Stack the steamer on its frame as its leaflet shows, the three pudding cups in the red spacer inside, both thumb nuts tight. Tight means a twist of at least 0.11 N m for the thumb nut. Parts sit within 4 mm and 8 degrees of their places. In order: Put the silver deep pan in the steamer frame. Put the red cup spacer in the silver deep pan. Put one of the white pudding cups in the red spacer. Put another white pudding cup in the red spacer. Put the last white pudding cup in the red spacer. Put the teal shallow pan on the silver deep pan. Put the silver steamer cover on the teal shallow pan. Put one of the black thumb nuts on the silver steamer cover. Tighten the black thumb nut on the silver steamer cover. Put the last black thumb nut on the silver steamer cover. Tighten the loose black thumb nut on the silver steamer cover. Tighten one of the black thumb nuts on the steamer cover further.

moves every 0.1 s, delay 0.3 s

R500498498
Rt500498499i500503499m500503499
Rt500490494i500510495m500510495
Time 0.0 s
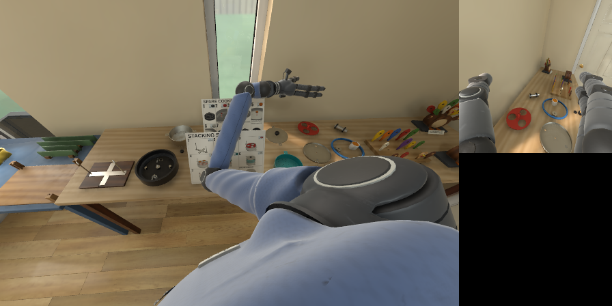C550 R602600446594507533534492406152t500408677i515590678m485590678e482656338

Rt500481487i500520488m500520488
Rt500477482i500524484m500524484
Rt500481485i500519486m500519486
Rt500490491
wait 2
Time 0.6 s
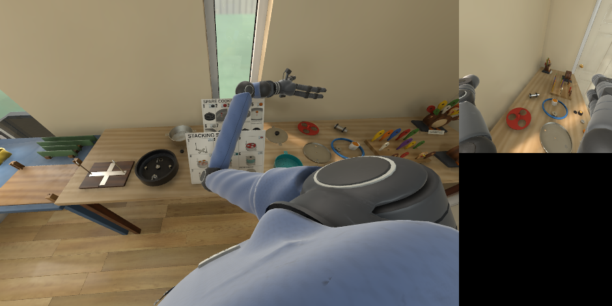C550 R602600446594507533534492406152t500388662i515611666m485611666e482656338

R499498500500499500500t500500501i500499501m500499501
R496496507501495500500t500505505i500494503m500494503
R491494516501489500500
R483493526500481500500t500506506i500495503m500495503
R476492534500474500500t500503502i500501500m500501500
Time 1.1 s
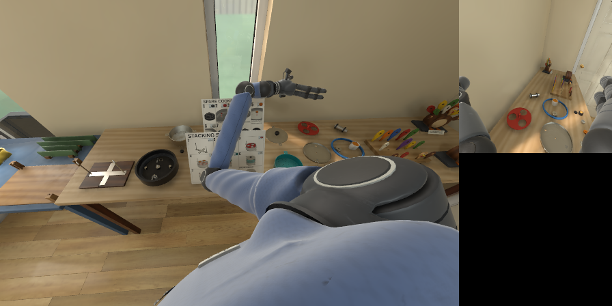C550 R602600447593507536537492407152t500382658i515616662m485616662e483656338

R469491535499471499500t500507505i500494504m500494504
R464490532498470498500t500503501i500501499m500501499
R457489527498469496500t500512507i500492504m500492504
R452489523497469495500t500519510i500487506m500487506
R448490518497469493500t500521511i500484508m500484508
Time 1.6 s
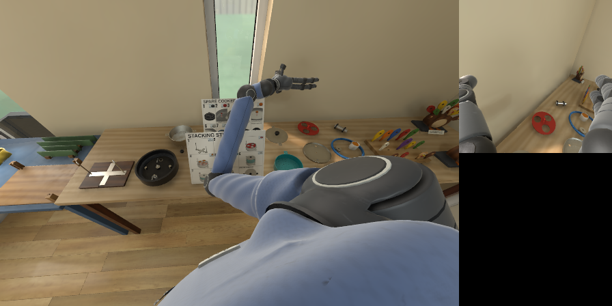C550 R590597464573507568569491428152t500390664i515610665m485610665e486660335

R447490513497469492500t500513506i500490505m500490505
R447491506498471491500t500483491i500510495m500510495
R448490500499473491500i500513494m500513494e545522488
R451491497499475491500e566525491
R455491495500477490500e585522497
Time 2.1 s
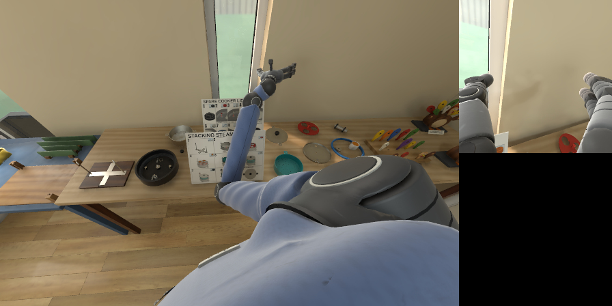C550 R560591477525507597595477478152t500408674i515597671m485597671e501671327

R458491494501478489500e590514503
R459492491501479489500e585505508
R458494487502479489500e566497512
R457494484503478488500e546492516
R453493480504476486500e542488520
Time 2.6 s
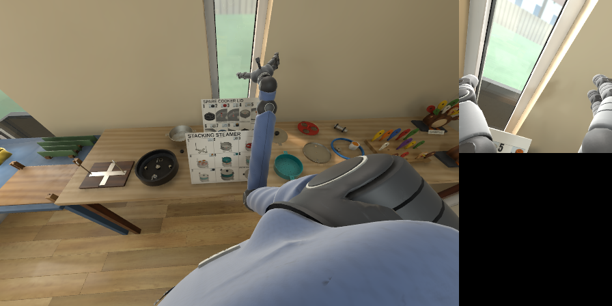C550 R536587476489507599590459513152t500390664i515608666m485608666e539680326

R452492477506475484500
R454492473508475483500
R457492469509475482500
R460492467511476481500
R462492466513477482500e535483515
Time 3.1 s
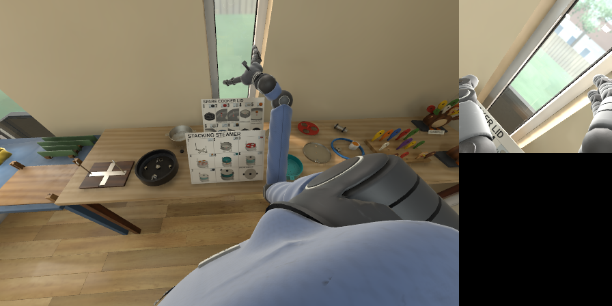C550 R511584466454506588565435539152t500390664i515608666m485608666e560675333

R465493467515479482500e527486512
R468494468516481482500e523487511
R470494470518482482500
R472494472519482483500
R473496474520484483500
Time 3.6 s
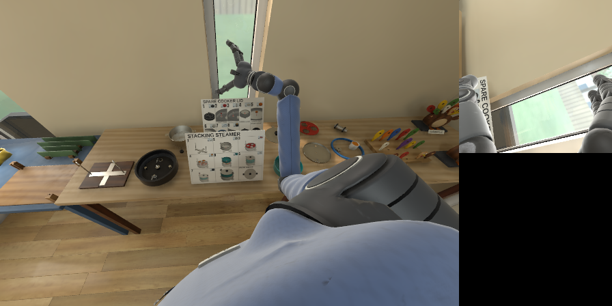C550 R490581449427508568524410536152t500390664i515608666m485608666e576668340

R472498476520484483500
R471500478520485483500e508485516
R471502481521485483500
R470505483521485483500
R471508486520486483500
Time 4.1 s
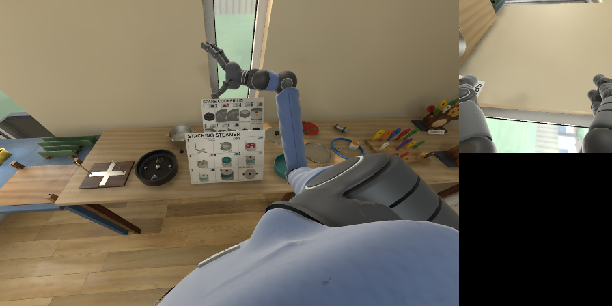C550 R475580437414513549487401502152t500390664i515608666m485608666e583661347

R470510489519486482500
R470511491519486482500e498477526
R470513493519486483500e500474526
R470515496519486483500e519461528
R472517499519486482500e529449531
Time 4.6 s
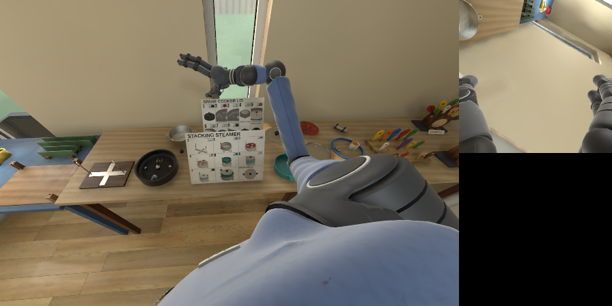C550 R460584431410525535463414464152t500390664i515608666m485608666e585652356

R474520502519486482500e517451530
R473523506518486482500e505454530
R471525511518487481500e489461530
R470528516517488479500
R468532520514490478500
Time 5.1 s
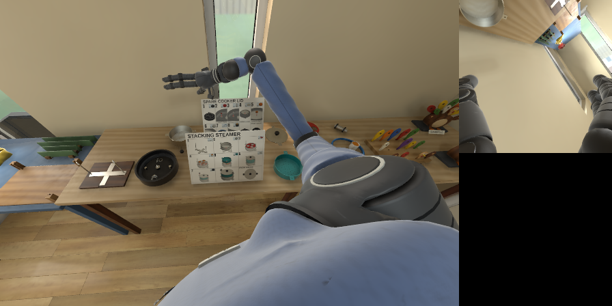C550 R442597430414546523454452425152t500390664i515608666m485608666e590627375

R469535526509494478500
R473536529504499479500
R478534527502502481500e461464523
R484529522500504483500e476455522
R490519516500504487500e482458518
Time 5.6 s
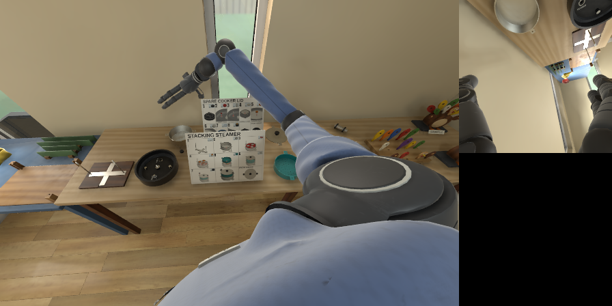C550 R428614441431569522457485411152t500390664i515608666m485608666e575615387

R493511510500503491500e486470512
R496504505e491485506
Re496495502
R500499498500501499500
hold
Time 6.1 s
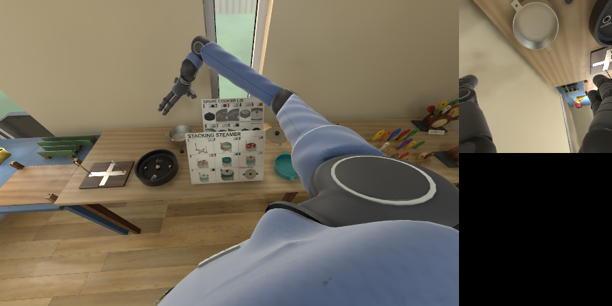C550 R422628452450583525451496413152t500390664i515608666m485608666e561596396

hold
hold
hold
R499497498
R499496497
hold
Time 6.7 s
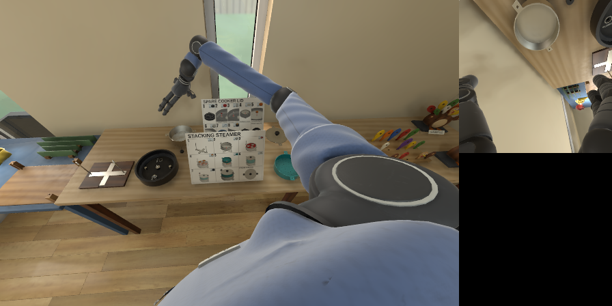C550 R421628452451583525450497413152t500390664i515608666m485608666e560594397

hold
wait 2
Re507490502
Re511481504
Re513472506
Re513474505
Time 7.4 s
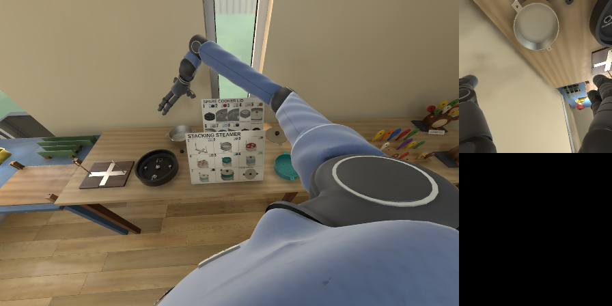C550 R421627451451583525450497414152t500390664i515608666m485608666e560593397

Re509476504
Re509473504
Re510476503
Re508479502
Re508475502
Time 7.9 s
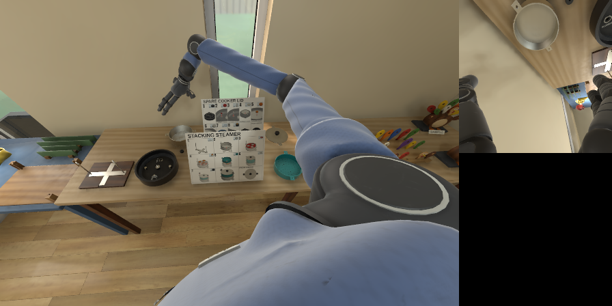C550 R421627451451583526450497414152t500390664i515608666m485608666e564582400

Re509466503
Re509455504
Re511446504
Re509460502
hold
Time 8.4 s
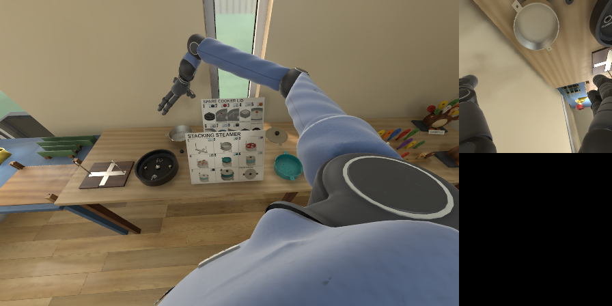C550 R421628451451583525450497413152t500390664i515608666m485608666e567572401

hold
hold
hold
hold
R494498499499500496500
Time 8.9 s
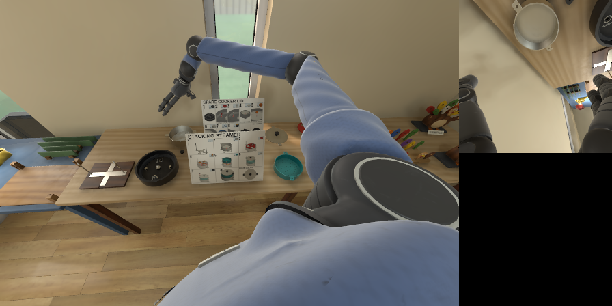C550 R421628452451583525450497413152t500390664i515608666m485608666e569562401

R488502501497500492500
R481516503496501489500
R481532504496501487500
R486544502497500489500
R493550500499500494500
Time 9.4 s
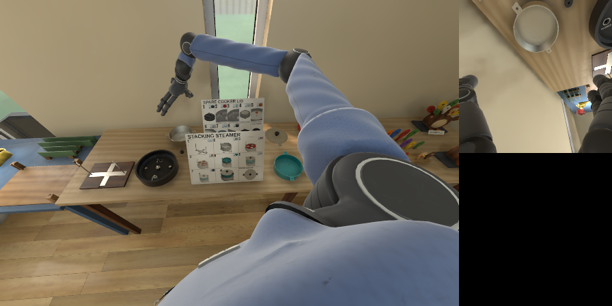C550 R418630452457587523450497414152t500390664i515608666m485608666e562561403

R498552498e489525498
R500552498e492525498
R499550498
R498550497
R498542497
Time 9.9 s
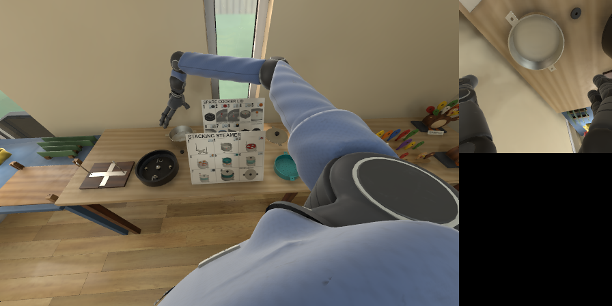C550 R414656454468593519449500414152t500390664i515608666m485608666e545567403

R500533497
R501522497
R501513497
hold
hold
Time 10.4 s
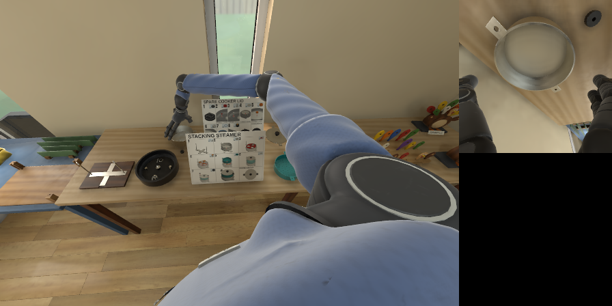C550 R413680453468593519449500414152t500390664i515608666m485608666e543580401

R499498499
hold
hold
hold
R501504499
R501510500500501499500
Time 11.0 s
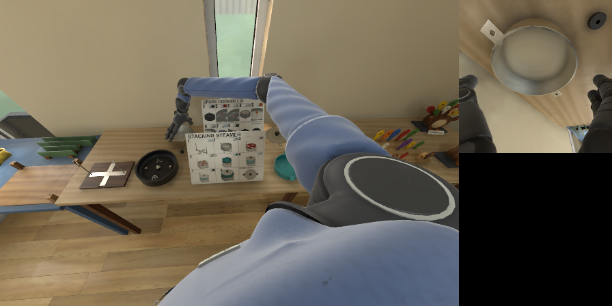C550 R413681453468593519449500414152t500390664i515608666m485608666e543581401

R500518500
R500522500
R501520499
R500511499e497505498
R500503499
hold
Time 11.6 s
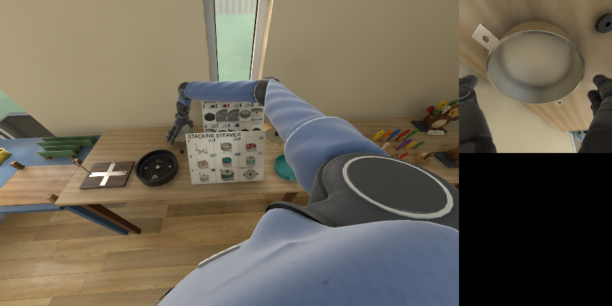C550 R414689454469593519449501414152t500390664i515608666m485608666e541585400

R500498498
hold
Rt500504503i500496503m500496503
Rt500512509i500488509m500488509
hold
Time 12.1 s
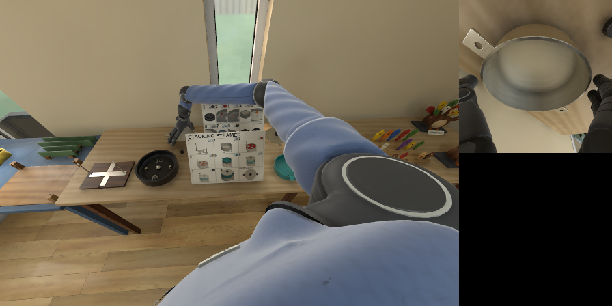C550 R414693454469593520449501414152t500390664i515608666m485608666e541586400

Rt500512508i500487508m500487508
Rt500513505i500487505m500487505
Rt500505502i500495502m500496501
Ri500497501
Rt500504502m500498501
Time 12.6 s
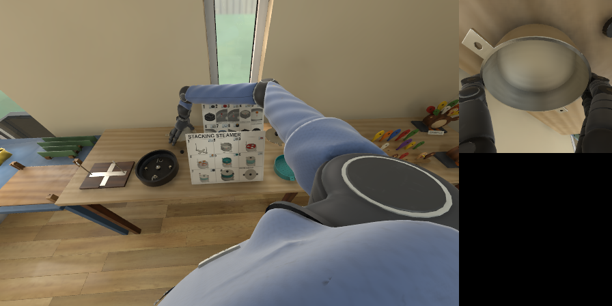C550 R414693454469593520449501414152t500401673i515597675m485596675e541586400

Ri500496502m500497502
Rt500506503i500495502m500496502
Rt500507504i500493503m500493503
Rt500508504
Rt500510504i500493503m500492503
hold
Rt500511505i500492504m500491504
hold
R500498499t500512505i500490504m500490504
R500493499
R500485499t500514506i500489505m500489505
R500470498t500515506i500489505m500488505
R500455497
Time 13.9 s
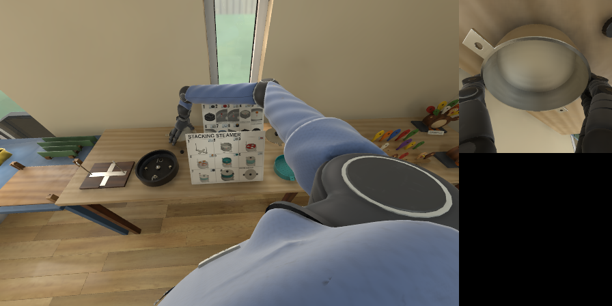C550 R414692454469593520449501414152t500403674i515595675m485595675e541586400

R499447497t500516506i500487505m500487505
R499446498
R499445498t500516506i500486505m500486505e499474504
R498444498500501500500e497472504
R494445494500504499500t500518506i500485505m500484505e491473503
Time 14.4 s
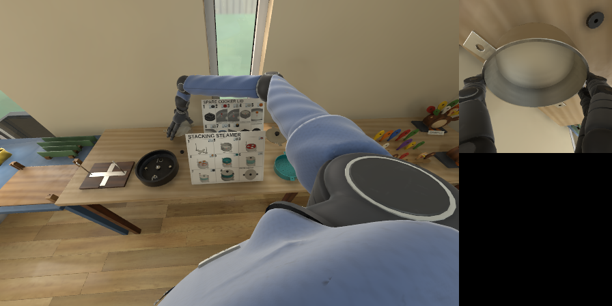C550 R414676453469593520449501414152t500405675i515594676m485594676e544579401

R488448488500508499500
R478461480499514500500t500520507i500484506m500483506
R471475474499520500500e464484499
R470489473500520499500t500522508i500483506m500482506e460480498
R474495478501516499500e463480497
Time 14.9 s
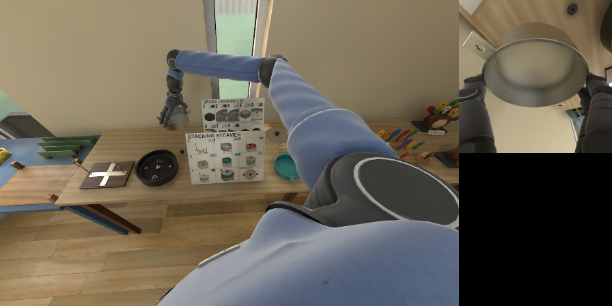C550 R410646451470593523441501419152t500405674i515593676m485593676e540563403

R483501484500511499500t500523507i500481506m500480506e474487498
R492502490500506500500t500524508e485493499
R497501495500502500500t500525508i500480507m500479507e493497500
hold
R499496499500500500500t500527508i500479507m500477507
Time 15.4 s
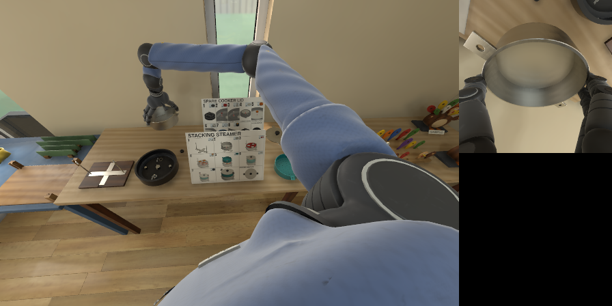C550 R399642441478593530421501439152t500406675i515594676m485593676e527554403

hold
Rt500528508i500477507m500476507
Rt500529508i500476507m500475507
Rt500530509i500475508m500474508 B500500503
R501498498 B500498513
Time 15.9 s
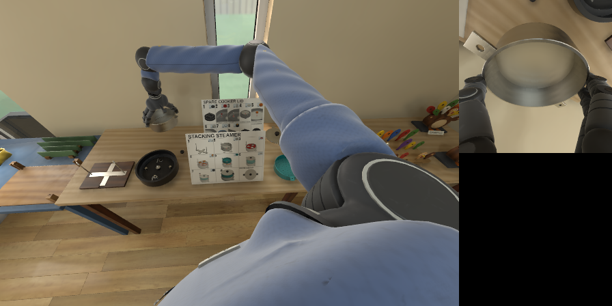C550 R398644441479593530420501441152t500406675i515594676m485593676e524554402

Rt500532509i500475508m500473508 B501495528
B502493544
B503491556
B503490564
B503489569
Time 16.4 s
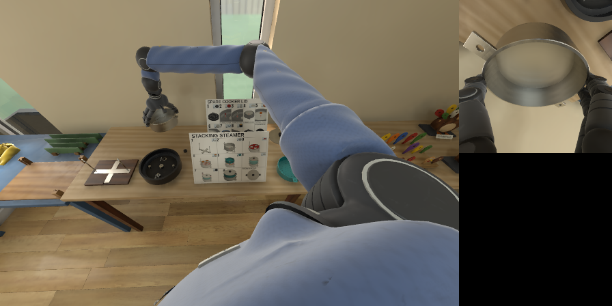C550 R398644441478593530420501440152t500406675i515593676m485593676e524554403

B503489570
B503490566
B502491558
B502493545
B502495532
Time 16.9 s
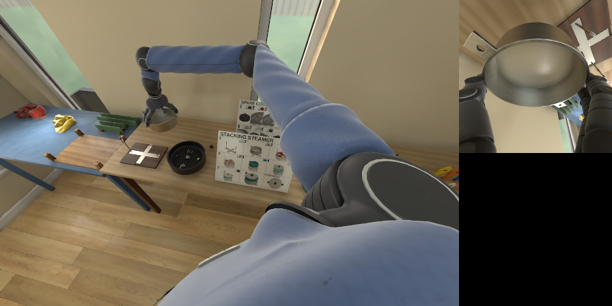C550 R398644440479593530420501441152t500406675i515593676m485593676e521554403

B501498516
hold
hold
hold
hold
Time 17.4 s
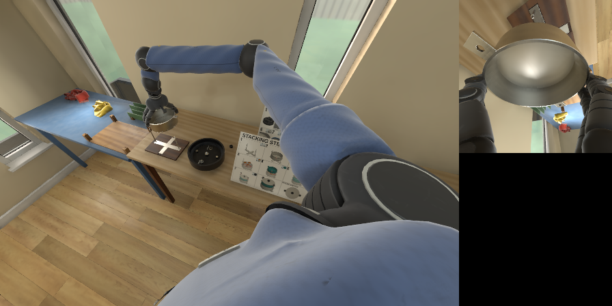C550 R399644440479593530419501441152t500406675i515593676m485593676e525554402

hold
R495498495500502500500
R490498490500505500500
R483503484500509500500
R479509481500511500500
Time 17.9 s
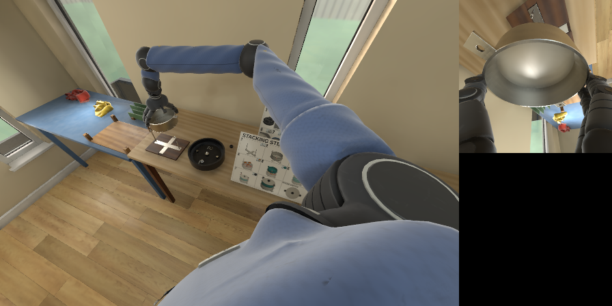C550 R398644440479593530419501441152t500406675i515593676m485593676e524554402

R483515484500509500500e472493494
R491518492500505500500
R498513497
R501509498
R501503498501500500500
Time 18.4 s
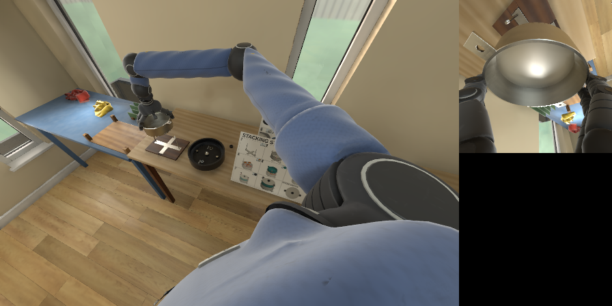C550 R390649434484593533411500454152t500406675i515593676m485593676e512553400

R500500498
hold
hold
Rt500531509i500474508m500472508
hold
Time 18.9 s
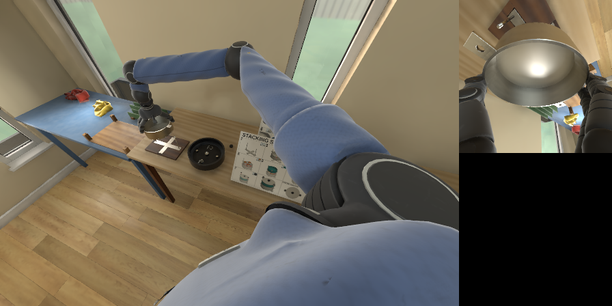C550 R390653434484593533411501455152t500406675i515593676m485593676e511555399

R500500498
R500505496
R500513496
R500522497
R500525498
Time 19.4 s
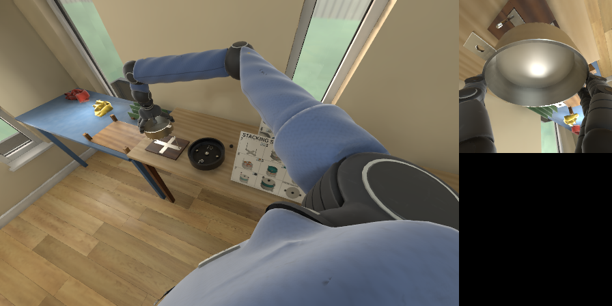C550 R390654434484593533411501455152t500406675i515593676m485593676e511555400

R500525498
R500519498
R500511498
R500505498
hold
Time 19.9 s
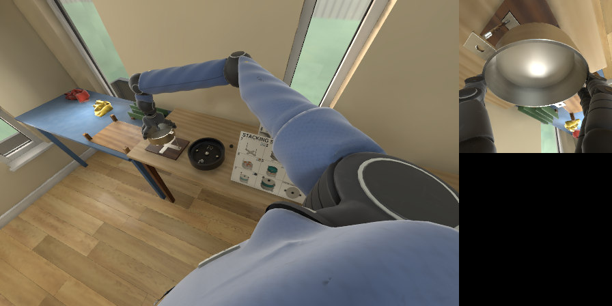C550 R390668433484593533411501455152t500406675i515593676m485593676e511563399

hold
R500499499499499499500
hold
hold
R502497499499500500500
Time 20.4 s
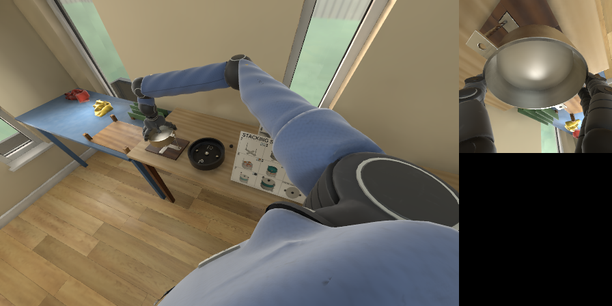C550 R390669433483593533411500454152t500406675i515593676m485593676e511564399

R505496500499500501500e505500501
R506497501499500502500e509499502
R505497501499500502500
hold
R500496499499500500500
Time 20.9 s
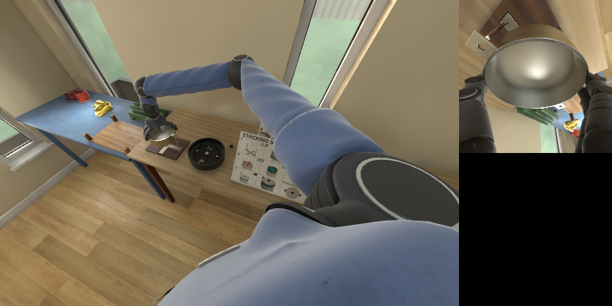C550 R392670434481593532411497454152t500406675i515593676m485593676e515565400

hold
hold
Rm500471508
hold
R500498498502500501500
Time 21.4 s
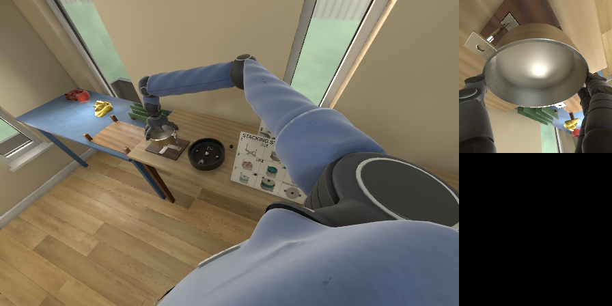C550 R392669434480593531411496454152t500406675i515593676m485593676e516565400

R500500498505500502500
R500501497505500502500
R500499498503500502500
R500499498
R501501498
R500503498
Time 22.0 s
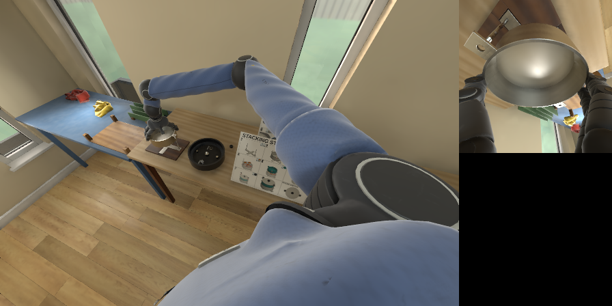C550 R392670434478591536411496454152t500406675i515593676m485593676e518565400

R500503498
R500503498
R500504498
R500504498
R500504498
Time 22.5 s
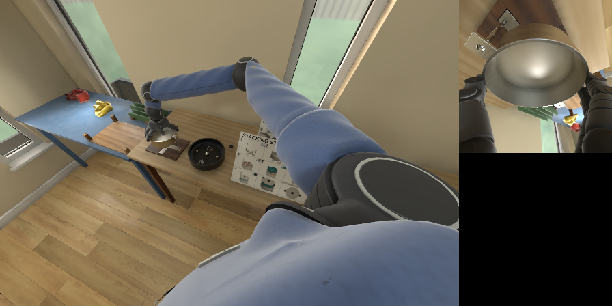C550 R392672434477590536411496454152t500406675i515593676m485593676e518567400

R500503498
R500503498
R500503498
R500504499
R500505499
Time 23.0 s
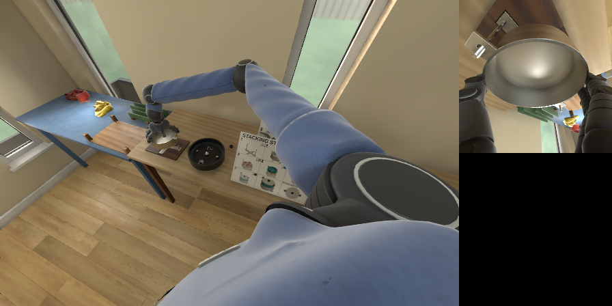C550 R392676434477590536411496454152t500406675i515593676m485593676e518569400

R500505499
R499503498
R500503498
R500503498
R500502498
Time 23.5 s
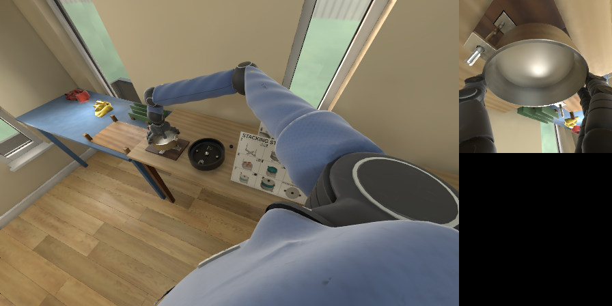C550 R392679434477590536411496454152t500406675i515593676m485593677e518571400

R500502498
R500503498
R500504498
R501503498
R500503498
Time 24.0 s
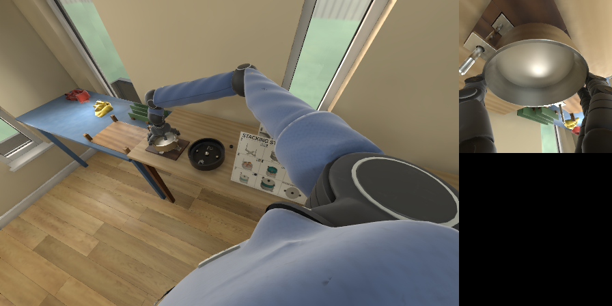C550 R392682434477590536411496454152t500406675i515593676m485593677e518573400

R500503498
R500503498
R500503498
R500503498e496502499
R499503498
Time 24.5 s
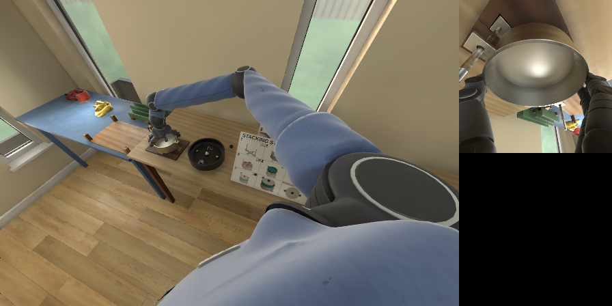C550 R392684434477590536411496454152t500406675i515593676m485593677e517574399

R499503498
R500503498
R500502498t500530508i500475507m500470508
hold
hold
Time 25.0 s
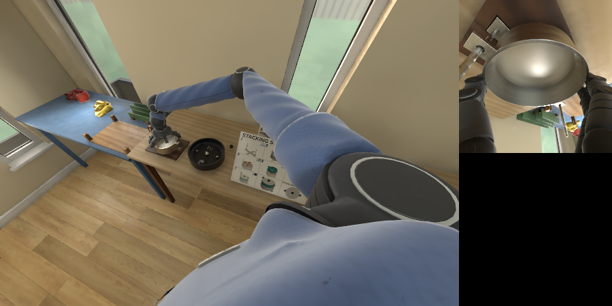C550 R392687434477590536411496454152t500406675i515593676m485593677e517575399

R500498499
hold
hold
hold
R500498498500500500500
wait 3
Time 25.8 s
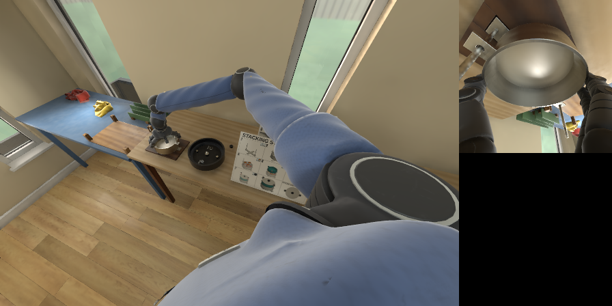C550 R392687434477590536411495454152t500406674i515592676m485592677e518575399

Rt500521507i500484505m500479506
Rt500506502i500495502m500494502
R500498499t500499500i500501500m500501499
Rt500498500i500502500m500502499
Rt500498500i500503499m500503498
Rt500497498i500504498m500504497
Rt500491494i500510494m500512492
Ri500508494m500509494
Rt500496497i500504497m500505498
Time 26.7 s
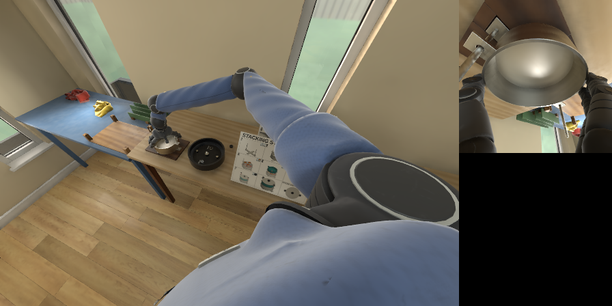C550 R392687434477590536411495454152t500402673i515596675m485595675e517575399

Rm500499501
Rt500502501i500499501
hold
R500497498
R499493498500500499500
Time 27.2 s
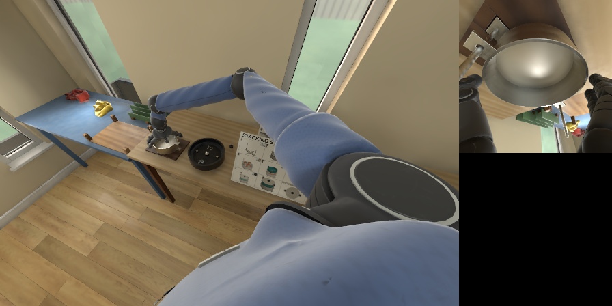C550 R392687434477590536411495454152t500396669i515603671m485603670e517575399

R499485498
R499470499
R500456499
R499447499e500472503
R498445498
R497443498
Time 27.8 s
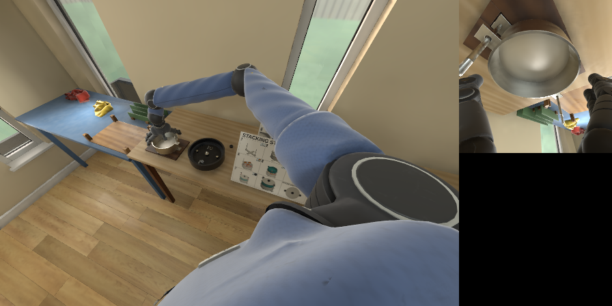C550 R392676434477590536411496454152t500396669i515603671m485603670e519570400

R499444497
R501445496e500471501
R504446492499501499500e501468500
R513450486498501499500e509460500
R522456478497501500500e516450499
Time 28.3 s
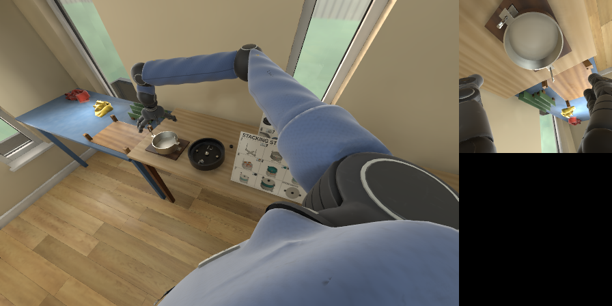C550 R392647433477590536411496454152t500396669i515603671m485603670e520554401

R532470470496502500500e525457499
R536481465495502499500e526462498
R539494463494502499500e529479500
R536499465494502499500e530495502
R530504471495502499500e524502502
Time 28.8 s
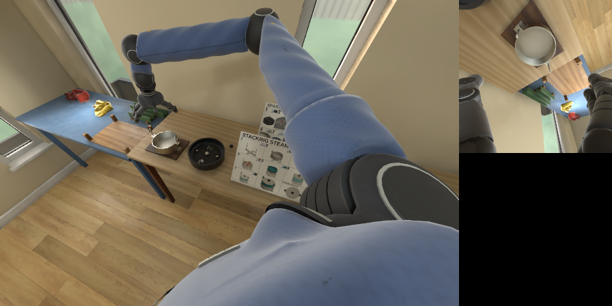C550 R403628423477592533410493456152t500396669i515603671m485603670e528534401

R522506477496501499500
R513508485497500499500
R506507492498500499500
R501504496
hold
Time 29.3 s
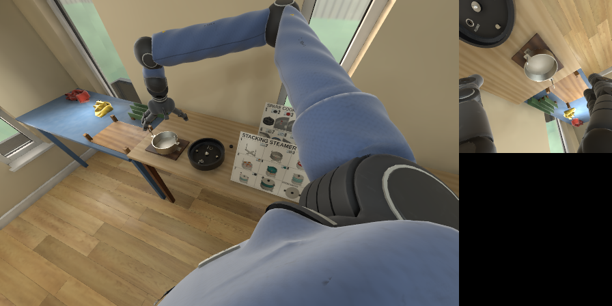C550 R419630408478594527409491459152t500396669i515603671m485603670e542529402

R500499498
hold
hold
hold
B500499496
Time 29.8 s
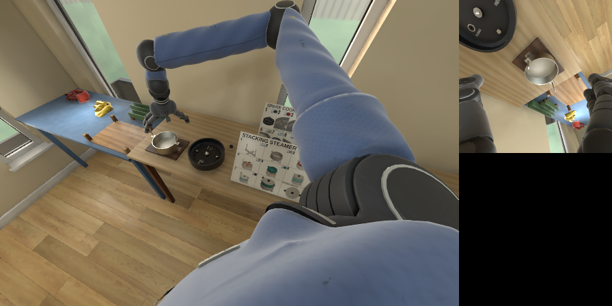C550 R419632407479594526409491460152t500396669i515603671m485603670e543530402

B498496487
B496492475
B495489462
B494486449
B492483440
B490480433
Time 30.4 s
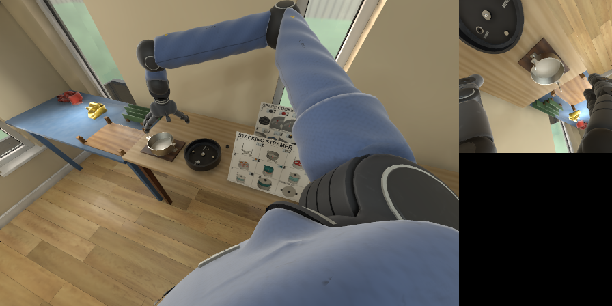C550 R420632407479594526409491460152t500396669i515603671m485603670e544530402

B489478427
B489478424
B489478423
B490479425
B490480429
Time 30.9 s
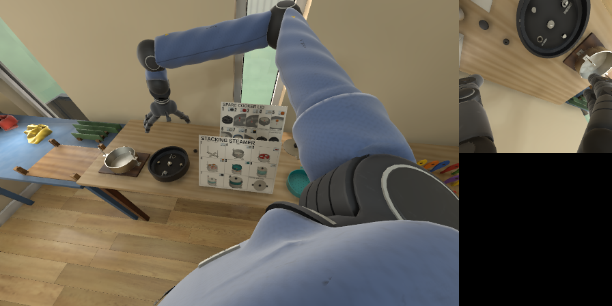C550 R420632407479594526409491460152t500396669i515603671m485603670e550530401

B491482437
B493484446
B494487456
B496491469
B498495483
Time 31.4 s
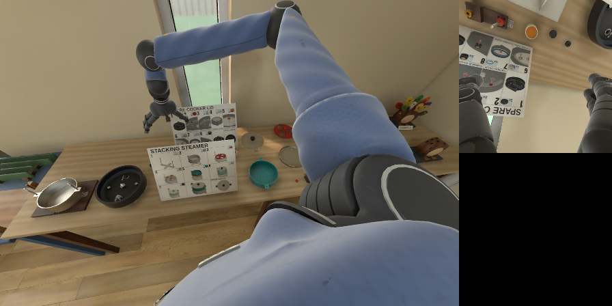C550 R419632407479594525409490459152t500396669i515603671m485603670e546530401

B499497492
B500496489
B502493477
B503489464
B503485453
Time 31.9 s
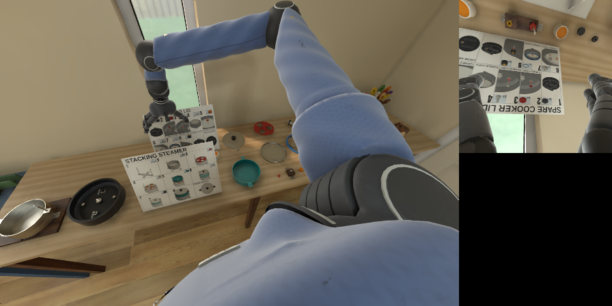C550 R419632407479594525409491459152t500396669i515603671m485603670e543530402

B504482442
B504479434
B504477428
B505476425
B505476424
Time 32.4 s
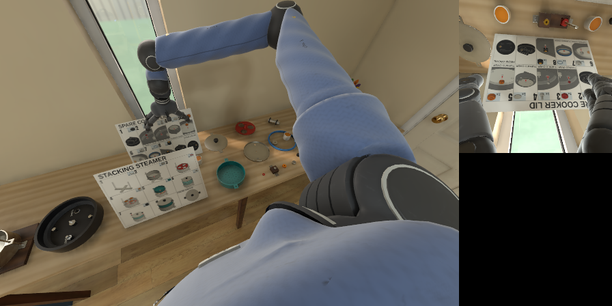C550 R420632408479594526409491460152t500396669i515603671m485603670e544530402

B504476425
B504477429
B504480437
B503483445
B503486457
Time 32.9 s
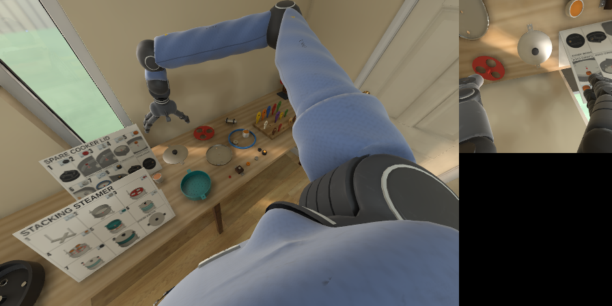C550 R420632407479594525409491460152t500396669i515603671m485603670e543530401

B502490469
B501494482
hold
hold
hold
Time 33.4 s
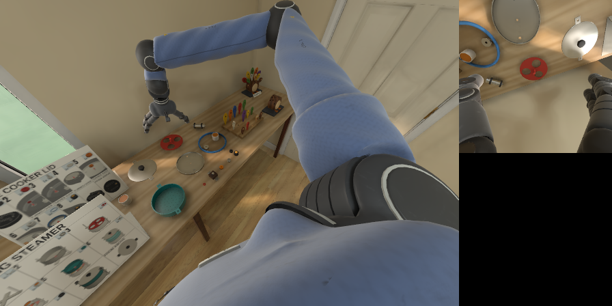C550 R419632407479594525409490459152t500396669i515603671m485603670e542530401

hold
hold
R498494502t500502502i500495503m500498502
R493491507501500499500t500510507i500487507m500490507
R482490517502501499500t500511507i500487507m500489507
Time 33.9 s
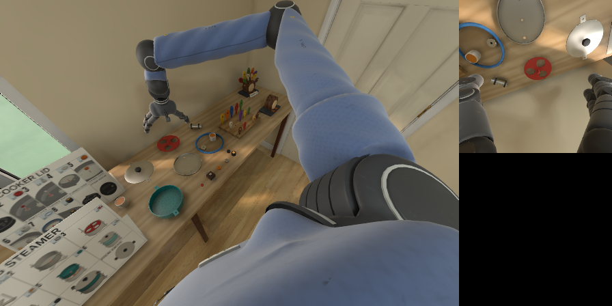C550 R419632407479594526409491459152t500396669i515603671m485603670e543530402

R473493528503501498500t500513505i500488504m500487505
R467496536503502497500t500511502i500490501m500486502e465499497
R465499540504502497500t500507501i500487500m500490501e460499495
R467504539504502498500t500501500i500488500m500487500e460505495
R470513537504501498500t500502500i500488500m500487500e462511495
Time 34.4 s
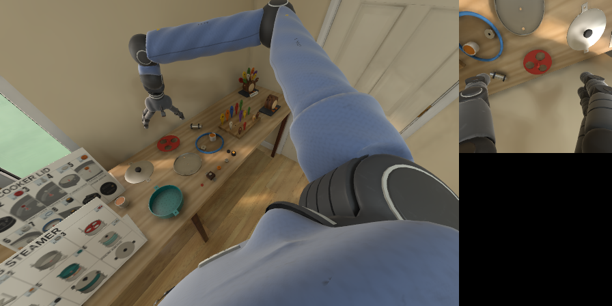C550 R411629418482594528408494460152t500409676i515587678m485589677e530529401

R475525532504501499500t500510500i500488500m500488500e465518496
R481537524504501499500t500511500i500488500m500488500e472525497
R489547513t500510499i500488500m500488500e479530499
R494552505t500509499i500488500m500488500e488535501
R499555500t500509500i500488500m500488500e492535501
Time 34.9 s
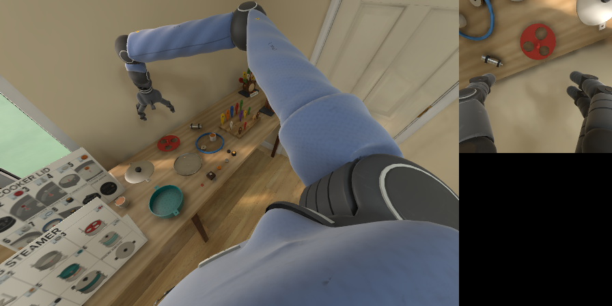C550 R395637437487594533407500463127t500420677i515568678m485570678e512534398

R501555499t500510500i500488500m500488500
R501554497t500510500i500488500m500488500
R500551498t500511500i500488500m500488500
R500544498t500511500i500488500m500488500e493528498
R500535498t500511500i500488500m500488500
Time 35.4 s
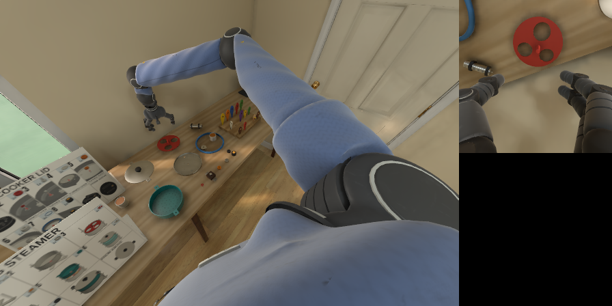C550 R393662440488593534407501463097t500433677i515552678m485553678e507547398

R500521498t500510500i500488500m500488500
R501514498t500512500i500488500m500488500
R500505498t500512500i500495500m500490500
Rt500512500i500495500m500495500
Rt500512500m500497500
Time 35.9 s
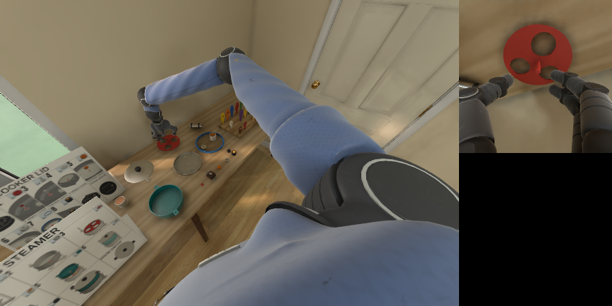C550 R393684440487593534407501463059t500451677i515532678m485534678e504560397

Rt500512500
Rt500503499i500497499m500496499
R500499499t500511496i500489497m500489497
R501499500t500503500i500498500m500498500
R501499500t500512497i500493498m500494498
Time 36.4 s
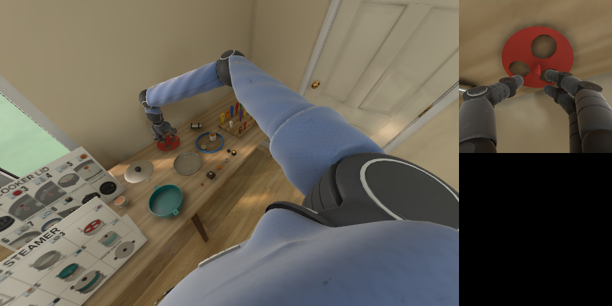C550 R393685440487593535407501463035t500468677i515526678m485526678e504560397

R501499499t500496502i500505502m500505502
Rt500497501i500505501m500505501
hold
Rt500499501
R500499499
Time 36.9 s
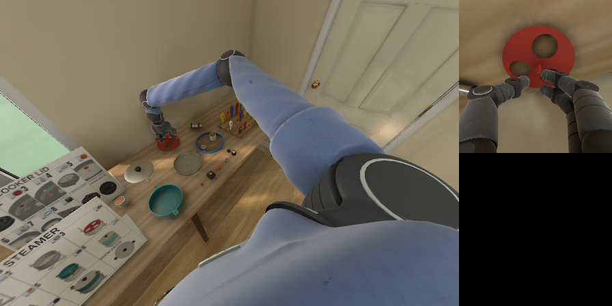C550 R393685441487593535407501463023t500476675i515521677m485521677e505560398

R500502498
R499507497501501500500
R499511497
R499511498
R499508498
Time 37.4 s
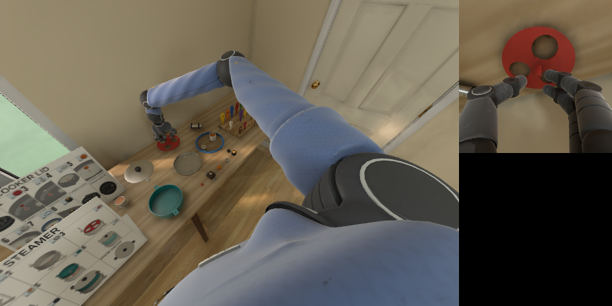C550 R393687440487593535407501463030t500473676i515525678m485525678e504562397

R499504498
hold
hold
hold
hold
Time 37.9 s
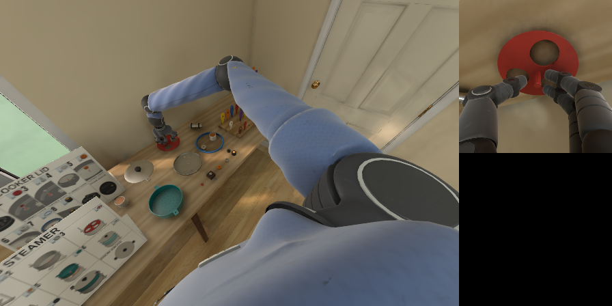C550 R393691440487593535407501464030t500473676i515525678m485525678e503565397

hold
R500498498
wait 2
Rt500502500i500498500m500498500
Rt500505500i500496500m500496500
Ri500496500m500496500
Rt500505500i500496500m500496500
Rt500505500i500496500m500496500
Rt500505500i500496500m500496500
Rt500505500i500496500m500496500
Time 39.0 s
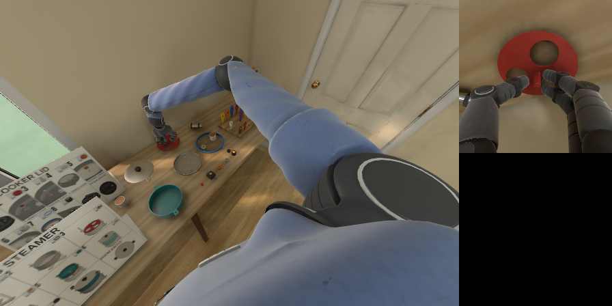C550 R393691440487593535407501464021t500478676i515521678m485521678e503565397

Rt500505500i500496500m500496500
Rt500505500i500496500m500496500
Rt500505500i500496500m500496500
Rt500505500i500496500m500496500
Rt500499500i500496500m500495500
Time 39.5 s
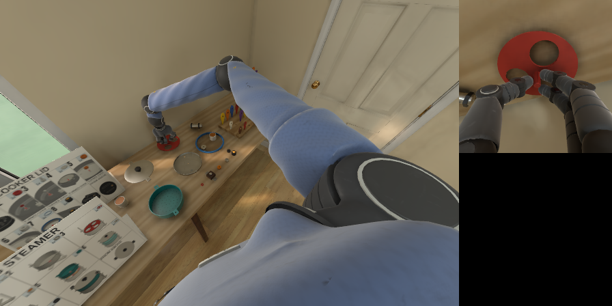C550 R393691440487593535407501464007t500486677i515516678m485515678e503565397

Rt500501500i500499500m500499500
Rt500504498i500498499m500498499
Rt500506498i500499499
Rt500506498i500498499m500497499
Ri500497499
hold
R499493498
R499486498
R500473499
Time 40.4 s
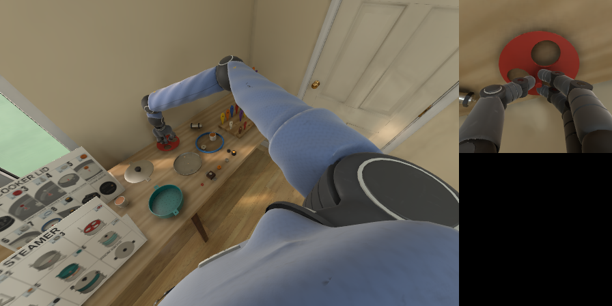C550 R393691440487593535407501464002t500489677i515513678m485513678e503565397

R501460499e503479502
R500449498e503471502
R499446498i500497499m500497499e501471501
R498445499e502473500
R499446499e501472499
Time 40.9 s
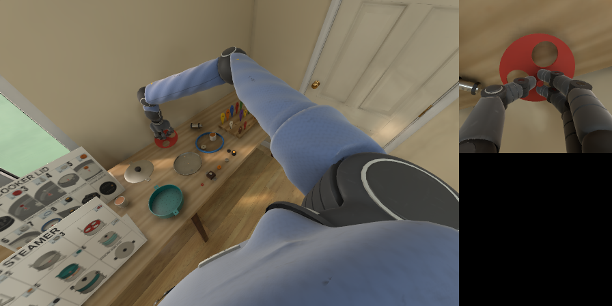C550 R393678440487593536407501464000t500491676i515512678m485512678e505558398

R500445499
R500444499
R500444499
R499444498e499471496
R497445494500499499500
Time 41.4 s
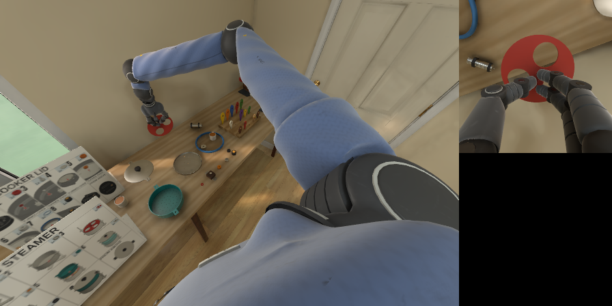C550 R393646440487592536407501464000t500491676i515512678m485512678e510538398

R493445489500497499500
R488452479500493499500e495471492
R484459469500490499500e493464489
R480471460500487500500e492472490
R477483454499484500500e491488494
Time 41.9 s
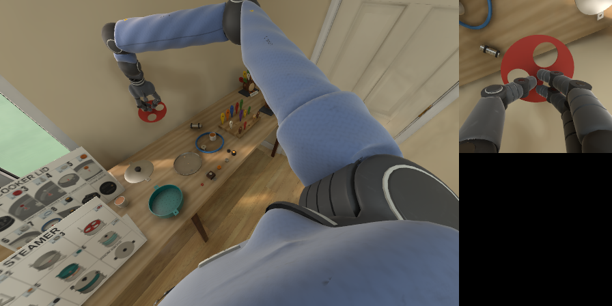C550 R391621437486593535408501460000t500491676i515512678m485512678e510526396

R477494452499483500500e490497496
R477498452500484500500
R477500450500483500500
R478499449499483500500
R478499449499483500500e486501496
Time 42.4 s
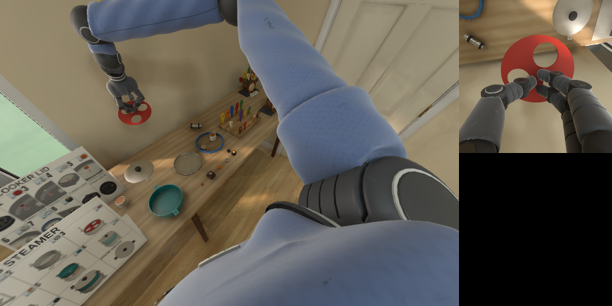C550 R378611412476593530424501435000t500491676i515512678m485512678e506512392

R477500451500484500500e485501495
R476498450500483500500e483501494
R477497451499483500500e483502494
R476496451499483500500e480501492
R476499452499484500500e479501491
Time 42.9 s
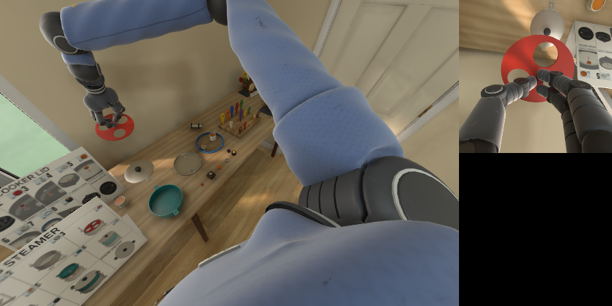C550 R367612388470593522445502417000t500491676i515512678m485512678e499512389

R475500453500484501500
R476500455500484501500
R480502460499486500500
R485504468499489500500
R491506480500493500500
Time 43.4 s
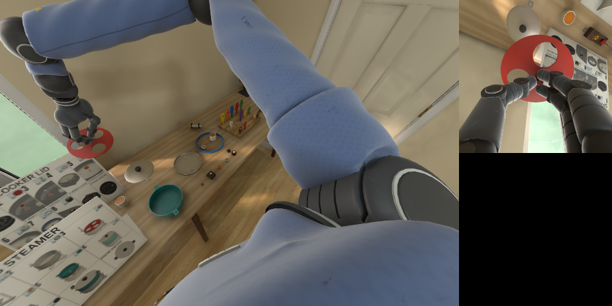C550 R352611360464593510476502403000t500491676i515512678m485512678e486511383

R496507489
R498504495500499501500
hold
hold
R500499498
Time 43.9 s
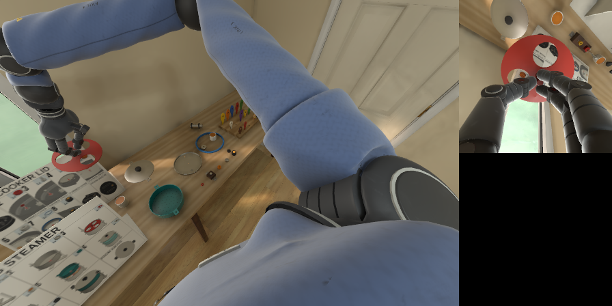C550 R348615351463593506487501401000t500491676i515512678m485512678e481514382

hold
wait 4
B499502501
B497510508
B494522520
B491534531
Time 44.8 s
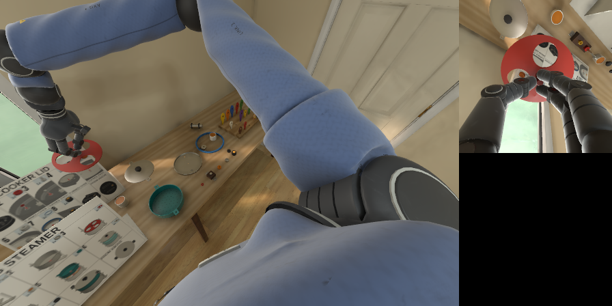C550 R348615351463593506487501401000t500491676i515512678m485512678e481514382

R494500493 B487545540
B484554549
B482558553
R503497500500500500500 B482560555
B483558552
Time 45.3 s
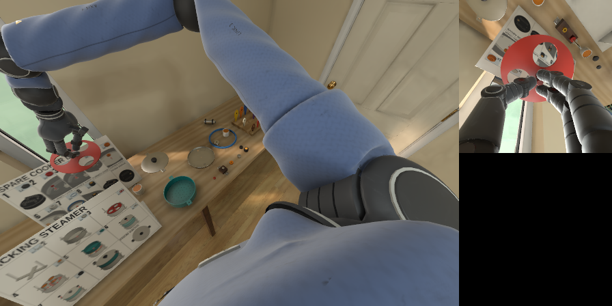C550 R346615349463593506487501401000t500491676i515511678m485512678e473514376

B484553548
B486545541
R502499500 B490534531
B494522520
B498511510
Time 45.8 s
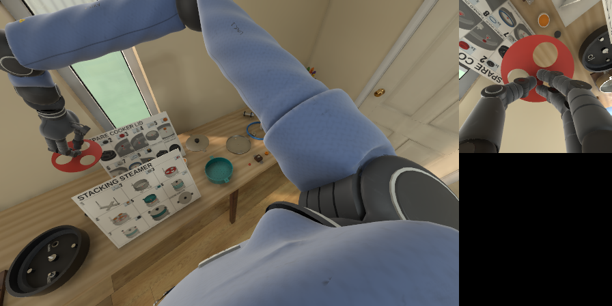C550 R348615351463593506487501401000t500491676i515511678m485512678e482514382

B500510509
B502520517
B503533527
B503544537
B503553545
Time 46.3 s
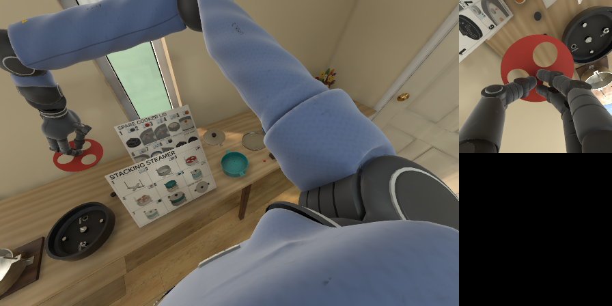C550 R348615352463593506487501401000t500491676i515511678m485512678e481514382

B503559551
B503561553
B503561552
B503557548
B503549542
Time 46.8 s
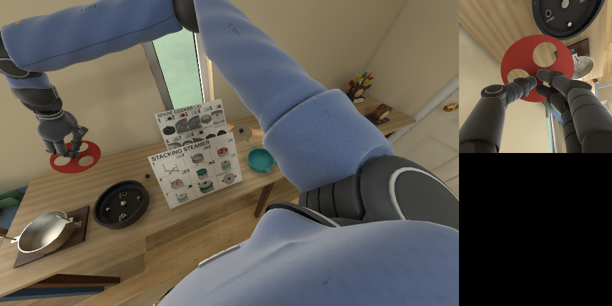C550 R347615350463593506487501401000t500491676i515511678m485512678e475514379

B502538533
B502526522
B501512511
hold
hold
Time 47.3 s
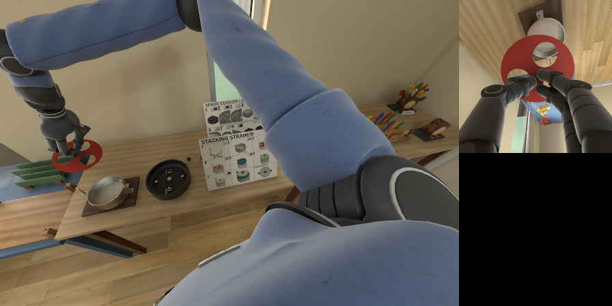C550 R349615351464593506487501401000t500491676i515511678m485512678e481514382

hold
hold
hold
hold
hold
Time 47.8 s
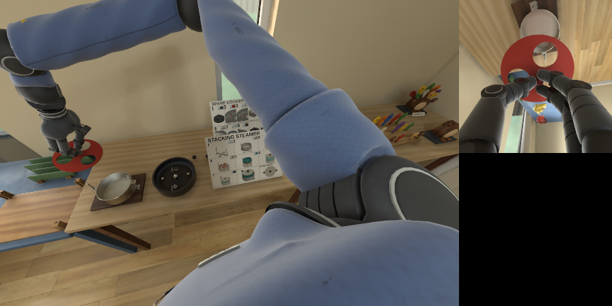C550 R347615351463593505487501401000t500491676i515511678m485512678e480514381

hold
R502504497
R501511494500499500500
R500523493
R499532495
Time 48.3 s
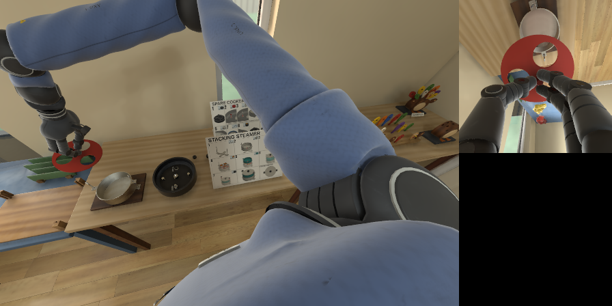C550 R348615351463593506487501401000t500491676i515511678m485512678e481514382

R500535497
R500533499e496520503
R501531499
R502529498
R501529498
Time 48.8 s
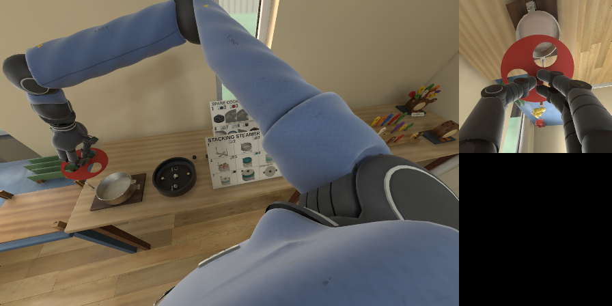C550 R348630349463593505488501401000t500491676i515511678m485512678e479524383

R500529499
R500529499
R499529499e496521501
R499529498e496518500
R500530498
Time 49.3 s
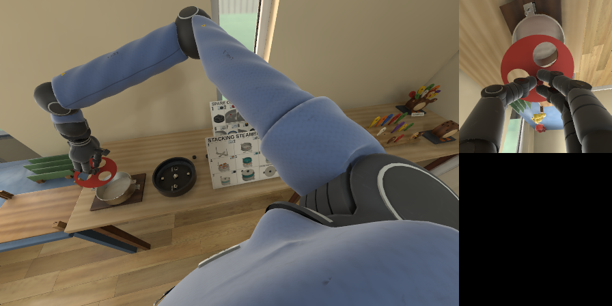C550 R348647349463593505488501401000t500491676i515511678m485512678e476535384

R500528498
R500527498
R500519498
R500512498
hold
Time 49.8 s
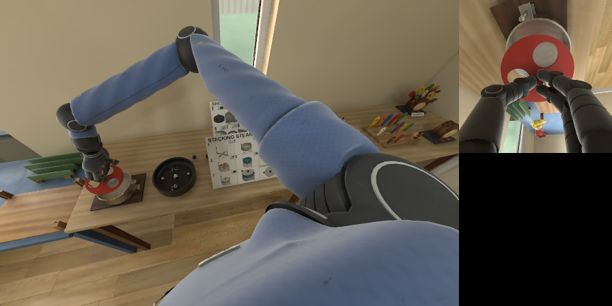C550 R348663350463593505488501401000t500491676i515511678m485512678e474545384

R500500498
hold
hold
hold
hold
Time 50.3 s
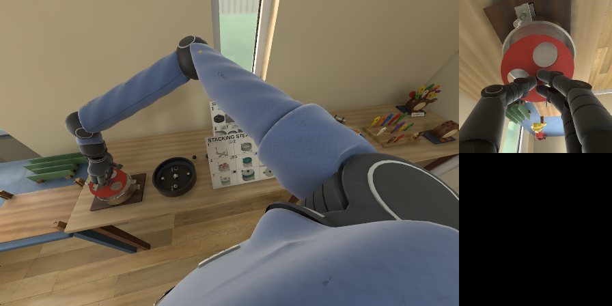C550 R348668349463593505488501401000t500491676i515511678m485512678e474547384

R498499497
hold
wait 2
R500498500499499495500
R499498501497497490500
R497497501496497486500
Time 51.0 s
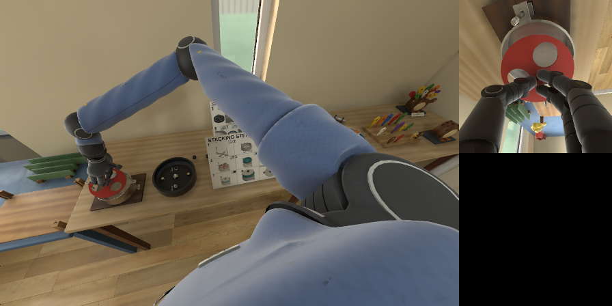C550 R348668349463593505488501401000t500491676i515511678m485512678e474548384

R497497501496497485500e468492477
R498497500496497486500
R499497500497497489500
hold
R500498499500500498500
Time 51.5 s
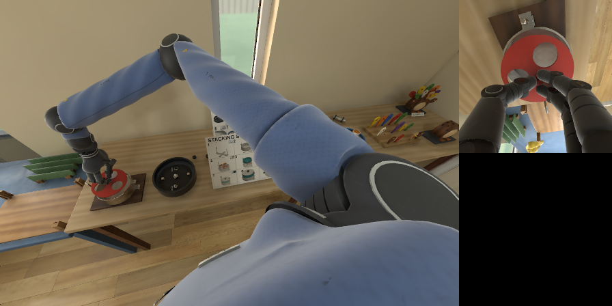C550 R347668350482598498493496400000t500491676i515511678m485512678e464545377

hold
hold
R500505499499500499500
R500511499499500498500
R500518499
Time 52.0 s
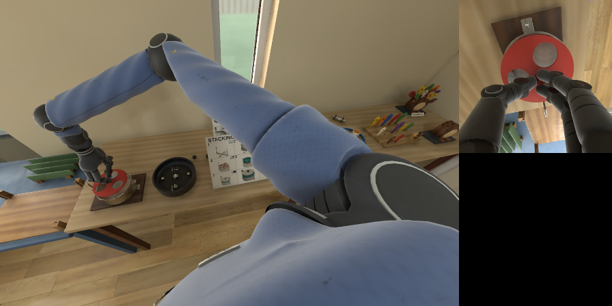C550 R348668350490599495494494400000t500491676i515511678m485512678e458543373

R500521499
R501523499500500500500
R501522498
R501518499
R500514500
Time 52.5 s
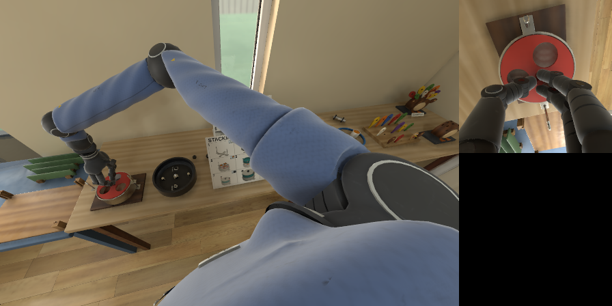C550 R348676350492599494494493400000t500491676i515511678m485512678e456549372

R500509499
R499505499
R499501499
hold
hold
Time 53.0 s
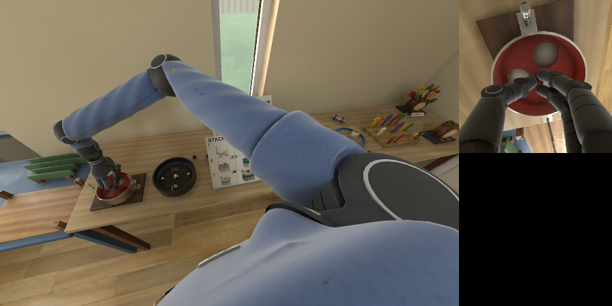C550 R348685351492599494494493400000t500491676i515511678m485512678e455556371

Rt500500499i500500499m500500499
Rt500491501i500508501m500507500
Rt500481501i500516501m500516500
R500499499t500479501i500518501m500518501
Ri500516500m500516500
Ri500507500m500507500
Rm500502500
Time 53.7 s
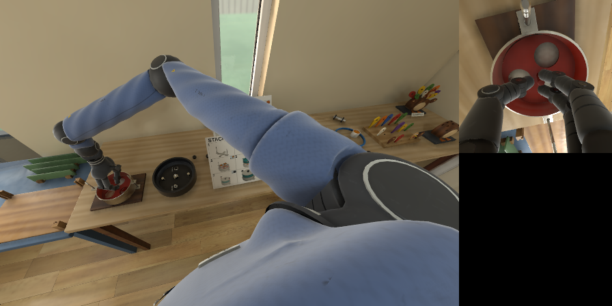C550 R348685351492599494494493400020t500478677i515521678m485521678e455556371

Rm500499500
Ri500499500
hold
R500495498e497498498
R500488498e498493499
R500475498e501487502
R501461498e504479503
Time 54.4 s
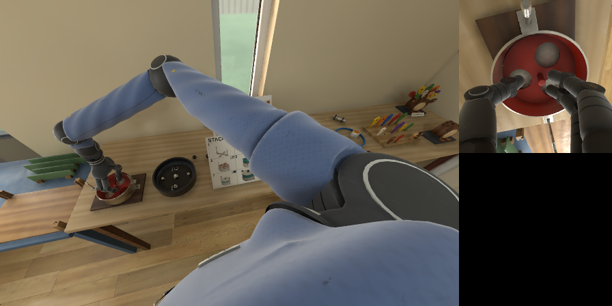C550 R348685351492599494494493400040t500468677i515531678m485531678e455556371

R504446501e508468505
R511435505e516459509
R523435514500502500500e528458516
R538445524500503500500
R550461533501504500500
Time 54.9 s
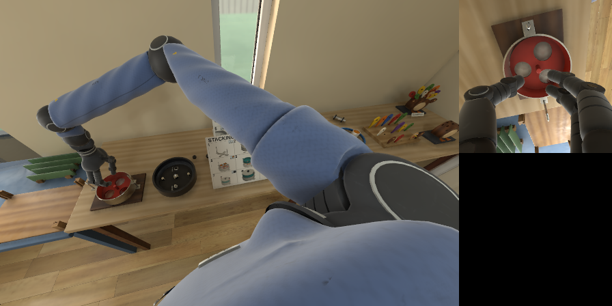C550 R350662352491599494494494400040t500468677i515531678m485531678e461540374

R558479540501504501500
R563493541501504501500e563493531
R563497540501504500500e562493526
R562498538501505500500e563497523
R563499538501505500500e566501521
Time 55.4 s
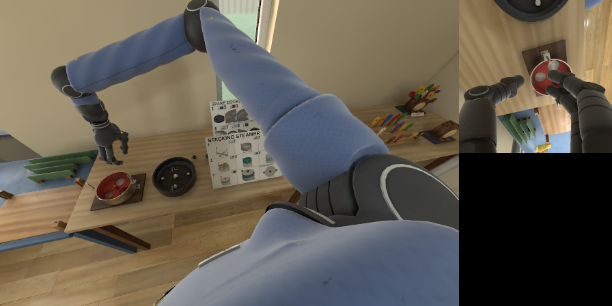C550 R377645370488599497487496401040t500468677i515531678m485531678e490527390

R563499538501504501500e566501517
R562500539502504501500e565502513
R562500539502505500500e565503510
R564499539501505500500e567505507
R564498537501505501500e568504503
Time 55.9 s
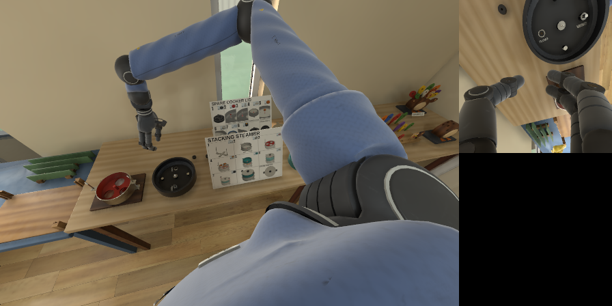C550 R410644391485599501479498402040t500468677i515531678m485531678e526525400

R566498536502505501500e569503499
R565498531502505501500e567504495
R566499529502505501500e567507492
R567499528501505501500e568509489
R567497527501505501500e568509485
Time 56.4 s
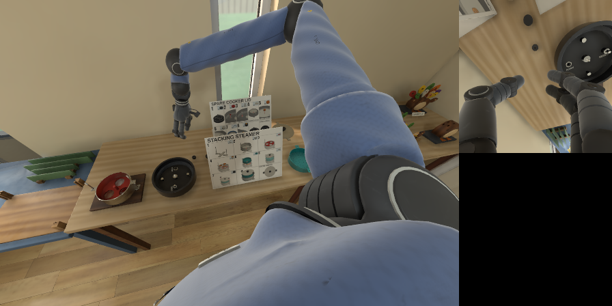C550 R445644411483598505470500405040t500468677i515531678m485531678e564526400

R570499524502505501500e568512481
R570500521502505501500e568513477
R570499518501505502500e567514473
R571499515501505502500e563516470
R572497515502505501500
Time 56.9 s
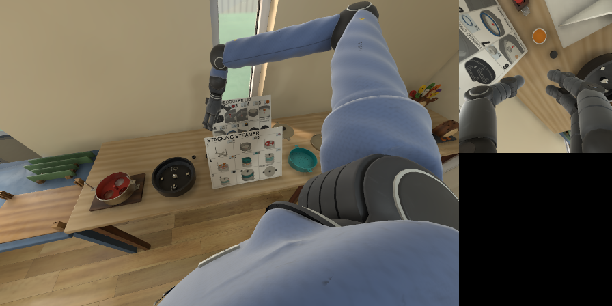C550 R482644426480598509461501408040t500468677i515531678m485531678e601531390

R572498513502505501500
R572499512501505502500
R574499514501505502500
R574499514501505501500
R572500512501505501500
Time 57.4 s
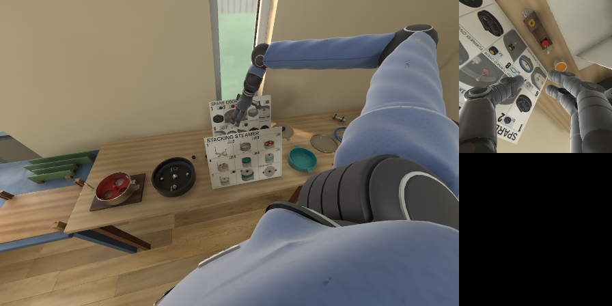C550 R521644434477596513453501412040t500468677i515531678m485531678e634542371

R570504511502505502500
R570510509502505502500
R558524503501505501500
R541544495501504501500e516517475
R520556489e509513486
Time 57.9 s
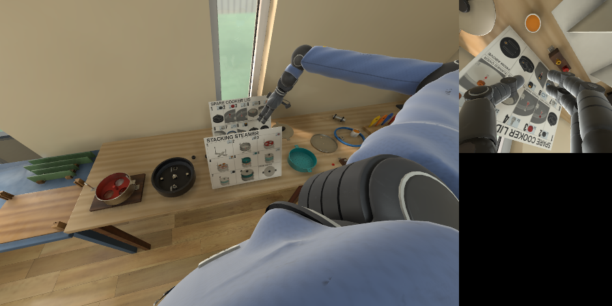C550 R560647442474595517445500416040t500468677i515531678m485531678e656556348

R503555486e502506496
R495548485e498500503
R492539487e496499506
R494528490
R496517493
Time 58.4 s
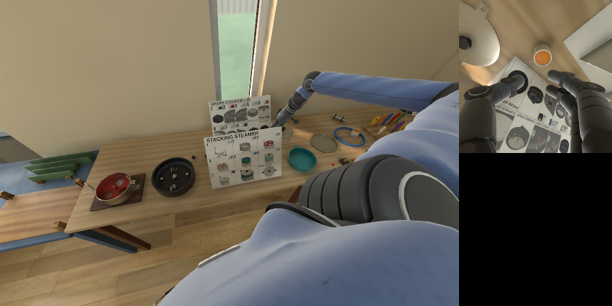C550 R570672438474595518443500418040t500468677i515530678m485531678e660561341

R497509495
hold
hold
hold
hold
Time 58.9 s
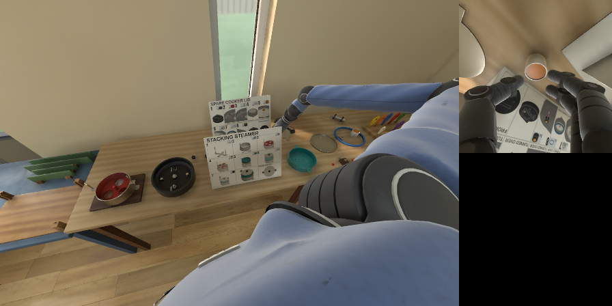C550 R568684435474595519443500418040t500468677i515530678m485531678e659560343

hold
hold
R499497499
R499497500
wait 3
R501503498500501500500t500492500i500508500m500508500
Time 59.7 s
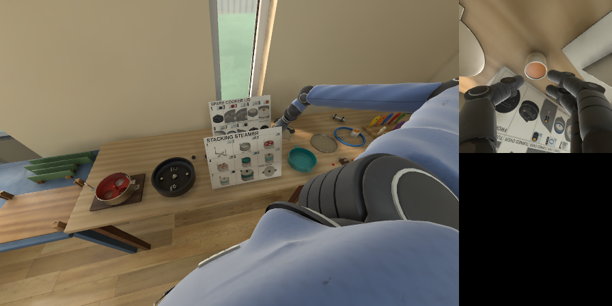C550 R568683435474595519443500418040t500468677i515530678m485531678e659560344

R502508498t500488500i500512500m500512500
R502514498
R502517498
R501513498
R500507498
R500502498
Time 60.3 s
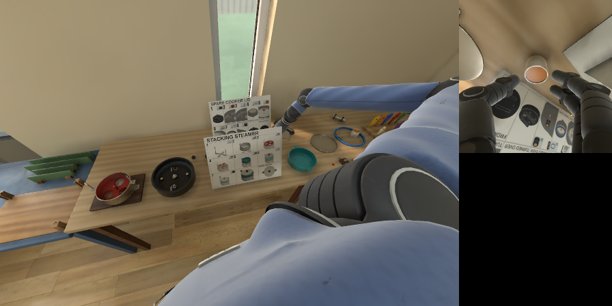C550 R569687435474595519442500419059t500458677i515540678m485540678e658560345

hold
hold
hold
Rt500504500i500496500m500496500
Rt500512500i500488500m500488500
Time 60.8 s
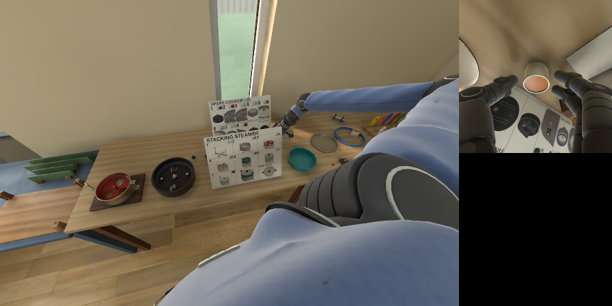C550 R569692435474595519442500419063t500456677i515542678m485542678e657559346

Rt500512500i500488500m500488500
Rt500512500i500488500m500488500
Rt500503499i500498499m500498499
Rt500506498i500496499m500496499
Rt500510497i500493498m500493498
Rt500511497i500491498m500492498
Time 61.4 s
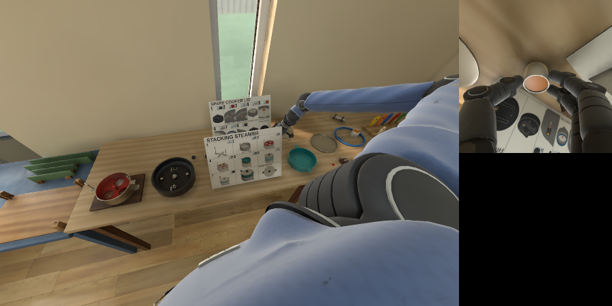C550 R569692435474595519442500419041t500467677i515532678m485532678e657559346

Rt500512497i500490498m500491498
Rm500490498
hold
Rm500491498
hold
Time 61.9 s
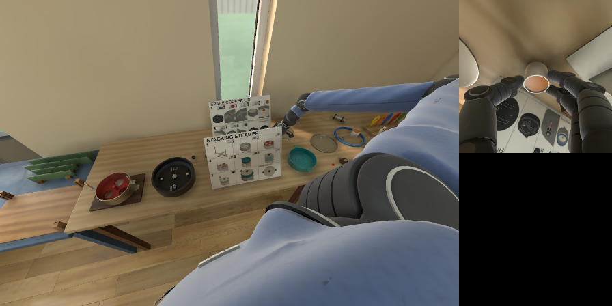C550 R569692435474595519442500419039t500469676i515531678m485531678e657559346

R500497499
R501491501
R502483503
R504468505
R505453508e507497492
R503442510500501499500
R496437511
R479440509500502499500
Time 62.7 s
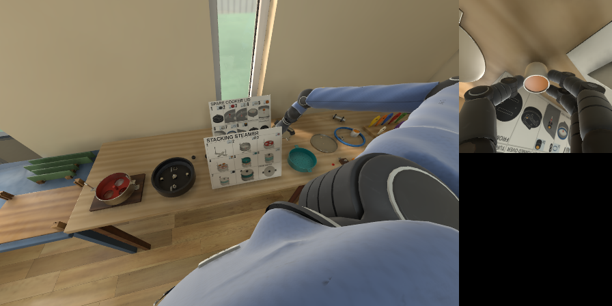C550 R571682437474594519442500419039t500469676i515531678m485531678e660559342

R462447505500503500500
R447463498499504500500
R437479492499505499500
R432490489500505499500
R432495488500505500500
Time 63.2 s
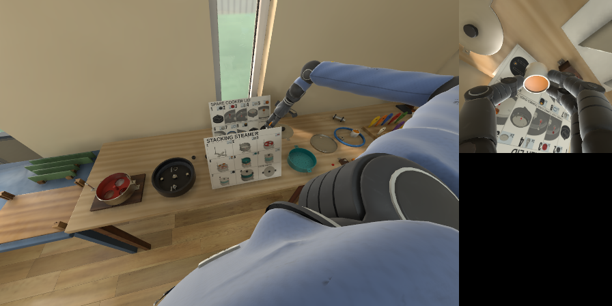C550 R560654442474594521439501421039t500469676i515531678m485531678e656556348

R432497488500505501500
R434498489500505501500
R434498489500505500500e455490538
R433497489500504500500e451486537
R431497487500504501500
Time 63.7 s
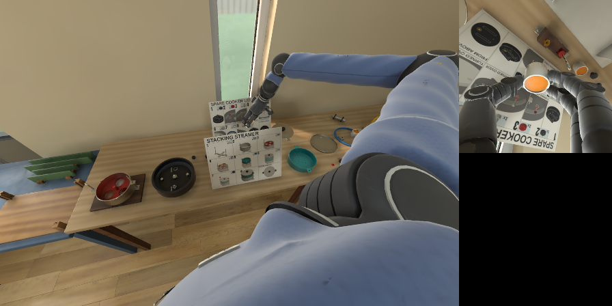C550 R525651437477595523431501428039t500469676i515531678m485531678e637549369

R430497485500505501500
R431498482500505500500
R434499481500505500500e438492529
R435499478500505500500e438491525
R434498476501504501500e433492522
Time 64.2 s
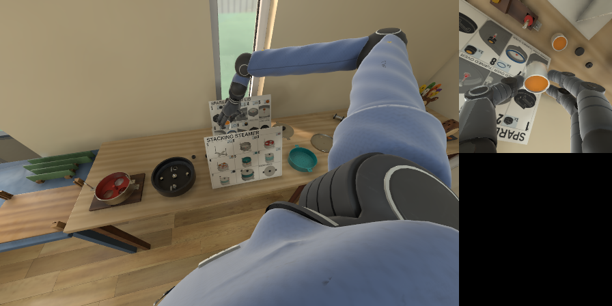C550 R492649432479595525425501434039t500469676i515531678m485531678e613542385

R437498475501504501500e433491518
R440496476500504500500e435491514
R441498474500504500500e434494510
R439500471500505501500e433499507
R438499470500505501500e432500504
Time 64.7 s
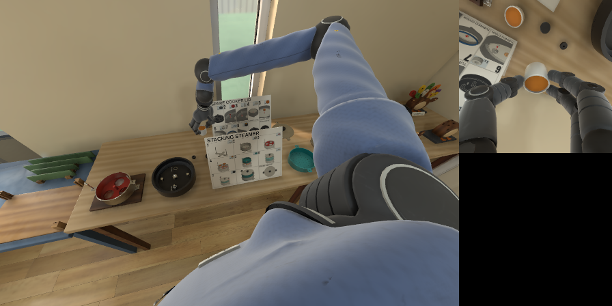C550 R454651420482595527419501441039t500469676i515531678m485531678e570537400

R439498468500504500500e432502501
R441499466501504500500e432502497
R441499464501505501500e432502493
R440498463500505501500e431503489
R441497463500504500500e431503485
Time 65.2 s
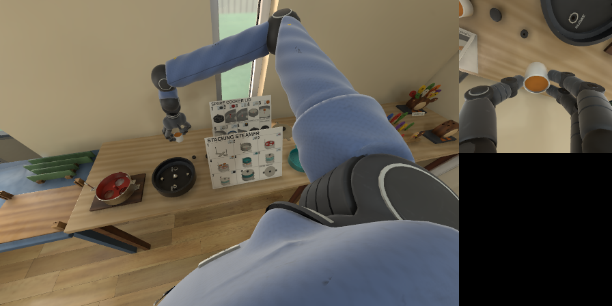C550 R422651405484595528414501448039t500469676i515531678m485531678e532535402

R442498463501504500500e433505482
R442498463501504501500e434505478
R442500461500505501500e436506475
R442499461500505500500e436508471
R443499463500504500500e438509468
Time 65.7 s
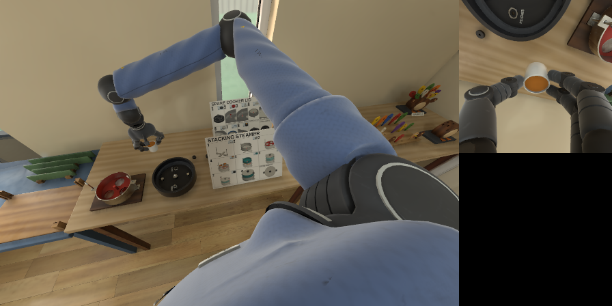C550 R390651387487595530410501456039t500469676i515531678m485531678e495536393

R444500465501504501500e441507465
R450509468501504501500e445498462
R457519472501503501500e448496460
R467526479500502501500e461507469
R477532485500502501500
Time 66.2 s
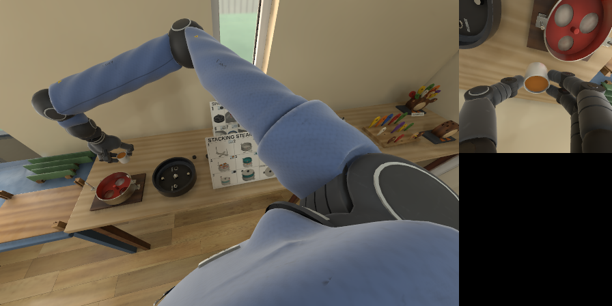C550 R360652368490595531406501465039t500469676i515531678m485531678e462537375

R488536492
R495536496
R500533499
R501530499e496520497
R501523498e496516497
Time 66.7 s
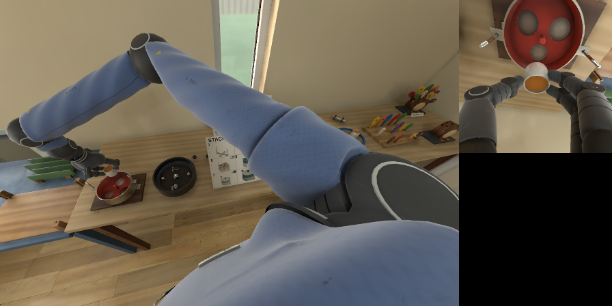C550 R346669360491595531405501469039t500469676i515531678m485531678e449546365

R501514498
R501506499
hold
hold
hold
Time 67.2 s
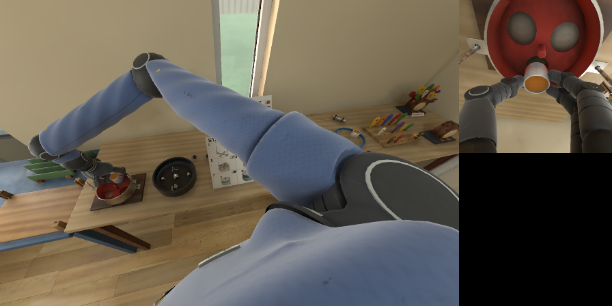C550 R346681360491595531405501468039t500469676i515530678m485531678e447552364

hold
hold
R501499498
hold
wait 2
R500499498
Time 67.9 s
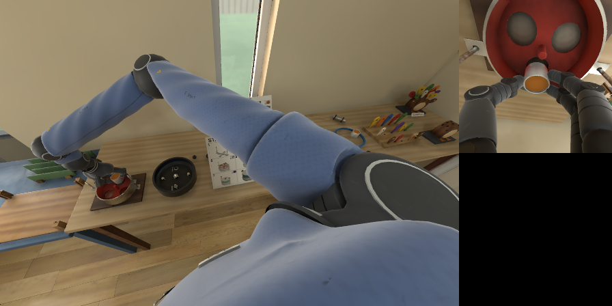C550 R346682360490594531405501468039t500469676i515530678m485531678e448553364

R500499497499500501500
R500500496498500501500
R501503498
R501505499
R500504499
R500503499
R500503500
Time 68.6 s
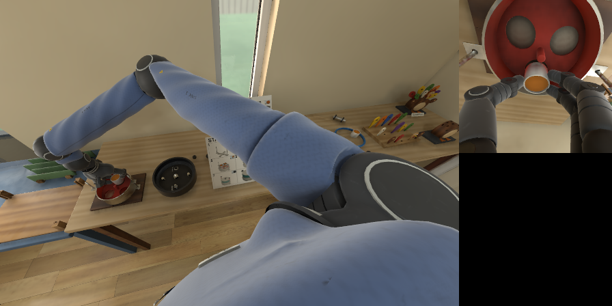C550 R346684359490595529405499468039t500469676i515530678m485531678e448555365

R500503500
R499502500
R499502500
R500502499
R500502498
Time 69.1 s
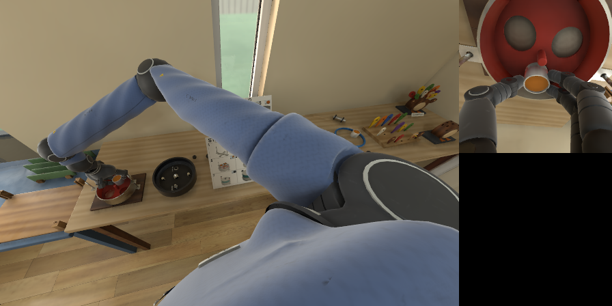C550 R346686360490595529405499468039t500469676i515530678m485531678e448556364

hold
hold
hold
hold
Rt500507498i500494498m500494498
Rt500501500i500499500m500499500
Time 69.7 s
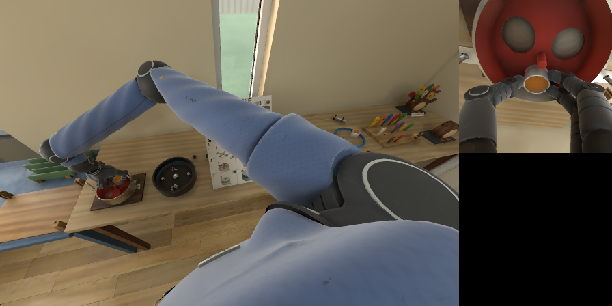C550 R346687360489595529405499468043t500467677i515532678m485533678e448557364

Rt500499500i500501500m500501500
Rt500498500i500503500m500503500
Rt500498500i500503500
Rt500498500m500502500
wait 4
R500496499
R500489499
R500478499
R500463499
R502451499e504469503
R504444500500498499500e507462504
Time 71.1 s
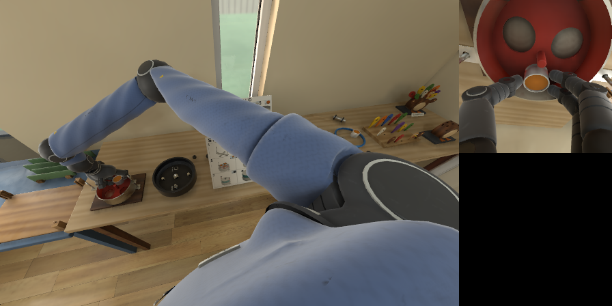C550 R346686360489595529405499468046t500465677i515534678m485534678e448556365

R508443502501495498500e510461505
R512443504501491498500e516462509
R517446506501487496500e523461512
R526450510502482495500e527462514
R534456512502476494500e536462518
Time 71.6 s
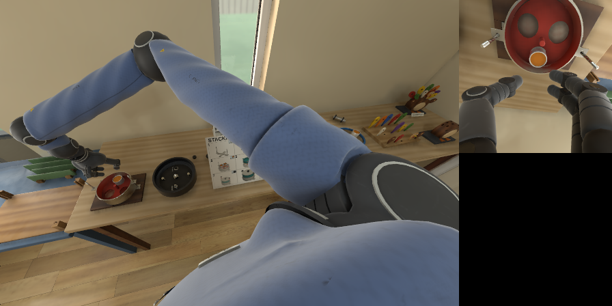C550 R348661360489595530406500465046t500465677i515534678m485534678e453539368

R541463517503470492500
R547472520504466491500
R550483521504464491500
R551491520505463491500e552482522
R551496520505462491500e552483519
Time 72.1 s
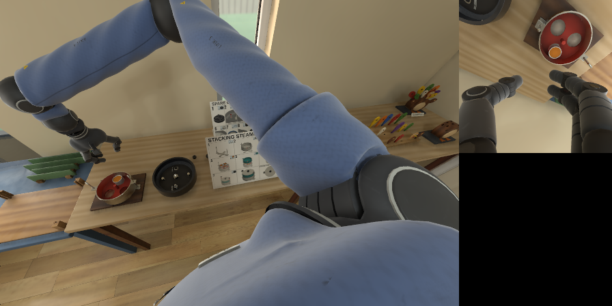C550 R365635367485595529432511428046t500465677i515534678m485534678e476513379

R552498520505462491500e555485518
R551499520505462491500e555488516
R551499521505462491500e555491514
R552498522504462490500e555492512
R552498522504462490500e555493509
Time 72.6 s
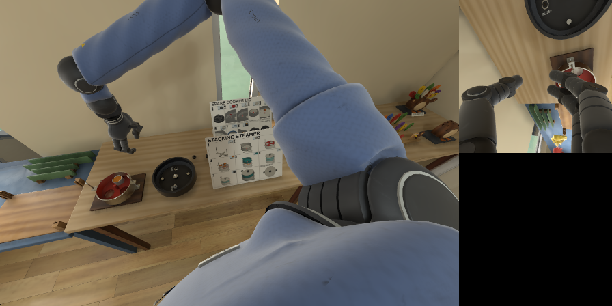C550 R392632377480595526497526403046t500465677i515534678m485534678e505504388

R549499521503463491500e552493506
R549499520503463491500
R551498520502462490500
R551499520501461490500e547496501
R549499520500461491500e542495498
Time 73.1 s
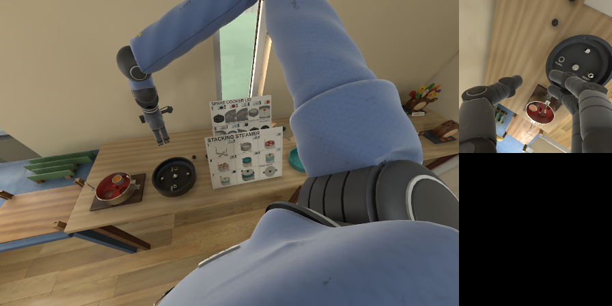C550 R417632387480596520559528424046t500465677i515534678m485534678e528499392

R547499519500462491500e537495497
R546498518499463492500e533496496
R547499519498463492500e530495496
R547500520497463493500e526496496
R547504520496463494500e521498496
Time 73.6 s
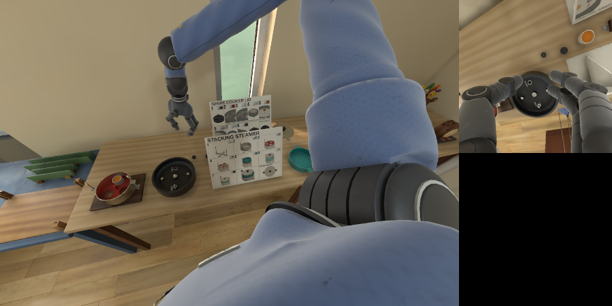C550 R445632398485598509597516483046t500465677i515534678m485534678e552495391

R545513519495465495500e515503499
R543523518495466496500e514518506
R537534514496470497500e518542515
R531543511497476498500e520558519
R523549508497482498500e510553517
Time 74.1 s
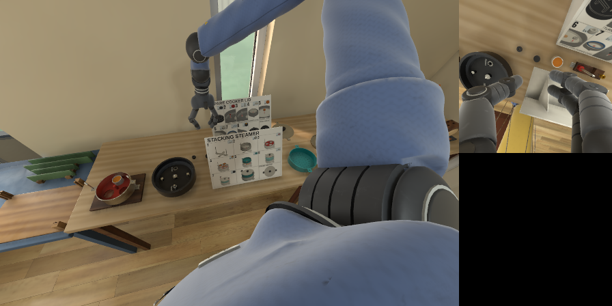C550 R473636411495600494584507554046t500465677i515534678m485534678e568496389

R516551505498488499500e497536512
R509552501500493499500
R503549499501496500500
R501543499e497536509
R501536500e503544508
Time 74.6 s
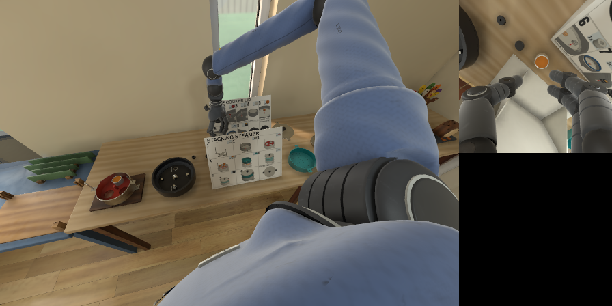C550 R487662416501599487560510579046t500465677i515534678m485534678e571519396

R501524500e507536505
R500514499e503525503
R499505498e502513501
R499500498
hold
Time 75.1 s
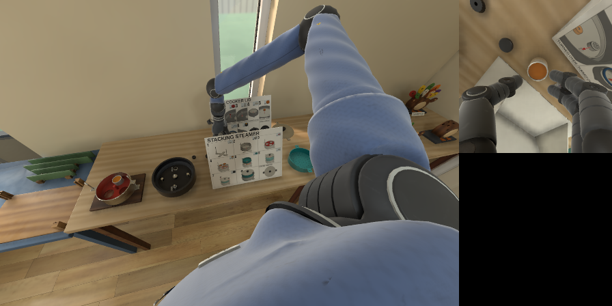C550 R488681417502599487558510581046t500465677i515534678m485534678e571534400

hold
R500504499t500496500i500503500m500503500e498511502
R499510499t500491500i500508500m500508500e500517502
R498516499500500500500i500508500e497522503
R498519499e496522502
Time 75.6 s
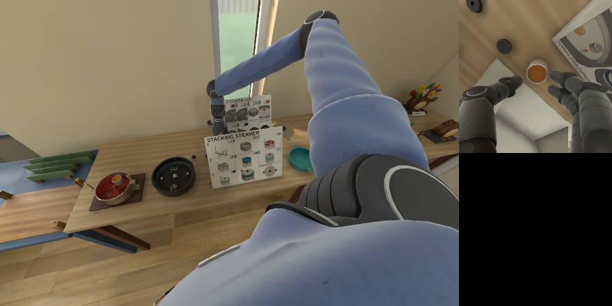C550 R488682417501599488558509581047t500465677i515534678m485534678e572537400

R498514500
R500510499
hold
hold
hold
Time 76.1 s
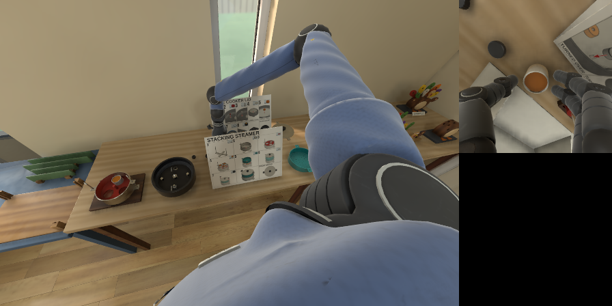C550 R487690417501599487558510581063t500456677i515542678m485542678e571543401

hold
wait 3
R499498498
hold
hold
hold
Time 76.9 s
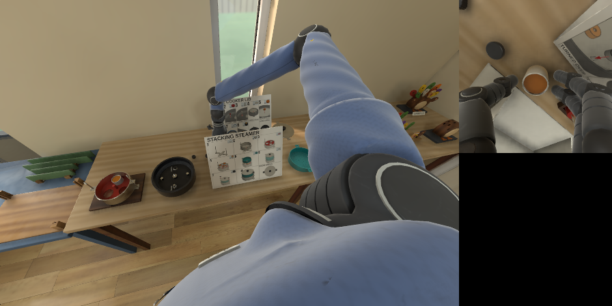C550 R487691417501599487558510581063t500456677i515542678m485542678e571544401

Rt500508500i500491500m500492500
Rt500512500i500488500m500488500
Rt500512500i500488500m500488500
Rm500493500
Rt500503499i500498499m500498499
Rt500507497i500496498m500495498
Rt500511496i500493497m500492497
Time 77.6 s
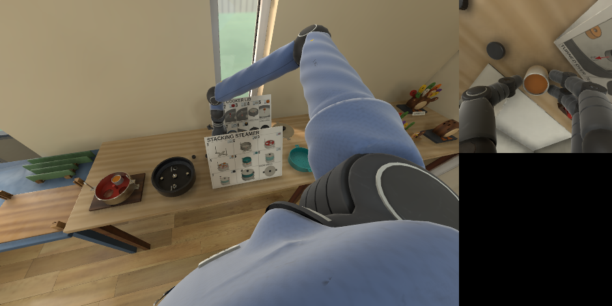C550 R487691417501599487558510581042t500467677i515531678m485532678e571544401

Rm500491498
Rt500510498i500492499m500490498
hold
hold
Rm500491498
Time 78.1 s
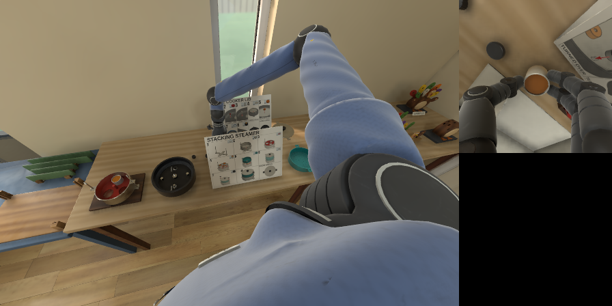C550 R487691417501599487558510581039t500469676i515530677m485531678e571544401

hold
R500495499
R500488499
R499476499
R499460499
R499448499
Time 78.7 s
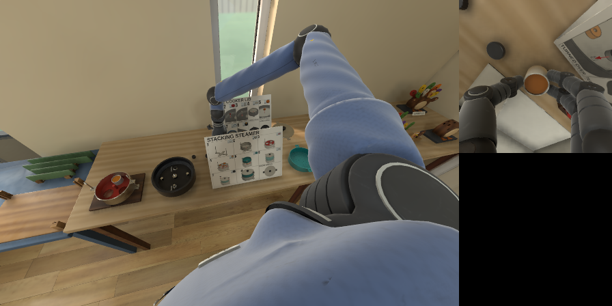C550 R487690417501599487558510581039t500468676i515529678m485531678e571543401

R500442498e510472494
R498440498499501499500e507471494
R496440497e504473494
R490442494499503499500e500475495
R484444490500505499500e495477496
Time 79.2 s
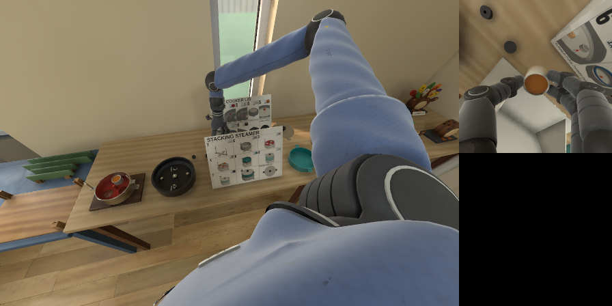C550 R487670417501599488558509581039t500469676i515529678m485531678e577533398

R475447485500507499500e489476497
R466455480499509499500
R459466477499512499500
R453476475499514499500
R451484472500515500500e465495504
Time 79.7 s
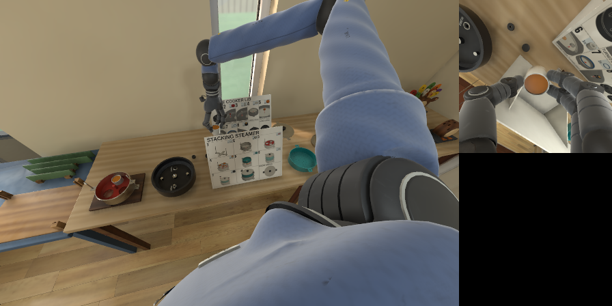C550 R478638413500599488565509575039t500469676i515529678m485531678e575517395

R450491471500516500500e464500505
R450495471500516500500e462503505
R448498472500515501500e460505504
R447499472500515501500e458506503
R448500472500516501500e458507502
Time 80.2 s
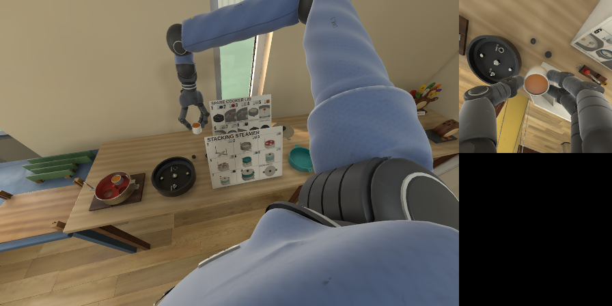C550 R453628399498599488583509554039t500469676i515529678m485531678e555514398

R448500473500516501500e458508501
R449500473500516501500e457508499
R448499472500516501500e455508497
R448498472500516501500e455508495
R447498471500516501500
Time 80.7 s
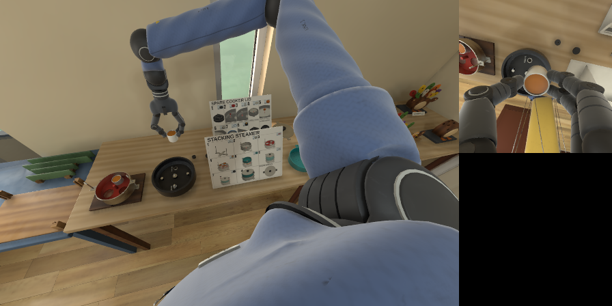C550 R425629385494599489596509528039t500469676i515529678m485531678e531516398

R448498471500516501500
R448498471501515500500
R449498472501515500500
R449498471500516501500e453506484
R450498471500516501500
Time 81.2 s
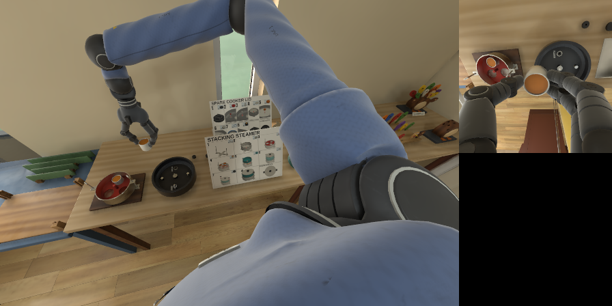C550 R396629371491599491600509498039t500469676i515529678m485531678e505520393

R451499471501515501500
R451502471501515501500e451502475
R453508473501515501500e453497472
R457513476501513501500e456506474
R462520479500512501500e462518479
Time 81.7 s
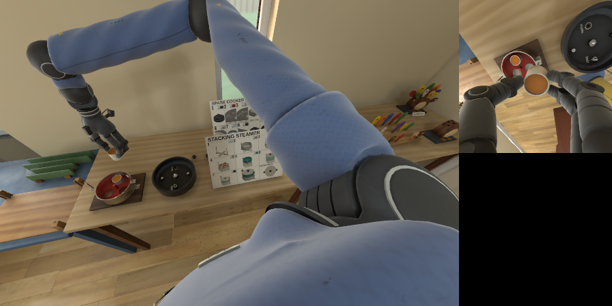C550 R372629358489599494596509472039t500469676i515529678m485531678e484522386

R468526482500511501500
R474530485501508501500
R479533487501506501500
R484533491501505501500
R489534493500504501500
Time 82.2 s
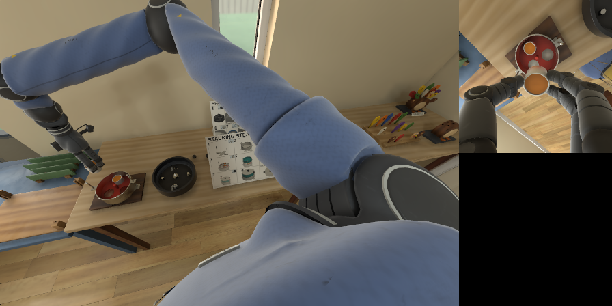C550 R349638346488599497586508450039t500469676i515529678m485531678e462526373

R493534495500503501500
R496535496
R498534497
R499533498
R499531498
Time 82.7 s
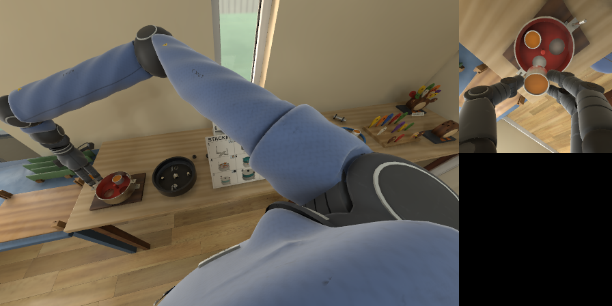C550 R341659342488599498581509442039t500469676i515529678m485531678e452543367

R499529499
R500525499
R501517499
R501508499
hold
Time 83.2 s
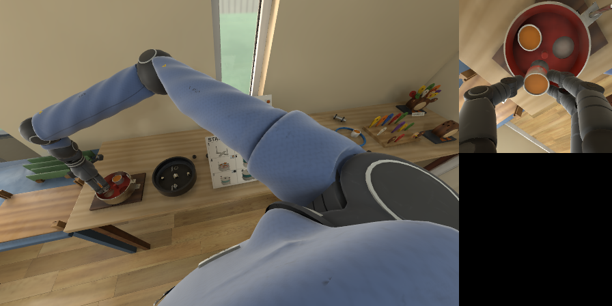C550 R340675341488599498581509442039t500469676i515529678m485531678e450552366

R500499499501501500500
hold
R500499499500500500500
R500500499e497500498
R500501498500500498500
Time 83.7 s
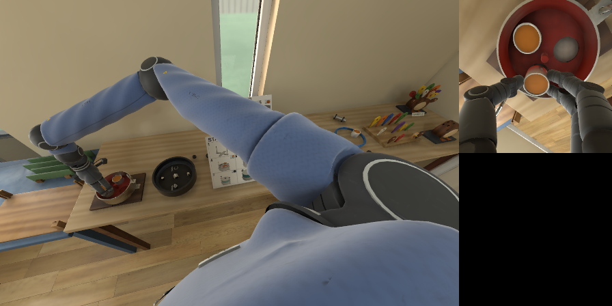C550 R340680341488599499581509442039t500469676i515529678m485531678e449555366

R500502497500500497500
R500504497
R500505497
R500504498
R500504499
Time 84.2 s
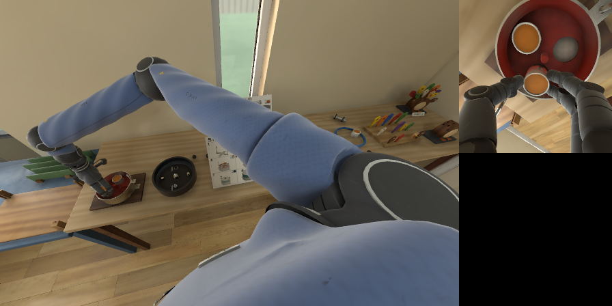C550 R340682341490599498581507442039t500469676i515529678m485531678e447556364

R500504499
R500503499
R501502498
R501502498
R500502498
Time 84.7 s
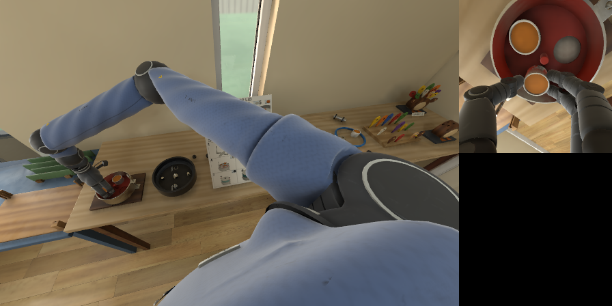C550 R340685341490600498581507442039t500469676i515529678m485531678e447557363

R500502499
hold
R501500499
hold
hold
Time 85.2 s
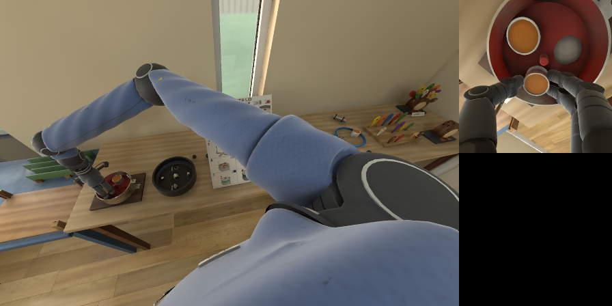C550 R340687341490600498581507442039t500469676i515529678m485531678e447559363

Rt500507498i500495498m500494498
Rt500502500i500498500m500498500
Rt500499500i500501500m500501500
Rt500498500i500502500m500502500
Rt500498500i500503500m500503500
hold
Rt500499500
Ri500502500m500499500
R500497499m500499500
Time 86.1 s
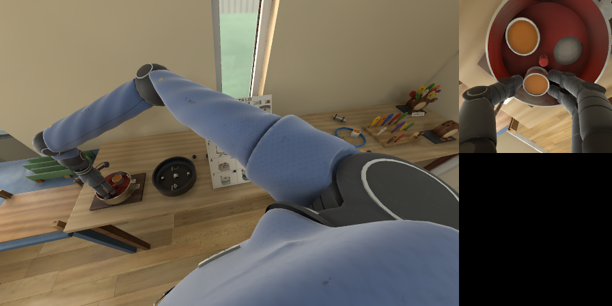C550 R340687341490600498581507442045t500466677i515532678m485534678e447559363

R500491499
R500481499
R500467499
R500456498
R499447498t500499500m500501500
R499443499
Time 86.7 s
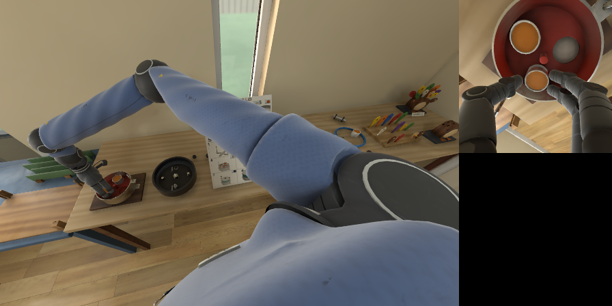C550 R340681341490599498581507442046t500465677i515534678m485533678e447556363

R501442503500502499500e503464499
R504445509501504499500
R511451520501508500500
R517462531501513501500
R522475542502517502500e527487520
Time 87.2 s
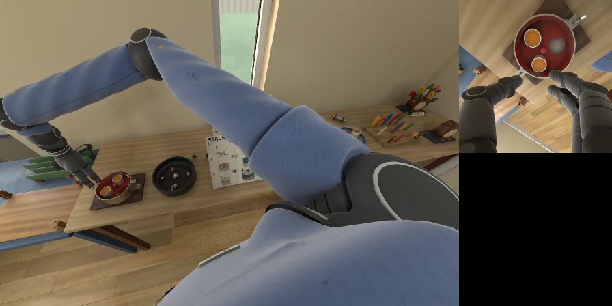C550 R340653342490599499580508440047t500464677i515534678m485534678e450539366

R525488546502519502500e528483518
R525496546501519503500e529489519
R524497544502519503500
R522503537502516503500
R516505528501512502500
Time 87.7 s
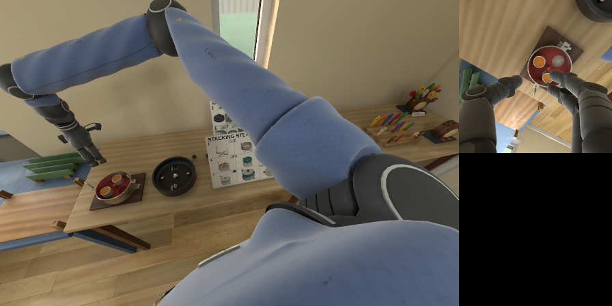C550 R351638365486599506557513419047t500464677i515534678m485534678e467525376

R509507517501508501500
R504506507
R501503501501501500500
hold
hold
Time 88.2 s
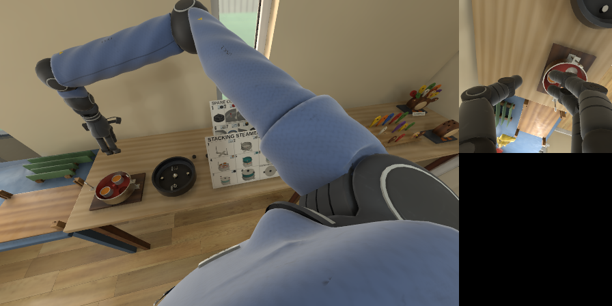C550 R358641379485598511539516409047t500464677i515534678m485534678e476528382

hold
hold
B500498497
B500491487
B501481475
B501471463
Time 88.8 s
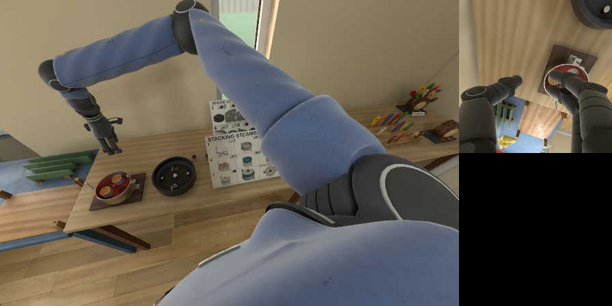C550 R359642379485598511539516409047t500464677i515534678m485534678e477528383

R504498502499500501500 B500463451
B499456441
B499450433
B499447428
B499445425
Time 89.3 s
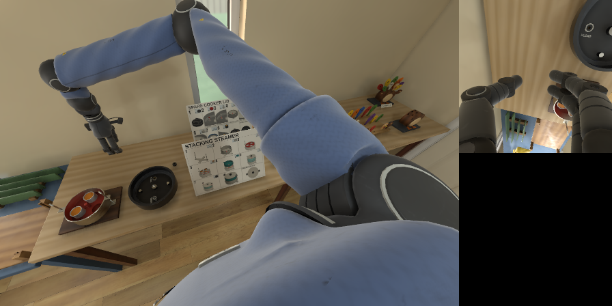C550 R359642379485598511539516409047t500464677i515534678m485534678e472528381

B499444425
B499447428
B499450433
B499455440
B500462449
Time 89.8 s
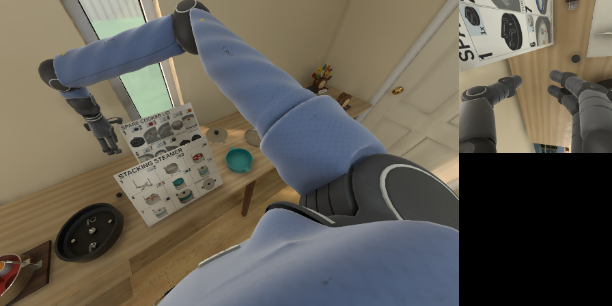C550 R359641379484598510539516409047t500464677i515534678m485534678e476528382

B500471460
B500480473
B500490487
B502495492
B507492485
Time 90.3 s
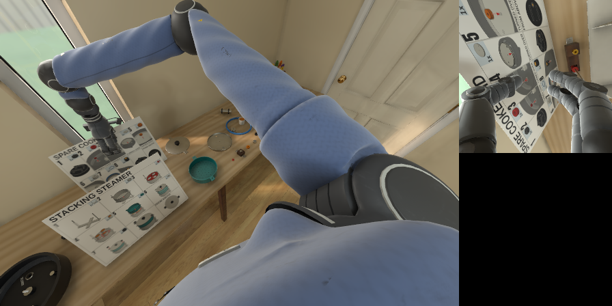C550 R357641378484598510539516409047t500464677i515534678m485534678e472528381

B512485473
B517478461
B521470450
B525464440
B528460432
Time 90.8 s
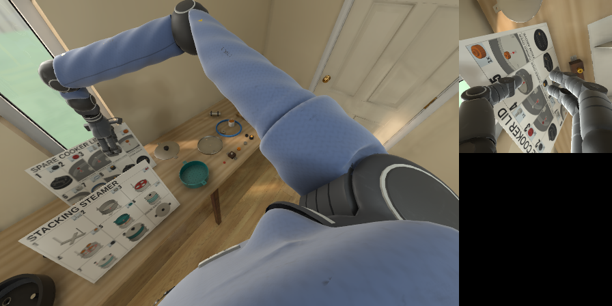C550 R359642380485598511539516409047t500464677i515534678m485534678e478529385

B529458428
B530455424
B531454423
B530457427
B527460432
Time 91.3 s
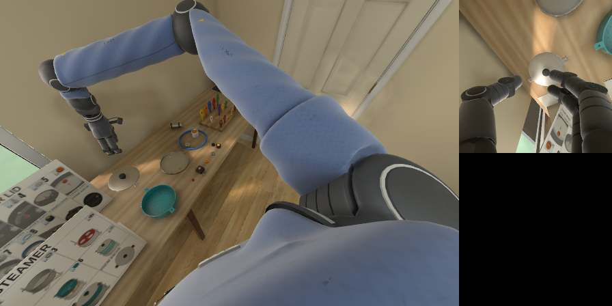C550 R359642379485598511539516409047t500464677i515534678m485534678e471528379

B525464439
B521470449
B517476460
R499499497 B511484473
B506492486
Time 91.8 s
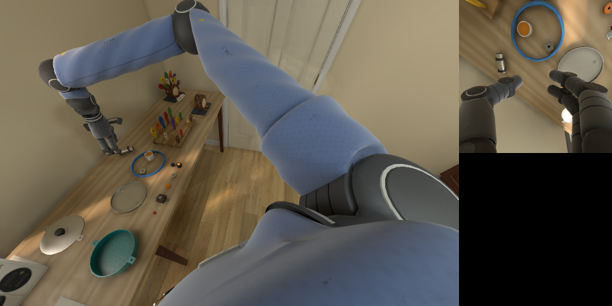C550 R358641378484598510539516409047t500464677i515534678m485534678e472528379

hold
hold
hold
hold
hold
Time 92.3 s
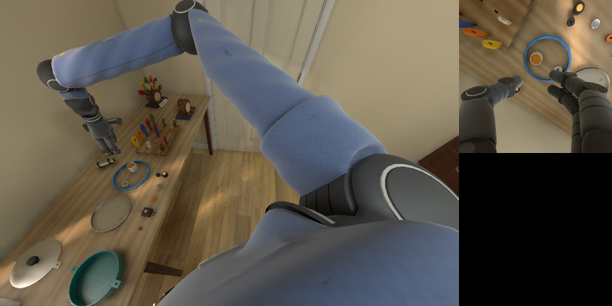C550 R358641378484598510539516409047t500464677i515534678m485534678e475528382

hold
hold
hold
R495500503498500497500t500494500i500506500m500506500
R491503508496500493500t500492500i500509500m500508500
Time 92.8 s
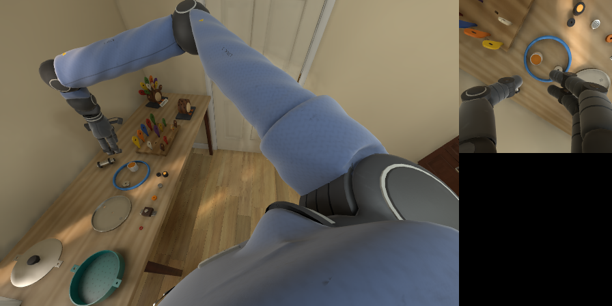C550 R358642379485598510539516409047t500464677i515534678m485534678e476528383

R487517510494501491500
R486532510495501491500t500496500i500504500
R491544508496500493500
R495547504498500496500
R499548501
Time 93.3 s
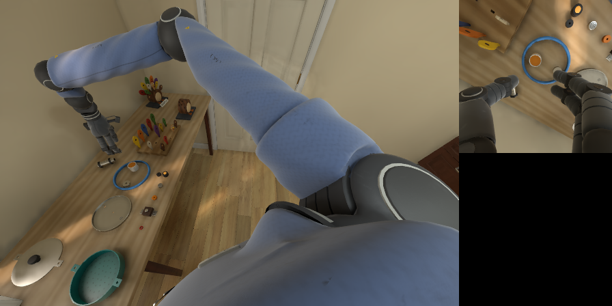C550 R354649384496600502539504408062t500457677i515542678m485541678e463535376

R499546499
R500539498
R500531497
R500521498
R501514498e495510496
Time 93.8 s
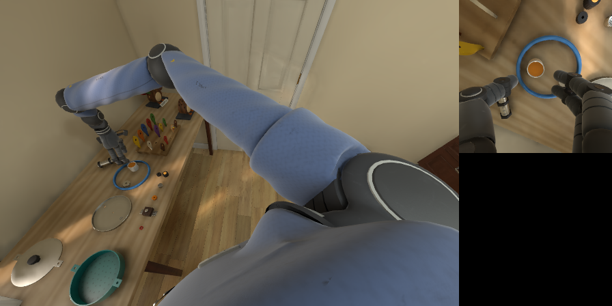C550 R353672385500600500540500408063t500456677i515542678m485542678e456549371

R500505499
R500500499
hold
hold
hold
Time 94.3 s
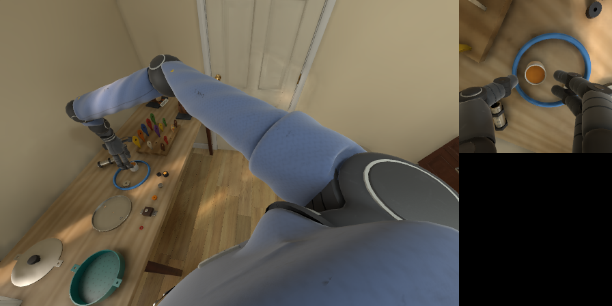C550 R353681385500600501540501408063t500456677i515542678m485542678e455555370

hold
R501498499
R502498499
hold
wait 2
R500505498
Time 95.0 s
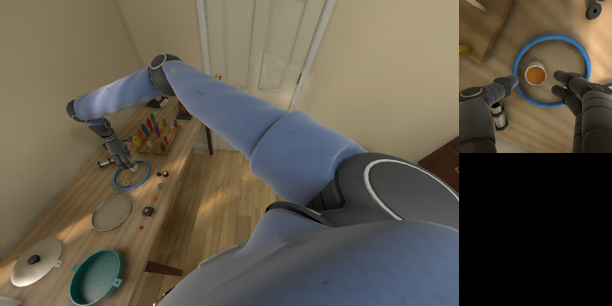C550 R353681385500600501540501408063t500456677i515542678m485542678e456555371

R500511498
R500517498
R500519499
R500517499
R499510500501500500500
R499504499
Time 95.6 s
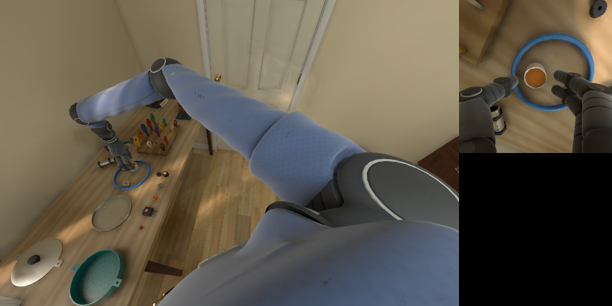C550 R353687385500600500540500408063t500456677i515542678m485542678e454560370

hold
hold
hold
Rt500504500i500496500m500496500
Rt500512500i500488500m500488500
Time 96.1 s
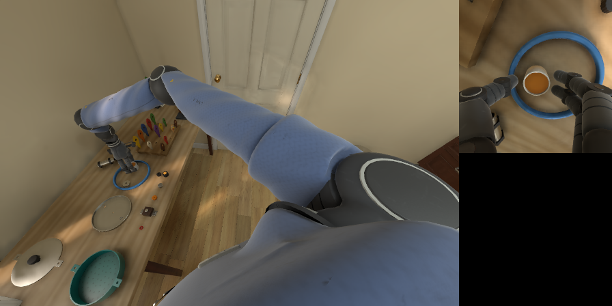C550 R353691385500600501540501408063t500456677i515542678m485542678e454562369

Rt500512500i500488500
Rt500512500i500488500m500488500
Rt500502500i500498500m500498500
Rt500505498i500497499m500497499
Rt500510497i500493498m500494498
Rt500512496i500492497m500492497
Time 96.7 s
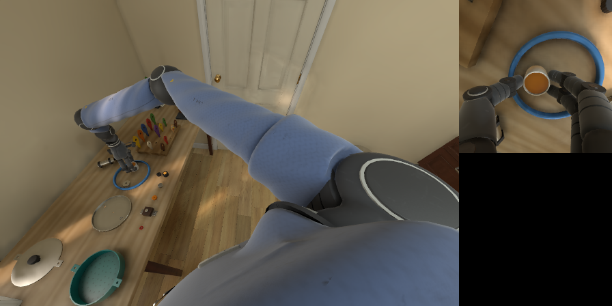C550 R353691385500600501540501408041t500467677i515531678m485531678e454562369

Rt500512497i500490498m500491498
Rm500491498
hold
hold
R501492498
R501484498
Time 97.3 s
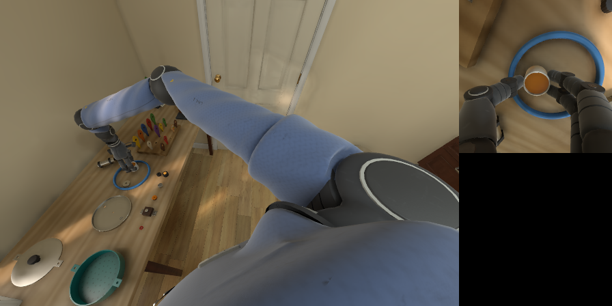C550 R353691385500600501540501408039t500469676i515530678m485530678e454562369

R500471499
R499459499
R500450498
R501447497
R501447498e501469499
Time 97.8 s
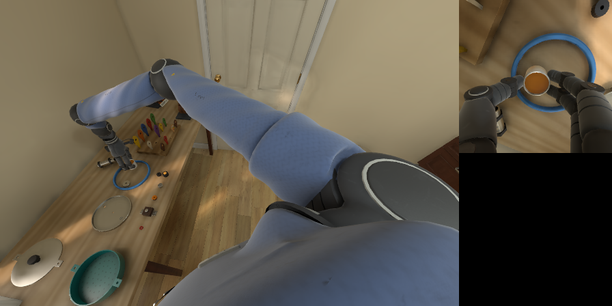C550 R353680385500600501540502408039t500469676i515530678m485530678e456555371

R500447498e499466496
R503450498e499461494
R506453495e503463496
R510461492e507472500
R513473491e509485504
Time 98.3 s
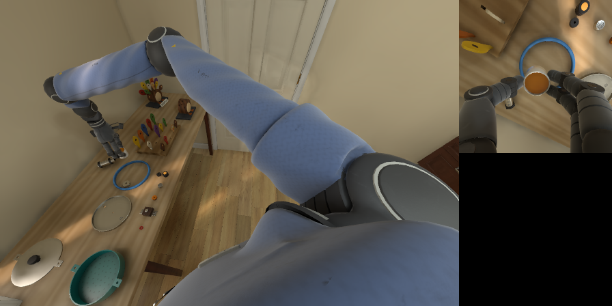C550 R353656385499600502540502408039t500469676i515530678m485530678e459540373

R511485492e507494504
R508495493
hold
hold
hold
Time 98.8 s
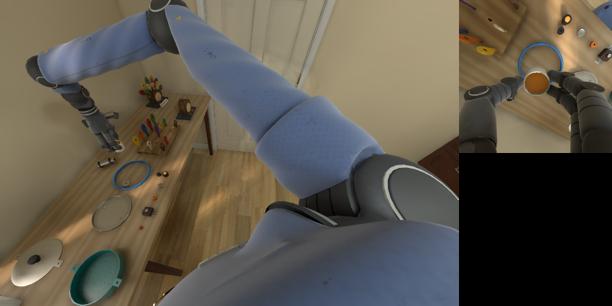C550 R359641381500600501539502408039t500469676i515530678m485530678e465525375

hold
hold
B497503502
B491509506
B484516510
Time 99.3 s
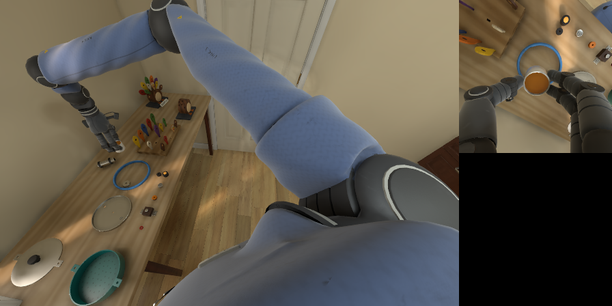C550 R359641381500600501540501408039t500469676i515530678m485530678e466525375

B478523515
B473529519
B467535522
B462540526
B458543528
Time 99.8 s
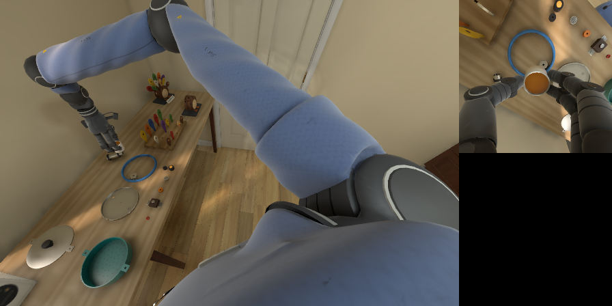C550 R359641380500600501540501408039t500469676i515530678m485530678e465525374

B455546530
B452548532
B451549533
B451550534
B452550533
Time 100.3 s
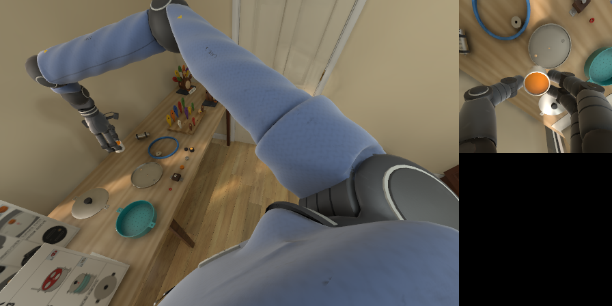C550 R359641380500600501540501408039t500469676i515530678m485530678e466525374

B453548532
B456545529
B460541527
B464537525
B470531521
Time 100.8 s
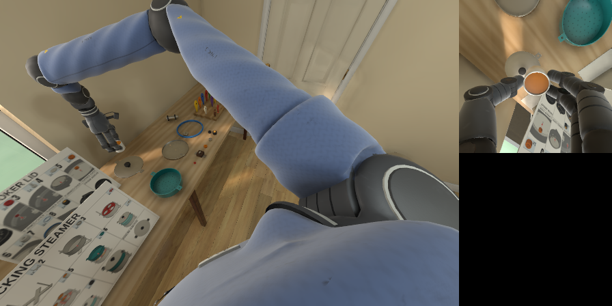C550 R360641381500600501540501408039t500469676i515530678m485530678e466525376

B475526517
B481520513
B487514509
B494507504
B497505502
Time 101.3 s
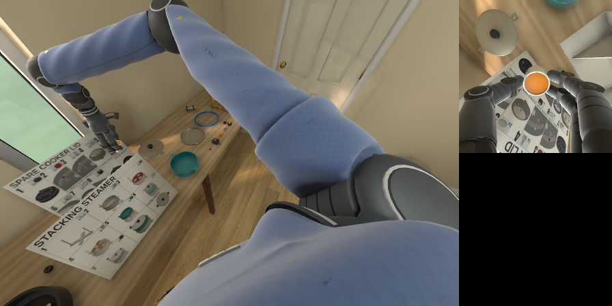C550 R359641382500600501540501408039t500469676i515530678m485530678e465525376

B496509505
B492518509
B488527513
B484535518
B481541522
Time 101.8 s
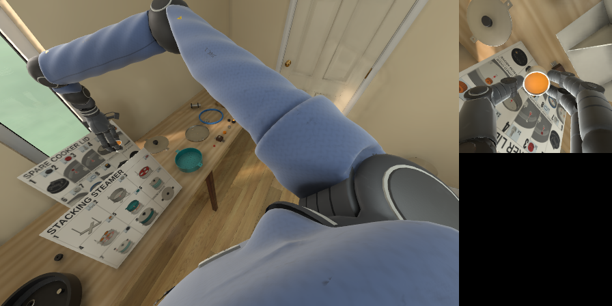C551 R359641380499600501539501408039t500469676i515530678m485530678e464525373

B479548525
B476553528
B473557530
B471561532
B471563533
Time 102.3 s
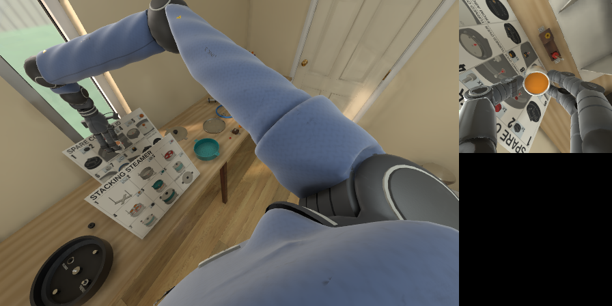C550 R359641380500600501540501408039t500469676i515530678m485530678e468525377

B471563533
B471563533
B471562533
B473557530
B475554528
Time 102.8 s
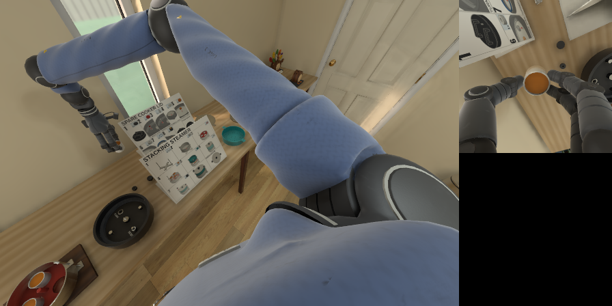C550 R359641381500600501540501408039t500469676i515530678m485530678e466525375

Ri500490497 B477549526
B480543523
B484535518
B488527514
B492519510
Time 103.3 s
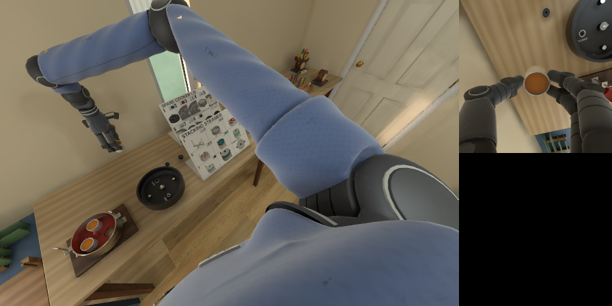C550 R360641381500600501540501408039t500469676i515530678m485530678e469525378

B496510505
hold
hold
hold
hold
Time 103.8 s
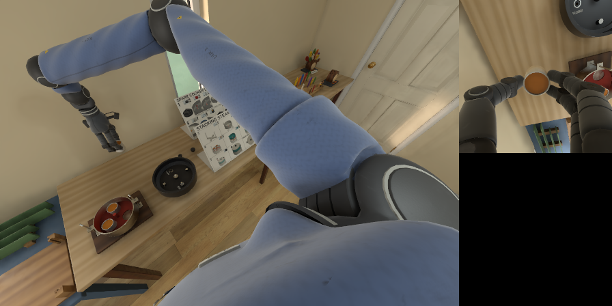C550 R360641382500600501539501408039t500469676i515530678m485530678e466525376

hold
hold
hold
hold
R501494494500501500500e497494496
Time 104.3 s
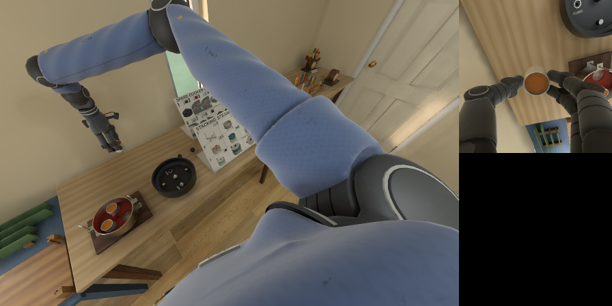C550 R359641381500600501540501408039t500469676i515530678m485530678e465525375

R503490487500502500500e498484494
R506488473500504500500e502485497
R510491460500506500500
R512495451500507500500
R513499447500508500500
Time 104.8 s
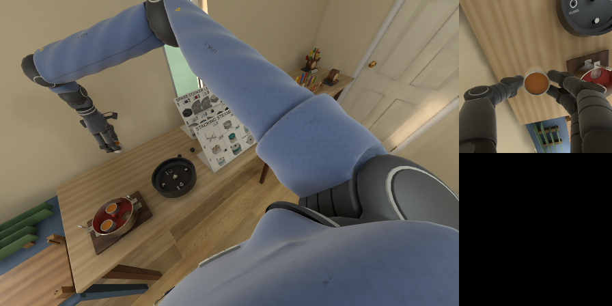C550 R360639377500600501538501407039t500469676i515530678m485530678e466521374

R513500446499509499500e498495497
R513499447499509499500e495487492
R512498446499508500500e495491493
R513499447499508500500
R513500448499508499500
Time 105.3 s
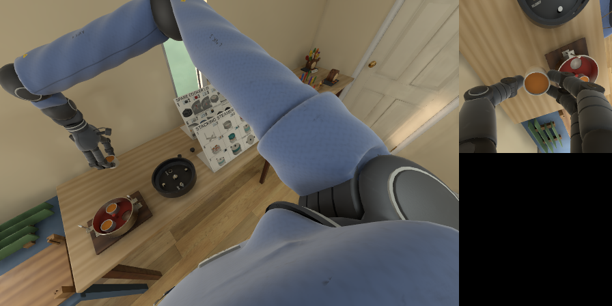C550 R366638351500600502523502403039t500469676i515530678m485530678e468517375

R513503448499508499500
R512511449500508499500
R510519454500507500500e484516493
R507525467499505500500e487519496
R505525482
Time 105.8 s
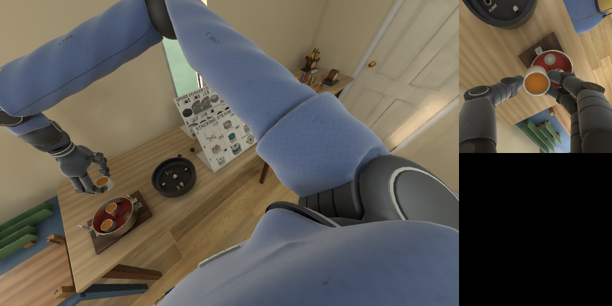C550 R374640322500600502507502400039t500469676i515530678m485530678e463518372

R503519493
R502512498
R501505499
hold
hold
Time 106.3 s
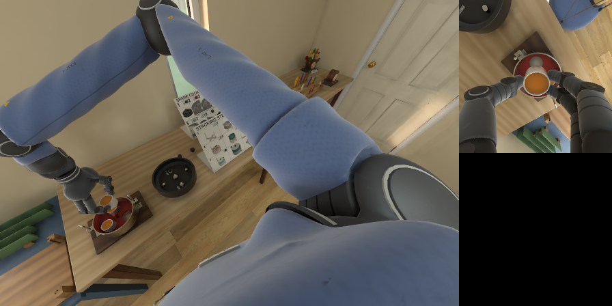C550 R376651313500600501502501400039t500469676i515530678m485530678e459526371

hold
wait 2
R499499499
R499499498
hold
hold
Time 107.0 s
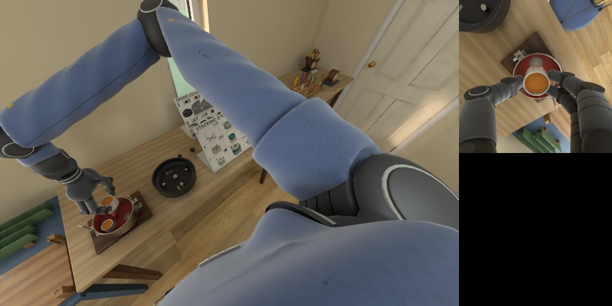C550 R376652313500600501502501400039t500469676i515530678m485530678e459526371

hold
R499505498500501500500
R499514498
R500525498501501499500
R500532498
R500536497e493525499
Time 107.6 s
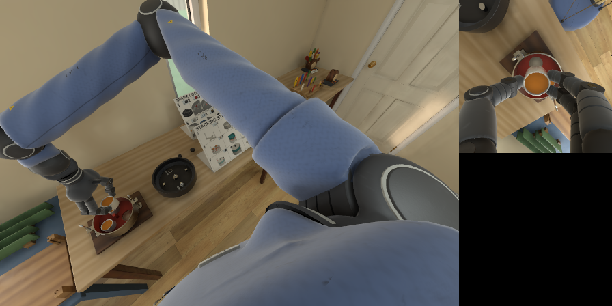C550 R376655312500600501501501400039t500469676i515530678m485530678e458529371

R499534498e495524500
R500531498e496522500
R500527499e497519500
R500520499e498516500
R500512499e498511499
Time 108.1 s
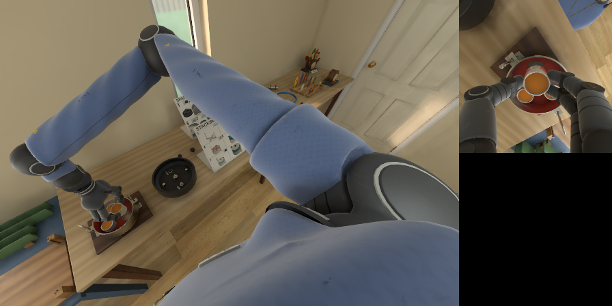C550 R376673312501600501501501400039t500469676i515530678m485530678e455541370

R500505498e501506502
R500501498e501503502
Re500501500
hold
hold
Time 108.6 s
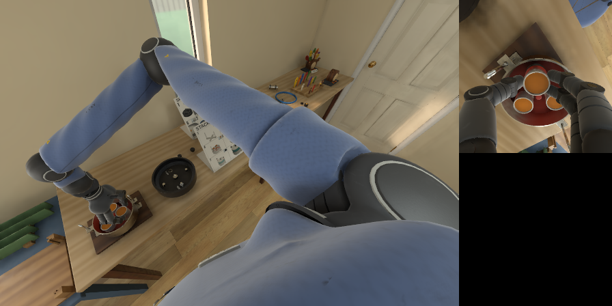C550 R376680312501600501501501400039t500469676i515530678m485530678e454545369

hold
hold
R500500499
R501502500499500500500
R501504500
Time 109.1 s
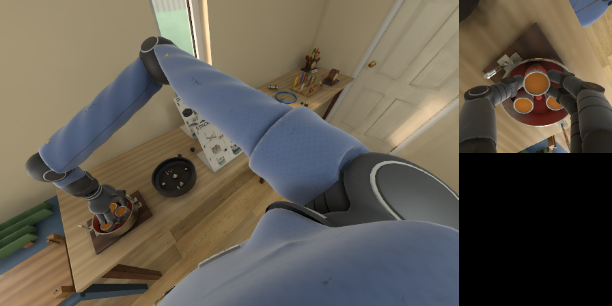C550 R376679312501600501501501400039t500469676i515530678m485530678e453544369

R500504500
R500504500500500501500
R500504499
R500504499
R500504499
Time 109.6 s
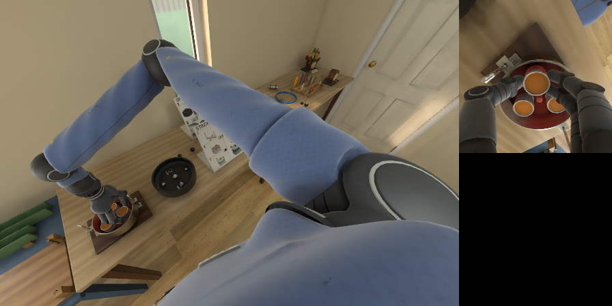C550 R376682313501600500501500400039t500469676i515530678m485530678e454546370

R500504499
R500504499
R500503499
R500503499
R500502498
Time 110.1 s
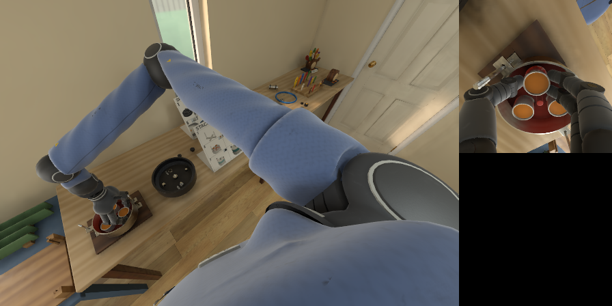C550 R376685313500600500501500400039t500469676i515530678m485530678e454549370

R500501498
hold
R500500499
hold
hold
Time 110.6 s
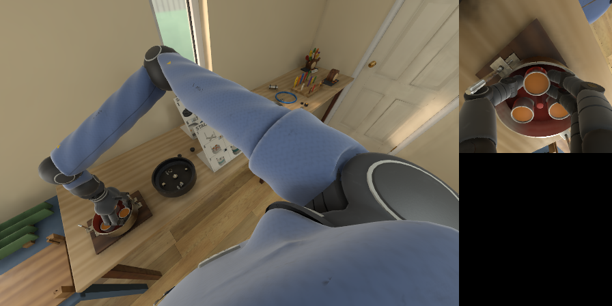C550 R376686313500600500501500400039t500469676i515530678m485530678e454550370

R500499499
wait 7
Rt500508498i500492498m500494499
Rt500503499i500497499m500498499
Rt500499500i500501500m500501500
Rt500498500i500502500m500502500
Rt500497500i500503500m500503500
Rt500498500i500502500m500502500
hold
hold
R500498499
R500495498t500498500i500502500
R500489498
R501478498t500499500i500501500
R501468499
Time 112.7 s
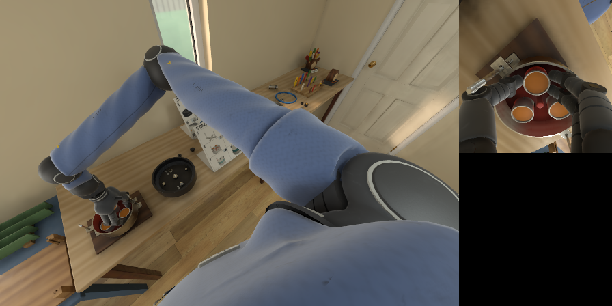C550 R376685313500600500501500400045t500465676i515533678m485533678e454549370

R500462499
R499462500e504474500
R499466499m500501500
R499473498
R499481499
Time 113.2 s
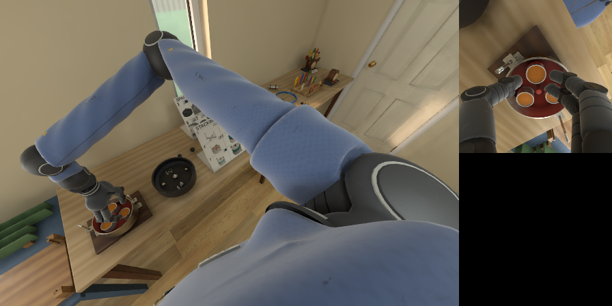C550 R376671313500600500501500400047t500464676i515534678m485533678e456542371

R500489498
R500495499
R500498499
hold
hold
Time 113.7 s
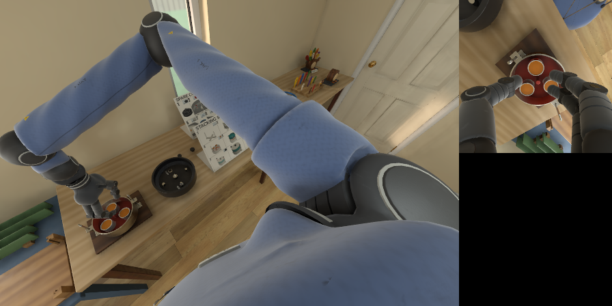C550 R376661313500600500501500400047t500464676i515534678m485534678e458532371

R500492498t500491500i500509500m500509500
R500483498t500483500i500517500m500517500
R499469499t500476500i500524500m500524500
R501455499t500474500i500527500m500527500
R509443506501499500500t500477500i500528500m500528500e518460503
R518440515501497500500t500473500i500527500m500525500
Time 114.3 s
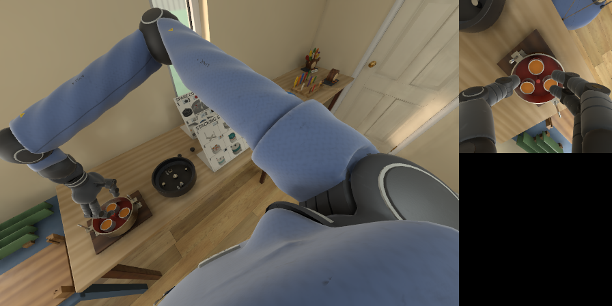C550 R376656313500600500501500400070t500453677i515545678m485545678e459528371

R531450528502493500500t500476500i500522499m500527498
R543468539504490501500t500475494i500526492m500527492
R551484545505489501500t500476489i500525488m500525488e556481526
R555494546505489501500t500481489i500519489e559487526
R554499545505489500500t500490494e559492524
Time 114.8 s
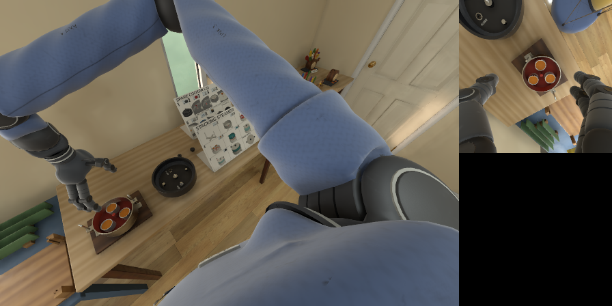C550 R386629322498600503508503400152t500412677i515586678m485588678e478509378

R552500545505489500500t500495496e560495522
R552500546505489500500e563497520
R553499547505489500500t500499499e567499518
R555499547506489500500e569501515
R554498547506489500500e570502511
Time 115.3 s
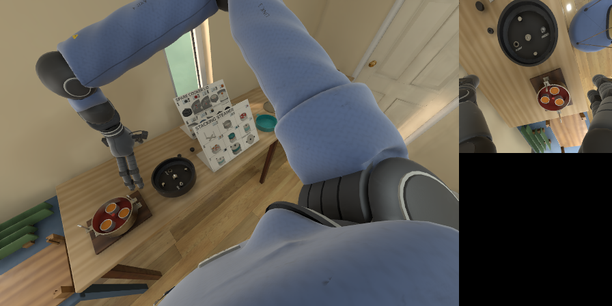C550 R414627347494599511529513405152t500391665i515608666m485608667e511503390

R554498547506489499500e572504508
R553498546506489499500e571508504
R552497546506490498500e571508501
R552496546506490498500e572512498
R552496547505490498500e571514494
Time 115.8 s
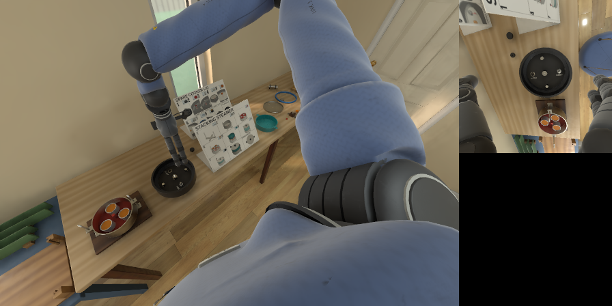C550 R444627373490598519548522415152t500390665i515608666m485608666e549505395

R552497547505490497500e568515491
R553498546505490496500e565516488
R553498545505490496500e562519486
R554498545505490496500e560519483
R555499546505490495500e555520482
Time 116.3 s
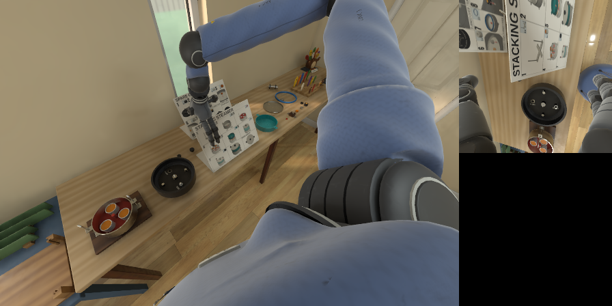C550 R469626396488596525563526427152t500390665i515608666m485608666e580510392

R553498545505490494500e550520482
R553497545504490494500e543519482
R552496546504490494500e538517482
R552496546503490493500
R552497546503490493500
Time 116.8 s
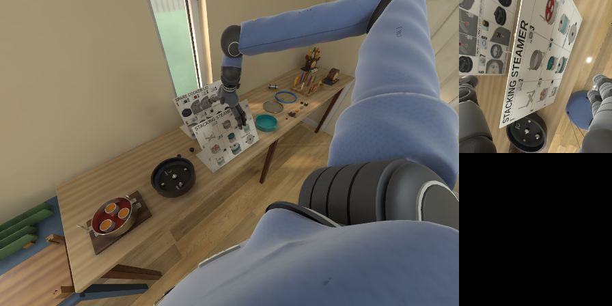C550 R502626424491595530580525446152t500390665i515609666m485608666e614521381

R553499546503491493500e524515487
R553499546503491493500e520512488
R553498547504490492500e516510490
R553498547504490492500e513511492
R553501547503491493500e509509495
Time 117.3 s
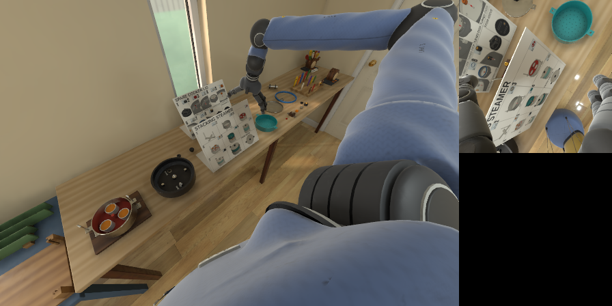C550 R528626447495595532591518461152t500390665i515608666m485608666e627528374

R552511547503491493500e505510498
R549522546503491493500e500509502
R542538538502493494500e496511505
R532550529502495495500e493511507
R520560518503497497500e491516510
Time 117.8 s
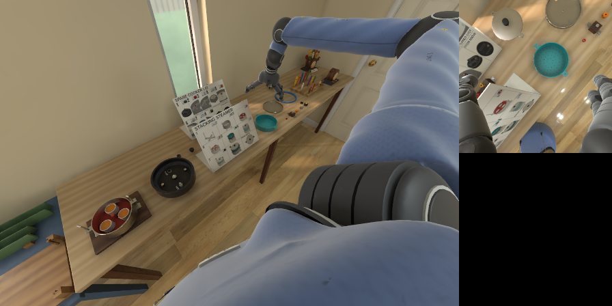C550 R557629473500594534598507480152t500390665i515609666m485608666e633533370

R510563508503498499500e489518512
R503561501e487515512
R498552499502500500500e486516512
R496542498e489520510
R497533497e494525507
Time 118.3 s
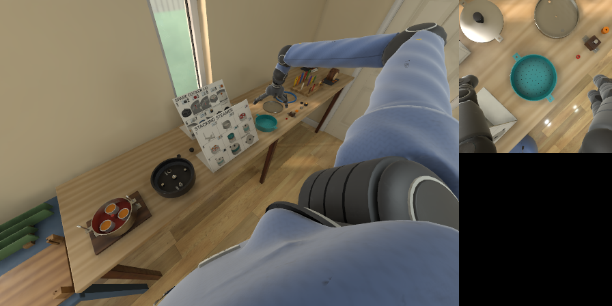C550 R574661486504593536599500490152t500390665i515609666m485608666e628540375

R498522497e497519503
R499513497e497513503
R498504498e498509502
Re497503502
hold
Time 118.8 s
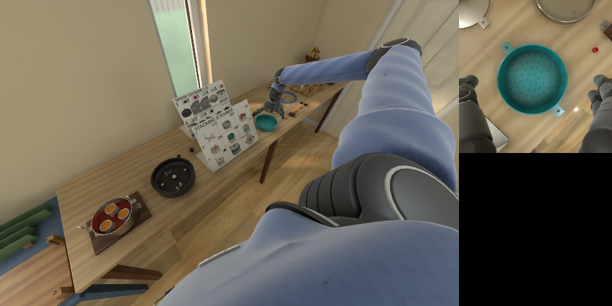C550 R574680486504593536599499490152t500390665i515609666m485608666e626548377

hold
hold
hold
hold
hold
hold
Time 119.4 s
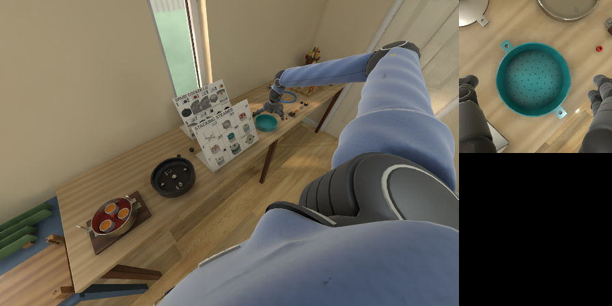C550 R573681486504593537599500490152t500390665i515609666m485608666e626549377

R499504499e496508503
R499512500e495516505
R499521501
R499525501500499501500
R498520500
R499512499
R499503498
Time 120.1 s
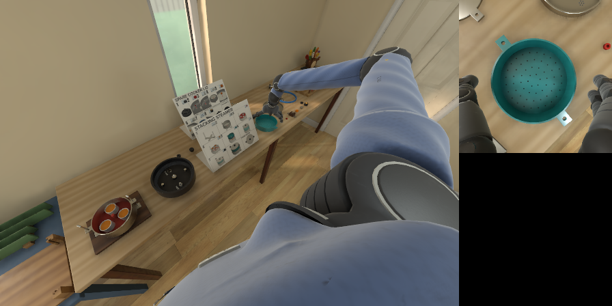C550 R573690487503593536600500490152t500390665i515609666m485608666e624554379

Re498510501
hold
hold
R499498499t500504503i500496503m500495503
R499498499t500512509i500488509m500487509
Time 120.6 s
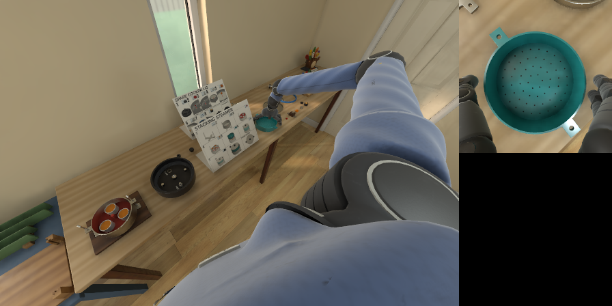C550 R573694487503593537600501491152t500390665i515609666m485608666e624556379

hold
Rt500512508i500488508m500489507
Rt500512505i500487505m500488505
Rt500508503i500494502m500494502
Rt500520507i500486505m500485505
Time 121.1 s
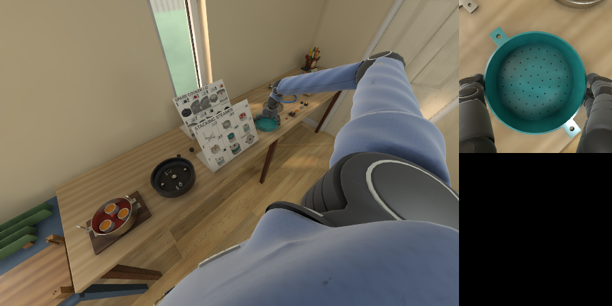C550 R573694487503593537600501491152t500401673i515597675m485597674e624556379

Rt500533510i500477508m500476508
Rt500533510i500475508m500475508
Rt500535510i500470509m500472509
hold
hold
hold
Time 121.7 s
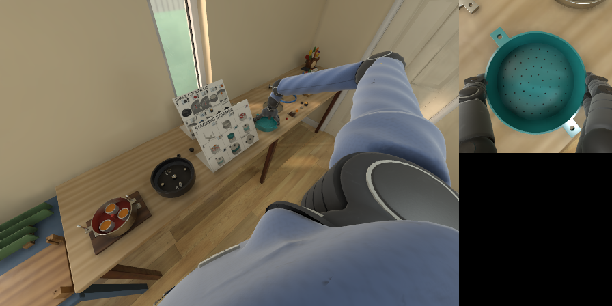C550 R573694487502593537600501491152t500406675i515594675m485594675e624556379

R500492499
R501482499
R499466499
R498452498
R497437498
R498428497
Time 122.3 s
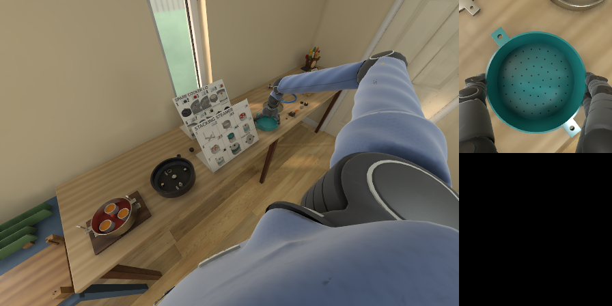C550 R573691487502593537600501491152t500406675i515594675m485593675e625556378

R498425494
R495426488499499499500
R490435472499496499500
R483449455499493500500
R480469440499490500500
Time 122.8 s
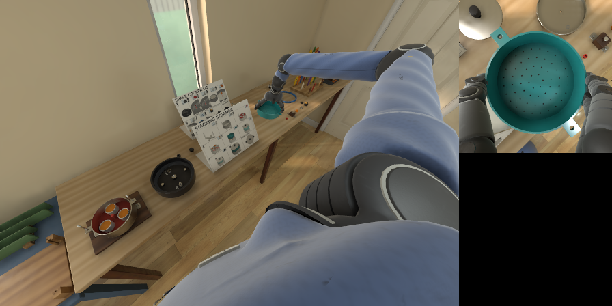C550 R572655485502593537600501491152t500406675i515594675m485593675e635548370

R476486433499489500500
R470495432499488500500
R464498435499488500500
R460499438499487500500t500534509i500469509e504501494
R456500439498487500500e500497498
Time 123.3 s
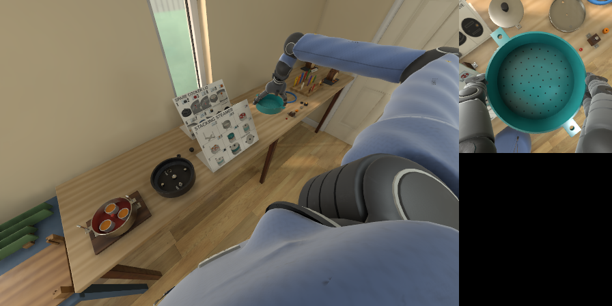C550 R562637459497593538600501507152t500406675i515594676m485593675e647550359

R451499441498487500500
R447499442499487500500
R444499444499486501500
R444498447498486501500e477488521
R443498447498486501500e471486525
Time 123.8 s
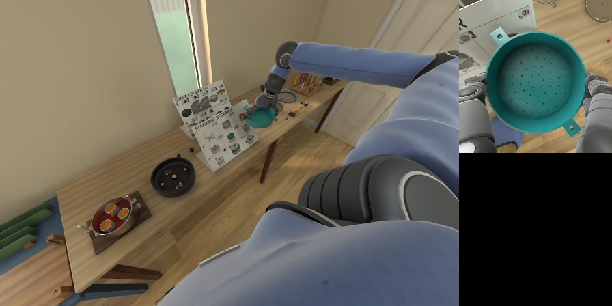C550 R539637427489593536596500529152t500406675i515594676m485593675e645548361

R444497448499487500500e466486528
R444499448499486500500e462485529
R443499450499486501500e455486530
R442499453499487501500e448487531
R441500454498487501500e442487530
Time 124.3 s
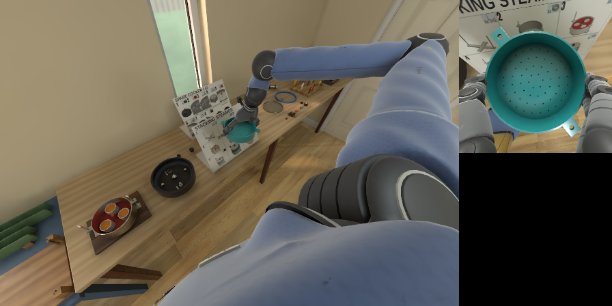C550 R513637403482593533587500549152t500406675i515594676m485593675e632542373

R441499456499486500500e439485528
R442497457499487500500e436487525
R442497457499487501500t500533509i500468509e435491521
R443498458499487501500e435494517
R442498459499487501500e433495513
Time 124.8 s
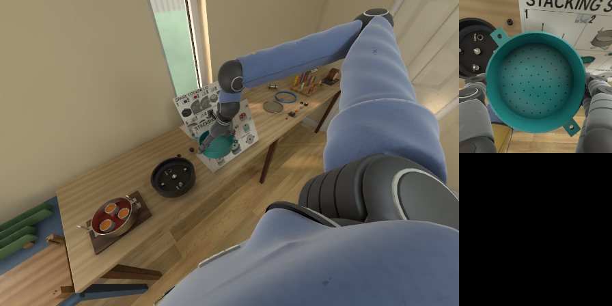C550 R479638377474593526571500571152t500406675i515594676m485593676e591530394

R440498460499488501500e430495509
R440499460500488501500e431498506
R439500460500487500500e430501502
R437499461499487500500e433502498
R437498462499487501500e440501495
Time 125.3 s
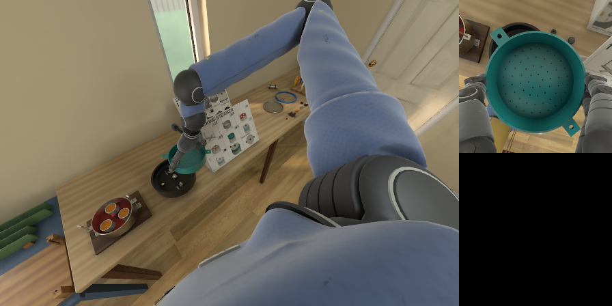C550 R448638356469593519553500585152t500405675i515593676m485592676e549525401

R437498462500487501500
R437499462500487501500
R435501461499487501500e441510486
R434500462499487501500e443509483
R434501463500487501500e446510482
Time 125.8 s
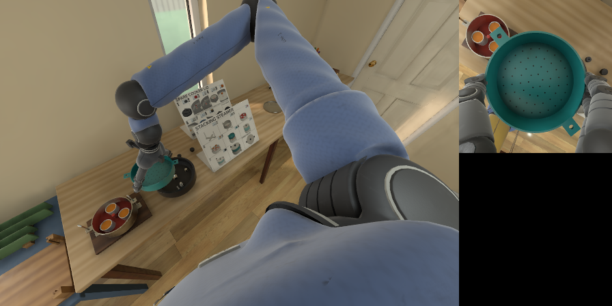C550 R418638338466593512534500594152t500405675i515593676m485592676e518524398

R437502465500488502500e450511480
R443507469500489502500e456514481
R451515474500490501500e463520484
R467523483500494501500e475524490
R483527491500497501500e487524496
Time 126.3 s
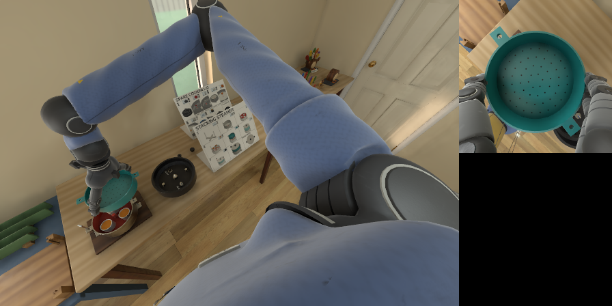C550 R380641317464593502508501600152t500405675i515593676m485592676e480529385

R494522496e495520500
R499516499e500514502
R500507500500500501500
R500502499
hold
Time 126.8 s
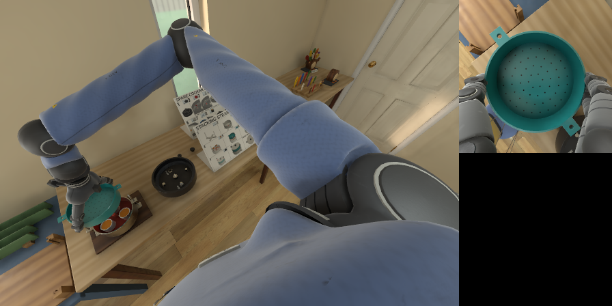C550 R367653311464593499500501600152t500405675i515593676m485592676e471539381

hold
hold
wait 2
R500499499
hold
hold
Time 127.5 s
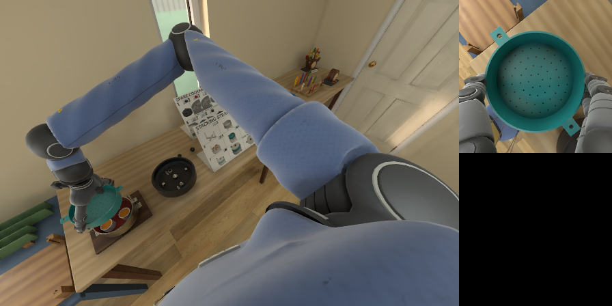C550 R367654311464593498500502600152t500405675i515593676m485592676e471539382

R502505498i500467509m500474508
R503513497501499500500
R503522497
R502526497
R502522498
R501513499501500500500
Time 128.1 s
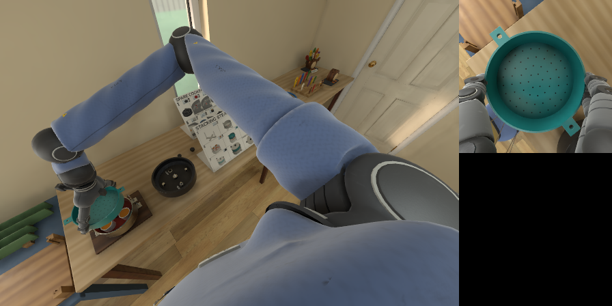C550 R368660311464593499499501600152t500405675i515593676m485592676e470543382

R501505499
hold
hold
hold
R500499499
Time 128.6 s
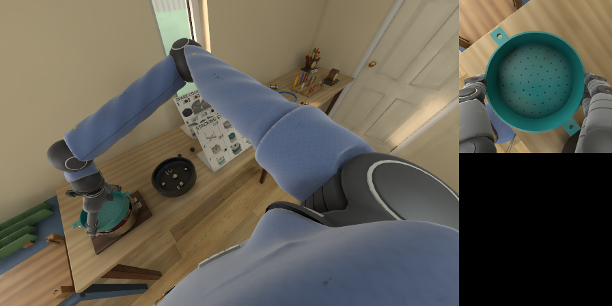C550 R368667311464593499499500600152t500405675i515593676m485592676e469548382

R500501499
R500502498499501499500
R500503498
R500503498500500500500
R500503499
R499503499
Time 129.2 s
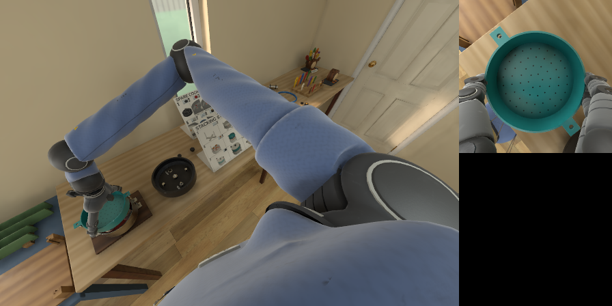C550 R368669310465594499500501600152t500405675i515593676m485592676e469549382

R499503499
R500503498
R500503498
R500503498
R500503498
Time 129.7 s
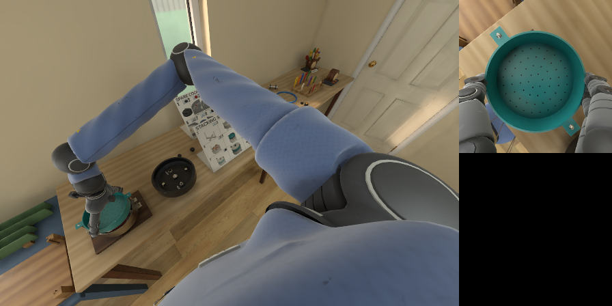C550 R368671311465593499499501600152t500405675i515593676m485592676e469551381

R500504498
R500504499
R500503499
R500503499
R500503499
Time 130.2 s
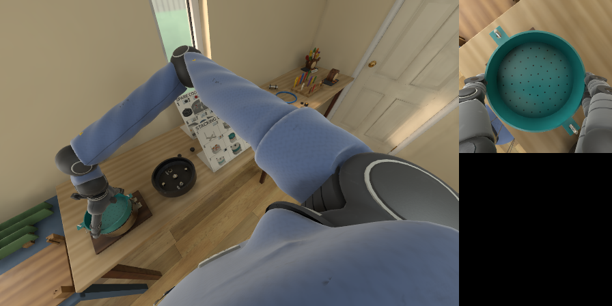C550 R368674310464593499499501600152t500405675i515593676m485592676e469553381

R500502499
hold
hold
R500499499500500500500
hold
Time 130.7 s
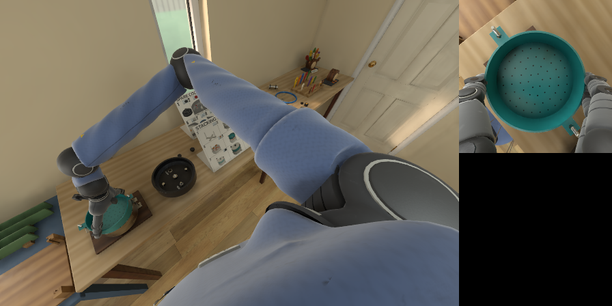C550 R368675311465594499499500600152t500405674i515593676m485592676e468554381

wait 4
Rt500518506i500482506m500487505
Rt500502501i500498501m500499501
Rt500499500i500501499m500501500
Rt500498500i500503498m500502500
Rt500498499i500503498m500502500
Rt500494496i500507495m500507496
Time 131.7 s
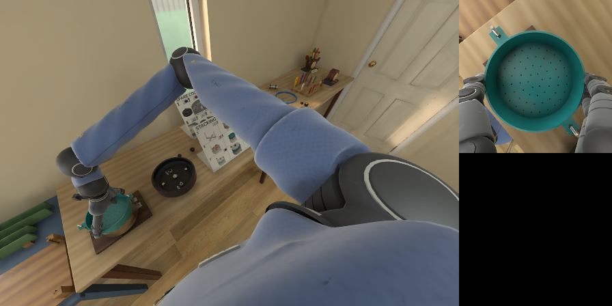C550 R368675311465594500499500600152t500403673i515595675m485594675e468554381

Rt500492494i500511493m500509494
Rt500494496i500507496
Rt500498499i500502500m500503498
Rt500501501i500498502m500499500
Rm500498501
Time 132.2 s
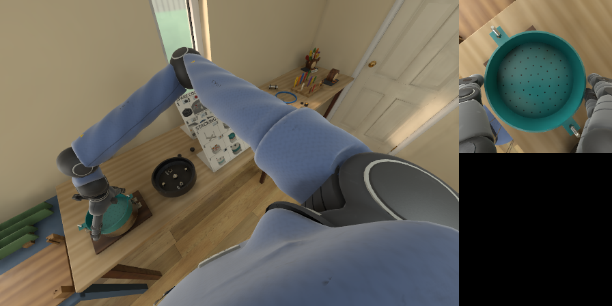C550 R368675311465594499499500600152t500395668i515605669m485604670e468554381

hold
R500497498
R500490499
R500479500
R500466501500501500500
R502458506500502500500
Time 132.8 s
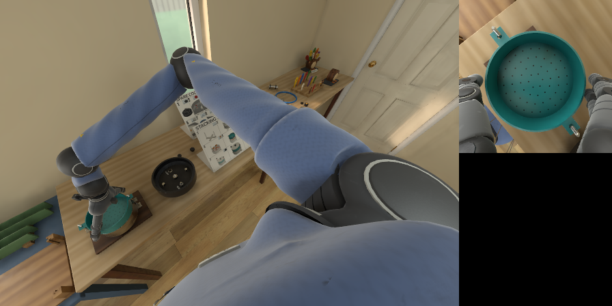C550 R368674311465594499499500600152t500396669i515603671m485603670e469553381

R505455514500503499500
R507460524500505499500
R509470535499508499500
R510481542499510499500
R510490549500511498500
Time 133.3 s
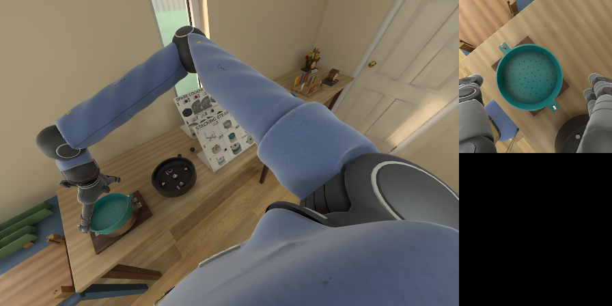C550 R370653318465594501504500600152t500396669i515603671m485603671e475539385

R510495550500511498500
R511498550500511499500
R512499549501511500500
R513499549501511500500e525498510
R512498549501512500500
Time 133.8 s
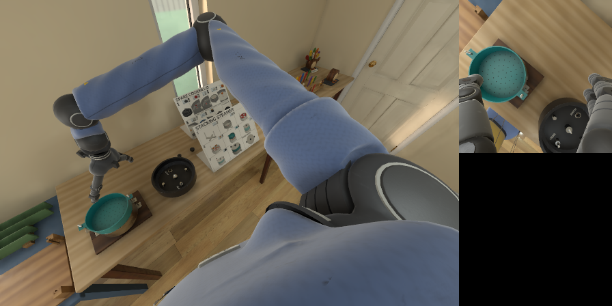C550 R376648343467594506524502597152t500396669i515603671m485603671e490535392

R511498549501512500500
R512500549501511500500
R512500550501511500500
R512500550501511500500
R511500549501512500500
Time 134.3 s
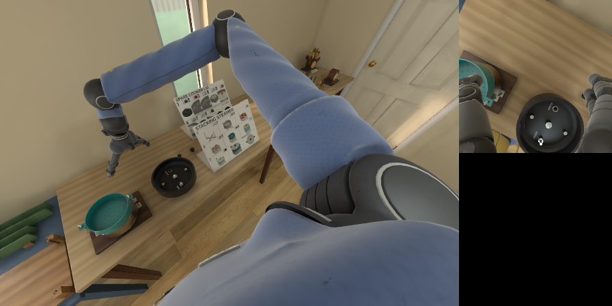C550 R383648371469594514544501590152t500396669i515603671m485603671e504535396

R510500548501512501500
R510500546501511501500
R510501542501510501500
R508504534501508501500
R505506524502506501500
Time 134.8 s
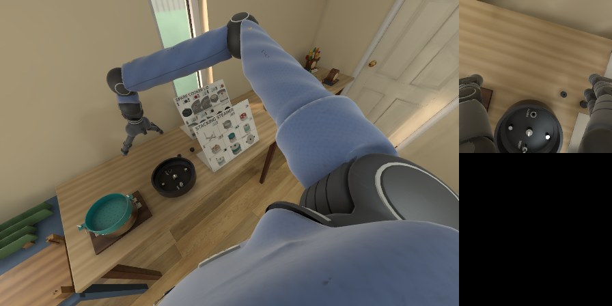C550 R389649397472594520562502579152t500396669i515603671m485603671e513537399

R503506512
R501504504501501500500
hold
hold
hold
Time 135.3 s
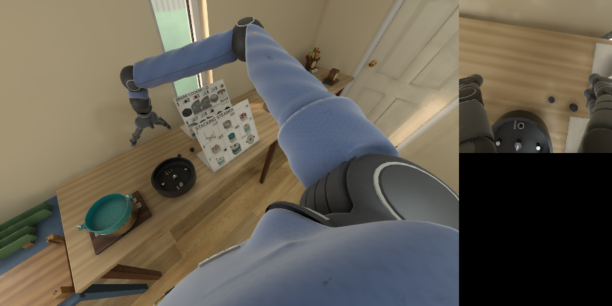C550 R392652409473593523568501573152t500396669i515603671m485603671e516540400

hold
hold
R500499498
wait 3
B501497500
B503492498
B505486497
R501499500 B508480496
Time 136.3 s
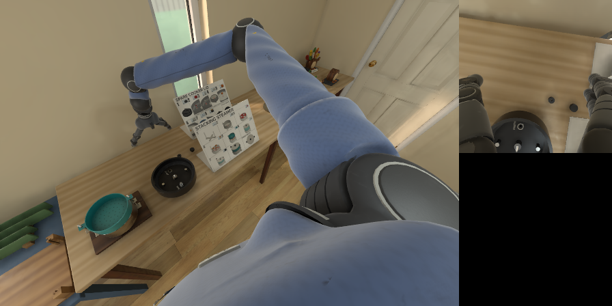C550 R392652409473593524569501573152t500396669i515603671m485603671e517540401

B510475495
B512469493
B514464492
B515459492
B517455491
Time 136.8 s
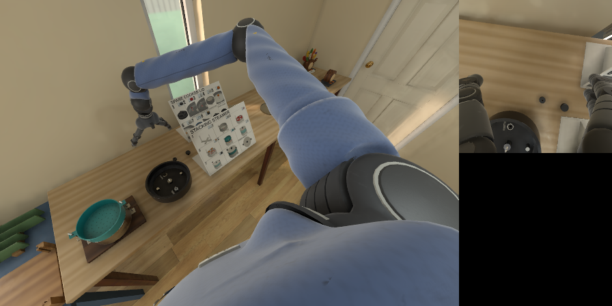C550 R392652410473593524569501573152t500396669i515603671m485603671e519540402

B518452490
B519449489
B520446488
B521445488
B521445488
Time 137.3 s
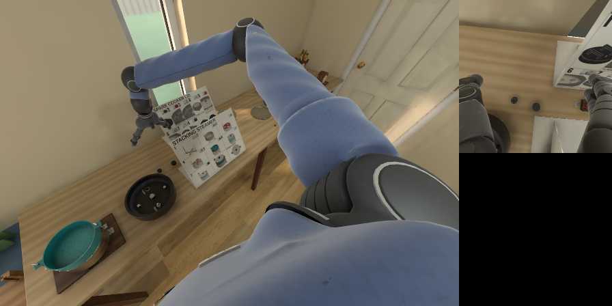C550 R392652409473593524569501573152t500396669i515603671m485603671e519540403

B521445489
B521445489
B520447489
B519449489
B518451489
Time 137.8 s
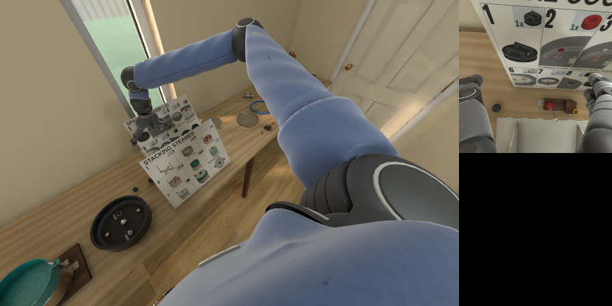C550 R392652409473593524568501573152t500396669i515603671m485603671e519540403

B517455490
B515459492
B514463492
B512469493
B510475495
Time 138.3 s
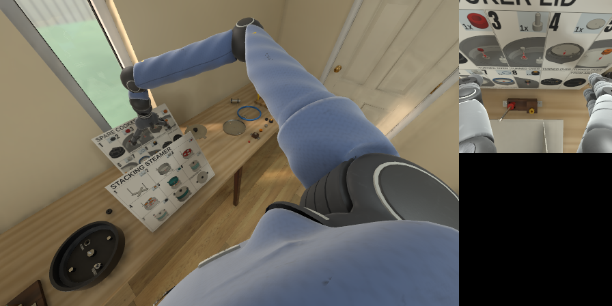C550 R392652409473593524568501573152t500396669i515603671m485603671e516540400

B507480496
B505486497
B503492498
hold
hold
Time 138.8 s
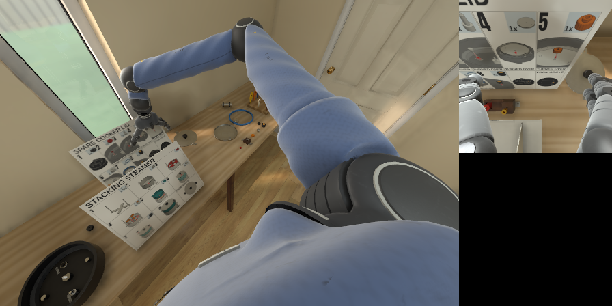C550 R392652408473593524568501573152t500396669i515603671m485603671e516539400

hold
hold
hold
R501492499t500509506i500491506m500493505
R502484501t500514507i500487507m500488507
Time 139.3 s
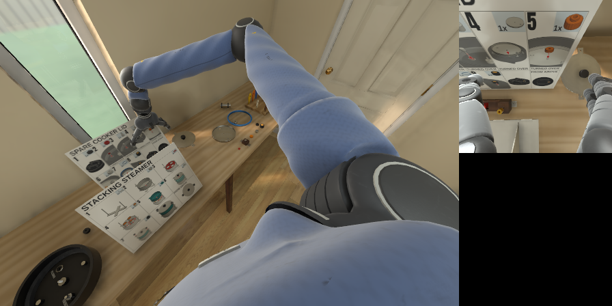C550 R392652409473593524568501573152t500396669i515603671m485603671e516540400

R508477510500502500500t500514506i500486506m500488507
R516475521500505500500t500511503i500486503m500487504
R524480532500507499500t500504501i500489501m500489502
R529490539499508499500i500488500m500487500
R530496543499508499500t500501500i500488500m500489500
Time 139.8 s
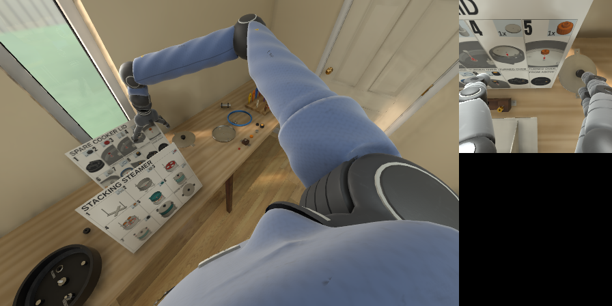C550 R395646412473593524570501571152t500409676i515590677m485592677e521535401

R530498544500508499500t500508500i500488500m500489500
R530499542501509499500t500511500i500488500m500489500
R530499541501509500500t500511500i500488500m500489500e518502502
R530502540501509500500t500509500i500488500m500489500
R528507537500508500500t500509500i500488500m500489500
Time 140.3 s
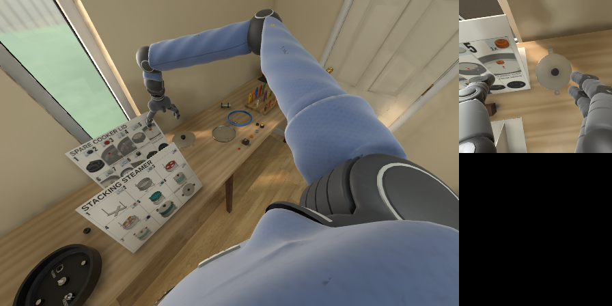C550 R410642434478594527580501560132t500417677i515570678m485573678e533535402

R519524527500506499500t500509500i500488500m500489500
R507539514501505499500t500509499i500488500m500489500
R497549500t500510500i500488500m500488500
R492550490t500510500i500488500m500488500
R492548485t500511500i500488500m500488500
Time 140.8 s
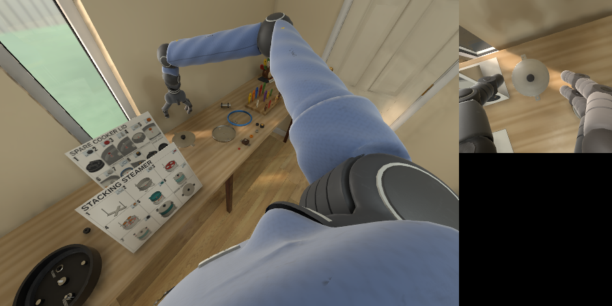C550 R423650453483594529587501549099t500432677i515552678m485556678e537541403

R494545485t500510500i500495500m500488500e488527500
R493538488t500510500i500495500m500495500e490523500
R493530491t500512500i500496500m500494500e490519499
R495521493t500512500
R497512495t500512500
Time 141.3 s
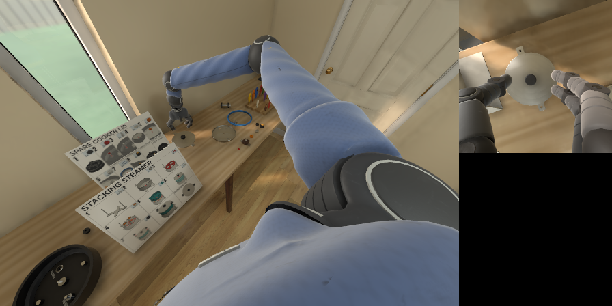C550 R421674450484594530588500547069t500447677i515537678m485540678e532552403

R499504497t500507499i500494499m500493499
Rt500503500i500499500m500499500
Rt500502500i500501500
Rm500502500
hold
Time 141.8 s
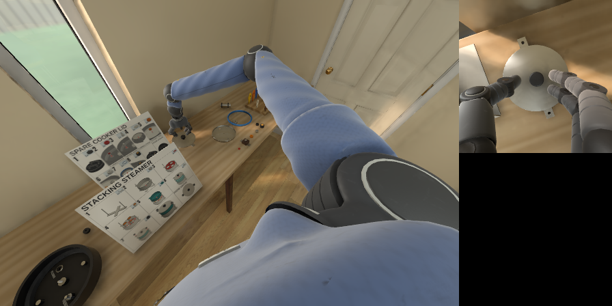C550 R419685447484594530588500547045t500464677i515531678m485532678e529558403

hold
hold
R500498499
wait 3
R500503500
R500509501
R500516501
R499519501
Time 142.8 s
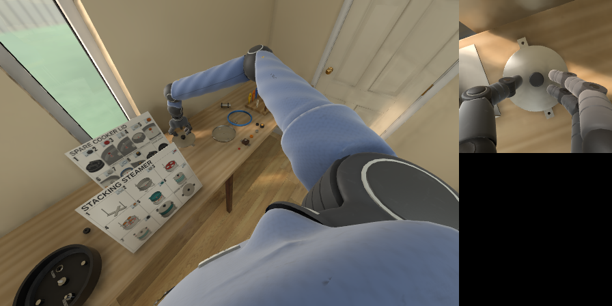C550 R419685448484594530588500547046t500465677i515533678m485533678e529559403

R500516499
R501509498
R500502498
hold
hold
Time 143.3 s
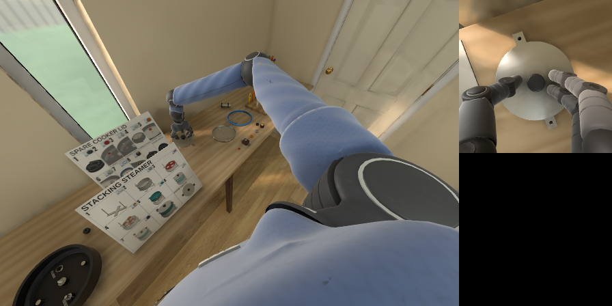C550 R419694448484594530588500547046t500465677i515533678m485533678e527564402

R500499499
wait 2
Rt500509500i500492500m500492500
Rt500512500i500488500m500489500
Rt500512500i500488500m500488500
Rt500511500i500488500m500488500
Rt500505498i500498499m500498499
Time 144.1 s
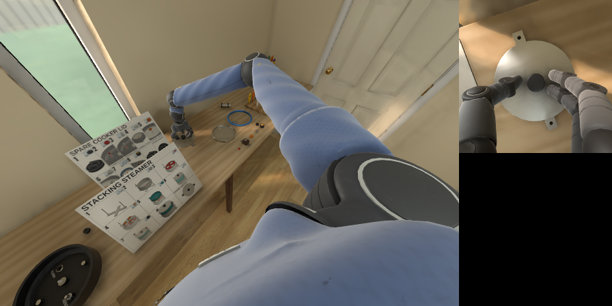C550 R419694449484594530588500547038t500469677i515530678m485530678e527564402

Rt500517492i500491495m500489495
R500500499t500528486i500482491m500481491
Rt500523490i500485494m500483494
Rt500519491i500487495m500485495
hold
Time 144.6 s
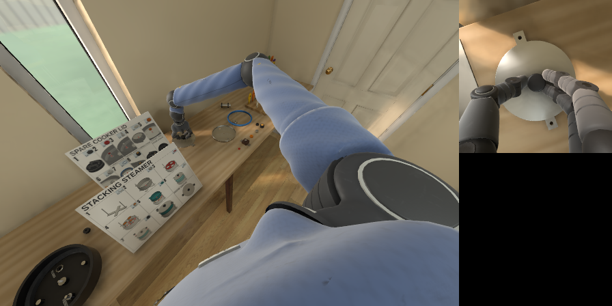C550 R419694449484594530588500547024t500476677i515521678m485524678e527564402

Rt500519492
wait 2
R500492498
R500484498
R500470499t500520491i500486495m500484494
R501457499t500519492i500487496m500485495
R500449498t500522491i500485495m500482494
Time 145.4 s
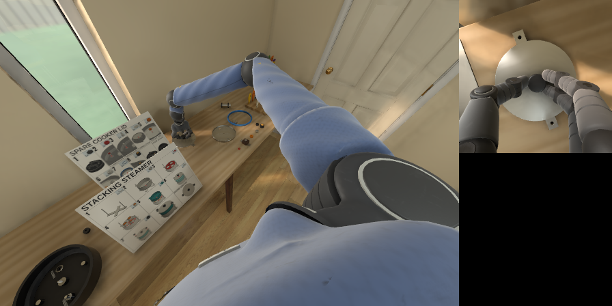C550 R419692448484594530588500547022t500478676i515521677m485524677e527563402

R500446499500500500500t500525489i500483494m500480493
R500444499t500527487i500480492m500478492
R501445499m500477491
R500445499
R500444499e501472498
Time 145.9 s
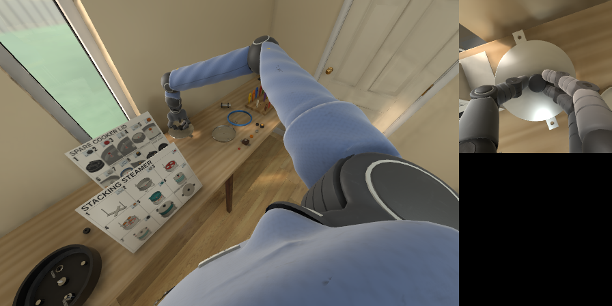C550 R419666448483594530588501547021t500478676i515521677m485524677e533549403

R500443498e501470497
R500443497e502470496
R501445496
R502445494500499499500
R506449487500497499500
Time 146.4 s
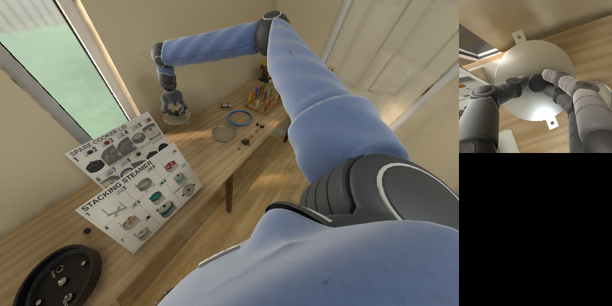C550 R419637448483594530588501547021t500478675i515521677m485524677e537533402

R510453479500495500500
R516464468500492500500e525481496
R520477459499489499500e529476494
R522488454499488499500e531481494
R522496455499488499500e531494497
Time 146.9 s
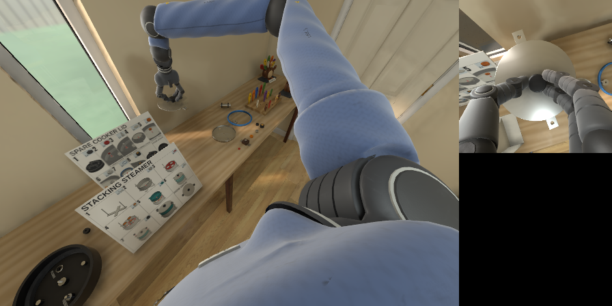C550 R423614442481593530585501552021t500478675i515521677m485524677e543522400

R519504461499489499500e527503499
R514505470499492500500e520505500
R508507481499495500500
R503506489
hold
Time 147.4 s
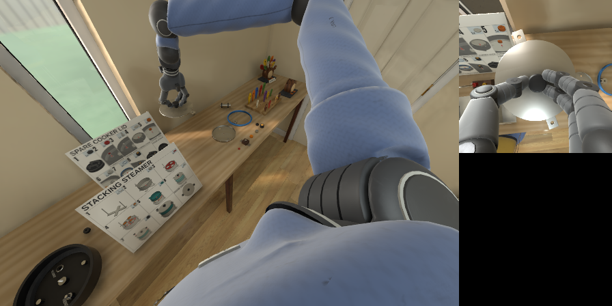C550 R433611421476594526573500568021t500478675i515521677m485524677e558514398

hold
hold
hold
R500498498500499500500 B500500502
B500500507
B499501515
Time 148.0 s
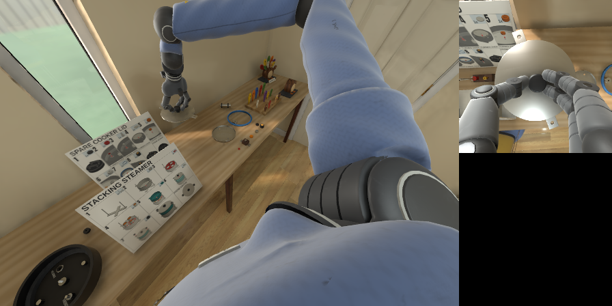C550 R435614417475594524571501571021t500478675i515521677m485524677e561516398

B498502524
B498503532
B498504539
B497505546
B496505553
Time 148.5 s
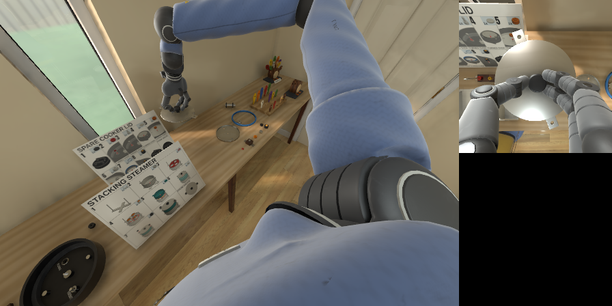C550 R435614417474594524570501571021t500478675i515521677m485524677e561516397

B496506560
B496506565
B495507570
B494507576
B494507579
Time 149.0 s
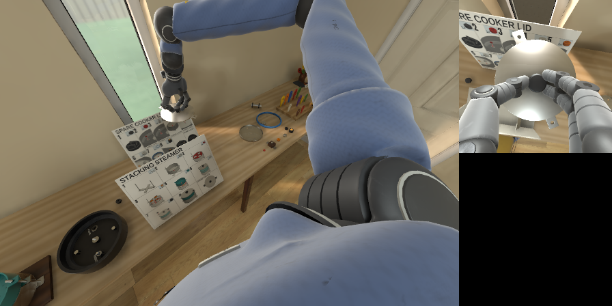C550 R435614417475594524570501571021t500478675i515521677m485524677e556516398

B495508581
B495508583
B494508584
B494508584
B494508584
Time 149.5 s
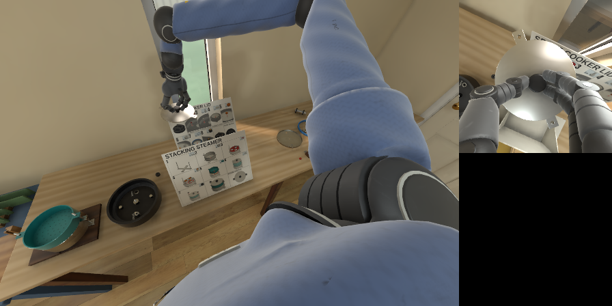C550 R435614417475594524570501571021t500478675i515521677m485524677e555516399

B494508581
B494508580
B495507576
B495507573
B495506567
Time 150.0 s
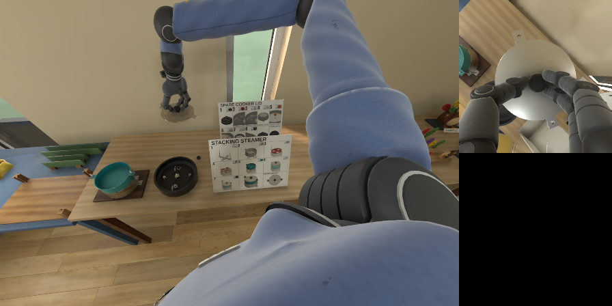C550 R435614417475594524570501571021t500478675i515521677m485524677e561516397

B496506562
B496505556
B496505550
Rt500525488m500476490 B497504542
B498503534
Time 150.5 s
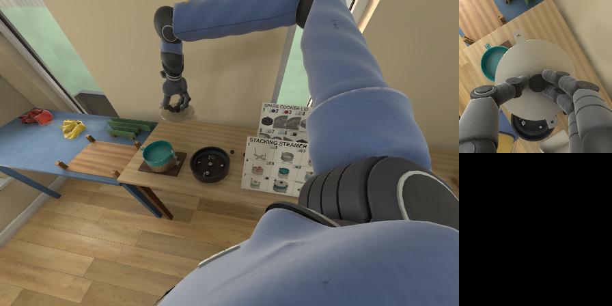C550 R435614417475594524570501571021t500478675i515521677m485523677e562516398

B498503527
B499502519
R500498498 B500501511
hold
hold
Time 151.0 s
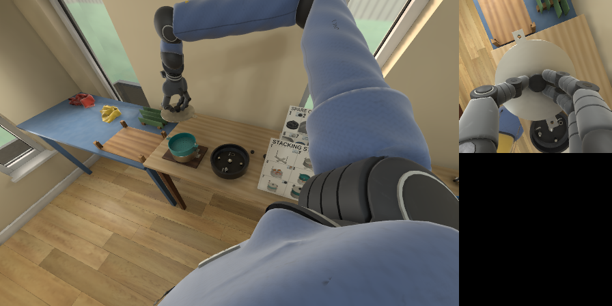C550 R435614417475594524570501571021t500478675i515521677m485523677e562516398

hold
hold
hold
R498503498
R498510498
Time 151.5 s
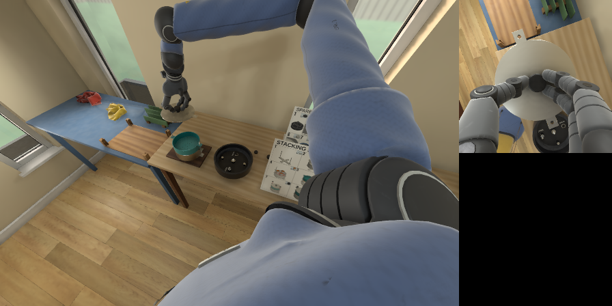C550 R435614417475594524570501571021t500478675i515521677m485523677e561516398

R498521498500500499500
R497530498
R498532498
R500531498
R501528498e499517504
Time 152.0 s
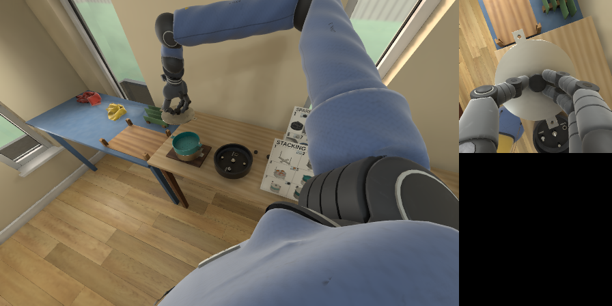C550 R434619417475594524570501571021t500478675i515521677m485523677e560518399

R501527497e498515503
R500526497e498515503
R500526498
R500527498
R500528498
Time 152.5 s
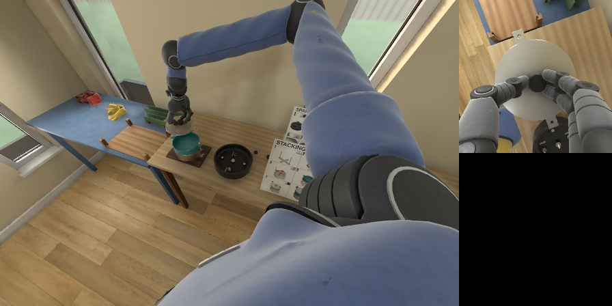C550 R434637417476594524570500571021t500478675i515521677m485523677e557527401

R499526498
R500523499
R500515498
R500509498
R499502498
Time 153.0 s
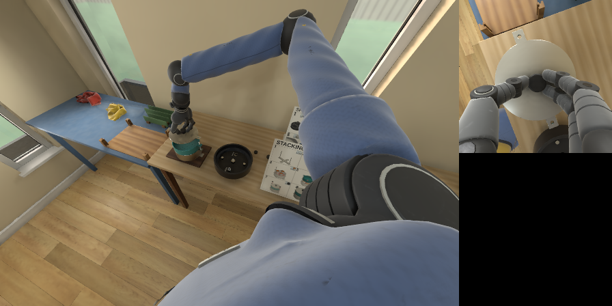C550 R434654417476594524570500571021t500478675i515521677m485523677e555537402

hold
hold
hold
hold
hold
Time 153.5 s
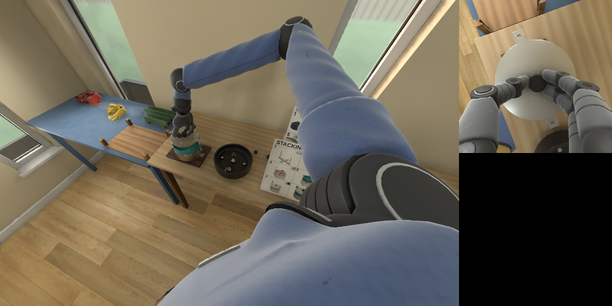C550 R434658417475594524570500571021t500478675i515521677m485523677e555539403

R499498498
hold
hold
R500498498
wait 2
R499500498500501498500
R499502498500501497500
R499503499500501497500
R500502499500501498500
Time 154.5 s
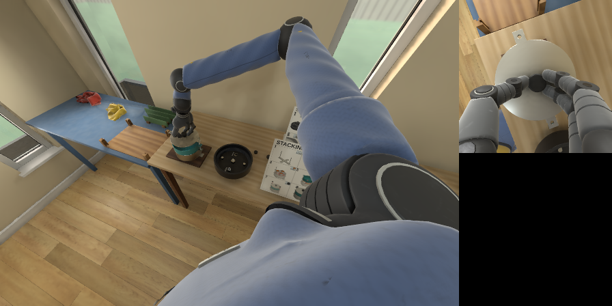C550 R434658417476594524571500571021t500478675i515521677m485523677e553539403

R500499499500500499500
R500500498
R500502498
R500504498
R499504499
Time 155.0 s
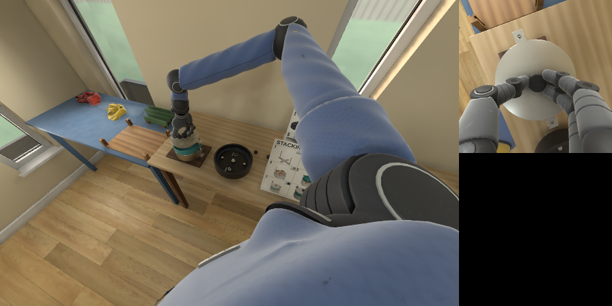C550 R434660417479595524571498570021t500478675i515521677m485523677e551539403

R499503499t500525489e497501500
R500502499
R500502498
R500502498
R500503498
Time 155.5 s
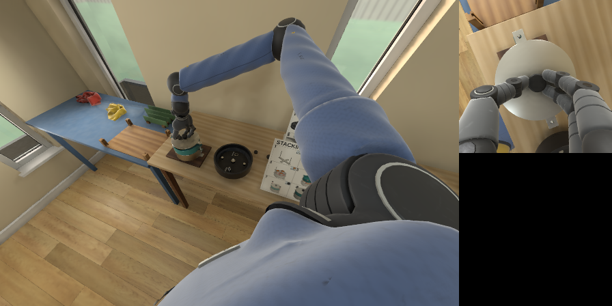C550 R434662417480595524571498570021t500478675i515521677m485523677e550540403

R500503498
R500504499
R499503499
hold
R500499498
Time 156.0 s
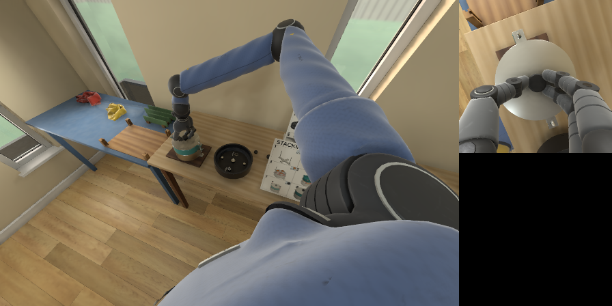C550 R434665417480595523571498570021t500478675i515521677m485523677e550541403

hold
hold
R500498499
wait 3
Rt500518493i500485494m500483493
Rt500505499i500496499m500495499
Rt500499500i500501500m500501500
R499499498t500498500i500502500m500502500
Rt500497500i500503500m500503500
Rt500496500i500503500m500504500
Ri500503500
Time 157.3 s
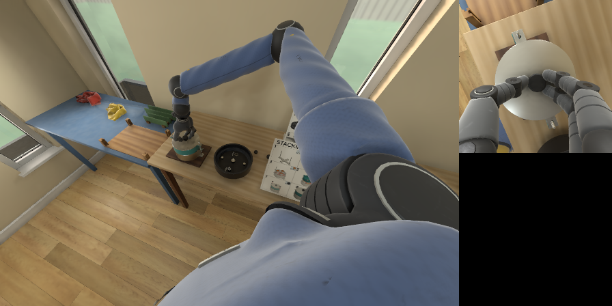C550 R434665417479595523571498570024t500477676i515522677m485524677e550542403

hold
hold
hold
Rt500499500i500501500m500499500
Rt500498500i500502500m500500501
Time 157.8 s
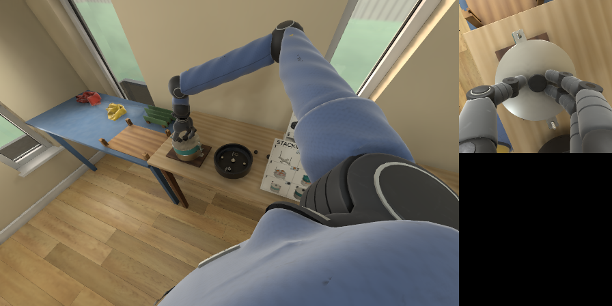C550 R434666417479595524571498570033t500472676i515527677m485529677e549542403

R500497499t500498500
R501491498t500498500
R505485498500501500500
R518479498500504500500i500501501
R533478498500507500500m500501500
R546483499500509500500
R552491499499510499500
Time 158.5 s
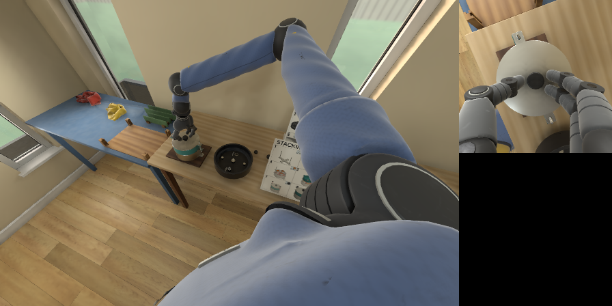C550 R436662417480595524572498569037t500469676i515529678m485529678e551540403

R554497498499510499500e544501493
R555498497500510500500e548500490
R554498497499511500500e547503489
R556498496498511499500e548505487
R555498497497510499500e547505485
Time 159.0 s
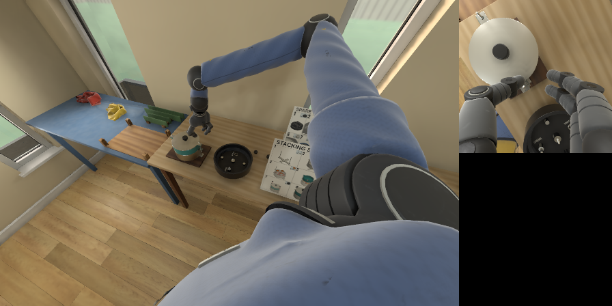C550 R461656417484595526583499556038t500469676i515530678m485530678e572537400

R555499497496510499500e550505482
R553497499495511499500
R552498499494511499500
R552498499493511499500
R553499499493510498500
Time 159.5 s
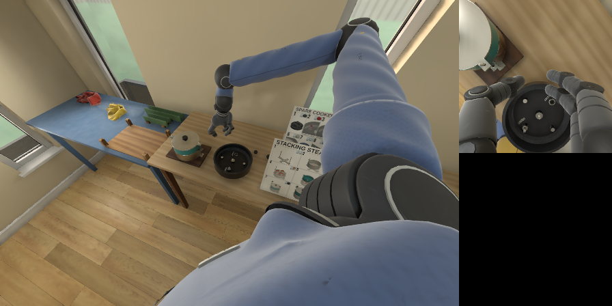C550 R494655415489596524593501537038t500469676i515530678m485530678e604539390

R553499499492510498500e536506478
R553501499491511497500
R553506499491511497500
R551514500492510497500
R543526501493508497500
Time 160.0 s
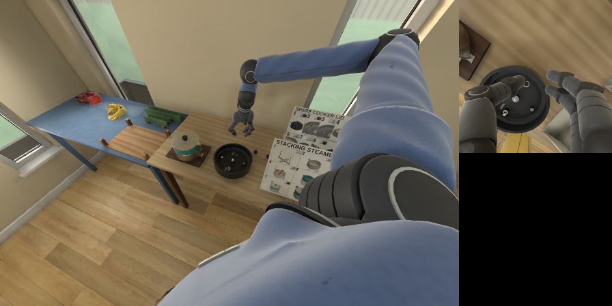C550 R522656415495599512598503517038t500469676i515530678m485530678e625543378

R532538501495506497500
R519545500497504498500e500509501
R509546499499502499500e494508505
R503540498
R500531498
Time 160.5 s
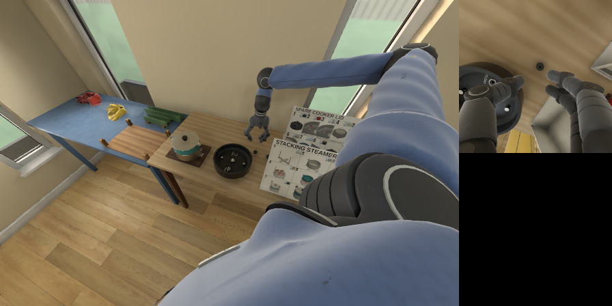C550 R542673415499600500600501504038t500469676i515530678m485530678e633550372

R500520498
R500512498
hold
R500499498500500500500
hold
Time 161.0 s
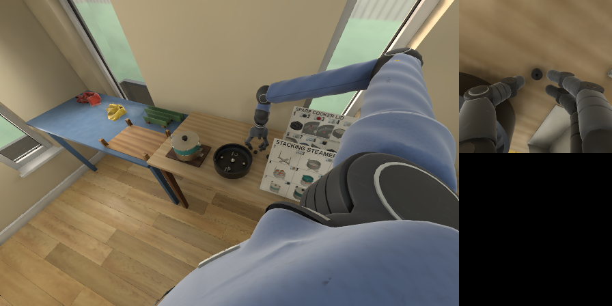C550 R544688415500600500600500503038t500469676i515530678m485530678e630553375

R500499499
R500500499
R500503499
R500507499
R500512499
R500515499
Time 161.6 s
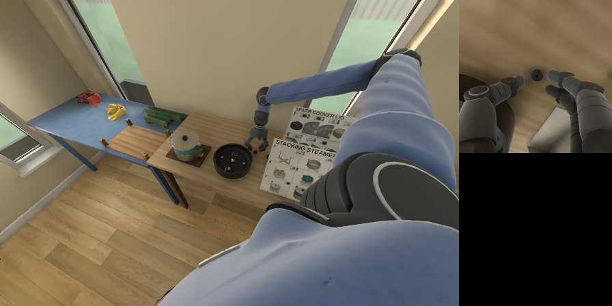C550 R544690415500600500600500503038t500469676i515530678m485530678e629553375

R500512499e499510500
R499506498501500501500
R500501498
hold
hold
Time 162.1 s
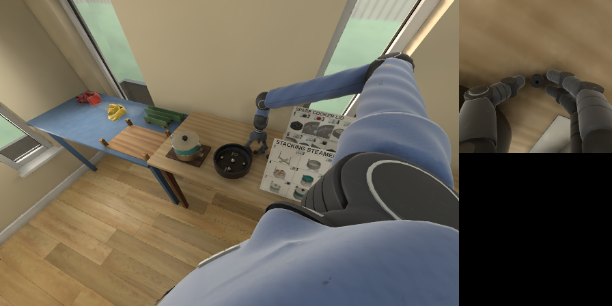C550 R544696415500600500600500503038t500469676i515529678m485530678e628557376

Ri500499500m500499500
Rt500508500i500491500m500491500
Rt500511500i500488500m500488500
Rt500511500i500488500m500488500
Rt500501500i500499500m500499500
Rt500503499i500497499m500497499
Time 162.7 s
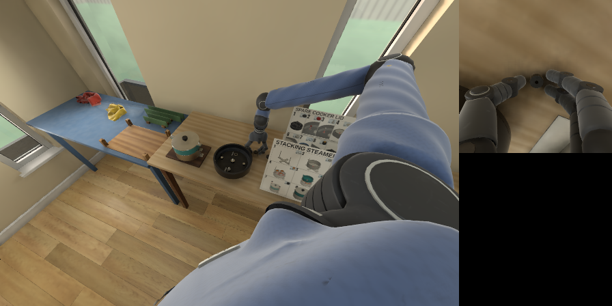C550 R544696416500600501600500503026t500475676i515524678m485524678e629557376

Rt500504499i500496499m500497499
R499500499
hold
hold
Ri500496499m500497499
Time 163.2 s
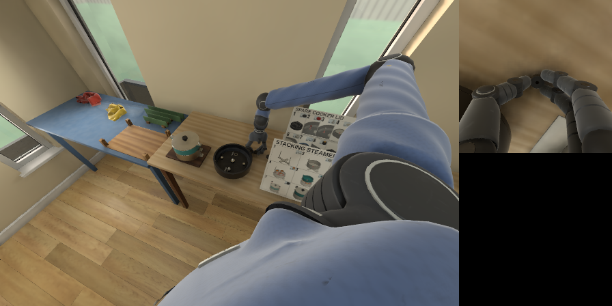C550 R544696415499600501600501503015t500481676i515518678m485518677e629557376

Rt500503499
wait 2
R500493499t500504499i500495499m500497499
R499484499t500506498i500494498m500495499
R499468499t500507498i500494498
R499455498t500506498
R496448498499498500500t500506498
R490446499499496499500t500507497i500494498m500495498
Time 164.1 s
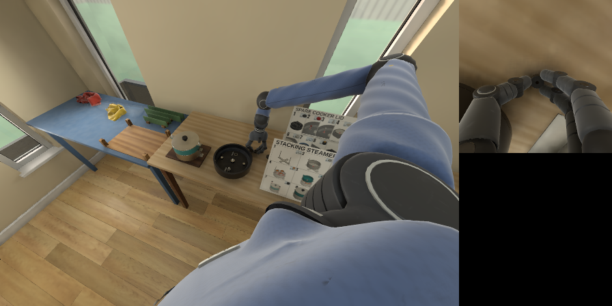C550 R544694415499600501600501503013t500481676i515518678m485517677e630556375

R480448499500492499500e491485506
R471454496500488499500i500493498
R461462495499484499500t500507498
R454473494499480499500
R449485494500478499500e457485527
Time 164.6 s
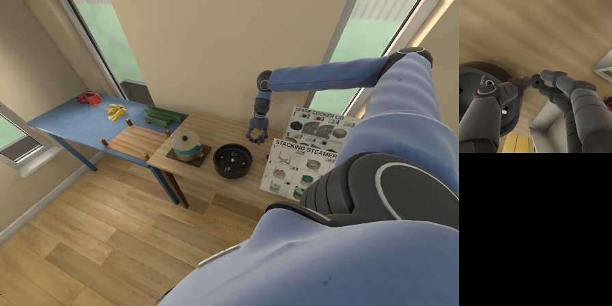C550 R540668416498600501600501509012t500482676i515518678m485517677e632551373

R447493493500477499500e453478527
R446496493500477499500e450480526
R446497493500477500500e450488523
R446498493500477500500e453491520
R446499494500477501500
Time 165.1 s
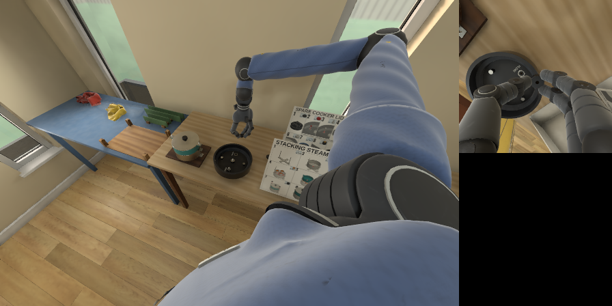C550 R513656413500600501588500548012t500482676i515517678m485517677e608539388

R447499495500477501500
R448500495500478500500
R448500494501478500500
R451501493501480501500e454495509
R458502494501483501500e461498507
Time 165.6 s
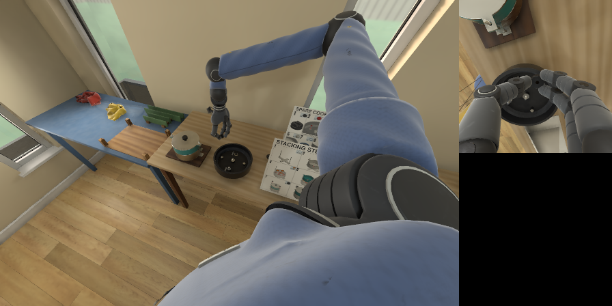C550 R485656411500600500559500581012t500482676i515517678m485517677e580535398

R467503495501486501500e469503505
R480506496500491501500e480505503
R490506497500495501500
R497503498
hold
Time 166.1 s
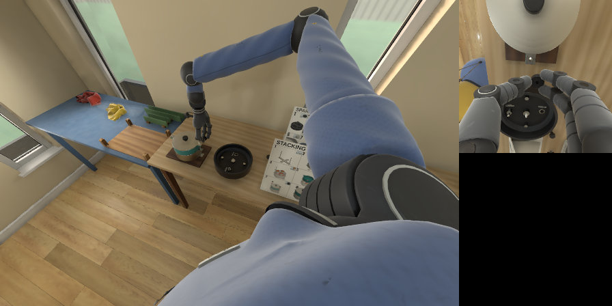C550 R462659410500600501530499595012t500482676i515517678m485517677e561534402

hold
hold
R498499499
R496499498
R494499498501500499500
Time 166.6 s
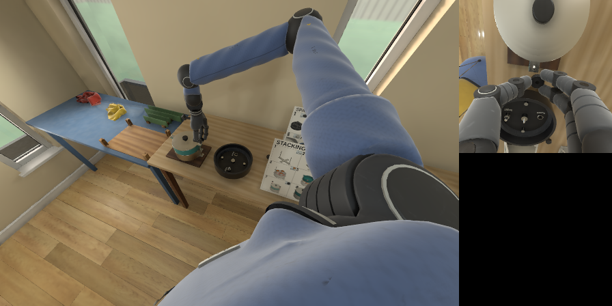C550 R461660409500600501528499596012t500482676i515517678m485517677e560534402

R494499498
R494500498
R494500498
R494499498
R494499498
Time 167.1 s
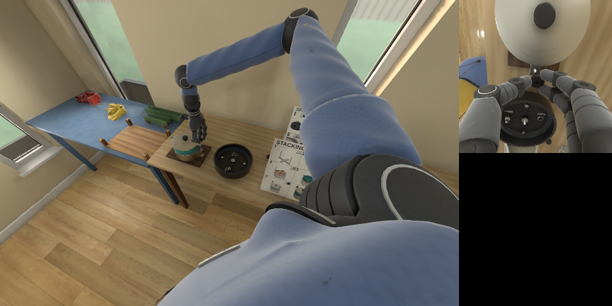C550 R459661409500600502528498596012t500482676i515517678m485517677e557534402

R495499498501500500500
R497500498
R499500498
R500501498
R500501499
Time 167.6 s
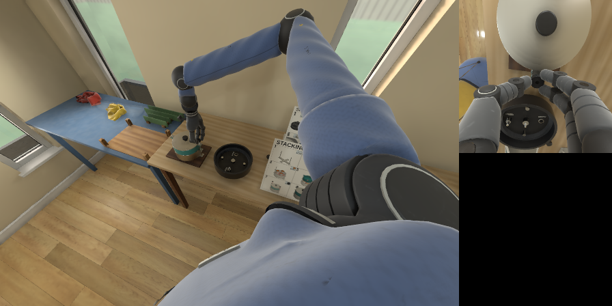C550 R456661409501600502528498596012t500482676i515517678m485517677e554535402

R499501499
R499500498
R499501498
R499502498
R500498499
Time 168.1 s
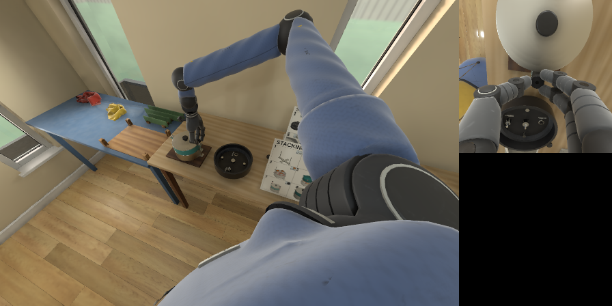C550 R456662409500600502528498596012t500482676i515517678m485517677e554535402

hold
hold
R499498498
hold
hold
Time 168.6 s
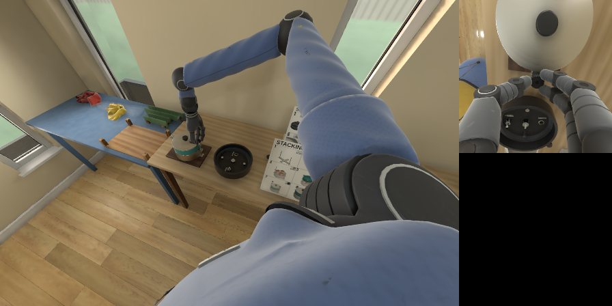C550 R456663409501600502528498596012t500482676i515517678m485517677e554536402

Rt500509496i500492497m500495499
R499499499t500510496i500491497m500494499
R499500499t500511496m500493498
Rt500510496
R499500498
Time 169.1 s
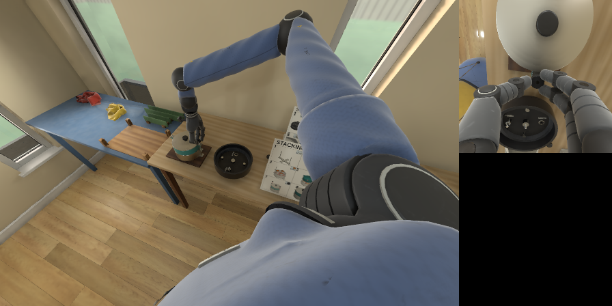C550 R456663409501600502528498596012t500482676i515517678m485517678e553536402

hold
R499500499
hold
R500500499
hold
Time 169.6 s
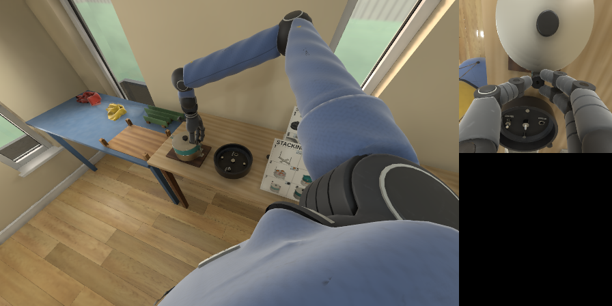C550 R456663409501600502528497596012t500483676i515517678m485517678e553536403

hold
hold
R499500498
hold
hold
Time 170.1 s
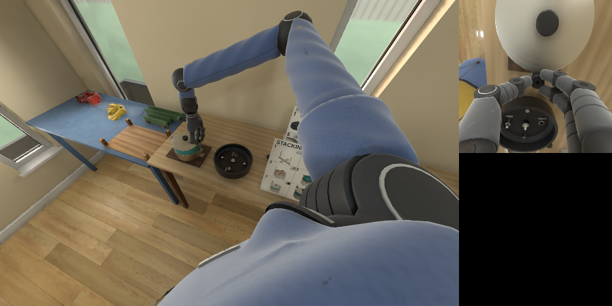C550 R456663409501600502528498596012t500483676i515517678m485517678e553536403

R499500499
hold
hold
hold
hold
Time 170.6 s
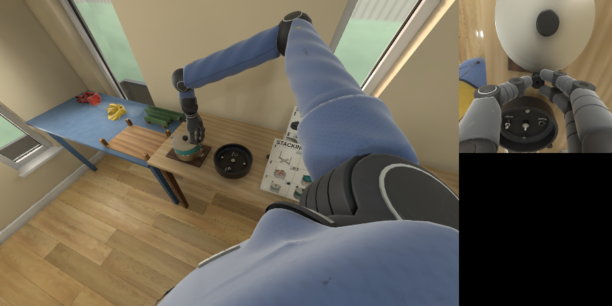C550 R456664409501600502528497596012t500483676i515517678m485517678e553536403

R499500499
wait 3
R500500498
R500501498
hold
R500501499
hold
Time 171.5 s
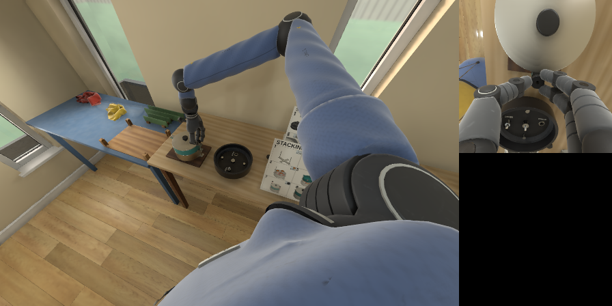C550 R456664409501600502528497596012t500483676i515517678m485517678e553537403

R500501498
hold
R500500499
R500500499
hold
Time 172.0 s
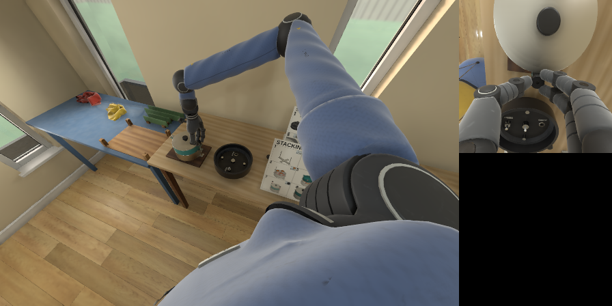C550 R456665409500600502528498596012t500483676i515517678m485517678e553537403

R500500498
R500500499i500490496
R500500499
R500500499
R500501499
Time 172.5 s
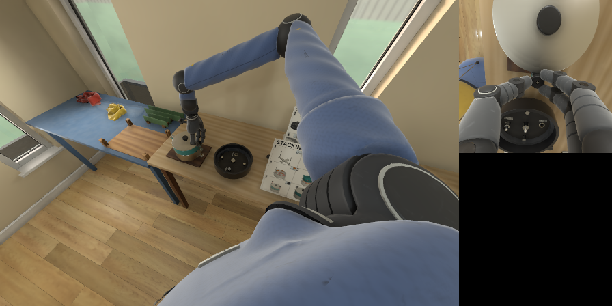C550 R456666409500600502528498596012t500483676i515517678m485517678e553537403

hold
R500501498
hold
R500500499500500501500
hold
hold
R500498499
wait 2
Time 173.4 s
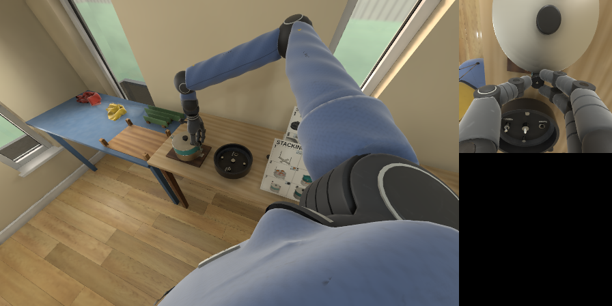C550 R456666409499600502528498596011t500482676i515517677m485516677e554538403

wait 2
R499499498500506500500
R499499499500513500500t500509497i500492497m500494498
R499499499500521501500
R499499499500530501500t500508497i500493497m500495498
R499499499500539501500i500493498
R498499499500546501500t500508497e501510501
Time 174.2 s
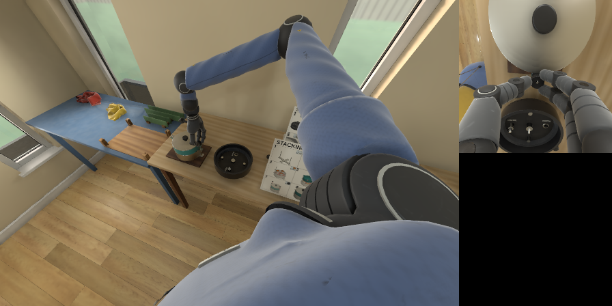C550 R456666409499600502540498592012t500482676i515516677m485516678e555539403

R499499499500549501500
R499499499501550502500
R499499499501550502500
R499498500500550502500e501510500
R499499500499550502500
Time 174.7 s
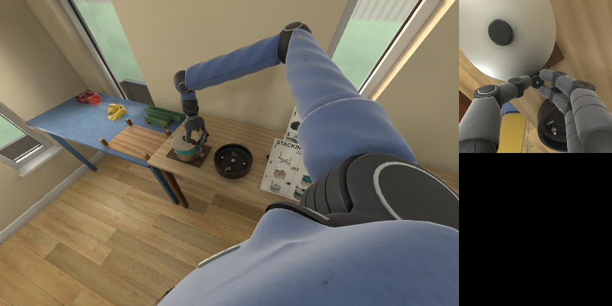C550 R455666409499600503593500535012t500482676i515517678m485517677e556545403

R499499500500550501500
R500499500500550501500
R500499499500549502500
R500499499500549502500
R500499499500549501500e501505501
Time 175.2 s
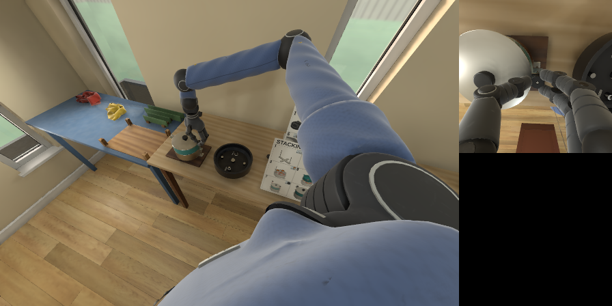C550 R454665409499600504584502445012t500482676i515517678m485517677e557549403

R500499499500548501500
R500499499500548502500
R501499499501548502500
R501499499500547501500
R500499498500548502500e502507500
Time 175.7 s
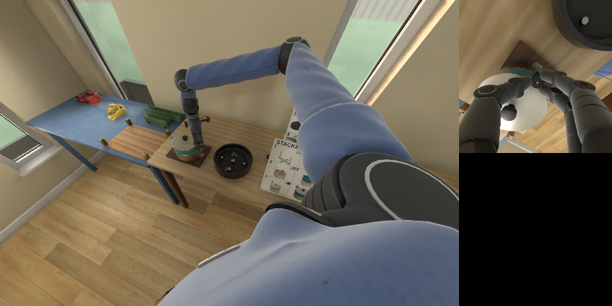C550 R454666410500600504508504400012t500482676i515517678m485517677e559554403

R500498498500548502500
R500498498500547501500
R500499498500548501500
R500499498501547502500e501498500
R501498498501546502500t500508497i500494498m500496499
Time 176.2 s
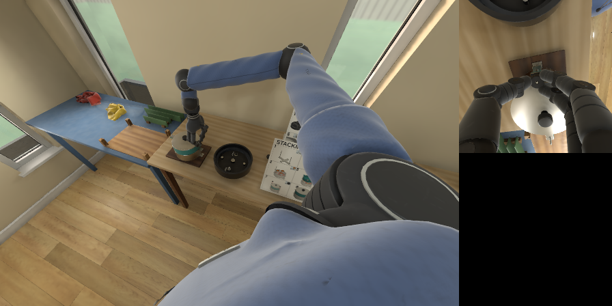C550 R454666411500600503428502431012t500482676i515516678m485517677e560558403

R500498498500547502500e499495501
R500499498499547502500
R500498498500547501500
R500498498500546501500e499505500
R499499497500544502500e498493501
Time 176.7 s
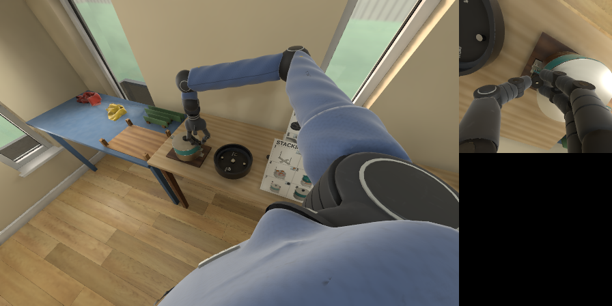C550 R455665411500600503401500512012t500481676i515516677m485516677e561557403

R499498497500545502500
R499498497500546502500e501501500
R499498498500540501500
R499498498500523500500
hold
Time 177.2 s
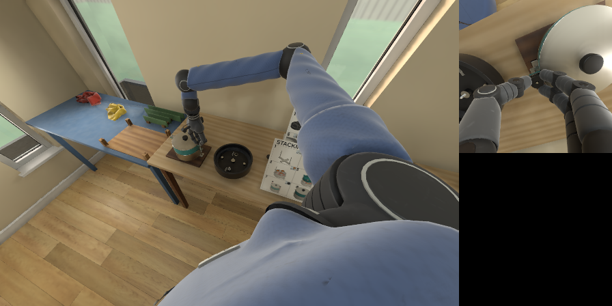C550 R456665410500600503437498577012t500482676i515516678m485517678e560557403

hold
hold
hold
hold
R501498498
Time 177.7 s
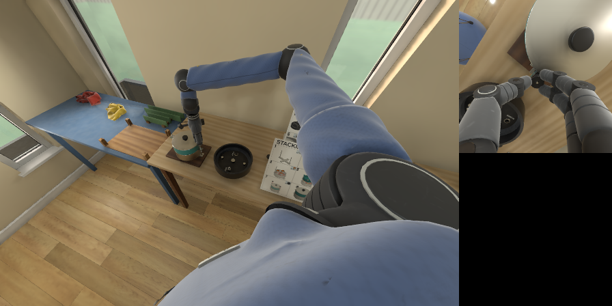C550 R456665410500600502469498595012t500482676i515517678m485517678e560557403

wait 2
R500498499500497500500t500506498i500494498e500495500
R500498499500492500500t500503499i500498499m500498499e498489501
R501498498500479499500t500499500i500501500m500501500e498485501
R501499498500467499500t500498500i500502500m500502500
R501499499500460499500t500497500i500503500m500503500e500492500
R501499499500455499500t500496500i500503500m500504500
R500498499501452499500t500493500i500507500m500508500
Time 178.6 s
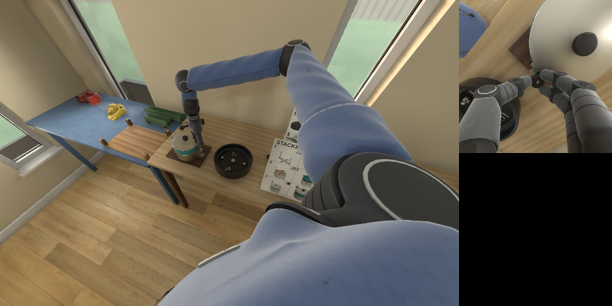C550 R456666410500600502455498589014t500482676i515518678m485517678e559553403

R500498499501451498500i500507499m500509500e497493500
R500499500500450498500i500505500
R499499500500450498500t500498500i500501500m500502500e497491500
R500498500500451498500m500499500
R499497500500451499500e498491500
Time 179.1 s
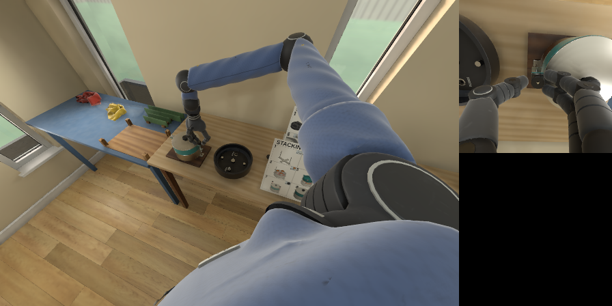C550 R456666410500600503404500527028t500474676i515525678m485525678e559549403

R499498500500451499500
R499498500501451499500
R499499499501452498500e494490499
R499498499501451498500
R498497499500451498500
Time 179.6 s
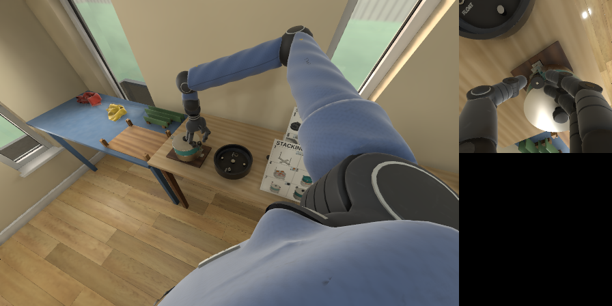C550 R455667411500600503427502431032t500472676i515527678m485527678e557544403

R498497499500451498500e496492500
R498499498500451499500
R499499498500453499500
R500499498500456498500
R499498498501456499500
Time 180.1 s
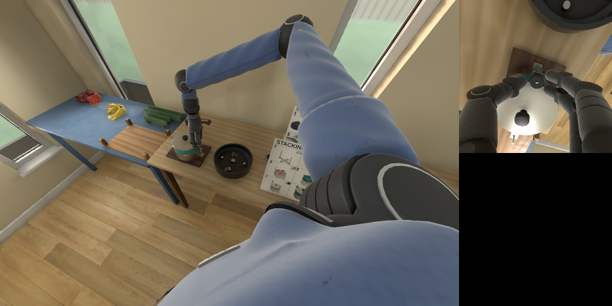C550 R454666410500600504510504401031t500472676i515527678m485527678e555537403

R499498497501453499500
R499498497500451498500
R498498497500451498500e494491499
R499499498500451498500
R500498498500451499500e495488498
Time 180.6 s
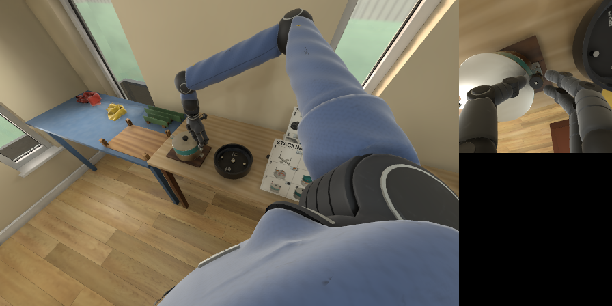C550 R455666409499600504582503443031t500472676i515527678m485527678e552533402

R500498497500451499500
R501498497500452499500
R501498497500454498500
R500499498501470499500e495494499
R499498498501488500500
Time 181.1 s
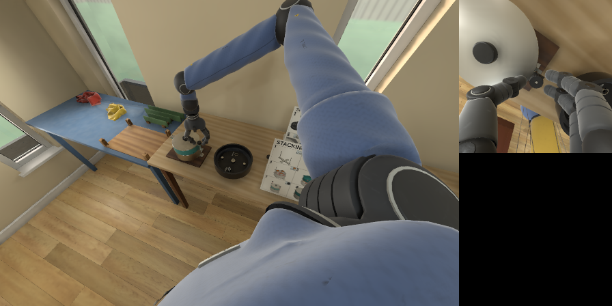C550 R456666409499600503595500532031t500472676i515527678m485527678e550526401

R500498498500498500500
hold
Rt500502500i500497500m500497500
R499499499500502500500t500511500i500488500m500489500
R498499500500504500500m500489500e502511502
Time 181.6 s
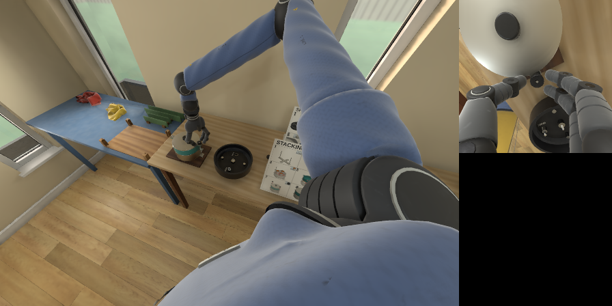C550 R456666409499600503577499563031t500472676i515527678m485527678e548524401

R498498500500509500500t500504500i500497500m500497500e506518503
R499498500500515501500t500502499i500498499m500498499
R499499500500528501500t500506498i500495498m500495498
R499499499500541501500t500507497
R500499499500548501500t500507497i500495498m500493498
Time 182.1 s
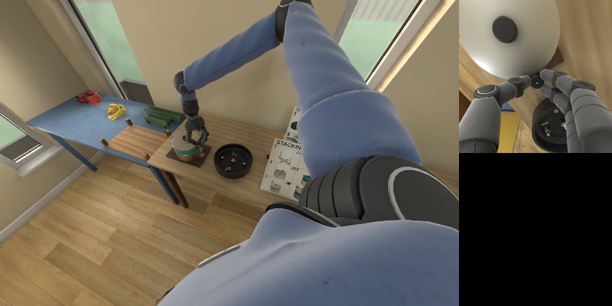C550 R456665409499600503583499555016t500480677i515518678m485519678e550528401

R500498499500549501500t500507497i500495498
R500498500500548501500t500508497i500494498m500493497e504513502
R500498499501546502500t500509497i500494498m500492497e503509501
R500498499501545502500e501502500
R500498499500547502500
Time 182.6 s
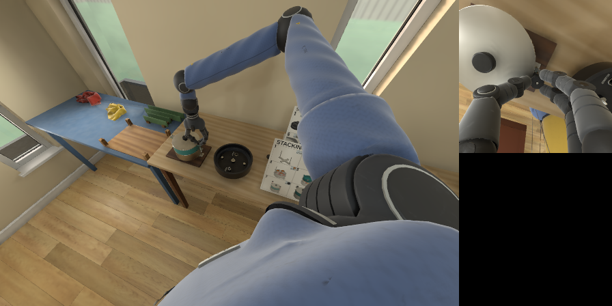C550 R455666409499600503598501479013t500482676i515516677m485518678e553535402

R500498499500548501500
R501498499500549501500e504512501
R501498499500550502500
R500498499500550502500
R500498499500549502500e504512501
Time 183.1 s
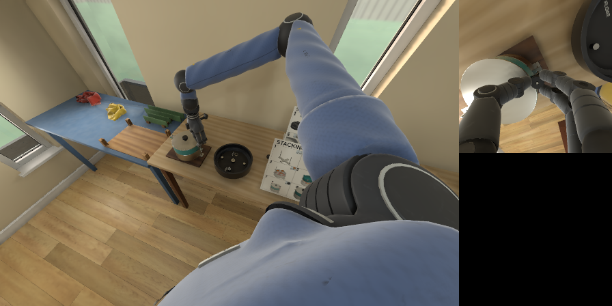C550 R454666410500600504547504412012t500482676i515516677m485518677e555539403

R500498499500548501500
R500498499500549501500
R500498498500549502500e503511500
R500498498500548502500
R500498498500548502500
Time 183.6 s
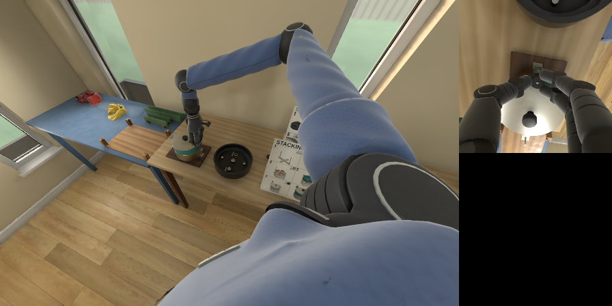C550 R454666411501600504458504409012t500482676i515516677m485518677e557545403

R500498498500549502500e504509500
R499498498500549501500
R499498498500549501500
R499498498500549501500
R499498498501549502500
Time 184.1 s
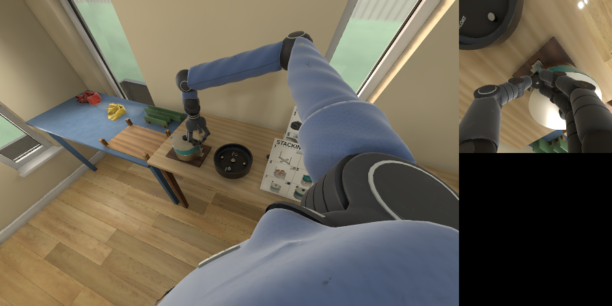C550 R455666411500600503405501469012t500482676i515516677m485518677e559549403

R499498498501549502500
R499498498500549502500
R499498498500549501500e499504500
R499498498500542501500
R499498498500522501500
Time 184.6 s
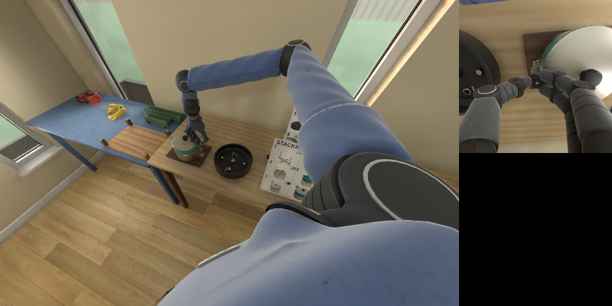C550 R456666411500600503418499557012t500482676i515516677m485517677e560555403

hold
hold
R500498499501497500500t500508497i500495498m500494498e498494501
R500498499501492499500t500503499i500498499m500498499
R501498499500478499500t500499500i500501500m500501500e497482500
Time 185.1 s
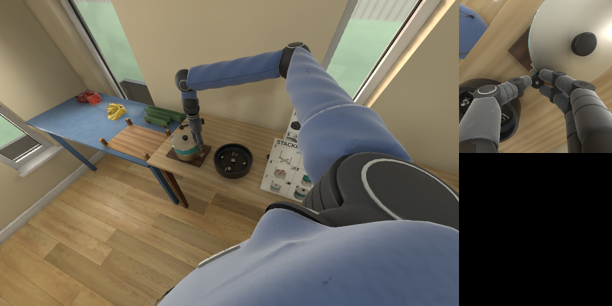C550 R456666410500600502461498592012t500482676i515516677m485517677e560556403

R501498499500465499500t500498500i500502500m500502500
R500498500500458499500t500497500i500503500m500503500
R500499500500454499500t500496500i500503500m500504500e499492500
R500499499500452498500t500493500i500507500m500508500
R500498499501451498500t500494500i500507500m500506500
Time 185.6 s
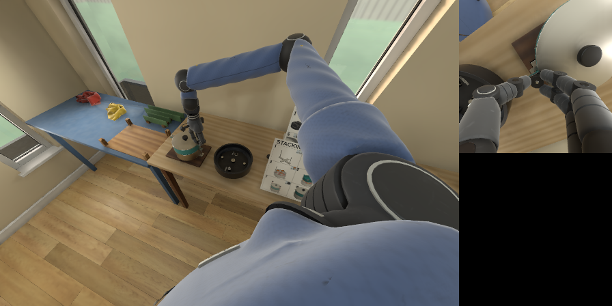C550 R456665411500600503429498571016t500480676i515518678m485519678e559549403

R500499499501452498500e499494500
R500498500500452499500
R499498500500452498500e498491500
R500498500500453498500
R499498499500452498500e496490500
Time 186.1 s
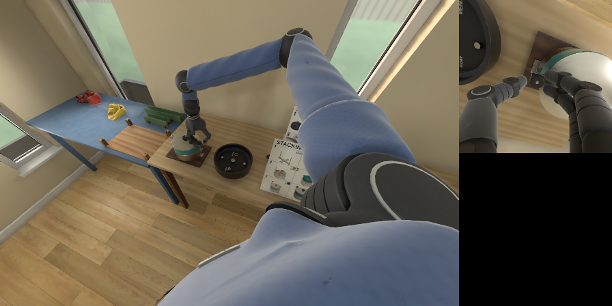C550 R455666411501600504400501499031t500472676i515526678m485526678e558546403

R499499499500451499500
R498498500500452499500e495489499
R499499499501452499500
R499498499501454498500
R499498499500455498500
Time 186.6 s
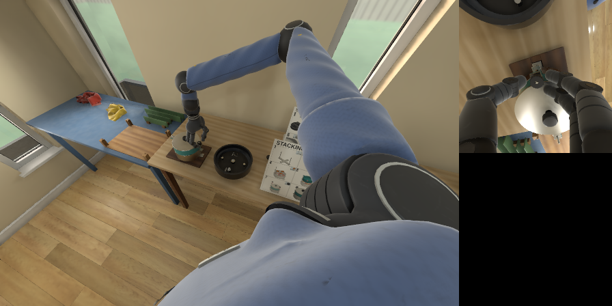C550 R455667411500600503439503421032t500472676i515527678m485526678e556541403

R498499499500455498500
R499498498500454499500
R499498498500452499500
R499498498501452499500
R499498498501452499500
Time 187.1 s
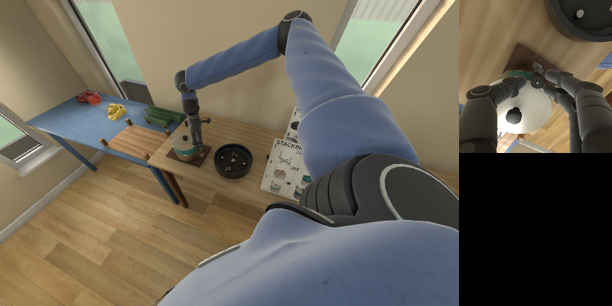C550 R454666410500600504530504405032t500472676i515527678m485526678e553535402

R499498497500451498500e494490499
R498498497500450498500
R499498497500450498500e492487498
R500498497500450499500
R500497497500449499500
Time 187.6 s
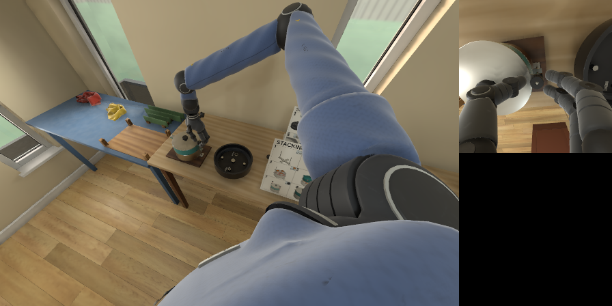C550 R454666409499600503594502465032t500472676i515527678m485526678e550529402

R501499497501450498500e491487497
R500499498501456499500
R499498498500475499500
hold
hold
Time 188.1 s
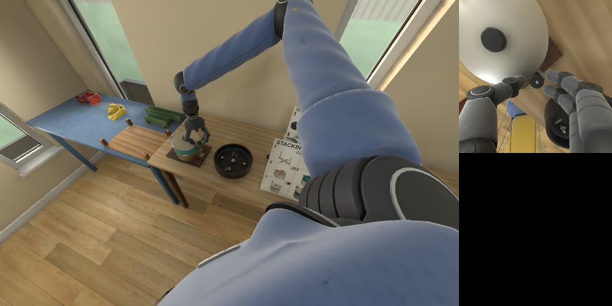C550 R455666409499600503588499547032t500472676i515527678m485526678e547523400

hold
hold
R500499497500502500500t500505500i500495500m500495500
R500499497500505501500t500511500i500489500m500489500e507513503
R500499498500509501500t500511500i500489500m500489500e512522505
R500499499500516501500t500501500i500499500m500499500
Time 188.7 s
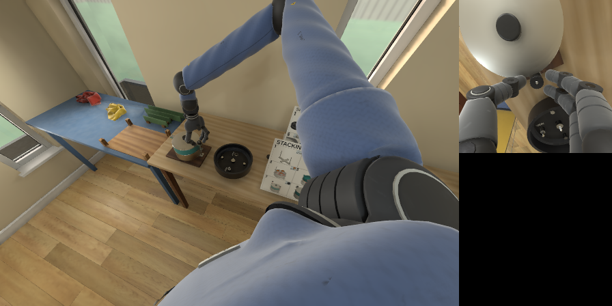C550 R456666409499600503576499565032t500472676i515527678m485526678e546521400

R500500500500530501500t500502499i500498499m500499499
R499500499500542501500t500507497i500496498m500496498
R499499499500548501500t500510496i500493497m500493497
R500498500500549501500m500494498e504513502
R500498500500549501500i500493498m500493498
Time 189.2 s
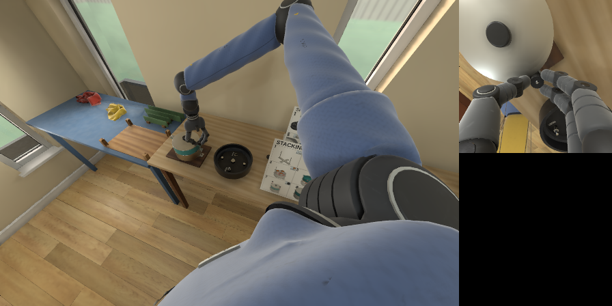C550 R455667409499600503594500534016t500480676i515519677m485519677e550530402

R500498499500549502500t500509497
R501498499500548502500e505512501
R501498499500546501500
R501498499500546501500e502505501
R501498499500547501500
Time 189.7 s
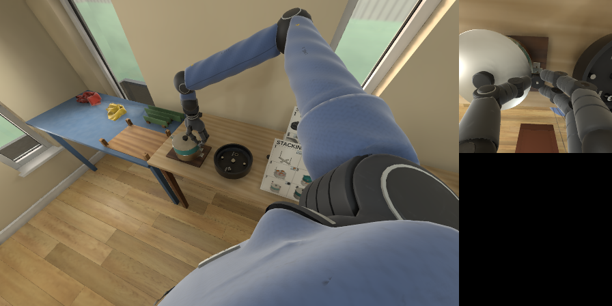C550 R455667409499600504584503446013t500481676i515517677m485517677e554536402

R501498499500548501500e505509501
R501498499500549502500
R501498498500549502500e504511500
R501498498500549501500
R501498498500550501500
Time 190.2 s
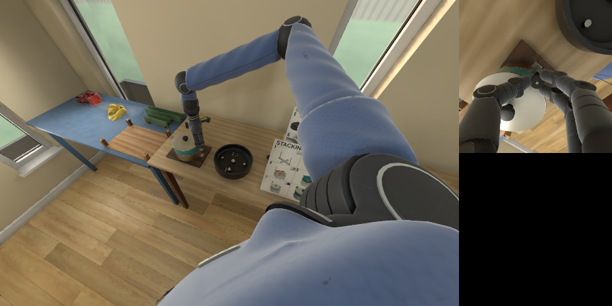C550 R454667410500600504512504401013t500481676i515517677m485517677e556540403

R501498497500549501500e503510501
R501497497500549502500
R501498497500549502500
R501497497500550501500e502511500
R500498497500550501500
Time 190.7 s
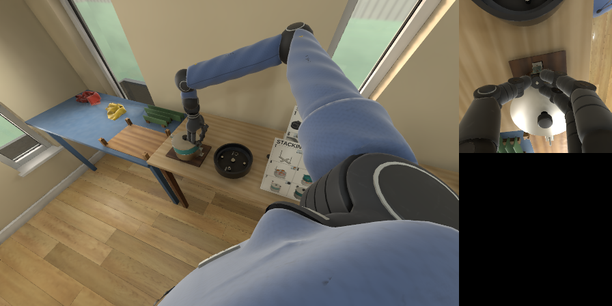C550 R455666411500600503428503430013t500481676i515517677m485517677e558545403

R499498496500549501500
R499498497500549502500e501509500
R499498497500549502500
R499498497500549502500
R499498497500549501500e501510501
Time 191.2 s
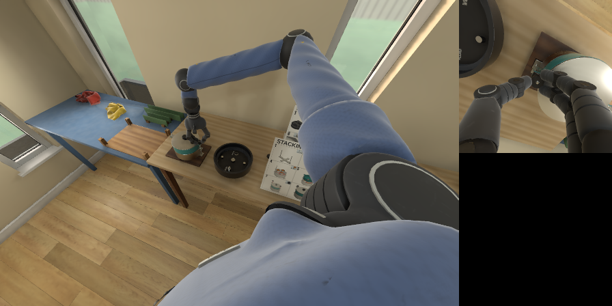C550 R456665411501600503401500515013t500482676i515517677m485518678e559549403

R499498498500549501500m500492497
R498498498500540501500
R499498498500520501500
hold
Rt500507498i500495499m500494498
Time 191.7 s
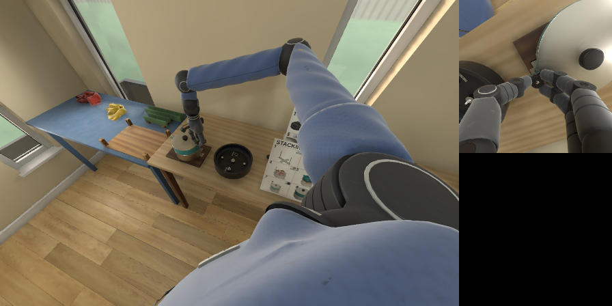C550 R456666410500600502451498587013t500482676i515517677m485517677e559555403

R500498499501500500500t500505498i500496499m500495498
hold
Rt500506498
R500498499500499500500t500503499i500498499m500497499e500496500
R500498499500496500500t500501500i500499500m500499500e499491500
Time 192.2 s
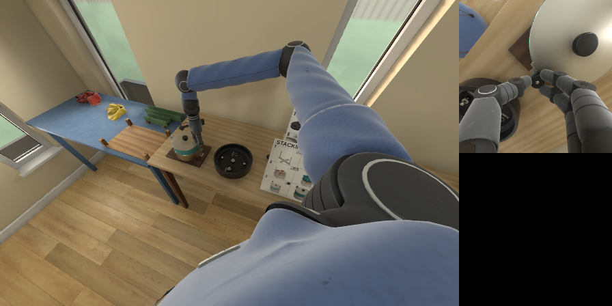C550 R456666410500600503460498592013t500482676i515517678m485517677e560555403

R500498499500487499500t500499500i500501500m500502500e495487500
R500498499500473499500t500498500i500503500m500503500e496484500
R500498500500462499500t500496500i500504500m500504500
R500499499500457499500t500493500i500507500m500507500
R501499499501453498500t500492500e499494500
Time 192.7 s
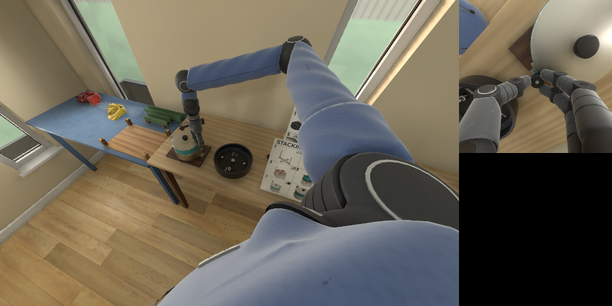C550 R456666410500600502448498585016t500480677i515519678m485518678e558548403

R501498500501452498500t500495500
R500498500500451498500i500502500e498491500
R500498500500451498500m500501500
R499497500500451499500e496489499
R500499499500451499500
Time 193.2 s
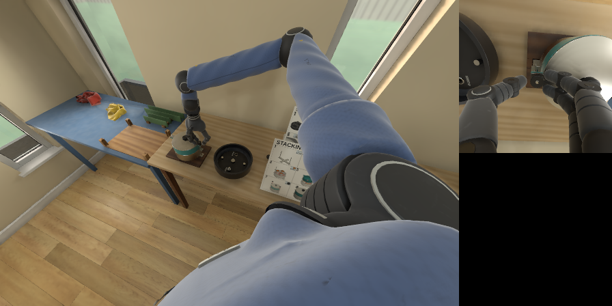C550 R456666411501600503402500517031t500472677i515526678m485525678e557545403

R500498499500451498500
R499498500501451498500e496492500
R498498500501451499500
R498498499500453499500
R499498498500455498500
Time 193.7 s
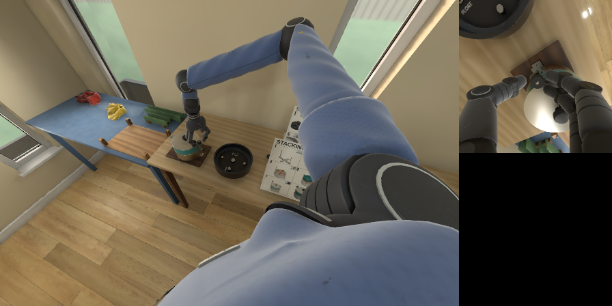C550 R455666411500600503421502439032t500472677i515526678m485526678e556539403

R499498498501456498500
R498498498500454499500
R499499499500452498500
R499498499501452498500e494490499
R498498498501451499500
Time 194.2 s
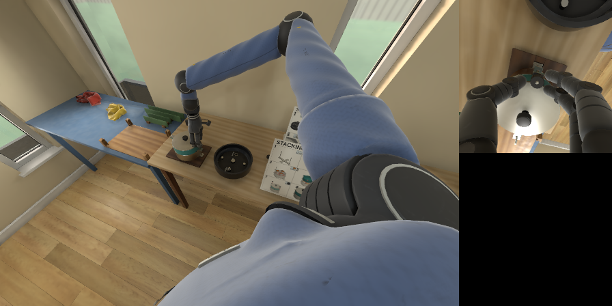C550 R454666410500600504505504400032t500472677i515526678m485526678e554535402

R499498497500451499500e493488498
R499498498500451498500
R499498497500450498500
R499499497500451499500
R500499497500451499500e494490498
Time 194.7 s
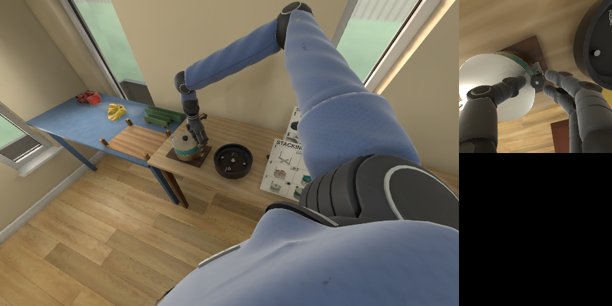C550 R454666409499600504582503443032t500472677i515526678m485526678e550528401

R500499497500451499500
R500498497501451498500e491487497
R501498497501451498500
R500497497500461499500
R500499498500480499500
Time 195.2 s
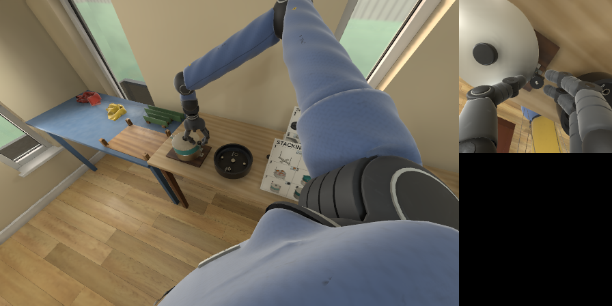C550 R455666409499600503598501522032t500472677i515526678m485526678e547523400

hold
R500499499500500500500
R500498499
R499498499500501500500t500507500i500493500m500493500
R499498499500503500500t500512500i500488500m500489500
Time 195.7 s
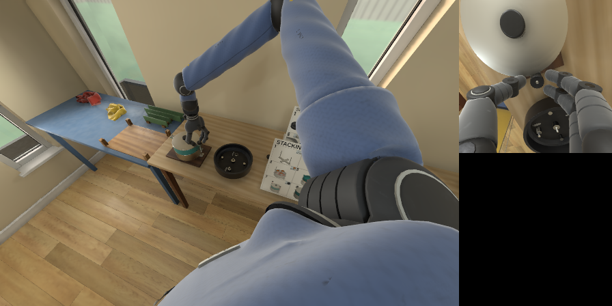C550 R456666409499600503572498570032t500472677i515526678m485526678e544518399

R499498499500506500500t500512500i500488500m500489500e504510503
R499498499500511501500t500503499i500498499m500499499
R500499499500522501500t500504497i500499498m500497498
R500499499500536501500t500506497i500498498m500496498
R499498500500546501500t500507497i500497499e505514503
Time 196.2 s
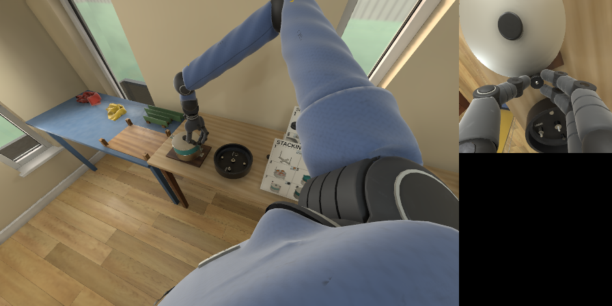C550 R456666409499600503575499566015t500480677i515517678m485519678e545520400

R499498500500549501500i500496499m500495499
R500498500500550502500t500508497i500495499m500494498
R500499500500550502500e507514502
R500498500500549501500t500508497i500494498m500493498
R500498499500550501500t500509497
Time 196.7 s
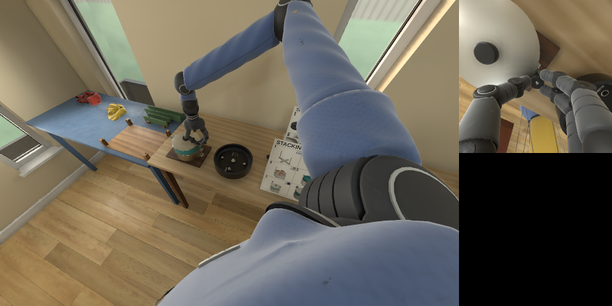C550 R455666409499600503600501496013t500482676i515517677m485518677e550528401

R500499499501550501500m500493498
R501499499501549502500e507514502
R501498499500550502500
R501498499500549502500
R501499499500549501500e503511501
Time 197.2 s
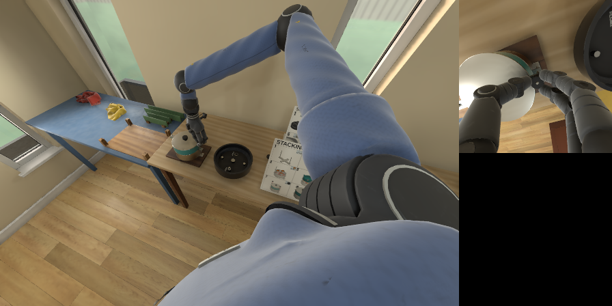C550 R454666410500600504557504418012t500482676i515516677m485518677e553534402

R500498498500550501500
R500498498500549502500
R500498498500550502500e506514501
R500498498500549502500
R500498498500548501500e503510501
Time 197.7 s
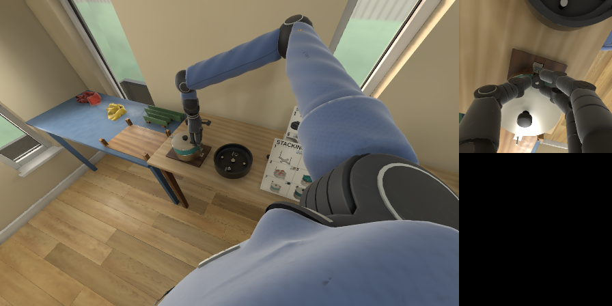C550 R454666411500600504477504403012t500482676i515516677m485518677e555539403

R499498498500547501500
R499498498500548501500
R499498497500548502500e505510500
R499498498500547502500
R499498498500548501500
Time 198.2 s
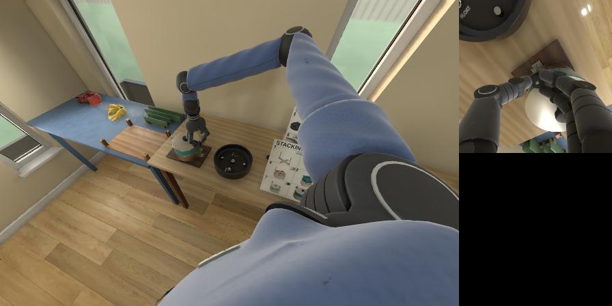C550 R455667411501600503406502467012t500482676i515516677m485517677e558548403

R499498498500547501500e500509500
R498498498501547502500
R499498498501547502500
R499498498500548502500
R499498498500537501500e500505501
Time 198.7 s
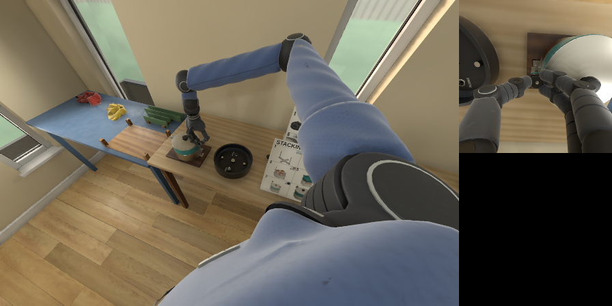C550 R456666411501600502415499552012t500482676i515516677m485517677e559551403

R500498499500518500500
hold
hold
R500498499500497500500t500507497i500496499m500495498
R500498499500491500500t500502499i500499499m500498499
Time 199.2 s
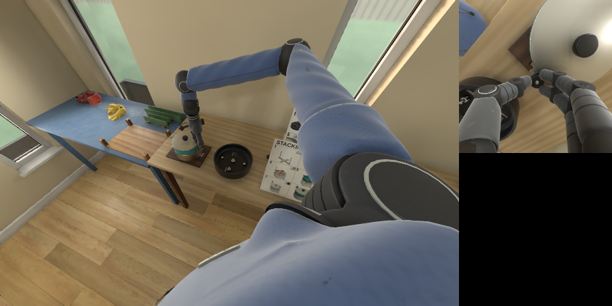C550 R456667410500600502460498592012t500482676i515516677m485517677e559554403

R501498499501478500500t500499500i500501500m500501500e497480499
R501498499501466499500t500498500i500502500m500502500
R501497500500459498500t500497500i500503500m500504500
R500498500500455498500t500496500i500504500m500505500e498491501
R500499500500453499500t500493500i500507500m500508500
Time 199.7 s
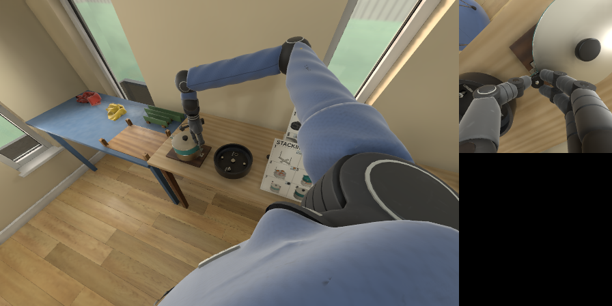C550 R456664410500600503441498581014t500480676i515517677m485518677e558546403

R500499499500452499500i500508500e498490500
R501499499500453498500i500505500m500504500
R499497500501452499500
R499499500500453499500i500500501m500500501e495491499
R499498500500453498500
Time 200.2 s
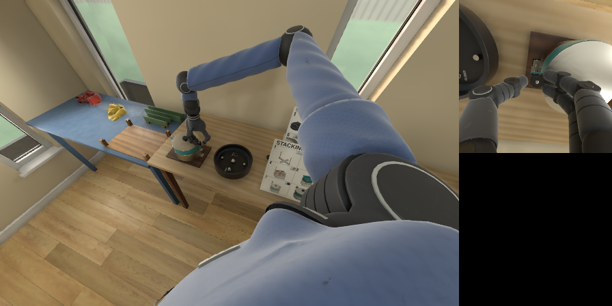C550 R455667411500600503400500508030t500473676i515526677m485526677e557543403

R498497500501452498500
R499498499501454499500
R500499499500456499500
R500499499500456498500
R498498498500453498500
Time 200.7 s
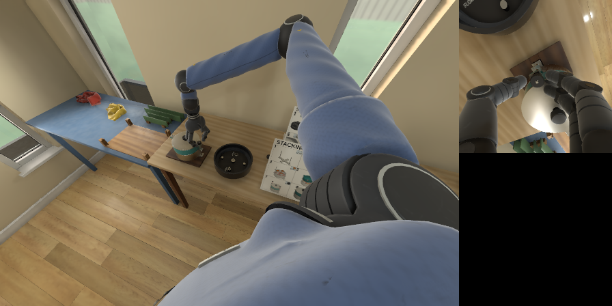C550 R454666411501600504425503434032t500472676i515527678m485527678e555538403

R498498498500451498500
R499498499501451499500
R499499498501450499500e496491499
R499499498500451498500
R498498498500450498500e491487498
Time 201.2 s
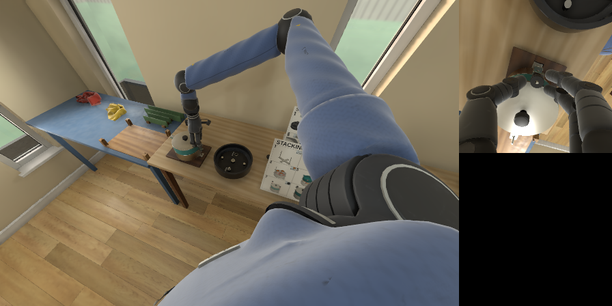C550 R454666410500600504511504401032t500472676i515527678m485527678e553533402

R499498497500450499500
R499498497500450499500
R499498498500450498500e492488498
R499498497501450498500
R500497497501451499500e492486497
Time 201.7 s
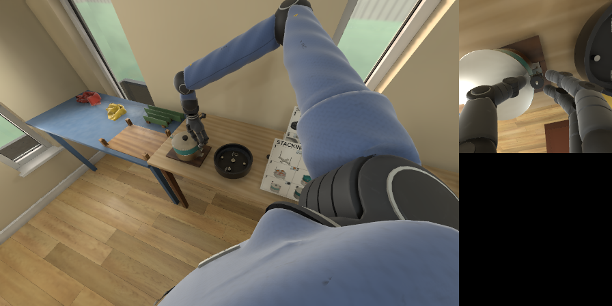C550 R455666409499600503586503449032t500472676i515527678m485527678e549526401

R501499497500451499500
R500498497500450498500
R500499497500450498500e491489497
R500498497500462499500
R500498498500482500500
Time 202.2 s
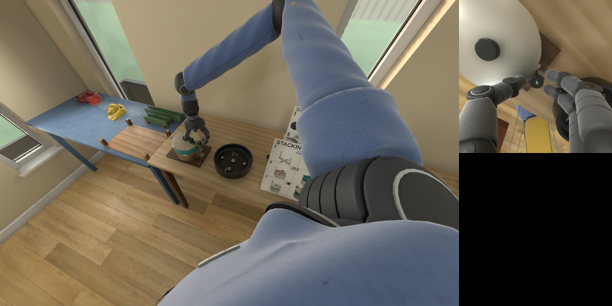C550 R455666409499600503592500539032t500472676i515527678m485527678e544519399

hold
R500499499500500500500
hold
R500498498500501500500t500507501i500491500m500491500
R500498498500503500500t500511501i500487500m500487500e503508502
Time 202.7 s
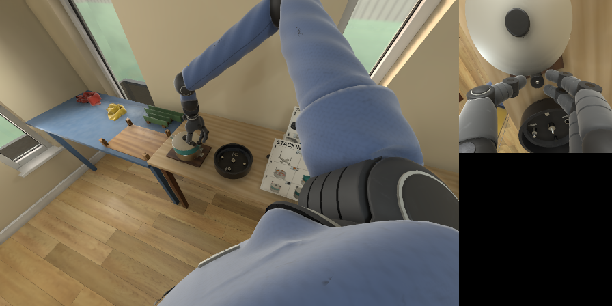C550 R456666409499600503566499575032t500472676i515527678m485527678e543516399

R500498499500507500500t500512500e505511503
R500499500500512500500t500503499i500497499m500497499
R500499499500523501500t500504497i500496497m500496497
R499499499500537501500t500509495i500494496m500494496
R500498500500547501500m500493497e507516504
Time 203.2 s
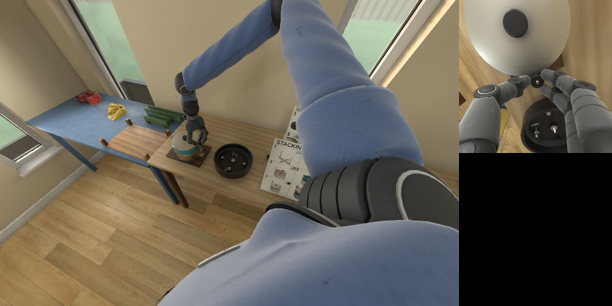C550 R456666409499600502571499570014t500481678i515517679m485517679e544518399

R499498500500550501500t500510496i500494498m500493498
R500497500501551502500e507515503
R500497500501550502500
R500498500500551501500
R500498500500550501500e506516503
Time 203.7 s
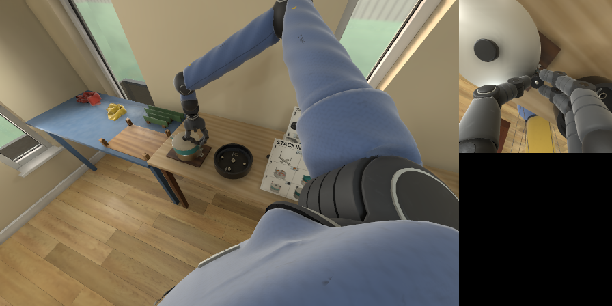C550 R455667409499600503600501502012t500481676i515516677m485516677e549525401

R500497500500550502500
R501497500500550502500e508513502
R501498500500550502500
R501498499500549501500e503511501
R501498499500549501500
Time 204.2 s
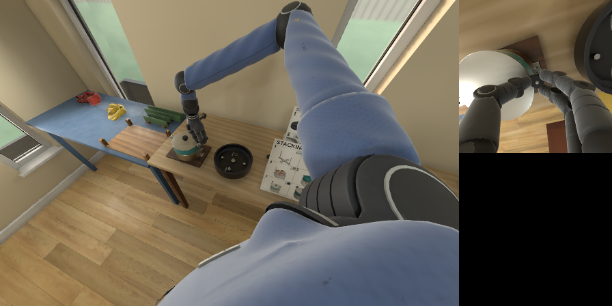C550 R454667410499600504559503420012t500481676i515516677m485516678e553533402

R501498499500548501500
R501498499500548501500e507513502
R501498498500549501500
R501498498501549501500e505512501
R500499498501548502500t500508497m500491496
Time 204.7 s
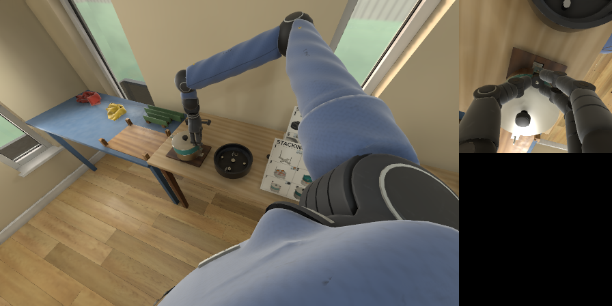C550 R454666411500600503473503404012t500482676i515517677m485517678e555539403

R500498498500548502500e503509500
R500498498500547501500
R500498498500548501500
R500498498500548502500
R499498498500548502500e502510500
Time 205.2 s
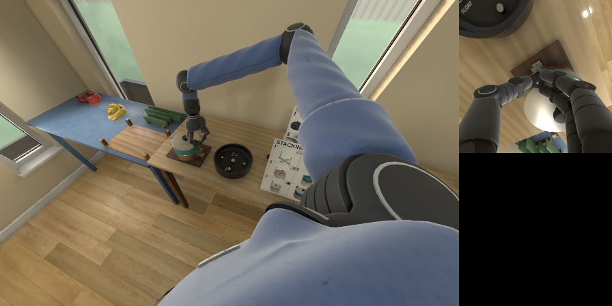C550 R455666411500600503407502462012t500483675i515517678m485517678e557544403

R499498498500548502500
R499498498500548501500
R499498498500547501500e502509501
R499498498500548502500
R499498498501539501500
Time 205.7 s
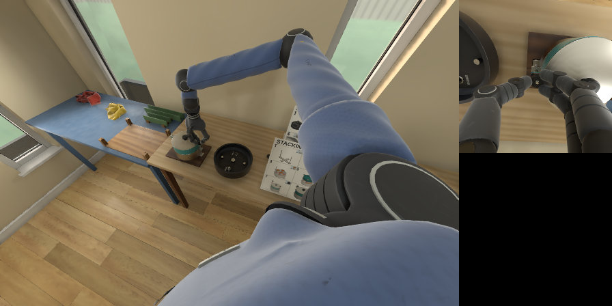C550 R456665411500600503409499541012t500482676i515517677m485517678e559547403

R500498499501521501500
hold
R500498499500500500500
hold
hold
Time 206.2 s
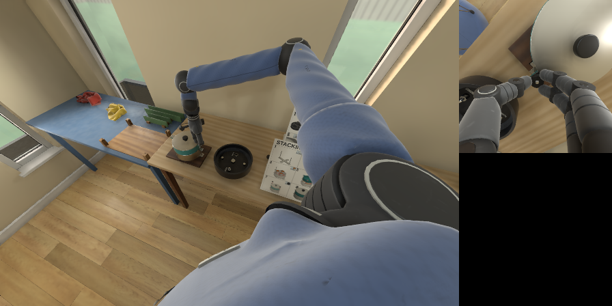C550 R456667410500600503459498591012t500482676i515517678m485516677e560553403

R500498499500500500500
hold
hold
hold
Rt500505498i500496499m500495499
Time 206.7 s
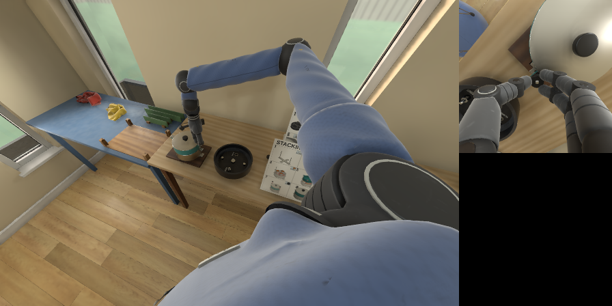C550 R456666410500600502459498591013t500481676i515517678m485517678e559553403

Rt500501500i500499500m500499500
Rt500499500i500501500m500501500
R500499498t500498500i500503500m500502500
R500499498t500497500i500504500m500504500
Rt500495500i500506500m500506500
Rt500490500i500511500m500511500
Ri500509500
hold
Ri500502500
hold
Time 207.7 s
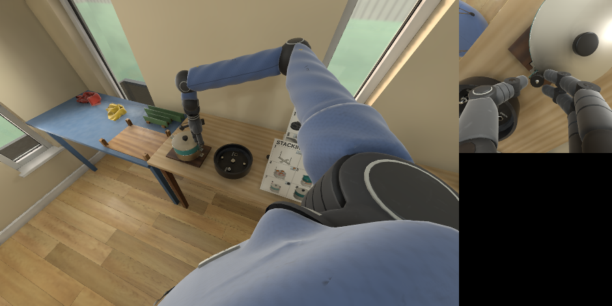C550 R456667410500600502459498591030t500473676i515526678m485525678e559553403

hold
R500496499
R499489499e499487500
R499479499501499500500e497474499
R498464500501497500500e502473499
R497454500501492500500e503475498
R493452502503483501500e503473497
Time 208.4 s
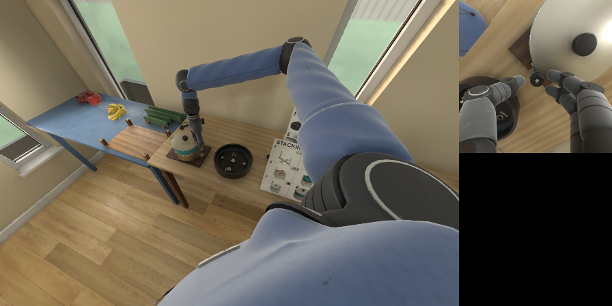C550 R456664410500600502459498591038t500469676i515530678m485529678e559547403

R491459504505474501500e503475497
R489470507507469501500e499464495
R488482507507467501500e496457493
R489491507508467500500e497473495
R489494508509468500500e500490498
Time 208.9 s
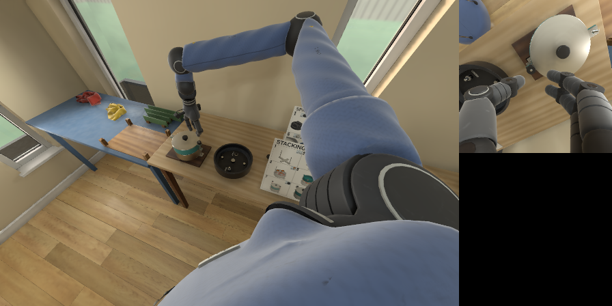C550 R453642413496600508433492574038t500469676i515530678m485529678e560531401

R489499508509467499500e501499500
R489500508510467498500e502506501
R489500507511468498500
R490500506510470498500
R491500505509475497500
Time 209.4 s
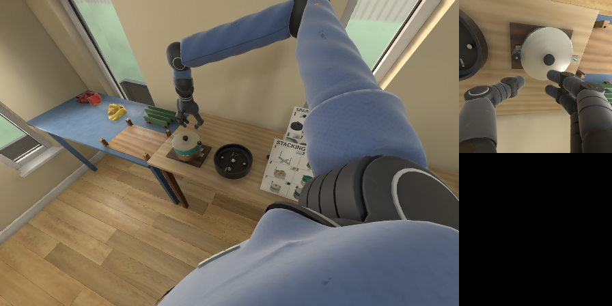C550 R447639418490598518405485526038t500469676i515530678m485529678e559522400

R493501504508481498500
R495502501505487499500
R498502500503493499500e501500500
hold
hold
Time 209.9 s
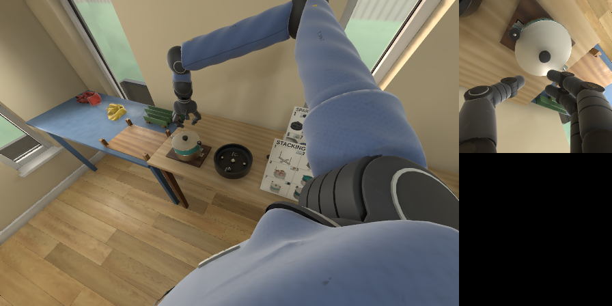C550 R441640422483595527404490474038t500469676i515530678m485529678e558523400

R499498498
hold
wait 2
B499499496
B497496487
B494492476
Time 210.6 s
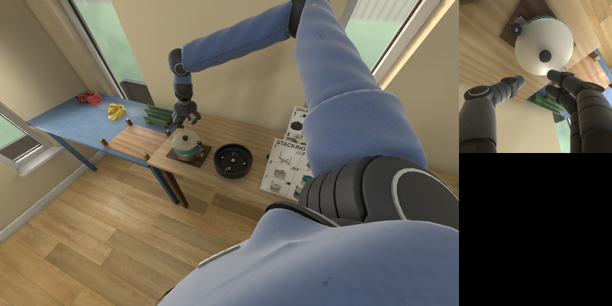C550 R440641422482594528406492468038t500469676i515530678m485529678e558523400

B491488465
B489484454
B487481445
B484479437
B482476430
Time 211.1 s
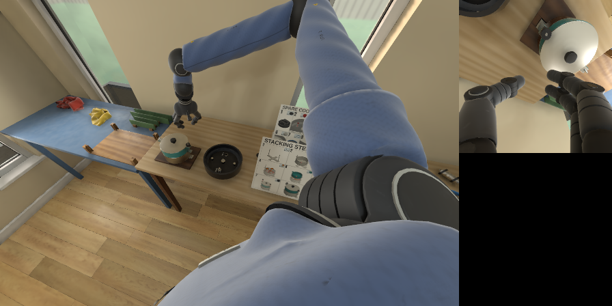C550 R441641422483594529405492468038t500469676i515530678m485529678e556522400

B481475424
B480474421
B479474420
B480474423
B481475425
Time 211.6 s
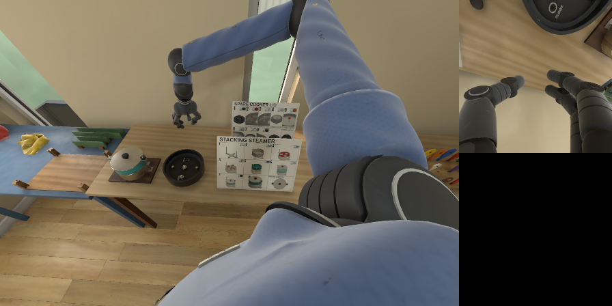C550 R441641422482594528406492468038t500469676i515530678m485529678e559522399

B482476429
B484479436
B486481444
B488484453
B491488463
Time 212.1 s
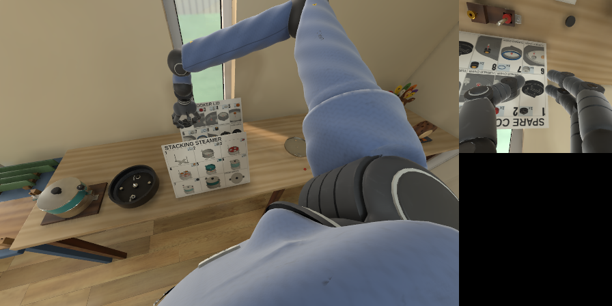C550 R440641422482594528406492468038t500469676i515530678m485529678e551523401

B494492475
B497495487
B499497493
R499499499 B501496489
B502491478
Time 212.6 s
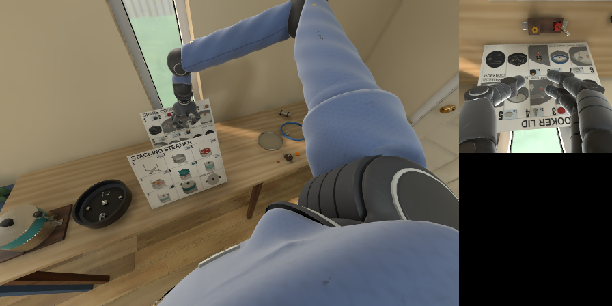C550 R439641422482594528406492468038t500469676i515530678m485529678e556523400

B502486466
B503482456
B503478447
B503474438
B504472431
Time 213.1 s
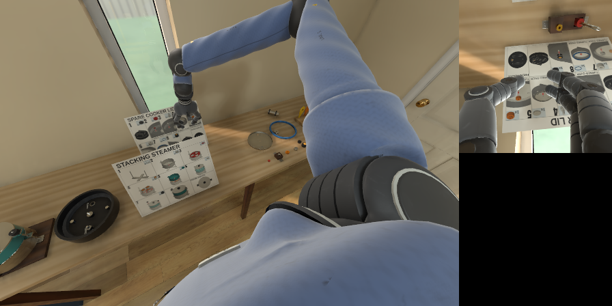C550 R441641422483594529405492468038t500469676i515530678m485529678e560523400

B504470426
B504468423
B504467421
B503467421
B503468423
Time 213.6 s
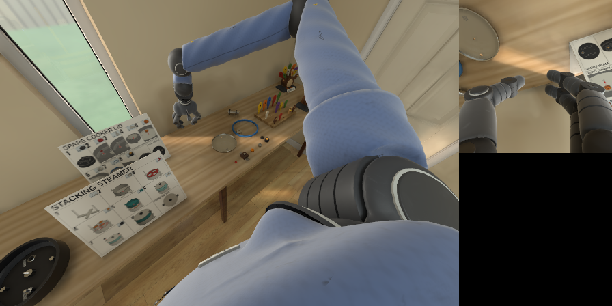C550 R441641422482594528406492468038t500469676i515530678m485529678e559523400

B504470428
B503473434
B503476442
B503480450
B502483459
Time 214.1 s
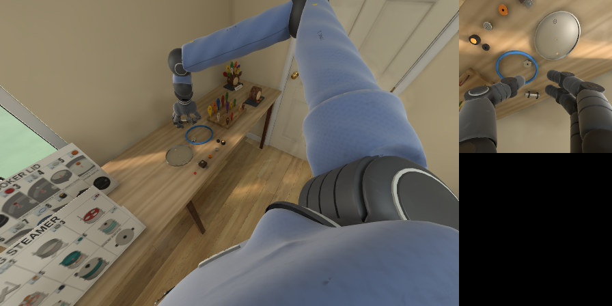C550 R440641422482594528406491468038t500469676i515530678m485529678e552523399

B501488471
B501493482
hold
hold
R497498500499497498500 B500500500
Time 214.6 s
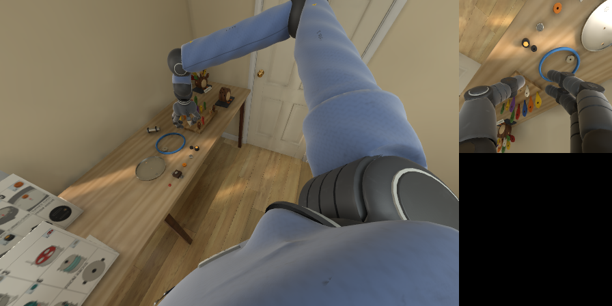C550 R439641422482594528406491468038t500469676i515530678m485529678e556523399

R497498502498492495500
R495499505495485492500
R491501507493479489500
R487507508491474487500e461496500
R485516507490472487500
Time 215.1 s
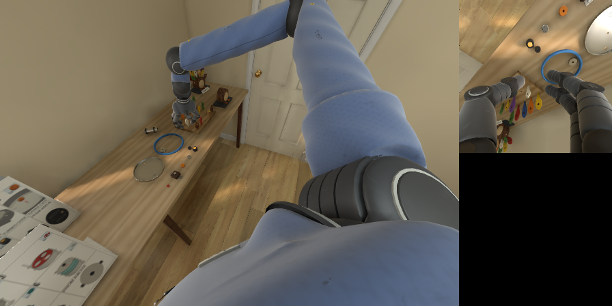C550 R439641423484596525408495460038t500469676i515530678m485529678e556522400

R487531507491475489500
R492545505492480493500
R498552502495489496500e472529503
R501553499498495499500
R500551497501499500500
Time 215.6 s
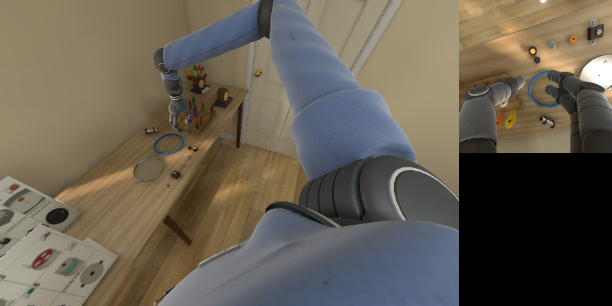C550 R433652427499600504435502424038t500469676i515530678m485529678e536523400

R499548497
R499541498e490530502
R499534499e492524501
R499522500e493516500
R501513499
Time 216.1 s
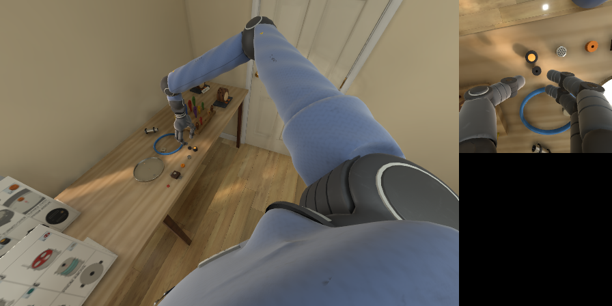C550 R432682427501600500441501419038t500469676i515530678m485529678e525542402

R500502499
hold
R500498498
hold
hold
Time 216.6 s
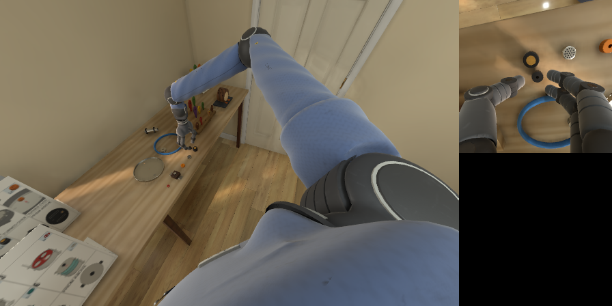C550 R432689427501600501441501419038t500469676i515530678m485529678e523545402

R499502499
R498506498
R498511497
R499514498
R500512498
R500506498
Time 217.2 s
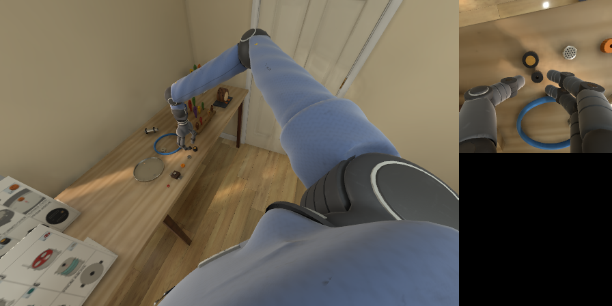C550 R432691427501600501441501419038t500469676i515530678m485529678e522548402

hold
R500499499
hold
hold
Rt500503500i500496500m500496500
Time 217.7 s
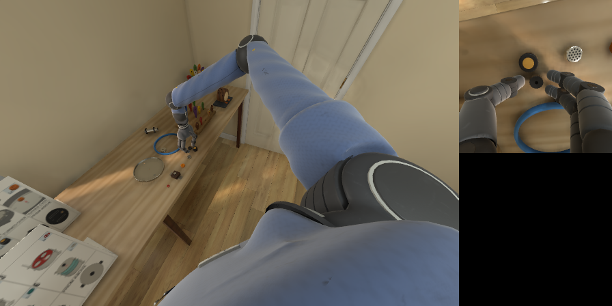C550 R432696426501600501441501419038t500469676i515530678m485529678e522550402

Rt500511500i500488500m500489500
Rm500489500
R500499498t500511500i500489500m500489500
Rt500501500i500498500m500498500
Rt500504499i500497499m500497499
hold
Rt500505499i500496499m500496499
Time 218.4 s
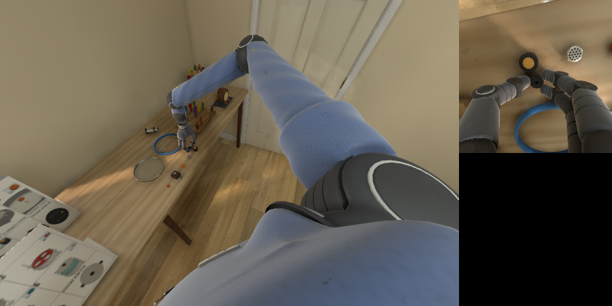C550 R432696427501600501441501419016t500480676i515519678m485519678e522550402

hold
hold
Ri500496499
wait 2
R500492499
R500484499
R500470500e504483500
R500458500e504475499
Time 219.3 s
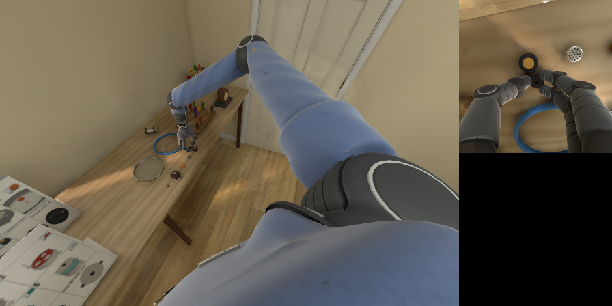C550 R432695427501600501441501419014t500481676i515517678m485517678e522550402

R500450499499499500500
R500447499
R500445500
R500445499e504469496
R499446498
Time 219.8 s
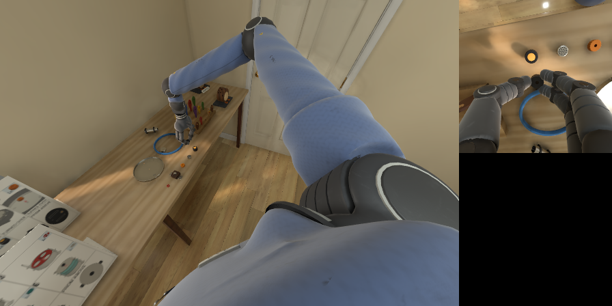C550 R432676427500600501442500419014t500481676i515517678m485517678e526539402

R499449498
R500457498
R500467498
R500478499
R500486499
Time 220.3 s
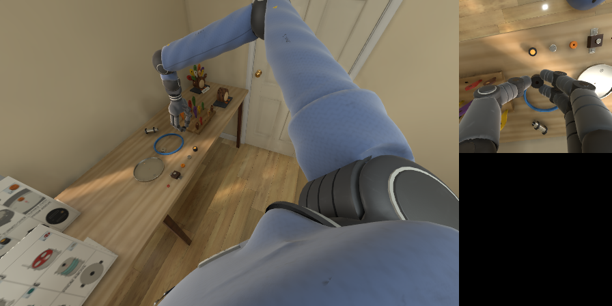C550 R432647427500600500442500419014t500481676i515517678m485517678e532521399

R499492499
hold
hold
hold
B500501502
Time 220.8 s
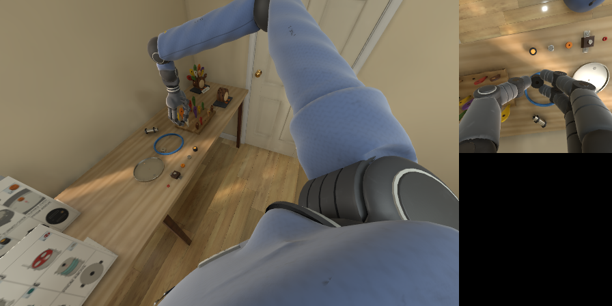C550 R432641427500600500442500419014t500481676i515517678m485517678e533518398

B500503510
B500506521
B501509531
B501512541
B501515551
B500517560
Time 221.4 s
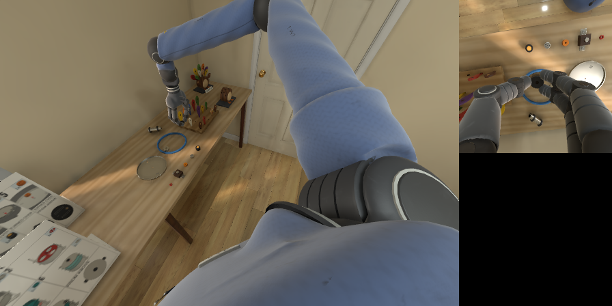C550 R432641427500600500442500419014t500481676i515517678m485517678e531518398

B500519566
B501521573
B501522576
B500523580
B500524580
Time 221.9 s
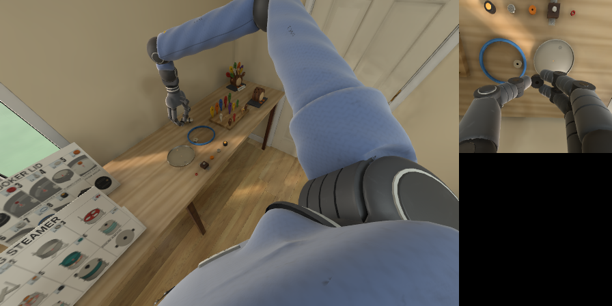C550 R432641427500600500442500419014t500481676i515517678m485517678e532518398

B501523579
B501523578
B500522574
B500520568
B500518561
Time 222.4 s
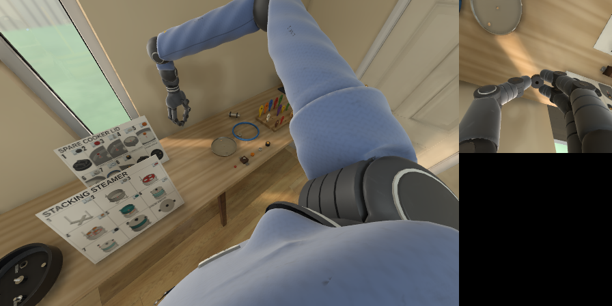C550 R432641427501600500442500419014t500481676i515517678m485517678e527518398

B501516554
B501512544
B500510534
B500507523
Rt500505498i500497499 B500503512
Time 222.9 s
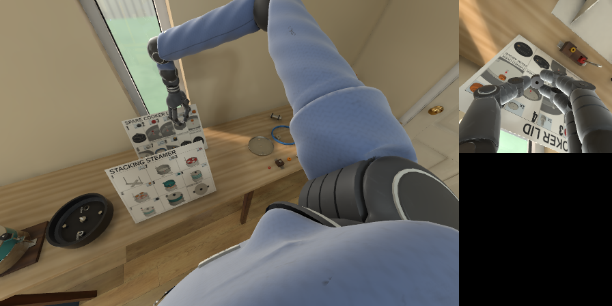C550 R433641427501600500442500419014t500481677i515517678m485517678e530518399

B501501506
B503502511
B505504521
B507506532
B510507542
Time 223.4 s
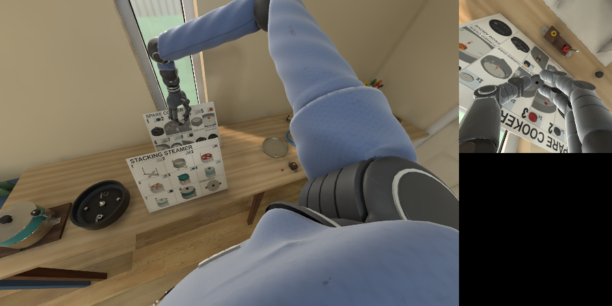C550 R433641427501600500442500419013t500481676i515517678m485518678e533518399

B512509551
B514511560
B515512566
B517513572
B518515578
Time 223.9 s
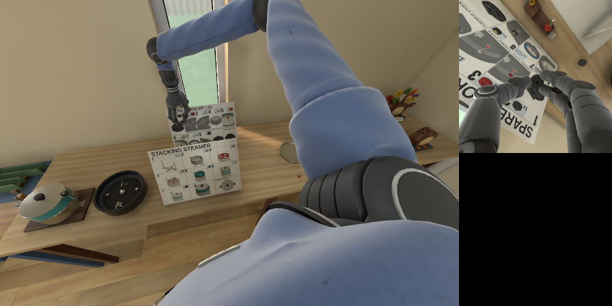C550 R432641427500600500442500419013t500481676i515517678m485518678e526518399

B518515579
B518515579
B518515580
B517515576
B517514572
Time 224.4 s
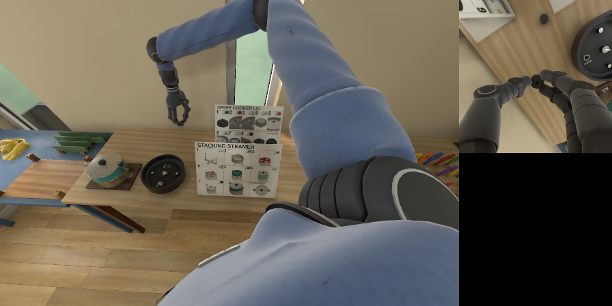C550 R432641427501600500442500419013t500481676i515517678m485518678e532518398

B516512566
B514511560
B511509550
B509508541
B507506532
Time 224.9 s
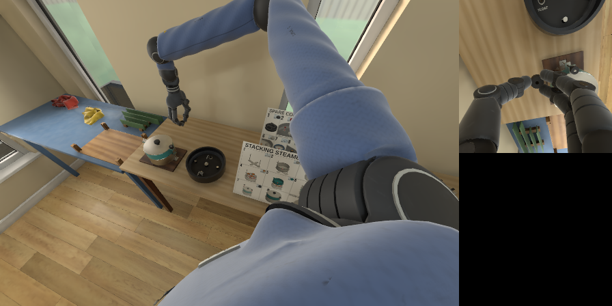C550 R433641427501600500442500419013t500481676i515517678m485518678e529518399

B505504520
B502501509
hold
hold
hold
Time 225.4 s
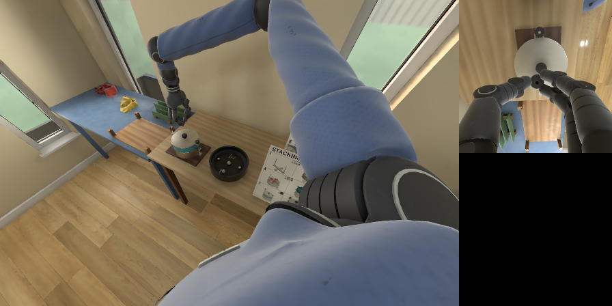C550 R433641427501600500442501419013t500481676i515517678m485518678e534518398

hold
hold
hold
hold
hold
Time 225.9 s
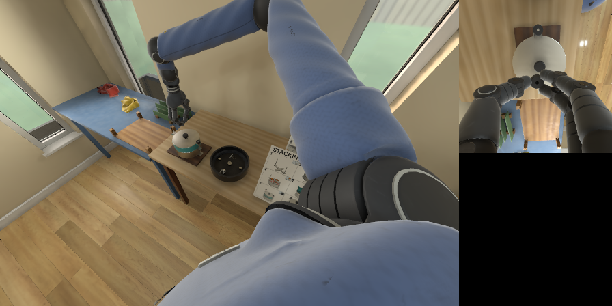C550 R432641427500600500442500419013t500481676i515517678m485518678e532518398

R499496498500496500500t500506498m500495498
R497495499500491500500t500508497i500495498m500493498
R496494500500482500500
R495495500500475500500t500508497i500494498
R494496500500470500500
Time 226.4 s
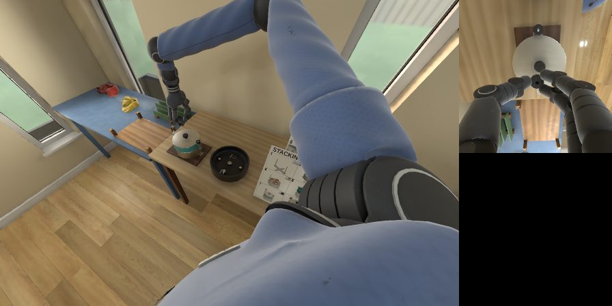C550 R432640427500600500445500416013t500482676i515517678m485518678e532517398

R494498501500467500500e486492496
R494498501500466500500e486490495
R494497501501466500500e489499498
R494498500501467500500e492507501
R494499500500467500500
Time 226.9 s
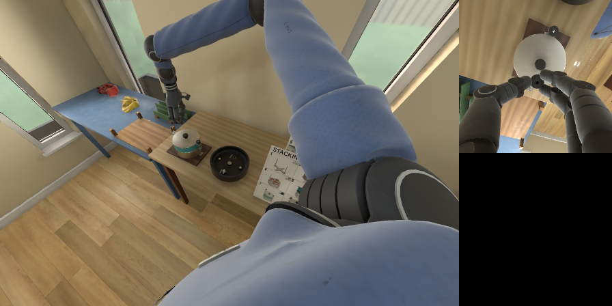C550 R430639428500600500487500401012t500482676i515517678m485517678e528513397

R493499501500466500500e489503499
R492498501500466500500e490509501
R493499500500467500500e489504499
R494498501500467500500e488498497
R494497501501466500500e491505500
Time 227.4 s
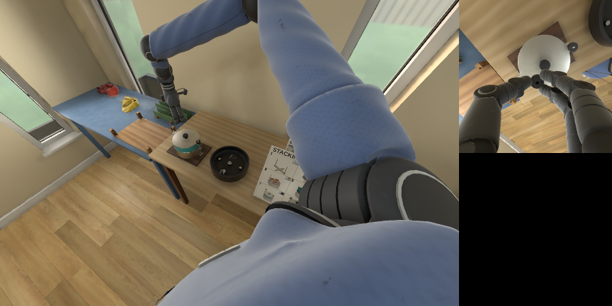C550 R427639428500600500549500413012t500482676i515517678m485517678e523512396

R493498500501466500500e491508501
R494500500500466500500
R493499500500466500500e490506500
R493498501500466500500e490506500
R494498501500466500500e489502498
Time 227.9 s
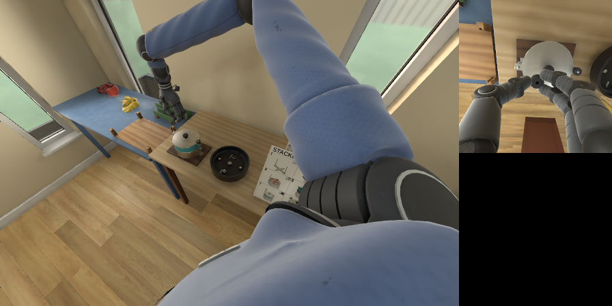C550 R424639430501600500591500459012t500482676i515517678m485517678e520513395

R494498501500467500500e491507500
R493498500501467500500e491506500
R493500500501467500500e489502498
R493502500500466500500e490508500
R494506500500467500500e491511501
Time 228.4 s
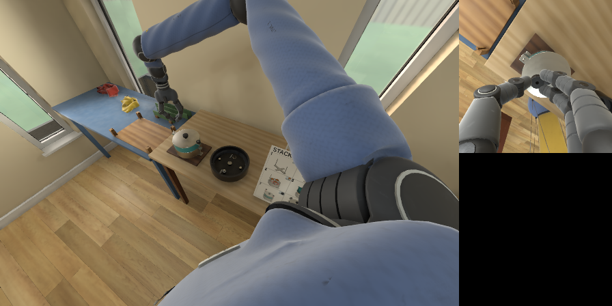C550 R421639431501600500596499527012t500482676i515517678m485517678e515513394

R495512500500467500500
R495522500501470500500
R495529500501475500500
R497531499500484500500
R499529499500491500500
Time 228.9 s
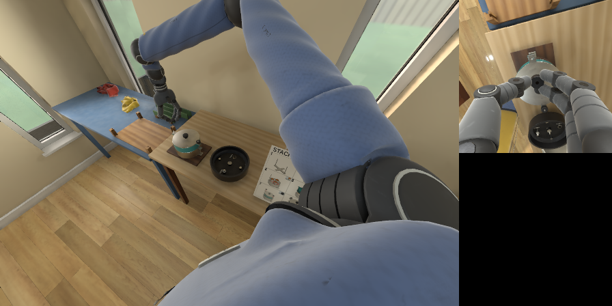C550 R418644433500600501562499578012t500482676i515517678m485517678e510515394

R501521498
R500511498
R500504498
hold
hold
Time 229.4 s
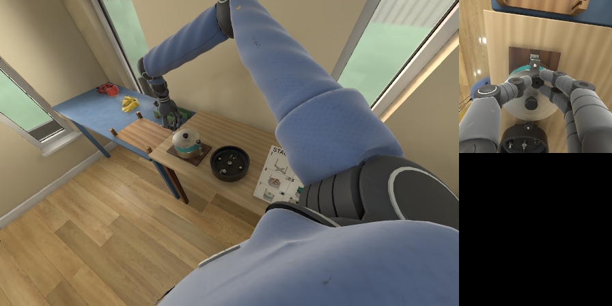C550 R417658433501600501544499590012t500482676i515517678m485517678e507522394

hold
Ri500495499m500492497
R499499498
R497500499
R495500499
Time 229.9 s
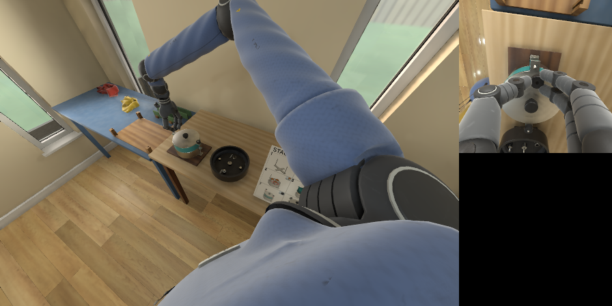C550 R417660433501600501544499590012t500482676i515517678m485517678e507523395

R494500499
R494499499501500499500
R494500499
R494500499
R495500500500500499500
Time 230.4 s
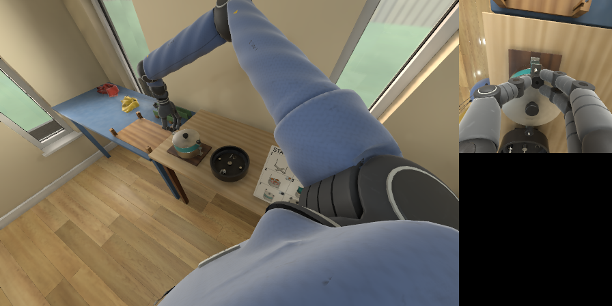C550 R415660434501600501544499590012t500482676i515517678m485517678e505523394

R495500500
R497501499
R499501499
R500500499
R500500499
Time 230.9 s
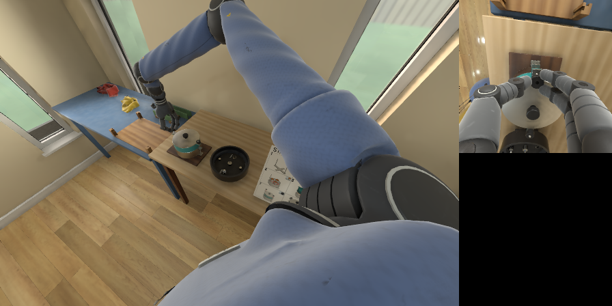C550 R412661434502600501544498590012t500482676i515517678m485517678e500525393

R499501499
R499501499
R500501499
R500501499
R500502499
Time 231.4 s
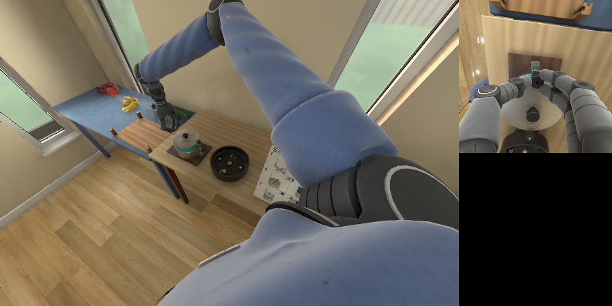C550 R412663434502600501544498590012t500482676i515517678m485517678e499526393

R500502498
R500503498
R500503498
R500503499
R500502499
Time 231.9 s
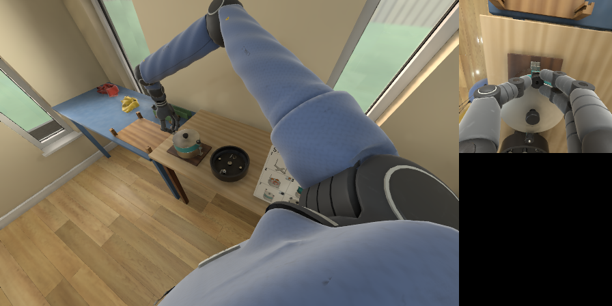C550 R412664434502600501544498590012t500482676i515517678m485517678e499527393

hold
R499498498
hold
hold
hold
hold
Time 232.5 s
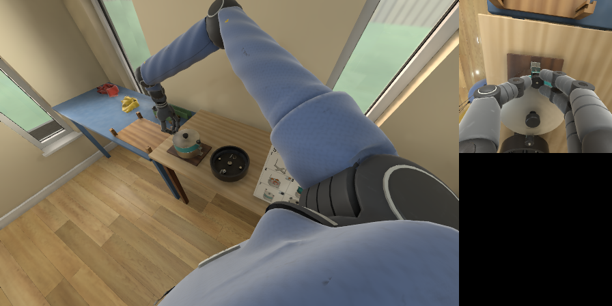C550 R412666434502600501544498590012t500482676i515516678m485517678e499528393

hold
R499498499501505500500
R498498499501512500500
R498498498501522500500
R498499498501531501500
R498499499501541501500
R498498499501549501500
R498499500502553501500
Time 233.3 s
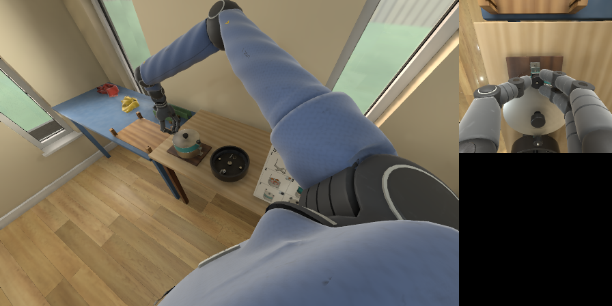C550 R412666434503600502564497577012t500482676i515517678m485517678e500531394

R499498500502552501500
R499498500502553502500
R499498499502552502500
R500499499502552501500i500494497e499517501
R500499499502552501500
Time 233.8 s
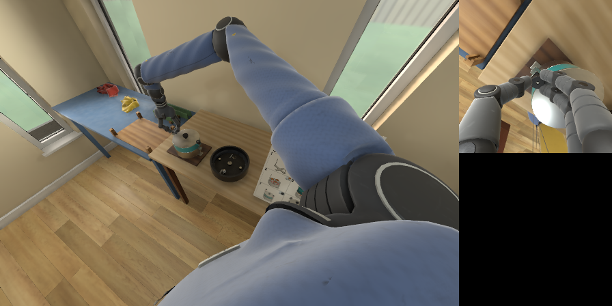C550 R411666434502600502600498497012t500483676i515517678m485518678e504541397

R499498499502552501500
R500498499501552501500
R499498498501551501500
R499498498502549501500
R499498498502549501500
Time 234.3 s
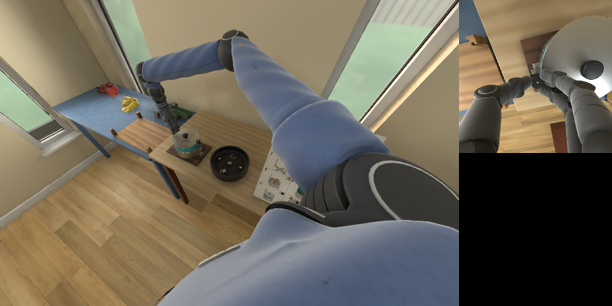C550 R410666435503600503554501416012t500482676i515517678m485517678e506549398

R499498498502550501500
R499498498502549501500e498512499
R499498498502549502500
R499498498502549502500
R499498498502549501500
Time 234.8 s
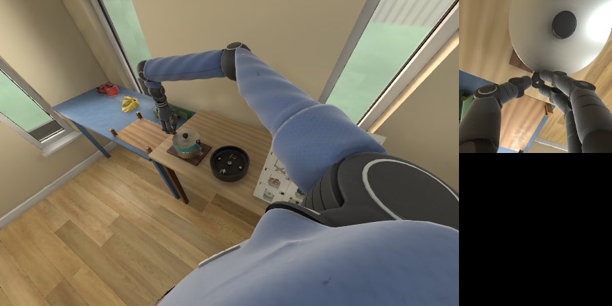C550 R410666436504600503465504406012t500482676i515517678m485517678e508557399

R499499498501548501500e494511499
R498498497501548501500e497506498
R499498497502547501500i500496499m500495498e497503499
R499498497502547501500e498502499
R499498497502547501500e496501499
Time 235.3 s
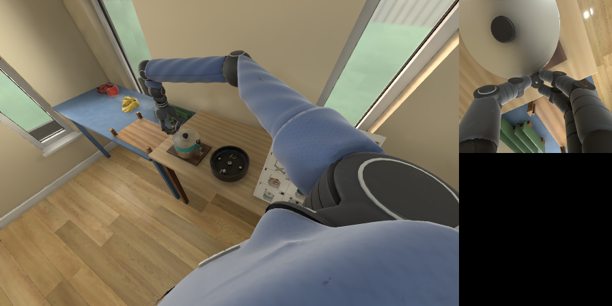C550 R411666436504600502405504469012t500481676i515516677m485516677e509562399

R498498497501547501500e496502498
R498498497501547501500e496502498
R498498497502547501500e497502498
R498498498502547501500e497502498
R498498498502546501500e497502498
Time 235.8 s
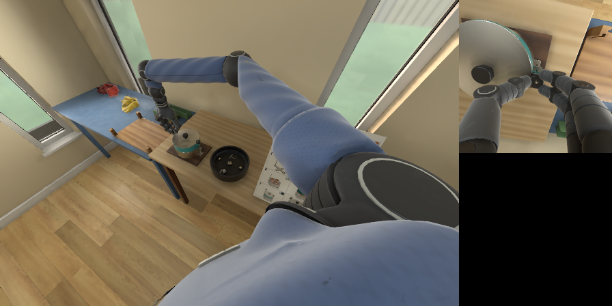C550 R412666436504600501416503553012t500481676i515516677m485516678e509562399

R498498498501536501500
R498498498501518501500
hold
hold
R500498498500500500500
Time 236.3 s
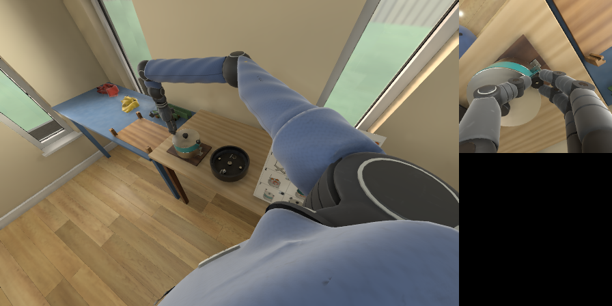C550 R412666435503600501475500597012t500481676i515516678m485517678e509562399

hold
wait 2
R499498498500497500500t500507497i500496499
R499498498500491500500t500503499i500498500m500498499e495494499
R499498498499475499500t500499500i500501500m500501500
R500498499499459499500t500498500i500502500m500502500
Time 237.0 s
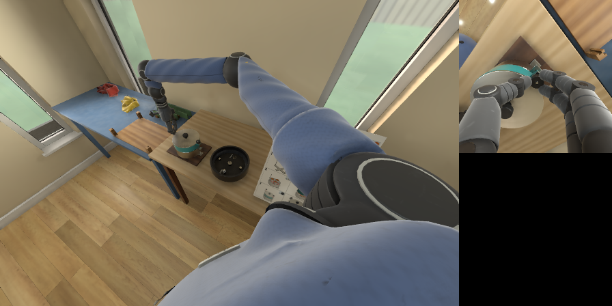C550 R412666435503600501477499597012t500482676i515516678m485517678e510562399

R500498499499452499500t500497500i500503500m500503500e496489499
R500498499499451499500t500496500i500504500m500504500
R500498499499450499500t500492500i500508500m500508500
R501498500498451499500t500492500m500507500
R501498500498452499500t500495500e494489499
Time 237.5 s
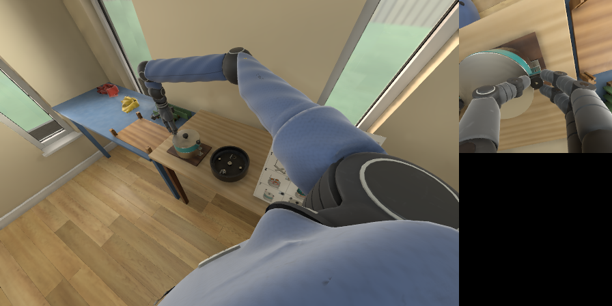C550 R412666435504600502424502565018t500478676i515519678m485520678e509556399

R500498500499451499500t500499500m500502500
R500498500499451499500t500501500i500501500
R500498499499451499500e492487497
R499498500499450499500t500501500
R499498499499450498500
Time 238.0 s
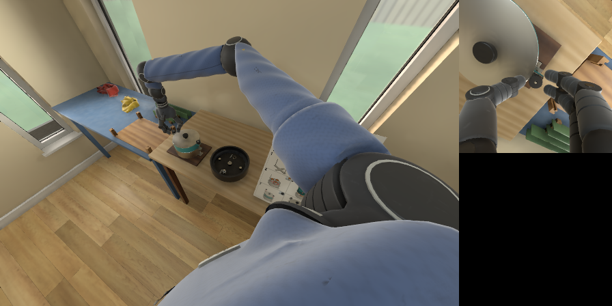C550 R411666436504600502401504488033t500471676i515526678m485527678e508551399

R498498499498449498500
R499498499498449499500e490488496
R499497499499449499500
R499498498499449499500
R498499498499449499500e488487494
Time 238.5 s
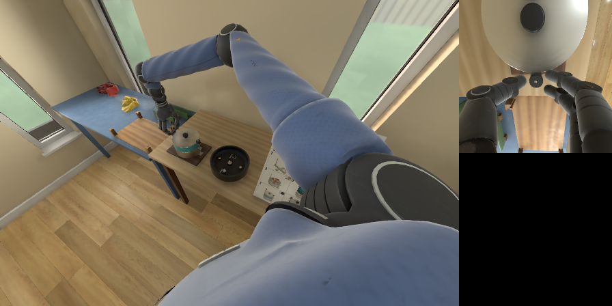C550 R410665436504600502459504409032t500472676i515526678m485527678e504540397

R498498498498448499500
R498498498498447499500
R499498497499446499500e486483492
R500498497499445499500
R500497497498447499500
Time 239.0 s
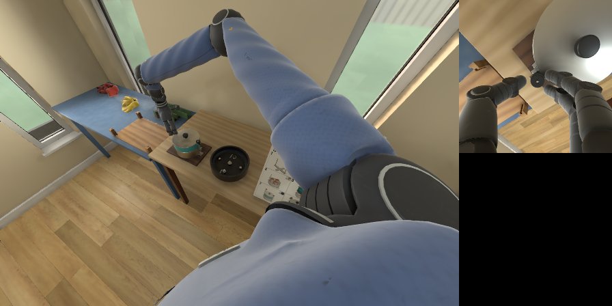C550 R410665435503600503552501415032t500472676i515526678m485527678e499531394

R499498497498446499500
R500499497499446499500e484484489
R500498497499448499500
R500498498499463499500
R500498498499484500500
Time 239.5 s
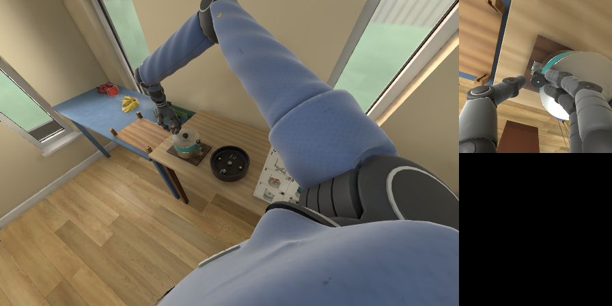C550 R411666434503600502600497500032t500472676i515526678m485527678e492520389

hold
hold
R501499499500502500500t500501500i500498500m500499500
R502500499501505500500t500510500i500490500m500490500e503512505
R501499499501510500500t500511500i500488500m500488500
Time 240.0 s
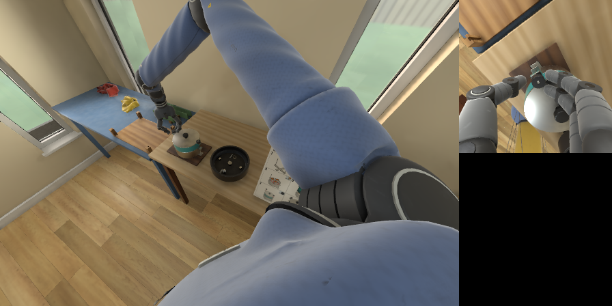C550 R411665434502600502590497543032t500472676i515526678m485527678e490516387

R501499499500517500500t500511500i500490500m500489500
R500499500501532501500t500502499i500498499m500499499
R500499500502547501500t500505497i500497498m500498498
R501499501502555501500t500509496i500494497m500494497
R501499500502556501500t500509496e507524508
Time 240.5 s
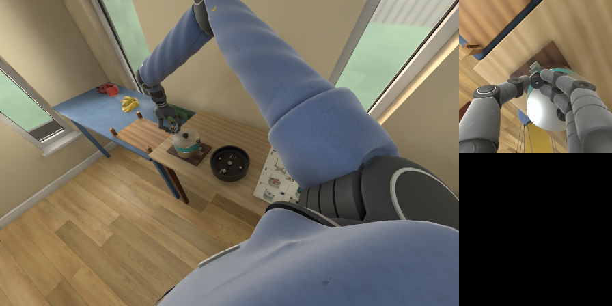C550 R412666434502600502597497523015t500480677i515518679m485518679e494521390

R501498500502555501500t500510497i500493498m500493498
R501498499502554501500m500493498
R501498499502552501500
R501498499502553501500t500509496
R501498499502552501500e504521504
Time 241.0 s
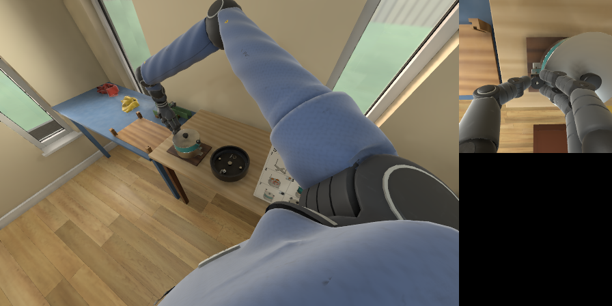C550 R411666435503600503572500430013t500481676i515516678m485518677e501532394

R501498499501551501500
R501498498501551501500
R501498498502550501500e502517502
R501498498502551501500
R501498498502550501500
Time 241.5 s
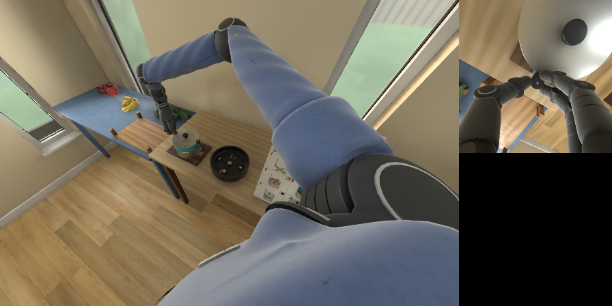C550 R411666436503600503492503400013t500482676i515516678m485518678e504540397

R500498498502550501500
R500498498502550501500
R500498498502551501500
R500498498502551501500
R499498498501551501500
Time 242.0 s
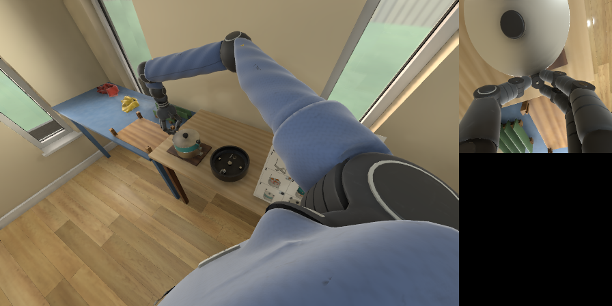C550 R411666436503600502410504457013t500482676i515516678m485518678e509551399

R499498498501550501500e494509500
R499498498502549501500
R499498498502548500500
R499498498502548501500
R499498498502543501500
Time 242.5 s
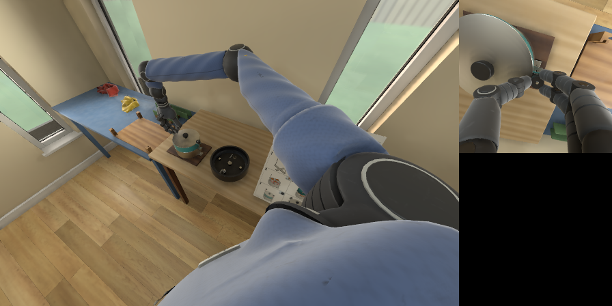C550 R412666436503600501412502547013t500481676i515516678m485517678e510557399

R500498498501524500500
R500498499500508500500
hold
hold
R500498498500500500500
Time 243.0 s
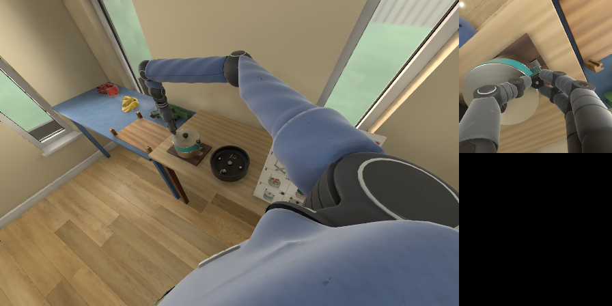C550 R413666435503600501460500591013t500482676i515516678m485517678e510562399

hold
hold
hold
R500498498500500500500
hold
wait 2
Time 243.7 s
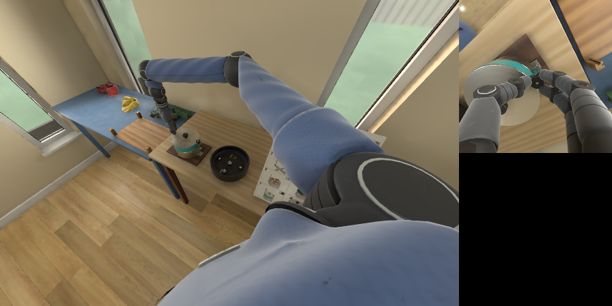C550 R413666435503600501461500592012t500482676i515516678m485517678e510562399

R500498499501496500500t500508497i500495498m500494498
R501498499501490499500t500503499i500498499m500498499e494494499
R501498500500475499500t500499500i500501500m500501500
R501498500499460499500t500498500i500502500m500502500e493489500
R502498500498452499500t500497500i500503500m500504500
R501498499498451499500t500496500i500503500m500505500
R500498499499452499500t500493500i500507500m500507500
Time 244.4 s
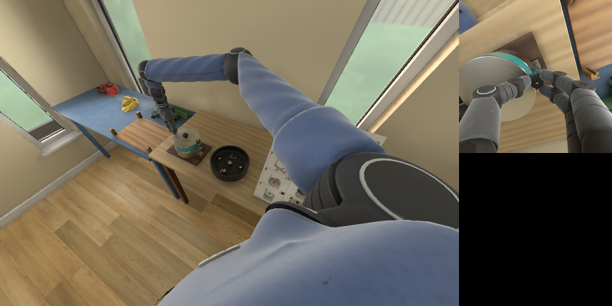C550 R413666436503600502438501579015t500480676i515517678m485518678e510559399

R500498499499452499500i500507499e493487498
R500498500499451499500i500505500
R500497500499450499500
R500500499499449498500
R499498500499449499500e489487496
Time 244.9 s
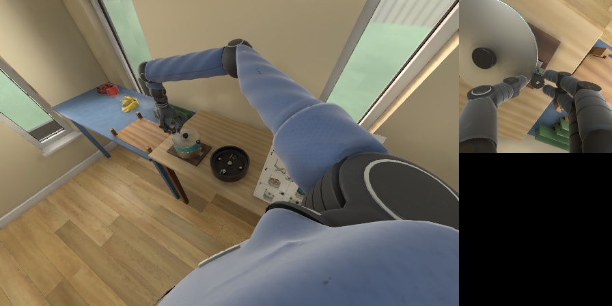C550 R412667436504600502401504491031t500472676i515527678m485526678e509552399

R498498500498449499500
R499498499498450499500
R499497499499449499500i500499500
R499498499499448499500e488486495
R499498499499448499500
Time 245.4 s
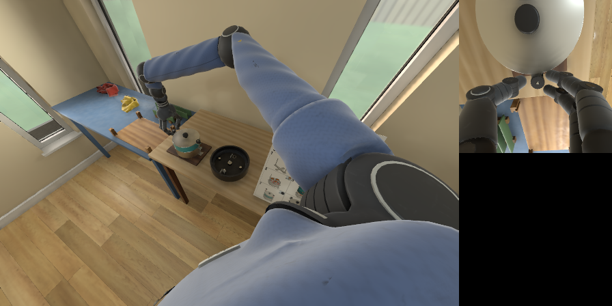C550 R411666436504600502450504413032t500472676i515527678m485526678e506542397

R498498498499448499500
R498498497498447499500
R499498498498447499500e484483492
R499498498499447499500
R499497497499447499500
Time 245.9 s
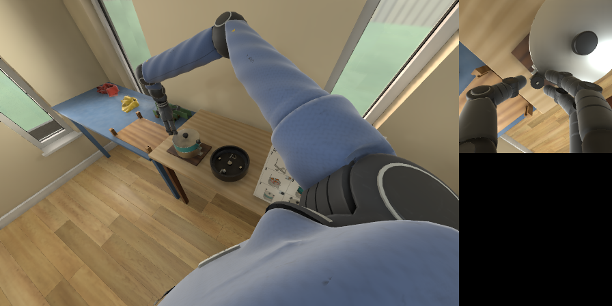C550 R411666435503600503544501410031t500472676i515526678m485526678e501534395

R500498497499446499500
R499498497499446499500
R500499497498446499500
R500498497498447499500
R500498497499451499500
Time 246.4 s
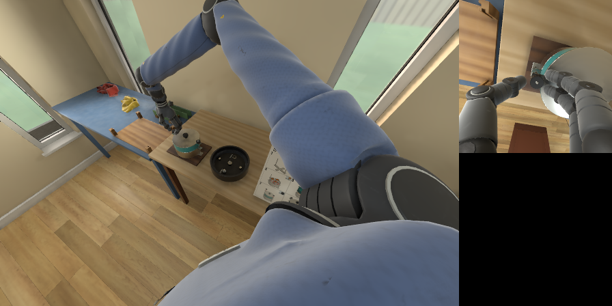C550 R411666434503600503599498489031t500472676i515526678m485526678e495523391

R500497498499469500500
R500498498500488500500
hold
hold
R500499499500503500500t500503500i500496500m500497500
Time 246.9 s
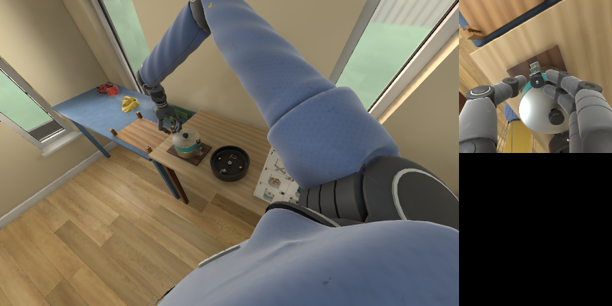C550 R412666434502600502584497554031t500472676i515526678m485526678e490516387

R500499498500505500500t500511500i500488500m500489500e501512504
R500499498500510500500i500488500e506516507
R500498499500517500500t500504500i500499500m500498500e502512504
R500499499501531501500t500502499i500499499m500499499
R499499499502544501500t500506497i500496498m500497498
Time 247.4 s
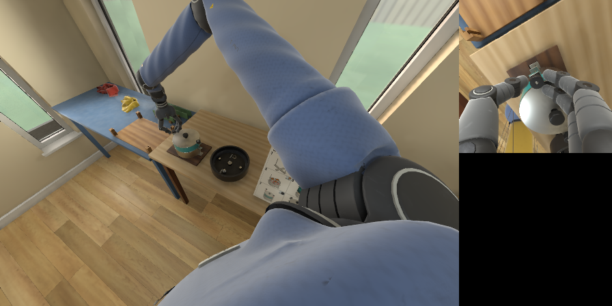C550 R412666435502600502588497547016t500480676i515518678m485519678e492518388

R500499500502551501500t500509496i500492497m500493497
R500499500502552501500
R501498500501552501500t500508497i500493498m500493498
R501498499501552501500e504522506
R500498499502552501500
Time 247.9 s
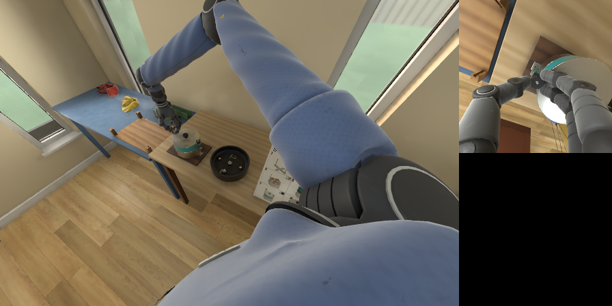C550 R411666435502600503595499470013t500481675i515516677m485518677e498527393

R500498499502552501500i500495498
R501498499502552501500
R501498499502552501500
R501499499502553501500e503520503
R501498498501553501500
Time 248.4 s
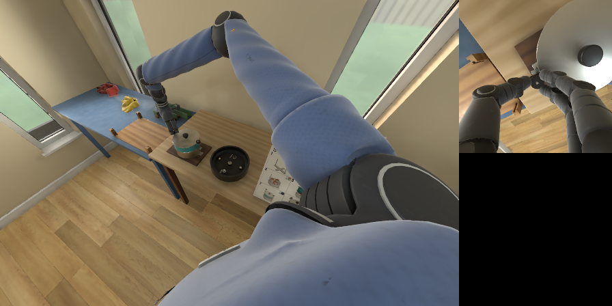C550 R411666435502600503538502408013t500481675i515516677m485517677e502535396

R501498498501551501500
R501499498502550501500
R501498497502549501500e501517501
R500498497502550501500
R500498497501550501500
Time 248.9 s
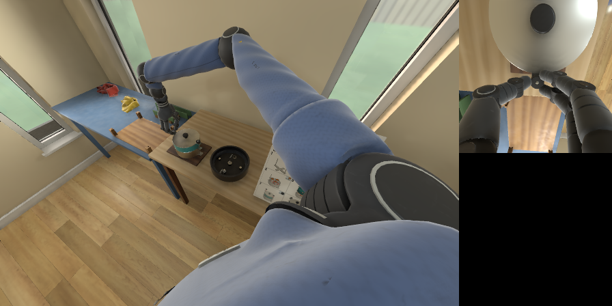C550 R411666436503600502445504416013t500481675i515516677m485518677e507545398

R500498497501550501500
R500498498502550501500
R500498497502550500500e496512498
R499498497501549501500
R499499498502549501500
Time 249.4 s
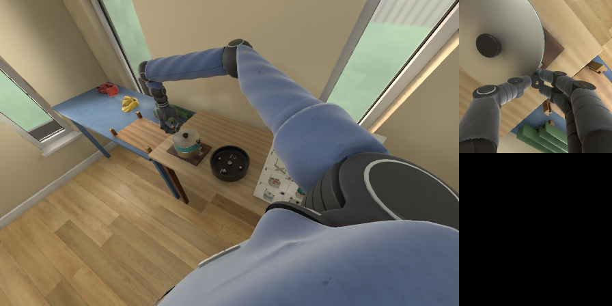C550 R412666436503600502400503504013t500481675i515516677m485517677e510555399

R499499498502550501500e495512499
R499499498502551501500
R499498498501541501500
R500498498500521500500
hold
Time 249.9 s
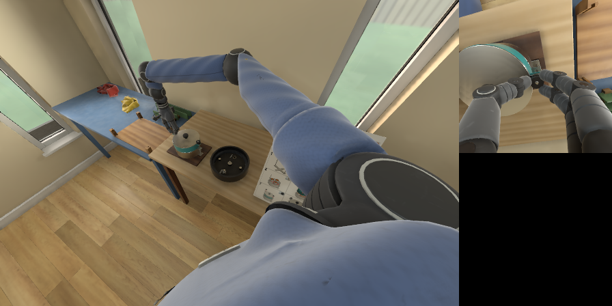C550 R412666436503600502436501577013t500481675i515516677m485517677e510559399

hold
R500498499501497500500t500506498i500496499m500495498e497496499
R501499499500491500500t500502499i500499499m500498499e497492499
R501498499499476500500t500499500i500501500m500501500
R501498499499460499500t500498500i500502500m500502500
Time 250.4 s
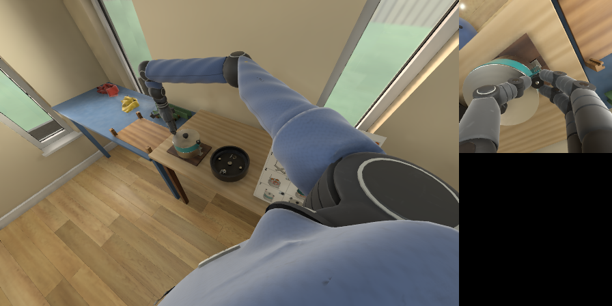C550 R413666435503600501459500591013t500481675i515516677m485517677e510561399

R501499499499452499500t500497500i500503500m500504500
R500498499499451499500t500496500i500503500m500505500e494488499
R501498500499452499500t500494500i500506500m500508500
R500497500499452499500t500495501i500507501m500506501
R500497500499451499500i500505501
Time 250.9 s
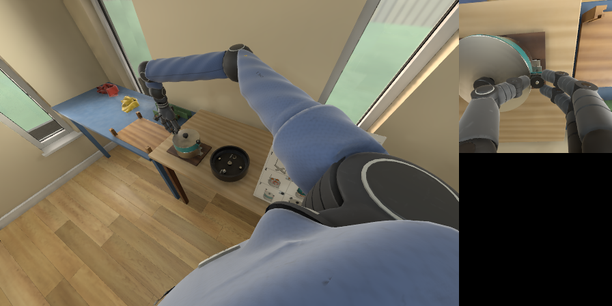C550 R412666436504600502410502543020t500478676i515521677m485521677e510555399

R499498500498450499500t500498501e491487497
R500498500498449498500
R499497499499449498500
R499498499499449499500
R499499499499450499500e489487496
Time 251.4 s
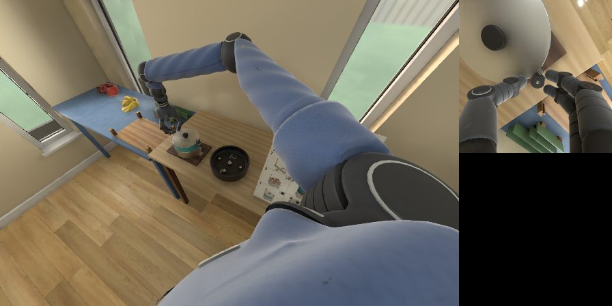C550 R411665437504600502407504463031t500473677i515527678m485526678e508548399

R499498499499449499500
R498498498498449499500
R499499498498449499500
R498497499499448499500e489485494
R498498498499448499500
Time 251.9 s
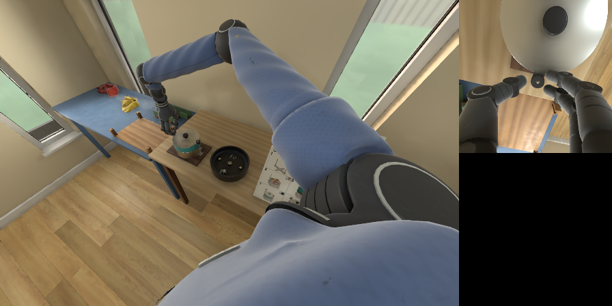C550 R411666436504600503487503401032t500472677i515527678m485526678e503539397

R498498497499448499500
R499499497498446499500e485485492
R500498498498447499500
R500498498499446499500
R499498497499447499500
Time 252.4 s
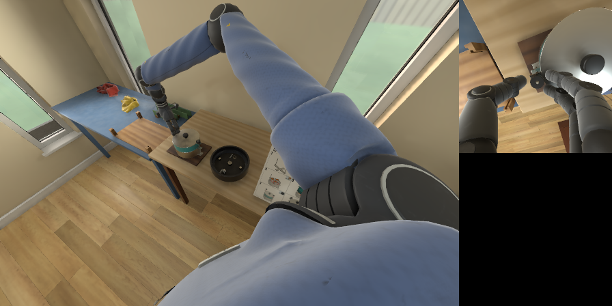C550 R411666435503600503576500434032t500472677i515527678m485526678e498529393

R500498497498447499500e483485489
R500497497498449499500
R501498498499452499500
R500498498499468500500
R500498499500487500500e498504500
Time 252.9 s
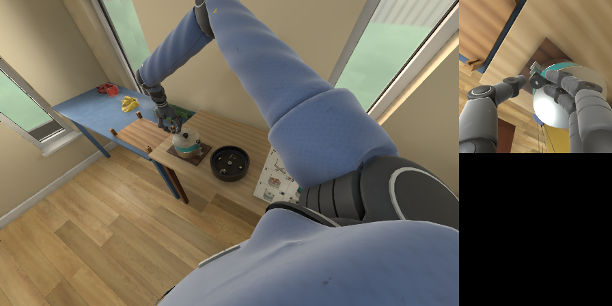C550 R412666434503600502596497528032t500472677i515527678m485526678e491518388

hold
hold
R500498498500503500500t500503500i500497500m500498500
R500498497500505500500t500511500i500489500m500489500e503512505
R500499498500510500500t500512500i500488500m500488500e506518508
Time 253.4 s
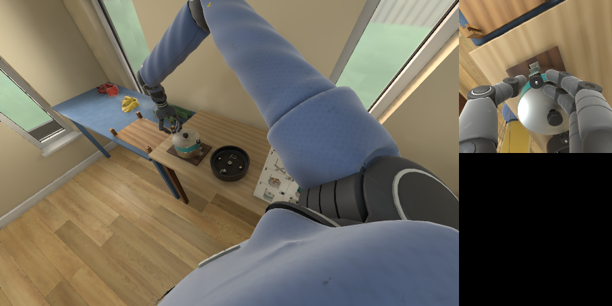C550 R412666435502600502584497554032t500472677i515527678m485526678e490516386

R500499500500517500500t500502500i500498500m500499500
R500500500501531501500t500504498i500498499m500498499e504516506
R500499499502544501500t500508496i500495497m500496497
R500498500502551501500t500511495i500492497m500493497
R500498500502553501500t500510496
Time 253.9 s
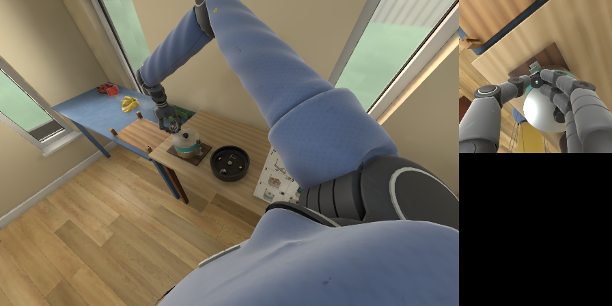C550 R412666435502600502596497528017t500479677i515519678m485520678e494520390

R500498500502552501500t500510496m500494498
R501498499502552501500m500493498e504522506
R501498500502552501500
R501498500502553501500
R501498499501552501500
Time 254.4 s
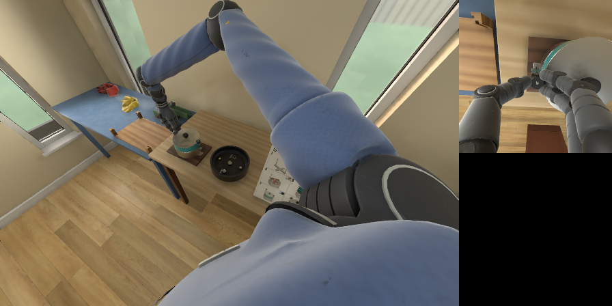C550 R411666435502600503583500445013t500481676i515516677m485518677e499529393

R501498499501552501500e505522504
R501498499502553501500
R501498499502552501500
R501498498502550501500e502518502
R501498498502550501500
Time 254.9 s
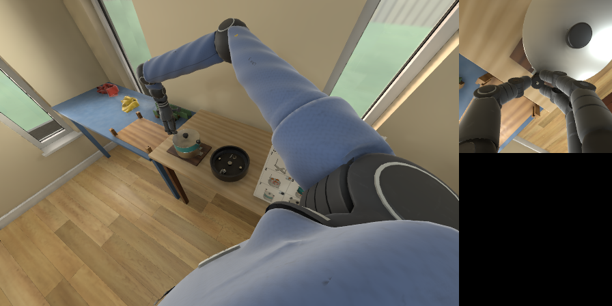C550 R411666436503600503490503401013t500482676i515517677m485518677e505541397

R500498498502550501500
R500498497502550501500e499515500
R500498498501550501500
R500498498501550501500
R500498498502550501500
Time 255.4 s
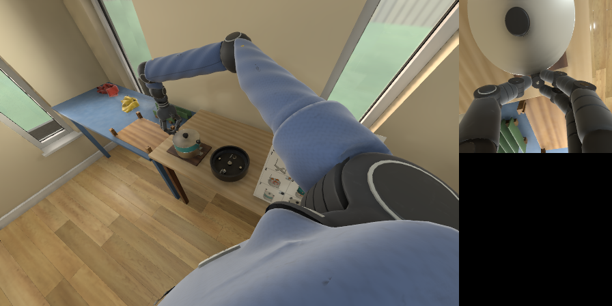C550 R411666436503600503419504442013t500482676i515517677m485518677e508548399

R500498498502549501500e497514499
R500498498502549501500
R499498498502549501500
R499498498502550501500
R499499498501550501500e495512499
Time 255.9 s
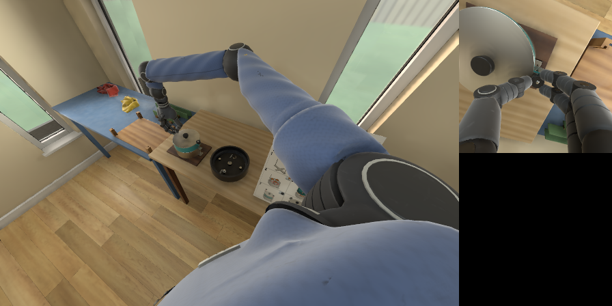C550 R412668436503600502408502540012t500482676i515517677m485517677e510558399

R499498499501541501500
R499498499501521500500
hold
hold
hold
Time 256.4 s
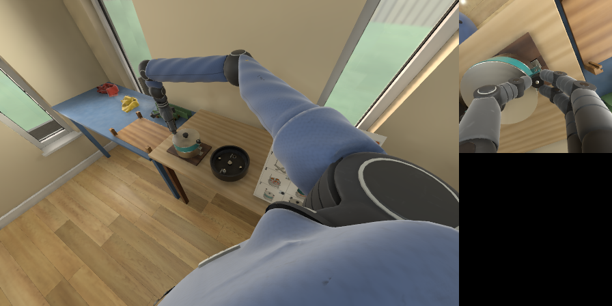C550 R413666436503600501459500591012t500482676i515517677m485517677e510561399

R500498498500500500500
hold
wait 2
R500498498500500500500
hold
hold
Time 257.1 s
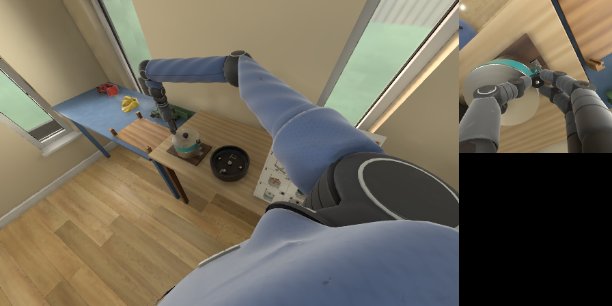C550 R413666435503600501461501592012t500482676i515517677m485517677e510561399

hold
R500498499501496500500t500506498i500495498m500495498
R500498499501490500500t500502499i500498499m500498499e494494500
R500498499500475499500t500499500i500501500m500501500
R501498499499460499500t500498500i500502500m500503500
R501499499499452499500t500497500i500503500m500504500e495489500
R501499500499451499500t500496500i500504500m500505500
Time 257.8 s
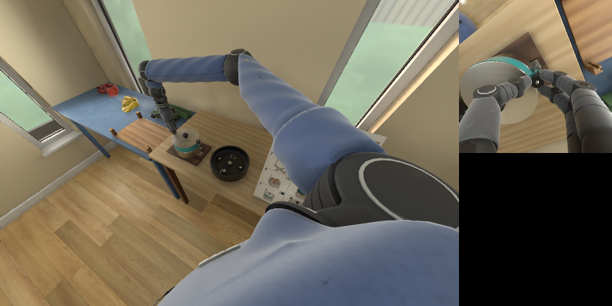C550 R413666436503600502444501583014t500481676i515518677m485517677e510559399

R500497500498452499500t500494500i500506500m500506500
R500498499498452499500t500495500i500506500
R500498499499450499500t500496501m500504501e493487498
R500498499499450499500
R499497500499450499500
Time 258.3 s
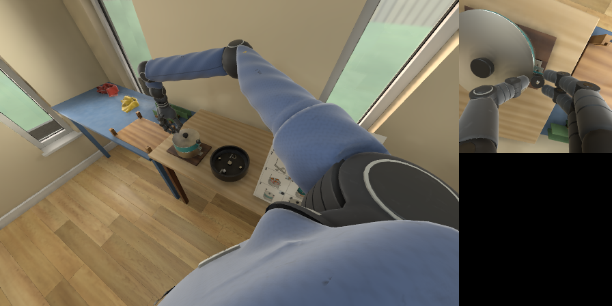C550 R412666436504600502400503508027t500474676i515525678m485524677e509552399

R499499500499450499500
R499498500499450499500e490487496
R498499499498449499500
R498498498499449498500
R499497499499449499500i500500501
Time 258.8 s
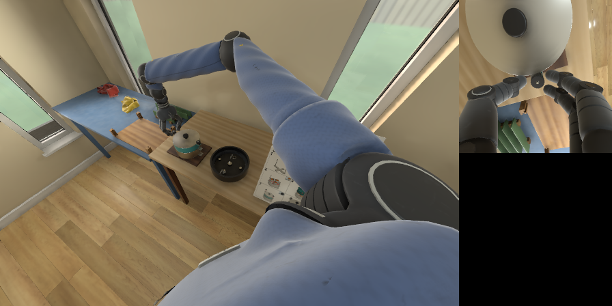C550 R411667436503600503435504424032t500472677i515527678m485526678e507545398

R499498498498449499500e487484494
R499498499499448499500
R498498498499447499500
R499498498499447499500
R499498497498447499500
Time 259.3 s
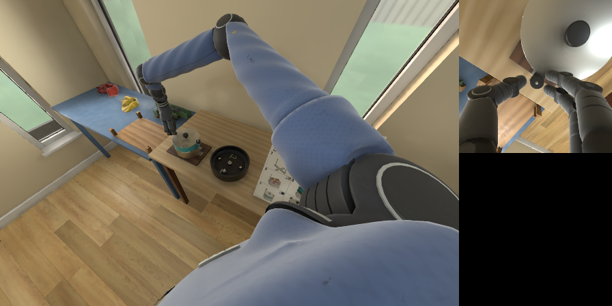C550 R410666435503600503526502403032t500472677i515527678m485526678e502534395

R499498497498446499500e484484491
R499499497499446499500
R499497497499447499500
R501498496499448499500
R500498497498448499500
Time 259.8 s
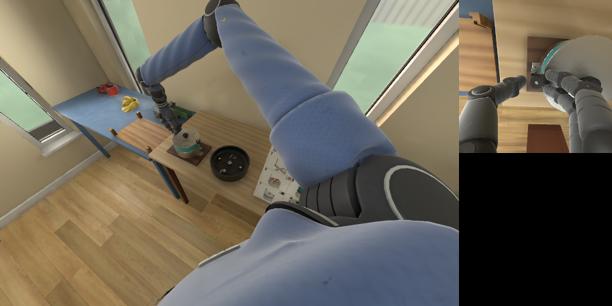C550 R411666434502600503596498470032t500472677i515527678m485526678e496524391

R501499498498451499500
R500498498499468500500
R501498498500488500500
hold
R500498499500500500500
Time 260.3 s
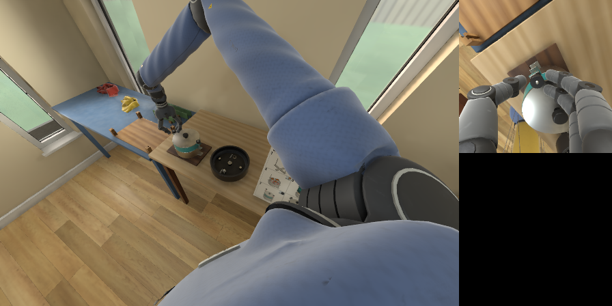C550 R412666434503600502587497550032t500472677i515527678m485526678e490517387

hold
Rt500503500i500496500m500497500
R499499499501502500500t500511500i500488500m500489500
R499499499501504500500t500512500i500487500m500488500e501513504
R500498499500509500500t500503499i500497499m500498499e506518508
R500498500500514500500t500505498i500496498m500496498
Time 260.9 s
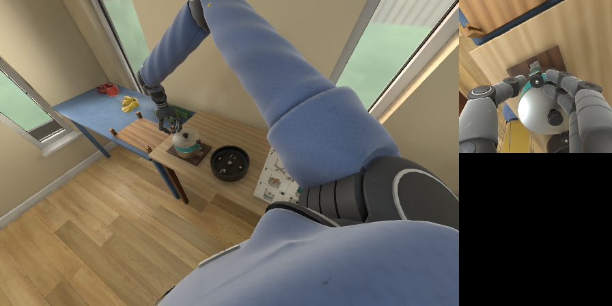C550 R412666434502600502584497554028t500474677i515525679m485525678e490516386

R500499500501528501500t500510496i500494497m500493497e502514505
R499499499502543501500t500512496i500492498m500492498
R500498499502550501500i500493498
R500499500502552501500m500492497
R500499500501552501500
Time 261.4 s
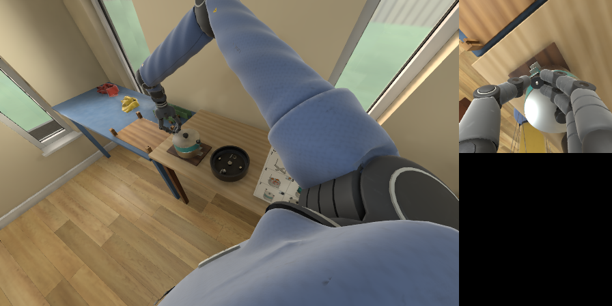C550 R412666435502600502595497531014t500481676i515517677m485518677e493520389

R501499499501552501500
R500499499502552501500e506523506
R501499499502553501500
R500499499502552501500
R500499499502552501500e504522504
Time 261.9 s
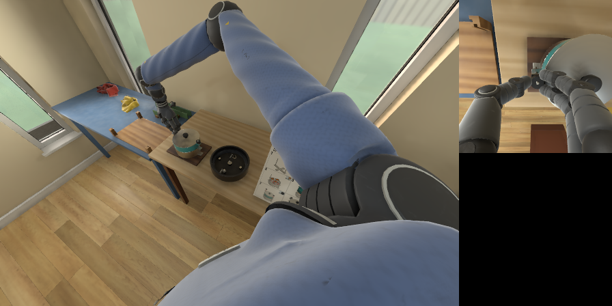C550 R411666435502600502574500432012t500482676i515516678m485518677e501533395

R500499499502552501500
R500499498502553501500
R500498498502551501500e502518502
R500498499502550501500
R500498499502549501500
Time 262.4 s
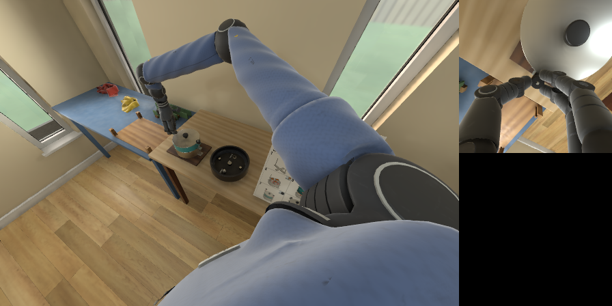C550 R411666436503600503484503401012t500482676i515516678m485518677e505543398

R500498499502550501500e500515501
R499498499502550501500
R499498499502550501500
R499498499502550501500
R499498499502549501500
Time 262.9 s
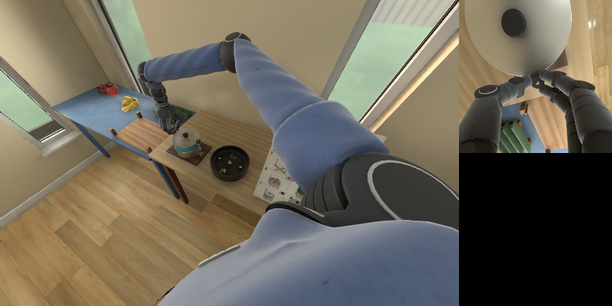C550 R411666436504600502411505454012t500482676i515516678m485518677e508551399

R499497499502549501500e498512499
R499498499502550501500m500494499
R499498499502550501500
R499498499502550501500
R499498499502544501500e497509499
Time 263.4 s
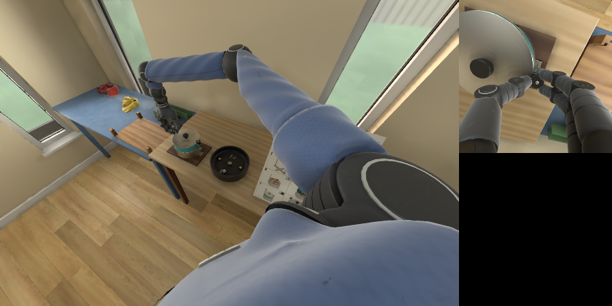C550 R412667436504600501410503544012t500482677i515516678m485517677e509559399

R499498499502525501500
R500498499501507500500
hold
hold
R500498498500500500500
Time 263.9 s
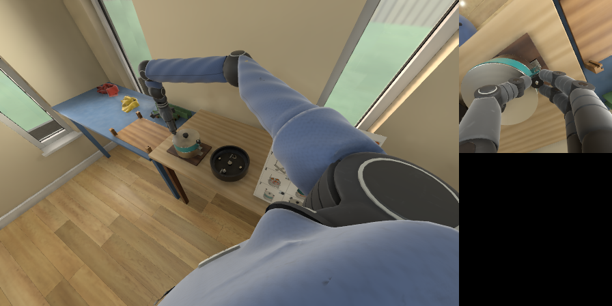C550 R413666436503600501459500591012t500481677i515515678m485517678e510561399

hold
hold
hold
R500498498500500500500
hold
hold
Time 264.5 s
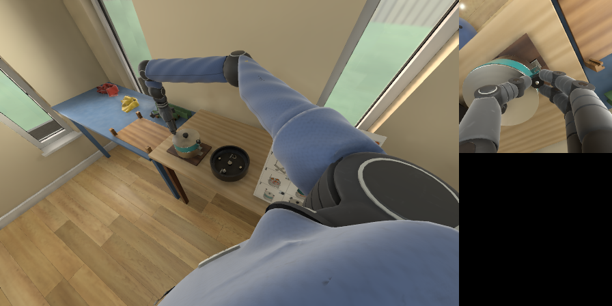C550 R413666435503600501460500592012t500482677i515516678m485517678e510561399

hold
R500498499500496500500t500509497
R500498500500490499500t500504499i500498499m500498499e494493499
R501498500500475499500t500499500i500501500m500501500
R501498500499460499500t500498500i500502500m500502500
R501498501499453499500t500497500i500503500m500503500e495489499
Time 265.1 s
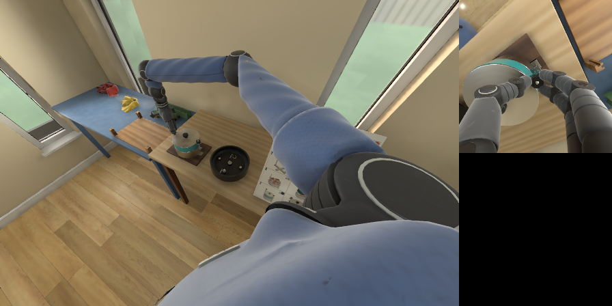C550 R413666435503600501456501590012t500482677i515516678m485517678e510559399

R501499500499451499500t500496500i500503500m500505500
R500497500499451499500t500492499i500508500m500508500
R500498499498451499500i500508499m500506500e493489499
R500498499498451499500t500496500i500506500
R500498500499451499500i500502500
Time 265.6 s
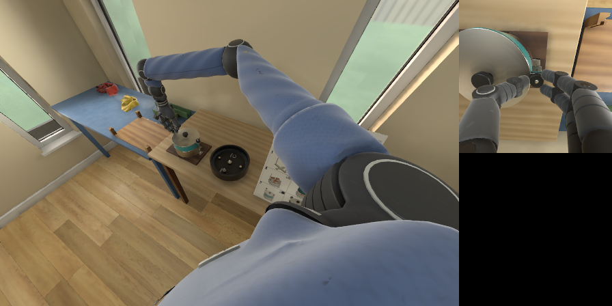C550 R412664436504600502410503543020t500478677i515520678m485520678e509553399

R500500500499450499500
R499497500499449499500e489486496
R498498499499449499500
R498497499499449499500
R499498499498449499500
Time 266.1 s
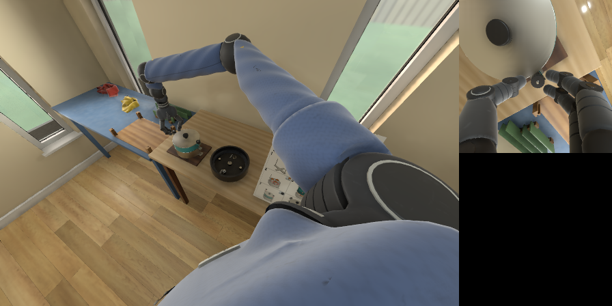C550 R411666437504600502412504453033t500471677i515527678m485526678e508548398

R499498499498449499500e488487495
R498499499499449499500
R498498498499448499500
R498499498499447499500e486485493
R499498498499447499500
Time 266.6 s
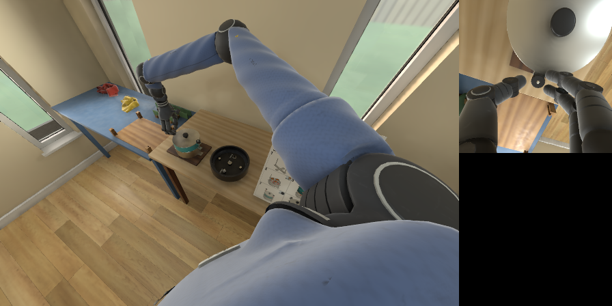C550 R411666436503600502488503401032t500472677i515527678m485526678e504539397

R499498497499446499500
R499498497498447499500
R500498497498447499500e484486491
R500498497499447499500
R500498497499447499500
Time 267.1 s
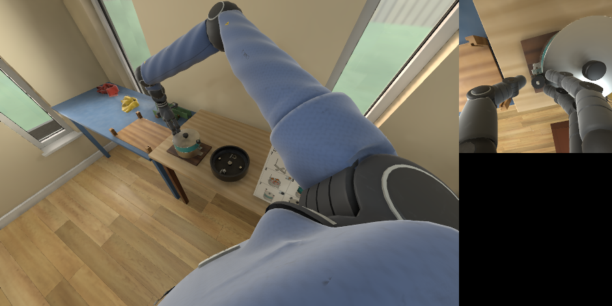C550 R411666435503600503582499443032t500472677i515527678m485526678e497527392

R500498497498448499500
R501498498498452499500
R500498498499468500500
hold
hold
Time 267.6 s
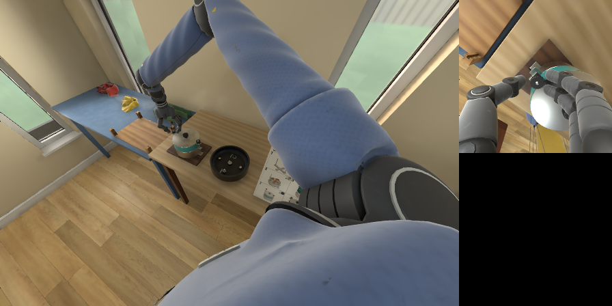C550 R412666435503600502593497537032t500472677i515527678m485526678e490517387

hold
R500498499501502500500t500505500i500496500m500495500e500509503
R500497498501505500500e503512505
R500497499500510500500t500505500i500496500e506516507
R499498499500516500500t500505500i500496500m500495500e508524510
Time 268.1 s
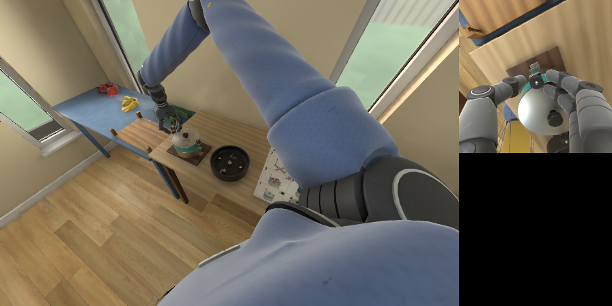C550 R412666435502600502584497554032t500472677i515527678m485526678e490516386

R499499499501530500500t500505500i500496500m500495500e512529512
R500500500502545501500t500505500i500496500m500495500
R500499499502552501500t500501500i500496500m500501500
R500498499502554501500i500496500m500500499
R500498499502554501500i500496500
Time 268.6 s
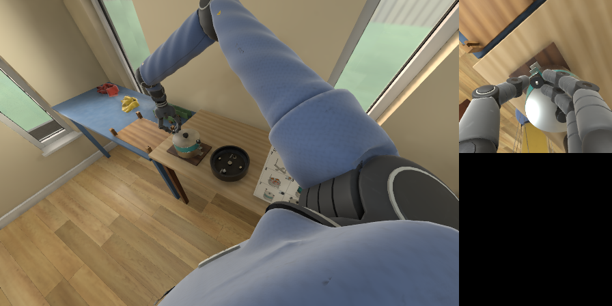C550 R412665435502600502598497520018t500480677i515521678m485520679e497526392

R500499500501553501500i500495500
R500499499501552501500t500506498i500498499m500496499
R500499498502552501500t500512495i500493497m500490497e502519503
R500499498502545501500t500518493i500489495m500485495e499511501
R499499498501537501500i500488495
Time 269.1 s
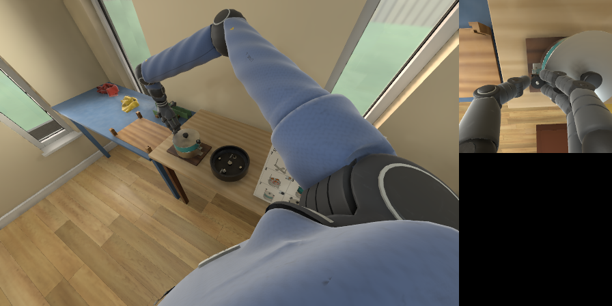C550 R411665435502600503576500435017t500480677i515517678m485522678e502535396

R499499498501533501500
R500499498501531500500m500485495
R499499498501531500500e497512500
R499498498501531501500
R499498498501531501500e496502499
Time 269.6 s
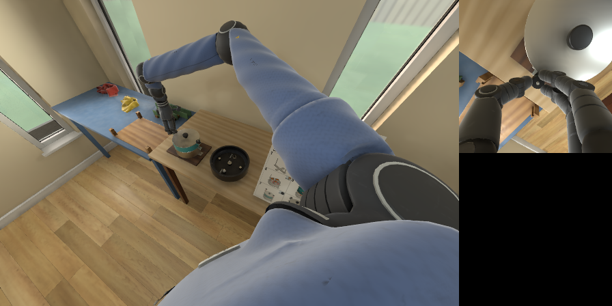C550 R411665436503600503500503400012t500483676i515515677m485520678e505543397

R499498499501531501500e494497498
R499498499502531501500
R499498499502531501500e498508500
R499498499501531501500e498506500
R498498499501531501500e493500498
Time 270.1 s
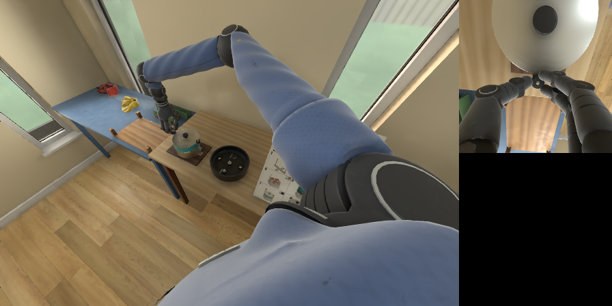C550 R411665436504600502450504414012t500483676i515515677m485520678e505543398

R498498499501531501500e494498498
R498498499501531501500
R498498500501531501500e499505500
R499498500502532501500e497499499
R499498500502531501500t500516493i500491497
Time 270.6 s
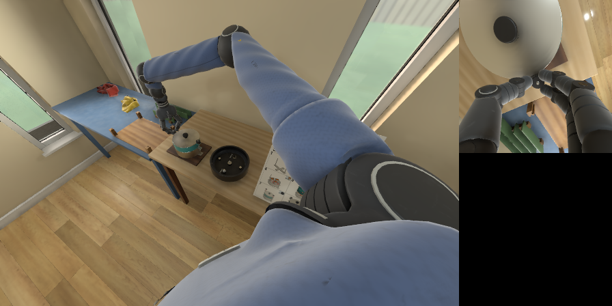C550 R411665436504600502410505456011t500483676i515514677m485520678e506543398

R498498500502531501500e495505499
R499498501501531501500e494497498
R499498501501531501500
R499498501502532501500
R499498501502532501500e496502499
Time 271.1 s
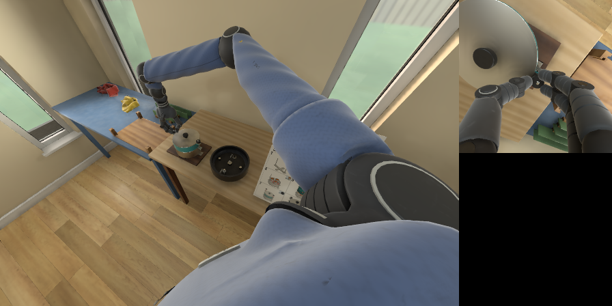C550 R412665436504600502401504513011t500483676i515514677m485520678e507544398

R500499501502531501500e494496498
R500498500502531501500
R500498500501531501500e498508500
R501499501501531501500i500494498m500484494e496501499
R501499501501523500500
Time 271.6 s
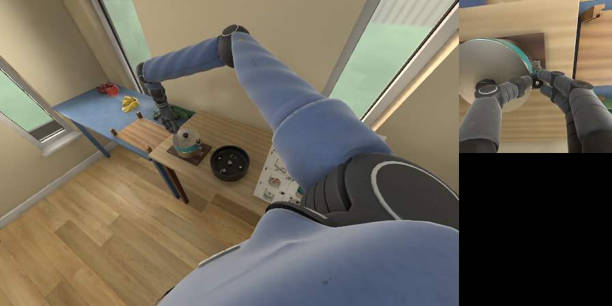C550 R412665436504600501428502570011t500483676i515513677m485520678e506544398

R501499500501510500500
hold
R500498499500500500500
hold
hold
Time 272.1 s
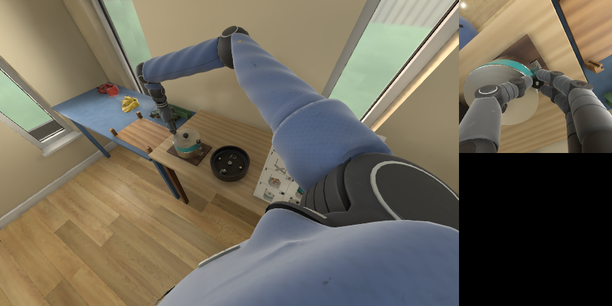C550 R412666435503600501459501591010t500483676i515511676m485520678e506544398

hold
hold
R501499499501504500500
R500499499501508500500t500517493m500482493
R500498499501510500500t500518492i500493497m500481492
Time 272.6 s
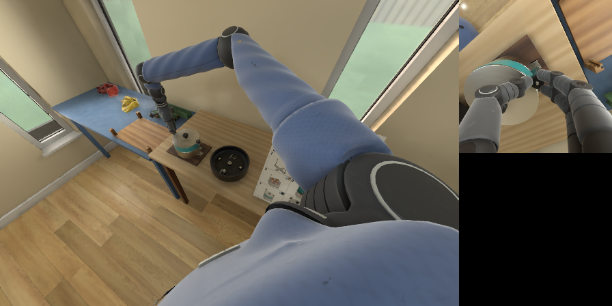C550 R412665435503600500459501591010t500483676i515512677m485520678e506544398

R500499499501511500500i500494498
R500499499500511500500
R501499499500511500500m500480492
R501499499501507500500
R500498498500499500500
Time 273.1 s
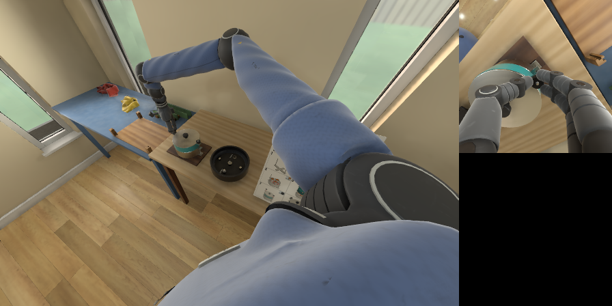C550 R412665435503600501472500596009t500484676i515511676m485520678e506546398

hold
hold
R500499499
hold
Rt500514494i500496498m500482493
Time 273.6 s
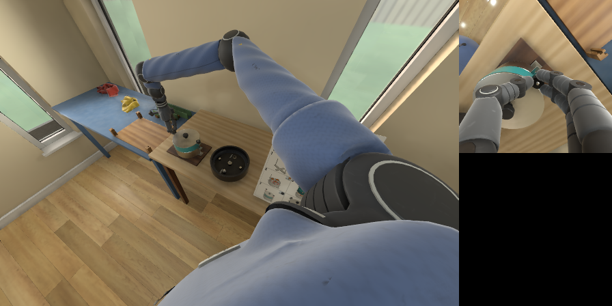C550 R412665435503600500479501598008t500485675i515511677m485520678e506547398

Rt500506498i500498499m500492497
Rt500499500i500501500m500501500
Rt500498500i500502500m500502500
Rt500497500i500504500m500503500
Rt500497500i500505501m500503500
Rt500489500i500517501m500510499
Rt500487500i500521501m500510499
Rt500490501i500518501m500505500
Ri500506501m500500501
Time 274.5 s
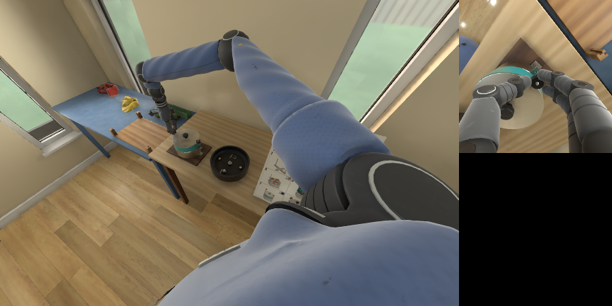C550 R412665435503600500479501598016t500480676i515514677m485524678e506547398

Ri500499500m500498500
R499492497500496500500i500497500m500498500
R499485497500490500500
R501477497500480500500
R504473496499469499500e501478498
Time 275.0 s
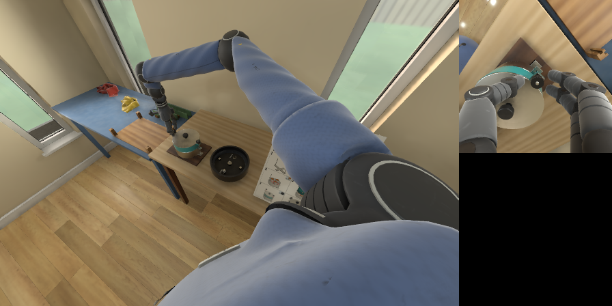C550 R412665435503600500477501597039t500469677i515530678m485530678e506546398

R508478495499461499500e501471497
R510490493499458500500e503476498
R513497492498456500500e506483499
R515498492498456499500
R515498492499456500500
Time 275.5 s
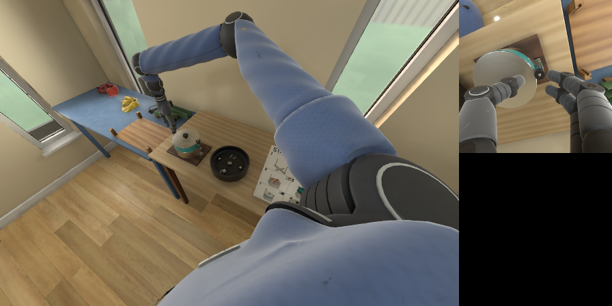C550 R414655433503600501427502568038t500469677i515530678m485530678e509533398

R514499491499457500500e508488500
R514499491499456500500e504484498
R513499492499457499500e504487498
R513499492499457499500e510499502
R514500491498456500500e515508505
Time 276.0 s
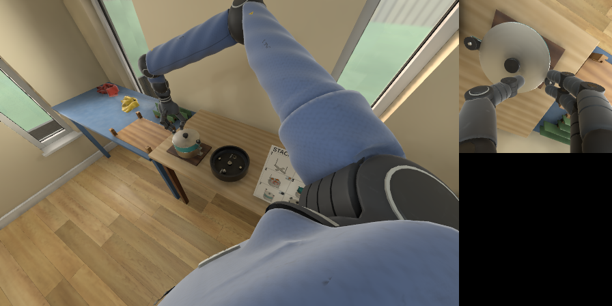C550 R421655429503600501400503492038t500469677i515530678m485530678e515523397

R513500492498457500500e513502503
R513499491499456500500e507494500
R512497491500456500500e511499502
R513498490499456500500e514507504
R514499491499457499500e517511505
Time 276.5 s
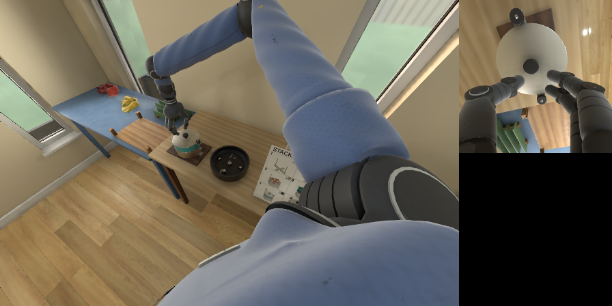C550 R427656425502600501438502422038t500469677i515530678m485530678e522520398

R514499493500457500500e512502502
R513499492499457500500e509495500
R513498491499457500500e512502502
R513499490500456499500e518513505
R514500491500456500500e516512504
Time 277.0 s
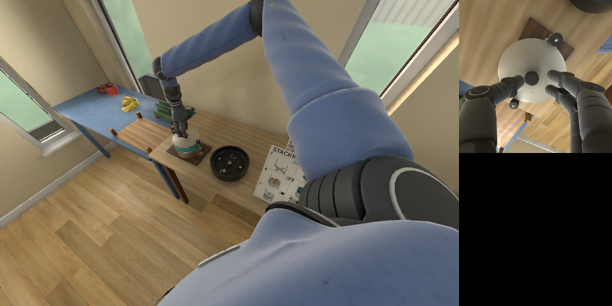C550 R434656421501600502507502400038t500469677i515530678m485530678e529521399

R514500491499456500500
R513498492499456500500
R513498491500456500500e512502501
R513498491500456500500e514505502
R514499492500457500500
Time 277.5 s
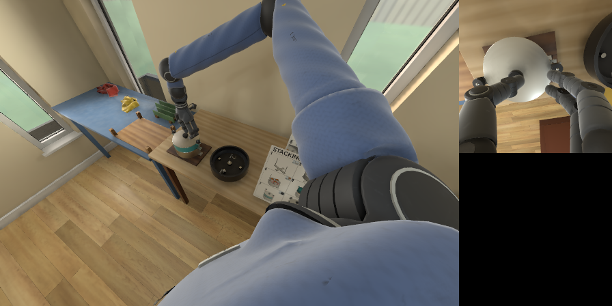C550 R443656416500600501583501444038t500469677i515530678m485530678e538520399

R513499492500456500500e513504501
R512502491500456500500e514509502
R512504492500457499500e509504501
R509511494500461499500e505508502
R504520496499467500500e502519504
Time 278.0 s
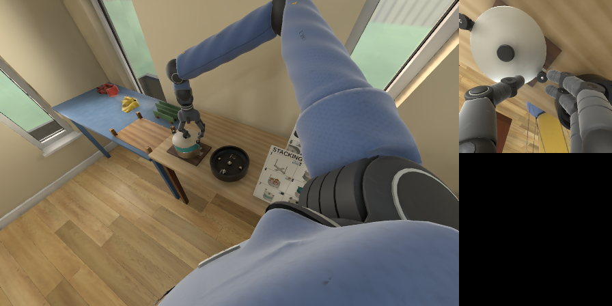C550 R450656413499600501599501515038t500469677i515530678m485530678e545521400

R501521497499477500500e499520504
R499514499500485500500e498514503
R499505499501493500500e497506501
hold
R500498497
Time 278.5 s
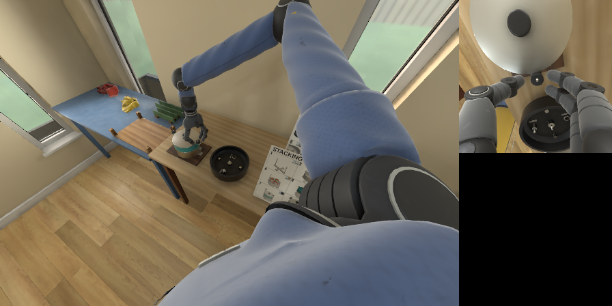C550 R453665411499600500572501569038t500469677i515530678m485530678e547527401

hold
hold
hold
hold
R499499499
hold
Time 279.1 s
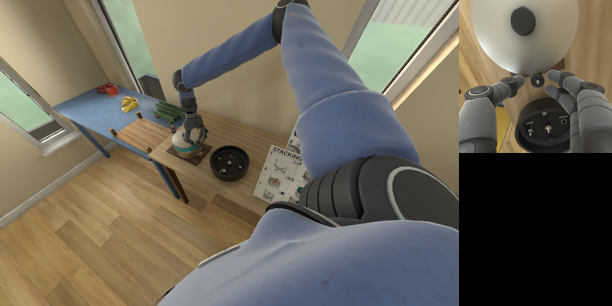C550 R453666411499600500571500571038t500469677i515530678m485530678e547527401

hold
R501498499500502500500t500503500i500498500m500497500
R501498500500505500500t500505500i500496500m500495500
R500498500500509500500t500505500i500496500m500495500
R499498499500516500500t500505500i500496500m500495500
R499498499500529500500t500505500i500496500m500495500
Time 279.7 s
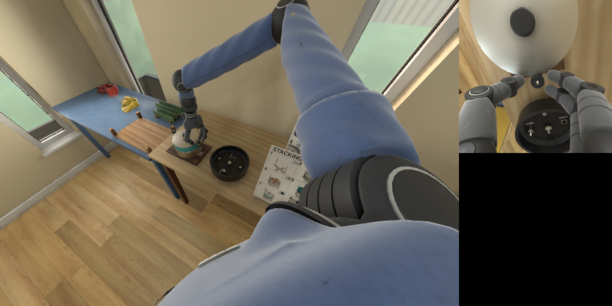C550 R454666411499600500572500569036t500470677i515529678m485528678e548527401

R499499499500540500500t500505500i500496500m500495500
R500499500500545500500t500505500i500496500m500495500e503512502
R500498500501545500500t500505500i500496500m500495500
R500497499501541500500t500505500i500496500m500495500
R500499498500535500500t500500499i500496500m500499499
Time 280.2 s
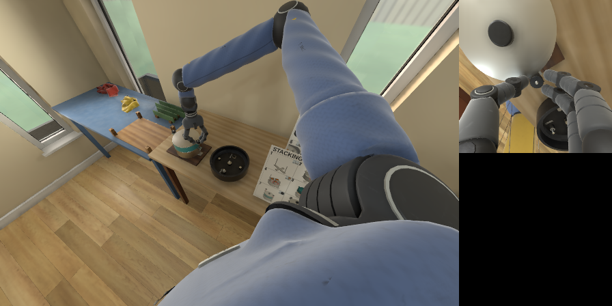C550 R453665411499600500594501534022t500477677i515523678m485521678e549531402

R500499499500532500500t500500499i500496500
R501500500500531500500t500503499i500501500m500497499
R500499500500532500500t500510497i500497498m500492498e502508501
R500499500500532500500t500515495i500492497m500487496
R500498499501532500500t500519492i500488495m500485494
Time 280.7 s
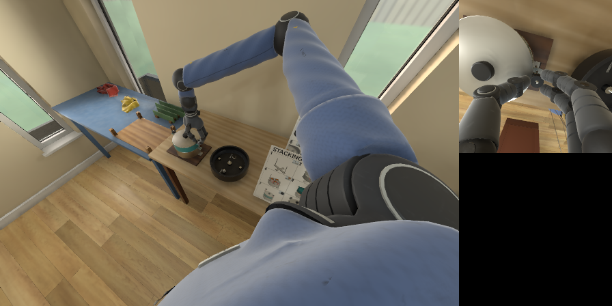C550 R453666412500600501593501463017t500479677i515518678m485519678e551537403

R501499499501532500500t500517493i500489496m500484494
R501499499500531500500
R501498499500531500500e501506500
R501498499500531500500
R500498499500532500500e502507501
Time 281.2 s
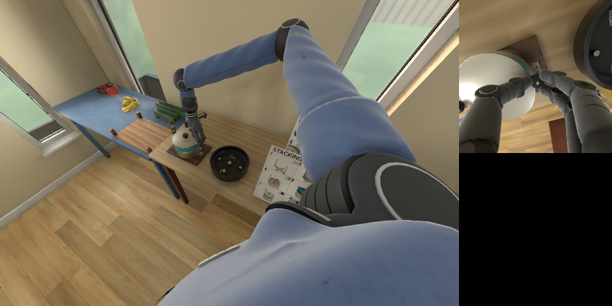C550 R452666412500600501551501414011t500483676i515516677m485518678e554542403

R500498499500532500500e497494500
R501499498500531500500
R501498498501531500500e502503500
R500498499500532500500
R500498499500532500500
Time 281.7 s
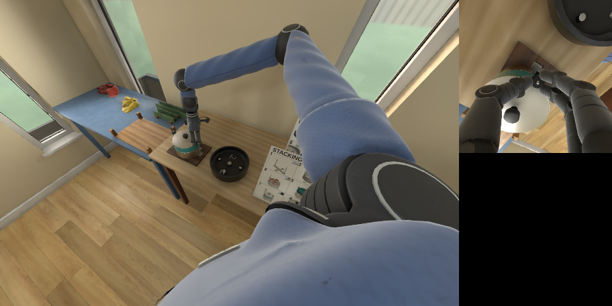C550 R452667413500600501500501400011t500484676i515516677m485518678e554542403

R500498498500531500500e500498500
R500498498500532500500e496489499
R499498498500532500500
R500498499501532500500
R500498499500531500500
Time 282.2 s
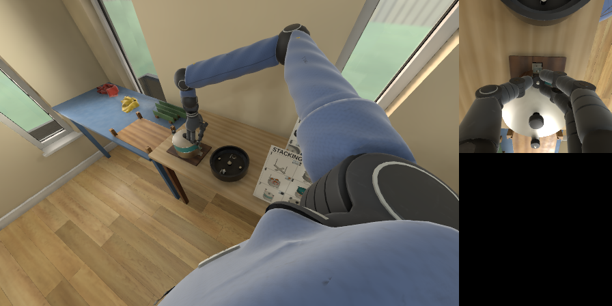C550 R453666413500600501444501417011t500484676i515516677m485518678e554543403

R500498499500532500500e502507501
R499498499500532500500e497495500
R499498499501532500500e495490499
R499498499501531500500
R499498500500523500500
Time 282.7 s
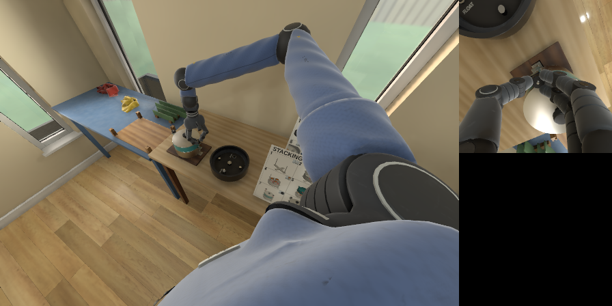C550 R453667413501600500405501468011t500484676i515516677m485518678e554543403

R499498500500515500500
R499498500500512500500
R500499499500496500500
hold
hold
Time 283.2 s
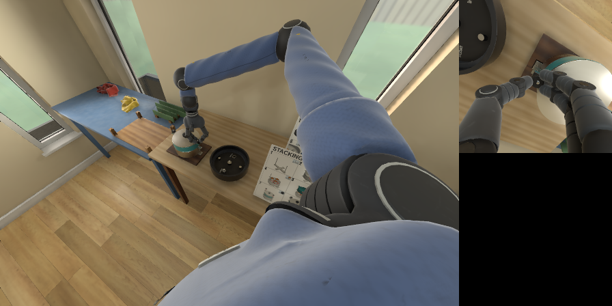C550 R454665413501600500401501510011t500484676i515516677m485518678e554542403

hold
hold
R499499499500505500500m500483493
R499499499500510500500t500517492i500489496m500482493
R500498499501511500500
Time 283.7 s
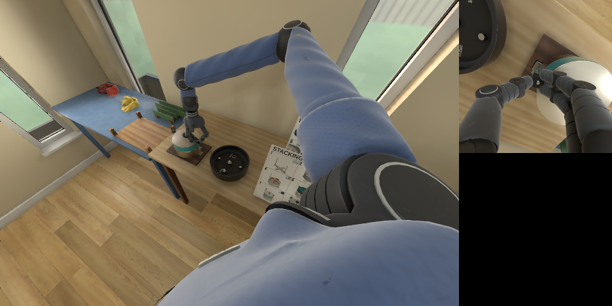C550 R454665413501600500400501505011t500484676i515516677m485518678e555542403

R500498499501510500500
R500499499500498500500
hold
hold
hold
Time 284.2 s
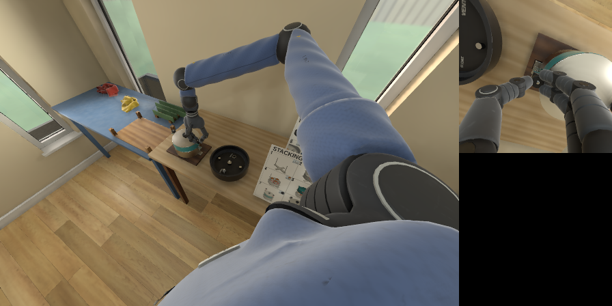C550 R454665413501600500402501520011t500484676i515516677m485518678e555543403

hold
Rt500513495i500492498m500486495
Rt500504498i500497499m500495498
Rt500499500i500501500m500501500
Rt500498500i500502500m500502500
Rt500497500i500503500m500503500
Rt500496500i500504500m500504500
Rt500487500i500514500m500512499
Rt500484500i500522500m500515500
Rt500487500i500517501m500512500
Ri500506501
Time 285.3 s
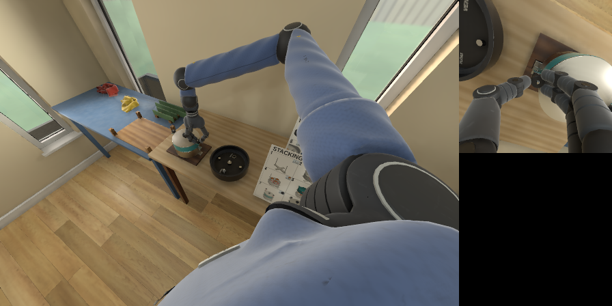C550 R454665413501600500401501515020t500478676i515520677m485522678e555543403

hold
R499498498t500499500
hold
Ri500499500
R500498498
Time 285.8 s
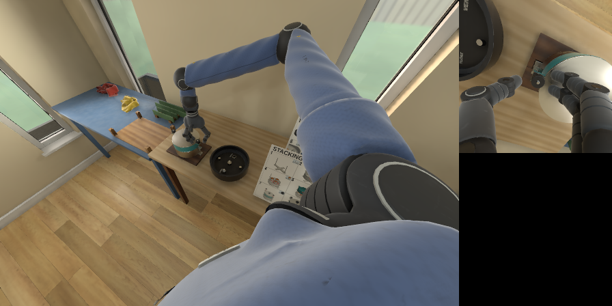C550 R454665413501600500401501514050t500463677i515536678m485536678e555543403

R501493498e498489499
R501485498e498478498
R500470498501496501500e504475497
R501461496502491501500e509476496
R502461496504484502500e513477495
R502467496506480502500
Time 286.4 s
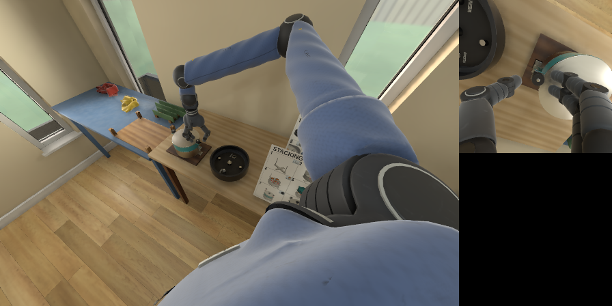C550 R454659413501600500401501512050t500463677i515536678m485536678e555535402

R502472496507478502500
R501474495507477502500
R501476494507478501500
R502476494507479500500
R502476494507479500500e513486495
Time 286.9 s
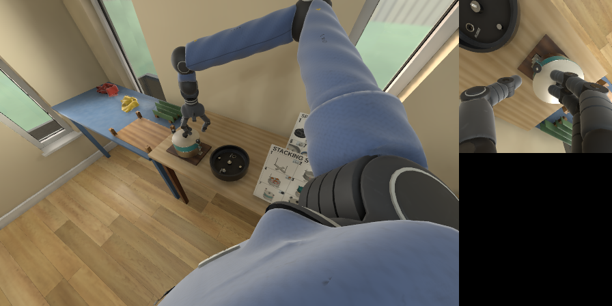C550 R454641411494599510403497476050t500463677i515536678m485536678e563524400

R502477494507480500500
R501480496506483500500
R501485497505487499500
R501490497504491499500
R500493497503494500500
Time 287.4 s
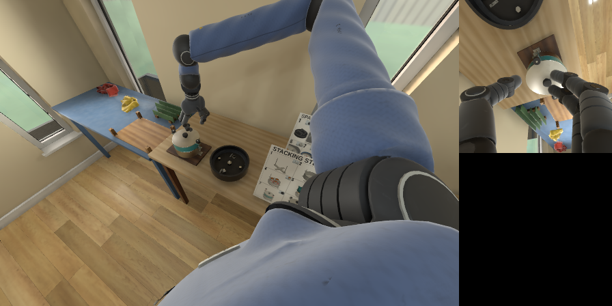C550 R455631409489598519417502444050t500463677i515536678m485536678e568518397

hold
hold
hold
hold
hold
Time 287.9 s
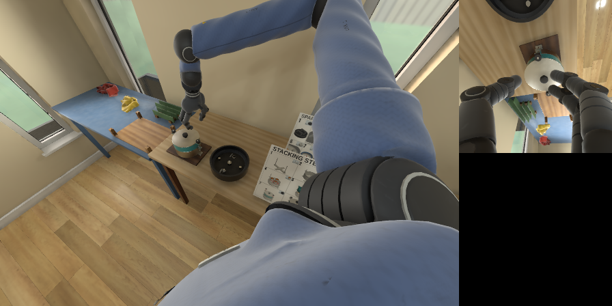C550 R455627409487596523425505434050t500463677i515536678m485536678e571516396

hold
R500498498
hold
hold
hold
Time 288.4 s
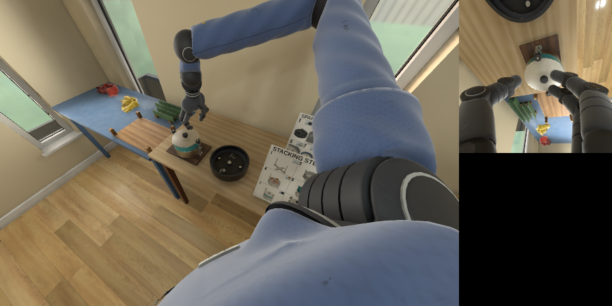C550 R455627409487597523425505434050t500463677i515536678m485536678e571516396

hold
hold
hold
hold
hold
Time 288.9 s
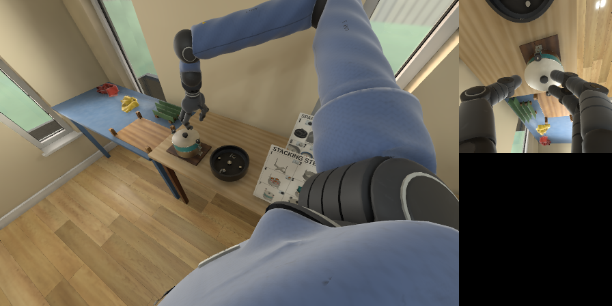C550 R455627409487597523425505434050t500463677i515536678m485536678e571516396

done
